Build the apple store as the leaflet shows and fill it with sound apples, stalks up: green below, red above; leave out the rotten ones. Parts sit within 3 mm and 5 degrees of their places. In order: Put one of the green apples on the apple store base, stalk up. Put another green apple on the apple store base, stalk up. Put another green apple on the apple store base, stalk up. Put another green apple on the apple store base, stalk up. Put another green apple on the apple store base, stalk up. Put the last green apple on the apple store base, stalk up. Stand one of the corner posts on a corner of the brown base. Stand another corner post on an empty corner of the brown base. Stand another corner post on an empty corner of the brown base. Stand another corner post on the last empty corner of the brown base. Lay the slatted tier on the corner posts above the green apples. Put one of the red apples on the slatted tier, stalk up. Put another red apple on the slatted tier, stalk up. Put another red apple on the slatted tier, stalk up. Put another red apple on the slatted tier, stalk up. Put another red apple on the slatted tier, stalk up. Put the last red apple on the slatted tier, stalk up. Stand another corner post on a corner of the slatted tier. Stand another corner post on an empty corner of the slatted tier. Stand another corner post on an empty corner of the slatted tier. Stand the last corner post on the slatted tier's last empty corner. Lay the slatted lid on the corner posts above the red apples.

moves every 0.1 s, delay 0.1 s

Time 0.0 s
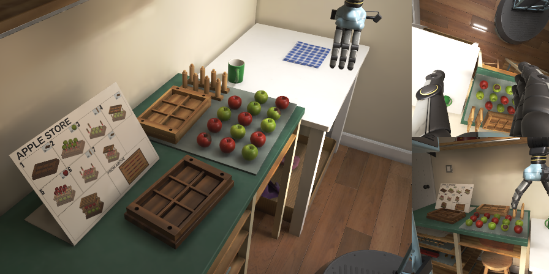C537 R625661593500600500475500403152t500408676i530590678m500590678r470590678e650484558

hold
R496496496t500503500i500497500m500497500r500497500
R489489489500499500500t500507500i500493500m500493500r500493500
R480481482t500510500i500490500m500490500r500490500
R473474476500498500500t500510499i500490499m500490499r500490499
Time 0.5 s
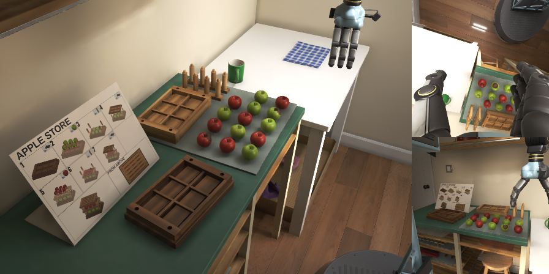C537 R621657589500600500476500403145t500414677i530583679m500583679r470583679e647479555

R470470472500497500500t500509499i500490499m500490499r500490499
R469469471500497500500t500508500i500490500m500490500r500490500
R469470471499497500500t500507500i500490500m500490500r500490500
R468470471499497500500t500507500i500489500m500489500r500489500
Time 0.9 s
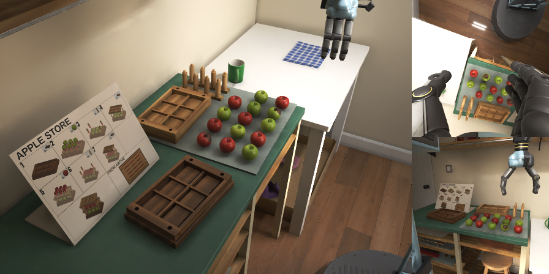C537 R607644576500600500480500402123t500424676i530570678m500570678r470570678e641468542

R468469471499497500500t500507500i500488500m500488500r500488500
R469469471499497499500t500507499i500488500m500488500r500488500
R468470471500497500500t500508499i500488500m500488500r500488500
R468470471500497500500t500509500i500489500m500489500r500489500
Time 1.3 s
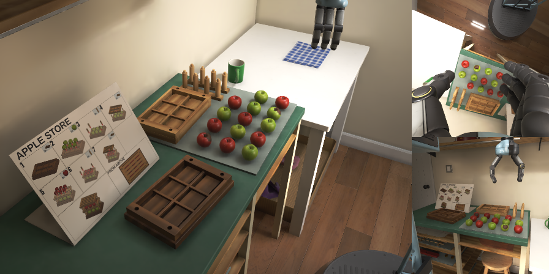C537 R594630564500600501484501401100t500433676i530556678m500556678r470556678e637459529

R469469471499497500500t500509500i500489500m500489500r500489500
R469469471499497500500t500510500i500495500m500495500r500495500
R469469472499497500500t500511500i500495500m500495500r500495500
R468470471499497500500t500511500
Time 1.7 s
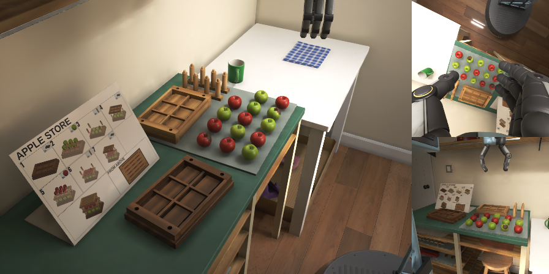C537 R580617552500600501489501401081t500443676i530547678m500547678r470547678e635452516

R468470471499497500500t500510500
R468470471499497500500t500503500i500497500m500497500r500497500
R468469472500497500500t500509499i500494499m500494499r500494499
R468469472500497500500t500502500i500499500m500499500r500499500
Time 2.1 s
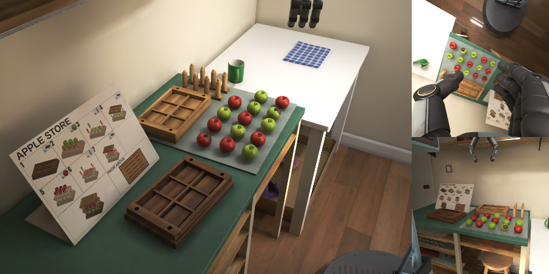C537 R566604539500600501493501400069t500451676i530543678m500543678r470543678e635447505

R469470471499497500500t500505500i500499500m500499500r500499500
R469470471499497500500t500499500i500503500m500503500r500503500
R472473475i500502500m500502500r500502500
R477478479499498500500t500499500
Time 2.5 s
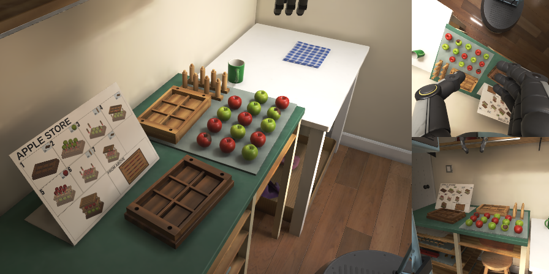C537 R553591527500600501497501400067t500454676i530544678m500544678r470544678e634444497

R486486487
R494494495
hold
hold
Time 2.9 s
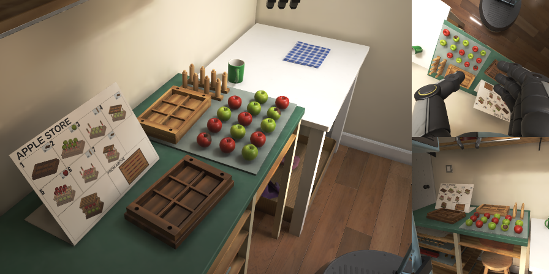C537 R549587524500600500499500400067t500453676i530544678m500544678r470544678e634444495

hold
R500500500
R500501500
R500503500e499503497
R500507500e500507497
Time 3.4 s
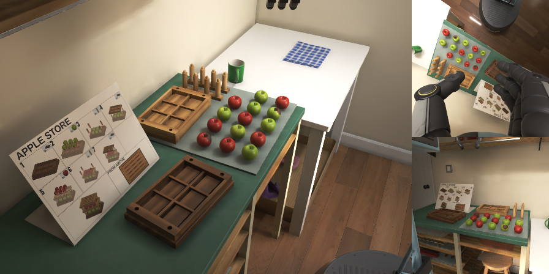C537 R549588524500600500499500400067t500453676i530544678m500544678r470544678e634444495

R500511500e501511499
R500514500e501515500
R500518500e500518499
R500521500e500520500
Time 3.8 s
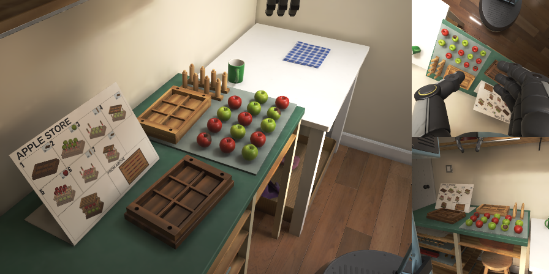C537 R549594524500600500499500400067t500453676i530544678m500544678r470544678e634450495

R500524499e499521502
R500526500e498522503
R500524500e499522501
R500521500e501521499
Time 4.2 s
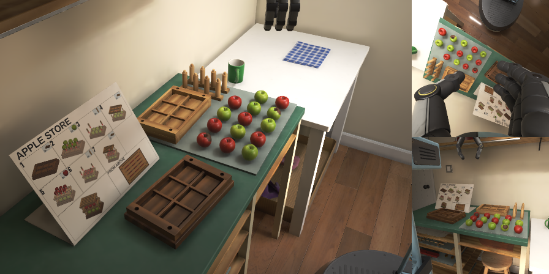C537 R549605524500600500498500400067t500453676i530544678m500544678r470544678e633460496

R500521500e501521499
R500521500e500521499
R500522500e500521500
R500521500e500521500
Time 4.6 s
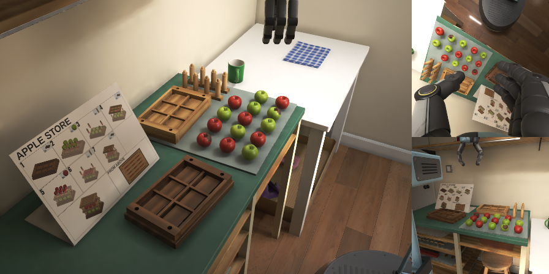C537 R549614524500600500499500400067t500453676i530544678m500544678r470544678e633469496

R501520500e501521500
R500521500e501521500
R500521500e501521499
R500521500e500521499
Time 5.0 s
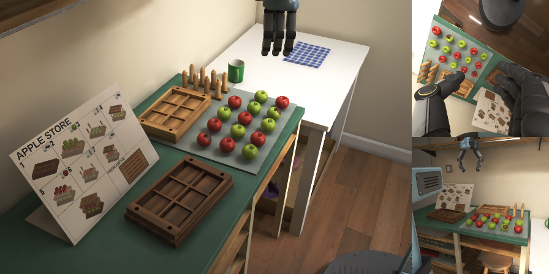C537 R549623524500600500499500400067t500453676i530544678m500544678r470544678e633479496

R500520500e501520499
R500520500e501520500
R500522500e500521500
R500521500e500521500
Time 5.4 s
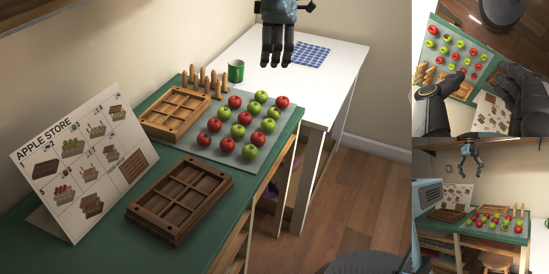C537 R549632524500600500499500400067t500453676i530544678m500544678r470544678e633488496

R500520500e501520499
R500521500e501520500
R500521500e501521500
R500521500e501521500
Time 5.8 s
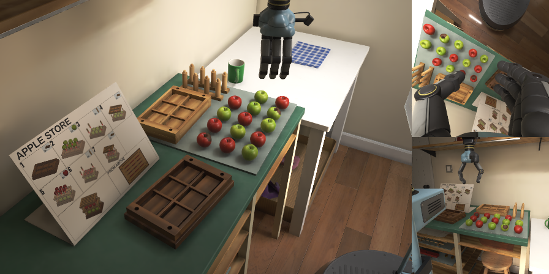C537 R549642524500600500499500400067t500453676i530544678m500544678r470544678e633497496

R500521500e500521500
R501521500e500520499
R500520500e501520499
R500520500e501521500
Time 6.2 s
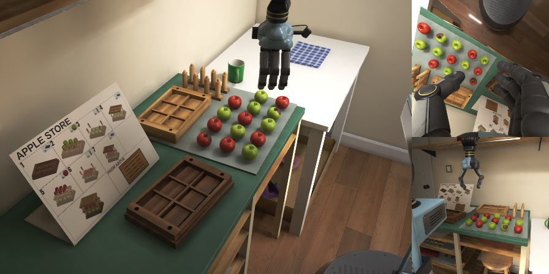C537 R549650524500600500499500400067t500453676i530544678m500544678r470544678e633506496

R500522500e500521500
R500521500e500521500
R500520500e501520500
R500520500e501520500
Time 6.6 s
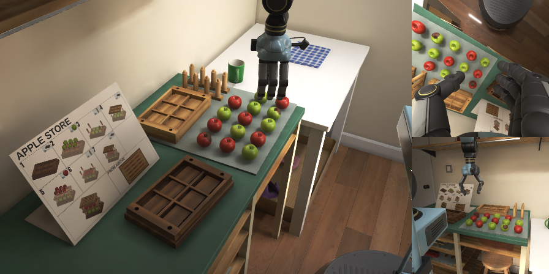C537 R549659524500600500499500400067t500453676i530544678m500544678r470544678e633515496

R500521500e500520499
R500521500e500521499
R500520500e501521500
R500519500e502520499
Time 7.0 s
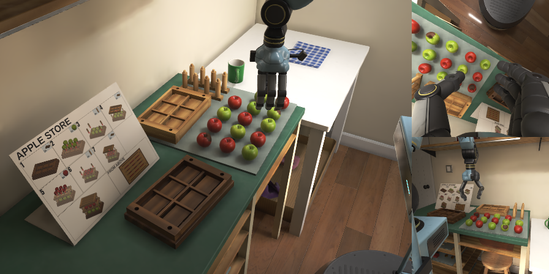C537 R549668524500600500499500400067t500453676i530544678m500544678r470544678e633524496

R500516500e503519497
R500512499e503516497
R500508500e502510499
R500505500
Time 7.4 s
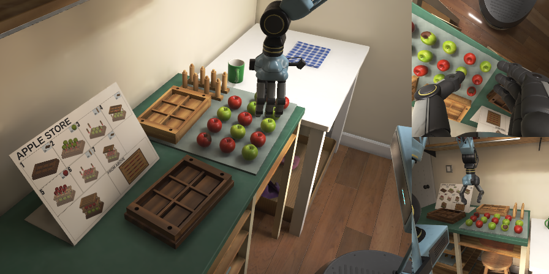C537 R549674524500600500499500400067t500453676i530544678m500544678r470544678e634531495

hold
hold
hold
hold
B500500493
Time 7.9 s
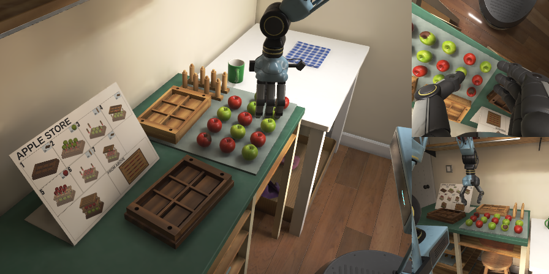C537 R549674524500600500499500400067t500453676i530544678m500544678r470544678e634531495

B500500480
R501501502 B500500465
B500500452
B500500441
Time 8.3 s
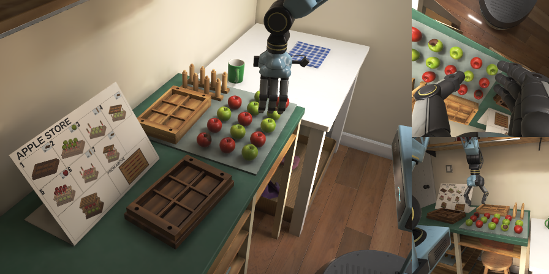C537 R556675536500600500489500401067t500453676i530544678m500544678r470544678e637531499

B500500435
B500500433
B500500434
B500500440
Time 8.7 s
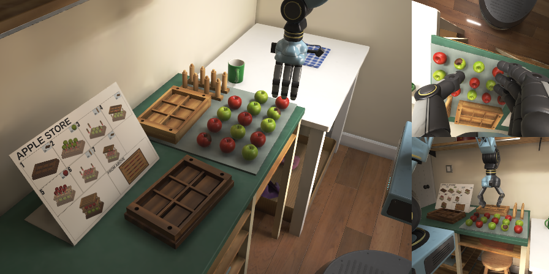C537 R574675558500600500470500405067t500453676i530544678m500544678r470544678e647531506

B500500450
B500500462
B500500476
B502500491
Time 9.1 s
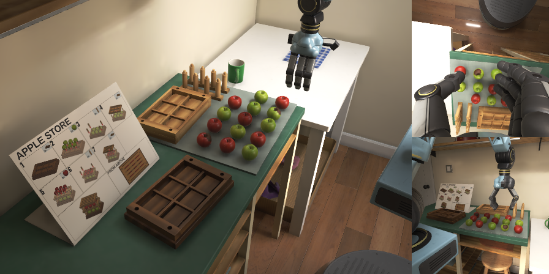C537 R587675570500600499459499409067t500453676i530544678m500544678r470544678e653531510

R499500499 B512500499
R498500499 B527500501
B541500501
B549500501
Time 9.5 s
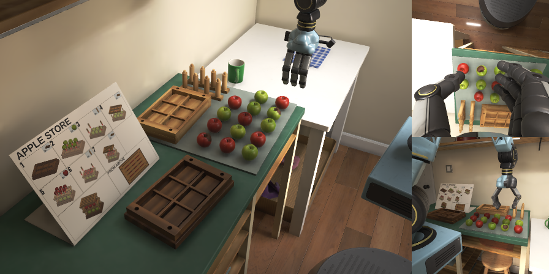C537 R579675576500600500459500409067t500453676i530544678m500544678r470544678e645531516

B551500501
B546500501
B534500501
B518500500
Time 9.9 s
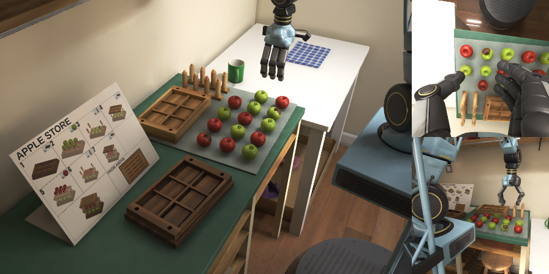C537 R563675588500600499459500409067t500453676i530544678m500544678r470544678e629531528

hold
hold
hold
hold
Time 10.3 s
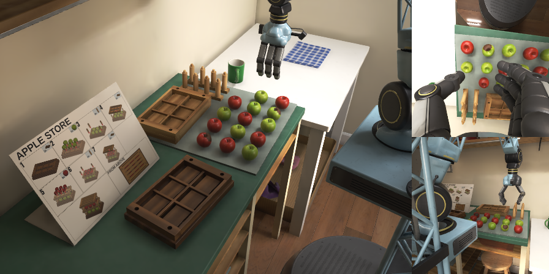C537 R562675588500600500459500409067t500453676i530544678m500544678r470544678e628531529

hold
R498495493500501500500
R495492484500502500500
R490500470500505500500
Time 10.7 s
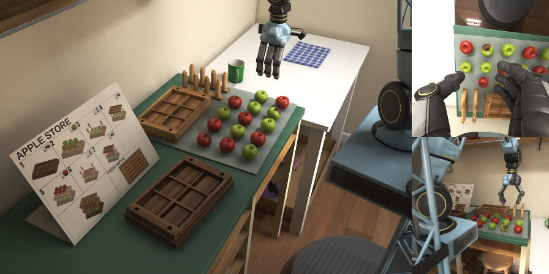C537 R561673585500600499457500410067t500453676i530544678m500544678r470544678e628530526

R487511460500509500500
R485519454500511500500
R484521451500511500500
R484521451500511500500
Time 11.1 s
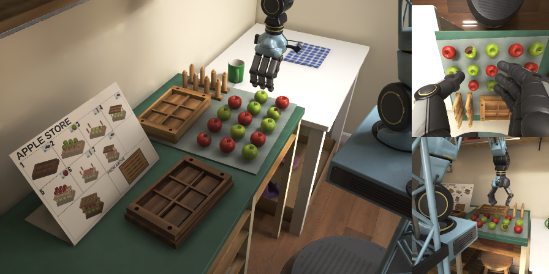C537 R555680566500600500444500417067t500453676i530544678m500544678r470544678e624529521

R484521452500511500500
R484521451500511501500
R484522451500510501500
R484521452499510500500
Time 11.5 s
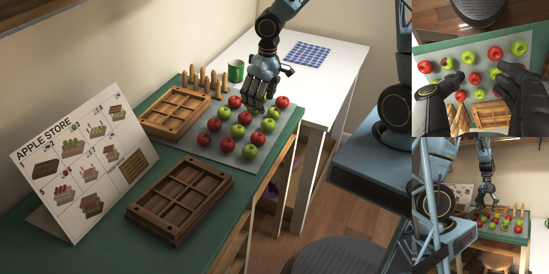C537 R548689545500600501432501427068t500453676i530544678m500544678r470544678e616529518

R484521453499511500500
R485520455500510501500
R486519456500510501500
R488516463499507500500e479506498
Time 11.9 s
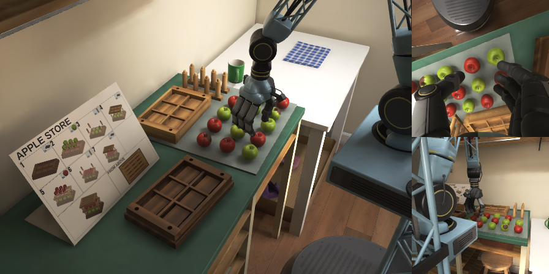C537 R542698525500600501421501439067t500453676i530544678m500544678r470544678e605532516

R491512473499504500500e484505500
R495506485500502501500e491503500
R498502494500501501500e498501500
R500500499e501500501
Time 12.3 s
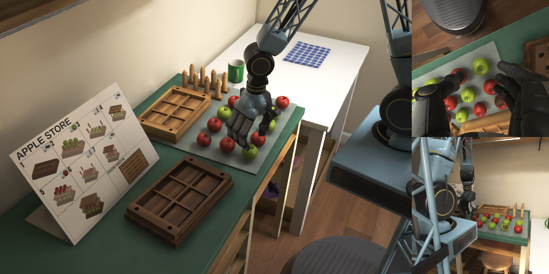C537 R539701517500600501418501442068t500453676i530544678m500544678r470544678e600533515

Re501500501
hold
hold
R500508500
R500517499
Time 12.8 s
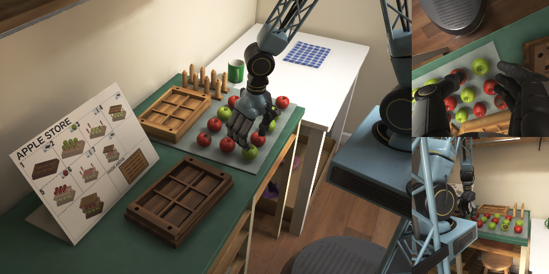C537 R539701517500600500418500442068t500453676i530544678m500544678r470544678e599534516

R500524498
R500525499
R501521499
R501515500
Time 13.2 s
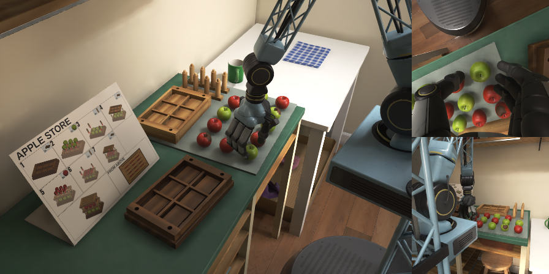C537 R539712517500600500418500442067t500453676i530544678m500544678r470544678e590539519

R500508500
hold
hold
hold
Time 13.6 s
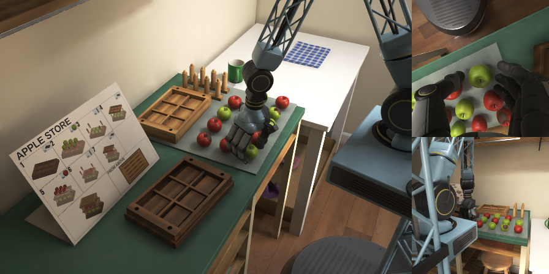C537 R539715517500600500418500442068t500453676i530544678m500544678r470544678e588540519

R501501500
R501503501
hold
hold
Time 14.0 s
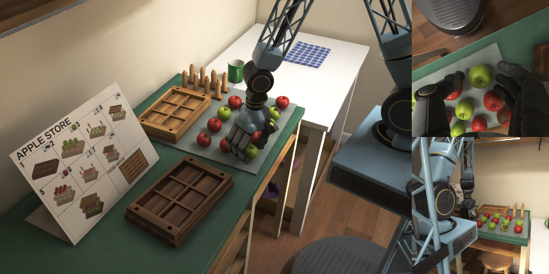C537 R539715517500600500418500442068t500453676i530544678m500544678r470544678e587540519

hold
R500500500t500502500i500499500m500499500r500499500
Rt500505500i500495500m500495500r500495500
hold
Rt500505500i500495500m500495500r500495500
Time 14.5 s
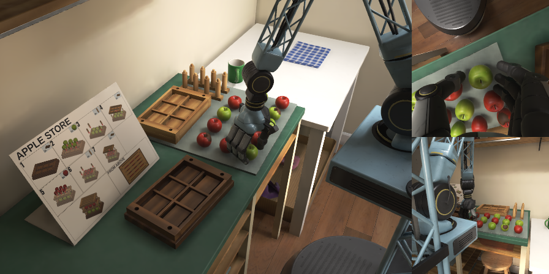C537 R539715517500600500418500442061t500456676i530541678m500541678r470541678e587540519

Rt500505500i500495500m500495500r500495500
Rt500505500i500495500m500495500r500495500
Rt500501500i500500501m500500501r500500501
Rt500506499i500498500m500497500r500498500
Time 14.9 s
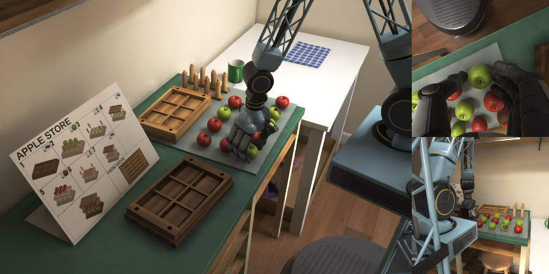C537 R539715517500600500418500442053t500460676i530536678m500537678r470536678e587540519

Rt500512497i500495499m500494499r500495499
Rt500518496i500491498m500490498r500491498
R500498499t500514497i500493499m500491498r500493499
R498490497t500511498i500495499m500489498r500495499
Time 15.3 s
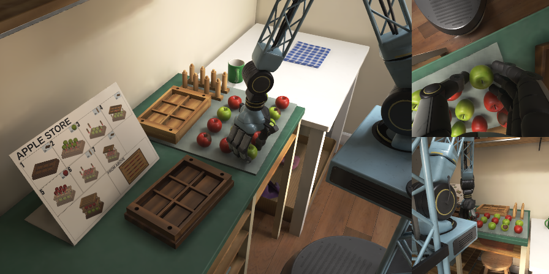C537 R539715517500600500418500442049t500467675i530530677m500540679r470530677e587540519

R494482493500501500500t500505499i500499500m500489498r500499500
R484480484500505500500t500502500i500501501m500490499r500501501
R476482475500509500500t500501500i500503501m500491499r500503501
R473486472500509500500t500501500m500492499
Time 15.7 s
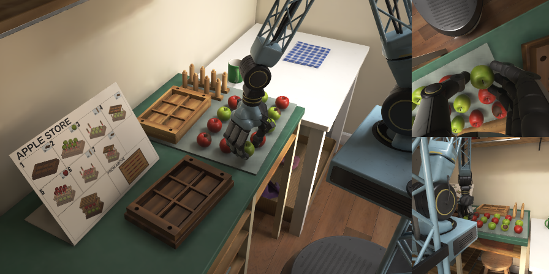C537 R533707510500600500414500448050t500465675i530530677m500539679r470530677e590537514

R478489476499507500500t500501500i500503500r500503500
R487494486499505500500t500501500m500494499
Rt500501500
Rt500501500
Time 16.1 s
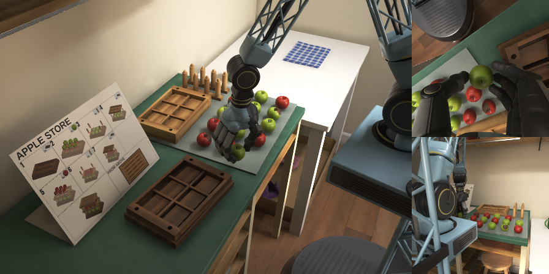C537 R527705504500600500411500455051t500464676i530532677m500538679r470532677e588537510

hold
Rm500495499
Rt500501499i500501500r500501500
R496498495500501500500
R487494487500504500500
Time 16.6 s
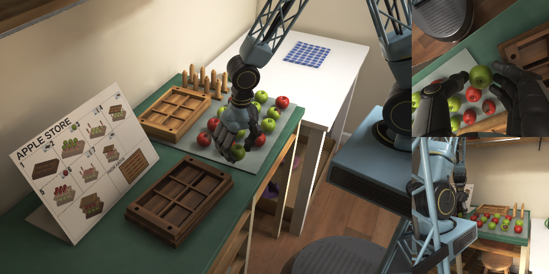C537 R527705504500600500411500455051t500462676i530533677m500537678r470533677e588537510

R479491478500507500500
R473489471500509500500t500505499i500499500m500494499r500499500
R471488468500510500500t500507499i500498500r500498500
R470487467500510500500
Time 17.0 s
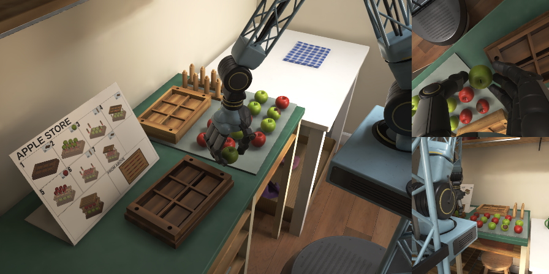C537 R517701493500600500406500465051t500462676i530533677m500537678r470533677e584538504

R470488468500510501500
R472491470500509501500t500504499
R477497475499507500500t500502499i500501500m500495499r500501500
R484505483499504500500t500502500
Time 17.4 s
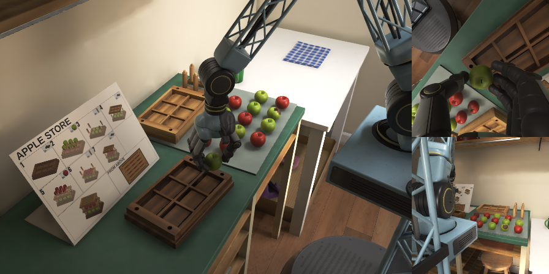C537 R505696480500600500402500479050t500464676i530531677m500537679r470531677e578540498

R491507491500502501500t500502500
Rt500502500
Rt500502500
R500500501i500501501m500496500r500501501
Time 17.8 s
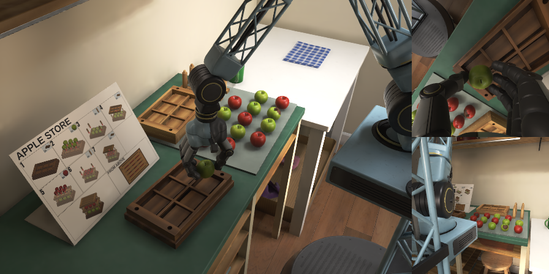C537 R501699476500600500402500482051t500463676i530532677m500537678r470532677e576542497

hold
R501506500
R503516501t500502500m500496499
R502522501
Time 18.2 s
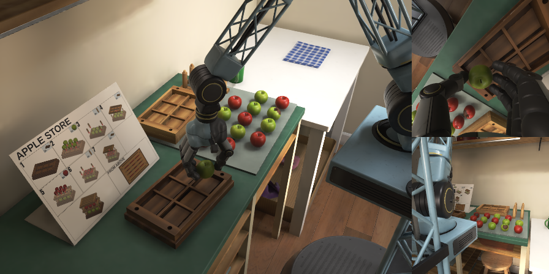C537 R502701477500600500402500482051t500462676i530533678m500537679r470533678e574543497

R501520500
R501515500
R501509500
R501505500
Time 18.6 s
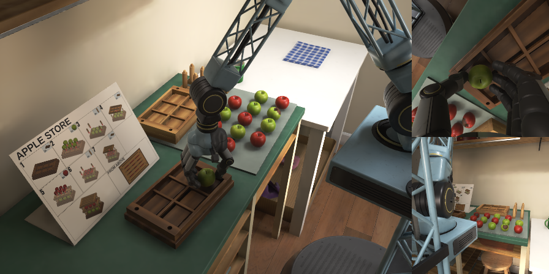C537 R502709477500600500402500482051t500462676i530533678m500536679r470533678e569546496

hold
hold
Rt500502500m500498500
R500499500t500501500m500499500
Rt500499500m500501500
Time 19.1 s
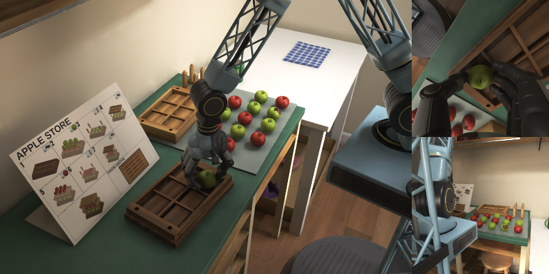C537 R502709477500600500402500482052t500462677i530533678m500537679r470533678e569547496

R500499500i500501500r500501500
R500498500t500498500i500502500m500501500r500502500
R500496500m500501500
R500488500t500496500i500504500m500503500r500504500
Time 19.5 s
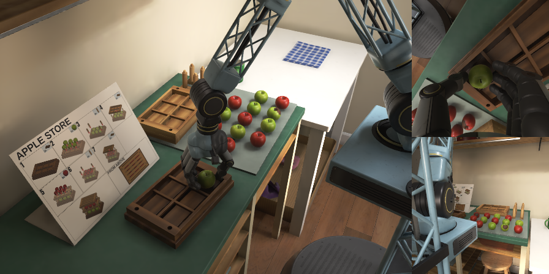C537 R502709477500600500402500482054t500461677i530534678m500538679r470534678e569546496

R501479502t500494500i500508500m500506500r500508500
R505472510t500493500i500509500m500507500r500509500
R509472520m500505500
R515481535
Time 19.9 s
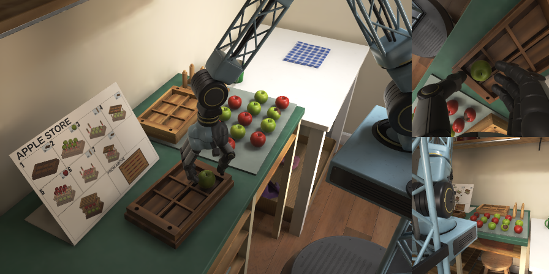C537 R503699479499600500402499482065t500455677i530542678m500544679r470542678e578540498

R519491545
R521498550
R521501551
R522503551500501499500
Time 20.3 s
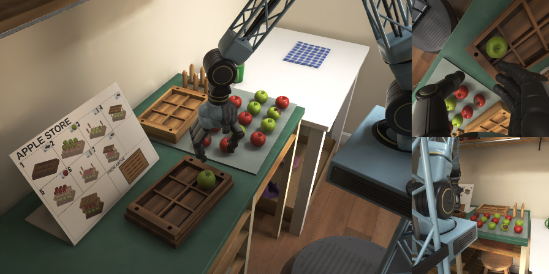C537 R511696499499600500402499481068t500453677i530544678m500545679r470544678e587537506

R522503551
R522503551
R522503551
R522503551
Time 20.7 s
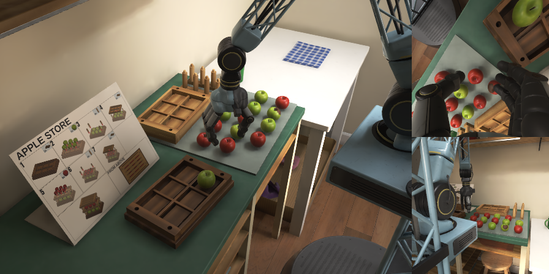C537 R521697521500600499402500482068t500453677i530544678m500545679r470544678e593536515

R522503551
R521503551
R521503550
R522503550
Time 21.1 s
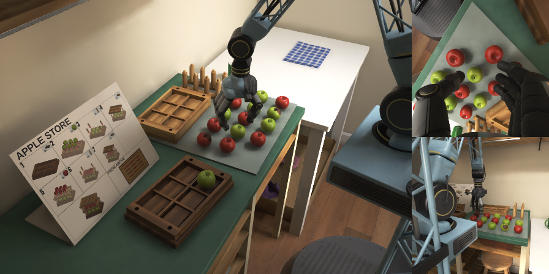C537 R530698543500600499402500482068t500453677i530544678m500545679r470544678e598537524

R522503550
R522503551
R521503551
R522503551
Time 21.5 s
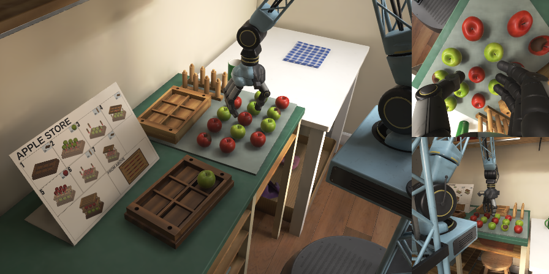C537 R540700565500600499402500482068t500453677i530544678m500545679r470544678e603539533

R522503551
R521503551e514509526
R521503550e514510527
R521503549e513509524
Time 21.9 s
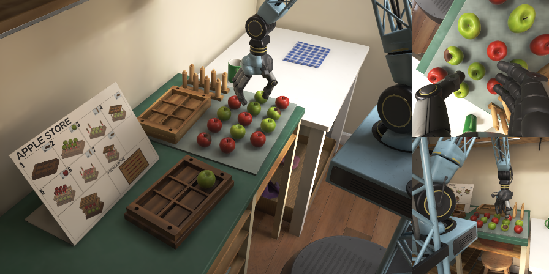C537 R549701587500600499402500482068t500453677i530544678m500545679r470544678e609543544

R519502546e510509521
R516502537e508508516
R512502526e506506512
R506501513e503503506
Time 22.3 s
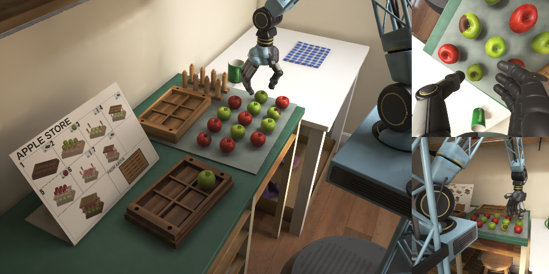C537 R557702604500600499402500482068t500453677i530544678m500545679r470544678e613546552

R501500504e500501501
R500500500500500500500e499500499
hold
hold
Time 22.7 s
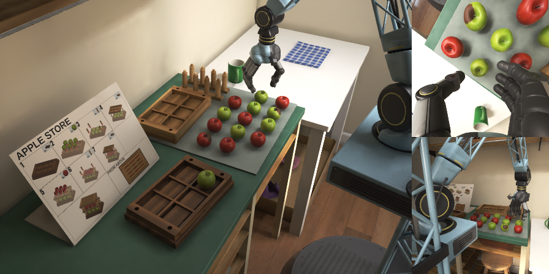C537 R558702607500600499402500482068t500453677i530544678m500545679r470544678e613546553

R500508500
R501516500
R501523500
R501524500
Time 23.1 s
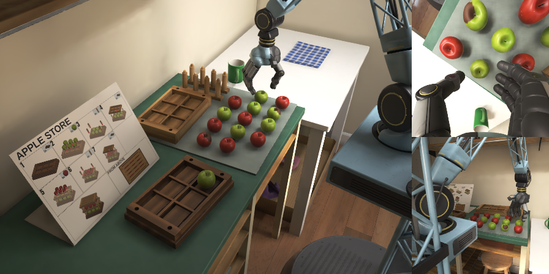C537 R558707607500600499402500482068t500453677i530544678m500545679r470544678e611549556

R500521500
R500515500
R500508500
hold
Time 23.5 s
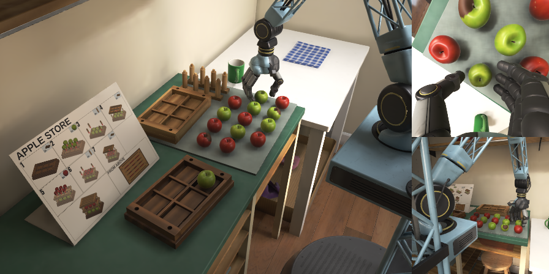C537 R558715607500600499402500482068t500453677i530544678m500545679r470544678e609553559

hold
hold
Rt500504500i500496500m500496500r500496500
Rt500506500i500495500m500494500r500495500
Ri500495500r500495500
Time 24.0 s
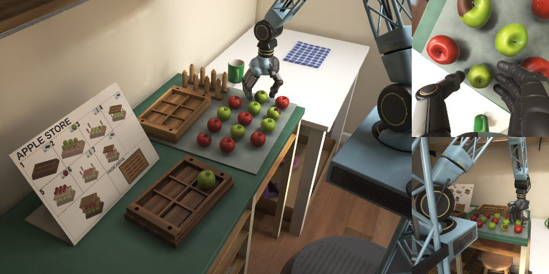C537 R558715607500600500402500482064t500455677i530542678m500542679r470542678e609553559

Rt500506499i500495499m500494499r500495499
Rt500502499i500499499m500499499r500499499
Rt500507498i500496499m500496499r500496499
Rt500502500i500499500m500499500r500499500
hold
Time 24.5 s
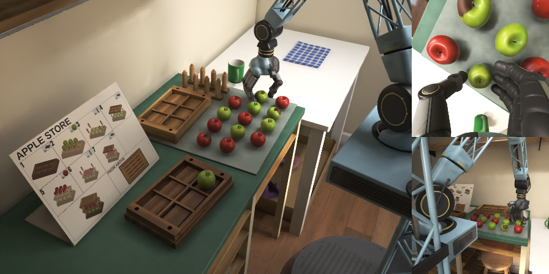C537 R558715607500600500402500482053t500461675i530537677m500538678r470537677e609553559

Rt500509499i500497500m500495500r500497500
Rt500517496i500492499m500491498r500492499
R500495499t500519495i500491499m500489498r500491499
R500486499t500516496i500492499m500486498r500492499
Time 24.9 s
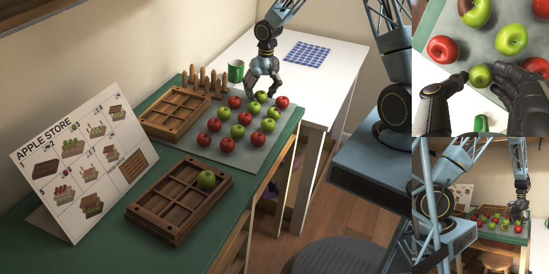C537 R558715607500600499402500482050t500466675i530532677m500539678r470532677e609552559

R499477498t500509498i500497500m500487498r500497500
R497473495t500504499i500501500m500488498r500501500
R497479494t500502500i500503501m500489498r500503501
R498490496t500501500i500504501r500504501
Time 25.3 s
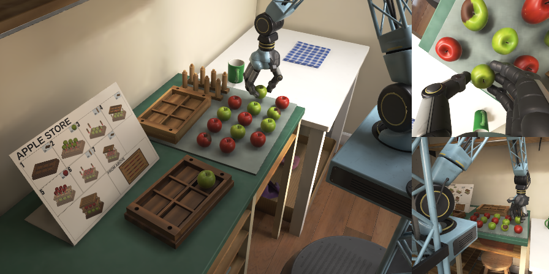C537 R557706605500600500402500482050t500468675i530529677m500541679r470528677e612547553

Rt500500501m500491499
Rr500503500
R500499500t500501500i500502500m500493499r500502500
Rt500501499
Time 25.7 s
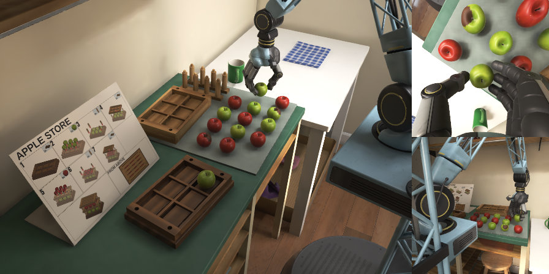C537 R557704605500600500402500482051t500464676i530532678m500538679r470532678e612547553

Rr500501500
R500499501m500495499
hold
hold
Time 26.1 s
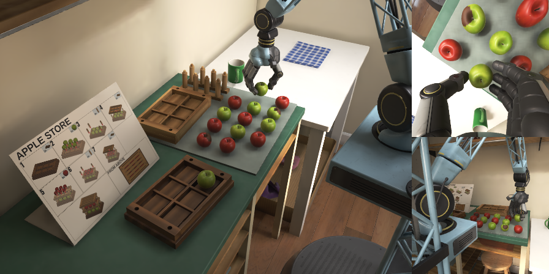C537 R557704605500600500402500482052t500463676i530533678m500538679r470533678e612547553

hold
R494489490m500495499
R487479479t500503499
R480478467
R477484460
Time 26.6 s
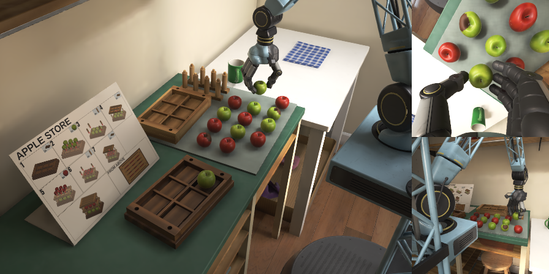C537 R553698599500600500402500482052t500463676i530533678m500538678r470533678e612543546

R474492456t500504500i500499500m500494499
R473496454t500505500r500499500
R472500454
R472501454t500504499
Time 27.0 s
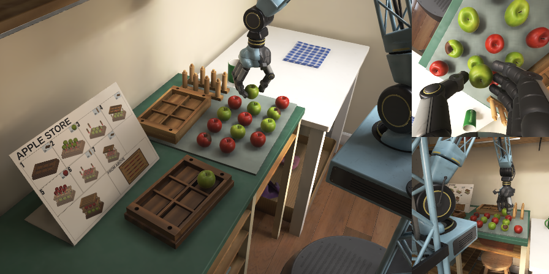C537 R542695580500600500402500482051t500463676i530533678m500538678r470533678e606539536

R472501454t500503499m500495499
R472501454i500501500r500501500
R473501454t500502499
R473501454
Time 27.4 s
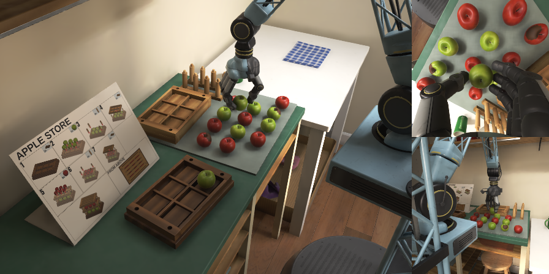C537 R530696560500600500402500482051t500463676i530533678m500538678r470533678e599539529

R473501455
R473502455t500503500
R473502454t500505499i500499500m500494499r500499500
R473501454
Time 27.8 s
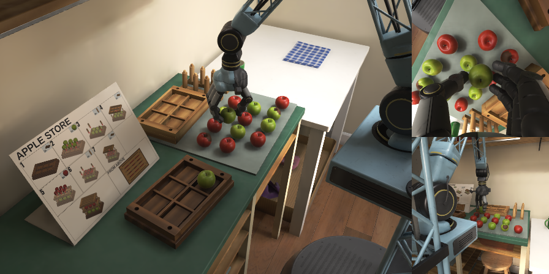C537 R518697540500600500402500482052t500463676i530533678m500537678r470533678e591540522

R472501454
R472501455m500495499
R472501455t500503500
R473501454i500501500r500501500
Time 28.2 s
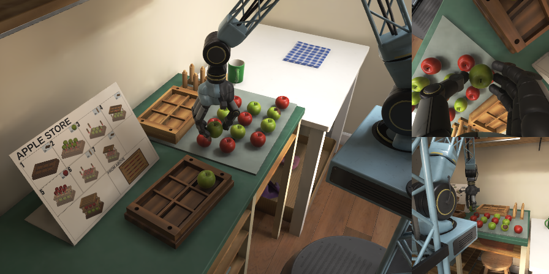C537 R506697521500600500402500482051t500463676i530532678m500538678r470532678e582542515

R473501454
R473501455
R474501456t500502499m500496499
R475501459
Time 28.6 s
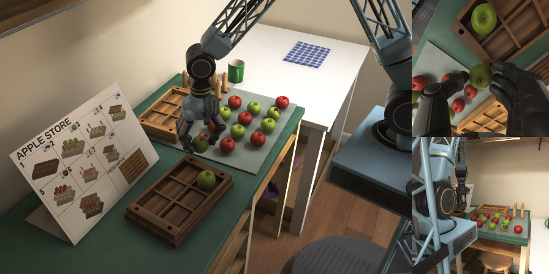C537 R494698501500600500402500482052t500463676i530533678m500538678r470533678e573545507

R480501467
R486501476t500503499m500495499
R493500488t500505499i500499500m500494499r500499500
Rt500506499
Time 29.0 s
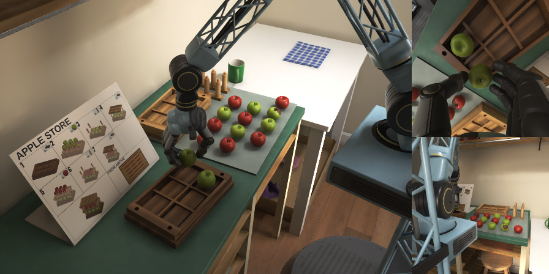C537 R486699488500600500402500482052t500462676i530533678m500537678r470533678e568548502

hold
Ri500499500
R500501500t500504499
R501511500i500501500m500495499
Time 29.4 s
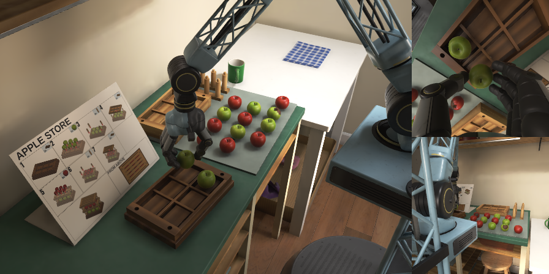C537 R486699488500600499402500482051t500463676i530532678m500538678r470532678e568548503

R501521500t500503500r500501500
R500523500t500502500
R500518500
R501512501
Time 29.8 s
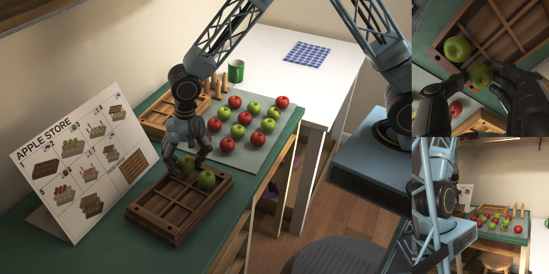C537 R486707488500600499402500482052t500463676i530533678m500538678r470533678e563552503

R501507501
Rt500503499
hold
R500501500t500504499m500495500
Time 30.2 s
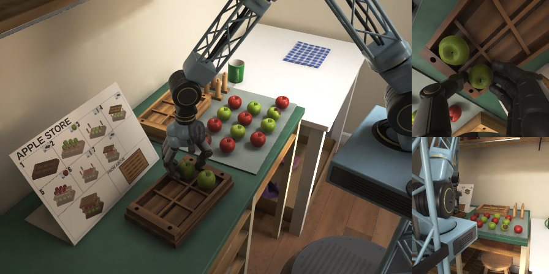C537 R486709488500600499402500482051t500463676i530533678m500537678r470533678e562553503

hold
Ri500499500m500496500r500499500
Rt500501500i500499500m500499500r500499500
R500500500t500499500i500501500m500500499r500501500
R500499500m500501500
Rt500499500i500502500m500501500r500502500
R500498500t500498500i500502500m500501500r500502500
R500496500t500496500i500504500m500503500r500504500
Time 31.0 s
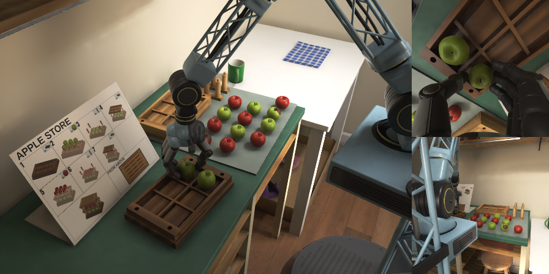C537 R486709488500600499402500482054t500461676i530534678m500539678r470534678e562553503

R500488500t500493500i500508500m500506500r500508500
R501479502t500493500i500509500m500507500r500509500
R505476512m500504500
R510480523500501500500m500501500
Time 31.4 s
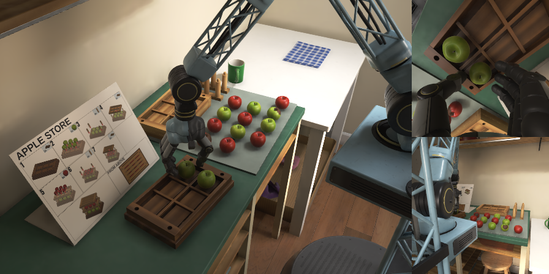C537 R487703488500600499402500482066t500455676i530542678m500544678r470542678e567549503

R514488537
R518495547500502500500
R519499552
R520500552500501499500e515496525
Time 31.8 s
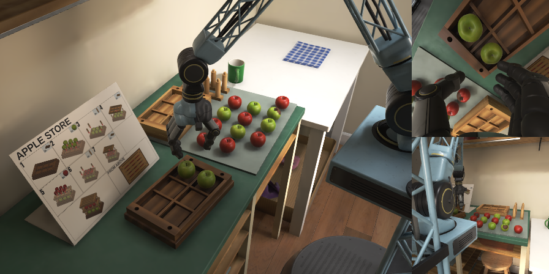C537 R493698505499600500401499484068t500454676i530544678m500545678r470544678e575545511

R519499552500501499500e515497525
R520500553500502500500e515498522
R520500553e515498521
R520499552501502500500e514499521
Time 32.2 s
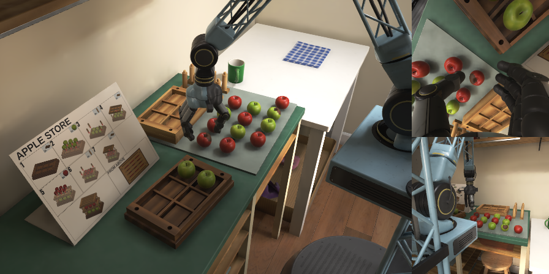C537 R502698528499600499401499486068t500454676i530544678m500545678r470544678e582544521

R519499552e514500520
R520500552500502500500
R520500552
R519500552500502500500
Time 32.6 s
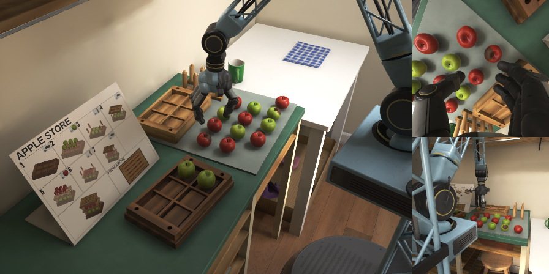C537 R510698551499600499401499489068t500454676i530544678m500545678r470544678e588544531

R518501550
R518504547501501499500
R514509536501501499500
R508513522
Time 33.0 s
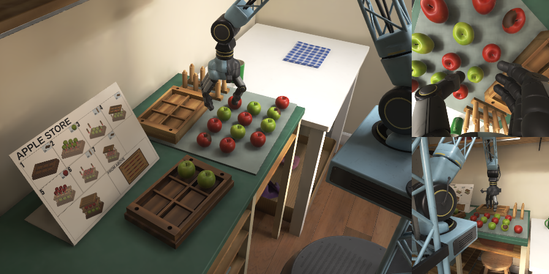C537 R518699572500600500400500491068t500454676i530544678m500545678r470544678e592547539

R503509509
hold
R500499500
R500500500
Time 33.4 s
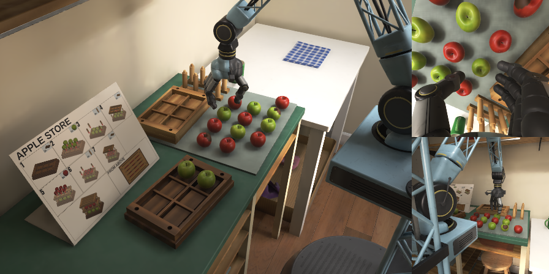C537 R519702575500600500400500491068t500454676i530544678m500545678r470544678e591548541

hold
hold
R500500499
hold
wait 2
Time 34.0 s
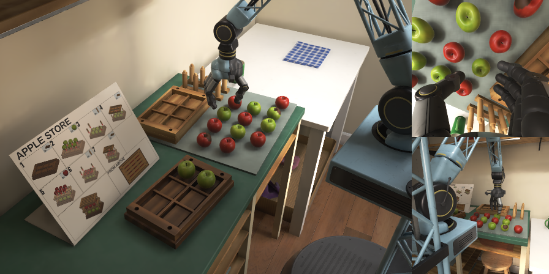C537 R519702575500600500400500491068t500454676i530544678m500545678r470544678e591548541

R500508500
R499517500
R499524500
R499525500
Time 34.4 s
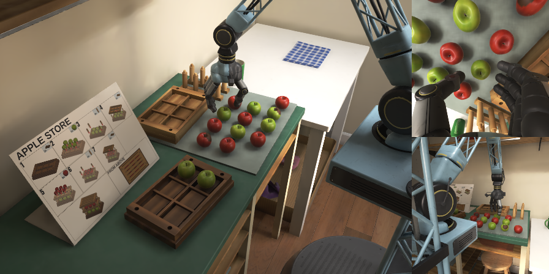C537 R519709575500600500400500491068t500454676i530544678m500545678r470544678e588551543

R500521499
R500516499
R500508500
hold
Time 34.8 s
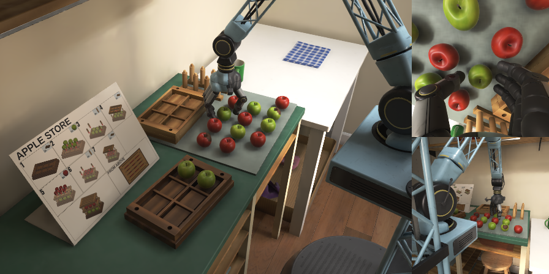C537 R519716575500600500400500491068t500454676i530544678m500545678r470544678e584555545

R500499500
hold
Rt500502500i500499500m500498500r500499500
Rt500505500i500495500m500495500r500495500
Rm500495500
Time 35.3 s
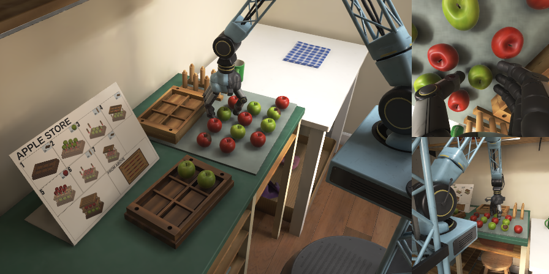C537 R519716575500600500400500491067t500454676i530544678m500544678r470544678e584555545

Rt500505500i500495500m500495500r500495500
Rt500505500i500495500m500495500r500496500
Rt500505500i500495500m500495500r500496500
Rt500502499i500499500m500499499r500499500
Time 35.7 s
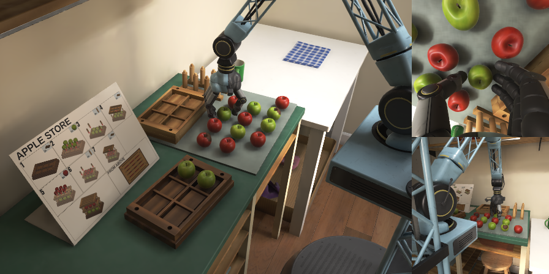C537 R519716575500600500400500491055t500460676i530538678m500538678r470538678e584555545

Rt500509498i500496500m500495499r500496500
Rt500516496i500493499m500491498r500493499
Rt500518495i500491498m500489498r500491498
R500498500t500513497i500495499r500494499
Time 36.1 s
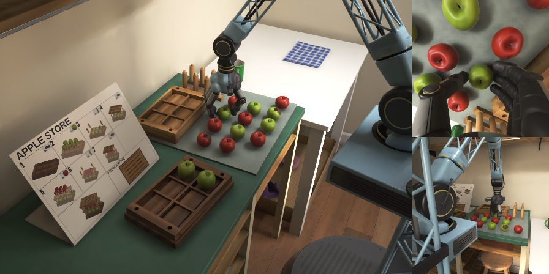C537 R519716575500600500400500491050t500465675i530532677m500538678r470533677e584555545

R500491500t500509499i500497500
R500481499t500504500i500501501m500489499r500501501
R500475495t500502500i500502501m500490499r500502501
R499474493t500501500i500503501m500491499r500503501
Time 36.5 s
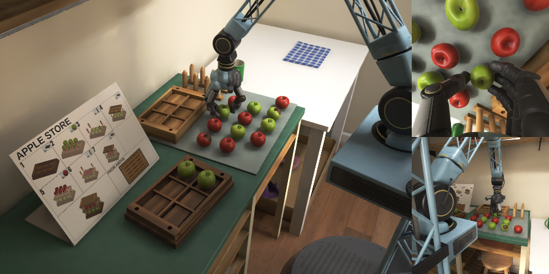C537 R519710575500600500400500491050t500466675i530529677m500540679r470529677e587551543

R499484495t500501500i500503501m500492499r500503501
R500494498t500501500i500503500m500493499
Rt500501500m500494499r500502500
Rt500501500i500502500r500502500
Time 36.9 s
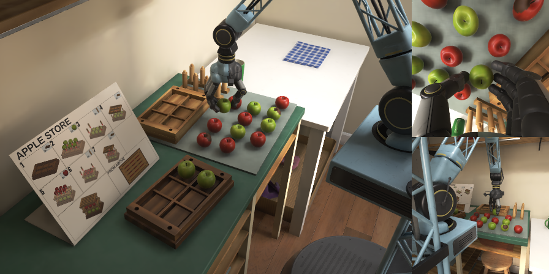C537 R519705573500600500400500491051t500464676i530532678m500538679r470532678e589549540

R499498498t500501500m500495499
R497488489
R494478477500499500500m500496499r500501500
R492475463t500501499i500501500
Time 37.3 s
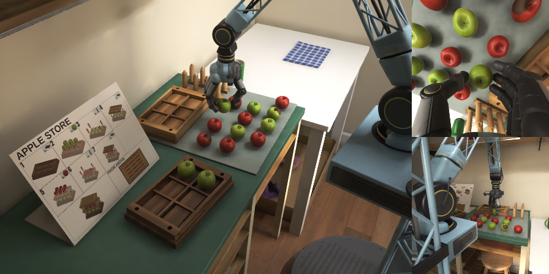C537 R518701570500600500400500491052t500463676i530533678m500538679r470533678e591546536

R489479454500499500500
R487486449
R487492446500499500500t500503499m500495499
R487496446499498500500t500505499i500498500m500494499r500498500
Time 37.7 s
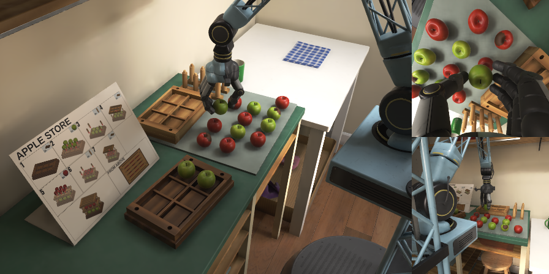C537 R513694550500600500401500489052t500462676i530534678m500537678r470534678e590541525

R487497446t500507499
R487497446m500493499
R487497445500499500500t500505499m500494499
R487497445t500503500m500495499
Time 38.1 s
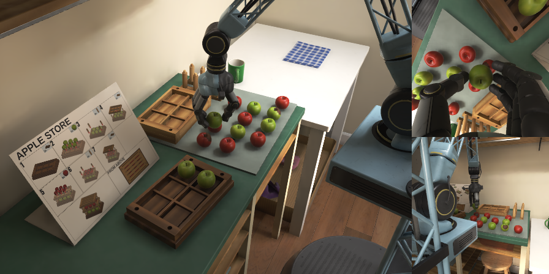C537 R507692526500600500401500488050t500464676i530532678m500537679r470532678e587539515

R487497446500499500500t500502500i500501500r500501500
R487496446499498500500
R487496446t500502500m500496499
R487497446499499500500i500501500r500501500
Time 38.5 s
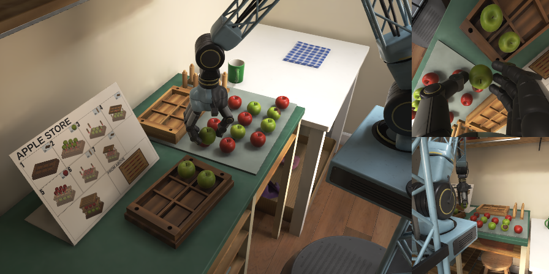C537 R501691503500600500401500485051t500463676i530533678m500537678r470533678e583539506

R486498446r500501500
R486499446500499500500t500502499i500501500
R487501446500498500500
R487507448
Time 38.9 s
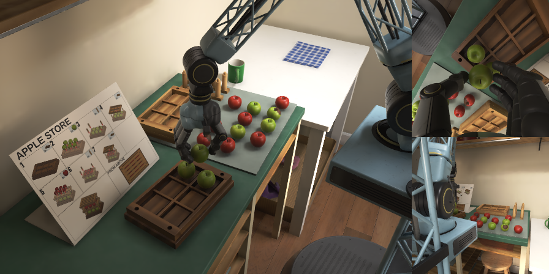C537 R495690479500600500401500484052t500462676i530533678m500537678r470534678e576541497

R489513454499499501500
R492518468t500504499i500499500m500495499r500499500
R496519483t500505499m500494499
R499513494i500498500
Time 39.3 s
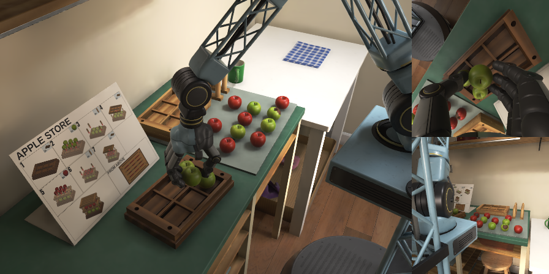C537 R491697462500600500402500483051t500462676i530533678m500537678r470534678e568546491

hold
Rm500495500
Rt500503500i500501500
Rm500496499
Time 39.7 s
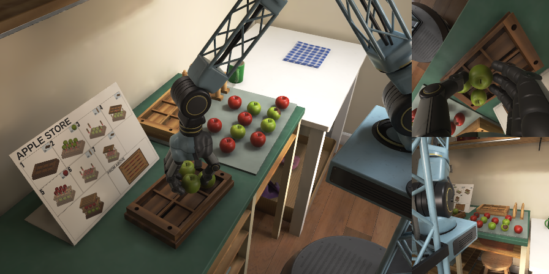C537 R491699461499600499401499483051t500463676i530532678m500537679r470533678e568547491

Rt500502500r500501500
R500505500t500502500i500501500m500496499
R500516500
R500523500i500501500
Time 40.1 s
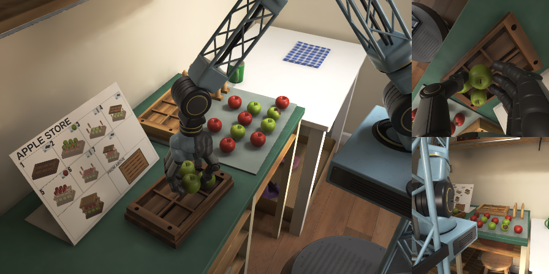C537 R491701461499600499401499483051t500462676i530533678m500537678r470534678e566548490

R501521500
R501514501t500502499
R500509501e494505502
R500505500e496503503
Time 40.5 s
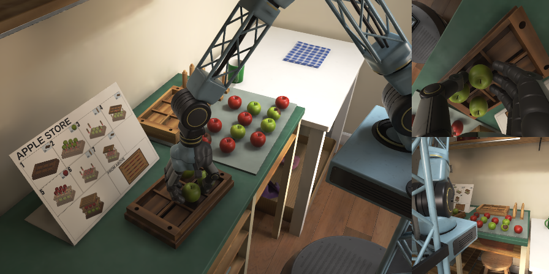C537 R491709461500600499402499483052t500462676i530534678m500537678r470534678e562552490

Rt500503499m500495499
R501500500t500505499i500499500r500499500
Rt500506499i500498500m500494499
Rr500498500
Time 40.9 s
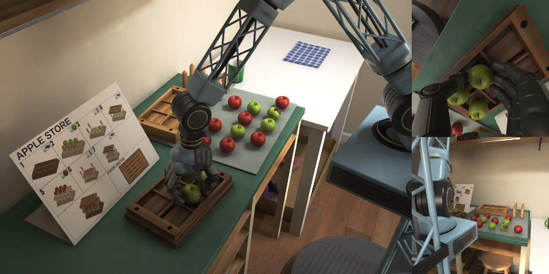C537 R491709461499600499401499483051t500463676i530533678m500537678r470533678e561552491

Rt500503500i500499500m500497500r500499500
Rt500499500i500501500m500499500r500501500
R500499500i500502500m500501500r500502500
Rt500498500i500503500r500503500
R500499501i500503500m500501500
R500498501t500498500i500503500m500501500r500502500
R500492500t500495500i500506500m500505500r500506500
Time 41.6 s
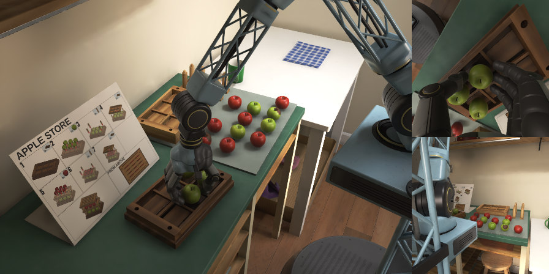C537 R491709461499600499401499483054t500461676i530536678m500538678r470535678e562552491

R501483500t500492500i500509500m500507500r500509500
R504475505500499500500m500505500
R509472513500497500500
R517476524500495499500t500498500
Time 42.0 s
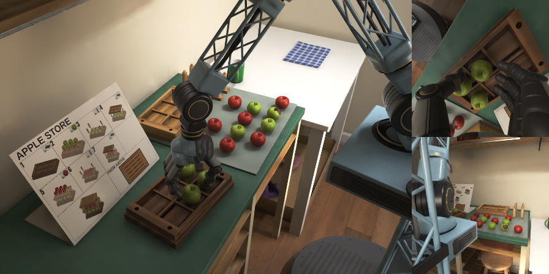C537 R493700464499600499402499481067t500454676i530544678m500544678r470543678e569546493

R525486536500492499500
R530496543500491500500
R532501545500491500500
R532503545500490499500
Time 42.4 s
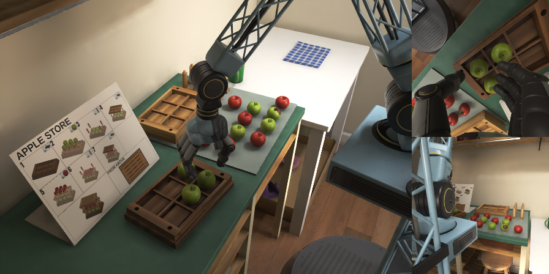C537 R505696481499600499405499469067t500454676i530544678m500544678r470544678e580540501

R532503546501490499500
R532504546501491500500
R532503545500491500500
R532504545500491499500
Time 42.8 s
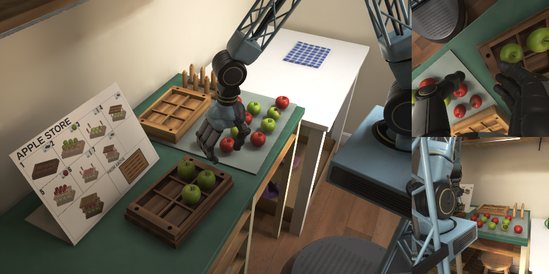C537 R519698500499600499411499455067t500454676i530544678m500544678r470544678e590536509

R531504546500491499500
R531503545501490500500
R532503545501490500500
R532503545501491499500
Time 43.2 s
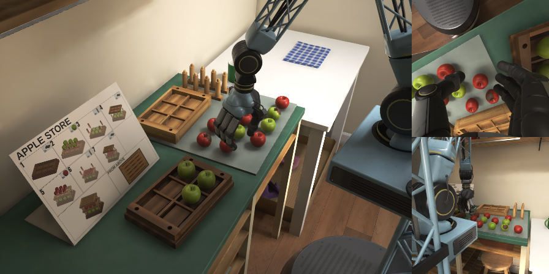C537 R532699520499600499419499442067t500454676i530544678m500544678r470544678e599534517

R532504545500491499500
R532504545500491499500
R532504545501491500500
R531504544501491500500
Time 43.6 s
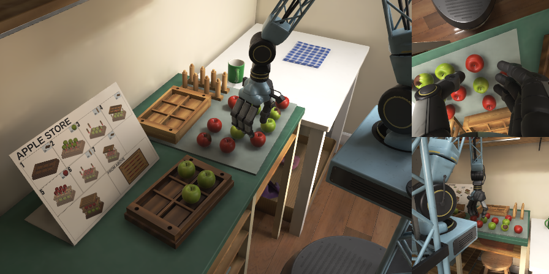C537 R546701539499600499427499431067t500454676i530544678m500544678r470544678e608534525

R530503543501491500500e521502521
R527502538500493499500e519503519
R521502529500495499500
R512501517
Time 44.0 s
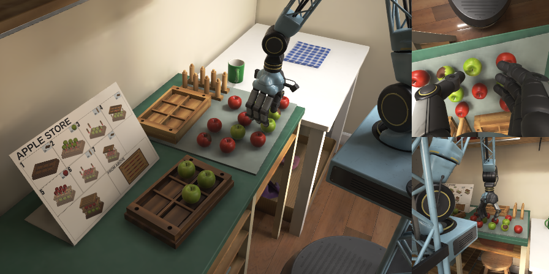C537 R558702555499600499435498424067t500454676i530544678m500544678r470544678e616535533

R505500507
R501500502501500500500
hold
hold
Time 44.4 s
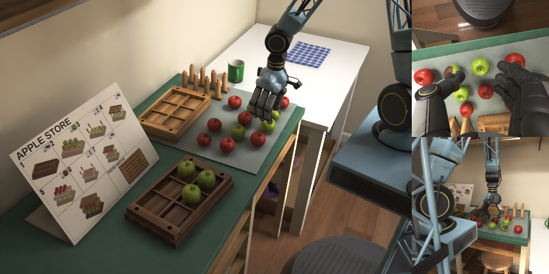C537 R559702557499600500436499423067t500454676i530544678m500544678r470544678e617535534

R500508499
R500517499
R500523499
R501524500
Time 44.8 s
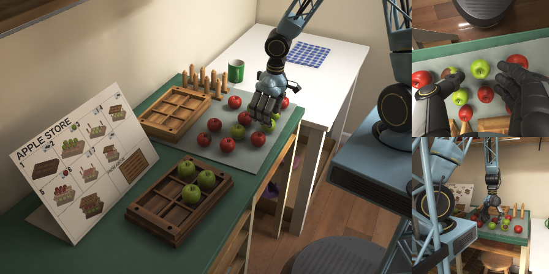C537 R559709557499600499436499423067t500454676i530544678m500544678r470544678e612538538

R501521499
R500515500
R500507500
R500502500
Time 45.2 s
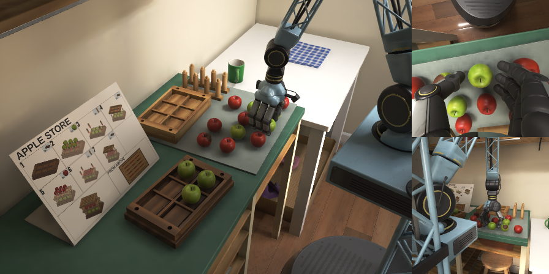C537 R559715557499600499436499423067t500454676i530544678m500544678r470544678e607541541

hold
hold
Rt500504500i500497500m500496500r500497500
Rt500505500i500495500m500495499r500495500
Rt500505500m500495499
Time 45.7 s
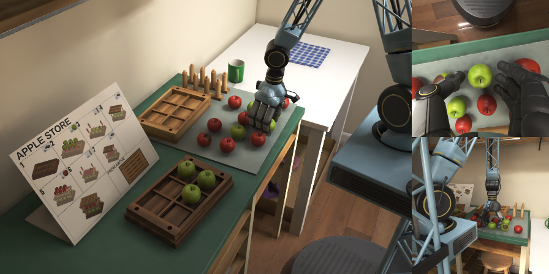C537 R559715557499600500436499423062t500456676i530542678m500542678r470542678e607541541

Rt500505500i500495500m500495500r500495500
Rt500505500i500495500m500496500r500495500
Rt500505500i500495500m500496500r500495500
Rt500505499i500497500r500498500
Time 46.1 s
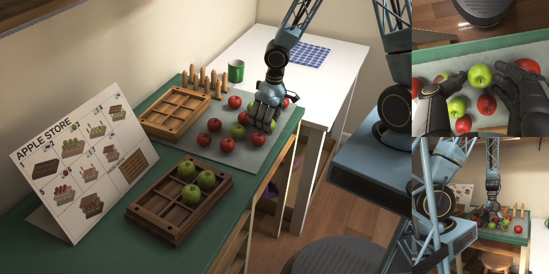C537 R559715557499600500436499423053t500461676i530537678m500537678r470536678e607541541

Rt500512497i500495499m500494499r500495499
Rt500518495i500492498m500490498r500492498
Rt500514496i500494498m500491498r500494498
R500494500t500511498i500496499m500489498r500496499
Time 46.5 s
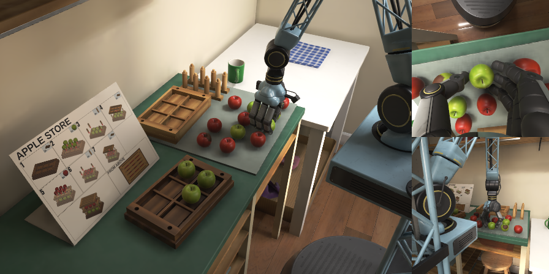C537 R559715557499600500436499423049t500467674i530530676m500540678r470530676e607541541

R499485499500501500500t500505500i500500501m500489499r500500501
R496477496500502500500t500502500i500502501m500490499r500501501
R491475491500503500500t500501500i500503501m500491499r500503501
R491481490500503500500t500501500m500493499
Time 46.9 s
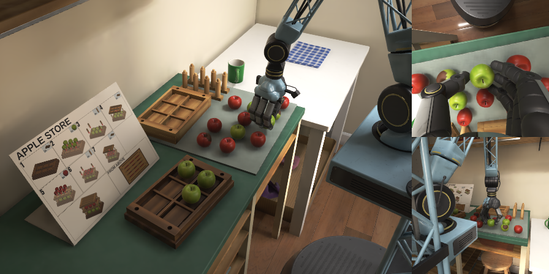C537 R557707555499600500434499425050t500465675i530530677m500539679r470530677e612537535

R495491494t500501500i500503501r500503501
R499498499t500501500m500494499
Rt500501500
Rt500501500m500495499r500501500
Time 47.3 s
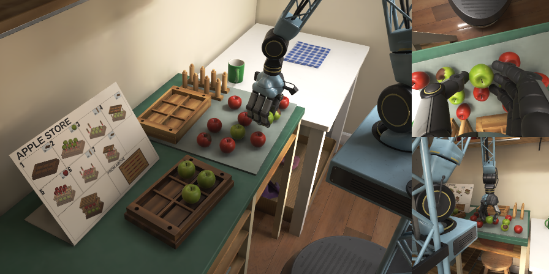C537 R556705554499600500433499426051t500464676i530533678m500538679r470532678e612536533

Ri500501500r500501500
R499498498t500501500
R490492490500503500500r500501500
R480486479500506500500t500501500
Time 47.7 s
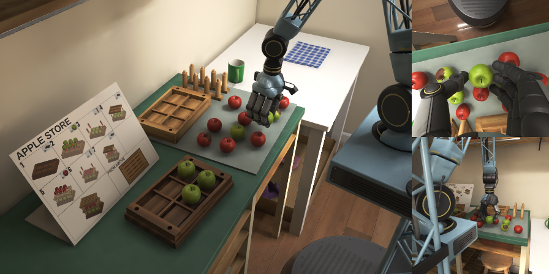C537 R554704552499600500431499427051t500463676i530534678m500537678r470533678e612535532

R470485469500507499500
R465488464500508499500
R462491462499509500500
R462493462499509501500
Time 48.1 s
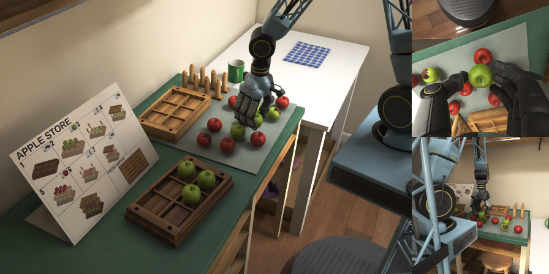C537 R540698537500600500423500436051t500463676i530534678m500537678r470534678e606534524

R462494462500508500500
R462494461500508500500
R461494460499509501500
R462494461499509501500
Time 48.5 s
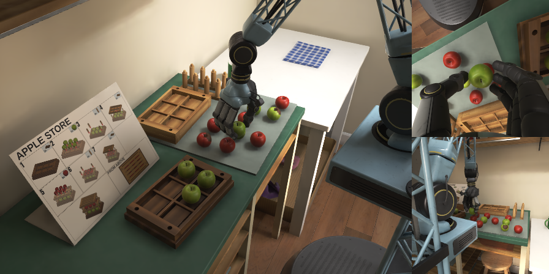C537 R523696520500600500415500447051t500463676i530534678m500537678r470534678e596536518

R462494461500508500500
R461494461500508500500
R462494461499509501500
R462495462499509501500
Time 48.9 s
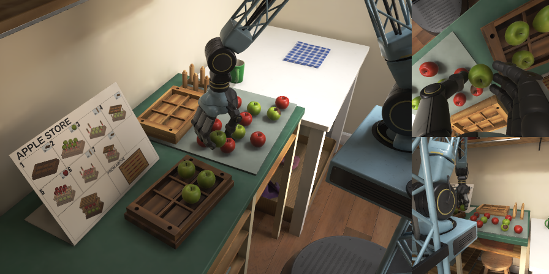C537 R507693504500600500409500458051t500463676i530534678m500537678r470534678e585539511

R462494461500508501500
R462495461500508501500
R462496461500509501500
R462499462499509500500
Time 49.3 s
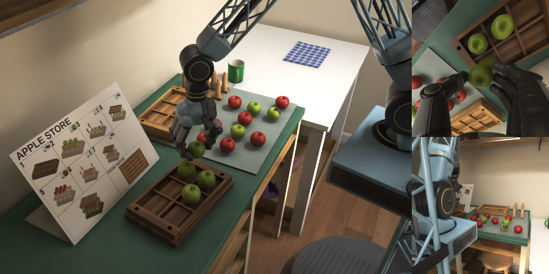C537 R490691487500600500404500471051t500463676i530534678m500537678r470534678e574544504

R464505463499508500500
R467511467500507501500
R478516477500505501500
R488518487500503501500
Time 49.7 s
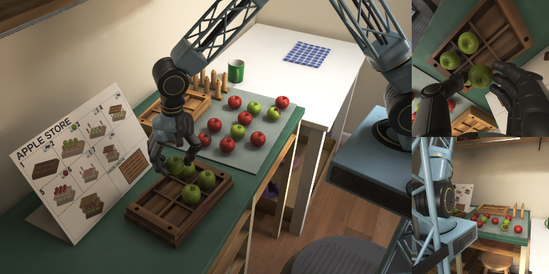C537 R476696473501600500402501481051t500463676i530534678m500537678r470534678e562552498

R496512497
R499504500
R501500500
hold
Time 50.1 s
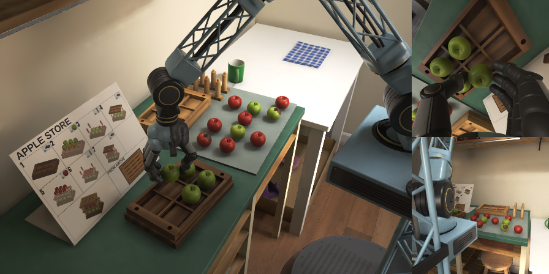C537 R475699472500600500402500482051t500463676i530534678m500537678r470534678e560554497

R500501500
R501510500
R501520501
R501523501e489511503
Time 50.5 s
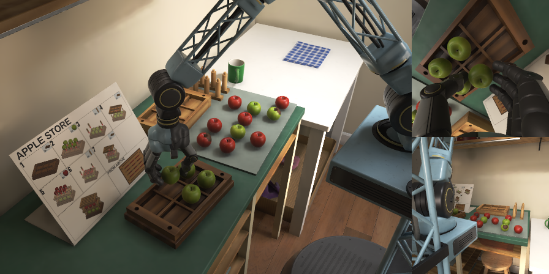C537 R475703472500600500402500482051t500463676i530534678m500537678r470534678e558556497

R501518501
R501512500
R500506499
R500503500
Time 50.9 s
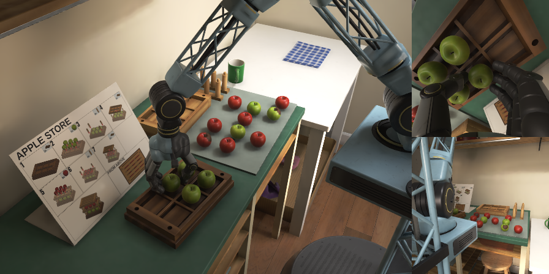C537 R476709472500600500402500482051t500463676i530534678m500537678r470534678e555559497

hold
hold
hold
R501500500500501500500t500501500m500499500
R501499500t500500501m500499500
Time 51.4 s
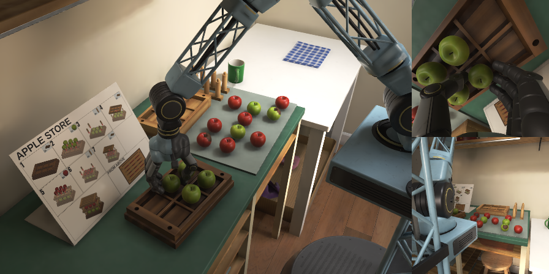C537 R476710472500600500402500483051t500462676i530534678m500537678r470534678e555559497

Rt500499500i500501500m500501500r500501500
R500499500t500499500
R500498500t500499500i500502500m500501500r500502500
R500496500t500498500i500502500m500502500r500502500
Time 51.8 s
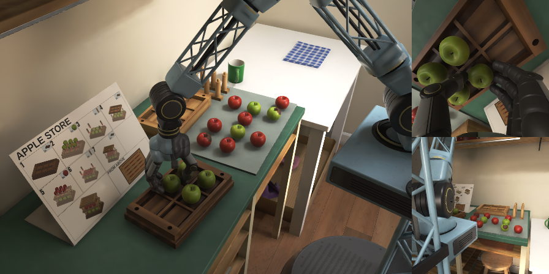C537 R476709472500600500401500483054t500461677i530535678m500538678r470535678e555558497

R500488501t500495500i500506500m500505500r500506500
R501479502t500494499i500507500m500505500r500507500
R507473508m500503500
R513473516m500500499r500503500
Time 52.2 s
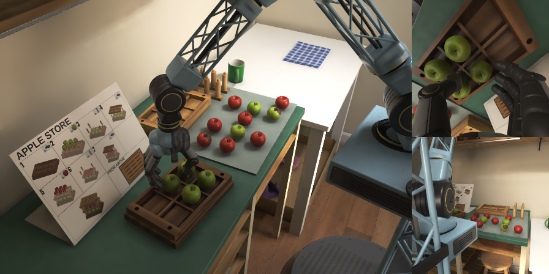C537 R477701473499600500402499483063t500456676i530541678m500543678r470541678e560554498

R522481529t500499500m500499500
R529491538
R533499543
R533503544
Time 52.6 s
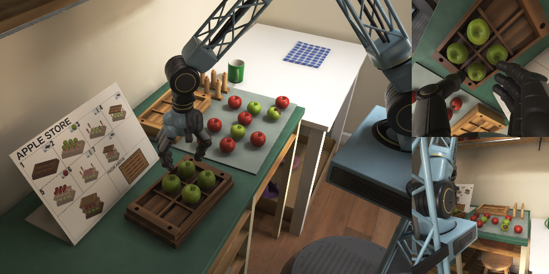C537 R488696488499600499401499483063t500455676i530542678m500542678r470542678e571546504

R533504544
R533505543
R534505543
R534505543
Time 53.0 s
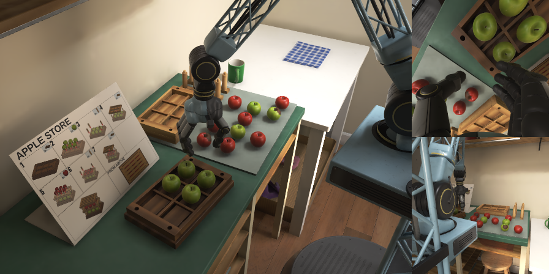C537 R502698507499600499402499483063t500455676i530542678m500542678r470542678e580542512

R533504543
R533504543
R533504543
R533504543
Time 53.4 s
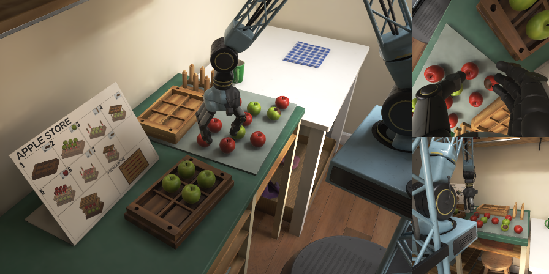C537 R517700526499600499402499483063t500455676i530542678m500542678r470542678e589539519

R532505542
R530504539
R524503531e514499515
R518502522
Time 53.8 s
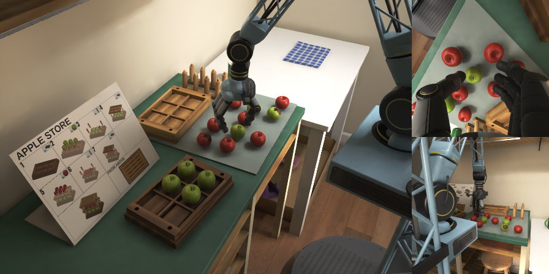C537 R529702542499600499402499483063t500455676i530542678m500542678r470542678e596539526

R509501512
hold
R500500500
hold
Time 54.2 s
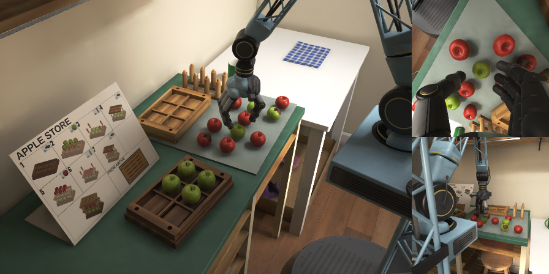C537 R532702545499600499401499483063t500455676i530542678m500542678r470542678e597538527

hold
hold
R499500501500506500500
R499500503500512500500
R499500502500516500500
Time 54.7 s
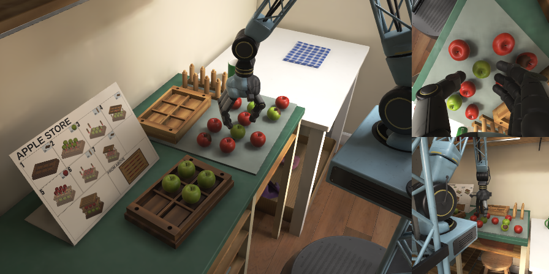C537 R532702545500600500400499491063t500455676i530542678m500542678r470542678e597539527

R500500502500517500500
R500499502500516500500
R499500503500514500500
R499500502500508500500
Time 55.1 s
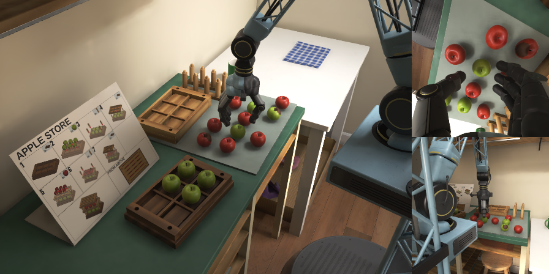C537 R531702547499600500401500515063t500455676i530542678m500542678r470542678e595538525

hold
hold
R501508500
R501517500
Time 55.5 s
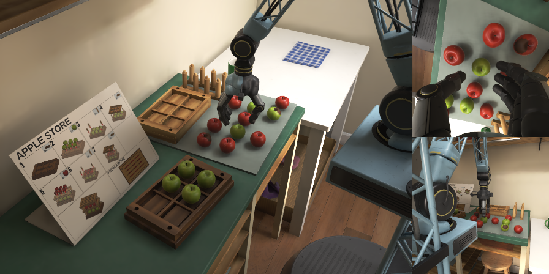C537 R531703547499600500402500517063t500455676i530542678m500542678r470542678e594539525

R500523500
R500524500
R500521500
R500515500
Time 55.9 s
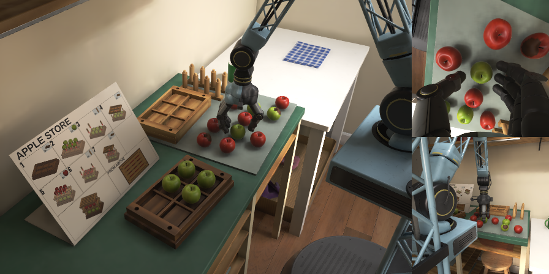C537 R531713547500600499401500517063t500455676i530542678m500542678r470542678e587544529

R500508500
hold
hold
hold
hold
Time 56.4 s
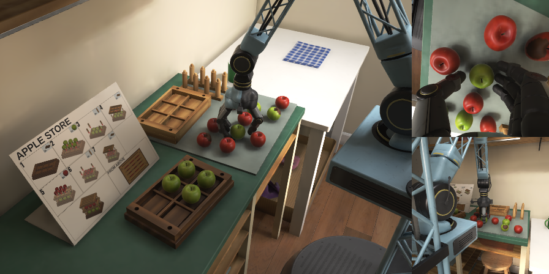C537 R531715547500600500401500517063t500455676i530542678m500542678r470542678e586545530

Rt500502500i500498500m500498500r500499500
Rt500505500i500495500m500495500r500495500
Rt500505500m500495500
Rt500505500i500495500m500495500r500495500
Rt500502500i500499500m500499500r500499500
Rt500507498i500497499m500496499r500497499
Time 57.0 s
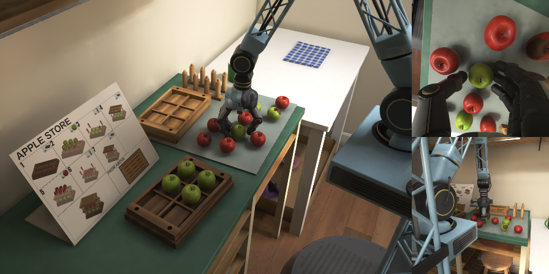C537 R531715547500600500401500517054t500460676i530537678m500537678r470537678e586545530

Rt500513497i500494499m500493499r500494499
Rt500516496i500492499m500491498r500492499
R500498500t500512497r500494499
R500490500t500509498
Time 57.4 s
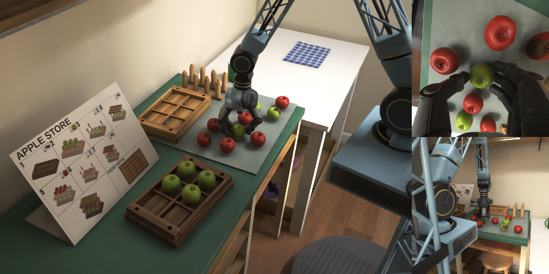C537 R531715547500600500401500517049t500466675i530531677m500538679r470531677e586545529

R500481499t500504499i500499500m500490498r500500501
R499475496500499500500t500502500i500502500m500491499r500502501
R497474494t500501500m500492499r500503501
R498483495500499499500t500500501i500503500m500493499
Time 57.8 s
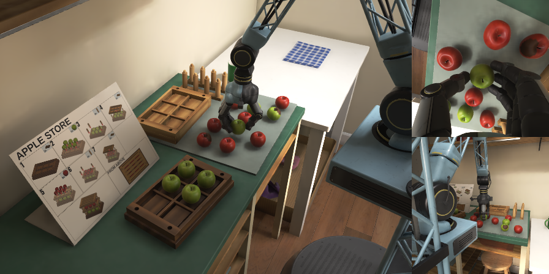C537 R531707546499600500401499516050t500465675i530530677m500538679r470531677e592540525

Ri500502501r500502500
Rt500501500i500502501r500502500
Rm500495499
R499498498t500501499i500501500m500496499
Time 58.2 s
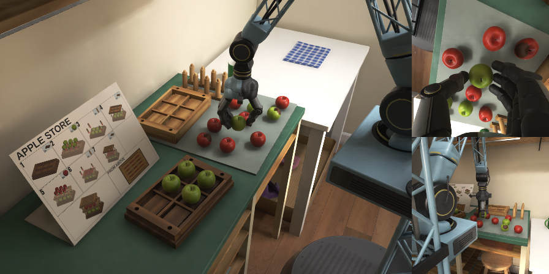C537 R530704545500600500401500516051t500463676i530533678m500537678r470533678e593539524

R495488490500499500500
R490478480500497500500
R485476468500496500500t500503500m500496500
R480480459500496500500t500505499i500499500m500495499r500499500
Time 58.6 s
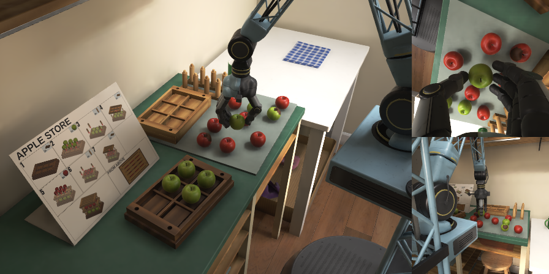C537 R527698539500600500401500513051t500462676i530533678m500536678r470533678e596536518

R476487454500496500500t500506499i500498500m500494499r500498500
R476492452500495500500
R475495452499495500500t500504499i500499500m500495499r500499500
R475497451499496500500t500503500i500501500r500501500
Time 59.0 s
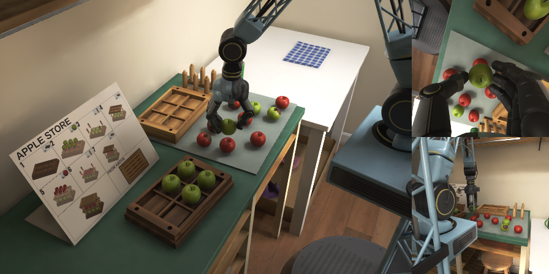C537 R517693519500600500400500506050t500463676i530532678m500536678r470532678e592536510

R476497451500496500500t500502500m500496499
R476497452500495500500
R476497452499495501500i500501500r500501500
R476497452499495501500t500502499
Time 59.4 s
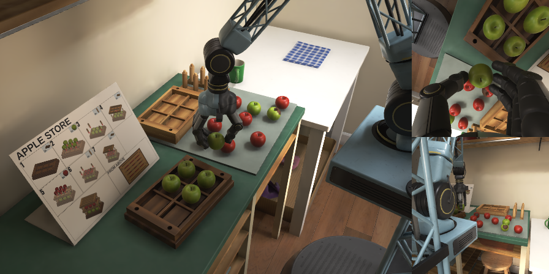C537 R507692498500600500400500500051t500462676i530533678m500536678r470533678e585538504

R476497451500496500500
R476497451500496500500r500501500
R476497452499495501500t500503500
R476497452499495501500t500505499i500499500m500495499r500499500
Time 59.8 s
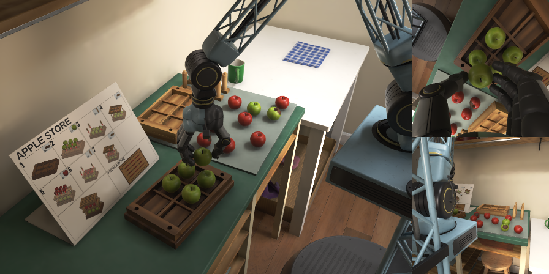C537 R496691477500600500400500493051t500462676i530533678m500536678r470534678e576541496

R476499452500496500500t500506499m500494499
R476502452500496500500t500505499e476515485
R477508454499495501500m500495499
R480514460499496501500t500503500
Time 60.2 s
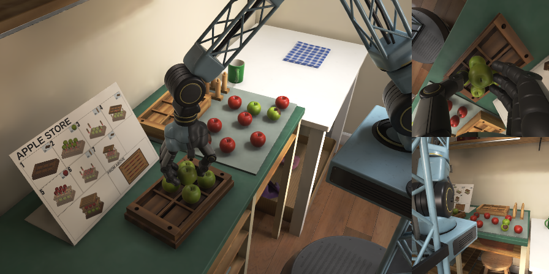C537 R486691456500600500401500486050t500463676i530532678m500536678r470533678e566548490

R486518472500497501500t500502500i500501500m500496499r500501500
R492519485
R498512496
R500504499
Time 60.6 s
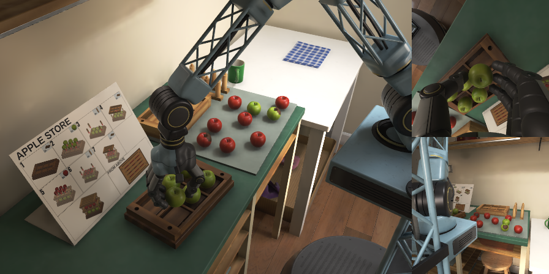C537 R480699446500600500402500483051t500462676i530533678m500536678r470533678e559554485

hold
hold
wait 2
R501499501
hold
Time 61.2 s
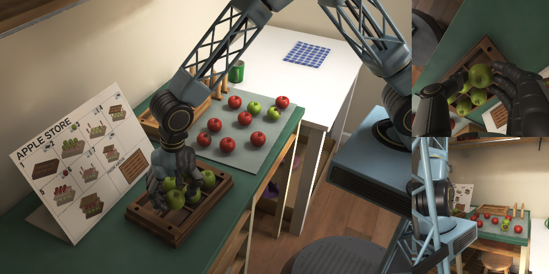C537 R480699445500600500402500483051t500462676i530533678m500536678r470533678e559553485

hold
hold
R500511501
R500522502
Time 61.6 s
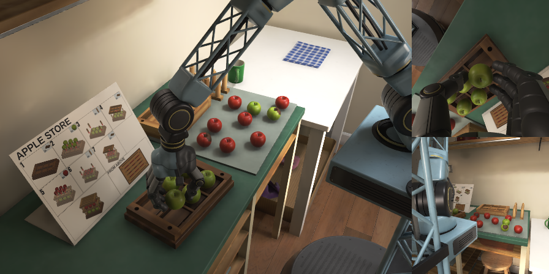C537 R480699446499600500402499483051t500462676i530533678m500536678r470533678e558554485

R500524502
R500517501
R501511501
R500507501
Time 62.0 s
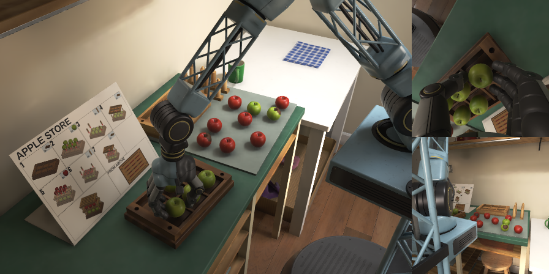C537 R481708446500600500401500483051t500462676i530533678m500536678r470533678e554558484

R500503500
hold
Rm500496500
hold
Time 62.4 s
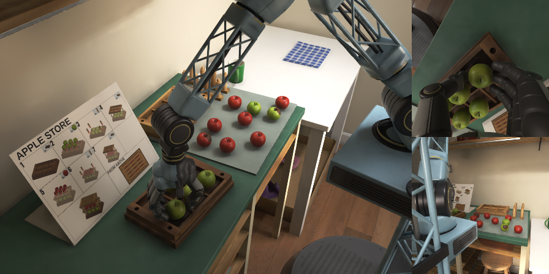C537 R481709446499600500402499483052t500462676i530533678m500537678r470533678e554558484

Rt500502500m500497500
Rt500501500m500499500
R500500500t500499500m500500499
R500499500i500501500m500501500r500501500
Rt500499500i500502500m500501500r500502500
R500498500t500498500m500501500
R500496500t500496500i500504500m500503500r500504500
R500487500t500493500i500508500m500506500r500507500
R501478502t500493500i500509500m500507500r500509500
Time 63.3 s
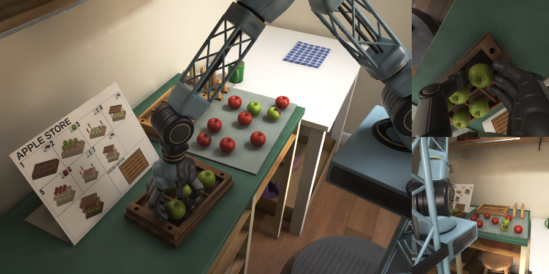C537 R480708446500600500402500483057t500459676i530536678m500539678r470536678e555557484

R505472510500503500500m500505500
R511473521500508499500m500502500
R517481534500513499500
R522490545500516500500
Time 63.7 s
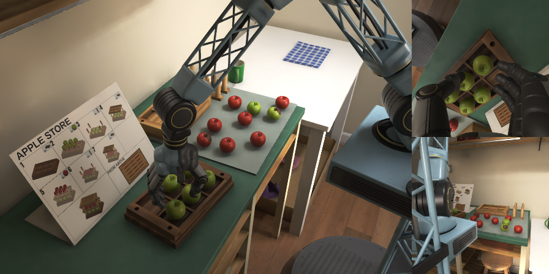C537 R483697452499600500400499490067t500454676i530544678m500544678r470544678e564549488

R524498550500518500500
R525501550500519499500
R525503550500518499500
R525502550500518500500
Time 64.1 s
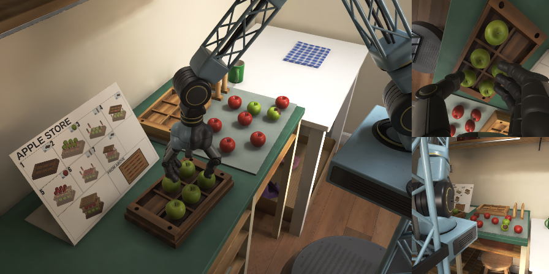C537 R494696473500600500402500518068t500453676i530544678m500544678r470544678e574543494

R525502550500518500500
R525503550500518499500
R525503550500518499500
R525503550500518500500
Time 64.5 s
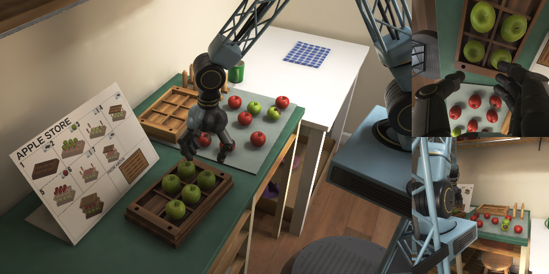C537 R505698495500600499410500543068t500453676i530544678m500544678r470544678e581539500

R524502549500518500500
R524502550501518499500
R525503550501518499500
R525503550500518500500e512498517
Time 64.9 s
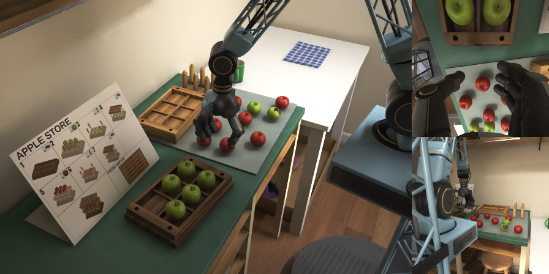C537 R515699517500600500425500566068t500453676i530544678m500544678r470544678e586537506

R525503550500518500500e511499518
R525502550501519500500e509499516
R524502549501518500500e508500515
R524502549500518499500
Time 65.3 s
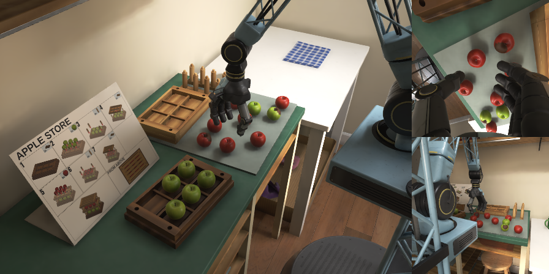C537 R526700538499600500446500584068t500453676i530544678m500544678r470544678e591537514

R525503550500518499500
R524503550501518500500
R525503550501518500500
R525502550500518500500
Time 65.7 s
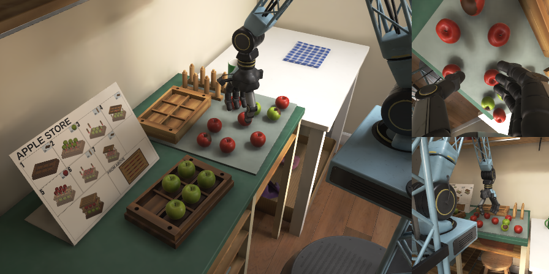C537 R537701560499600500471500596068t500453676i530544678m500544678r470544678e593538522

R524502548500518500500
R522502546501516500500
R517502536501511500500
R513502526500507499500
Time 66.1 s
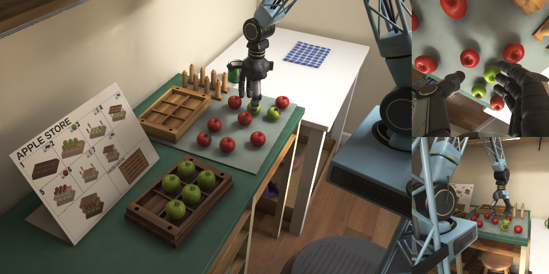C537 R547702580499600500495500600068t500453676i530544678m500544678r470544678e595540529

R507501514
R502500504501501500500
hold
hold
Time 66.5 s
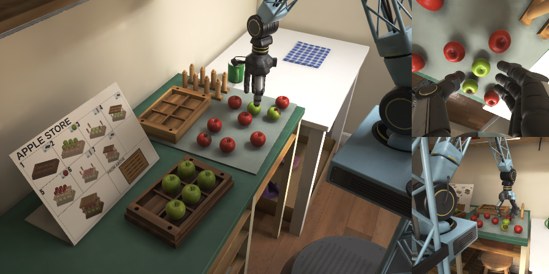C537 R549702585500600500500500600068t500453676i530544678m500544678r470544678e595541531

R500514500
R500528500
R499532500
R499526500
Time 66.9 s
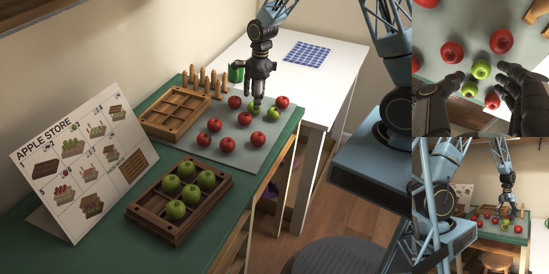C537 R549710585500600500500500600068t500453676i530544678m500544678r470544678e590545536

R500514500
hold
hold
hold
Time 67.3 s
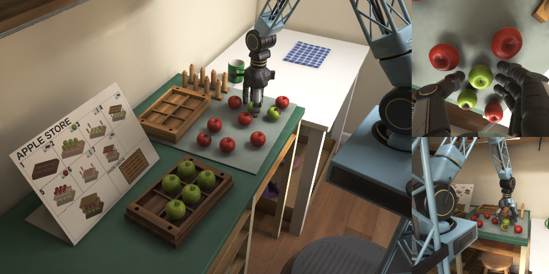C537 R549715585500600500500500600068t500453676i530544678m500544678r470544678e589547538

Rt500502500i500499501m500498500r500499501
Rt500505500i500495501m500495500r500495501
Ri500495500m500495500r500491500
Rt500505500i500495500m500495500r500495500
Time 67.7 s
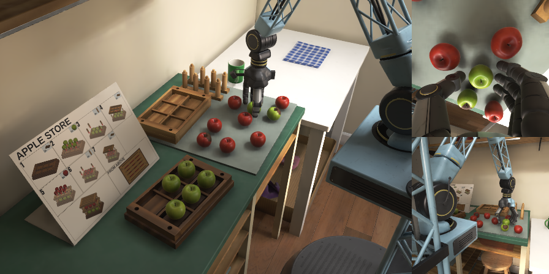C537 R549715585500600500500500600061t500456676i530541679m500541678r470540678e589547538

Rt500505500i500494500m500495500r500495500
Rt500506500i500495500m500495500r500497500
Rt500506498i500497499m500497499r500496499
Rt500513497i500494499m500493499r500492499
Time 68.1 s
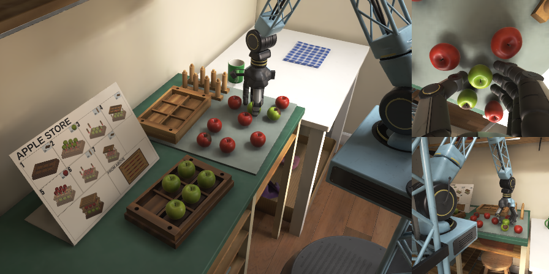C537 R549715585500600500500500600053t500461676i530535678m500537678r470535678e589547538

R500499500t500510498i500496499m500494499r500495499
R500491500500499500500m500492499r500496500
R500481499500498500500t500505500i500498500m500492499r500498500
R498474496500496500500t500502500i500499500m500493499r500499500
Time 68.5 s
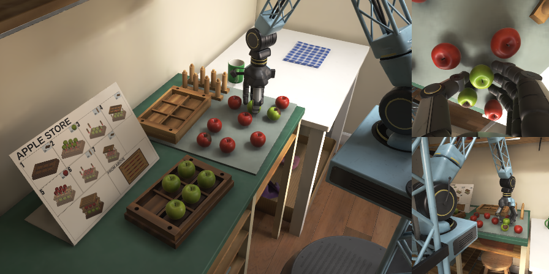C537 R549711585500600500498500600050t500465675i530531677m500539679r470530677e591545536

R497474494500494500500t500501500i500501500m500494499r500501500
R497484496500495500500
Rt500501499m500495499r500502500
R499500500i500502500
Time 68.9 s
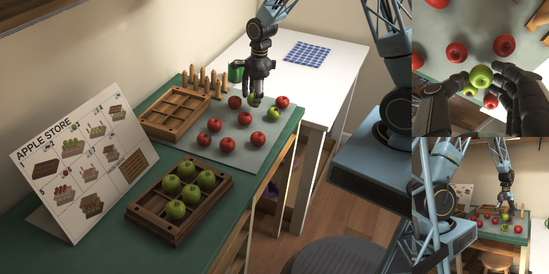C537 R548704583499600500492500600051t500463676i530532677m500538679r470531677e594542531

Rt500501500
Rt500501500
Rm500495499
R497494495500498500500t500503499i500499500m500495499
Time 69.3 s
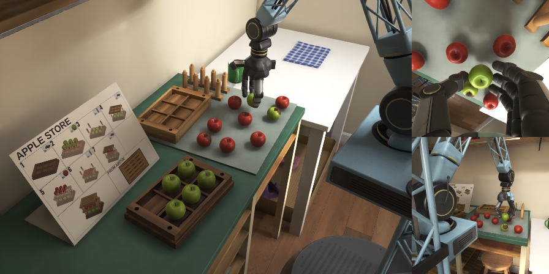C537 R548704583500600500492500600052t500462676i530533677m500537678r470531677e594542531

R491482485500493500500
R483476473500488500500
R476478463500484499500
R472484458500483499500t500503500
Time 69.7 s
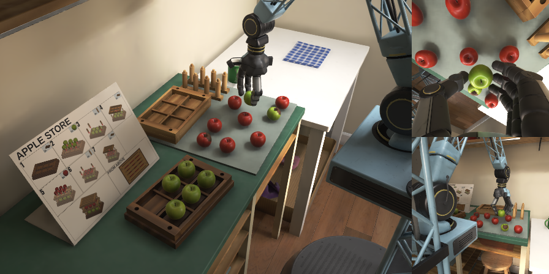C537 R541696573500600500476500597051t500463676i530533677m500537678r470531677e597537523

R470490454500483500500m500495499
R470495454499483500500
R470498453499483500500
R469498453499483500500m500496499
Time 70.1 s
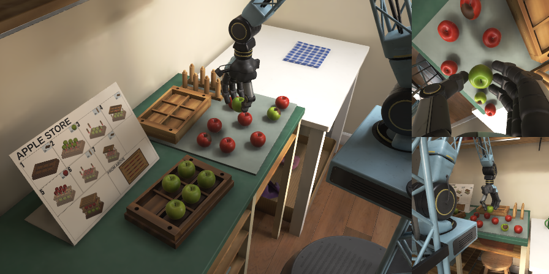C537 R528693553500600500452500588051t500463676i530532677m500537678r470531677e594536516

R470497453500483500500t500502499i500501500
R470498454500483500500t500502500
R469498453499483500500e489503493
R469498453499483500500
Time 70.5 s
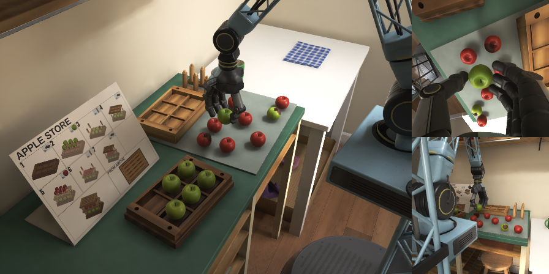C537 R515692532501600500431500573052t500462676i530533677m500537678r470531677e589537511

R470497454499483501500t500503499
R470498453500482501500
R470498453500483501500
R469498453499483500500
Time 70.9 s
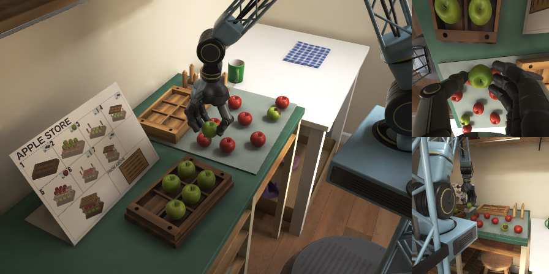C537 R501692512500600500415500552051t500462676i530533677m500537678r470531677e583539506

R469497453499483500500i500499500
R470498454500483500500t500504499m500495499
R470498453500483501500r500499500
R470498453500483501500
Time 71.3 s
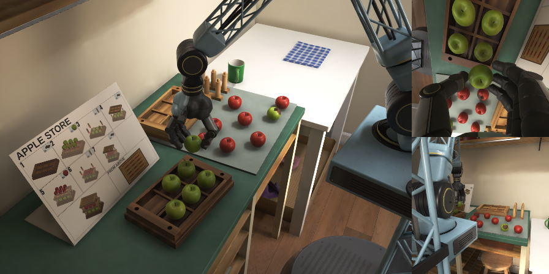C537 R488691492500600500404500529051t500463676i530533677m500537678r470531677e574544501

R470497453499483500500
R469499453499483500500t500503500m500496500
R469501454500483501500
R471505455500483501500t500502500r500501501
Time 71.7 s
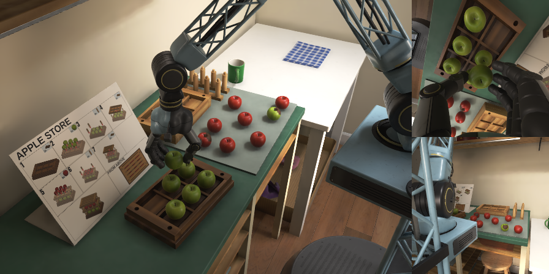C537 R475690472501600500400501503051t500463676i530532677m500537678r470531677e564550495

R472510457500484501500i500501500
R478517466499487500500m500496499
R486521479499491500500t500501500
R494517491500495501500
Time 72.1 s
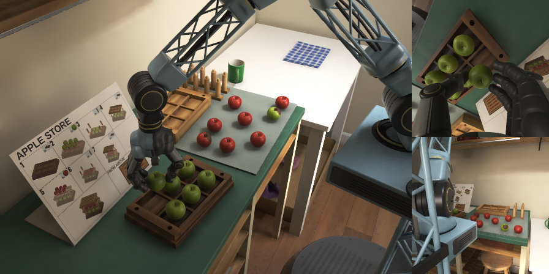C537 R465697457501600500401501484051t500463676i530533677m500537678r470532678e553560491

hold
Rm500497500r500501500
hold
hold
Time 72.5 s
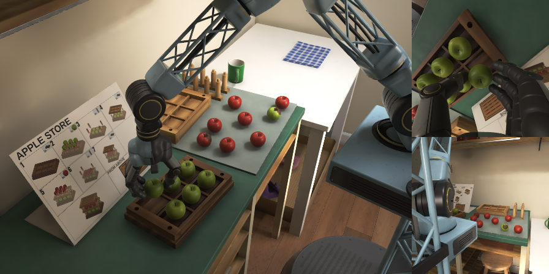C537 R465699456500600500402500482052t500462676i530533677m500537679r470532678e552561490

R500511500
R501520500
R501523500
R501517500
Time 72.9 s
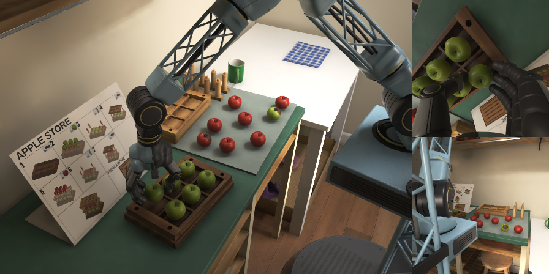C537 R465706456500600500402500482052t500462676i530533677m500537679r470533678e549564490

R501511500
R501507500
hold
R500500500
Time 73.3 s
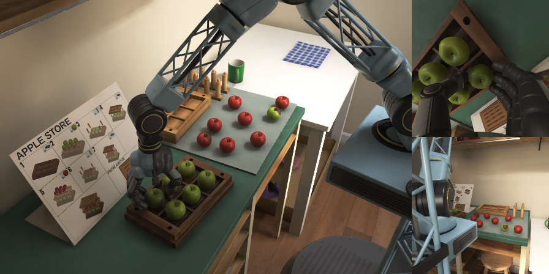C537 R465709456500600500402500482052t500462676i530533677m500537679r470533678e548565489

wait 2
Rt500501500m500498500
R500499500m500499500
Rt500499500m500501500
R500499500i500501500r500501500
R501498500t500499500i500502500m500501500r500502500
R501496500t500498500m500501500
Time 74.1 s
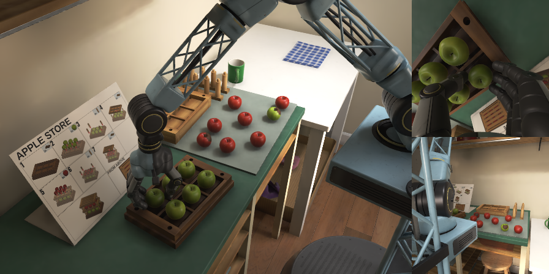C537 R465709456500600500402500482054t500461676i530534677m500538679r470533678e548565489

R500489500t500496500i500504500m500503500r500504500e504496505
R500480500t500493500i500507500m500506500r500509500
R500474501t500493500i500509501m500507500r500510500
R500473500m500504499
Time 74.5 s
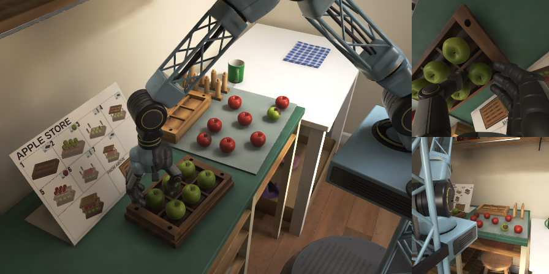C537 R465703456500600500402500482062t500457676i530539678m500542679r470539678e551562491

R500483500i500504500
R500494501
hold
hold
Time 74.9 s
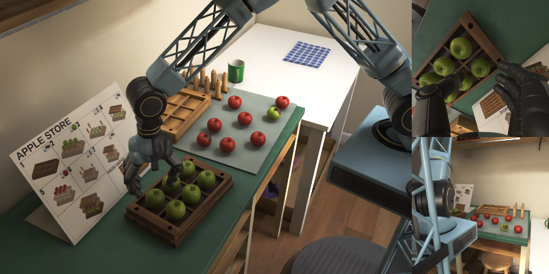C537 R465697456500600500402500482068t500453676i530544678m500544678r470544678e553560491

Ri500501500r500501500
Rt500493502i500513502m500507502r500512501
Rt500478504i500537501m500522504r500534501
Rt500463502i500558492m500531503r500565488
Rt500463498i500559483m500538498r500558485
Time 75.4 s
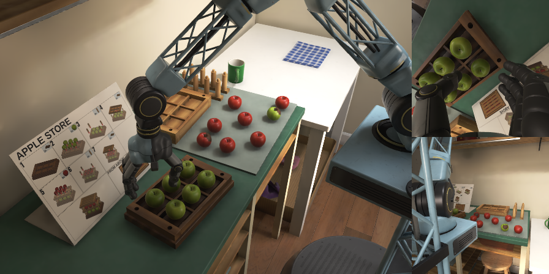C537 R465697456500600500402500482106t500435680i530578680m500564682r470578680e553560491

Rt500472496i500545479r500539484
Rt500486496i500523485r500519487
Rt500493497i500511491r500511491
Rr500505496
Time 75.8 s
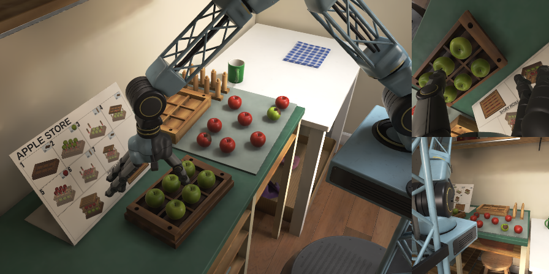C537 R465697456500600500402500482152t500410677i530622659m500590679r470618663e553560491

R501498501t500499499m500499499r500507494
R503491507t500504500m500496500
R505486516500499500500t500508500m500492500
R510488531500497500500t500510500m500491500
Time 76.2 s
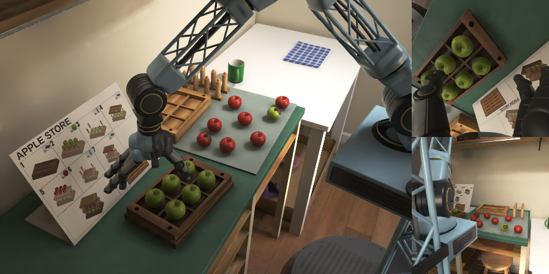C537 R466694459500600500402500482150t500412676i530624657m500585679r470624657e555558493

R514495544500495500500t500511500m500490500
R516498551499494500500t500509500m500490500
R517500552499495500500t500507500m500489500
R517501553500495499500t500506499m500490499
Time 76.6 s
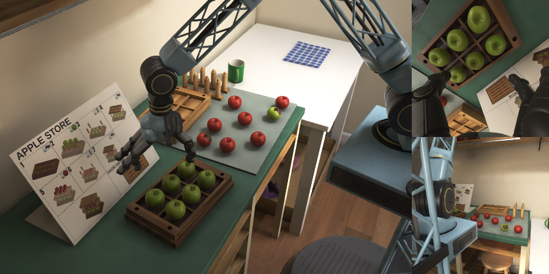C537 R472692480499600499403499474125t500424676i530624657m500572679r470625657e562553504

R517501553501494499500t500506499m500490499
R516500553500494500500t500507500m500490500
R517500553500495500500t500508500m500489500
R517501553500495499500t500508500m500488500
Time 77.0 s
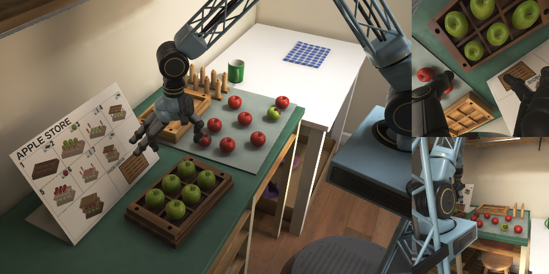C537 R480693503499600499406499466106t500431676i530624657m500560678r470625657e569550515

R516501552500494499500t500509500m500488500
R517500552500494500500t500509500m500489500
R517500553501495500500t500509500m500489500e516499526
R516500553501495500500t500509500m500488500
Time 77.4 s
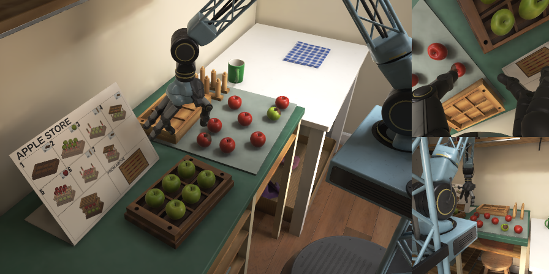C537 R487693525499600499410499457082t500440676i530624657m500546678r470625657e576549526

R516501553500494499500t500509500m500488500
R517501552500494500500t500509500m500488500
R517501552500495500500t500510500m500489500
R517501553501495500500t500511500m500495500
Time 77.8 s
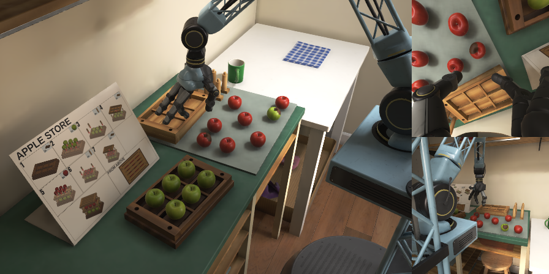C537 R494693548500600499414499450058t500450676i530624657m500532678r470625657e583550536

R516501553501495500500t500512500m500496500
R517500552500494500500t500512500
R517500553500494500500t500512500
R517501553500495500500t500502499m500496499
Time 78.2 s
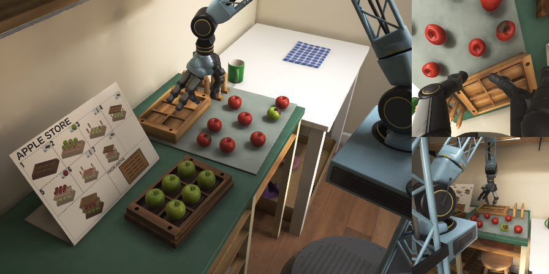C537 R501693571499600499418499442042t500463676i530624657m500528678r470625657e589552546

R517501552501495499500t500508498i500496503m500486496r500498502
R516501553501494500500t500503500i500501500m500500501r500500499
R516501552500494500500t500504500m500504501
R517500551500495500500t500501500m500503501r500501499
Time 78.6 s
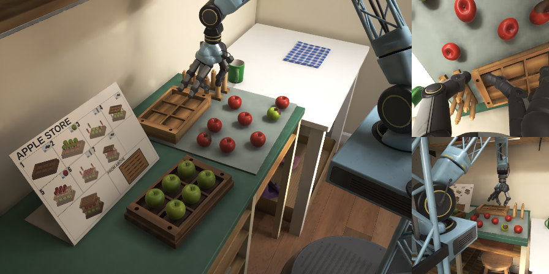C537 R509694594500600499424499435033t500468676i530624657m500524678r470621660e595556557

R515500547501495500500t500502500m500503500
R512500538r500503497
R508501527501498500500r500504496e507509514
R504500514r500504496e505505508
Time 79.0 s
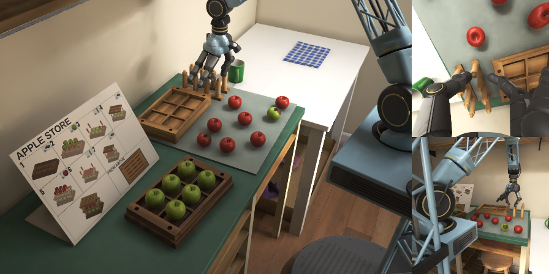C537 R514694610500600499427499431034t500470675i530625657m500527678r470620661e599561564

R502500505500500500500
hold
hold
R499512502
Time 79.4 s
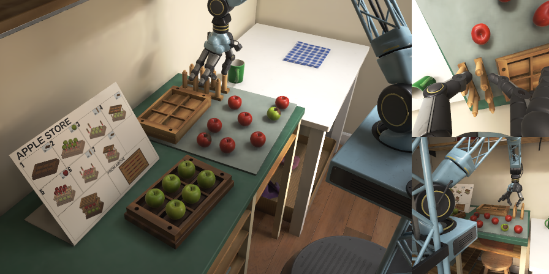C537 R514694612500600499427499431034t500470675i530625657m500527678r470621660e600561565

R499523504
R499527504
R499522502
R499512500
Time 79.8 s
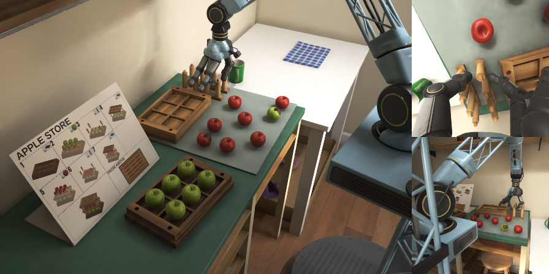C537 R514704613500600499427499431034t500470675i530625657m500527678r470621660e597567569

R500504500
hold
hold
Rt500501500m500499500r500504496
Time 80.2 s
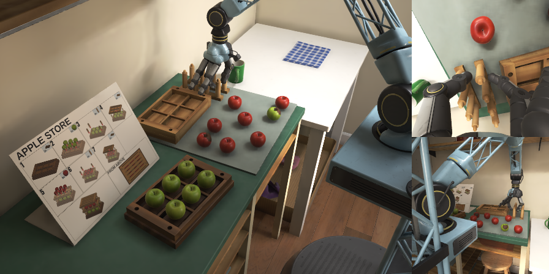C537 R514705613500600499427499431034t500470675i530625657m500527678r470621660e596567569

Rt500504500m500496500
Rt500508500m500492500
Rt500510500m500490500r500504496
Rt500504499i500498501m500493498r500503497
Rt500499500i500499500m500500501r500504496
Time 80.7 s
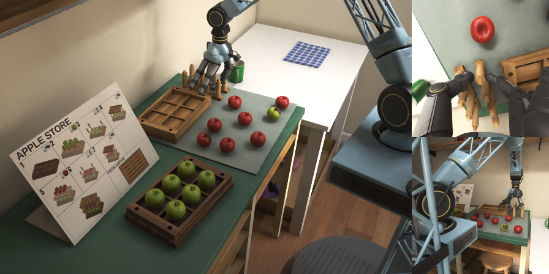C537 R514705613500600499427499431019t500477676i530625657m500520678r470620661e596567569

Rt500505498i500499501m500491497r500504497
Rt500514495i500496503m500479492r500501499
Rt500522491i500494505m500469484r500496503
Ri500492506m500470485r500492506
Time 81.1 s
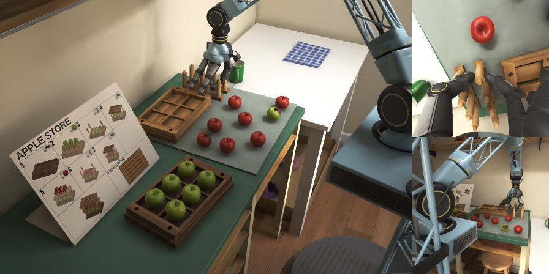C537 R514705613500600499427499431016t500478675i530621659m500517677r470621660e596567569

R500498500t500520492i500492506r500492506
R500490500i500492506r500492506
R500481499500499500500i500492505r500492505
R499476494500498500500i500492505m500470485r500492505
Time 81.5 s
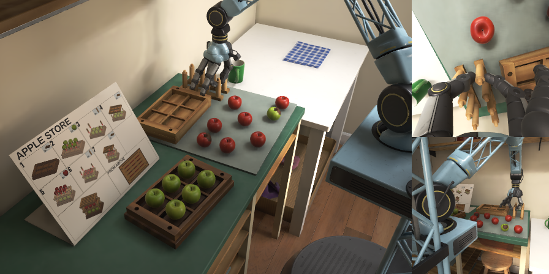C537 R514703613500600499427499431015t500479675i530612666m500517677r470611668e597565568

R498476491500498500500i500492505r500492505
R498485493i500492504r500492504
R500494498i500492504
Ri500493504r500496502
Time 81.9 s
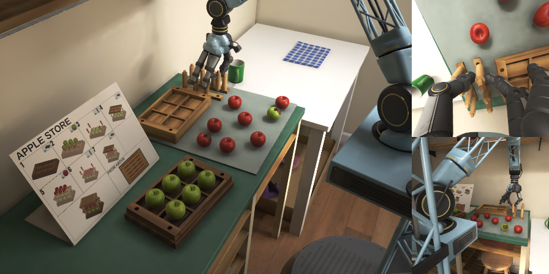C537 R513694610500600500429500430015t500479675i530602672m500517677r470601674e599561565

R500500500r500495502
Ri500495503
hold
hold
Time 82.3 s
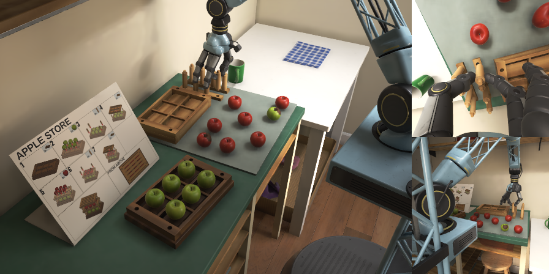C537 R513695610500600499429499430015t500479675i530596676m500517677r470596676e599561565

R500500499
hold
hold
hold
R497492487500497500500
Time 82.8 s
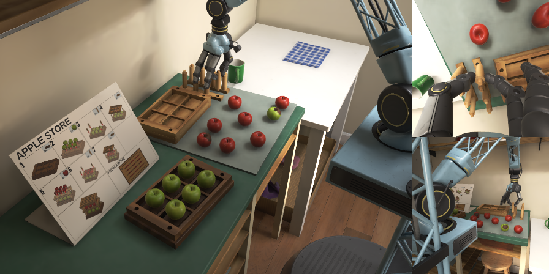C537 R513695610500600499429499430015t500479675i530595676m500517677r470595676e599561565

R494484472500494500500
R492482459501493500500
R491487452500492500500
R490492448500492499500
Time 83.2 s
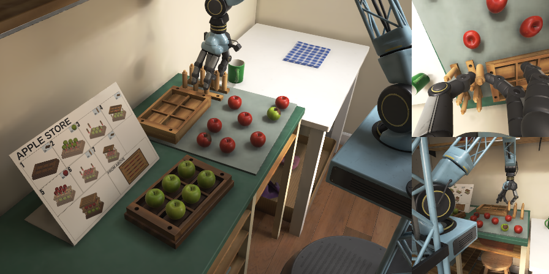C537 R511689597499600500435500424015t500479675i530595676m500517677r470595676e599554557

R489495447500492499500
R489496447499492500500
R490497447499492500500
R490497448499492500500
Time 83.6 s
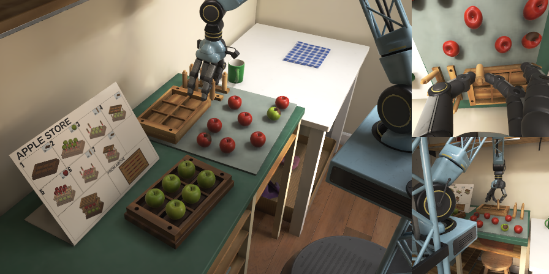C537 R506687575500600500445500417015t500479675i530595676m500517677r470595676e597549548

R489497446500491500500
R489497447500492500500
R490497447499492500500e493496486
R489496448499492500500e493497487
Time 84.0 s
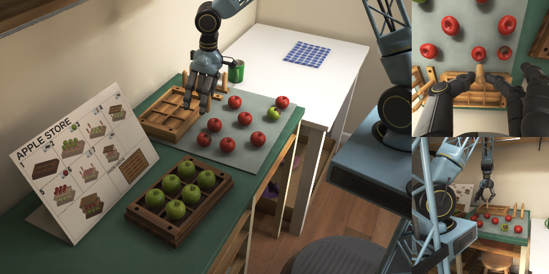C537 R501686551500600500456500410015t500479675i530595676m500517677r470595676e593546540

R490497448500492500500e491497485
R490497446500491500500e489497484
R490497447499491500500
R490497448499492500500
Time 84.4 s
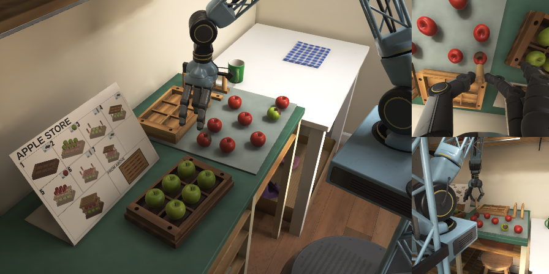C537 R497684528500600500468500405015t500479675i530595676m500517677r470595676e589545533

R490497447499492500500
R489497446499492500500
R489497447500492500500
R489497448500492500500
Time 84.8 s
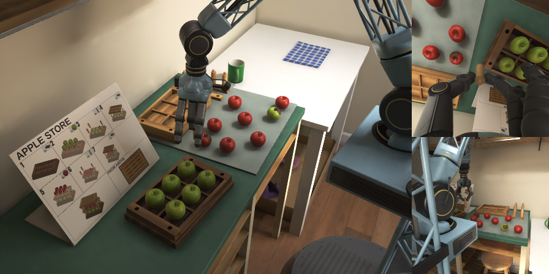C537 R492683505500600500479500402015t500479675i530595676m500517677r470595676e583545525

R490497447499492500500
R490497447499491500500
R489497447500491500500
R489497447500492501500
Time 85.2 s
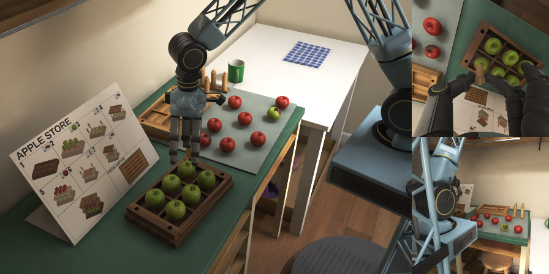C537 R488682482500600500492500400015t500479675i530595676m500517677r470595676e575547518

R490497447499492501500
R490497448499492500500
R489497448500492500500
R489499447500492500500
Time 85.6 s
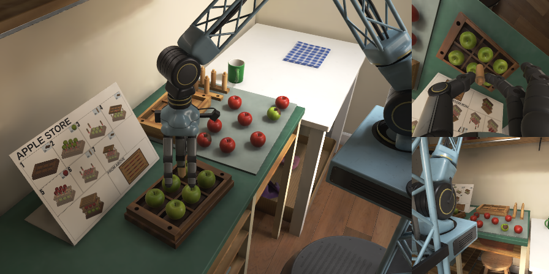C537 R483681460500600500504500400015t500479675i530595676m500517677r470595676e566551509

R490502447499492501500
R491508450499492501500e475517481
R491514456500492501500
R494518469500494500500
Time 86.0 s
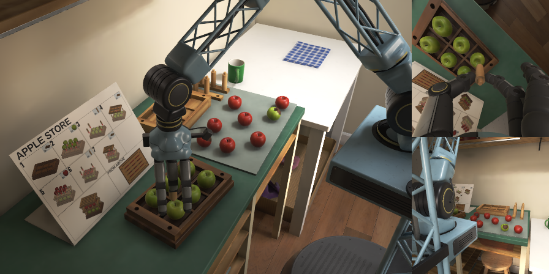C537 R479683437500600500516500401015t500479675i530595676m500517677r470595676e556558500

R497519483
R499512495499499501500
hold
hold
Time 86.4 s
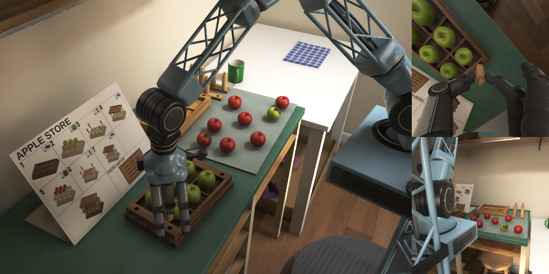C537 R477689431500600500520500402015t500479675i530595676m500517677r470595676e552561498

hold
hold
hold
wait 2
R501507500
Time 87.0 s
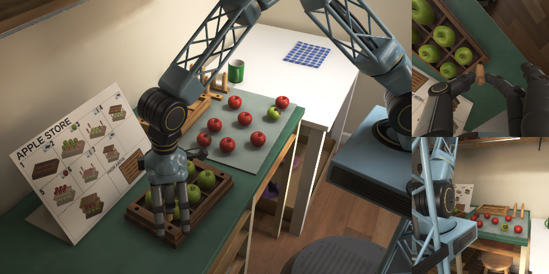C537 R477689431500600499520499402015t500479675i530595676m500517677r470595676e552561498

R501513499
R501515499
R500513499
R501510500
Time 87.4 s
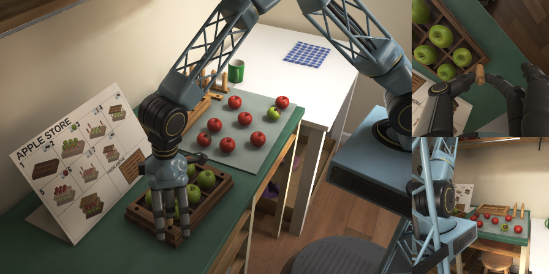C537 R477694431500600499520499402015t500479675i530595676m500517677r470595676e550563497

R500509500
R500508500
R500507500
R500504500
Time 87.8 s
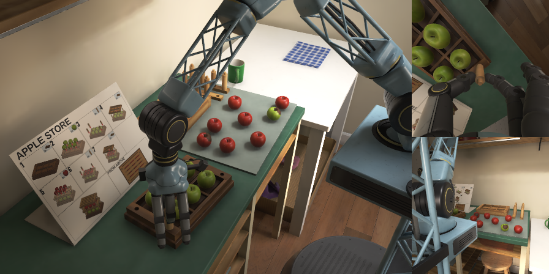C537 R477698430500600499520499402015t500479675i530595676m500517677r470595676e549565497

R501502500
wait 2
Rt500515494m500477490
Rt500505498m500492497
Rt500499500m500500501
Rm500501500
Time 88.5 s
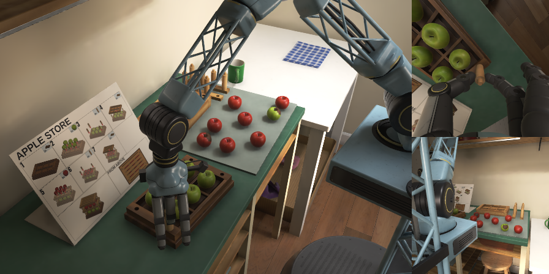C537 R477698430500600499520499402017t500478675i530595676m500518677r470595676e549565497

Rt500499500
Rm500500499
Rt500497500m500502499
Rt500493500i500510495m500507500r500510495
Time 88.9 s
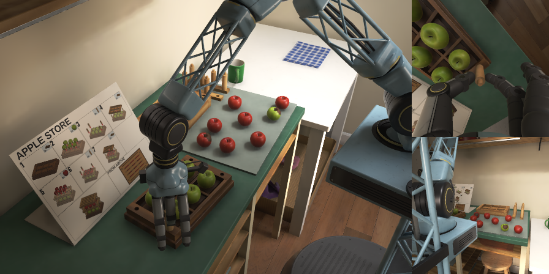C537 R478699430500600499520499402020t500476675i530595676m500520677r470595676e548565497

Rt500492500i500519490m500509500r500519489
Rt500495501i500520488m500506501r500520488
R500498501t500498501i500516489r500518488
R500487501t500500501i500511491r500511492
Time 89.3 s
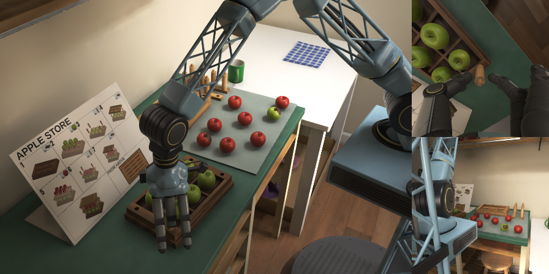C537 R477699430500600499520499402035t500470676i530615665m500528678r470616664e549565497

R500475502i500509492r500508494
R502468508500501500500i500506495r500505496
R503470518500503500500i500504497
R505479535500506499500
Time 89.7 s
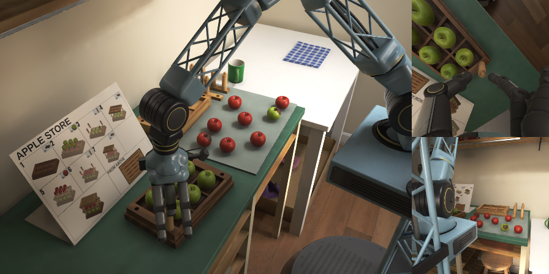C537 R478687434499600499518499402034t500470676i530624657m500528678r470625657e555559500

R506489548500508499500
R507497555500509499500
R507501555501509500500e518491526
R508503555501509500500e517493525
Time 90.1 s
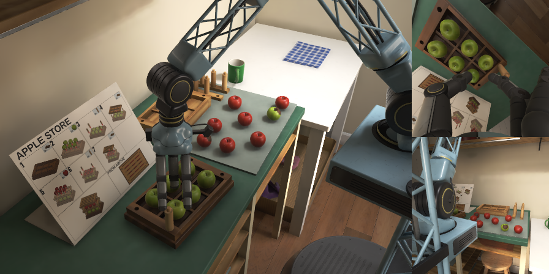C537 R481685456500600500505500400034t500470676i530625657m500528678r470625657e564553510

R507503556500509500500e518493522
R507503556500509500500
R508504555500508499500
R507503555500508499500
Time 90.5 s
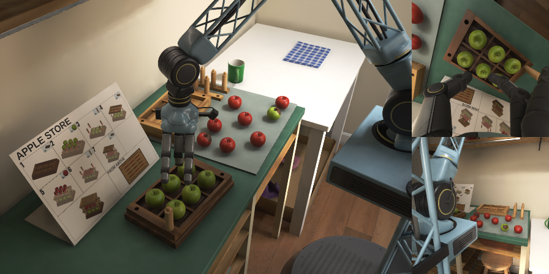C537 R484686480500600499492499400034t500470676i530625657m500528678r470625657e571550519

R508503555500509500500
R508503555501509500500
R507503555501509500500
R506503555500509500500
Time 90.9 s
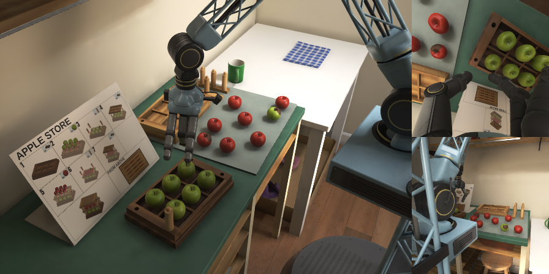C537 R487687504500600500479499402034t500470676i530625657m500528678r470625657e578549527

R507503556500509500500
R508503556500509500500
R508503555501509500500
R507503555501509499500
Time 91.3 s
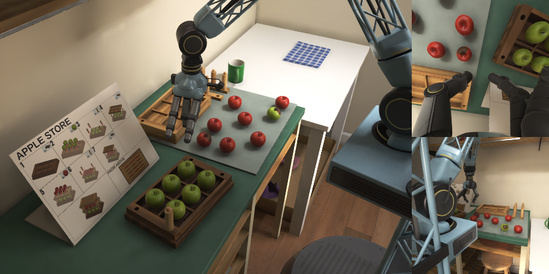C537 R490689528499600499466499406034t500470676i530625657m500528678r470625657e583549535

R507503555500508500500
R507504555500508500500e509507522
R508503555501509500500e508508522
R507503555501509500500e507508519
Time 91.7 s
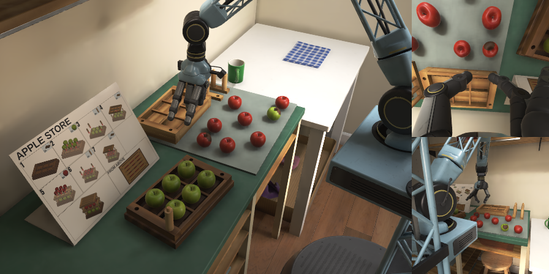C537 R494690552500600499454499411034t500470676i530625657m500528678r470625657e587552545

R507503555501509500500
R508503555500509500500
R507503555500509500500
R507503555501509500500
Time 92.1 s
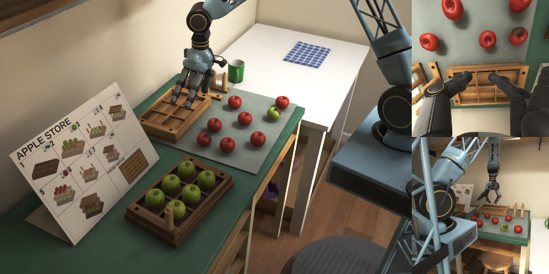C537 R497691576500600499443499418034t500470676i530625657m500528678r470625657e590557553

R507503555501509500500
R507503555501509500500
R507503555500509500500
R507503554500508500500
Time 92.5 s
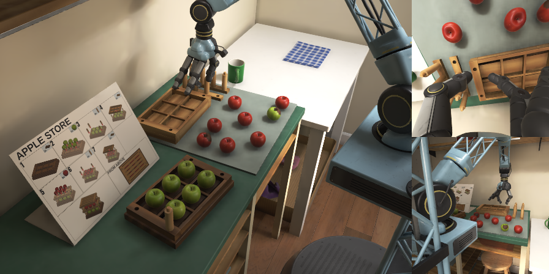C537 R500693600500600499432499427034t500470676i530625657m500528678r470625657e591563561

R507503550501507501500
R506503540501506500500
R504501529501504500500
R501501515
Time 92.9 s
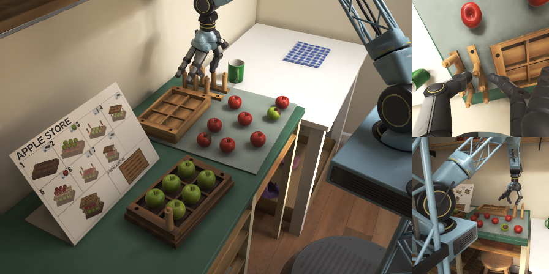C537 R502694618500600499426499433034t500470676i530625657m500528678r470625657e591569568

hold
hold
hold
hold
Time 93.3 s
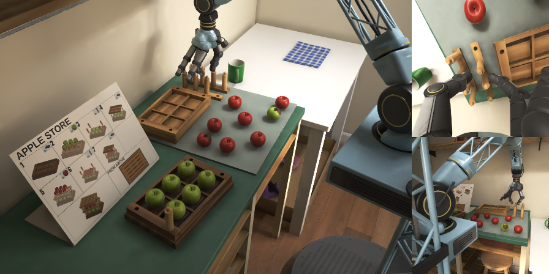C537 R502694619500600500426500433034t500470676i530625657m500528678r470625657e591570568

hold
hold
hold
R500499499
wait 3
R500512501
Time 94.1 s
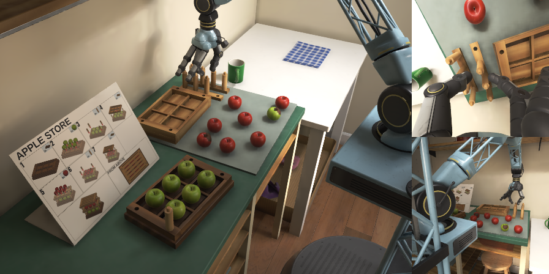C537 R502694619500600500426500433034t500470676i530625657m500528678r470625657e591569568

R500524501
R499528501
R499522500e497511508
R500512499
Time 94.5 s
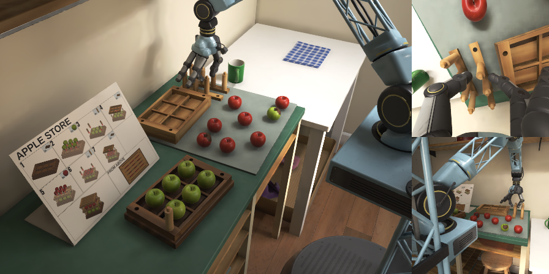C537 R502703619500600500426500433034t500470676i530625657m500528678r470625657e589574571

hold
hold
R500499500
Rt500502500m500498500
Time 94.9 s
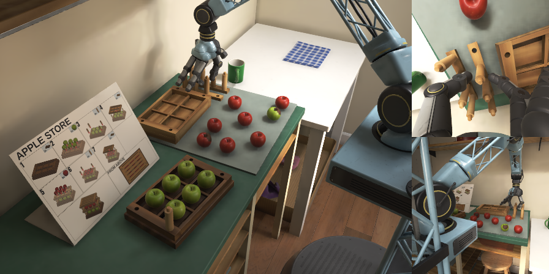C537 R502705619500600500426500433034t500470676i530625657m500528678r470625657e589575572

Rt500506500m500495500
Rt500509500m500492500
Rt500505500m500495500
Rt500505500m500495500
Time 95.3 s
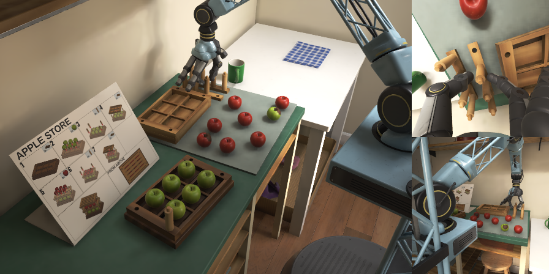C537 R502705619500600500426500433023t500476676i530625657m500522678r470625657e589575572

Rt500502500m500499500
Rt500508497i500498501m500488496r500498501
Rt500516494i500495504m500476490r500495504
R500498500t500521491i500493506m500468485r500493506
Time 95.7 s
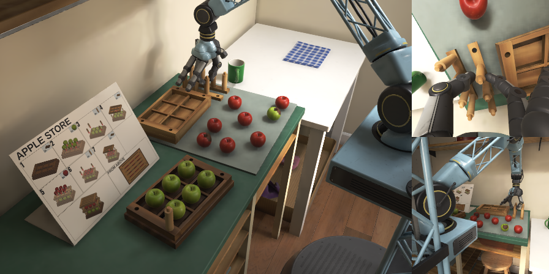C537 R502705619500600500426500433017t500479676i530623658m500519678r470623659e589575572

R500490500i500492506m500470485r500492506
R500481499500499500500i500492506m500470486r500492506
R499476495500498500500i500492506m500471486r500492506
R498477491500498500500t500519492i500492505m500472487r500492505
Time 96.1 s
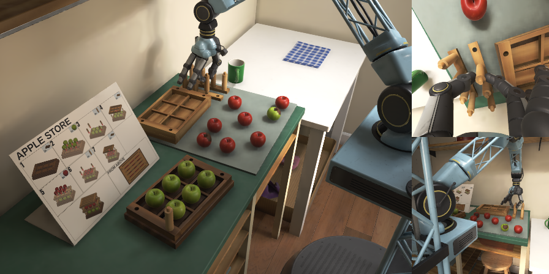C537 R502700619500600500427500432015t500480675i530614665m500518677r470614665e591572570

R498485493t500518492i500492505r500492505
R499494497i500492505r500492505
Rt500518493i500492505r500492505
Ri500492505r500492504
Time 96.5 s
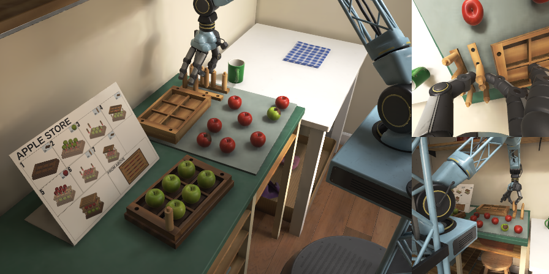C537 R501695616500600500427500431015t500480675i530605671m500518677r470605672e591569568

R499498497
R496492487500498500500
R492486473500495500500i500499500r500496502
R489484459500493500500
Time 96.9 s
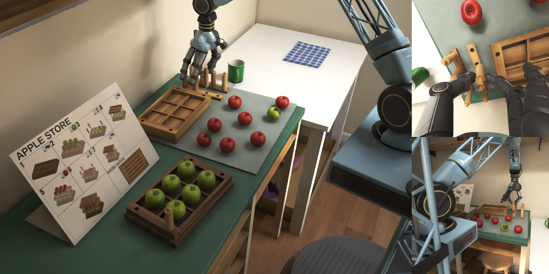C537 R500693613500600500429500430015t500480675i530598676m500518677r470598675e591566565

R487488452500493500500
R485493449500493500500i500498500m500473488r500499500
R485496447499492500500
R485498448499492499500t500517493i500497501
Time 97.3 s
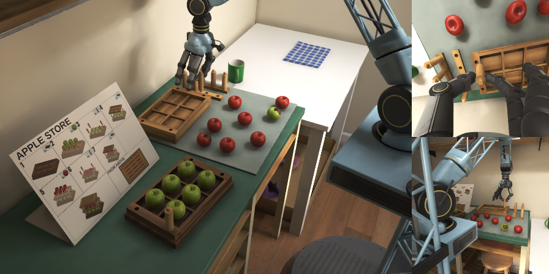C537 R494688592499600500437500422015t500480675i530596676m500518677r470594677e589560556

R485499448500492499500
R484499447500492500500
R485498447499493500500e492495486
R486498448499493500500
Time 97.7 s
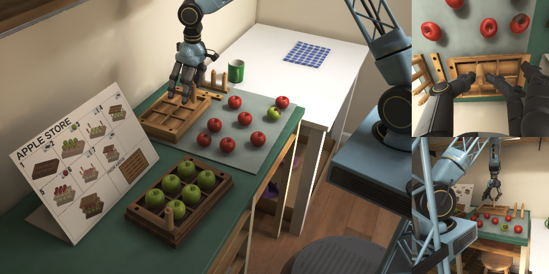C537 R487687569500600500447500415015t500480675i530594676m500518677r470594676e584557549

R485499448500492500500
R485498447500492500500
R485498448499492500500
R485498449499493500500
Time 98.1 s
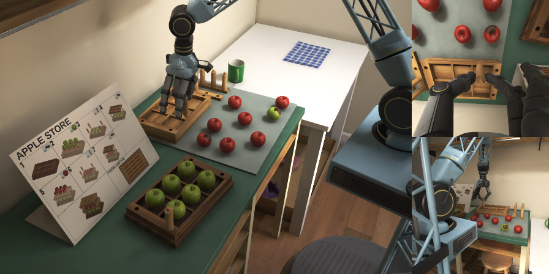C537 R481687546500600500457500410015t500480675i530594676m500518677r470594676e579556541

R485499447500493500500
R485499447500492500500
R486499448499492500500
R485499448499492500500
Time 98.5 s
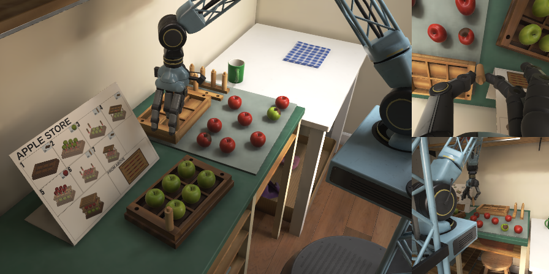C537 R474686524500600500468500405015t500480675i530594676m500518677r470594676e572556533

R485498447500492501500
R485498447500492501500e483505483
R485498448500493500500e482508484
R485499448499493500500
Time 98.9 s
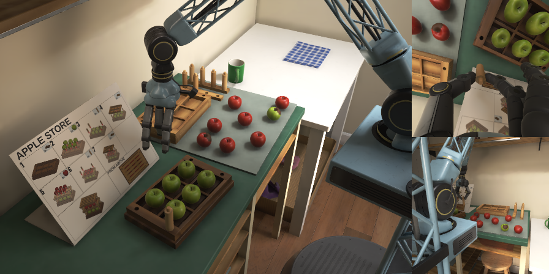C537 R468686501500600500479500402015t500480675i530594676m500518677r470594676e564558526

R485498447499492500500
R485497447500492501500
R485499448500492501500
R485499448500492500500
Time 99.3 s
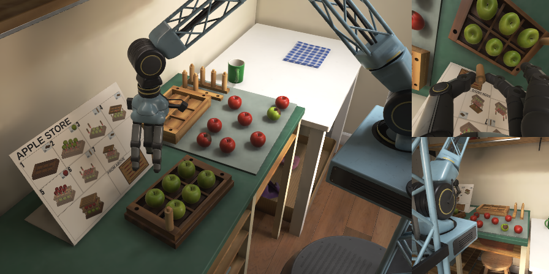C537 R461685478500600500490500400015t500480675i530594676m500518677r470594676e556563516

R485499448500493500500
R486501449500493501500
R487503453500493501500
R490508466499495500500
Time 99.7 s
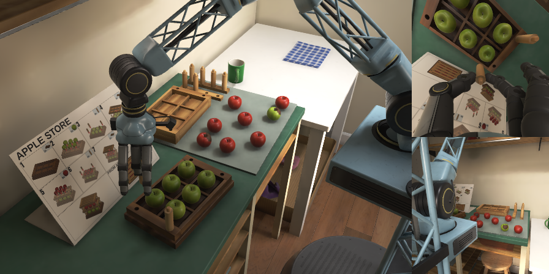C537 R455685456500600500501500400015t500480675i530594676m500518677r470594676e547569505

R493512479499497500500
R497509491
R500502497
R501499500500500501500
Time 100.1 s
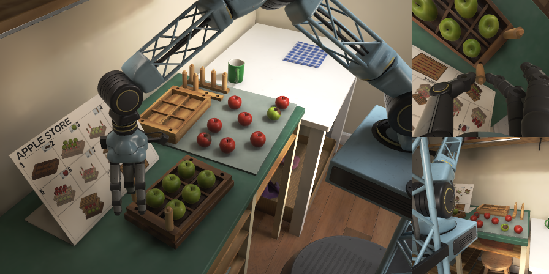C537 R452689448501600500505500400015t500480675i530594676m500518677r470594676e544572502

hold
R500501500
R500507500
R499513500
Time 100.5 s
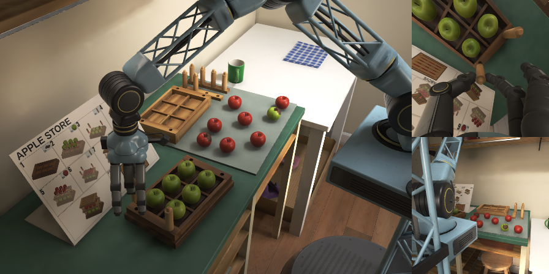C537 R452689448500600500505500400015t500480675i530594676m500518677r470594676e543572502

R499514500
R500512500
R501510500
R500509500
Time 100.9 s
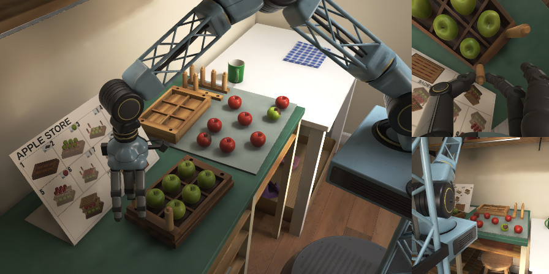C537 R452695448500600500505500400015t500480675i530594676m500518677r470594676e542575501

R500508500
R500507500
R501505500
hold
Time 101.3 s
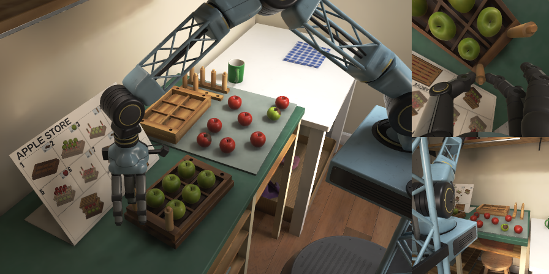C537 R452698448500600500505500400015t500480675i530594676m500518677r470594676e541576501

hold
hold
Rt500509497m500486495
Rt500500501m500499500
Rt500499500m500501500
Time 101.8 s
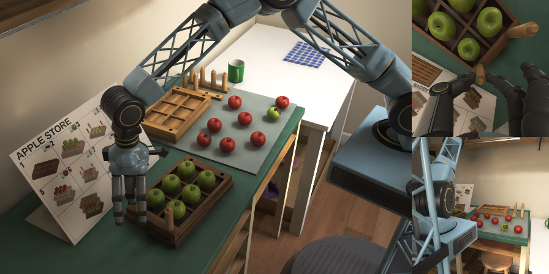C537 R452698448500600500505500400016t500479676i530594676m500519678r470594676e541576501

hold
R500501500t500499499
Rm500500499
Rt500495500i500502499m500504500r500502499
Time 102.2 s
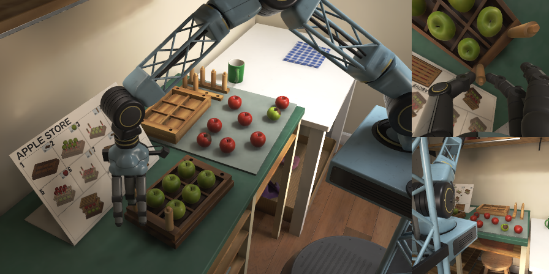C537 R452699448500600500505500400020t500478675i530594676m500521678r470594676e541576501

Rt500492500i500515492m500508500r500515492
Ri500520489r500520489
Rt500496500i500520488m500504500r500520488
Ri500516488r500516489
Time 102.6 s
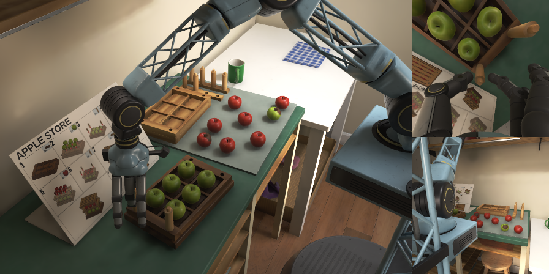C537 R452699448500600500505500400034t500471676i530612667m500528678r470613666e541576501

Ri500511491r500511491
R500493500i500508494r500507494e501499503
R500481500
R503474505500501500500
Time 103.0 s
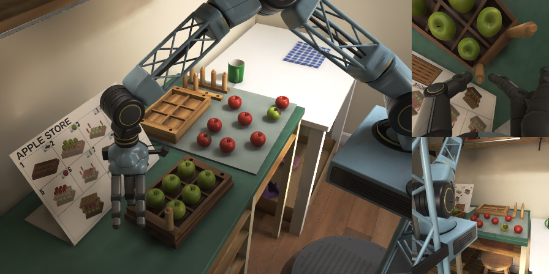C537 R452695447500600500505500400034t500471676i530625657m500528678r470623658e542575502

R508474512500502500500r500501499
R514481523500504500500
R521490535500506500500
R526497544500508499500
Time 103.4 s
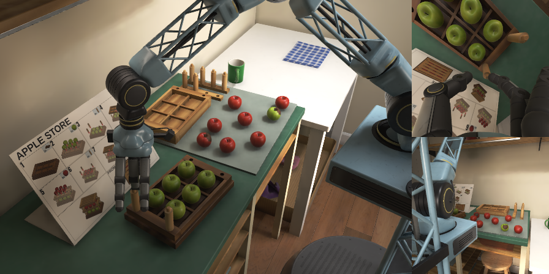C537 R458687457499600500499500400034t500471676i530624657m500528678r470624657e550566507

R527499548500510499500
R526500548500510499500
R525501548500509499500
R522501550500509500500e523487523
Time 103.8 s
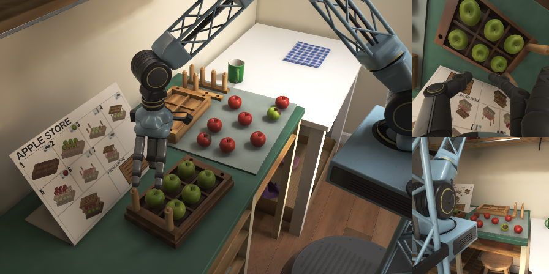C537 R469687477500600500485500401034t500471676i530624657m500528678r470624657e561558516

R519501551500509500500
R517500552500509499500
R514501552500510499500
R512501553500510499500
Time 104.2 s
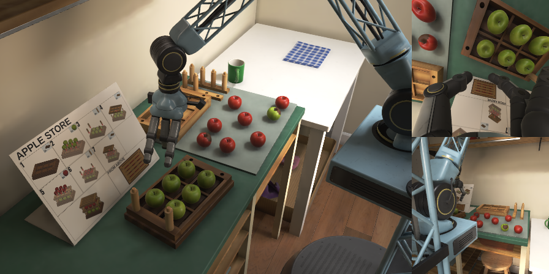C537 R476688499500600499471499404034t500471676i530624657m500528678r470624657e570553525

R510501555500509500500
R507500554500509500500
R506500554501509500500
R505501554501510500500
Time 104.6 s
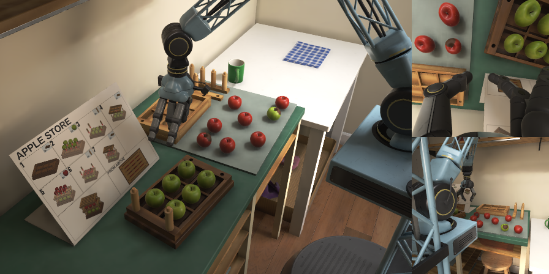C537 R480688523499600499458499409034t500471676i530624657m500528678r470624657e576553533

R506501554500510500500
R506501554500509499500
R505501555500509500500
R505501554501509500500
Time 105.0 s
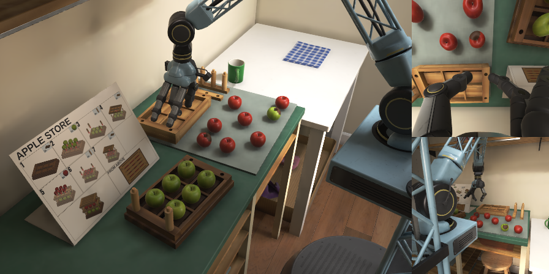C537 R482688546500600499446499416034t500471676i530624657m500528678r470624657e579555541

R506500554501509500500e507509520
R506501553500509500500
R506501555500510500500
R506500555501510500500
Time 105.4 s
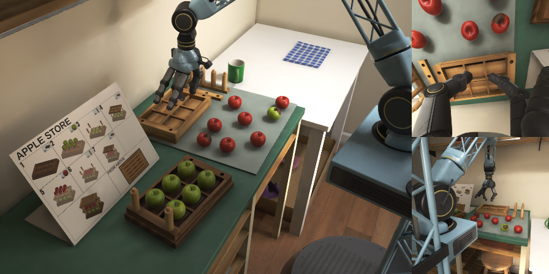C537 R485689570500600499434499424034t500471676i530624657m500528678r470624657e582559550

R505501553501509500500
R505501554501509500500
R505501554500509500500
R506500554500510500500
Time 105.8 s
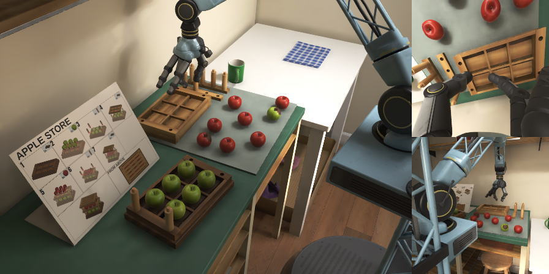C537 R487689593500600499425500434034t500471676i530624657m500528678r470624657e583565558

R506501554501510500500
R505502553501509501500
R505504551501508500500
R504508542501507500500
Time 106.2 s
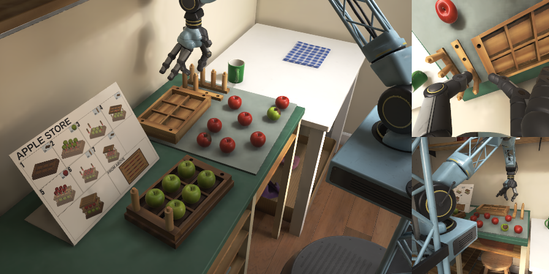C537 R490690616500600499416500445034t500471676i530624657m500528678r470624657e583573566

R503513528501505500500
R502512515
R501505506
hold
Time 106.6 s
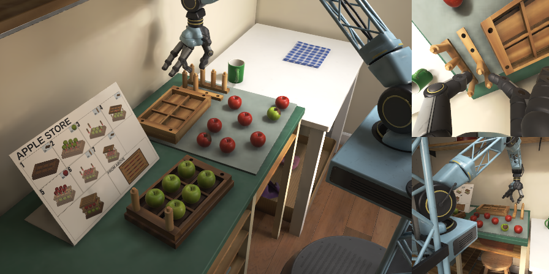C537 R491694625500600500414500449034t500471676i530624657m500528678r470624657e581578569

hold
hold
R500513500
R500524500
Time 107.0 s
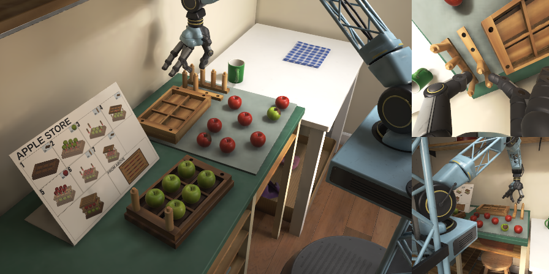C537 R491696625500600500414500449034t500471676i530624657m500528678r470624657e581579570

R500528500
R500522499
R500512499
R500504500
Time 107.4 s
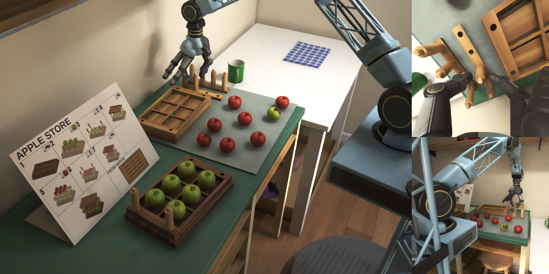C537 R490705625500600500414500449034t500471676i530624657m500528678r470624657e579583571

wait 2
Rt500503500m500497500
Rt500506500m500494500
Rt500509500m500491500
Rt500501500m500497500
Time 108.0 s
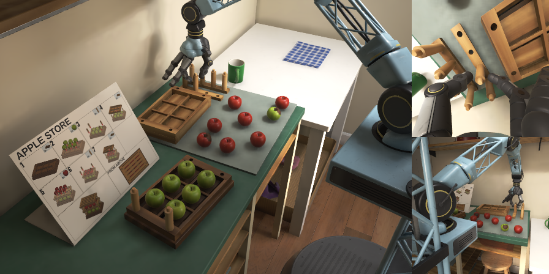C537 R490705625500600500414500449027t500474676i530624657m500524678r470624657e579583571

Rt500508498i500498502m500487496r500496504
Rt500501500i500500499m500498500r500501500
R500495500t500499500m500501500
R500485499t500507497i500499500m500489496r500499501
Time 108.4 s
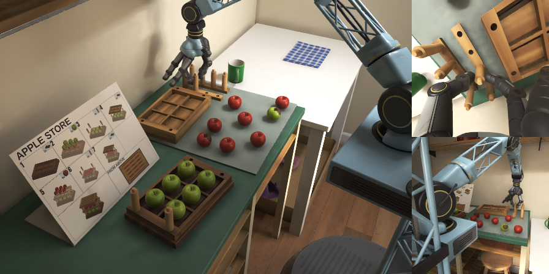C537 R490705625500600500414500449019t500477675i530622659m500520678r470624658e579583571

R501477497t500516494i500498502m500476490r500495504
R502474492500499500500t500521491i500496504m500469485r500491507e510486496
R502480491499498500500t500520492i500494504m500471486r500492507e509488497
R501490496i500493505r500492506
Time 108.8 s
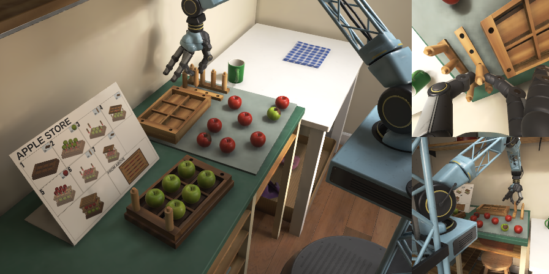C537 R491696622500600500415500448015t500479675i530616664m500517677r470617663e583577569

Ri500492505m500471486r500492505
Ri500492505r500492505
Ri500492505r500492505
R501495492500499500500i500492504r500492505
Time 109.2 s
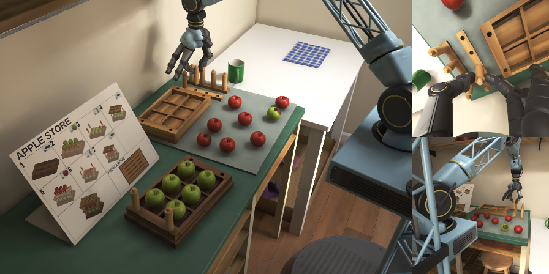C537 R491695622500600500415500447015t500479675i530607671m500517677r470608670e583577569

R503489480500497500500i500494503r500492505
R506485466500495500500
R508487455500494500500i500495502
R509492449500493500500
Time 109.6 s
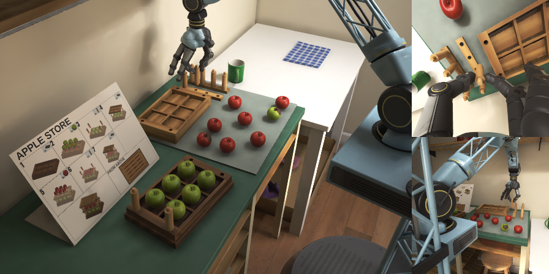C537 R493690611499600500418499443015t500479675i530600674m500517677r470600675e586567563

R509496447500493500500
R509498447500493500500
R509499447499492499500
R509500447499492499500
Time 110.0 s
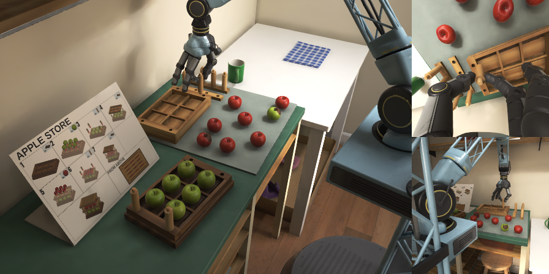C537 R496689589499600501424500434015t500479675i530596676m500517677r470599675e590557553

R509500448499493500500
R509500448499493500500
R510500447499493499500
R509500447500493499500
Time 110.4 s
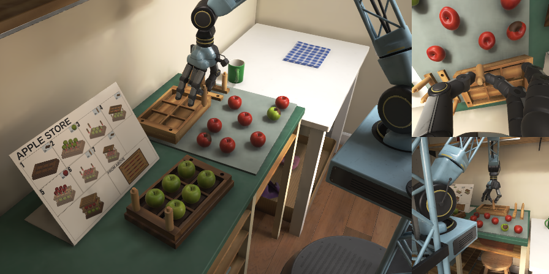C537 R500689566499600500432500426015t500479675i530596676m500517677r470599675e592549544

R509500447500493500500
R509499448499493500500
R509499448499493500500e504490484
R509500448499493499500
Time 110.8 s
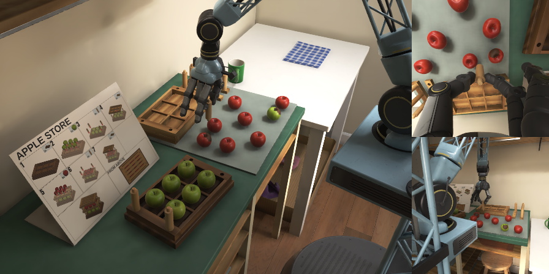C537 R504689543499600500440500420015t500479675i530596676m500517677r470599675e593543534

R509500447499493500500
R509500447499493500500
R510500447500493500500
R509500448500493499500
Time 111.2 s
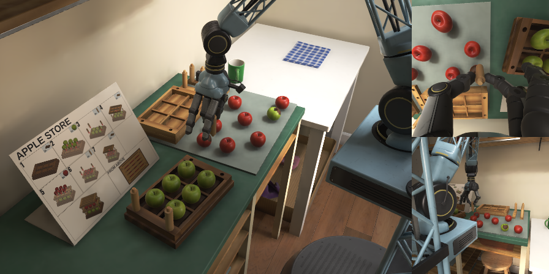C537 R508689520499600500449500414015t500479675i530596676m500517677r470599675e593540525

R509500447499493499500
R509500449499493500500
R509500451499493500500
R507499456499494500500
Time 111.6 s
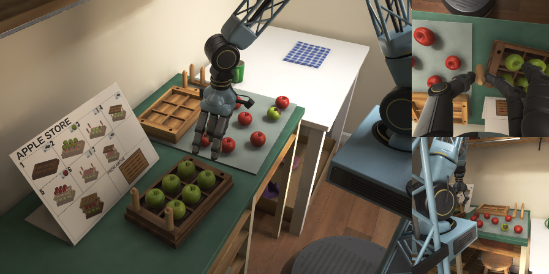C537 R512689498500600500459500409015t500479675i530596676m500517677r470599675e592537517

R505500467500496500500
R504500480
R502500492
hold
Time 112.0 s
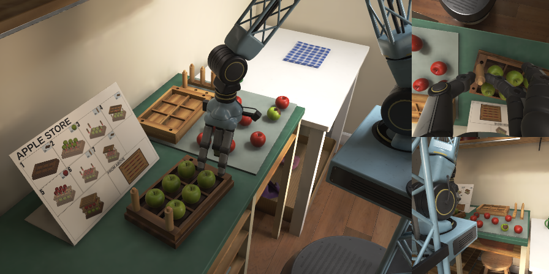C537 R514689485500600501463500407015t500479675i530596676m500517677r470599675e591537513

R500500501499500500500
hold
hold
R499507499
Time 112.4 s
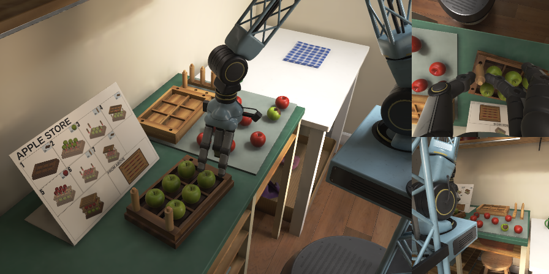C537 R514689485500600500463500407015t500479675i530596676m500517677r470599675e591537513

R499514498
R499516498
R500512499
R500510500
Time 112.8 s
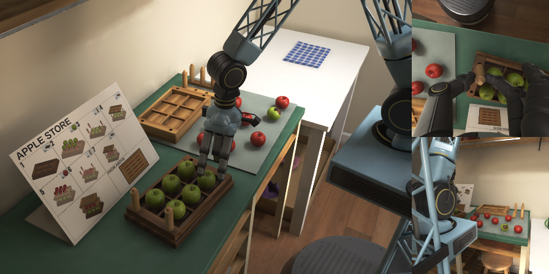C537 R514694484500600500463500407015t500479675i530596676m500517677r470599675e586539514

R500509500
R500508500
R500507500
R500505500
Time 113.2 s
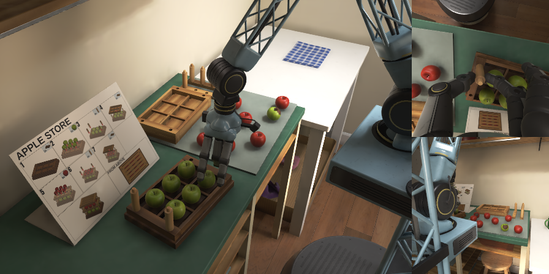C537 R514698484500600500463500407015t500479675i530596676m500517677r470599675e583541514

R500503500
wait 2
Rt500510497m500485494
Rt500499500m500499500
Rm500501500
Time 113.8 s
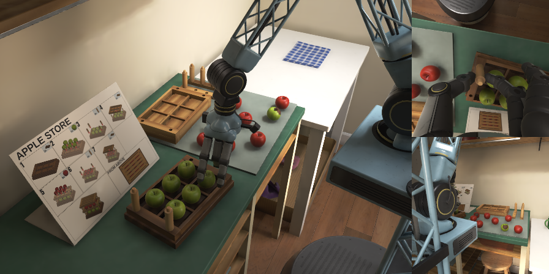C537 R514698484500600500463500407016t500478675i530596676m500518677r470599675e583541514

hold
Rt500499500
Rm500500499
Rt500495500i500502499m500505500r500502499
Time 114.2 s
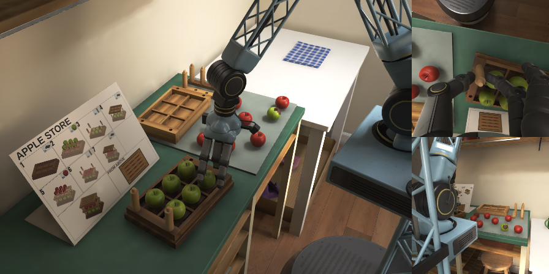C537 R514699484500600500463500407020t500477675i530596676m500520677r470599675e583541514

Rt500493500i500514492m500508500r500513492
Ri500517491m500507501r500514491
Rt500497501i500516490m500504501r500514491
R500493500i500514490r500513490
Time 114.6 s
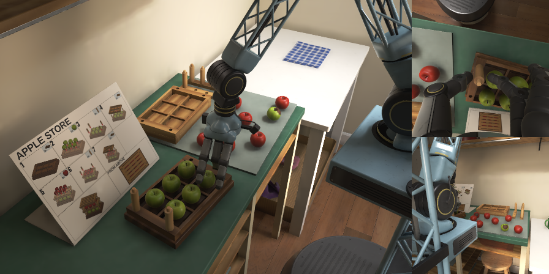C537 R514699484500600500463500407033t500471675i530611667m500527677r470612667e583541514

R500480500i500512491r500511491
R501471505500501500500r500505495
R501468514500502500500i500505496r500507494
R501475528500504499500i500502498
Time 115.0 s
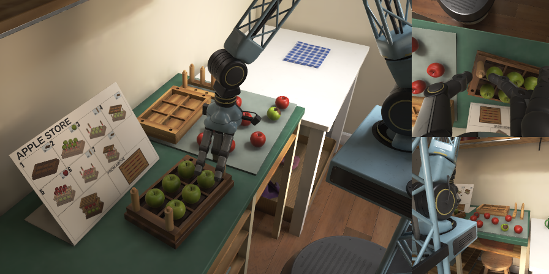C537 R514688487499600500462500408034t500470676i530623658m500527678r470618663e592536513

R502486543500507499500
R503496553500508500500
R503501557500509500500
R503503557500509500500
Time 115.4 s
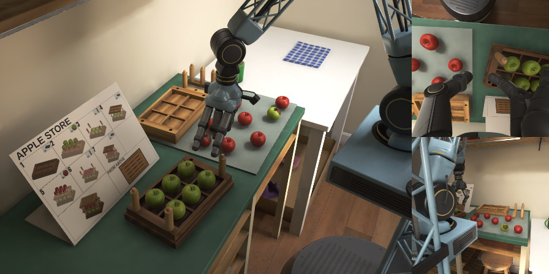C537 R515685508499600500452499412034t500471676i530624657m500527678r470624657e598535519

R503504556500509499500
R503505556500509500500e505507523
R503504556501509500500
R503504557501508500500
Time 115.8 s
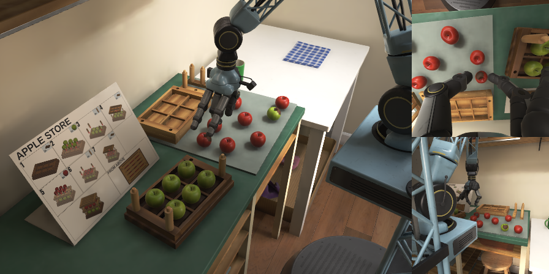C537 R516687532500600499440499420034t500471676i530625657m500527678r470625657e601538528

R503504556501508500500
R503504556501509500500
R503504556501509500500
R502504556500508500500
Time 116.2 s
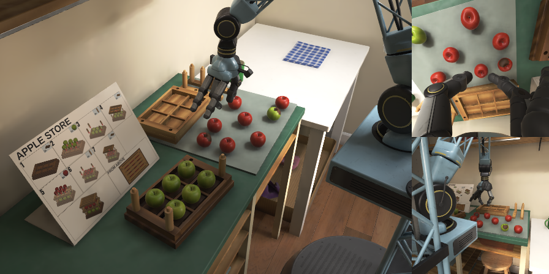C537 R517689557500600499431499428034t500471676i530625657m500527678r470625657e602541537

R503505556500508500500
R503505556501509500500
R503504555501509500500
R502504556501509500500
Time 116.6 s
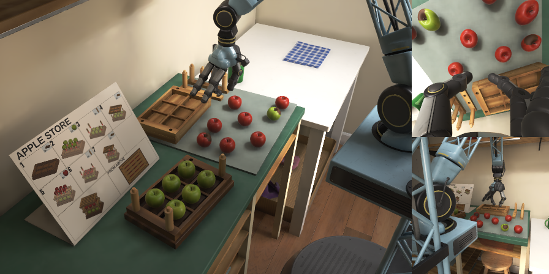C537 R519691581500600499422499437034t500471676i530625657m500527678r470625657e602547548

R503504557501509500500
R503504556501508500500
R503504556501508501500
R502504555501508501500
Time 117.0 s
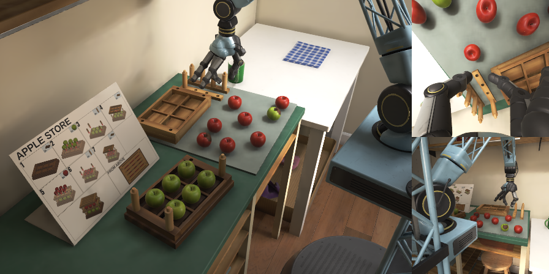C537 R520692605500600499415499448034t500471676i530625657m500527678r470625657e601555558

R503504554501509500500
R502504546501507500500
R501503535501504500500e501516518
R501502522501502500500e502510512
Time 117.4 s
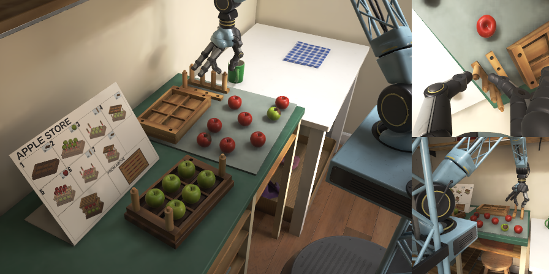C537 R521694625500600499410500457034t500471676i530625657m500527678r470625657e600563567

Re501504504
R500500501
hold
hold
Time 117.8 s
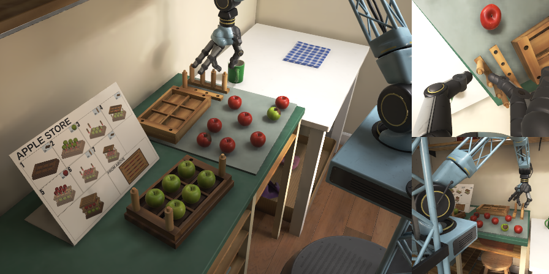C537 R521694628500600500410500457034t500471676i530625657m500527678r470625657e601564569

R499512499
R499523499
R500527500
R500521501
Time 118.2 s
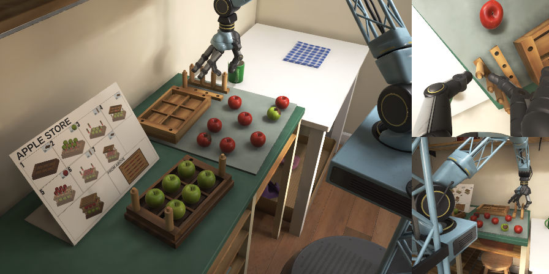C537 R521702628500600500410500457034t500471676i530625657m500527678r470625657e599568571

R501512500
R500504501
hold
hold
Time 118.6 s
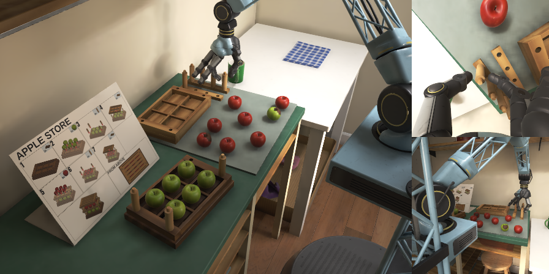C537 R521705628500600500410500457034t500471676i530625657m500527678r470625657e598569572

Rt500502500m500499500
Rt500505500m500496500
Rt500508500m500492500
Rt500505500m500490500
Rt500505500m500496500
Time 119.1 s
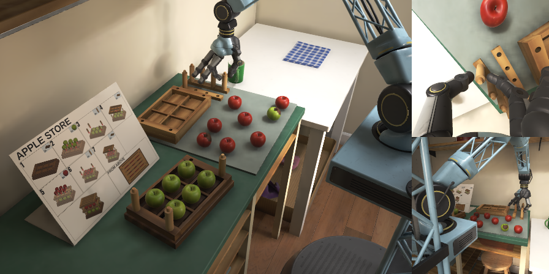C537 R521705628500600500410500457021t500476676i530625657m500521678r470625657e598569572

Rt500505500m500496500
Rt500507497i500497502m500490496r500499501
Rt500514494i500493506m500477490r500495504
R500498499t500519491i500493506m500469484r500491507
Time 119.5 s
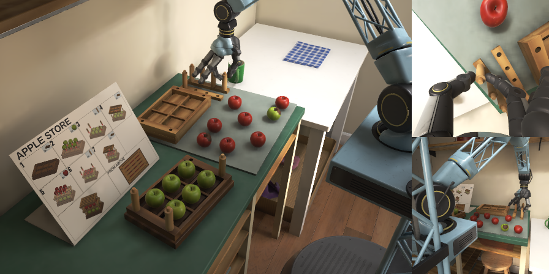C537 R521705628500600500410500457016t500479675i530622659m500519677r470623659e598569572

R500489498i500492506m500470486r500492507
R499480494t500519492i500492506m500469485r500492506
R495479481500497500500i500492506r500492506
R492485467500495500500t500519492i500492505r500492505
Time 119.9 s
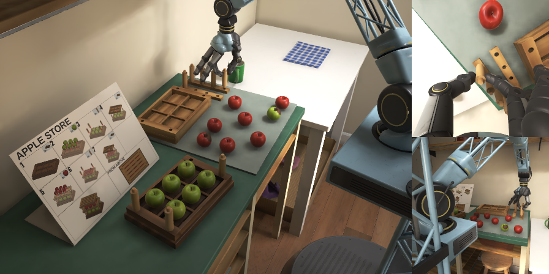C537 R520699624500600500410500456015t500480675i530612667m500518677r470613667e599565568

R491490462500494500500i500492505r500492505
R492494465499495500500i500492505r500492505
R495498479499497500500i500492505r500492505
Ri500492504
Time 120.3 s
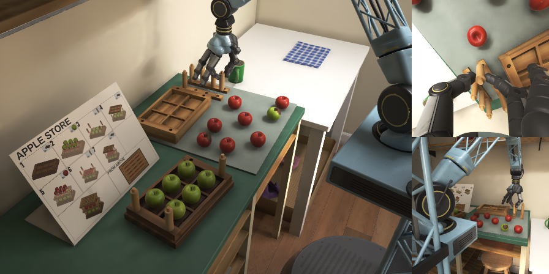C537 R517696611499600500414499450015t500480675i530603673m500518677r470603673e599559562

hold
hold
R496498485500497500500i500497501
R492496469500495500500
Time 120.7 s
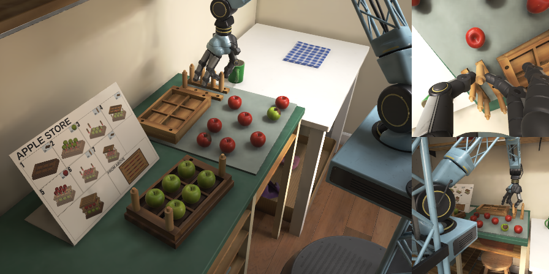C537 R516696609499600500414499448015t500480675i530597675m500518677r470600675e599559561

R489495457500493500500
R488495452500492500500
R488495450500492499500
R487494449500492499500
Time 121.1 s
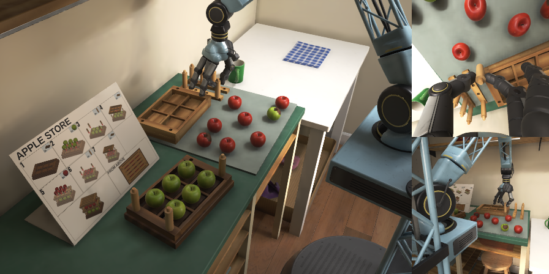C537 R511693589500600500421500439015t500480675i530595676m500518677r470600675e596553553

R487494449499492500500
R488494449499492500500
R488494449499492500500
R488495449499493500500
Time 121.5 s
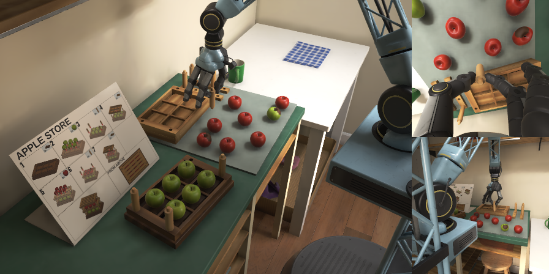C537 R506691567500600500429500430015t500480675i530595676m500518677r470600675e593549544

R487494450500493500500
R487494450500492500500
R487494449499492500500
R488495450499492500500
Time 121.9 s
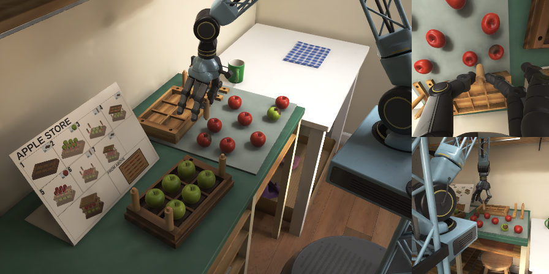C537 R500689545500600500437500422015t500480675i530595676m500518677r470600675e590546536

R488494450500492500500e491498487
R487495449500492500500e491499487
R488495449499492500500e489499485
R488495450499492500500e489499485
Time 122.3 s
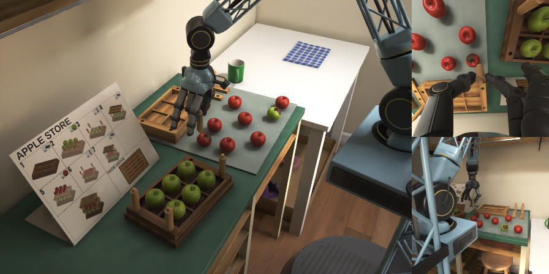C537 R495686523500600500447500415015t500480675i530595676m500518677r470600675e586545529

R488496451499492500500
R489500456499493500500
R492506467500495500500
R495510479500497500500
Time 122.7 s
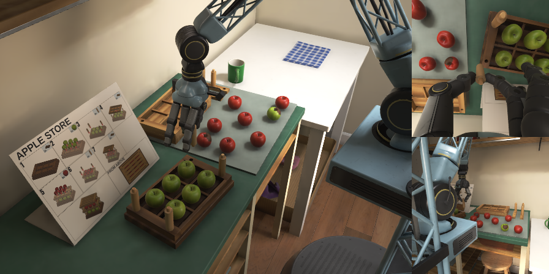C537 R490687504500600500456500410015t500480675i530595676m500518677r470600675e580546524

R497507490
R499502498
hold
hold
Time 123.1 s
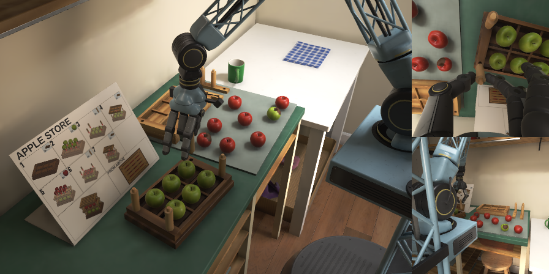C537 R489688502500600499457500410015t500480675i530595676m500518677r470600675e578547523

R499507500
R499514500
R499516500
R499513500
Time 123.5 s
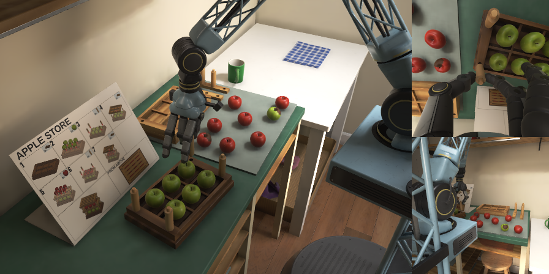C537 R489693502500600499457499410015t500480675i530595676m500518677r470600675e575549524

R500510500
R500509500
R501508500
R501507500
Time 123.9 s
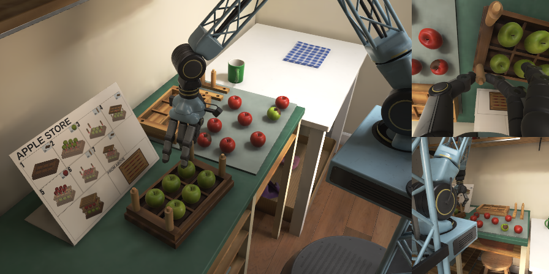C537 R489697502500600499457499410015t500480675i530595676m500518677r470600675e573551524

R500505500
hold
R500501500
hold
Rt500514494m500476489
Rt500505498m500491497
Rt500499500m500500501
Rm500501500
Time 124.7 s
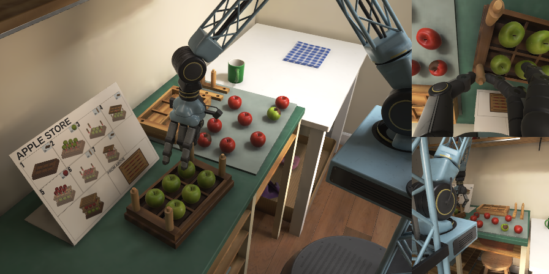C537 R489698502500600499457499410016t500479675i530595676m500518677r470600675e572551525

hold
Rt500499500m500500499
Rt500497500m500502499
Rt500493500i500510495m500507500r500508495
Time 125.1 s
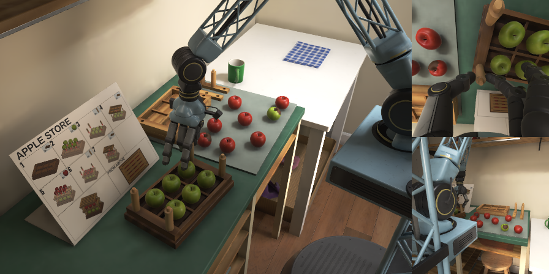C537 R489699502500600499457499410020t500478675i530595676m500521677r470600675e572551525

Rt500492500i500517491m500507500r500514491
Rt500495501i500517490m500505501r500518487
R500498500i500516489r500514490
R500487500i500513490r500512491
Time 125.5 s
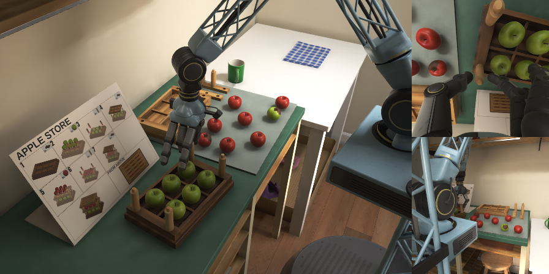C537 R489699502500600499457499410033t500471675i530611667m500527678r470614665e572551524

R500475500i500510493r500508494
R501469500i500506495
R501471500500500500500i500503497
R500482500
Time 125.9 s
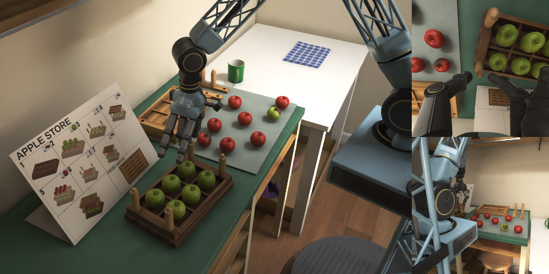C537 R489688502500600499457499410034t500470676i530623659m500527678r470624657e579546523

R499493500i500505496
Ri500505496
hold
R501500500t500499500i500504496m500501500
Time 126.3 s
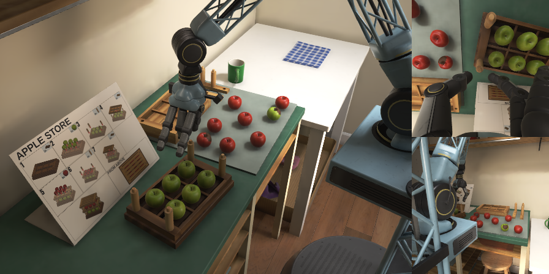C537 R489685502500600499457499410034t500470676i530623659m500527678r470624657e579546523

Rt500486503i500501499m500514503
Rt500456503i500498501m500537504r500498501
Rt500431493i500495503m500560497r500500499
Rt500428481m500576479r500497501
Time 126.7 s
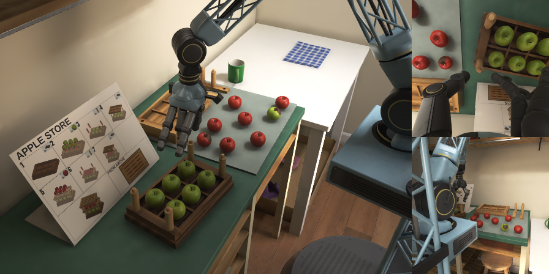C537 R489685502500600499457499410080t500448680i530623658m500551682r470622659e579546523

Rt500447478i500497501r500500498
Rt500468481m500532483r500500498
Rm500512492r500502497
Rr500500498
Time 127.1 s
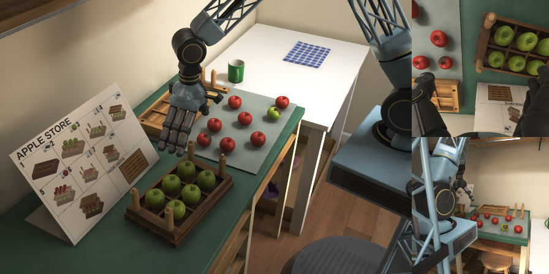C537 R489685502500600499457499410152t500386660i530619660m500616662r470618661e579546523

hold
Rt500503502i500499500m500499500r500499500
R499495504500501500500t500506506i500495503m500495503r500495503
R498490511500504500500t500510509i500491505m500492505r500492505
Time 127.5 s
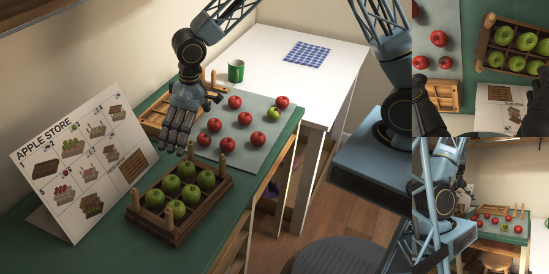C537 R489685502500600499457499410152t500383658i530618660m500617661r470618661e580546523

R496492519500509500500t500504503i500494503m500494503r500494503
R494499525500514500500t500505504i500495503m500495503r500496503
R493505528500517500500i500496503m500496502r500497502
R493508529500518500500t500499500i500499500m500499500r500498501
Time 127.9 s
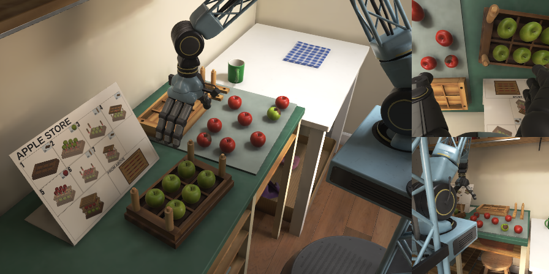C537 R487683511500600499443499418152t500389664i530610665m500610665r470611665e580546524

R494508529500518500500t500506503i500496502m500496502r500495503
R493507528500518500500t500501501i500498502m500500501r500497502
R493508528500518500500t500503502i500501500m500502499r500499500
R493508528501518501500t500507504i500498501m500499500r500497501
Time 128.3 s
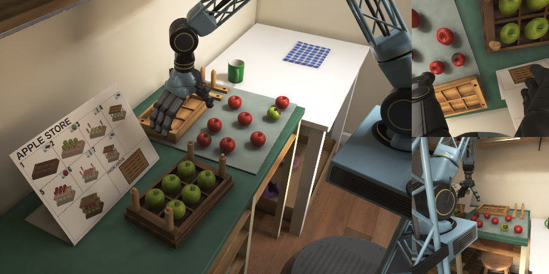C537 R484686523500600499423499437152t500392666i530607667m500608666r470607667e577549527

R494508528501517501500t500499500i500500501m500501500r500501500
R494507528500517500500t500499499i500499500m500501500r500502499
R493508529500518500500t500503501i500498501m500499501r500500501
R493509528500518500500t500498499i500499501m500498502r500499501
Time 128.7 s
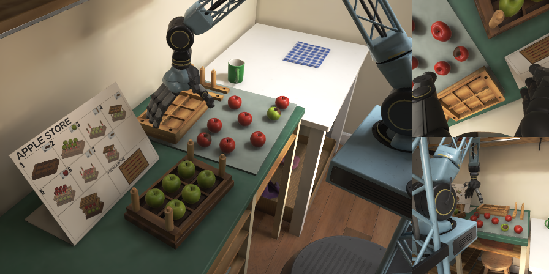C537 R481690535500600499409500460152t500393666i530607667m500609666r470607667e574553530

R494508527501518500500r500499501
R494508529501518500500i500501500m500499501
R493507528500517501500
R493507528500517501500
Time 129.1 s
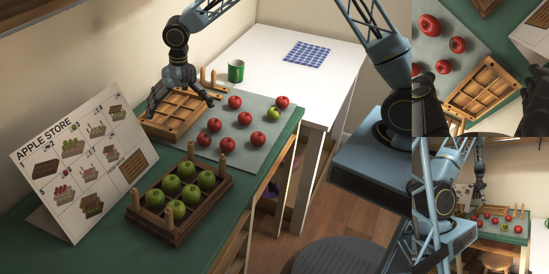C537 R478694547500600499401500486152t500391666i530607668m500607668r470606668e571557533

R494508528501518500500e493511509
R493508527501518500500
R493508529500518500500
R493508529500517500500
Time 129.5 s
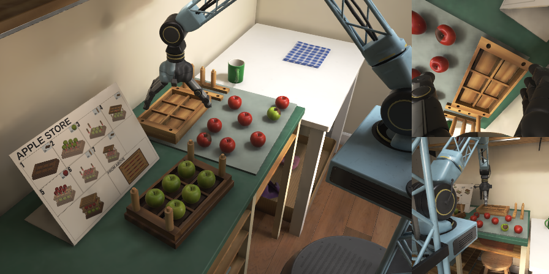C537 R475697560500600500401500513152t500391666i530607668m500607668r470606668e567562537

R494508528500517500500
R493508527501518501500
R494507526501515501500
R494506523500509500500
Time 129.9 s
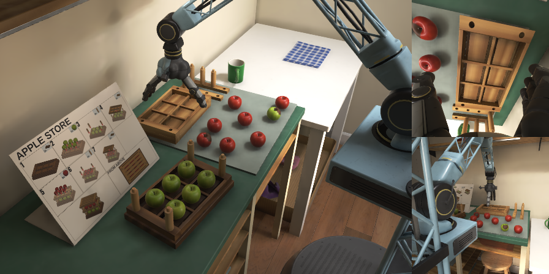C537 R472701572500600500408500539152t500391666i530607668m500607668r470606668e563568540

R497504516500505500500
hold
hold
hold
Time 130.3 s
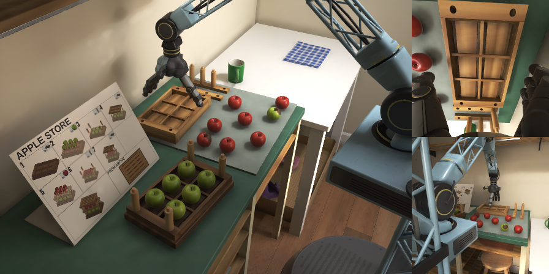C537 R471702577500600499411500545152t500391666i530607668m500607668r470606668e562570542

R500509500
R500518500
R500525500501499500500
R500526500
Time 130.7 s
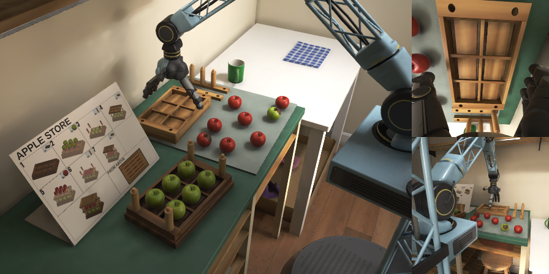C537 R471707577500600500411500545152t500391666i530607668m500607668r470606668e560573542

R500522500
R500516500
R500508500
hold
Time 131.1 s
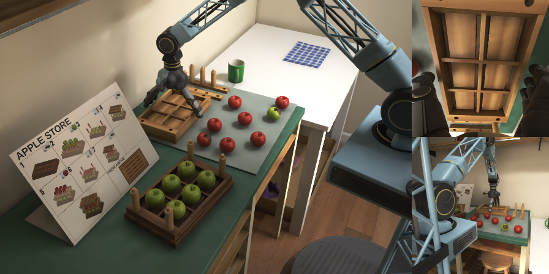C537 R471716577500600500410500544152t500391666i530607668m500607668r470606668e557576543

R500500500
hold
Rt500504503i500497502m500498502r500498502
Rt500508505i500494504m500494504r500495504
Rt500511507i500491506m500491506r500491506
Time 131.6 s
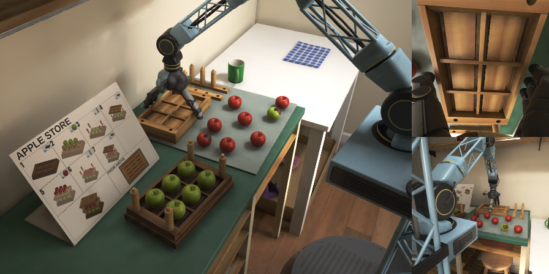C537 R471716577500600500410500544152t500392667i530606669m500606669r470606669e557576543

Rt500512507i500489507m500489507r500489507
Rt500499500i500489507m500489507r500489507
Rt500505502i500499500m500499500r500499500
Rt500514507i500496501m500496501r500495501
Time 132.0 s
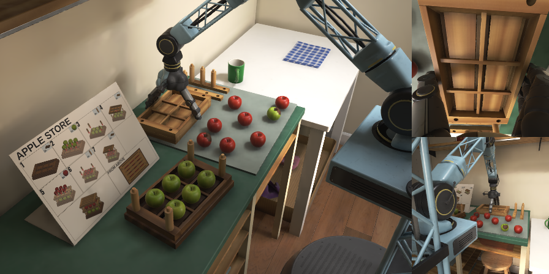C537 R471715577499600501410499544152t500396669i530598674m500598674r470598674e558576543

Rt500525511i500493502m500493502r500493502
R500499500t500524510i500491504m500491504r500491504
R500493500t500524510i500489505m500489505r500489505
R500485500t500523509
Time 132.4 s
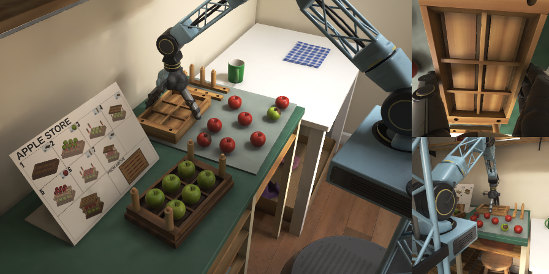C537 R471715577500600500410500544152t500400671i530599673m500599673r470599673e558576543

R501478499i500488505m500488505r500488505
R501476499500501500500
R500485499
R500494500
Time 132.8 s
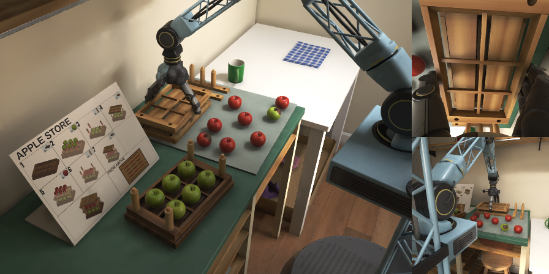C537 R471707577500600500411500545152t500400671i530599673m500599673r470599673e560572541

hold
hold
R502483498
R505467494500501500500
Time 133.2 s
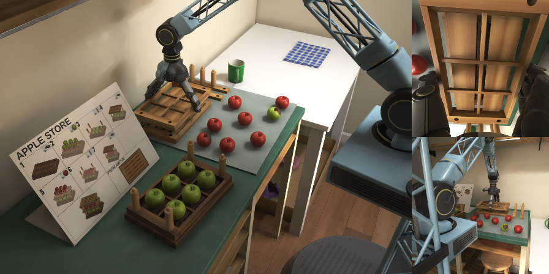C537 R471706577500600500411500545152t500400671i530599673m500599673r470599673e561570541

R511456486
R516457477500502500500
R521467468500502500500
R526479459500502500500
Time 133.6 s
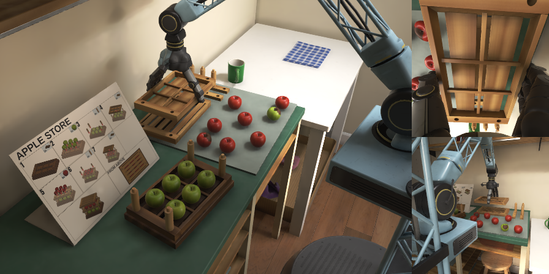C537 R476689569499600501412499547152t500400671i530599673m500599673r470599673e570557533

R525489453
R520493450499502499500
R513494448
R508494447499501499500
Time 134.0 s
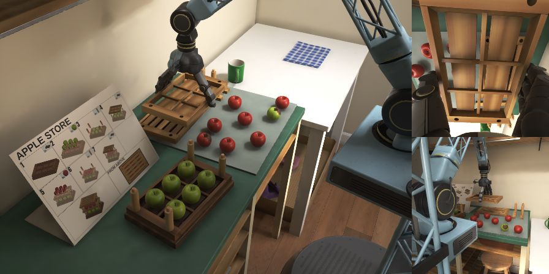C537 R486685549499600501413499550152t500400671i530599673m500599673r470599673e577547521

R504494445500502499500
R501495445
R499495445499501500500
R498494446499501500500t500521508i500488505r500488505
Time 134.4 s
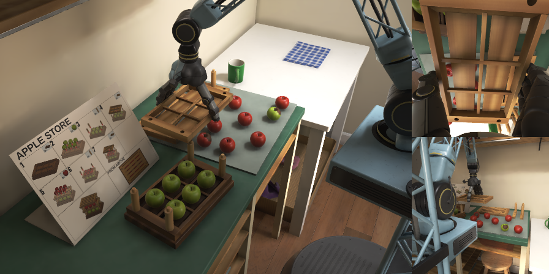C537 R487683525500600501414499551152t500400671i530599673m500599673r470599673e579542510

R497493446499502500500
R496494445e498498482
R496495446500501499500e497499483
R497495447500502500500
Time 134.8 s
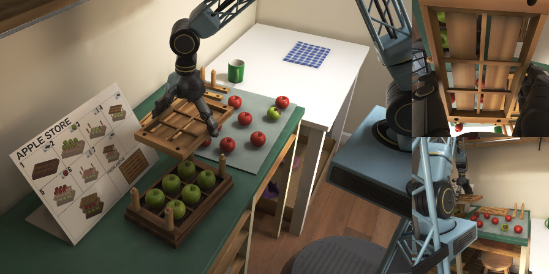C537 R486681502500600500416500554152t500400671i530599673m500599673r470599673e578541501

R497496445499502500500
R497499446
R497505449499501500500
R497511454
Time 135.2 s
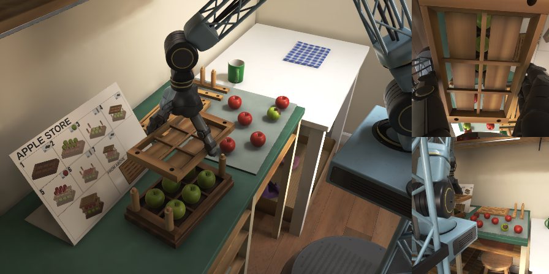C537 R484680478500600500417500556152t500400671i530599673m500599673r470599673e576542493

R498516468500501500500
R499518484
R500511495
R501503499
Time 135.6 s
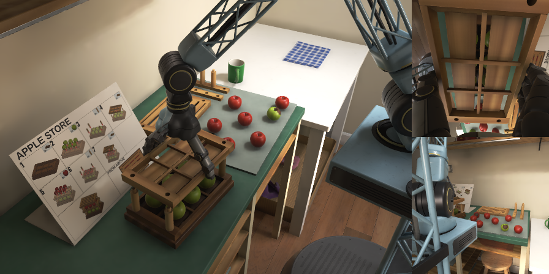C537 R483687467500600500418500557152t500400671i530599673m500599673r470599673e571545489

hold
hold
R499503500
R499507500
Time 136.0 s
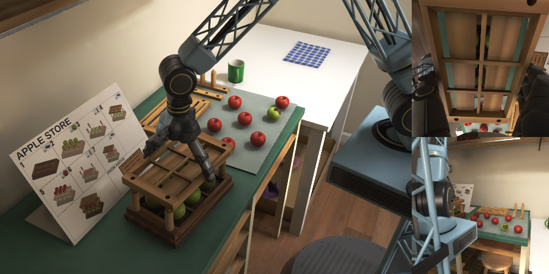C537 R483688467500600500418500557152t500400671i530599673m500599673r470599673e570545489

R500508500
R501506500
R501505500
R500505500
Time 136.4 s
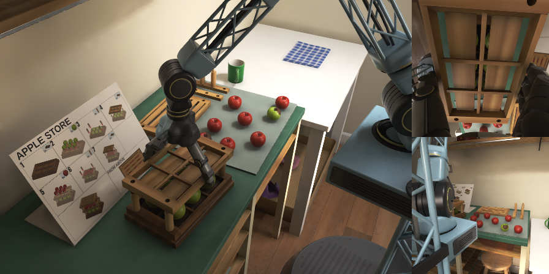C537 R483691466500600500418500557152t500400671i530599673m500599673r470599673e569546489

R500505500
R500504500
R500503500
hold
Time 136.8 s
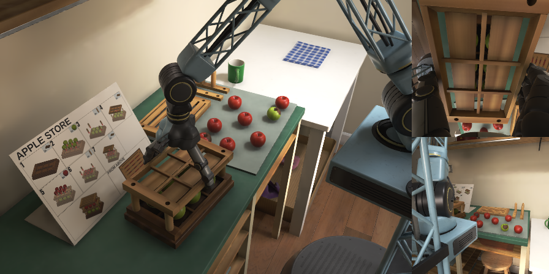C537 R483693466500600500418500557152t500400671i530599673m500599673r470598673e567547488

hold
Rt500510505i500494503m500494503r500494503
Rt500500501i500500501m500500501r500500501
Rt500499500i500501500m500501500r500501500
Rt500500499i500500499m500500499r500500499
Ri500500499m500500499r500500499
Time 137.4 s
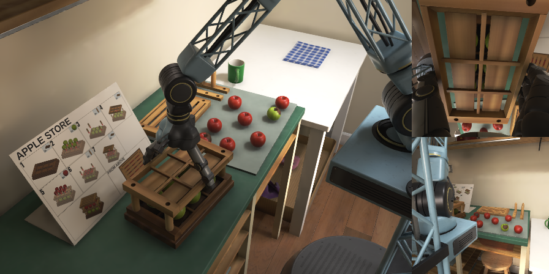C537 R483693466500600500418500557152t500397670i530601673m500601673r470600673e567547488

Rt500500499i500501499m500501499r500501499
Rt500496498i500505497m500504497r500504497
Rt500496497i500504497m500504497r500504497
hold
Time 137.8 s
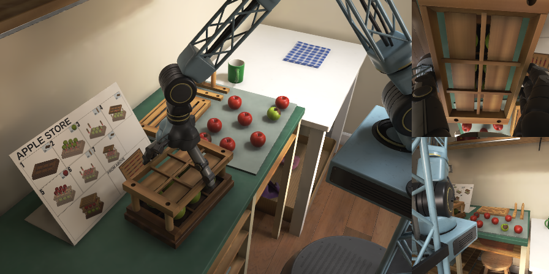C537 R483694466500600500418500557152t500395668i530604670m500603670r470603670e567547488

Ri500502498m500503498r500503498
R501496500t500498499i500502499
R501489500t500498499i500502499r500502499
R500482500t500498499m500501499
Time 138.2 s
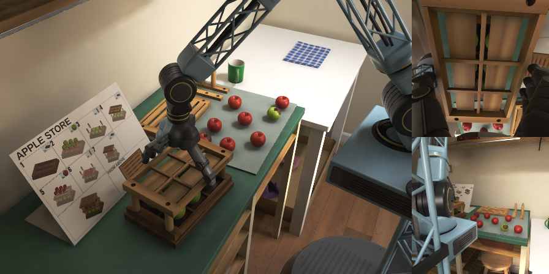C537 R483691466500600500418500557152t500393666i530606668m500605668r470605668e569546488

R500479500
R500484500
R500492500t500499500
hold
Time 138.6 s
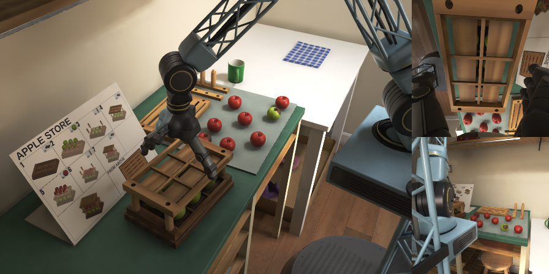C537 R483685466500600500418500557152t500392666i530606668m500606668r470606668e572544488

hold
hold
R505492506500498500500t500504503i500497503m500498502r500496503
R512486513500497500500t500508505i500493505m500495504r500493505
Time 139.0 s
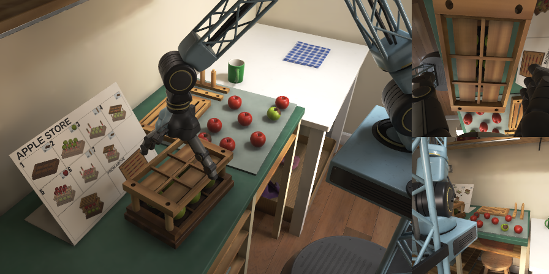C537 R484684467500600500417500556152t500392666i530606668m500606668r470606668e573543489

R523488525500494500500t500511507i500490507m500491506r500490507
R532496534500490500500t500512507i500488507m500489507r500489507
R536501539500488500500t500511506i500488506m500489507r500488506
R538502540500488500500t500510504i500488504m500490505r500488504
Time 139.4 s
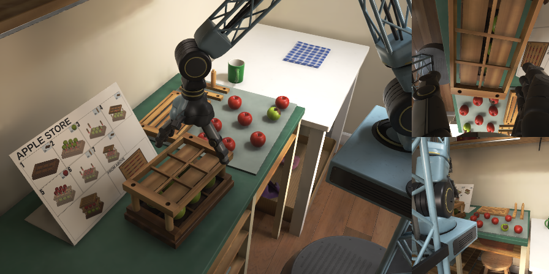C537 R496681480499600500410499545152t500404673i530594676m500595675r470594676e584537494

R539503541500488499500t500508503i500489502m500490503r500488502
R539503541500488499500t500505501i500490500m500489501r500490500
R538502541500488499500i500491499m500489500r500491499
R538502540500488499500t500504500i500490500m500490500r500491500
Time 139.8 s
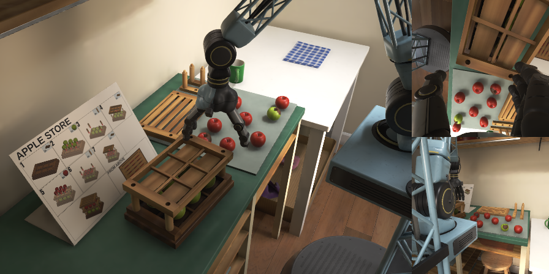C537 R513682498499600499404500527146t500411676i530579678m500581678r470579678e596532500

R538503540500488500500t500507500i500490500m500490500r500490500
R538503541500488500500t500510500i500489500m500490500r500489500
R538503541501488499500t500511500i500489500m500489500r500488500
R538506540501488499500t500510500i500489500m500489500r500489500
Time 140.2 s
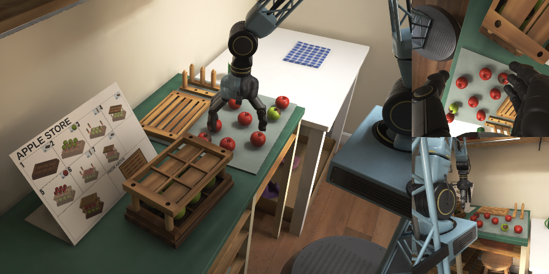C537 R529684515499600499400499509125t500421676i530566678m500569678r470566678e607529503

R536511539500488499500t500510499i500489500m500489500r500489500
R535517538500488499500t500509499i500488500m500488500r500489500
R529527533501488500500t500510499i500488500m500488500r500488500
R524534524501489500500t500510500i500488500m500488500r500488500
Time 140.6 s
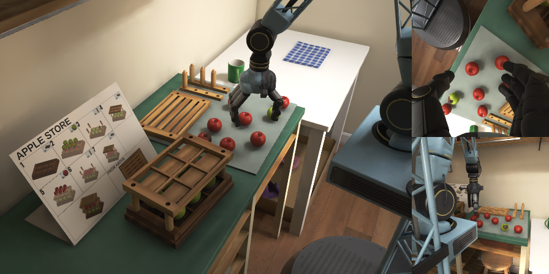C537 R544691531499600499400499490100t500432676i530553678m500555678r470553678e610529510

R514533514500492499500t500511500i500495500m500490500r500495500
R505526506500496499500t500512500i500495500m500495500r500495500
R501514502501498500500t500512500m500496500
R501504500t500511500m500498500r500498500
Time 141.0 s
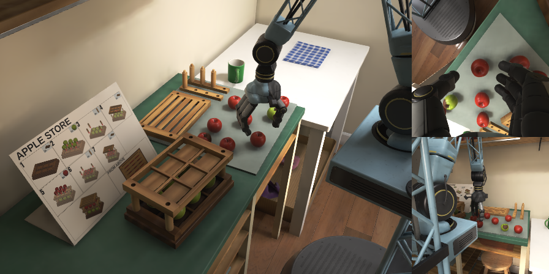C537 R548703535500600499402500482079t500444676i530546678m500546678r470545678e603533518

Rt500501500r500499500
Rt500507499i500495499m500495499r500495499
R500502500t500502500i500499500m500499500r500499500
R500514500t500502500
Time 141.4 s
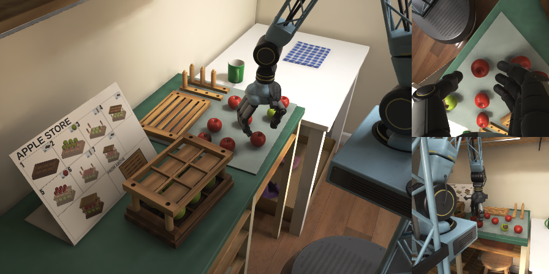C537 R548703535500600499402500482069t500451675i530542678m500542678r470542678e603533518

R499527501t500502500i500502500m500502500
R499530501i500502500
R500525501m500501500r500501500
R501514500
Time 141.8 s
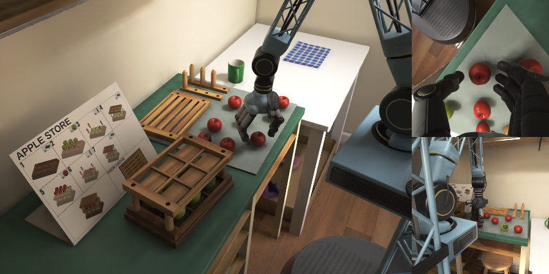C537 R548714535500600499402500482069t500452676i530544678m500544678r470544678e593539523

R500505500t500501500
hold
hold
Rt500503500i500497500m500497500r500497500
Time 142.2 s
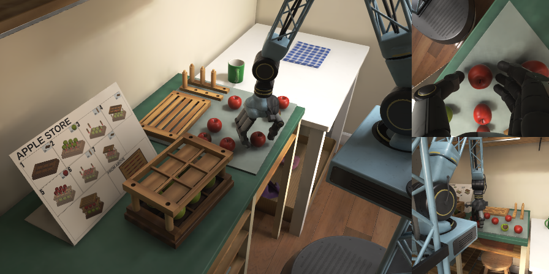C537 R548715535500600499402500482069t500453676i530544678m500544678r470544678e592539524

Rt500507500i500493500m500493500r500495500
Rt500510500i500490500m500495500
Rt500505500i500495500m500495500r500495500
Rt500505500i500496500m500495500r500495500
Rt500503500i500498500r500495500
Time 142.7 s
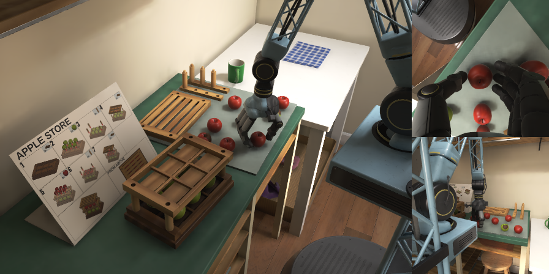C537 R548715535500600499402500482055t500460676i530537678m500539678r470539678e592539523

Rt500506500i500497500m500498500r500498500
Rt500513497i500494499m500495499r500495499
Rt500518495i500491498m500491498r500493498
Rt500513497i500494499m500491498r500495499
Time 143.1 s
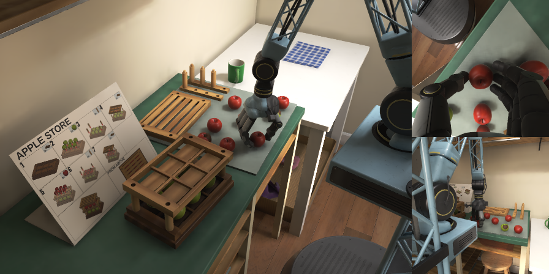C537 R548715535500600499402500482049t500466675i530531677m500539678r470532677e592539523

R500495500t500508499i500496500r500497500
R500486500t500503500i500500501m500490499r500500501
R499477498t500501500i500502501m500491499r500502501
R497472496t500501500m500493499
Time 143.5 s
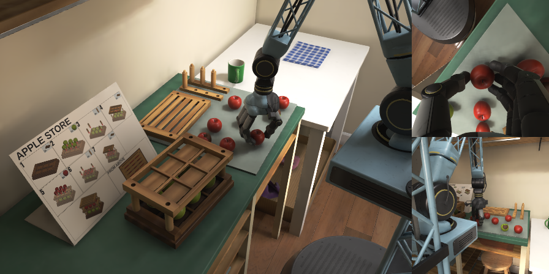C537 R547710535500600499402500482050t500466675i530528677m500539679r470531678e597536521

R496478496t500501500i500503500r500503500
R498490497t500501500
Rt500501500i500502500m500495499r500502500
Rt500501500
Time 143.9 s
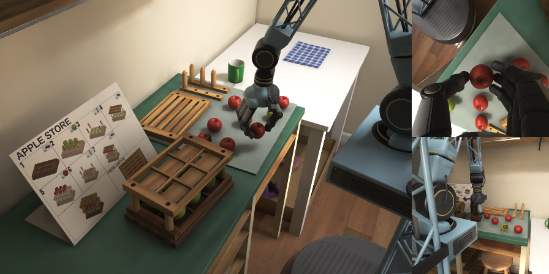C537 R546704534500600500402500482051t500464676i530531677m500538678r470533678e601534518

Rt500501500
R497492497t500500499i500501501
R492480490r500501501
R486470480t500501500
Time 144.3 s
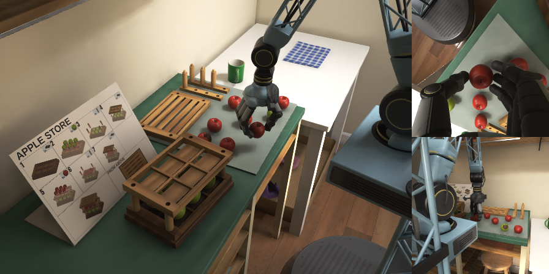C537 R545701532500600499402500482052t500463676i530532678m500538678r470534678e603532515

R479468472m500497500r500501500
R473471466t500503500m500496500
R470475463
R469479461
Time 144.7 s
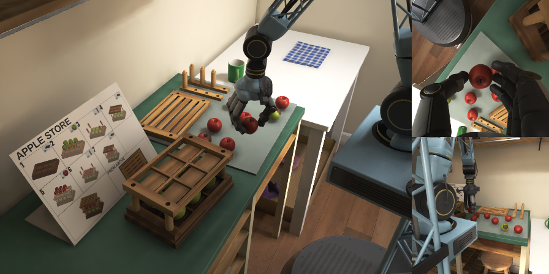C537 R534688518500600500402500482051t500463676i530532678m500537679r470535678e607529506

R469482460t500502499m500497499
R469484460
R468484459
R468484459e487503495
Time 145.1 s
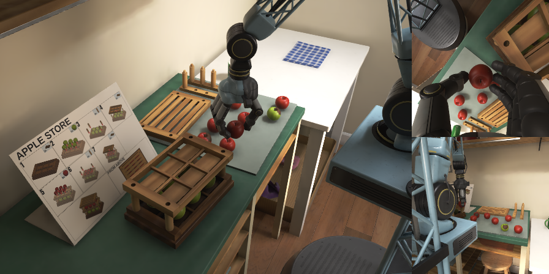C537 R521681501500600500402500482051t500463676i530532678m500537678r470535678e603529501

R468484460t500502500e486504496
R469484461m500496500r500499500
R470486461t500503500
R475493467
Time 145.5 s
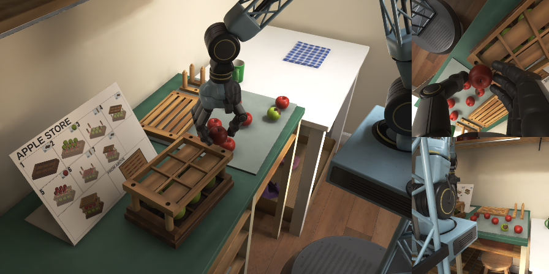C537 R507674483500600500402500482051t500463676i530532678m500537679r470534678e596532498

R482503477m500497499
R490507487t500502500
Rr500501500
R500500499
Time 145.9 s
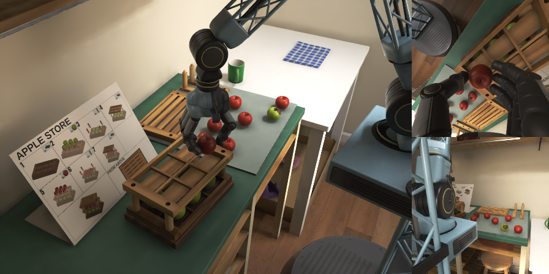C537 R502675477500600500402500482051t500463676i530532678m500537678r470534678e590534497

hold
Rt500502499
R500506501
R501517501
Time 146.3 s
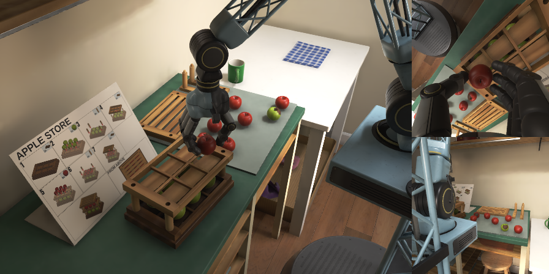C537 R502676477500600499402500482051t500463676i530532678m500537678r470535678e590534497

R501523501t500501500
R500520500t500502500
R500514500
R500509500
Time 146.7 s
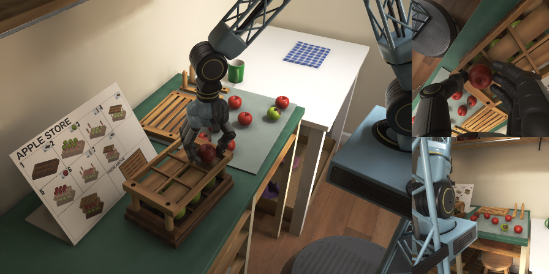C537 R502685477500600499402500482051t500462676i530532678m500537678r470535678e585537498

R500504500
R501501500
hold
hold
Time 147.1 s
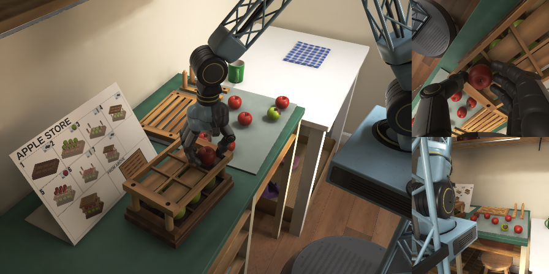C537 R502686477500600499402500482052t500462676i530532678m500537678r470535678e584537498

Rt500501500m500498500
R500499500m500499500
Rt500499500m500501500
R500499500i500501500r500501500
R500498500t500499500i500502500m500501500r500502500
R500496500t500498500m500501500
R500489500t500496500i500504500m500503500r500504500
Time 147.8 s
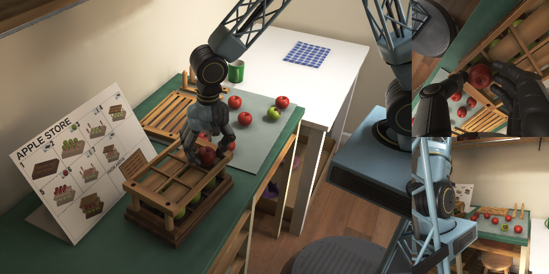C537 R502685477500600499402500482054t500461676i530534678m500539678r470536678e585537498

R501481502t500493500i500509500m500507500r500507500
R502476508t500492500i500511500m500508500r500508500
R502477516t500494500i500508500m500505500
R502488530m500501500r500503500
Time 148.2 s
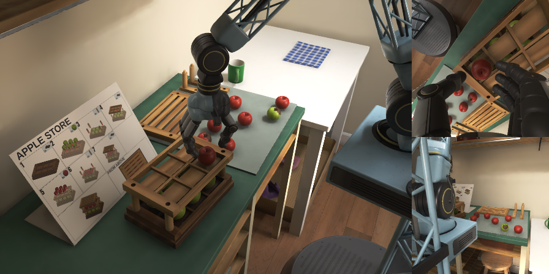C537 R502676480500600499402499482068t500454676i530543678m500546678r470543678e591534498

R504501541
R505510548
R505514550
R505516550501501500500
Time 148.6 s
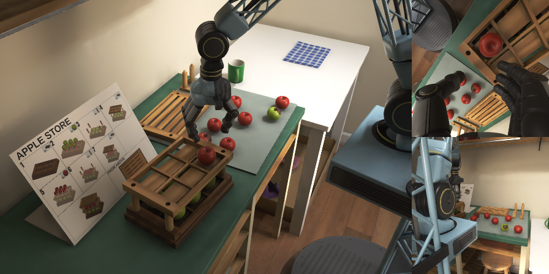C537 R504679499500600499402499482069t500453676i530544678m500545678r470544678e593534505

R505517549
R505516549
R505516550
R505517549
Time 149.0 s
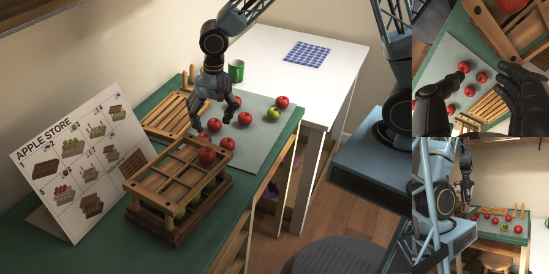C537 R506686521500600499402500483069t500453676i530544678m500545678r470544678e591537514

R505517548
R505516549
R504516549
R504518546
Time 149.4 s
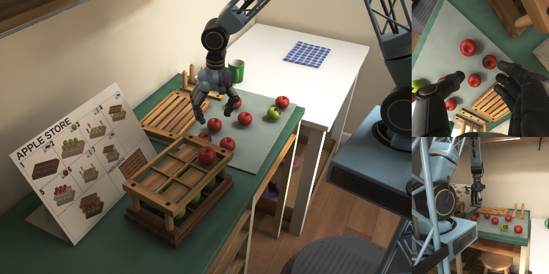C537 R508693542500600499402500483069t500453676i530544678m500545678r470544678e588541524

R504519541
R503519530
R502518517
R501511507e497506509
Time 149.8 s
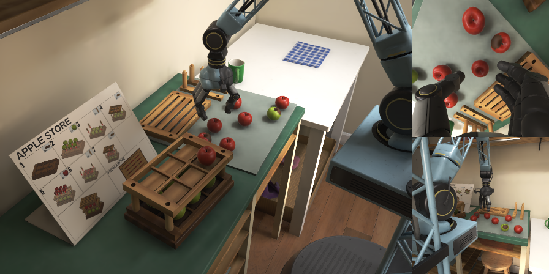C537 R510702555500600499401500483069t500453676i530544678m500545678r470544678e585547533

hold
hold
hold
R499508500
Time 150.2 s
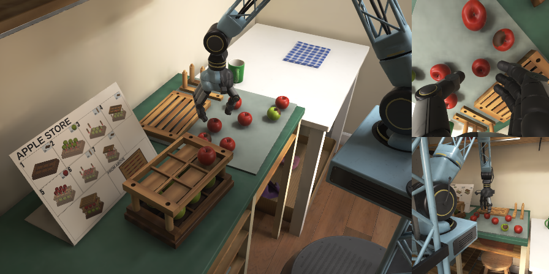C537 R510703556500600500402500483069t500453676i530544678m500545678r470544678e585547534

R499517500
R499523500
R499524499
R500521500
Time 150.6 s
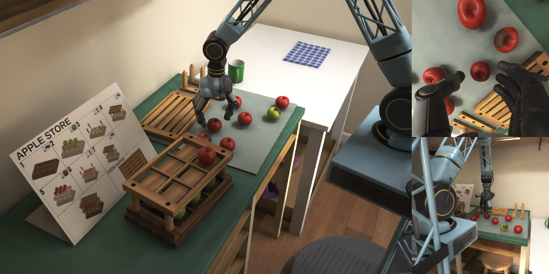C537 R509711556500600500402500483069t500453676i530544678m500545678r470544678e580552536

R500516500
R500508500
hold
hold
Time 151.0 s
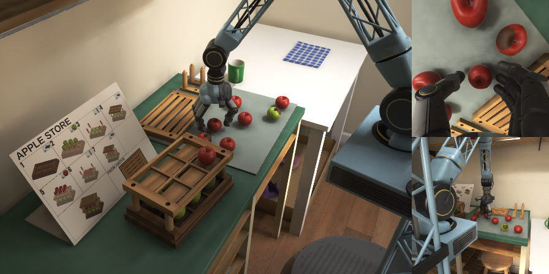C537 R509716556500600500401500483069t500453676i530544678m500545678r470544678e578554538

hold
Rt500504500i500496500m500496500r500497500
Rt500505500i500495500m500493500r500495500
Rt500505500i500495500m500495500
Rt500505499i500495499m500494499r500495500
Rt500506499i500494499m500494499r500495500
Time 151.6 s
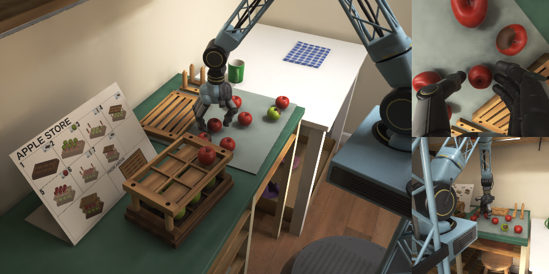C537 R509716556500600500401500483059t500457676i530540678m500540678r470540678e578554538

Rt500505500i500495500m500495500r500495500
Rt500503500i500499500m500499500r500499500
Rt500510498i500496499m500495499r500496499
Rt500518495i500493498m500491498r500493498
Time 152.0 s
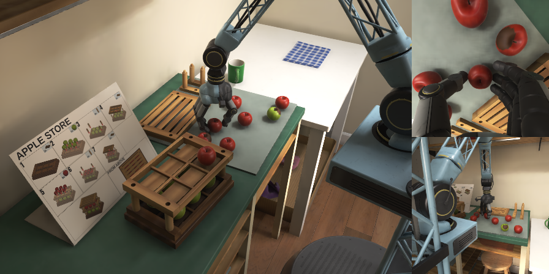C537 R509716556500600500401500483052t500462676i530535678m500537678r470536678e578554538

Rt500516496
R500495500t500513497i500494499m500487498r500494499
R500485499t500507499i500498500m500489498r500498500
R499477497t500503500i500501501m500490499r500501501
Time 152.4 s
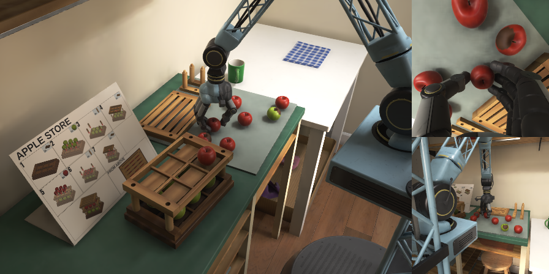C537 R509713556500600500401500483049t500467675i530528676m500540679r470528676e579552537

R498472495t500501500i500503501r500503501
R499478496t500500501i500504501m500492499r500504501
R499489498t500499500
Ri500503501m500494499r500503501
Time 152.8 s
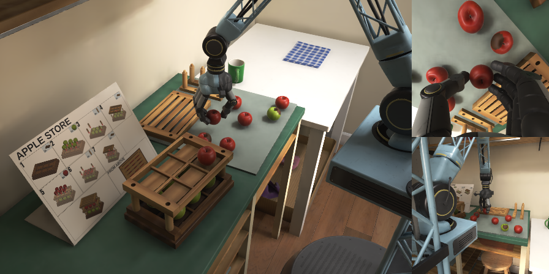C537 R509704554499600500401499483051t500464676i530531677m500538679r470532677e584548533

hold
Rm500496499
R499492496t500501500i500501500r500501500
R496480488
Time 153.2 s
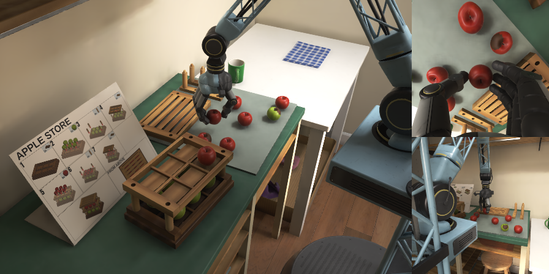C537 R509703553500600500401500483051t500462676i530533678m500537678r470534678e584548533

R493471477
R490468468t500502499m500496499
R487471461t500503499m500495499
R485475457t500504499i500499500r500499500
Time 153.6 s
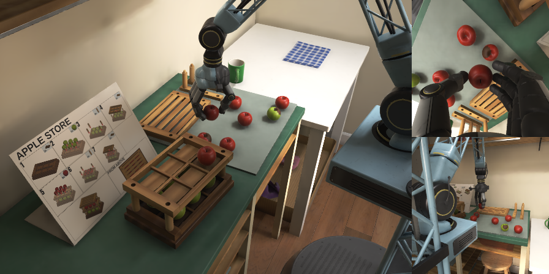C537 R504691541499600500401499483051t500462676i530533678m500536678r470534678e588542524

R484479454t500505499m500495499
R484482453i500498500m500494499r500498500
R484483453i500499500
R484483453m500495500
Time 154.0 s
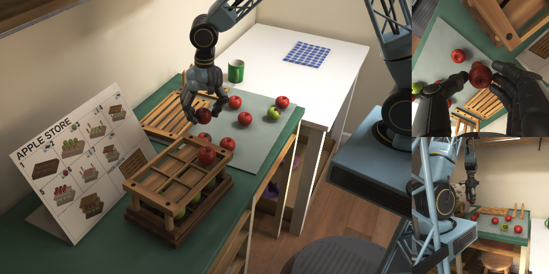C537 R497682521500600500401500483051t500463676i530532678m500536678r470533678e587539514

R484483452t500503500r500501500
R484483452i500501500m500496499
R484484453t500502500
R485487455499500500500t500502500r500501500
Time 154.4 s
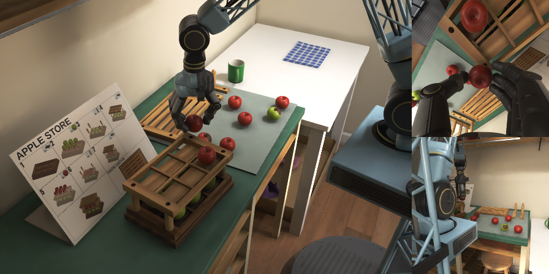C537 R490675500500600500401500483051t500462676i530532678m500537678r470533678e585538506

R487493462i500501500m500497499
R491502473t500501499r500501500
R495506485
Rt500502499
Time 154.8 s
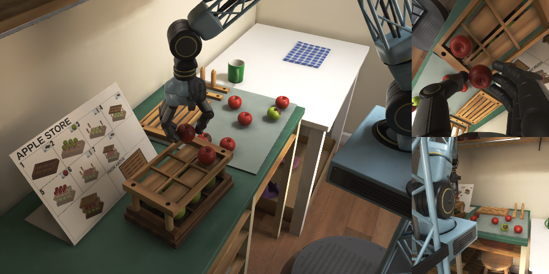C537 R486675488500600500401500483052t500462676i530533678m500537678r470534678e581540502

R500501499t500504500i500499500m500495500r500499500
Rt500507499i500498500m500494499r500498500
Rt500508499m500493499r500497500
R501506500t500506499m500494499r500498500
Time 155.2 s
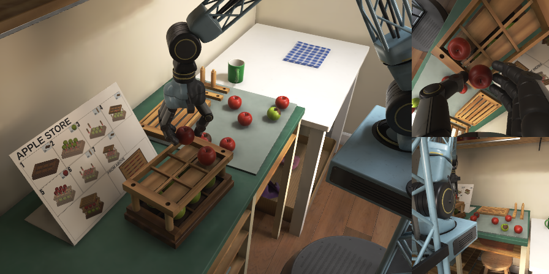C537 R486675487500600499401500483050t500463676i530532678m500537678r470533678e581540502

R501516501t500504499m500495499r500500499
R500523501t500502500i500501500r500501500
R500521500m500495499r500502500
R501515500t500501499m500496499
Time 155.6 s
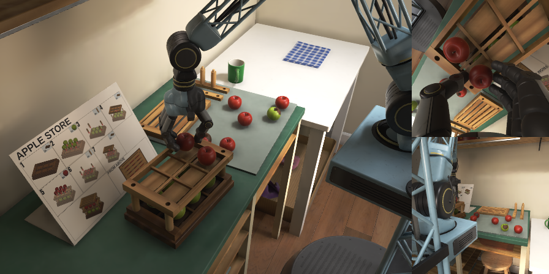C537 R486684487500600499402500483051t500463676i530532678m500537679r470532678e576542503

R500509500t500501499i500501500
R500504500i500501500
R500501500t500502500
Rt500505499i500499500m500495499
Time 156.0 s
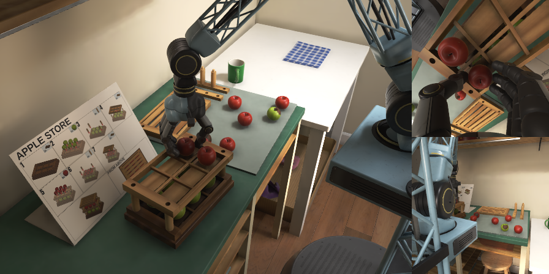C537 R486686487500600499401500483051t500462676i530533678m500536678r470533678e575543503

Rt500506499m500494499r500499500
hold
Rt500503500m500497500
Rt500499500i500501500m500500501r500501500
R500499500i500502500m500501500
Rt500498500r500502500
R500499500i500502500m500501499r500502500
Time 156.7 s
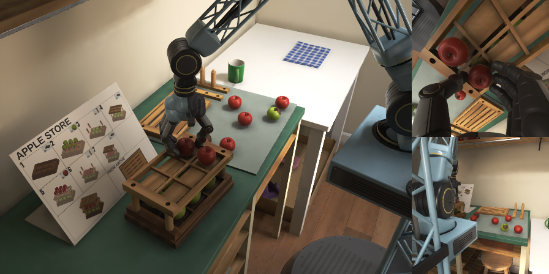C537 R486686487500600499401500483053t500461676i530533678m500538678r470534678e575543503

Rt500498500i500502500m500501500r500502500
R500492500t500495500i500506500m500505500r500506500
R501483500t500492500i500510500m500507500r500509500
R501478506t500494500i500509500r500508500
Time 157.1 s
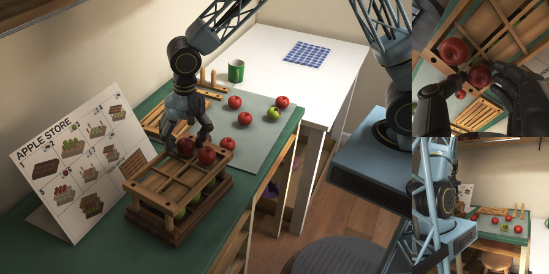C537 R486682487500600499401500483061t500457676i530538678m500541678r470539678e577542503

R501481516
R500491530r500503500
R501501542
R505509549
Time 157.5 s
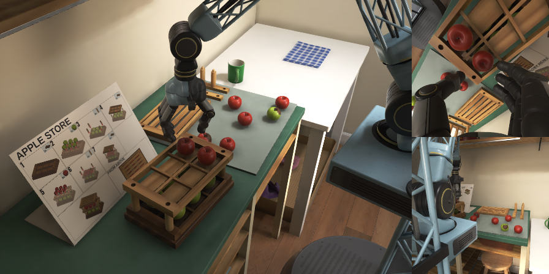C537 R486678499500600499401499483067t500454676i530544678m500545678r470544678e581540507

R512512552
R519513550
R525512546e512498520
R530512543e515497518
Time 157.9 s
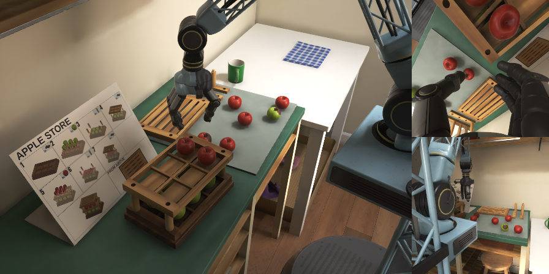C537 R494683520500600499401500483067t500454676i530544678m500545678r470544678e584541515

R533512542
R536512540
R537512538
R538512538
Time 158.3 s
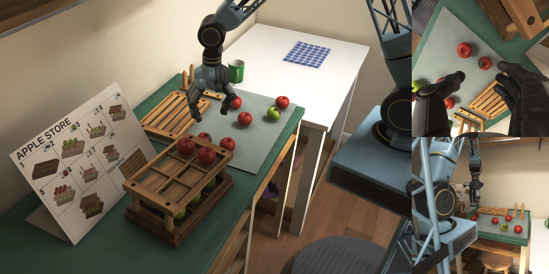C537 R509689538499600499401499483067t500454676i530544678m500545678r470544678e592539522

R538512538
R538512538
R538511538
R537512536
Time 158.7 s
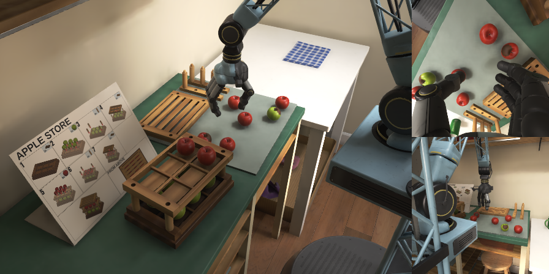C537 R525694554499600499401499483067t500454676i530544678m500545678r470544678e599538528

R535514535
R529517529
R520518520
R511514510
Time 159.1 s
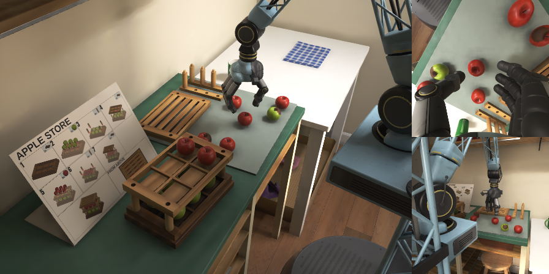C537 R538701566499600499401499483068t500454676i530544678m500545678r470544678e602540535

R503507503
hold
hold
hold
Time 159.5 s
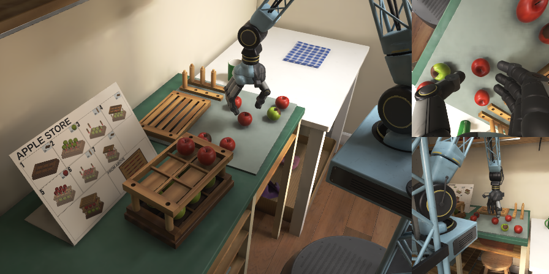C537 R539703567500600499401499483068t500454676i530544678m500545678r470544678e601541536

R500514499
R500527498
R499531499
R499525500
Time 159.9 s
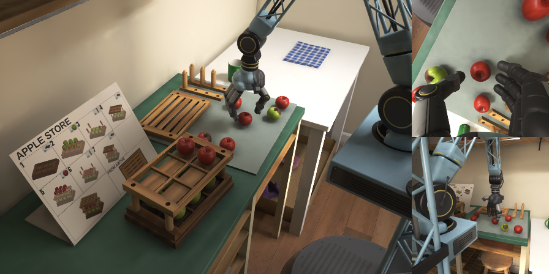C537 R538712567500600499401500483068t500454676i530544678m500545678r470544678e596545540

R500515499
hold
hold
R501499500
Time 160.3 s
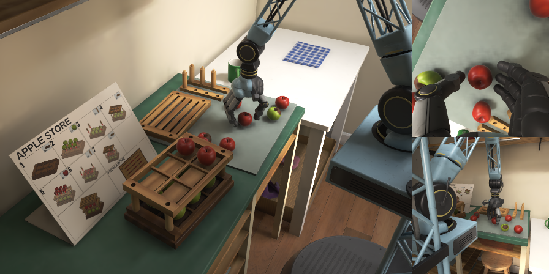C537 R539715566500600500401500483068t500454676i530544678m500545678r470544678e593547541

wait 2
Rt500503500i500497500m500497500r500497500
Rt500505500i500495500m500493500r500493500
Rm500495500r500495500
Rt500505500i500495500m500495500r500495500
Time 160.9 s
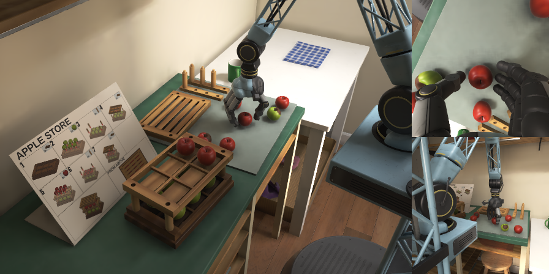C537 R539715566500600500401500483061t500456676i530541678m500541678r470541678e593547541

Rt500505500i500495500m500495500r500496500
Rt500505500i500495500m500495500r500496500
Rt500505499i500498500m500497500r500498500
Rt500512497i500495499m500494499r500494499
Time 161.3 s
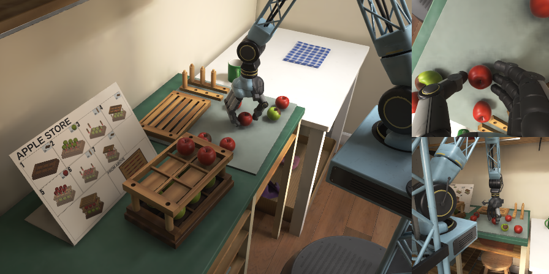C537 R539715566500600500401500483052t500461676i530536678m500536678r470536678e593547541

Rt500517496i500493499m500491498r500492499
Rt500513497i500494499r500494499
R500496500t500510498i500495499r500496499
R499488498t500504499i500499500m500490498r500499500
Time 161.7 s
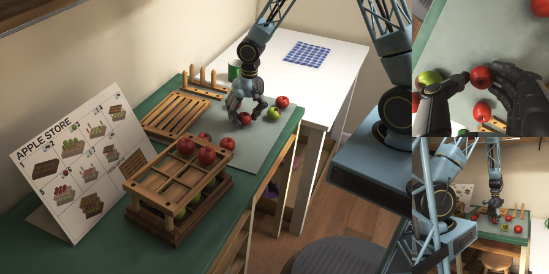C537 R539715566500600500401500483049t500467675i530530677m500539678r470530677e594546541

R497482492t500502500i500501501m500491499r500501501
R493480484t500501500i500503501m500492499r500503501
R490482479t500501500i500503501m500493499r500503501
R490486478t500501500i500503500m500494499
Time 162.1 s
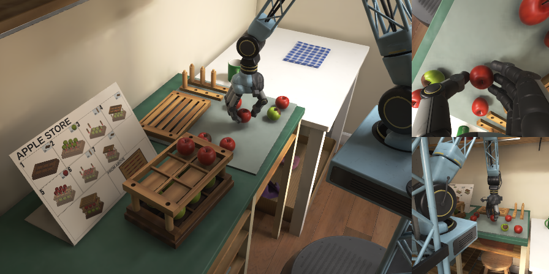C537 R536708562499600500401499483050t500465675i530531678m500538678r470531677e596542535

R493491483t500501500r500502500
R497496492t500501500m500495499r500502500
Rt500501500i500501500
Rt500501500
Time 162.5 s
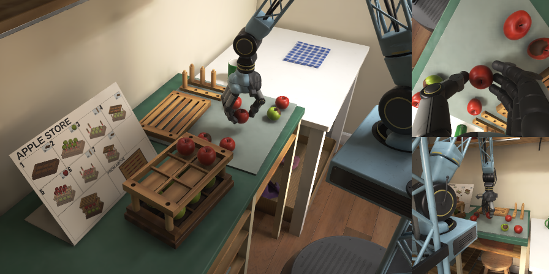C537 R534705556500600500401500483051t500463676i530533678m500537678r470533678e596541531

Rt500501500
R496496493t500501500m500496500
R491490480
R485484466
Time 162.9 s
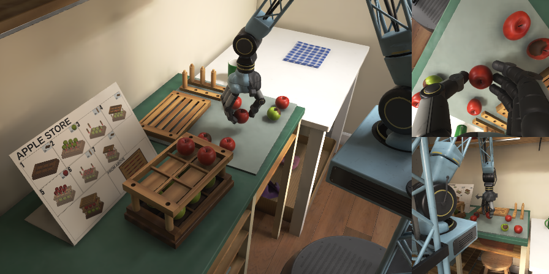C537 R533704554500600499401499483051t500463676i530533678m500537678r470533678e596540529

R482480458
R480477455
R479477454
R479477454i500501500
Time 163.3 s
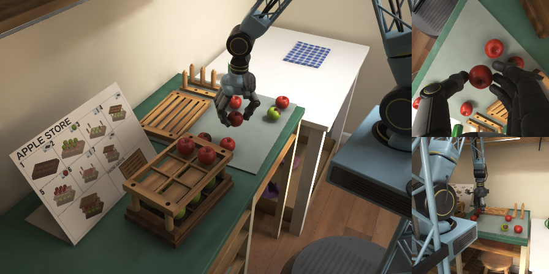C537 R525695536499600500401499483051t500463676i530533678m500537679r470533678e597535517

R479478454
R480477454m500497499
R480477454r500501500
R479477455
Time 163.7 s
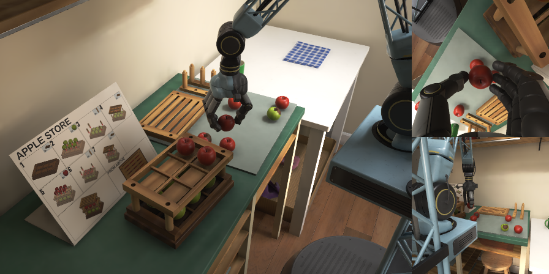C537 R516685516500600500401500483051t500463676i530534678m500537679r470533678e597533508

R479478454
R479478454
R480477454
R480477454
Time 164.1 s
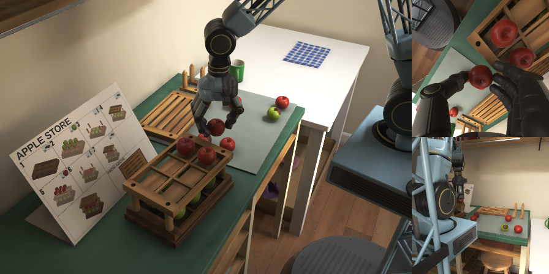C537 R507675496500600500401500483051t500463676i530534678m500537678r470534678e596532501

R479478454m500496499r500499500
R478481453
R478485452
R480496455e479509493
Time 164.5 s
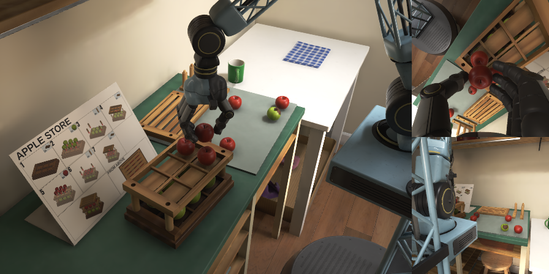C537 R498666476500600500401500483051t500462676i530534678m500537678r470534678e591533495

R483511462
R488522474
R494525486
R498519496
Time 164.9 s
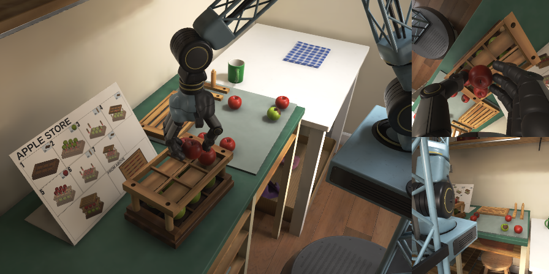C537 R491672461500600500401500483051t500462676i530534678m500536678r470533678e581538493

R500509500
hold
hold
hold
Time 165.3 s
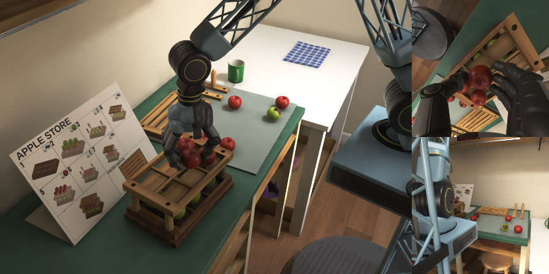C537 R491676461500600499401500483051t500462676i530534678m500536678r470533678e580539493

hold
R501510500
R501520499
R500523499
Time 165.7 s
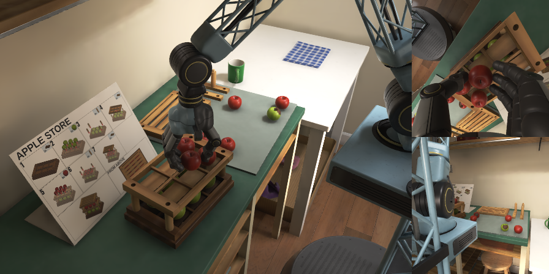C537 R491680461500600499401500483051t500462676i530534678m500536678r470533678e578540493

R500517500
R501510500
R501507500
hold
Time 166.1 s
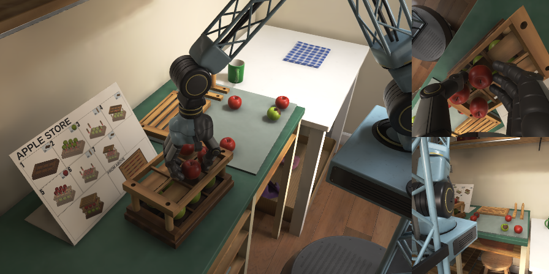C537 R491686461500600499401500483051t500462676i530534678m500536678r470533678e575542493

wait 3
Rt500501500m500498500
R500499500t500499500m500499500
Ri500501500m500501500r500501500
R500498500t500499500
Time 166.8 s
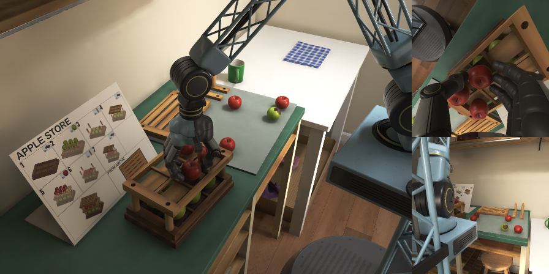C537 R491686461500600499401500483052t500462676i530534678m500537678r470533678e575542493

Rt500499500i500502500m500502500r500502500
R500497500t500498500i500502500r500502500
R500489500t500495500i500505500m500505500r500506500
R501479501t500492500i500509500m500508500r500509500
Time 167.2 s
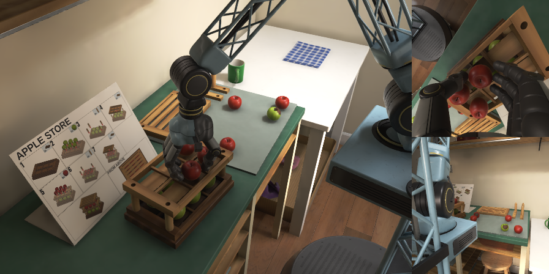C537 R491685461500600499401500483055t500460676i530536678m500538678r470535678e576541493

R503471506501498500500m500506499r500508500
R506468514501496500500m500503499
R512476527500494499500
R517488539500492499500
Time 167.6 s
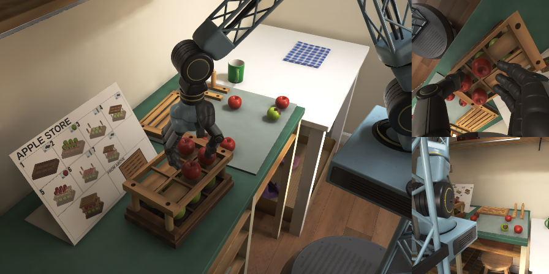C537 R493672465499600500402499479068t500454676i530544678m500545678r470543678e585536495

R520500546500491499500
R521506547500491500500
R521510546500491500500
R521512546500491499500r500501500
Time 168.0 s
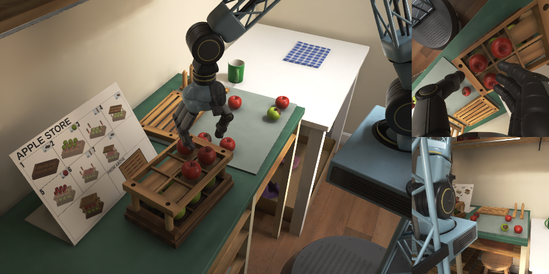C537 R502673484499600500406499466068t500453676i530544678m500545677r470544678e594533501

R520513547500491499500
R520514547500491500500
R520515546501491500500
R520518544501491500500
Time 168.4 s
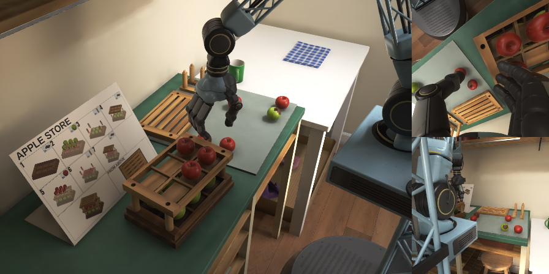C537 R510678504500600499412499453068t500453676i530544678m500545677r470544678e598532508

R519523542500491500500
R517528539500491500500
R514534532501492500500e489512525
R510537523501493500500
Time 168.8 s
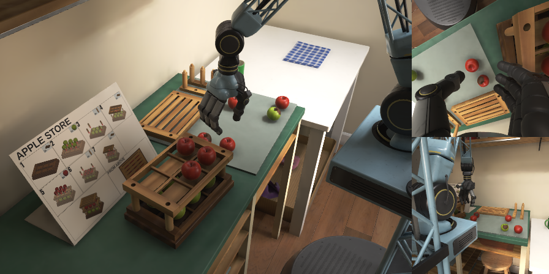C537 R518689522500600499419499441068t500453676i530544678m500545677r470544678e596536518

R506532514501494500500
R503524506
R501513501501499500500
hold
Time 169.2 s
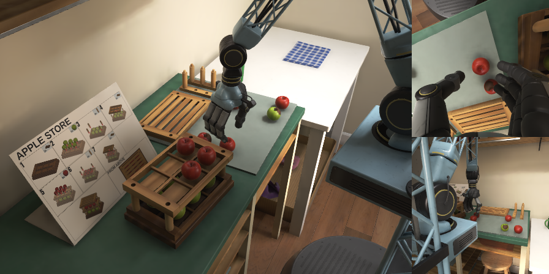C537 R521702527500600500423500436068t500453676i530544678m500545677r470544678e590540524

hold
hold
R500508500
R499517500
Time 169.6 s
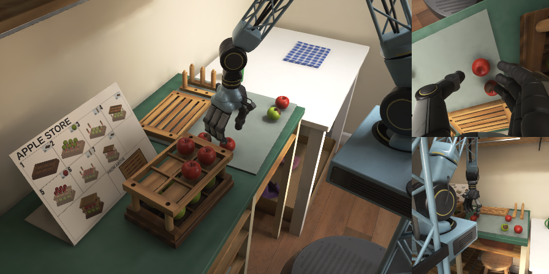C537 R520702527500600500423500436068t500453676i530544678m500545677r470544678e589541524

R499523500
R500525500
R500521500
R500515500
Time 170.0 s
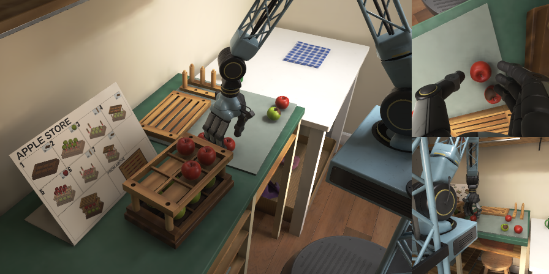C537 R520713527500600500423500436068t500453676i530544678m500545677r470544678e582546526

R500508499
hold
hold
hold
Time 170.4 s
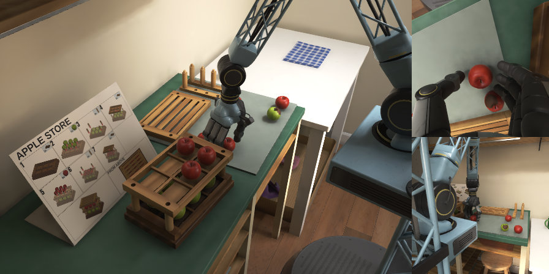C537 R520716526500600500423500436068t500453676i530544678m500545677r470544678e580547526

Rt500504500i500497501m500497501r500497501
Rt500505500i500493501m500493501r500493501
Rt500505499i500495500m500490500r500495500
Rt500506500i500495500m500495500r500495500
Rt500506500i500495500m500496500r500495500
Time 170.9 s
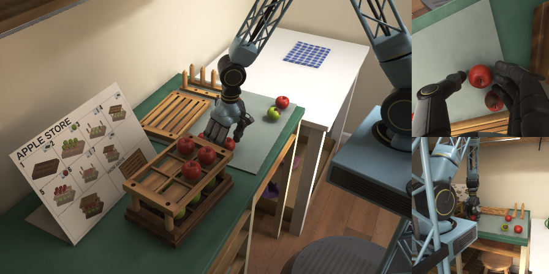C537 R520716526500600500423500436056t500458676i530539678m500537678r470539678e580547526

Rt500505500
Rt500505499i500497500m500496500r500497500
Rt500510498i500496499m500493499r500496499
R500495500t500512497i500495499m500492499r500495499
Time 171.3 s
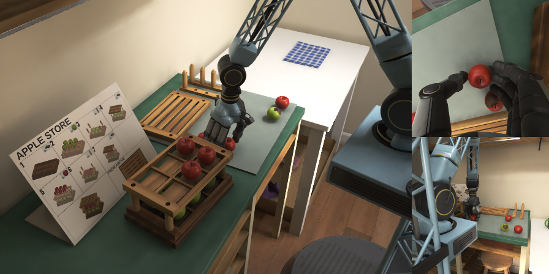C537 R520716527500600500423500436051t500462676i530534678m500536678r470534678e580547526

R500486500t500509498i500497499r500497499
R500478499500501500500t500507499i500497500r500497500
R499474498499503500500t500503499i500499500m500492498r500499500
R498479498t500502499i500501500r500501500
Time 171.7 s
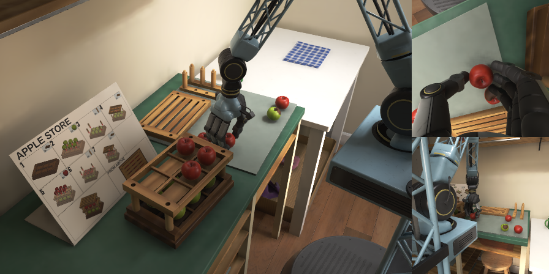C537 R520707526500600500422500437050t500464676i530530677m500537679r470530677e586543524

R499490500500502500500t500501500m500493499
Rt500501500i500502500m500494499r500502500
hold
Rt500501500m500495499
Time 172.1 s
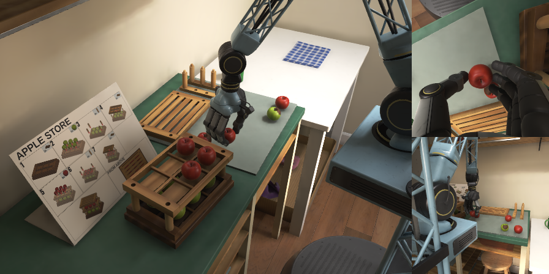C537 R520705526500600500421500439051t500462676i530532677m500536679r470532677e588541523

R498491498500501500500i500501500r500501500
R495477494500503500500
R491464489500506500500t500503499
R487458483500507500500m500495499
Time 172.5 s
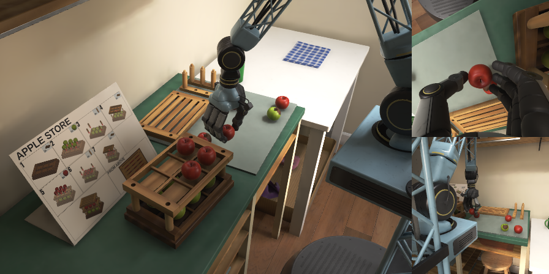C537 R518696524500600500418500443051t500462676i530533677m500536678r470533678e592538519

R481458476500508500500t500504499i500499500m500494499r500499500
R476462470500509499500t500505499
R473468466499508499500
R470474464499508500500
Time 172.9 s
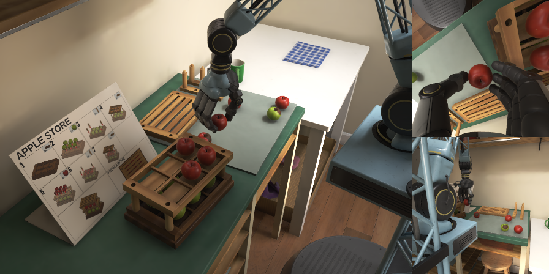C537 R508680511500600500412500453050t500462676i530532677m500536679r470532677e596534511

R469477463500508500500
R468479461500508500500t500504500
R468480461500508500500t500503500
R469480461500508500500i500501500m500495499r500501500
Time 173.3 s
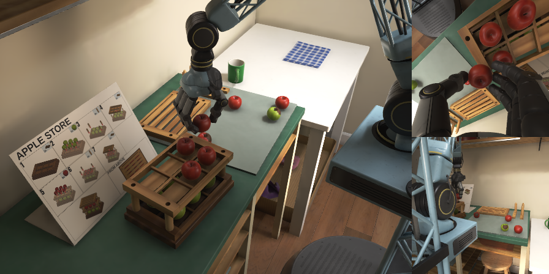C537 R494670495500600500407500464050t500462676i530532677m500536679r470532677e590536505

R468483461499508501500
R467488460499509501500t500502499
R469498463500508500500m500496499
R474513468500507500500
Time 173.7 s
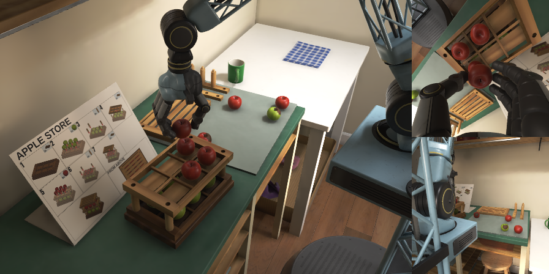C537 R480665478501600500403501476051t500462676i530533677m500536678r470533678e579540499

R482523478500506501500t500504499m500495499
R491525490499504501500t500506499i500499500m500494499r500499500
R498518497t500507499i500498500r500498500
R500509500m500493499
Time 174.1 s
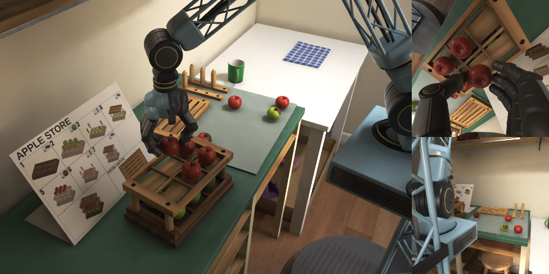C537 R475675472501600500402501483050t500463676i530532677m500536678r470532677e571545497

R500501500500500501500t500505499i500499500m500494499r500499500
Rt500503500i500501500r500501500
Rt500502500m500494499
Rm500495499
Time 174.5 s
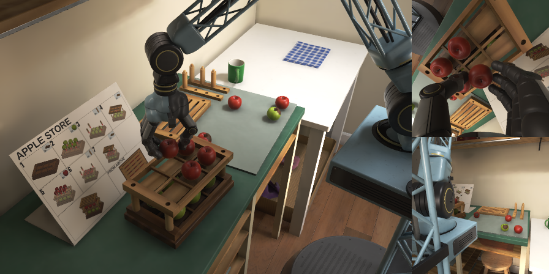C537 R475676472500600500402500483050t500462676i530532677m500536679r470532677e571545497

R501501500t500502499i500501500r500501500
R501511500
R501521501
R500523501t500502500
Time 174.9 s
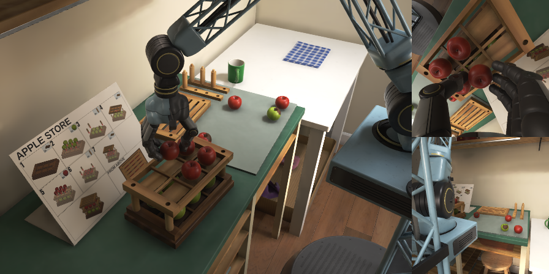C537 R475680472500600500402500482051t500462676i530533677m500536679r470533678e569547498

R500518500t500504500m500494499
R500511500t500505499i500499500r500499500
R501507500
Rt500504499
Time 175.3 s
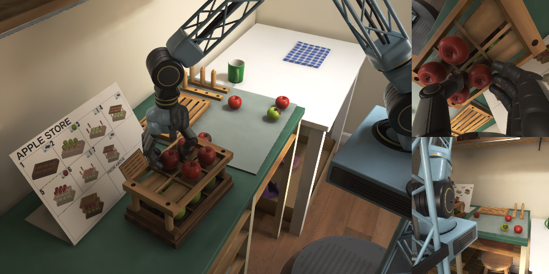C537 R475686472500600500402500483050t500462676i530532677m500536679r470532677e566549498

Ri500500501m500495499
Rt500502500i500501500r500501500
hold
Rt500501500i500501500m500497499
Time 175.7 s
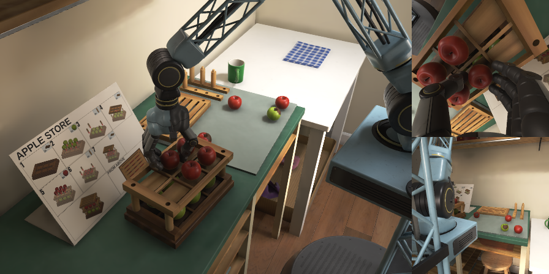C537 R476686472500600500402500483051t500462676i530532678m500536679r470532677e566549498

Rt500501500i500500501m500499500
Rt500501500m500501500
R500499500t500500499i500501500
Rt500499500m500501500r500501500
R500498500t500498500m500501500r500502500
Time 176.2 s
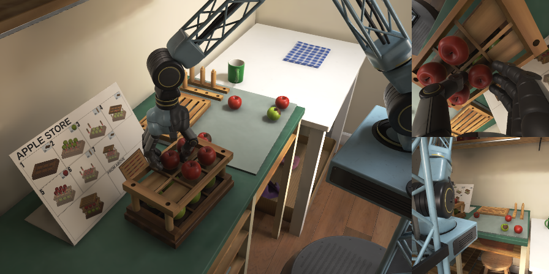C537 R475686472500600500402500483053t500461676i530533678m500537679r470533678e566548498

R500496500t500496500i500503500m500503500r500504500
R500488500t500493500i500509500m500506500r500508500
R501479502t500493500i500510500m500507500r500510500
R503474510
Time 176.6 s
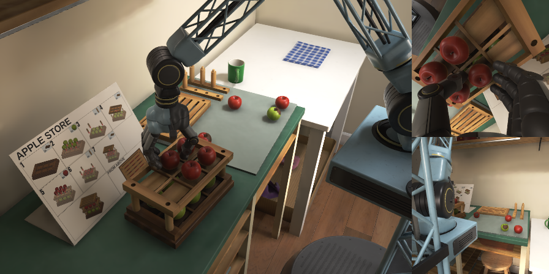C537 R475683472500600500402500482061t500457676i530538678m500541679r470538678e569547497

R505476520
R509487535i500502500
R512498546
R513507552
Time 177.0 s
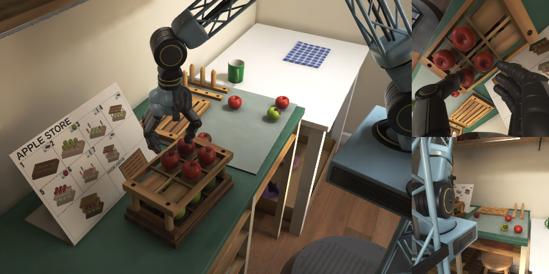C537 R478675483499600500402499482068t500454676i530544678m500545679r470544678e576543502

R513510552e508499523
R514512551
R515512552
R516512551
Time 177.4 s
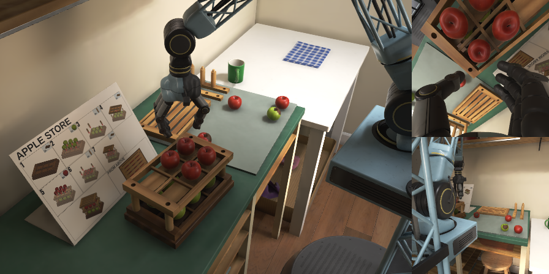C537 R484679505500600499402500482068t500453676i530544678m500545679r470544678e579542512

R517512551
R519512550
R520512550
R522512549
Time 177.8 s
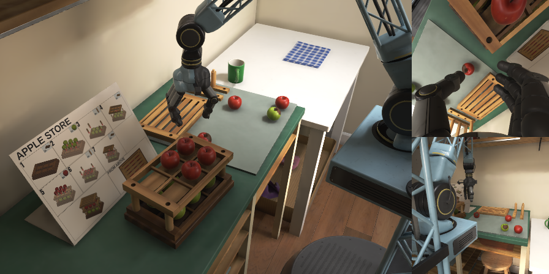C537 R492685527500600499402500482068t500453676i530544678m500545679r470544678e583543520

R523512548
R525512547
R526512546
R527512546
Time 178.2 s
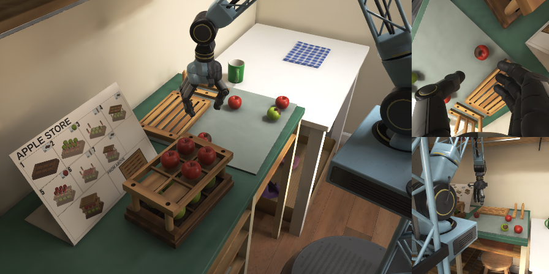C537 R502690548500600499402500482068t500453676i530544678m500545679r470544678e588544529

R527512546
R527512546
R527512546
R527511546
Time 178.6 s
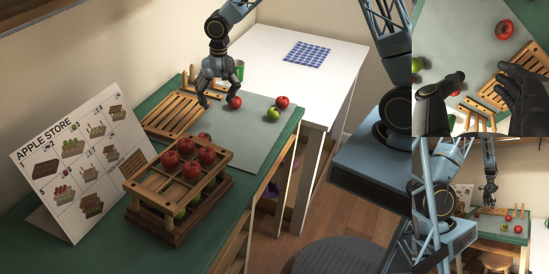C537 R514695568500600499402499482068t500453676i530544678m500545679r470544678e592546538

R527511546e513508524
R527512545
R525511542
R519508533
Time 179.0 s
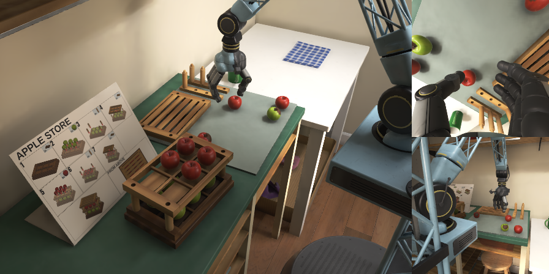C537 R526700587500600499402500482068t500453676i530544678m500545679r470544678e598549548

R514506524
R508503513
hold
hold
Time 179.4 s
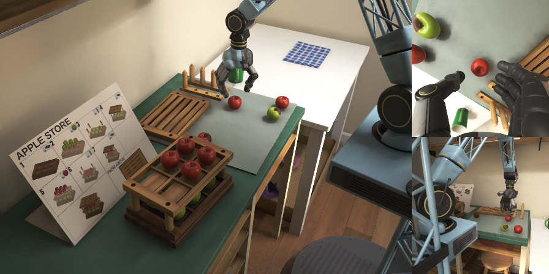C537 R531702596499600499402499482068t500453676i530544678m500545679r470544678e600551552

hold
R500508499
R500517499
R500524499
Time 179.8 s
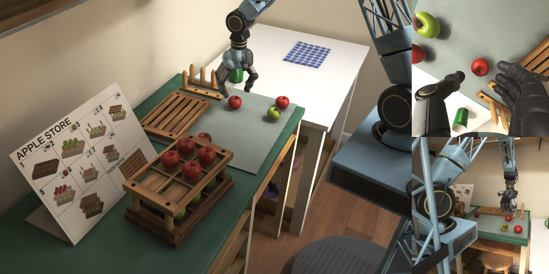C537 R531705596500600500402500483068t500453676i530544678m500545679r470544678e598552553

R500525499
R500521499
R500516500
R500508500
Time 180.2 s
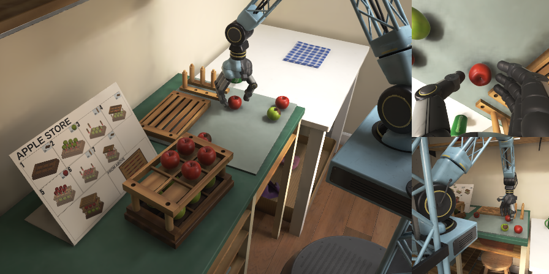C537 R530714596500600500402500483068t500453676i530544678m500545679r470544678e594557556

hold
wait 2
Rt500502500i500498500m500498500r500499501
Rt500505500i500495500m500495500r500495501
Rr500492500
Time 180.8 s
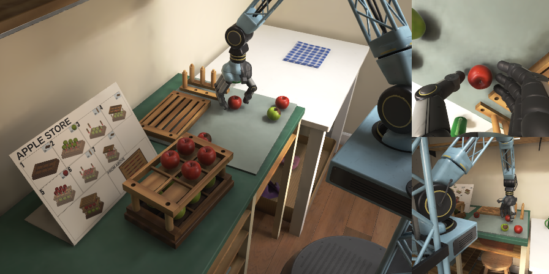C537 R530716596500600500402500483067t500454676i530544678m500544679r470544678e594557556

Rt500505500i500495500m500495500r500495500
Rt500505500i500495500m500494500r500495500
Rt500505500i500495500m500494500r500496500
Rt500503500i500499500m500498500r500498500
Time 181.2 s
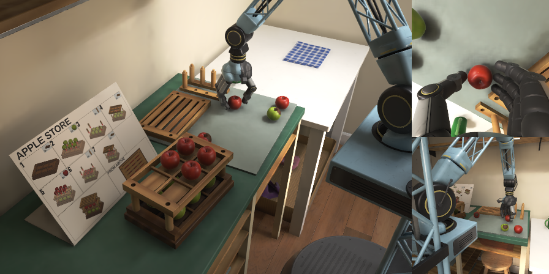C537 R530716596500600500402500483055t500459676i530538678m500538679r470537678e594557556

Rt500509498i500496499m500496499r500496499
R500498500t500515497i500494499m500492498r500493499
R500490499
R499480497i500494499m500488497r500494499
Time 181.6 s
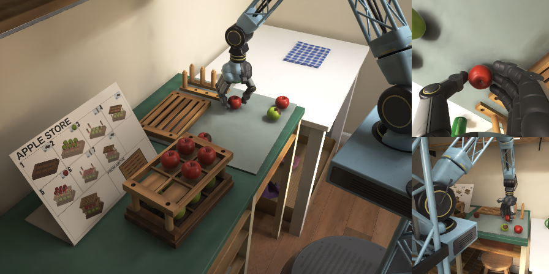C537 R530715596500600500402500483050t500465675i530533677m500538679r470531677e594556556

R498474492t500507499i500497500m500489499r500497500
R496475488t500503499i500499500m500490498r500500501
R497485491t500502500i500502501m500491499r500502501
Rt500501500i500503501m500492499
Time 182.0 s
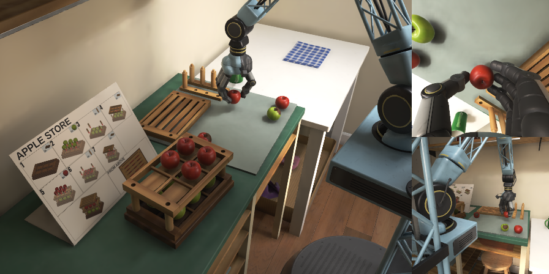C537 R529705592499600500402499483051t500465676i530529677m500539679r470528678e597551550

Rt500501500r500502500
Ri500502500m500494499r500502500
R499497498t500501500i500502500r500502500
R496490487r500502500
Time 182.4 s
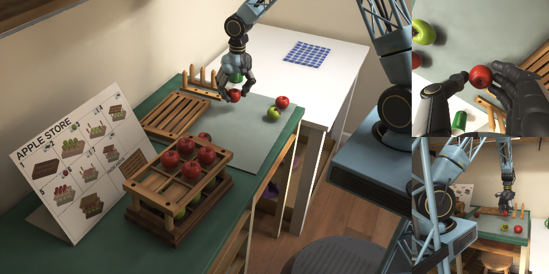C537 R529705592500600500402500483051t500463676i530532678m500538679r470531678e597551550

R492482474
R487477462
R485478455
R484482451
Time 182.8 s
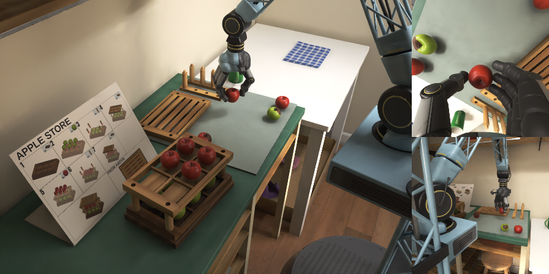C537 R525697579499600500402499483052t500463676i530533678m500538679r470532678e598544540

R484484450t500501499
R483485449
R483485449m500496499
R483485449
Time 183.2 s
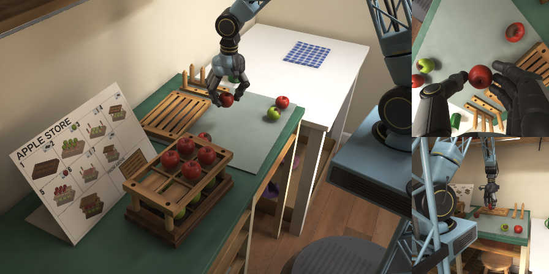C537 R518690558500600500402500483052t500462676i530533678m500537679r470532678e596539528

R483485449t500503500m500495499
R483485450t500505499r500499500
R483486450i500499500
R483485450
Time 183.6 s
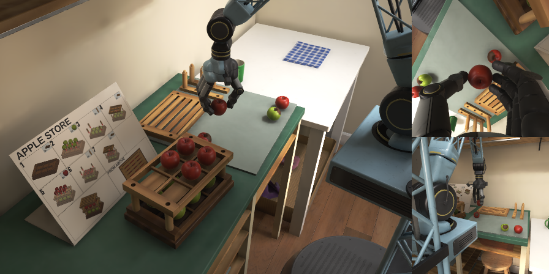C537 R510684536500600500402500483052t500462676i530533678m500537678r470532678e595536518

R483485449t500504500
R483485449t500503500i500501500
R483486449i500501500r500501500
R484485450m500496499
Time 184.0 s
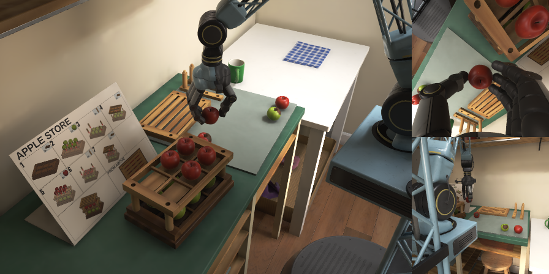C537 R503678514500600500402500483052t500462676i530533678m500537678r470531678e593535509

R483485450t500502499
R483485450
R483486449e490502489
R483485449
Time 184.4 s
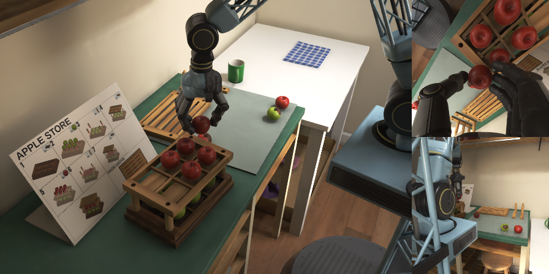C537 R495671492500600500402500483052t500462676i530533678m500537678r470532678e589535502

R483485450t500504500i500499500m500495500r500499500
R484486449t500505499m500494499
R484488449t500506499
R483492450t500504499m500495499
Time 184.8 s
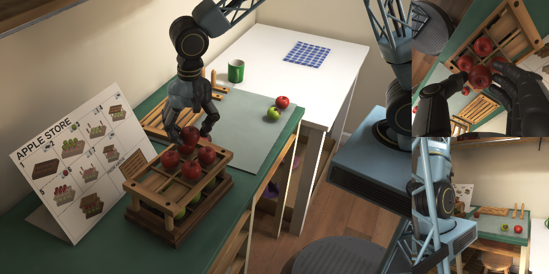C537 R488665469500600500402500483051t500462676i530532678m500537679r470532678e584537496

R483498450
R485511456t500503500i500501500m500496499
R488523465t500502500r500501500
R493528479
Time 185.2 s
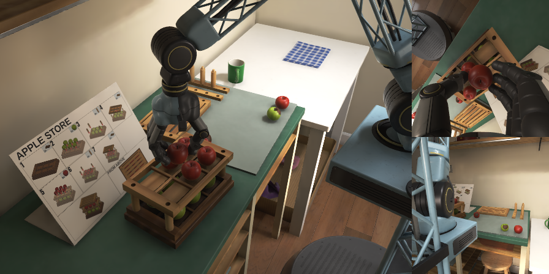C537 R481667449500600500402500483052t500462676i530533678m500537679r470531678e573543489

R497525491
R500514498
hold
hold
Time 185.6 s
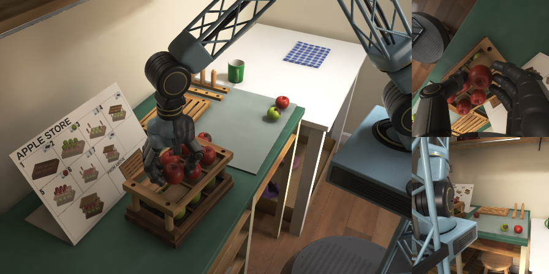C537 R480676445500600500402500483052t500462676i530533678m500537678r470532678e569545488

hold
hold
hold
R501511500
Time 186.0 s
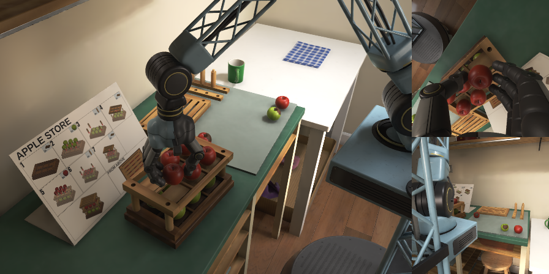C537 R480676445500600500402500483052t500462676i530533678m500537678r470532678e569545488

R501521500
R500523500
R500517500
R501511500
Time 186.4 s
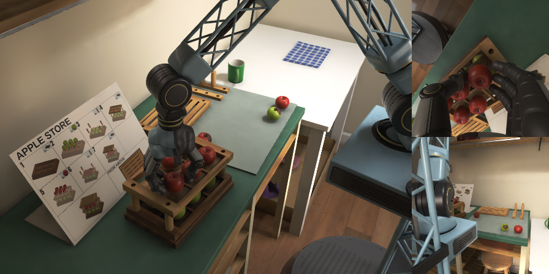C537 R480684445500600500402500483052t500462676i530533678m500537678r470532678e565548488

R501508500
hold
hold
Rt500502500m500497500
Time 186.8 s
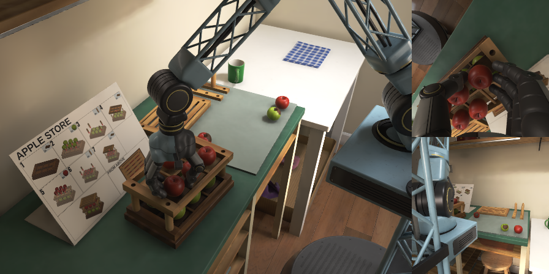C537 R480686445500600500402500483053t500462676i530533678m500538679r470532678e565549488

R500499500t500501500m500499500
Rt500499500m500501500
R500499500i500501500r500501500
R500498500t500499500i500502500m500501500r500502500
R500496500t500498500m500501500
R500488500t500497500i500504500m500503500r500504500
R501478502t500493500i500508500m500506500r500509500
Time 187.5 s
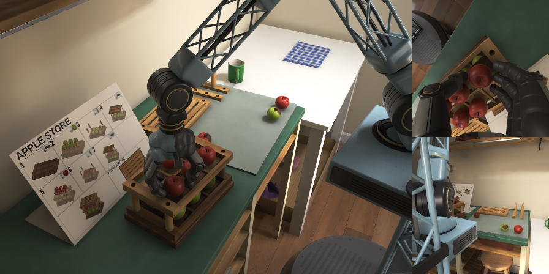C537 R480684445500600500402500482056t500460676i530535678m500539679r470534678e566548488

R506469508t500493500i500509500m500507500r500510500
R510465516500501500500m500504499
R519473528
R526485539500502499500
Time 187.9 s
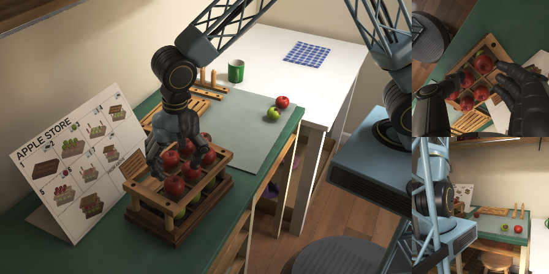C537 R485671452499600500401499483068t500454676i530544678m500544678r470544678e577541491

R529496545
R529502546500502499500
R530506546
R530507546500501500500
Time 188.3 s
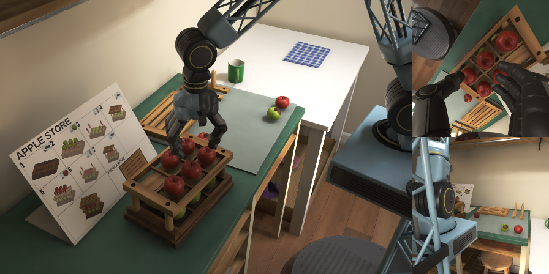C537 R497671471500600499401500486068t500453676i530544678m500544678r470544678e589534496

R530508546500502500500
R530508546
R529508546501501499500
R529508546501502499500
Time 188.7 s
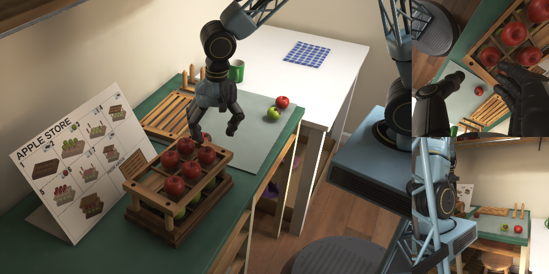C537 R510674491499600499401499488068t500453676i530544678m500545678r470544678e599530500

R530508546
R530507546500502500500
R530507546
R529508545
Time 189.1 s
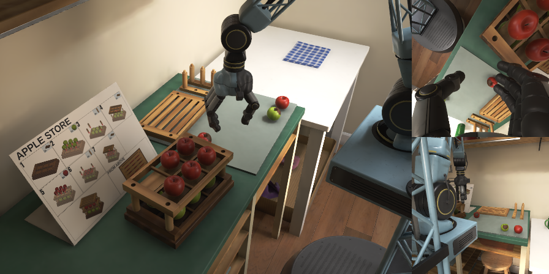C537 R523678511499600499400499490068t500453676i530544678m500545678r470544678e607528503

R529508545501501499500
R529508546501502499500
R530508546500502499500
R530507546500502500500
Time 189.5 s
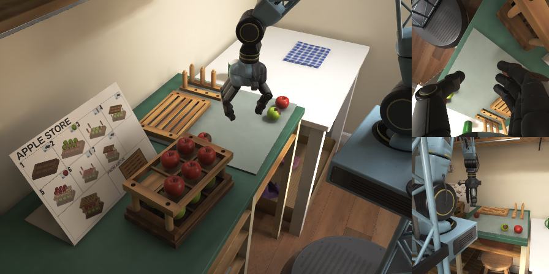C537 R536681531500600499400500492068t500453676i530544678m500545678r470544678e612528507

R530507545501502500500e510501514
R530508545
R529508546501501499500
R529508546
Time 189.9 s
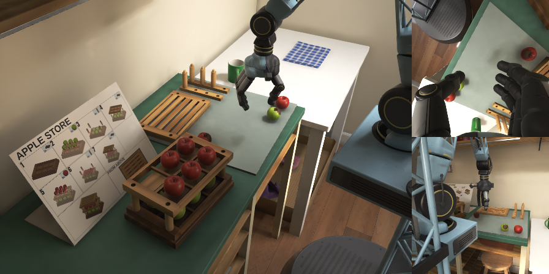C537 R549685551500600499400500494068t500453676i530544678m500545678r470544678e616528513

R529508545501502500500
R529508545
R530507546500502500500
R530508546
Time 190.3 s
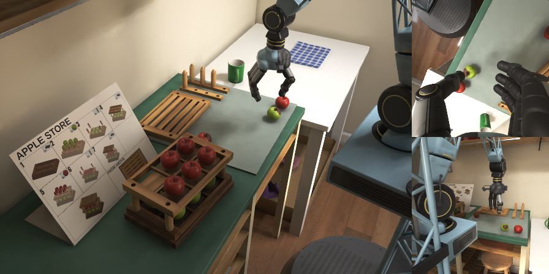C537 R561688570499600499400499497068t500453676i530544678m500545678r470544678e618530522

R530510546501502499500
R528513544
R526518541501502500500
R523522536
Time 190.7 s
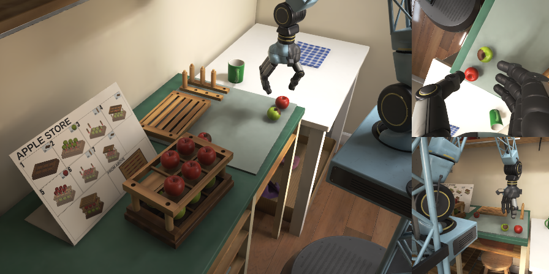C537 R574694589500600499400500499068t500453676i530544678m500545678r470544678e620534534

R516524524
R508522513
R503513505
hold
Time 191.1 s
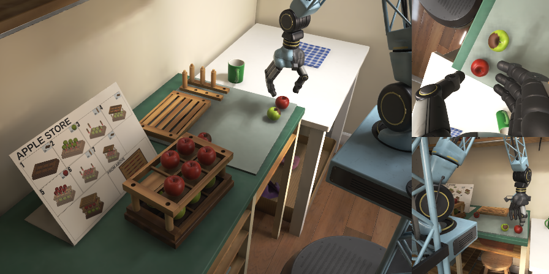C537 R578703597500600499400500500068t500453676i530544678m500545678r470544678e619539543

hold
R499499499
hold
hold
R500514500
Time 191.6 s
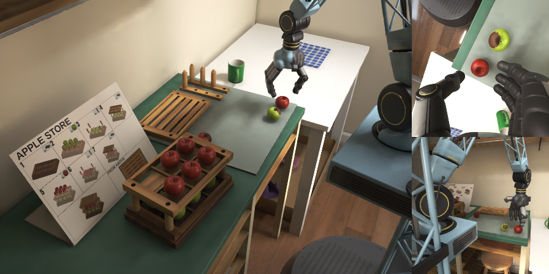C537 R578702597500600500400500500068t500453676i530544678m500545678r470544678e619539542

R500528500
R500532500
R501525500
R501514499
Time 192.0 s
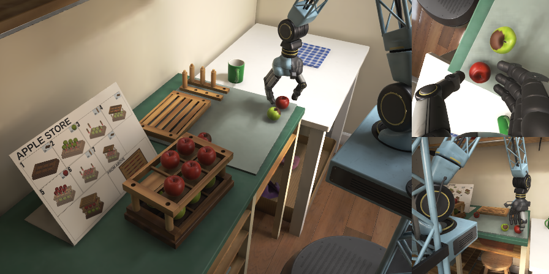C537 R578713597500600500400500500068t500453676i530544678m500545678r470544678e614544550

hold
hold
hold
Rt500502499i500499500m500499500r500498500
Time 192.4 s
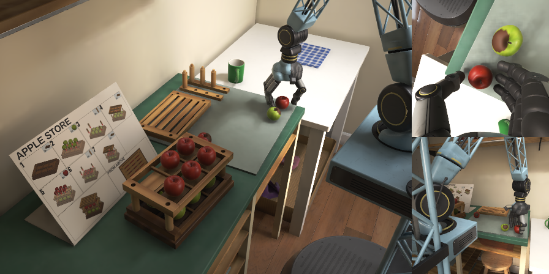C537 R579715596500600500400500500068t500453676i530544678m500545678r470544678e614545551

Rt500505499i500495500m500495500r500495500
Rm500492500
Rt500505500i500495500m500495500r500495500
Rt500505500i500495500m500495500r500495500
Ri500495500m500496500r500495500
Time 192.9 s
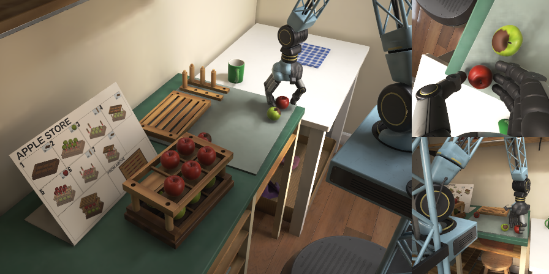C537 R579715596500600500400500500057t500458676i530539678m500539678r470539678e614545551

Rt500501500i500500501m500501500r500499500
Rt500505500i500498500m500497500r500497500
Rt500513498i500494499m500493499r500494499
Rt500520495i500490498m500489498r500490498
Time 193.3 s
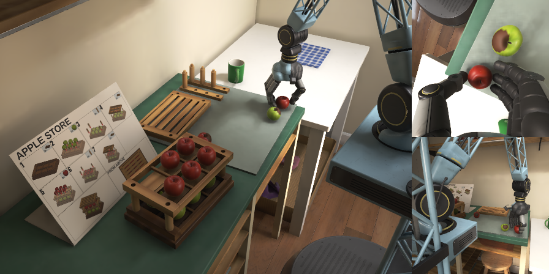C537 R579715596500600500400500500050t500463676i530535678m500537678r470534678e614545551

R499498500t500515496i500492498m500490498r500493498
R499490499t500511497i500495499m500489498r500495499
R498480497t500504500i500500501m500489499r500500501
R495475493t500502500i500502501m500490499r500502501
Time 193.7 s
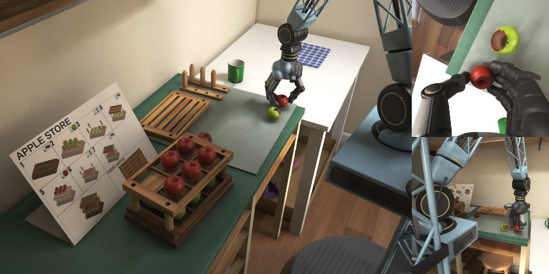C537 R578711596500600500400500500049t500467675i530527677m500539678r470527677e615543548

R492476490t500501500i500503501m500491499r500503501
R494485492t500501500i500503501m500492499r500503501
Rt500501500m500493499
Rt500501500i500502500m500494499r500502500
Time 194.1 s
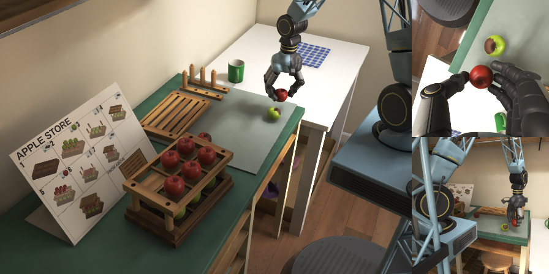C537 R576704593500600500400500500050t500464676i530531678m500538679r470530678e617539542

Rt500501500i500502500
R499498498t500501500m500495499r500502500
R492491490t500501500
R483483479500499500500
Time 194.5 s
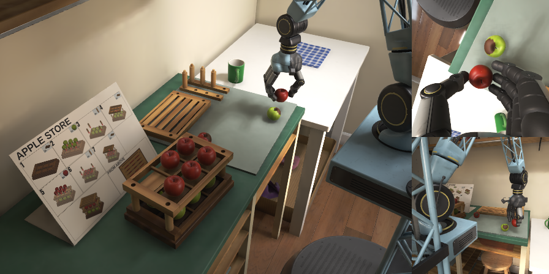C537 R575703592500600500400500500051t500463676i530532678m500537679r470532678e617538540

R474479469500498500500
R469480463i500501500
R467483460500499499500
R467486458500498500500t500501499
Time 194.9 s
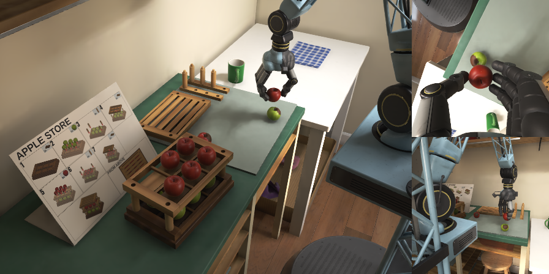C537 R562695577500600501400500498051t500463676i530533678m500537679r470532678e614533528

R467487458499498500500
R467487459499499500500
R466487460499499500500t500502500
R466487459
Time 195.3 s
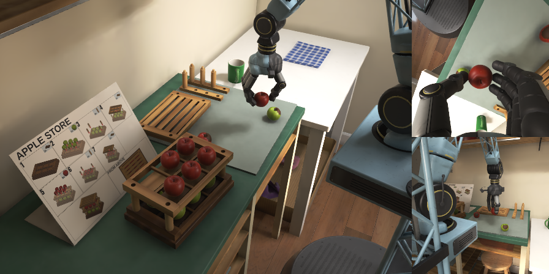C537 R548689559500600500400500495051t500462676i530533678m500536678r470532678e611531519

R466488459500498501500t500503500i500499500
R467488459
R467487459499498500500
R467487459
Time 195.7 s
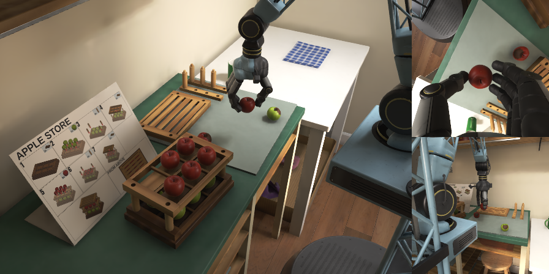C537 R533684541500600500400500493051t500462676i530532678m500536678r470532678e608530512

R466487459499499500500i500501500
R467487458500498500500t500502499
R466487459
R466488459499499501500
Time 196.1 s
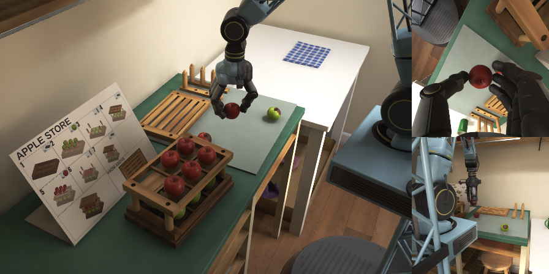C537 R518678523501600501400501491051t500462676i530533678m500536678r470532678e603531507

R467488459499499501500t500502500
R467488459499498500500
R467487459500498500500t500503500i500499500
R466487459
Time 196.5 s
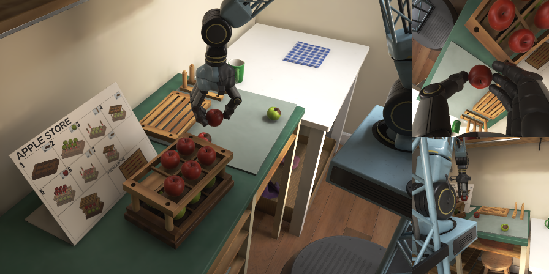C537 R504673505501600500401501489051t500462676i530533678m500536678r470532678e595533504

R467487459500499501500
R467487459499498501500
R467487459t500502499i500501500
R466487459500499500500
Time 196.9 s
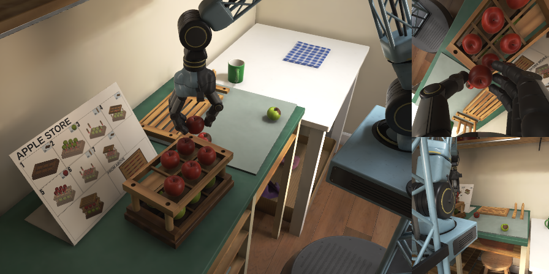C537 R489667487500600500401500487051t500463676i530532678m500536678r470532678e587536500

R466488458500498500500
R466490458t500502500e474514492
R466494459
R467501460499499501500t500503500i500499500
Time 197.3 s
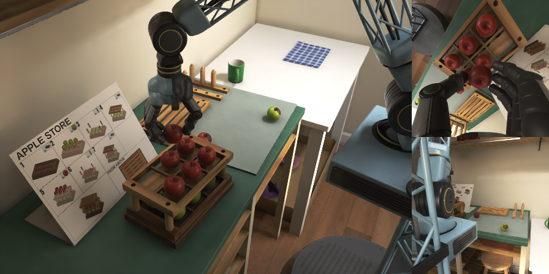C537 R475663469501600500401501485051t500462676i530533678m500536678r470532678e575542496

R471514464500498501500
R478525472500498501500
R487528484
R494524493t500502499
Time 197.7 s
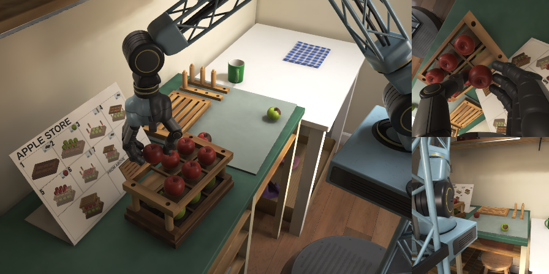C537 R465672457501600500401501483050t500463676i530532678m500536678r470532678e563551491

R499514499i500501500
hold
Rt500502500
hold
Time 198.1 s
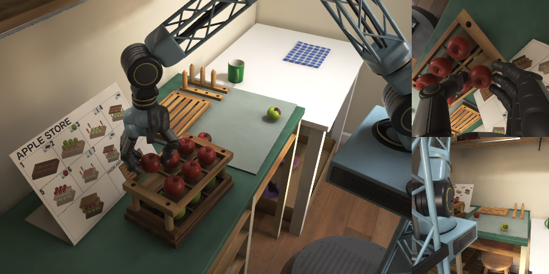C537 R464676456500600500401500483051t500462676i530533678m500536678r470532678e561552491

Rt500503500i500499500
hold
R501505500
R501516499
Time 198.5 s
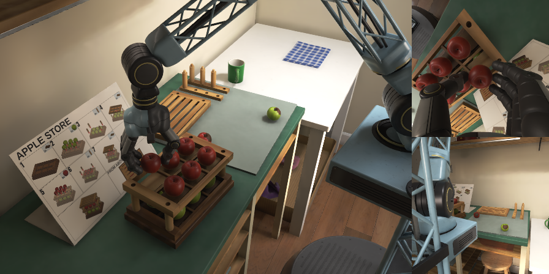C537 R464676456500600500401500483050t500463676i530532678m500536678r470532678e561552491

R501522498t500502499i500501500
R501520499
R501514500
R500508501t500502500
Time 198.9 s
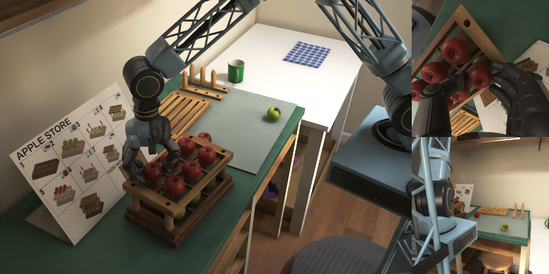C537 R465685456500600500401500483051t500462676i530533678m500536678r470532678e558555490

R500504501
Rt500503500i500499500
R501501500
hold
R500500500
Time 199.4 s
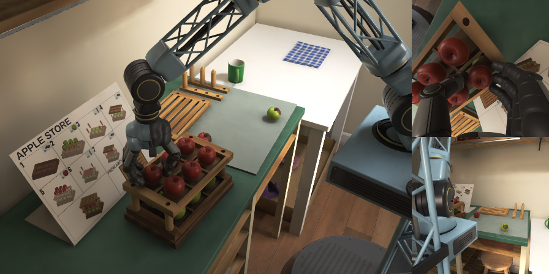C537 R465686456500600500401500483050t500463676i530533678m500536678r470532678e557555490

Rt500501500m500498500
Rt500499500m500500501
R500499500i500501500m500501500
Rt500499500i500502500r500501500
R500499500t500499500m500501499r500502500
R501498500t500498500i500502500m500502500r500503500
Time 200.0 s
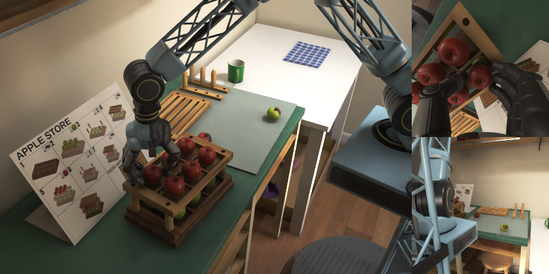C537 R465686456500600500401500483053t500461676i530534678m500537678r470533678e557555490

R501493500t500495500i500506500m500505500r500506500
R500484501t500492500i500510500m500508500r500510500
R500476501m500506500r500509500
R500471500
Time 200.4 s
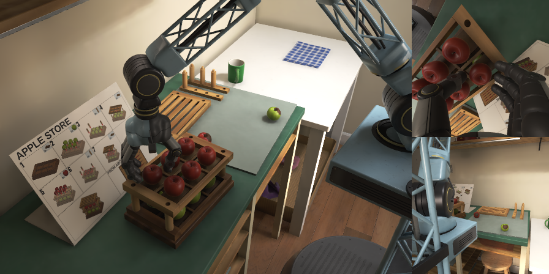C537 R465680456500600500401500483065t500455676i530542678m500544678r470542678e560553490

R500477500m500501500
R500489500
R500498500
hold
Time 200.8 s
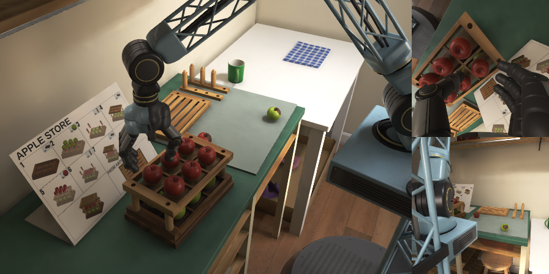C537 R464673456500600500401500483068t500453676i530544678m500545678r470544678e562551490

hold
Rt500498501i500505501m500502501r500505501
Rt500488503i500522502m500513502r500521502
Rt500470504i500546499m500526503r500546499
Rt500460500i500564486m500538500r500564486
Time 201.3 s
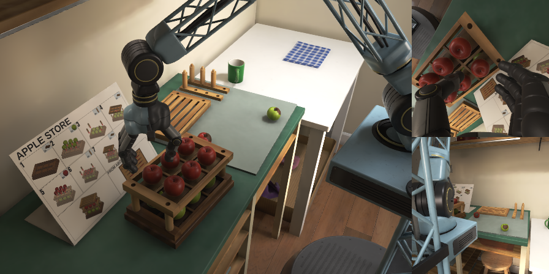C537 R464673456500600500401500483081t500447678i530557680m500552680r470556680e562551490

Rt500466497i500552482m500534497r500552482
Rt500481496i500534481r500535481
Rt500490497i500518487r500518487
Rt500494498
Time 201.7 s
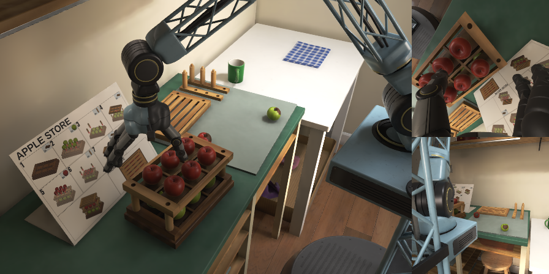C537 R464673456500600500401500483152t500411677i530618663m500589678r470619662e562551490

Rt500497499
R502496504t500502499m500496500
R503490511500499500500t500507500m500493500
R507489524500498500500t500510500m500490500
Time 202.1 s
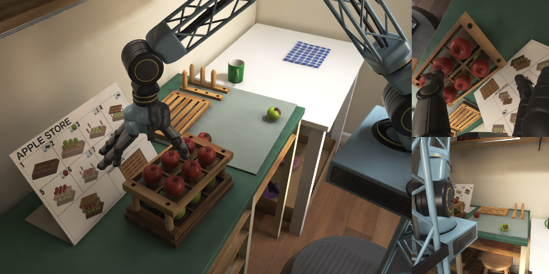C537 R465672457500600500402500483152t500409676i530625657m500588678r470623659e564550491

R510496540500496500500t500510500m500490500
R512503550500495500500t500510500m500490500
R514507554500495499500t500508500m500490500
R514507554500495499500t500507499m500489499
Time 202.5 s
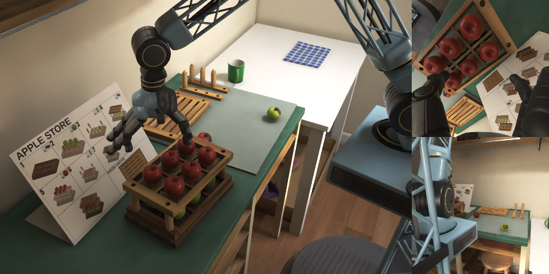C537 R469672474500600500403500477130t500422677i530625657m500575678r470623659e569546500

R514507554500495500500t500506499m500489499
R514508555500495500500t500506499m500489500
R514508554500495500500t500507500m500489501e511499526
R514508554500495500500t500508500m500489501
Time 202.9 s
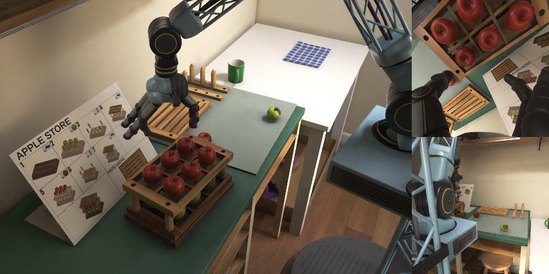C537 R475675498500600499405500469110t500429676i530625657m500562678r470623659e575545510

R514508555501495500500t500509500m500488500
R513507554501495500500t500509500m500489500
R512507554500495499500t500509500m500489500
R511508555500495499500t500509500m500489500
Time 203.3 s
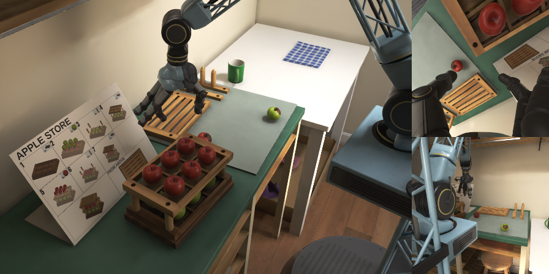C537 R481678521500600500408500461087t500438676i530625657m500548678r470623659e579545521

R509508555500495500500t500509500m500488500
R506508555500495500500t500509500m500488500
R504508556501495500500t500509500m500488500
R502508556501495500500t500511500m500494500
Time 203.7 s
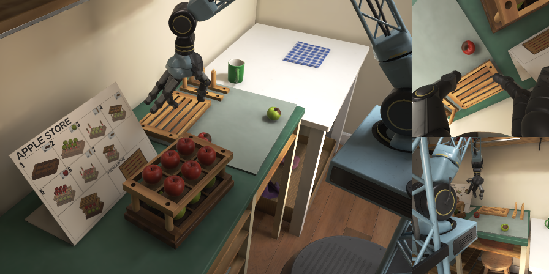C537 R484682545500600499411500454064t500447676i530625657m500534678r470623659e580549532

R500508555500494500500t500512500m500495500
R498508556500494500500t500512500
R496508556501495500500t500512500
R496508555501495500500t500512500
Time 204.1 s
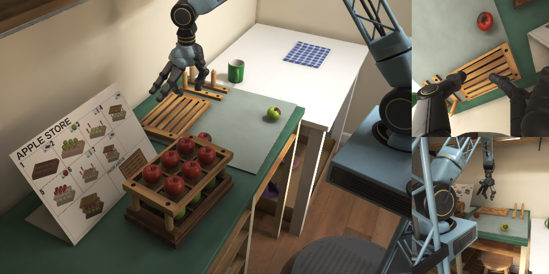C537 R484685569501600499415500447045t500460676i530625657m500528678r470623659e579557544

R495508555501495501500t500505499i500499501m500491498r500501499
R495508556500495501500t500501500i500499500m500499500r500502498
R495508556500495500500t500502500m500501500
R495508555501495500500t500503500i500501499r500503497
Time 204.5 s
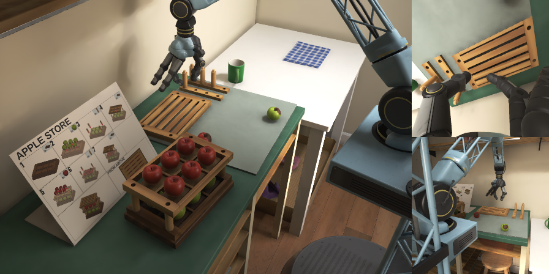C537 R482689593500600499420500440034t500467676i530623659m500524678r470622659e577568556

R495508555501495501500i500503497
R495507554501495501500i500503497r500504496
R496508554501495500500i500505496
R496507546501496500500
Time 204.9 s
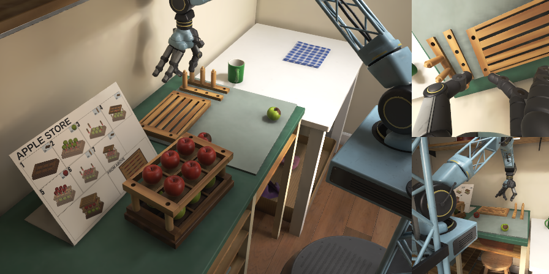C537 R480692617500600499425500434034t500470676i530620661m500527678r470622660e574582567

R497506535501497501500i500505496
R498503522i500504496
R499501509i500502498
hold
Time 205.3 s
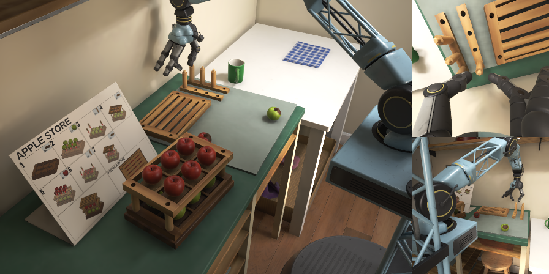C537 R479694631500600499427499431034t500470676i530624657m500527678r470622659e572590571

hold
hold
R499512501e499508505
R498524501
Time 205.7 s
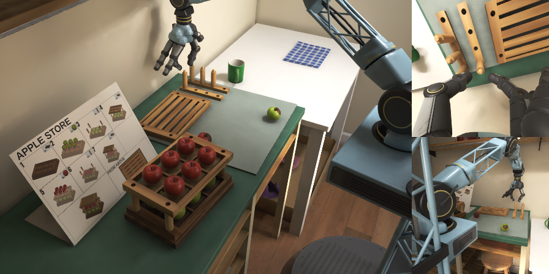C537 R479694630500600500427500431034t500470676i530625656m500527678r470622659e572591571

R499529501
R499522499
R500512499
hold
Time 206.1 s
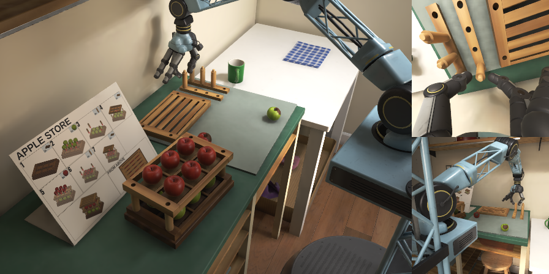C537 R478705630500600500427500431034t500470676i530625656m500527678r470622659e571595573

hold
hold
hold
Rt500502500m500498500r500503497
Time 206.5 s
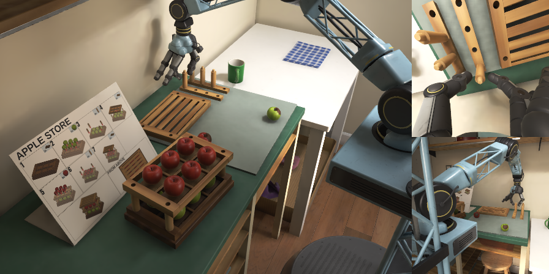C537 R478705631500600500427500431034t500470676i530625656m500527678r470622660e571595573

Rt500505500m500495500
Rt500509500m500491500
Rt500507500m500495500
Rt500505500m500495500
Rm500499500
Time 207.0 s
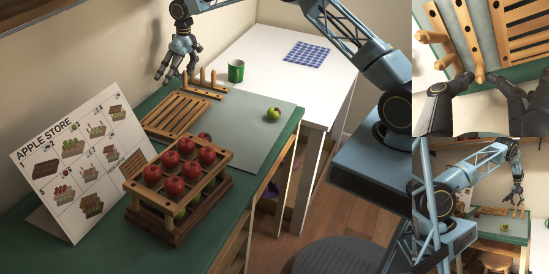C537 R478705631500600500427500431020t500477676i530625656m500521678r470621660e571595573

Rt500507497i500497503m500487495r500502498
Rt500515494i500493506m500476489r500498501
R500498500t500520491i500493506m500469485r500494504
R500491499i500493506r500493505
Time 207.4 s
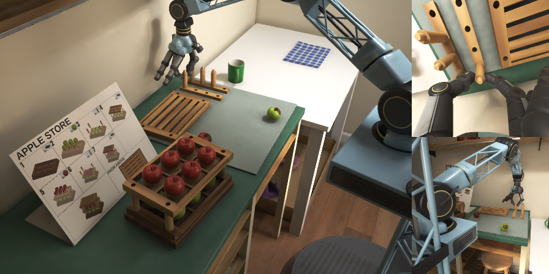C537 R478705631500600500427500431016t500479675i530621660m500518677r470617663e571595573

R500482497t500520491i500492506m500470485r500495503
R500479487500498500500t500520492i500492506r500498501
R500481477500497500500i500492506m500469485r500501499
R500485471500496499500i500492505r500503498
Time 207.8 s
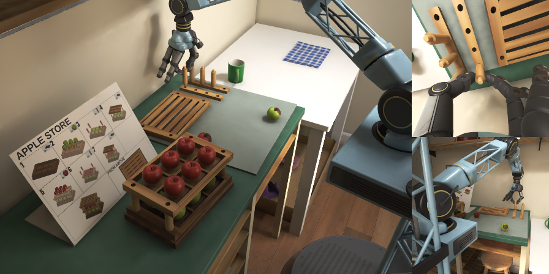C537 R478698627499600500429500430015t500480675i530612667m500518677r470605672e573588570

R500489473500497499500
R500495483499498500500i500497501
Ri500496502
Ri500494503r500503498
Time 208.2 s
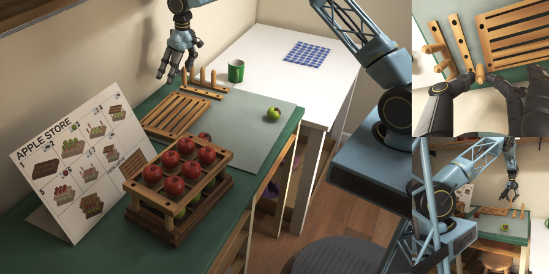C537 R478695618500600500431500427015t500480675i530605671m500518677r470605672e574583567

Ri500493504
R500499497
R500496483500498500500i500496502
R500492467500495500500
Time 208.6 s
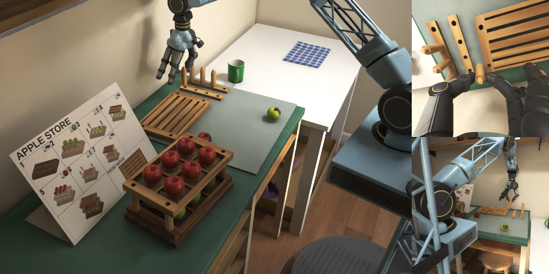C537 R478695617500600500432499427015t500480675i530598675m500518677r470605673e574581566

R500487453500494500500
R500486447500493500500
R499486445500492500500
R500486444500492499500
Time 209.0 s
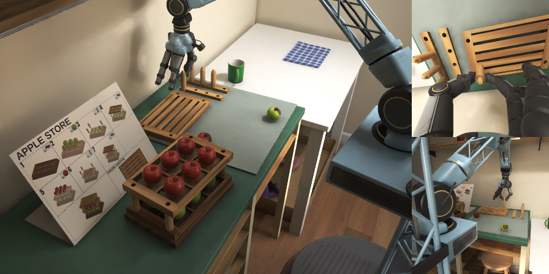C537 R478690597499600500439500421015t500480675i530597676m500518677r470605673e577569557

R500486444499493499500
R500486444499493499500
R500485445499492500500e505481481
R499485445499492500500e505482481
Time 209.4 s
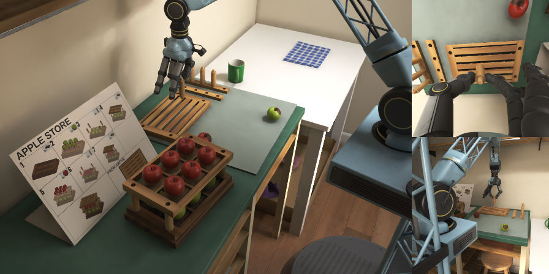C537 R478683572500600500448500414015t500480675i530597676m500518677r470605673e579559547

R500486445499493500500e503484480
R500487444500493499500e502485479
R499486444500492499500e502486479
R500486445499492500500
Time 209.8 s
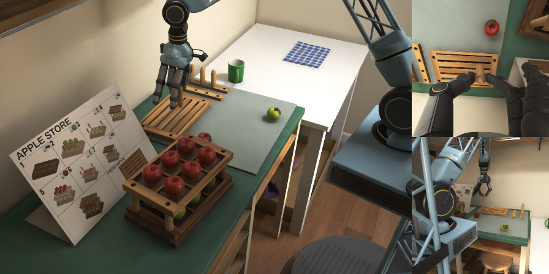C537 R478677548500600500458500409015t500480675i530597676m500518677r470605672e580552538

R500486444499492500500
R500485445500493500500
R499486444499493499500
R499486445499493499500
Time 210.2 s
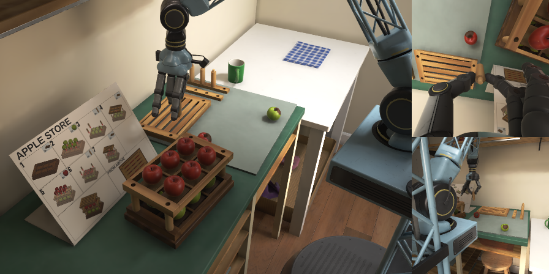C537 R478671524499600500469500405015t500480675i530597676m500518677r470605672e580547528

R500487445499492500500
R500486444500492500500
R500485445500493500500
R499486445499493500500
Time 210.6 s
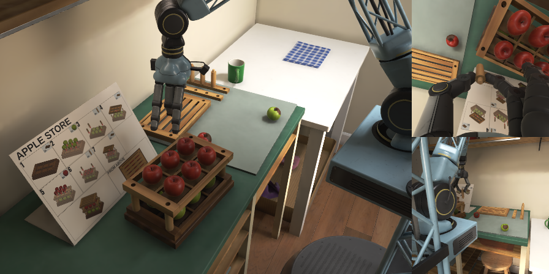C537 R477665500500600500480500402015t500480675i530597676m500518677r470605672e580544519

R500486445499492500500
R499486445500492500500
R499486444500492500500
R500486444499493499500
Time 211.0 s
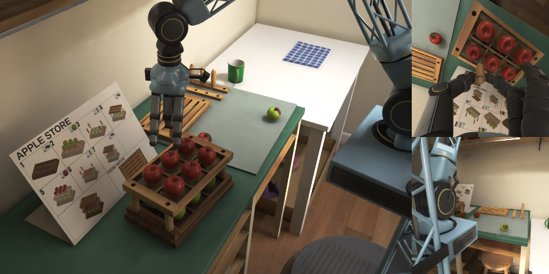C537 R477659476500600500492500400015t500480675i530597676m500518677r470605672e577543510

R500486445499493500500
R500487444500492500500
R500492443500492500500
R499498445499493500500
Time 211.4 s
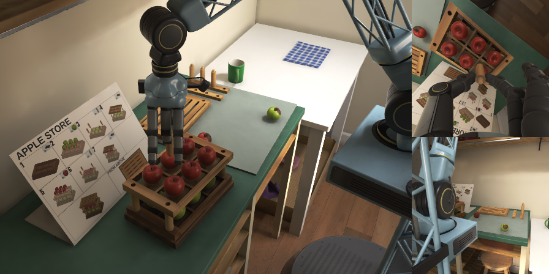C537 R477654452500600500503500400015t500480675i530597676m500518677r470605672e572545502

R500512452499493500500
R500523460500493500500
R500528475500495500500
R500525489499497501500e487511499
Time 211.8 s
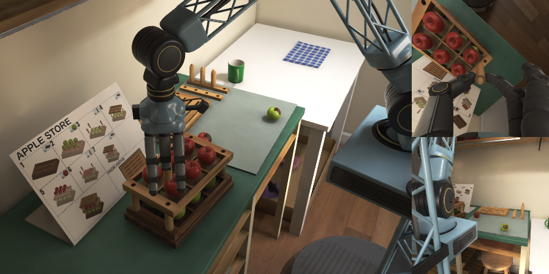C537 R477660432501600500513500401015t500480675i530597676m500518677r470605672e564550495

R501515499
hold
hold
hold
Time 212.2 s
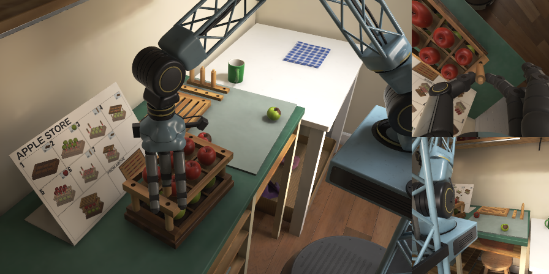C537 R477665431500600499515499401015t500480675i530597676m500518677r470605672e562551496

R500500501
hold
hold
R500500501
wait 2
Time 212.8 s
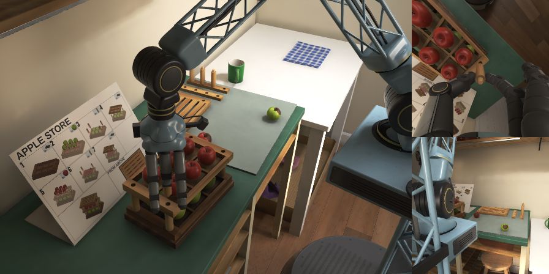C537 R477666431500600499515499401015t500480675i530597676m500518677r470605672e562551496

hold
R500506499
R499513498
R499515498
R500512499
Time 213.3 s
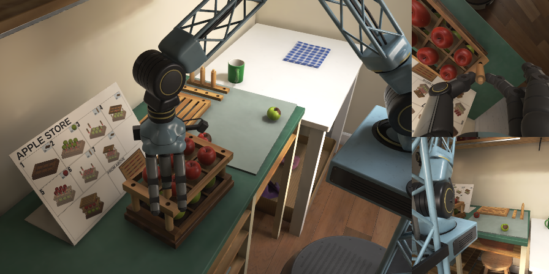C537 R476669431500600499515499401015t500480675i530597676m500518677r470605672e560553496

R501509500
R501509501
R500509500
R500507500
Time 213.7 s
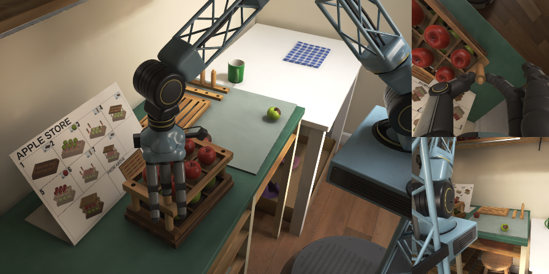C537 R476674431500600499515499401015t500480675i530597676m500518677r470605672e559554495

R500504500
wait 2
Rt500510496i500499500m500484494r500502499
Rt500500501i500501500m500499500r500501500
Rt500499500i500501500m500501500
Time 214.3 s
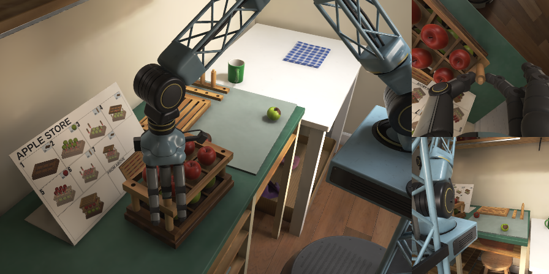C537 R476675430500600499515499401016t500479675i530596676m500518677r470606672e559555495

hold
Rt500500499i500499500
Rt500499500i500501499m500501500r500501499
Rt500495500i500503498m500505500r500503498
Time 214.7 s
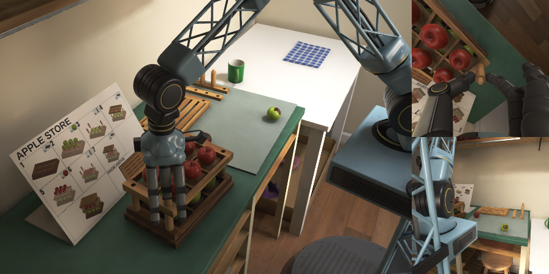C537 R476675430500600499515499401020t500477675i530597676m500520678r470604673e559555495

Rt500492500i500515491m500508500r500511492
Ri500516490r500511492
Rt500496500i500516490m500504500r500516488
Ri500514490r500514489
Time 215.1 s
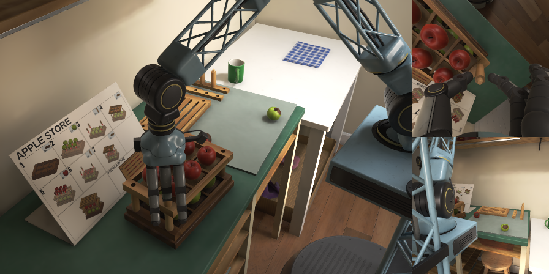C537 R476675430500600499515499401034t500470675i530613666m500528678r470610669e559555495

Ri500511491r500511492
R500493500
R500480500i500504496r500505496
R502471505501501500500r500505495
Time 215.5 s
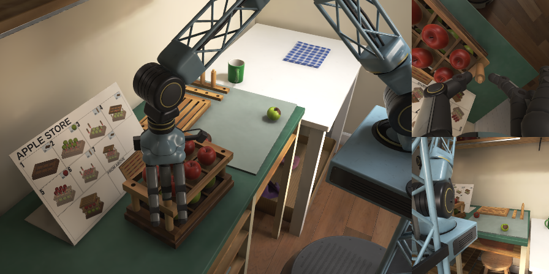C537 R476672430500600499515499401034t500470675i530623658m500528678r470620661e560553495

R503469515501502500500i500502499
R505477529500504500500r500503497
R507489544500506499500r500503497
R509500553500507499500r500503497
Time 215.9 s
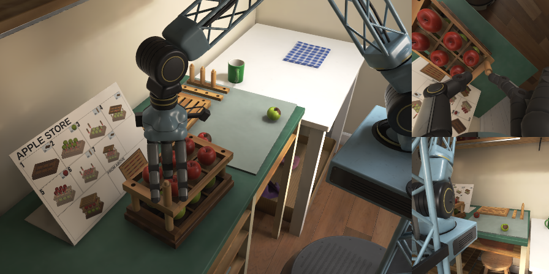C537 R478662442500600500509500400034t500470675i530625656m500528678r470620661e568547500

R508506556500508500500r500503497
R509509557500508500500r500503497
R510510556500508499500r500503497
R509510556500508499500r500503497
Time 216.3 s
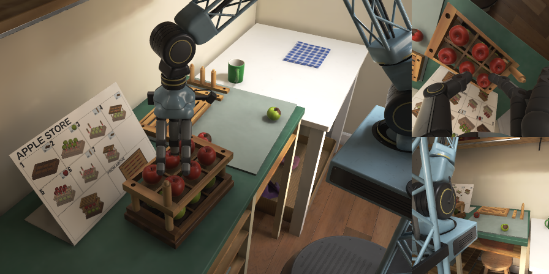C537 R482665466500600499497499400034t500470675i530625657m500528678r470618663e577543509

R509509556500508500500r500507494
R509509556501508500500
R509509556501508500500e512499520
R509509556500508500500r500503497e511500521
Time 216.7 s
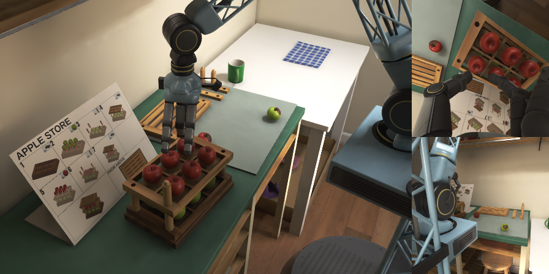C537 R486670490500600500486500401034t500470675i530625657m500528678r470624658e583542517

R509510556500508500500
R509509556501508500500
R509509555501508499500
R509509556500508500500
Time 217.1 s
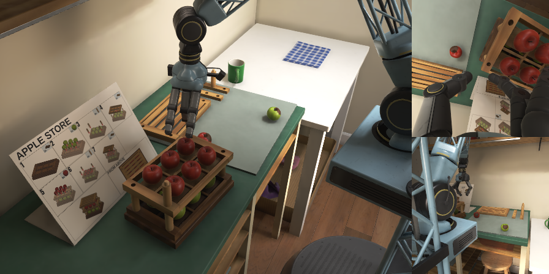C537 R490674515500600500474500404034t500470675i530625657m500528678r470624657e587542525

R509510556500507500500
R510510556501507500500
R509510556501508500500
R509509556500508500500
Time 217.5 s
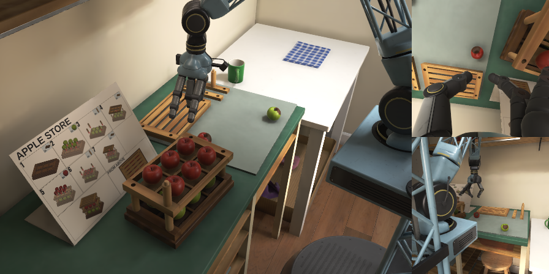C537 R494678539500600500463500407034t500470675i530625657m500528678r470625657e590544533

R509509556500508500500
R509509556501508500500
R509509555501508500500
R509509556501508500500
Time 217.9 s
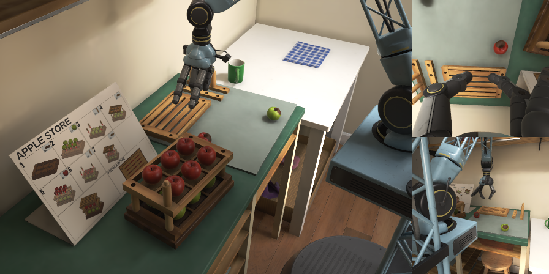C537 R498682563500600499452500412034t500470675i530625657m500528678r470625657e592548542

R509510556501508500500
R509510556501508500500
R509510555500508500500
R509509556500508501500
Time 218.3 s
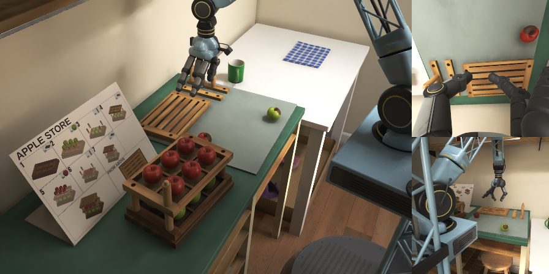C537 R502686587501600499442500419034t500470675i530625657m500528678r470625657e592554552

R509509556501507501500
R509509555501507500500
R509510555501508500500e502521525
R509510555501508500500
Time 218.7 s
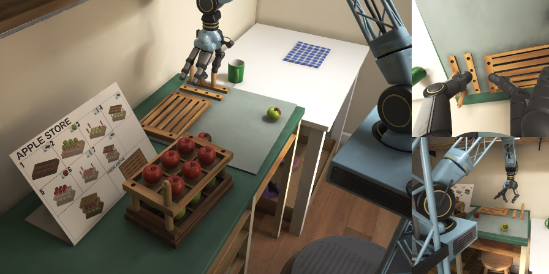C537 R506690611500600499433500426034t500470675i530625657m500528678r470625657e593563563

R510509554501508500500
R507508546501506500500
R506506536501504500500
R503503523
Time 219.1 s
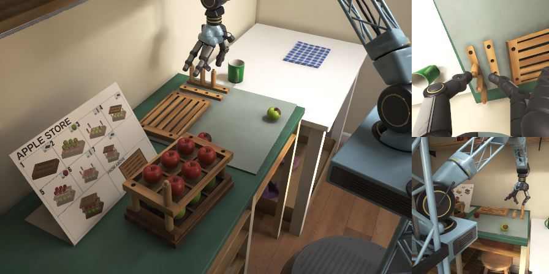C537 R509694632500600499426500432034t500470675i530625657m500528678r470625657e593572571

R501501509
hold
hold
hold
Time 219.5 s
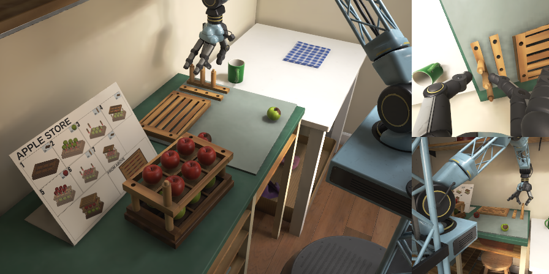C537 R509694634500600500426500433034t500470675i530625657m500528678r470625657e593573572

hold
hold
hold
R500500499
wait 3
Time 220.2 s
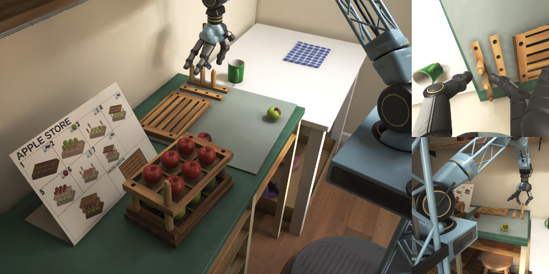C537 R509694634500600500426500433034t500470675i530625657m500528678r470625657e593573572

R499511500
R499523500
R499527501
R500522501
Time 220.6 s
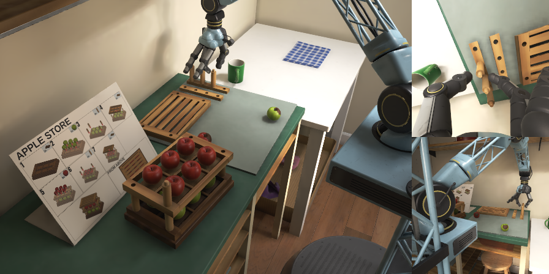C537 R509702634501600500426500433034t500470675i530625657m500528678r470625657e591576574

R500512500
hold
hold
hold
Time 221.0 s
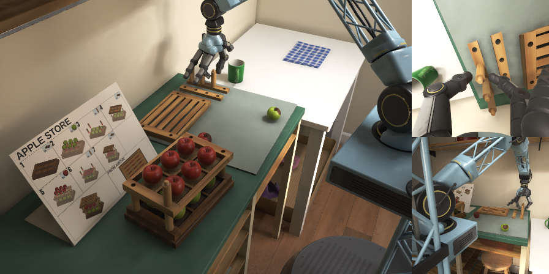C537 R509705634500600500426500433034t500470675i530625657m500528678r470625657e590578575

hold
Rt500501500m500499500
Rt500504500m500496500
Rt500508500m500492500
Rt500510501m500490501
Rt500504499i500499501m500493498r500498501
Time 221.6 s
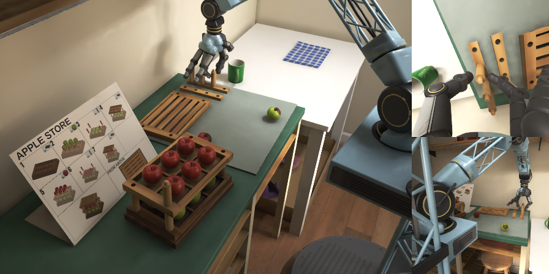C537 R509705634500600500426500433025t500475675i530625657m500523678r470625657e590578575

Rt500499500i500499500m500501500r500501500
Rt500505498i500499501m500491497r500499501
Rt500514495i500496503m500480492r500496503
Rt500522492i500495504m500469486r500493506
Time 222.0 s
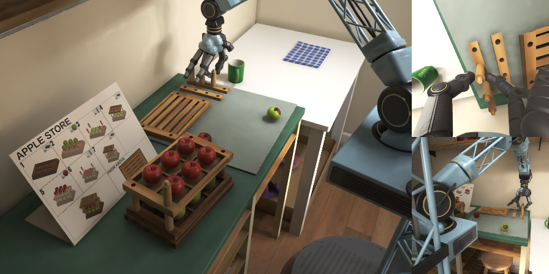C537 R509705634500600500426500433018t500478675i530622660m500519677r470624657e590578575

Rt500521491i500491507m500469485r500492506
R500498500i500492506r500492506
R500489499i500492506r500492506
R499480495t500519492i500492505r500492505
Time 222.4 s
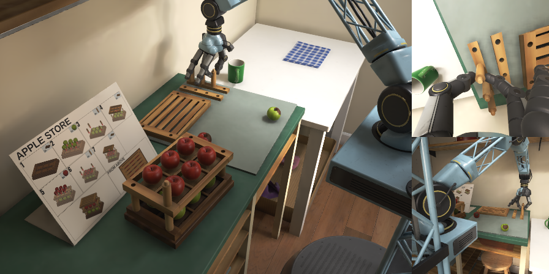C537 R509704634500600500426500433015t500480675i530613666m500518677r470614665e591577574

R495478482500498500500i500492505r500492505
R491481470500496500500i500492505r500492505
R489487465500495500500i500492504r500492505
R490491468500495500500i500494503r500492504
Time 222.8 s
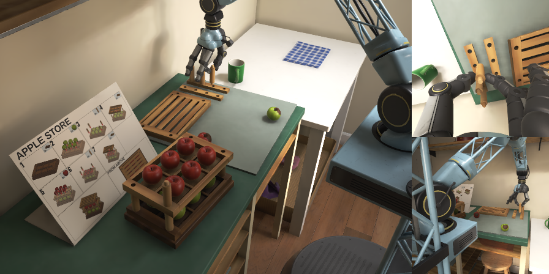C537 R506696625500600501429500430015t500480675i530604672m500518677r470605671e591569568

R494496481i500496502r500491504
R498498493i500495502r500493503
R500500500499500500500
hold
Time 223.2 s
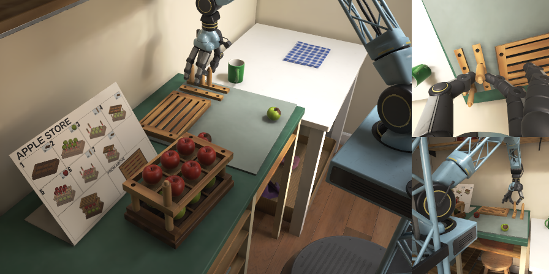C537 R504694618500600501431500427015t500480675i530597675m500518677r470596675e591567566

R499500498
R496497485500498500500
R491494469500495500500
R487490456500493500500
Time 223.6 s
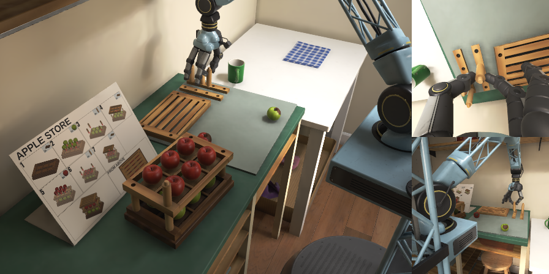C537 R503694614500600500433500426015t500480675i530595676m500518677r470595676e590565563

R485489450500493500500
R484490448500492500500
R484490447499492500500
R484489448499492499500
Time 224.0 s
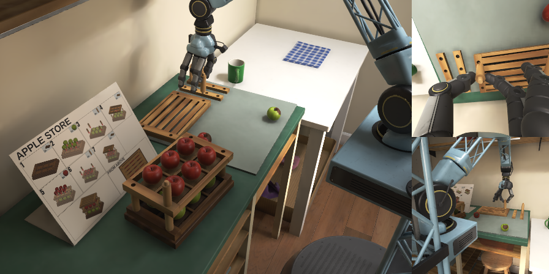C537 R496689592500600500442500419015t500480675i530595676m500518677r470595676e588558554

R484489448500492499500
R484489447500492500500e495491483
R484489447499493500500
R485490449499493500500
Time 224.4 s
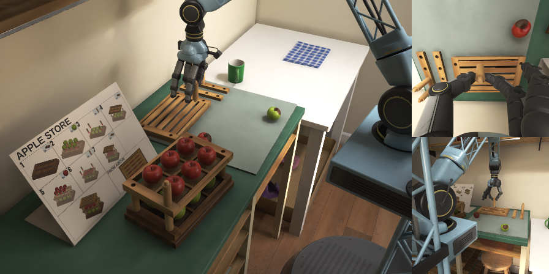C537 R489685569500600500452500412015t500480675i530595676m500518677r470595676e585554546

R484490448499492500500
R484489447499492500500
R484489448500492500500
R484490448500492500500
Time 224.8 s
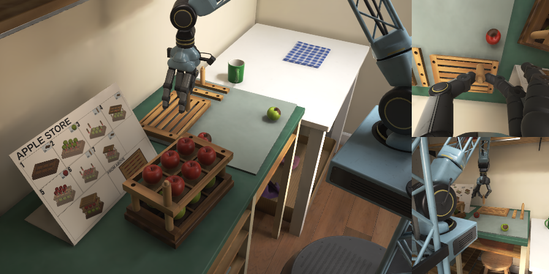C537 R482680547500600500462500407015t500480675i530595676m500518677r470595676e581552537

R484489447499492500500
R484489448499492500500
R484489449500492500500
R484490447500492500500
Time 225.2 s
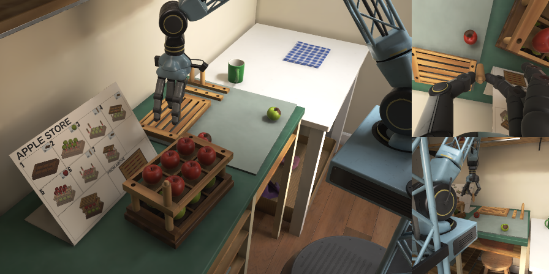C537 R475676524500600500474500403015t500480675i530595676m500518677r470595676e576551529

R485490447499493500500
R484490448499493500500
R484489448500492501500
R484489447500492501500
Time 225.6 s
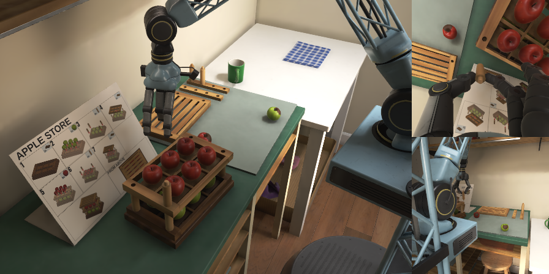C537 R468671502500600500485500401015t500480675i530595676m500518677r470595676e570552521

R484489448500492500500
R484490449500492500500
R484490448499492500500
R485489447499492500500
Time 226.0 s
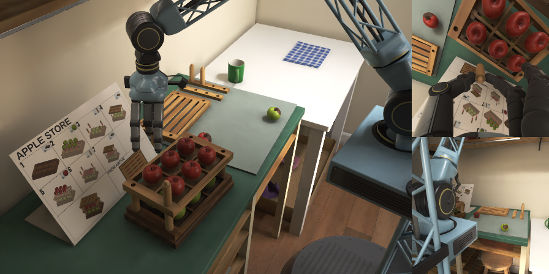C537 R461667479500600500497500400015t500480675i530595676m500518677r470595676e563555513

R485490448500493500500
R484492449500493501500
R485494452500493501500e481514480
R489502465500495500500
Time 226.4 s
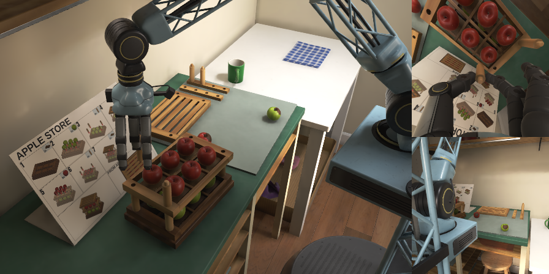C537 R454663457500600500508500400015t500480675i530595676m500518677r470595676e554560503

R493508477499497500500
R497507489
hold
R501500501500500501500
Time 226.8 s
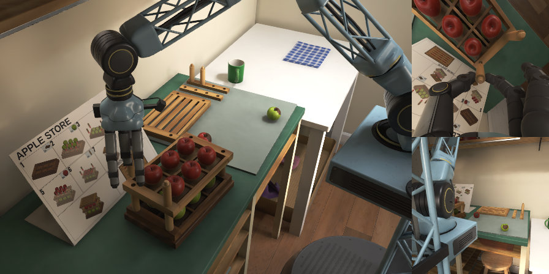C537 R452665448501600499512499401015t500480675i530595676m500518677r470595676e551563500

hold
hold
R499507500
R499513499
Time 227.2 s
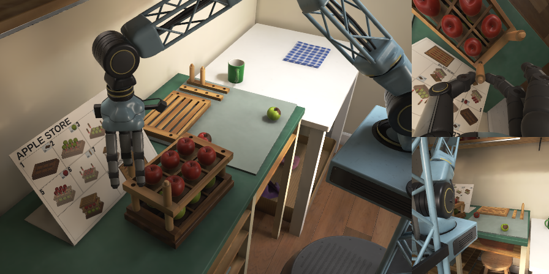C537 R452665448500600499512499401015t500480675i530595676m500518677r470595676e551563500

R500515499
R501512500
R500510500
R500509500
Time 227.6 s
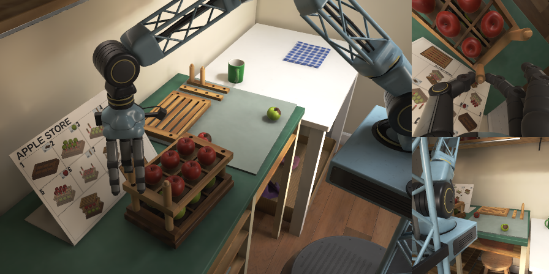C537 R452671448500600499512499401015t500480675i530595676m500518677r470595676e549565500

R500508500
R501507501
hold
R500502500
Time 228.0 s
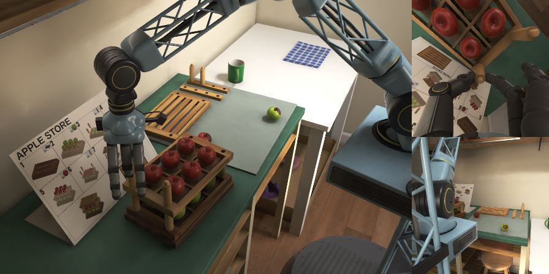C537 R452675448500600499512499401015t500480675i530595676m500518677r470595676e548566500

hold
hold
Rt500515495m500476490
Rt500505498m500492497
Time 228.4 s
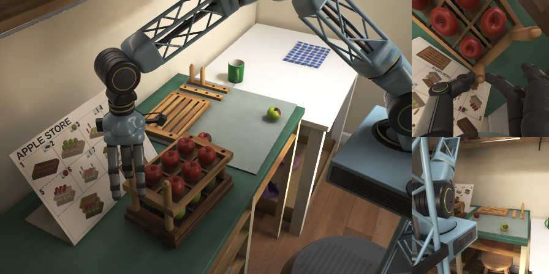C537 R452675448500600499512499401016t500479675i530595676m500518677r470595676e548566500

Rt500499500m500500501
Rm500501500
Rt500499500
Rm500500499
Rt500497500i500502499m500503500r500502499
Rt500493500i500511494m500507500r500511495
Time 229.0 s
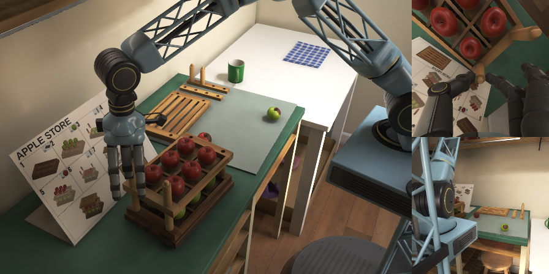C537 R452675448500600499512499401020t500477675i530595676m500520677r470595676e548566500

Rt500492500i500519489m500508500r500516491
Rt500495500i500520488m500505500r500521488
R500497501i500517488r500518488
R500487501i500511492r500513491
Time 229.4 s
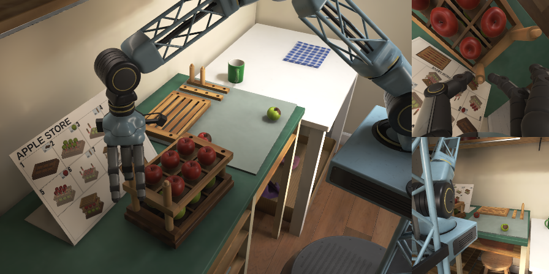C537 R452675448500600499512499401034t500471675i530614665m500527677r470614665e548566500

R501476501i500507494r500506494
R503470508500501500500i500504496r500504496
R504471517500503500500i500502498r500503497
R508482533500506499500t500500501
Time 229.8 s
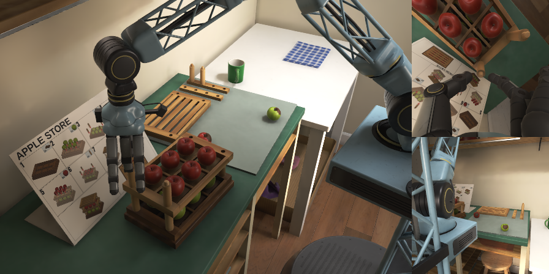C537 R452665450500600499511499401034t500471675i530623658m500527677r470623658e553561501

R511494545500508499500
R513503552500509500500
R513507554500509500500
R513509553500509500500
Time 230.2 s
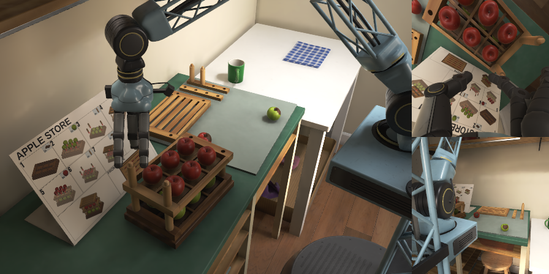C537 R457663469499600499499499400034t500470676i530624657m500527677r470624657e561556510

R512509553500509499500e515494523
R513509553501509499500e514496522
R513510554501510500500
R512510553500510500500
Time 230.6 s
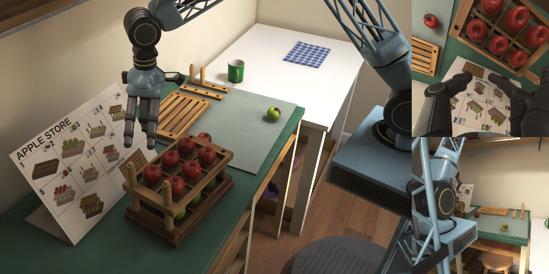C537 R462667492500600500485500401034t500470676i530624657m500527677r470624657e568553520

R512509553500509500500
R513510553500509500500
R513509552500509500500
R513509553500509500500
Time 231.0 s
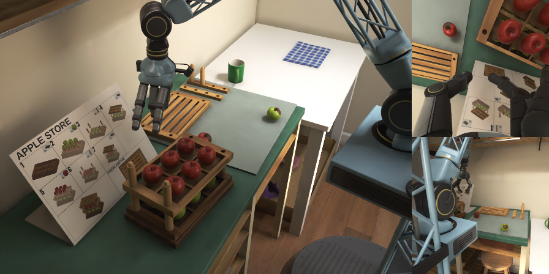C537 R468671515499600499471499404034t500470676i530624657m500527677r470624657e573552528

R513510553500509499500
R513510553501510499500
R512509553501510500500
R512509553500509500500
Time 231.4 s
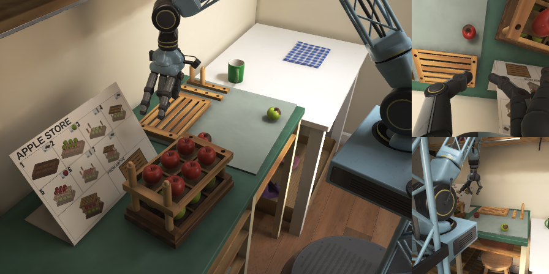C537 R473676538500600500458500409034t500470676i530624657m500527677r470624657e577553535

R513510553500509500500
R513510553500509500500
R513509553501509500500
R513509553501509500500
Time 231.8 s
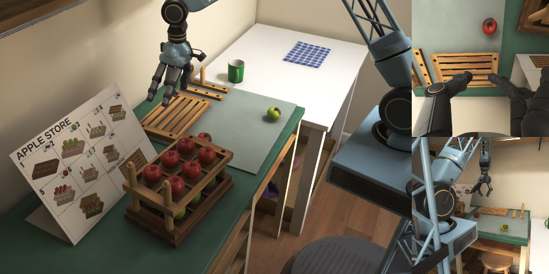C537 R479680561500600499446499416034t500470676i530624657m500527677r470624657e580556543

R512510553500510500500
R512509553500510500500
R513510552501509500500e506513522
R513510553501509500500e506513522
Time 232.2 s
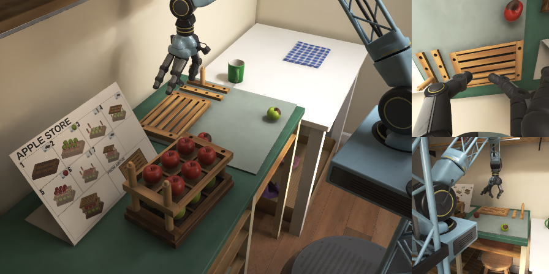C537 R484684584500600499434499425034t500470676i530624657m500527677r470624657e582561553

R513509553500509500500
R512509553500509500500
R513510553501509500500
R513510553501509501500
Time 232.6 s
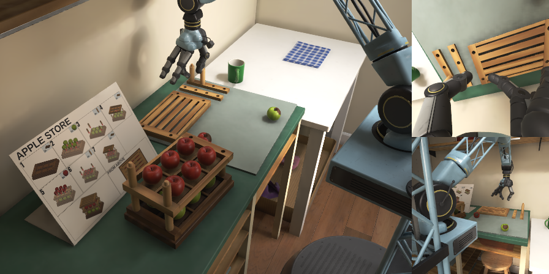C537 R490688607500600499425500434034t500470676i530624657m500527677r470624657e583569562

R512509552501510501500
R512509551501509500500
R511509548501508500500
R509508539501506500500
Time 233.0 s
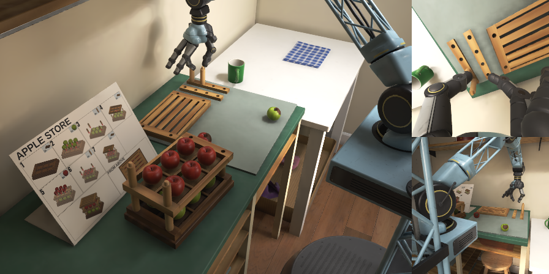C537 R495692629500600499416500445034t500470676i530624657m500527677r470624657e583578571

R507505527501504500500
R503502513
R501500504
hold
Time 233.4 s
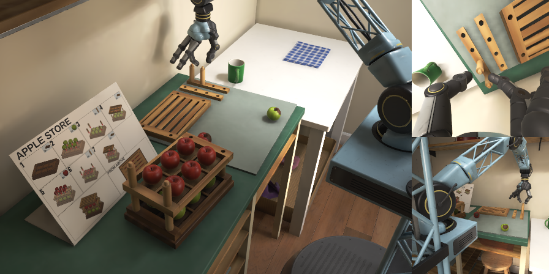C537 R498694639500600500414500450034t500470676i530624657m500527677r470624657e583582573

hold
R500512500
R500524500
R500528499
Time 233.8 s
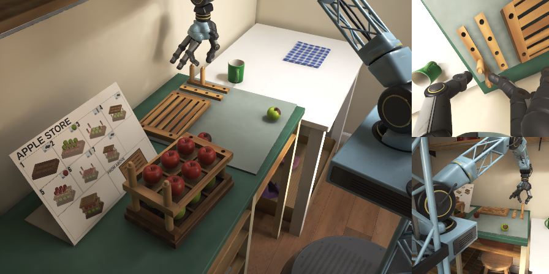C537 R498697640500600500414500449034t500470676i530624657m500527677r470624657e582584574

R500522499
R500512499
hold
hold
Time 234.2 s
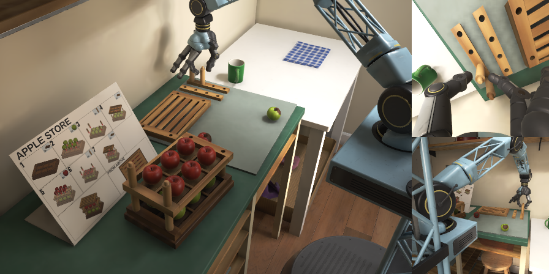C537 R497705639500600500414500449034t500470676i530624657m500527677r470624657e581587575

hold
Rt500504500m500498501
Rt500506500m500494501
Rm500491501
Rt500506500m500494500
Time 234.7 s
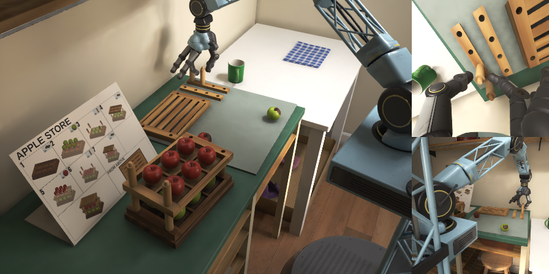C537 R497705639500600500414500449027t500474676i530624657m500524678r470624657e581586575

Rt500506500m500494500
Rt500503499m500495498
Rt500510496i500496504m500483493r500496504
Rt500516493i500493506m500473488r500493506
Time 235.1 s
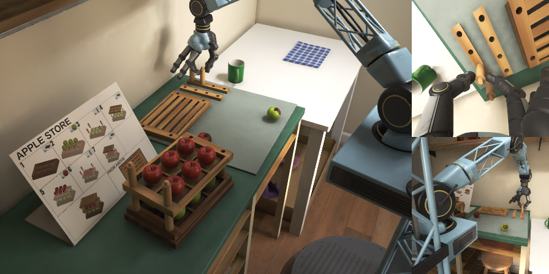C537 R497705639500600500414500449019t500478676i530624657m500520679r470624657e581586575

R500495500t500517493i500493506m500474488
R500485499t500517493i500492506m500473488r500492506
R501478490500499500500i500492506m500474488r500492506
R503478477499497500500i500492506r500492506
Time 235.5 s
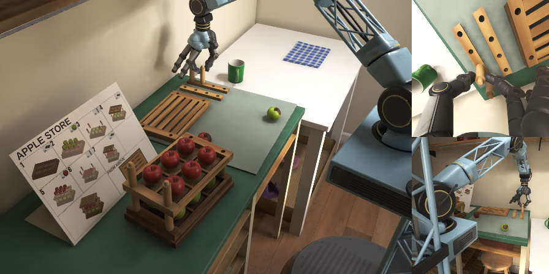C537 R497701639500600500414500449016t500479675i530616664m500518678r470616664e582583574

R504483468499496500500i500492505r500492505
R504489467500495500500i500492505r500492505
R502494475i500492505m500473488r500492505
R501497488i500492505r500492504
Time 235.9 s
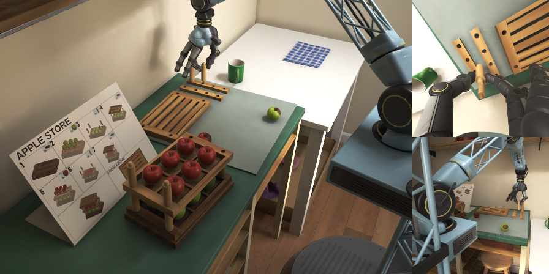C537 R499695626499600500417500444016t500479675i530606671m500518678r470606671e586573568

hold
hold
Rr500495502
R500499497500499500500
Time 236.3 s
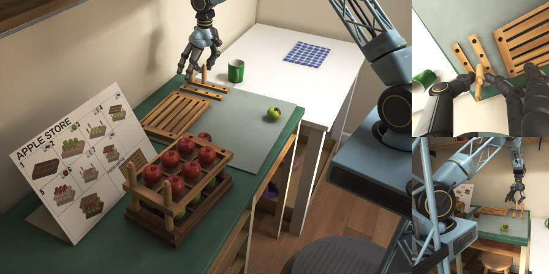C537 R499695624500600500417500444016t500479675i530599675m500518678r470599674e586572567

R502496484500497500500
R504493469500495500500
R505490456500494500500e510476483
R505489449500493500500e511474480
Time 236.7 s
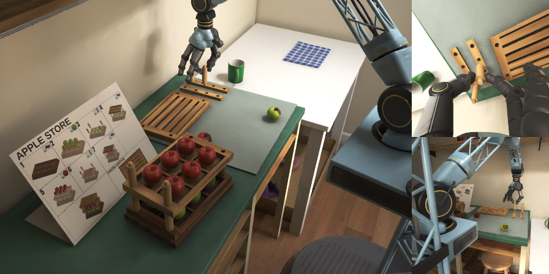C537 R500693615500600500420500440016t500479675i530599675m500518678r470595676e588565562

R506488447499493499500
R506488446499493500500
R506489446499493500500
R506488447499492499500
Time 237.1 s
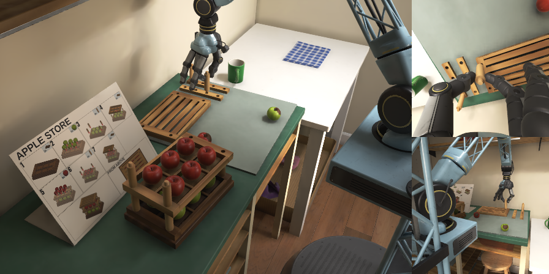C537 R503688592499600500427500432016t500479675i530599675m500518678r470595676e593554552

R506488447499492499500
R506489447499493500500
R506489446499493500500
R506488447500493499500
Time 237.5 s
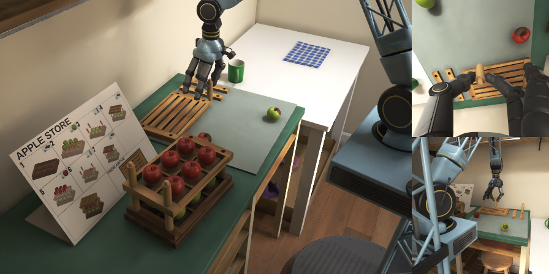C537 R505683569499600500435499424016t500479675i530599675m500518678r470595676e596545540

R505488447500492499500
R506488447499492500500
R506489447499493500500
R506489447499493499500
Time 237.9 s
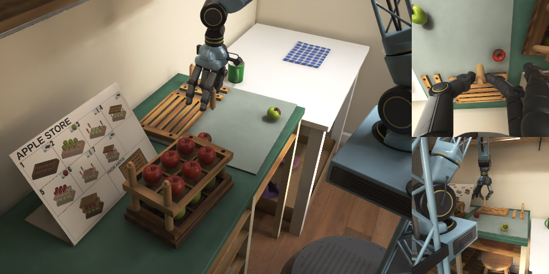C537 R508678546499600500444500417016t500479675i530599675m500518678r470595676e600538529

R505489447499493499500
R506489448499493500500
R506488447499492500500
R506488447499492500500
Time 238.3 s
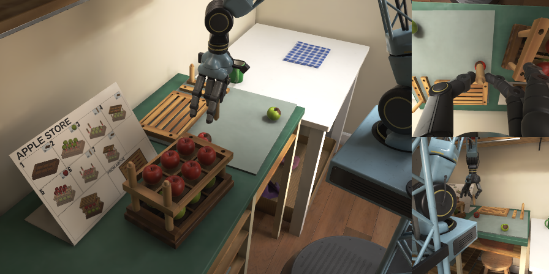C537 R510673523499600500454500411016t500479675i530599675m500518678r470595676e603533518

R505489446499493499500
R506489448499493499500
R506489449499493500500
R506489452500493500500
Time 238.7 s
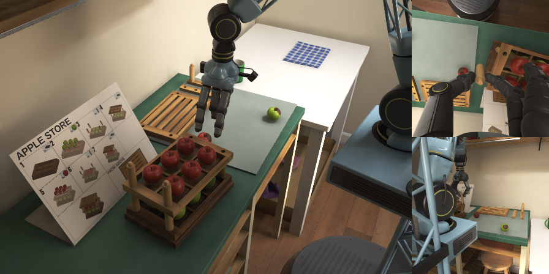C537 R512668500500600500464500407016t500479675i530599675m500518678r470595676e606530509

R504492462500495500500
R502495472
R501497486
hold
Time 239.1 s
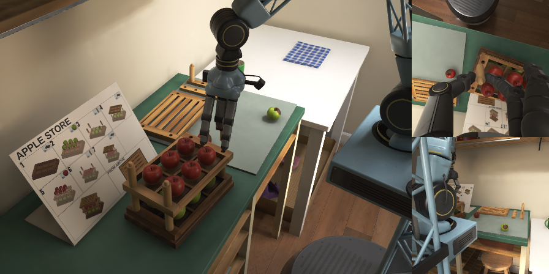C537 R514665485500600500469500405016t500479675i530599675m500518678r470595676e607529504

hold
hold
R500507499
R500513498
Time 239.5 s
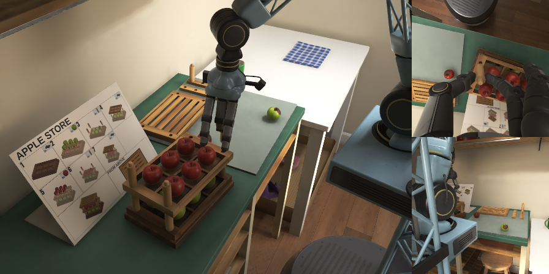C537 R514665485500600500469500405016t500479675i530599675m500518678r470595676e606529505

R499515499
R500512500500499500500
R501510500
R500509500
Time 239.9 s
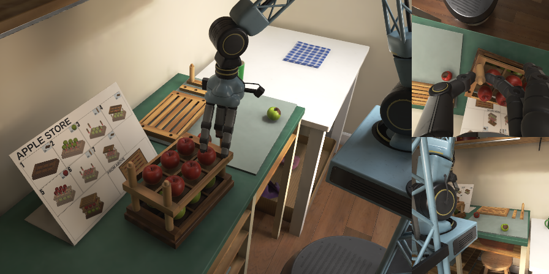C537 R514671484500600500470500405016t500479675i530599675m500518678r470595676e602531507

R500508500
R500507501
R500504500
hold
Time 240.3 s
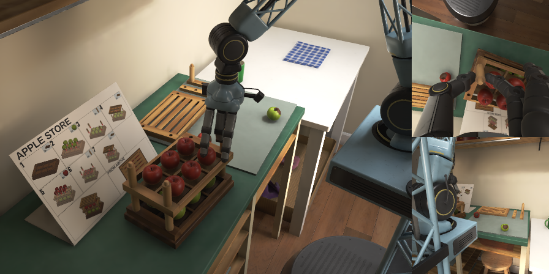C537 R514675485500600500470500405015t500479675i530599675m500518678r470595676e601531508

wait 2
Rt500512495m500480492
Rt500504499m500493498
Rt500499500m500500501
Rm500501500
Rt500499500
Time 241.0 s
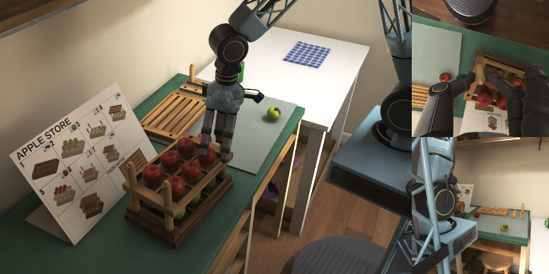C537 R514674484500600500470500405018t500478676i530599675m500519679r470595676e601531507

Rm500501499
Rt500497499m500502499
Rt500493500i500508495m500508500r500510495
Rt500492500i500514491r500519489
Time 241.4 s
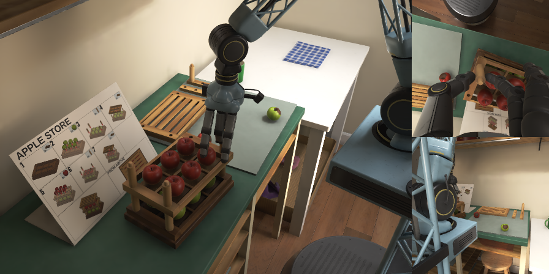C537 R514675484500600500470500405022t500476675i530599675m500521678r470595676e601531508

Rt500495500i500519487m500505500r500520488
Rt500498500i500515489r500518487
Ri500512491r500511492
R500498500i500507494r500508494
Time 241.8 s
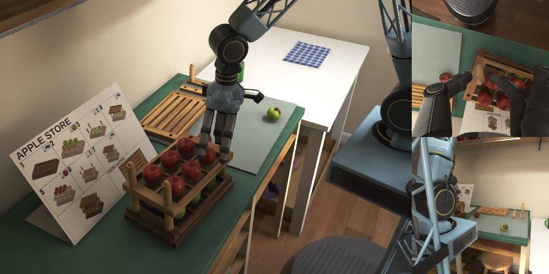C537 R514675484500600500470500405034t500470676i530618662m500527678r470617662e601531508

R500487500i500504496
R500475502i500501499r500503498
R499470509500501500500i500505496
R497473519500503500500i500505496r500501499
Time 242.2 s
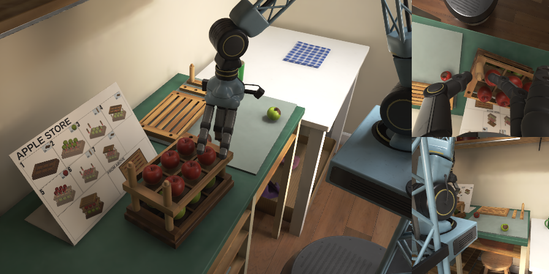C537 R514668485499600500470499405034t500470676i530620661m500527678r470624657e606529505

R494485534500505499500
R492497547500506499500
R490506554500507500500
R490510555500507500500e491508526
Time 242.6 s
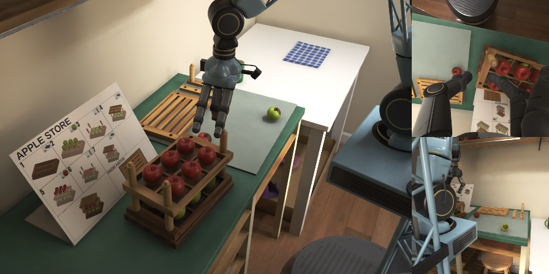C537 R511663501500600499463499407034t500470676i530624658m500527678r470624657e607530510

R491511554500507500500
R491512554501508500500
R491512554501508500500
R491512553501507500500
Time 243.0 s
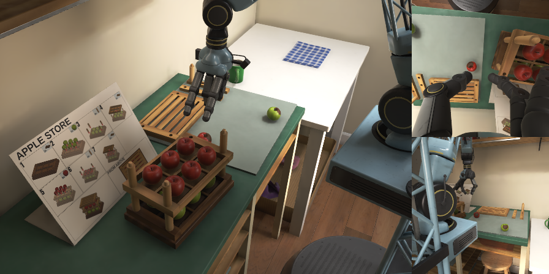C537 R507667524500600499453499412034t500470676i530623658m500527678r470625657e602534521

R491512555501507500500
R491512554501507501500
R490512553501507501500
R491512554501507500500
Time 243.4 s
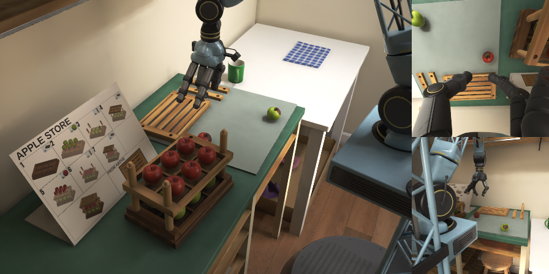C537 R503673548500600499443499418034t500470676i530623658m500527678r470625657e598540532

R490512554501507500500
R490511553501507501500
R491511554500507501500
R491512554500507501500
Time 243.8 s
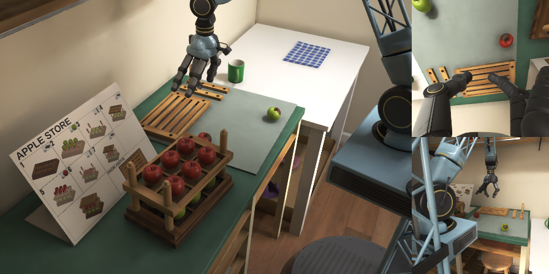C537 R499678571500600499435500424034t500470676i530623658m500527678r470625657e593549544

R490513554501507500500
R490512553501507500500
R490511553501508501500
R491512554501508501500
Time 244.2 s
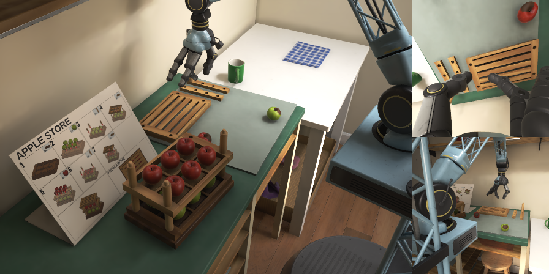C537 R495683595500600499427499431034t500470676i530623658m500527678r470625657e587560555

R491512554501507500500
R490512554501507500500
R490512553501507501500
R491512553501507501500
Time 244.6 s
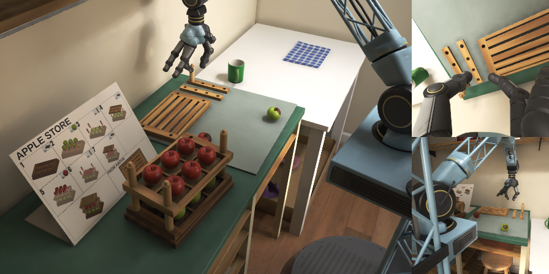C537 R491688618501600499420500440034t500470676i530623658m500527678r470625657e581574566

R490511552501507500500
R490511549501506500500
R492509539501504501500
R495506528501503501500
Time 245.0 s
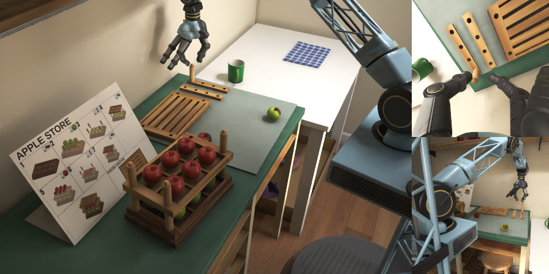C537 R487693640501600499415500448034t500470676i530623658m500527678r470625657e575592574

R498502514
R499501504
hold
hold
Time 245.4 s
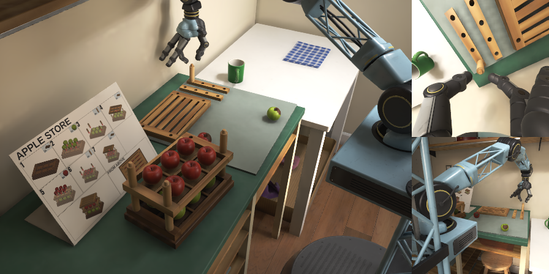C537 R486694645500600499414499450034t500470676i530623658m500527678r470625657e574595575

R499512500
R499524500
R499528500
R499522499
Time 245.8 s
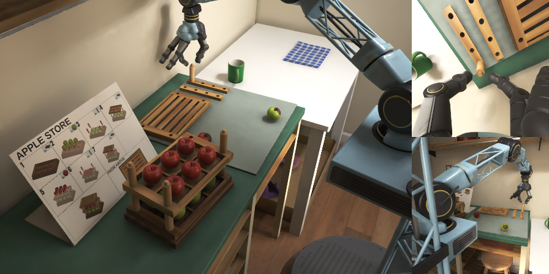C537 R486701645500600499414500449034t500470676i530623658m500527678r470625657e573599576

R500512499
hold
hold
hold
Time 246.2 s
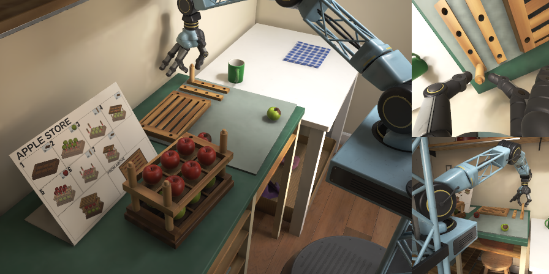C537 R486705645500600499414500449034t500470676i530623658m500527678r470625657e572600577

Rt500501500m500499500
Rt500504500m500496500
Rt500508500m500492500
Rt500510500m500490500
Rt500505499i500500499m500493498r500498502
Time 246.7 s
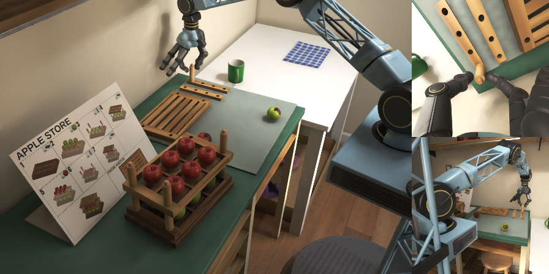C537 R486705645500600499414500449021t500476676i530623658m500521678r470625657e572600577

Rt500500501i500501498m500500501r500501500
Rt500505498i500501499m500491497r500498502
Rt500514495i500499500m500479492r500495504
Rt500522491i500496503m500468485r500491507
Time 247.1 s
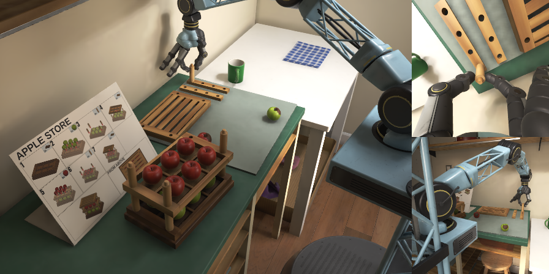C537 R486705645500600499414500449017t500478675i530619662m500518677r470622660e572600577

Ri500493505m500470485r500491507
R500498500t500521491i500495504m500469485r500494504e502501502
R500490499i500497502m500470485r500497502e503497501
R501482497t500520492
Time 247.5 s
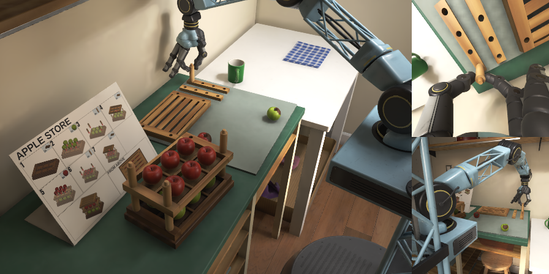C537 R486704645500600499414500450015t500479675i530609670m500518677r470607671e573600577

R501478486500498500500t500519492i500499500m500470486r500502499
R501481475500497500500i500497501
R501486470500496500500i500495503m500471486r500502498
R501490471500496500500i500493504
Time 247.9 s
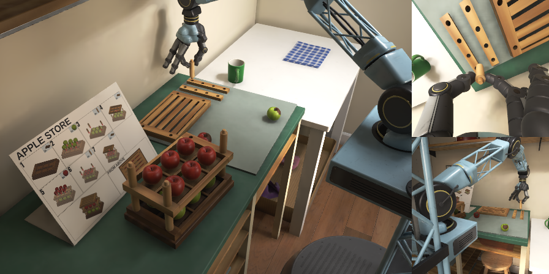C537 R486696636499600500416499446015t500479675i530606671m500518677r470608671e576589573

R501495482i500493504
Rr500495503
Rr500493504
Ri500498501
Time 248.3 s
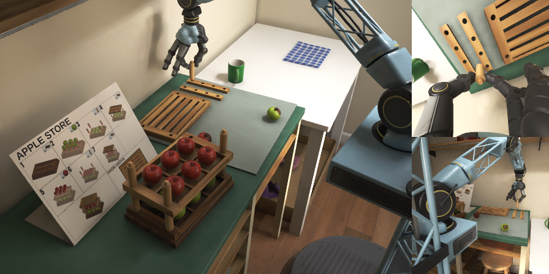C537 R486695632500600500417500445015t500479675i530600675m500518677r470604672e577585571

R500499497
R500496484500498500500i500498501r500497501
R501492469500496500500
R501488455500494500500r500497501
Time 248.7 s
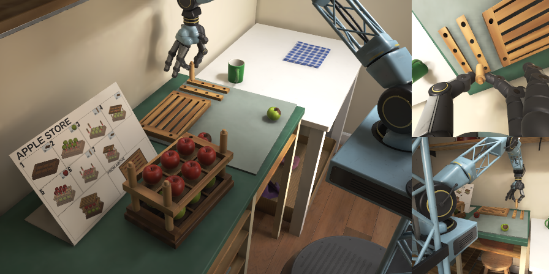C537 R486693625500600500418499442015t500479675i530598675m500518677r470599675e578580568

R501488448500493500500i500499500r500496501
R501488446500493499500
R502487446499494499500
R502487446499493500500i500498501
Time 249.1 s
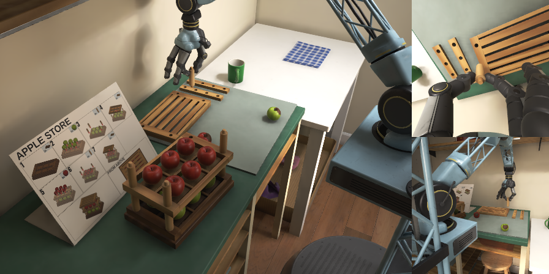C537 R487688602500600500425500434015t500479675i530597676m500518677r470595676e581567558

R502487446499493500500
R501487445499493499500
R501488446499493499500
R501488447499493500500
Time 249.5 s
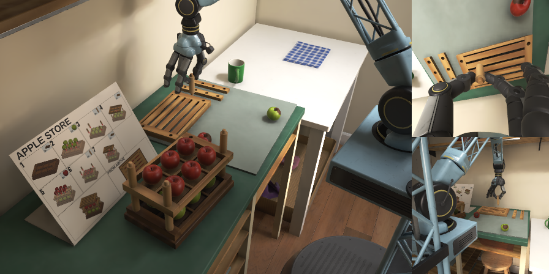C537 R487683579500600500432500427015t500479675i530595677m500518677r470594676e584556548

R502487446499493500500
R502487446500494500500e507484480
R501487446500494500500e506485480
R502487446499493499500
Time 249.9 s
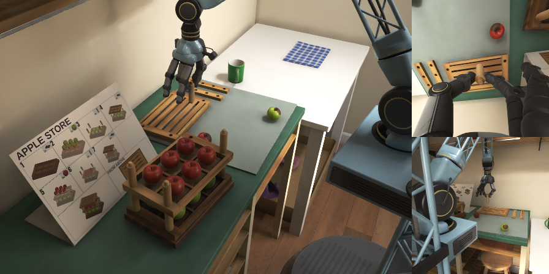C537 R488677556499600500439500420015t500479675i530595677m500518677r470594676e587549538

R501487446499493499500
R501488446499493500500
R501488446499493500500
R502488446499493499500
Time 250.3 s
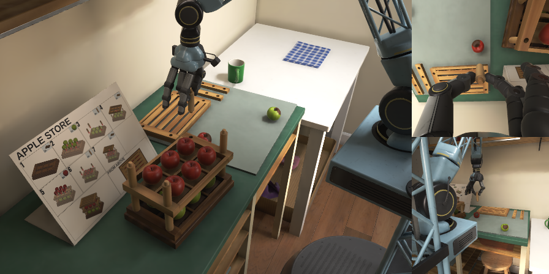C537 R488672532499600500448500414015t500479675i530595677m500518677r470594676e588543528

R502488447500493499500
R502488449500493500500
R502488451499494500500
R501490461499496500500
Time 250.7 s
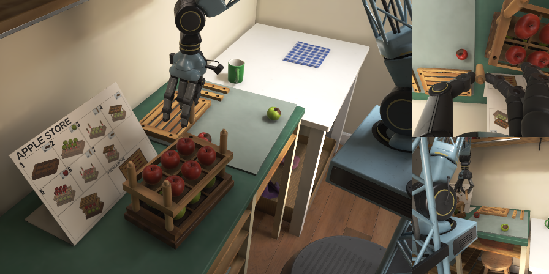C537 R489667510500600500457500410015t500479675i530595677m500518677r470594676e589539519

R500493472
R500497485499499500500
hold
hold
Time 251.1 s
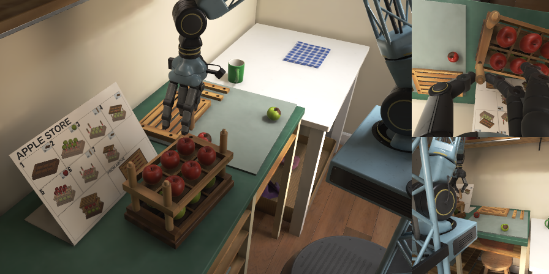C537 R489665502500600499459499409015t500479675i530595677m500518677r470595676e589538516

hold
R500506500
R500513500
R500515500
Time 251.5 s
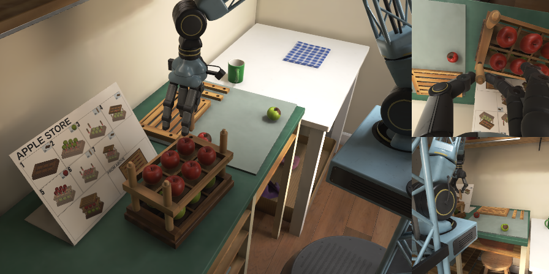C537 R489668502500600499459499409015t500479675i530595677m500518677r470595676e588539517

R500512499
R500510499
R500509500
R500509500
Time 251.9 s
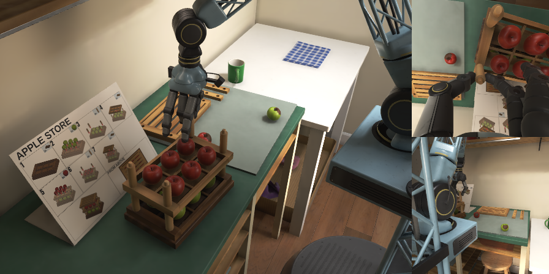C537 R489673502500600499459499409015t500479675i530595677m500518677r470595676e586541518

R500507500
R500504500
hold
hold
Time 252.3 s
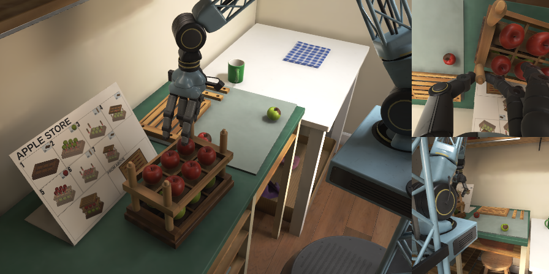C537 R489675502500600499459499409015t500479675i530595677m500518677r470595676e585541518

Rt500510496m500485494
Rt500500499m500499500
Rt500499500m500501500
hold
Rt500499500
Ri500502499m500501500r500502499
Rt500495500i500504498m500505500r500504498
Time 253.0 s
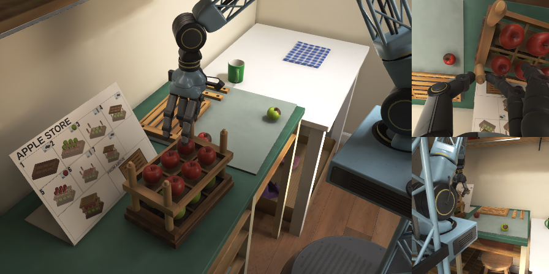C537 R489675502500600499459499409020t500477675i530595677m500520678r470595676e585541518

Rt500492500i500516491m500509500r500516492
Ri500520488m500507500r500520489
Rt500497500i500519487m500504500r500516490
Ri500515489r500514490
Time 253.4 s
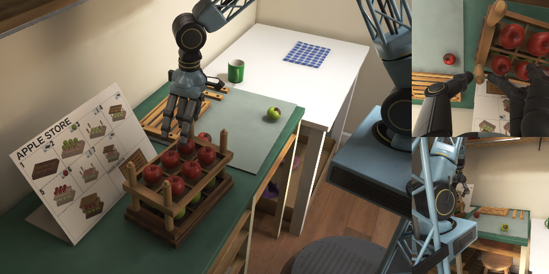C537 R489675502500600499459499409034t500470675i530611667m500527678r470611667e585541518

Ri500510492r500510492
R500493500r500508494
R500481500i500503497
R501472500r500502498
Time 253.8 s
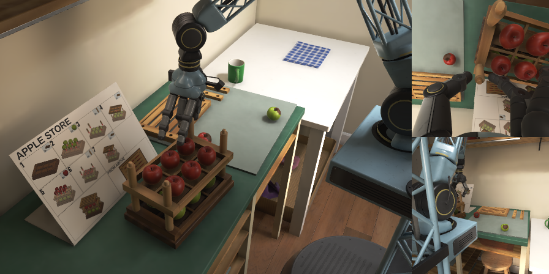C537 R489673502500600499459499409034t500470675i530623658m500528678r470624658e586540518

R501469500
R500475500
Ri500501500r500504496
R500498500r500505496
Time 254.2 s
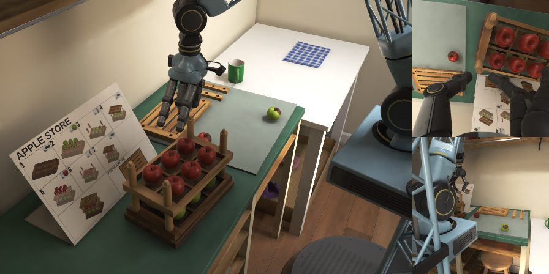C537 R489661502499600499459499409034t500470675i530624657m500528678r470620661e591537516

hold
hold
Rr500501499
Rt500499501
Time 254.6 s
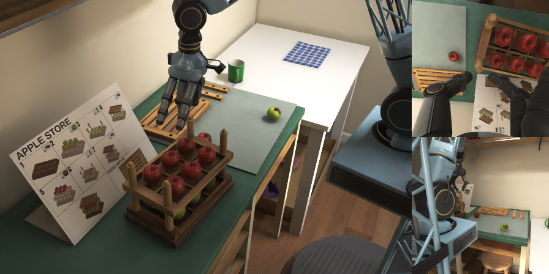C537 R489661501500600499459499409034t500470675i530625657m500528678r470625657e591537516

Rt500486504i500499501m500514503r500499501
Rt500456503i500498501m500534503r500497502
Rt500433494i500497501m500567494r500499500
Rt500432484i500495502m500574482r500496502
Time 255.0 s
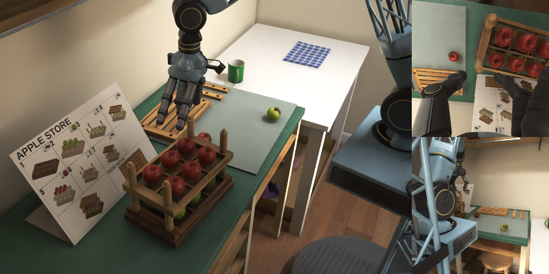C537 R489661501500600499459499409102t500436680i530622659m500561682r470622659e591537516

Rt500446478m500555481
Rt500467481m500529485r500497502
Rm500512491r500498500
Rt500494495m500505496r500499500
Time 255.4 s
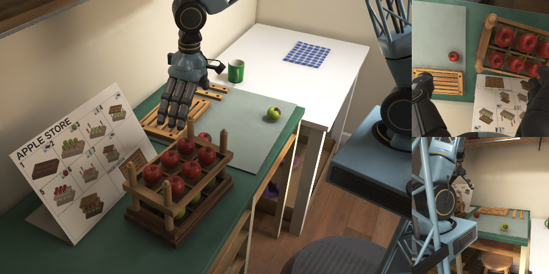C537 R489661501500600499459499409152t500384660i530619660m500616662r470619660e591537516

Rt500496496
hold
R499498502t500503504i500497502m500497502r500497502
R498495508500502500500t500506506i500493504m500493504r500493504
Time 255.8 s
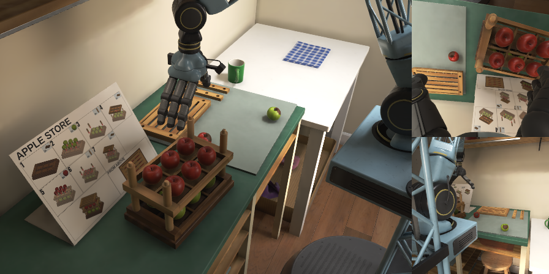C537 R489661502500600499459499409152t500381657i530618660m500618660r470618660e591537516

R497495516500506500500i500490506m500490506r500490506
R495503524500512500500t500508506i500495502m500495502r500495502
R493512529500516500500i500496502m500496502r500496502
R492517530500518500500t500503502i500499501m500499501r500499501
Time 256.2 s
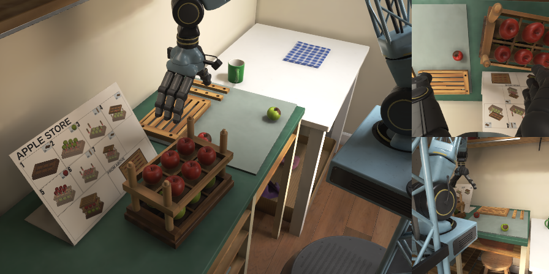C537 R487662511500600499445499416152t500389664i530610665m500610665r470610665e589539518

R493518529501519500500t500505503i500497502m500497502r500498502
R493518529501519500500t500501501i500499501m500499501r500499501
R493518529500518500500
R493518530500518500500t500505503i500498502m500497502r500497502
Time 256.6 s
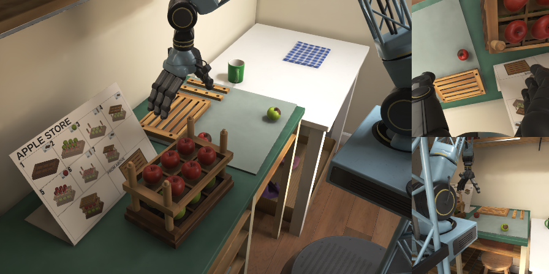C537 R484670524500600499424500435152t500391666i530609666m500608666r470608666e584543522

R493517530501518501500t500500499i500499502m500499502r500498502
R493518529501518501500t500499499i500498501m500499501
R494518529500518500500i500499501
R493518530500518500500m500499500
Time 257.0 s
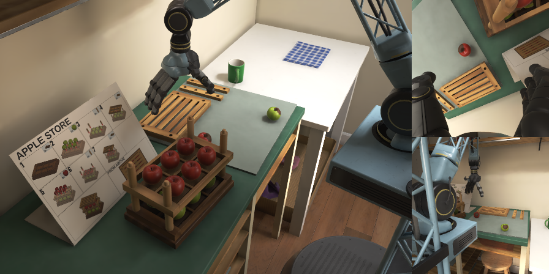C537 R481678536500600499409500459152t500392665i530607668m500607668r470607668e579548526

R493518530501518501500
R493518529501518501500
R493517529500518500500
R493518529500518500500
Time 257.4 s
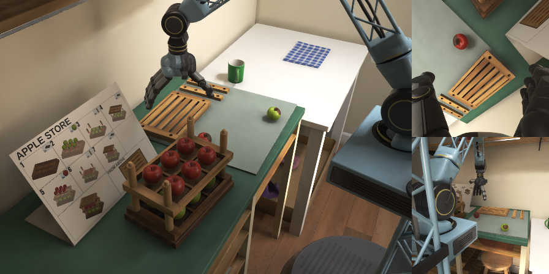C537 R477686549500600499401500485152t500391665i530607668m500606668r470607668e573554530

R493518529501518500500
R493517529501518501500
R493518529500518501500
R494518530500518500500
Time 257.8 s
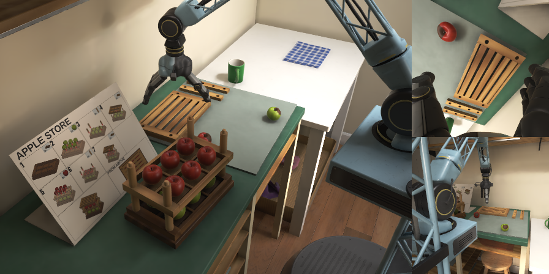C537 R474694562500600499401500513152t500391665i530607668m500606668r470607668e567560535

R493519529501518500500
R493520527501518501500
R494521525501517501500
R496522520500512500500
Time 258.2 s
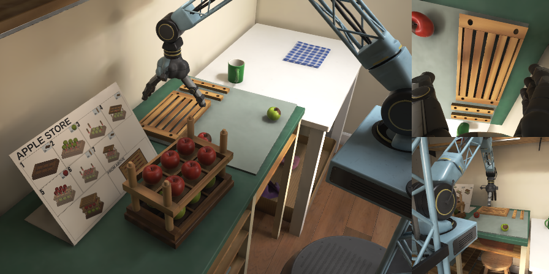C537 R472703574500600500408500539152t500391665i530607668m500606668r470607668e561569539

R497519512500507500500
R499510505e498506505
R500502501501501501500e501500503
hold
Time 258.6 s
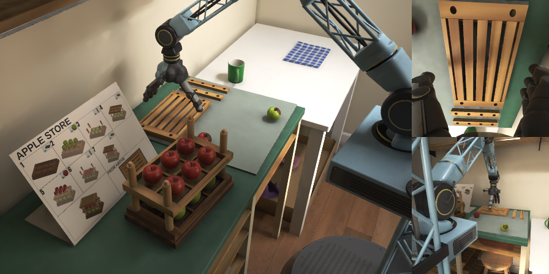C537 R471708577500600500411500545152t500391665i530607668m500606668r470607668e559572541

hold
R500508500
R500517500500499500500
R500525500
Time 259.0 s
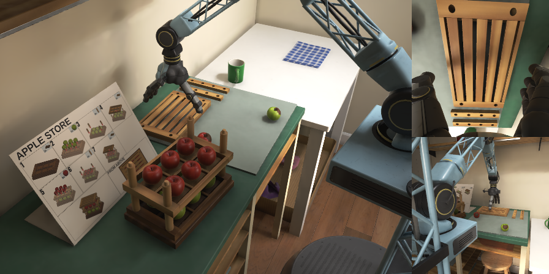C537 R471711577500600500411500545152t500391665i530607668m500606668r470607668e558574542

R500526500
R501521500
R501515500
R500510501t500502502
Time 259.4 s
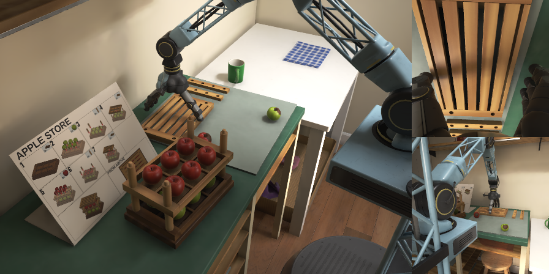C537 R471720577501600499411501545152t500387662i530607668m500606668r470607668e555579543

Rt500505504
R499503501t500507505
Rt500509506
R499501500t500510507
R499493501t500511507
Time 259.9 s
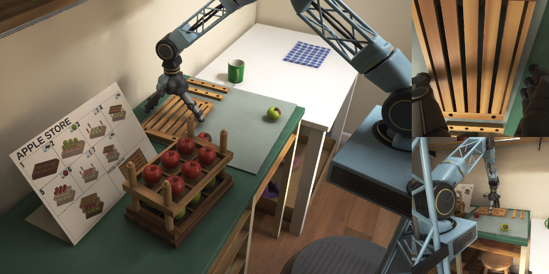C537 R471721577502600499411502545152t500386662i530607668m500606668r470607668e555580543

R499484500t500512508
R502475497501499502500t500510506
R505471493t500507504
R507477489t500498499
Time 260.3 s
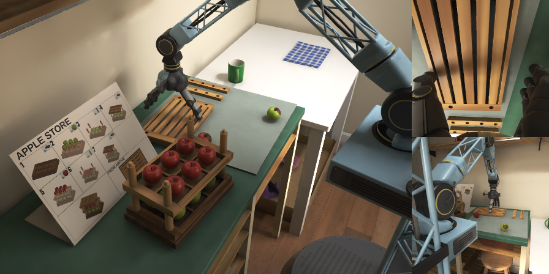C537 R472713576500600500410500544152t500397669i530607668m500606668r470607668e559573541

R507486488t500495497
R504494492t500494496
hold
R500500500500500500500
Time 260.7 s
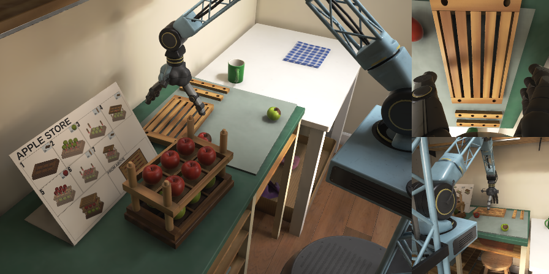C537 R474708572500600500410500544152t500393667i530607668m500606668r470607668e561569539

hold
R501500498
R502500492500498500500
R503500487500496500500
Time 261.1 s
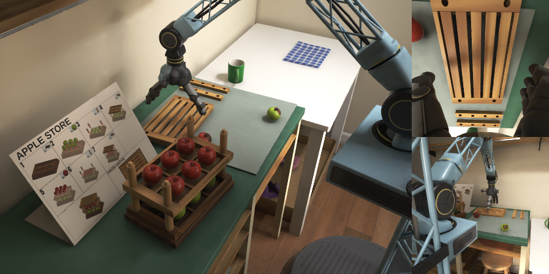C537 R474708572500600500410500544152t500392665i530607668m500606668r470607668e561568538

R502500489
hold
hold
hold
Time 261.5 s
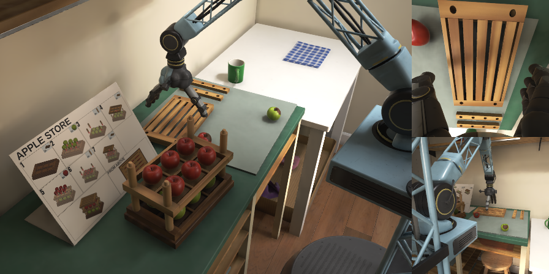C537 R475708568500600500409500541152t500392665i530607668m500606668r470607668e561567537

R500508500
R500518500
R500525500
R500525500
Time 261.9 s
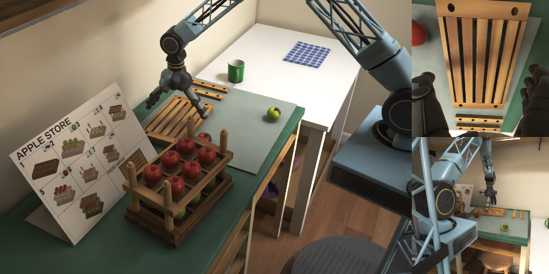C537 R475713568500600500409500541152t500392665i530607668m500606668r470607668e559571538

R500521500
R501516501
R501508501500500500500
hold
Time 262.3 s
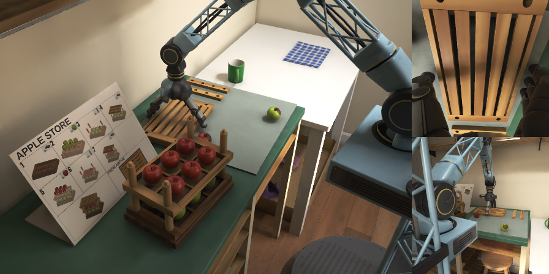C537 R475721568500600500409500541152t500392665i530607668m500606668r470607668e556574539

hold
hold
Rt500502501i500495503m500497502r500495503
R500500500t500505504i500491506m500494505r500492506
Rt500508506i500488507m500491506r500489507
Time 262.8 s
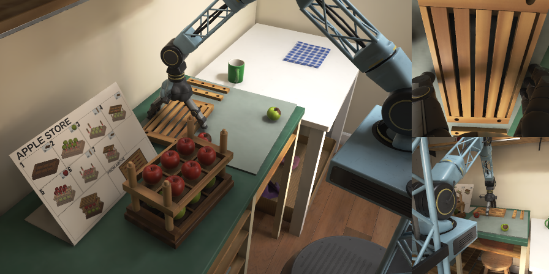C537 R475721568500600500409500541152t500393666i530603670m500604669r470603670e556574539

Rt500510507i500488507m500489507r500488507
Rt500511507i500501500m500489507r500499501
Rt500503502i500499500m500500499r500497501
Rt500511505i500494502m500497501r500492503
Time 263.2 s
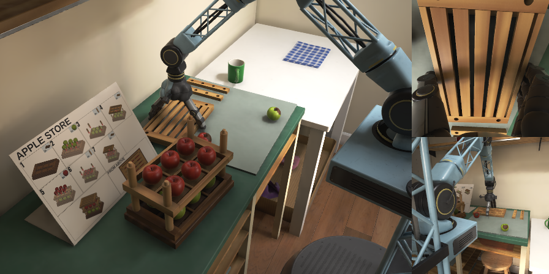C537 R475721568500600500409500541152t500397670i530599673m500599674r470599673e556574539

Rt500519508i500487505m500491503r500486505
R500497500t500522509i500487506m500489505r500486506
R500489500m500489505r500486506
R501481499i500488505m500490504
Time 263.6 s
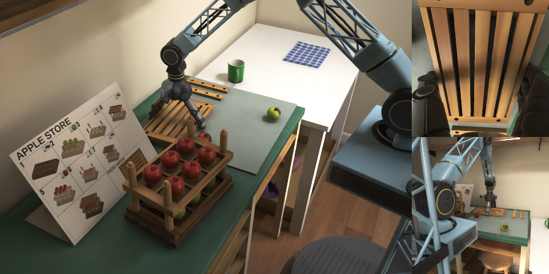C537 R475720568500600500409500541152t500399671i530597674m500597674r470597674e557573539

R502476498
R502480498
R501490499
hold
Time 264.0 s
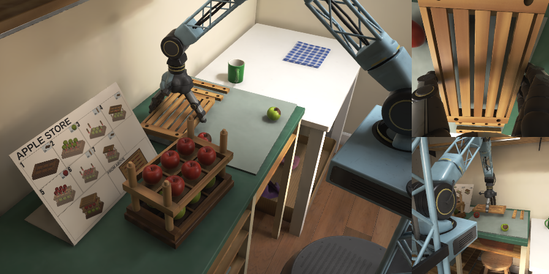C537 R475712568500600500409500541152t500399670i530597674m500597674r470597674e560569537

hold
hold
R504484496500501500500
R509468491500502500500
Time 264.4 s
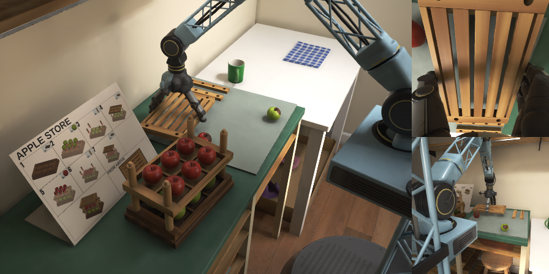C537 R476711567500600500409500541152t500399670i530597674m500597674r470597674e561568537

R515456485500502500500
R518454480500502500500
R513452478500502499500
R508450477500502499500
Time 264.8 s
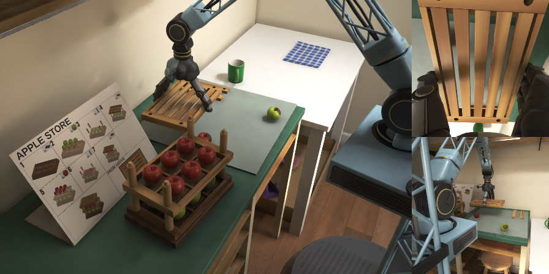C537 R482691559499600500410499544152t500399670i530597674m500597674r470597674e571554528

R501450477499502499500
R496451474499502499500
R495457467499502499500
R496466459500502499500
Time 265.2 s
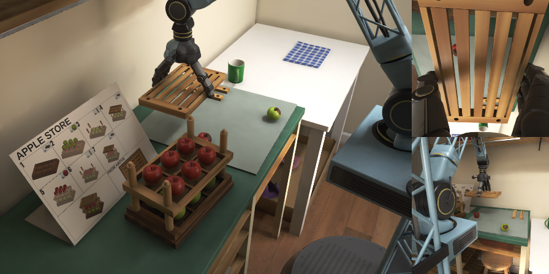C537 R481671548500600500412500547152t500399670i530597674m500597674r470597674e579545519

R498476452500502500500
R499484448500502500500
R501490446500502499500
R501494446499502499500
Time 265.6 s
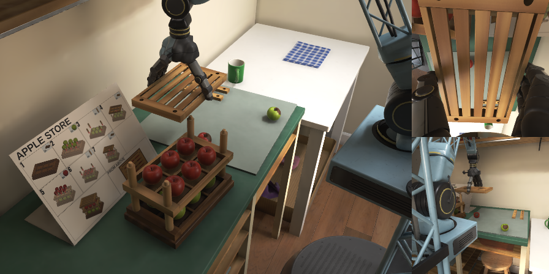C537 R481663526500600501414500550152t500399670i530597674m500597674r470597674e582540508

R502497446499502500500
R503499446500502500500
R503498445500502500500
R502498444499502500500e502498485
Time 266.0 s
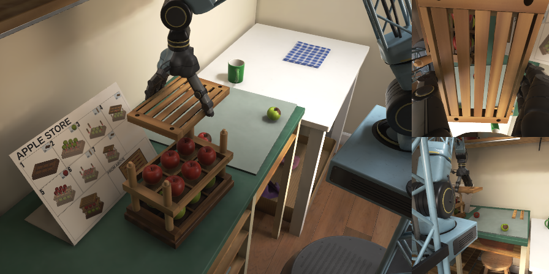C537 R482663502500600500415500553152t500399670i530597674m500597674r470597674e584537499

R502499445499502500500
R503499447499502500500
R503498447500502500500
R503498451
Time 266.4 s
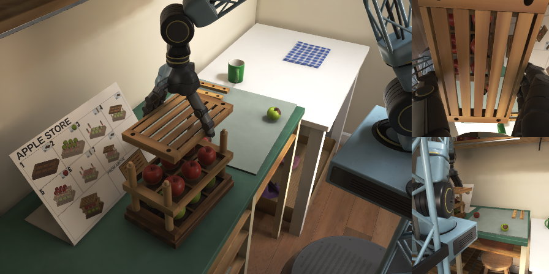C537 R483663479500600500417500556152t500399670i530597674m500597674r470597674e584537492

R502501461499501500500
R501504473
R501503487
hold
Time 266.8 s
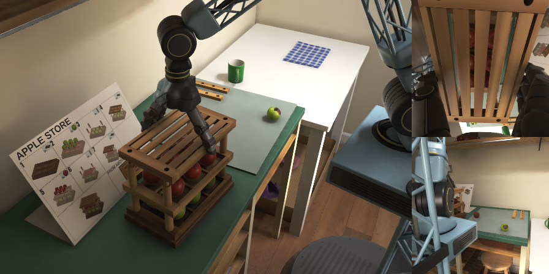C537 R483664466500600500418500557152t500399670i530596674m500597674r470597674e582537488

R500499501500500500500
hold
hold
R500502501
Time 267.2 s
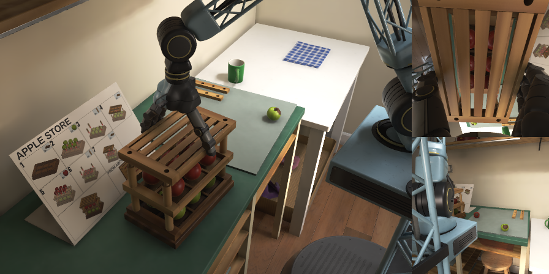C537 R483664466500600500418500557152t500399670i530596674m500597674r470597674e582537488

R499505502
R499507502
R499507501
R500505500500500501500
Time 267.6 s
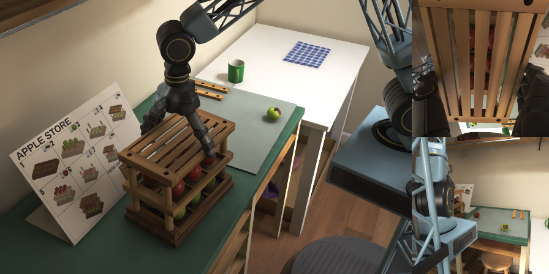C537 R483667467500600500418500557152t500399671i530597674m500597674r470597674e580538488

R500505500
R501504500i500488505m500492504r500486506
R501504500
R500502500
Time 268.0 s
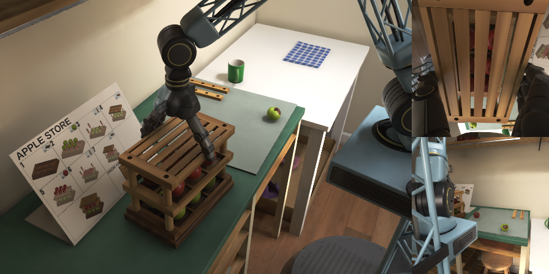C537 R483669467499600500418500557152t500399670i530597674m500597674r470597674e580539488

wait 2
R501501500t500515507i500491504m500493503r500489505
Rt500505503i500497502m500498501r500496502
Rt500499500i500501500m500501500r500501500
hold
Rt500500499i500500499m500501499r500501499
Rt500500499i500500499
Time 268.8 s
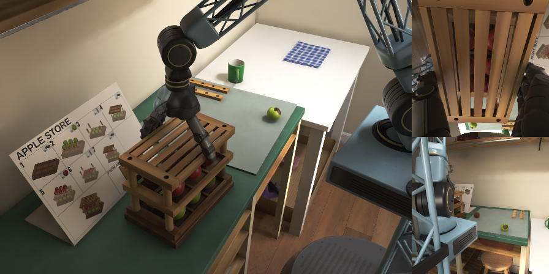C537 R483669467499600500418500557152t500396669i530599674m500599674r470599674e580539488

Rt500498498i500503498m500503498r500502498
Rt500493495i500508494m500508494r500508494
R500500501i500508494r500508493
Rt500496497i500505496m500505496r500505496
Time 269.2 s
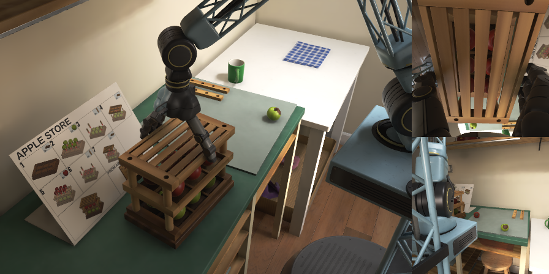C537 R483670467499600500418500557152t500393667i530603670m500603670r470603670e580539488

R500498500t500499500
R500489500
R502479500
R513474501
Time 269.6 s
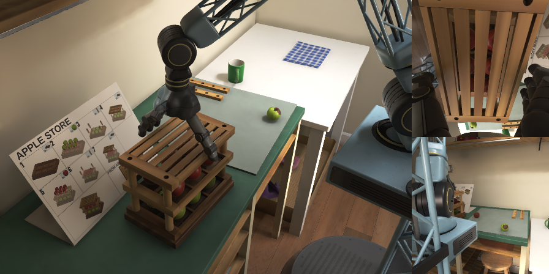C537 R483667467499600500418499557152t500390665i530606668m500607668r470607667e582538488

R526474501t500501500
R537476502
R544480502
R546482502
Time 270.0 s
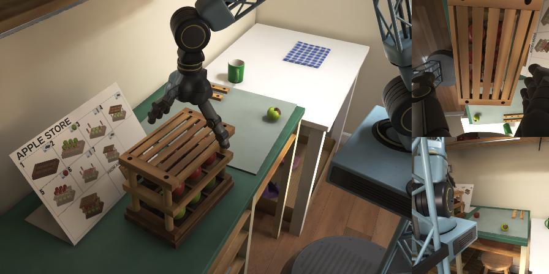C537 R495656468499600500418499557152t500392666i530606668m500607667r470607667e598530487

R547482502
R547482502
R547483502
R545484502
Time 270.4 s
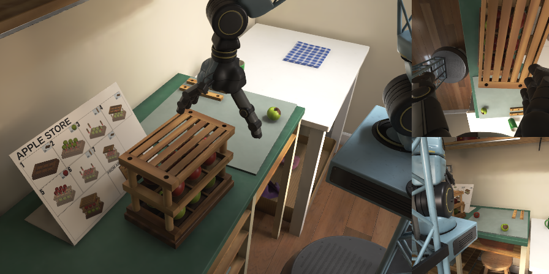C537 R515648468498600500418499557152t500392665i530606668m500607667r470607667e620524485

R541485502
R532488502
R523491502
R512496501
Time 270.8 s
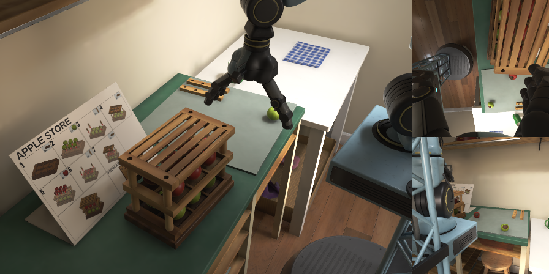C537 R531643469498600500418499557152t500392665i530606668m500607667r470607667e637522482

hold
hold
hold
hold
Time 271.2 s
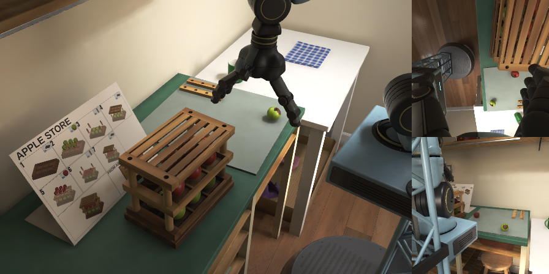C537 R533642469499600500418499557152t500392665i530606668m500607667r470607667e637522482

hold
hold
hold
hold
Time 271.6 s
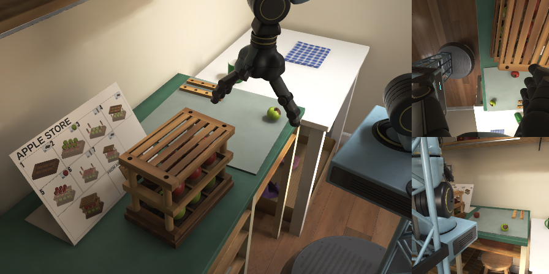C537 R533642469499600500418500557152t500392665i530606668m500607667r470607667e637522482

hold
hold
hold
hold
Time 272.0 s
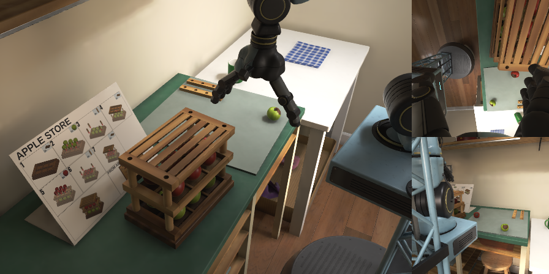C537 R533642469499600500418500557152t500392665i530606668m500607667r470607667e637522482

done
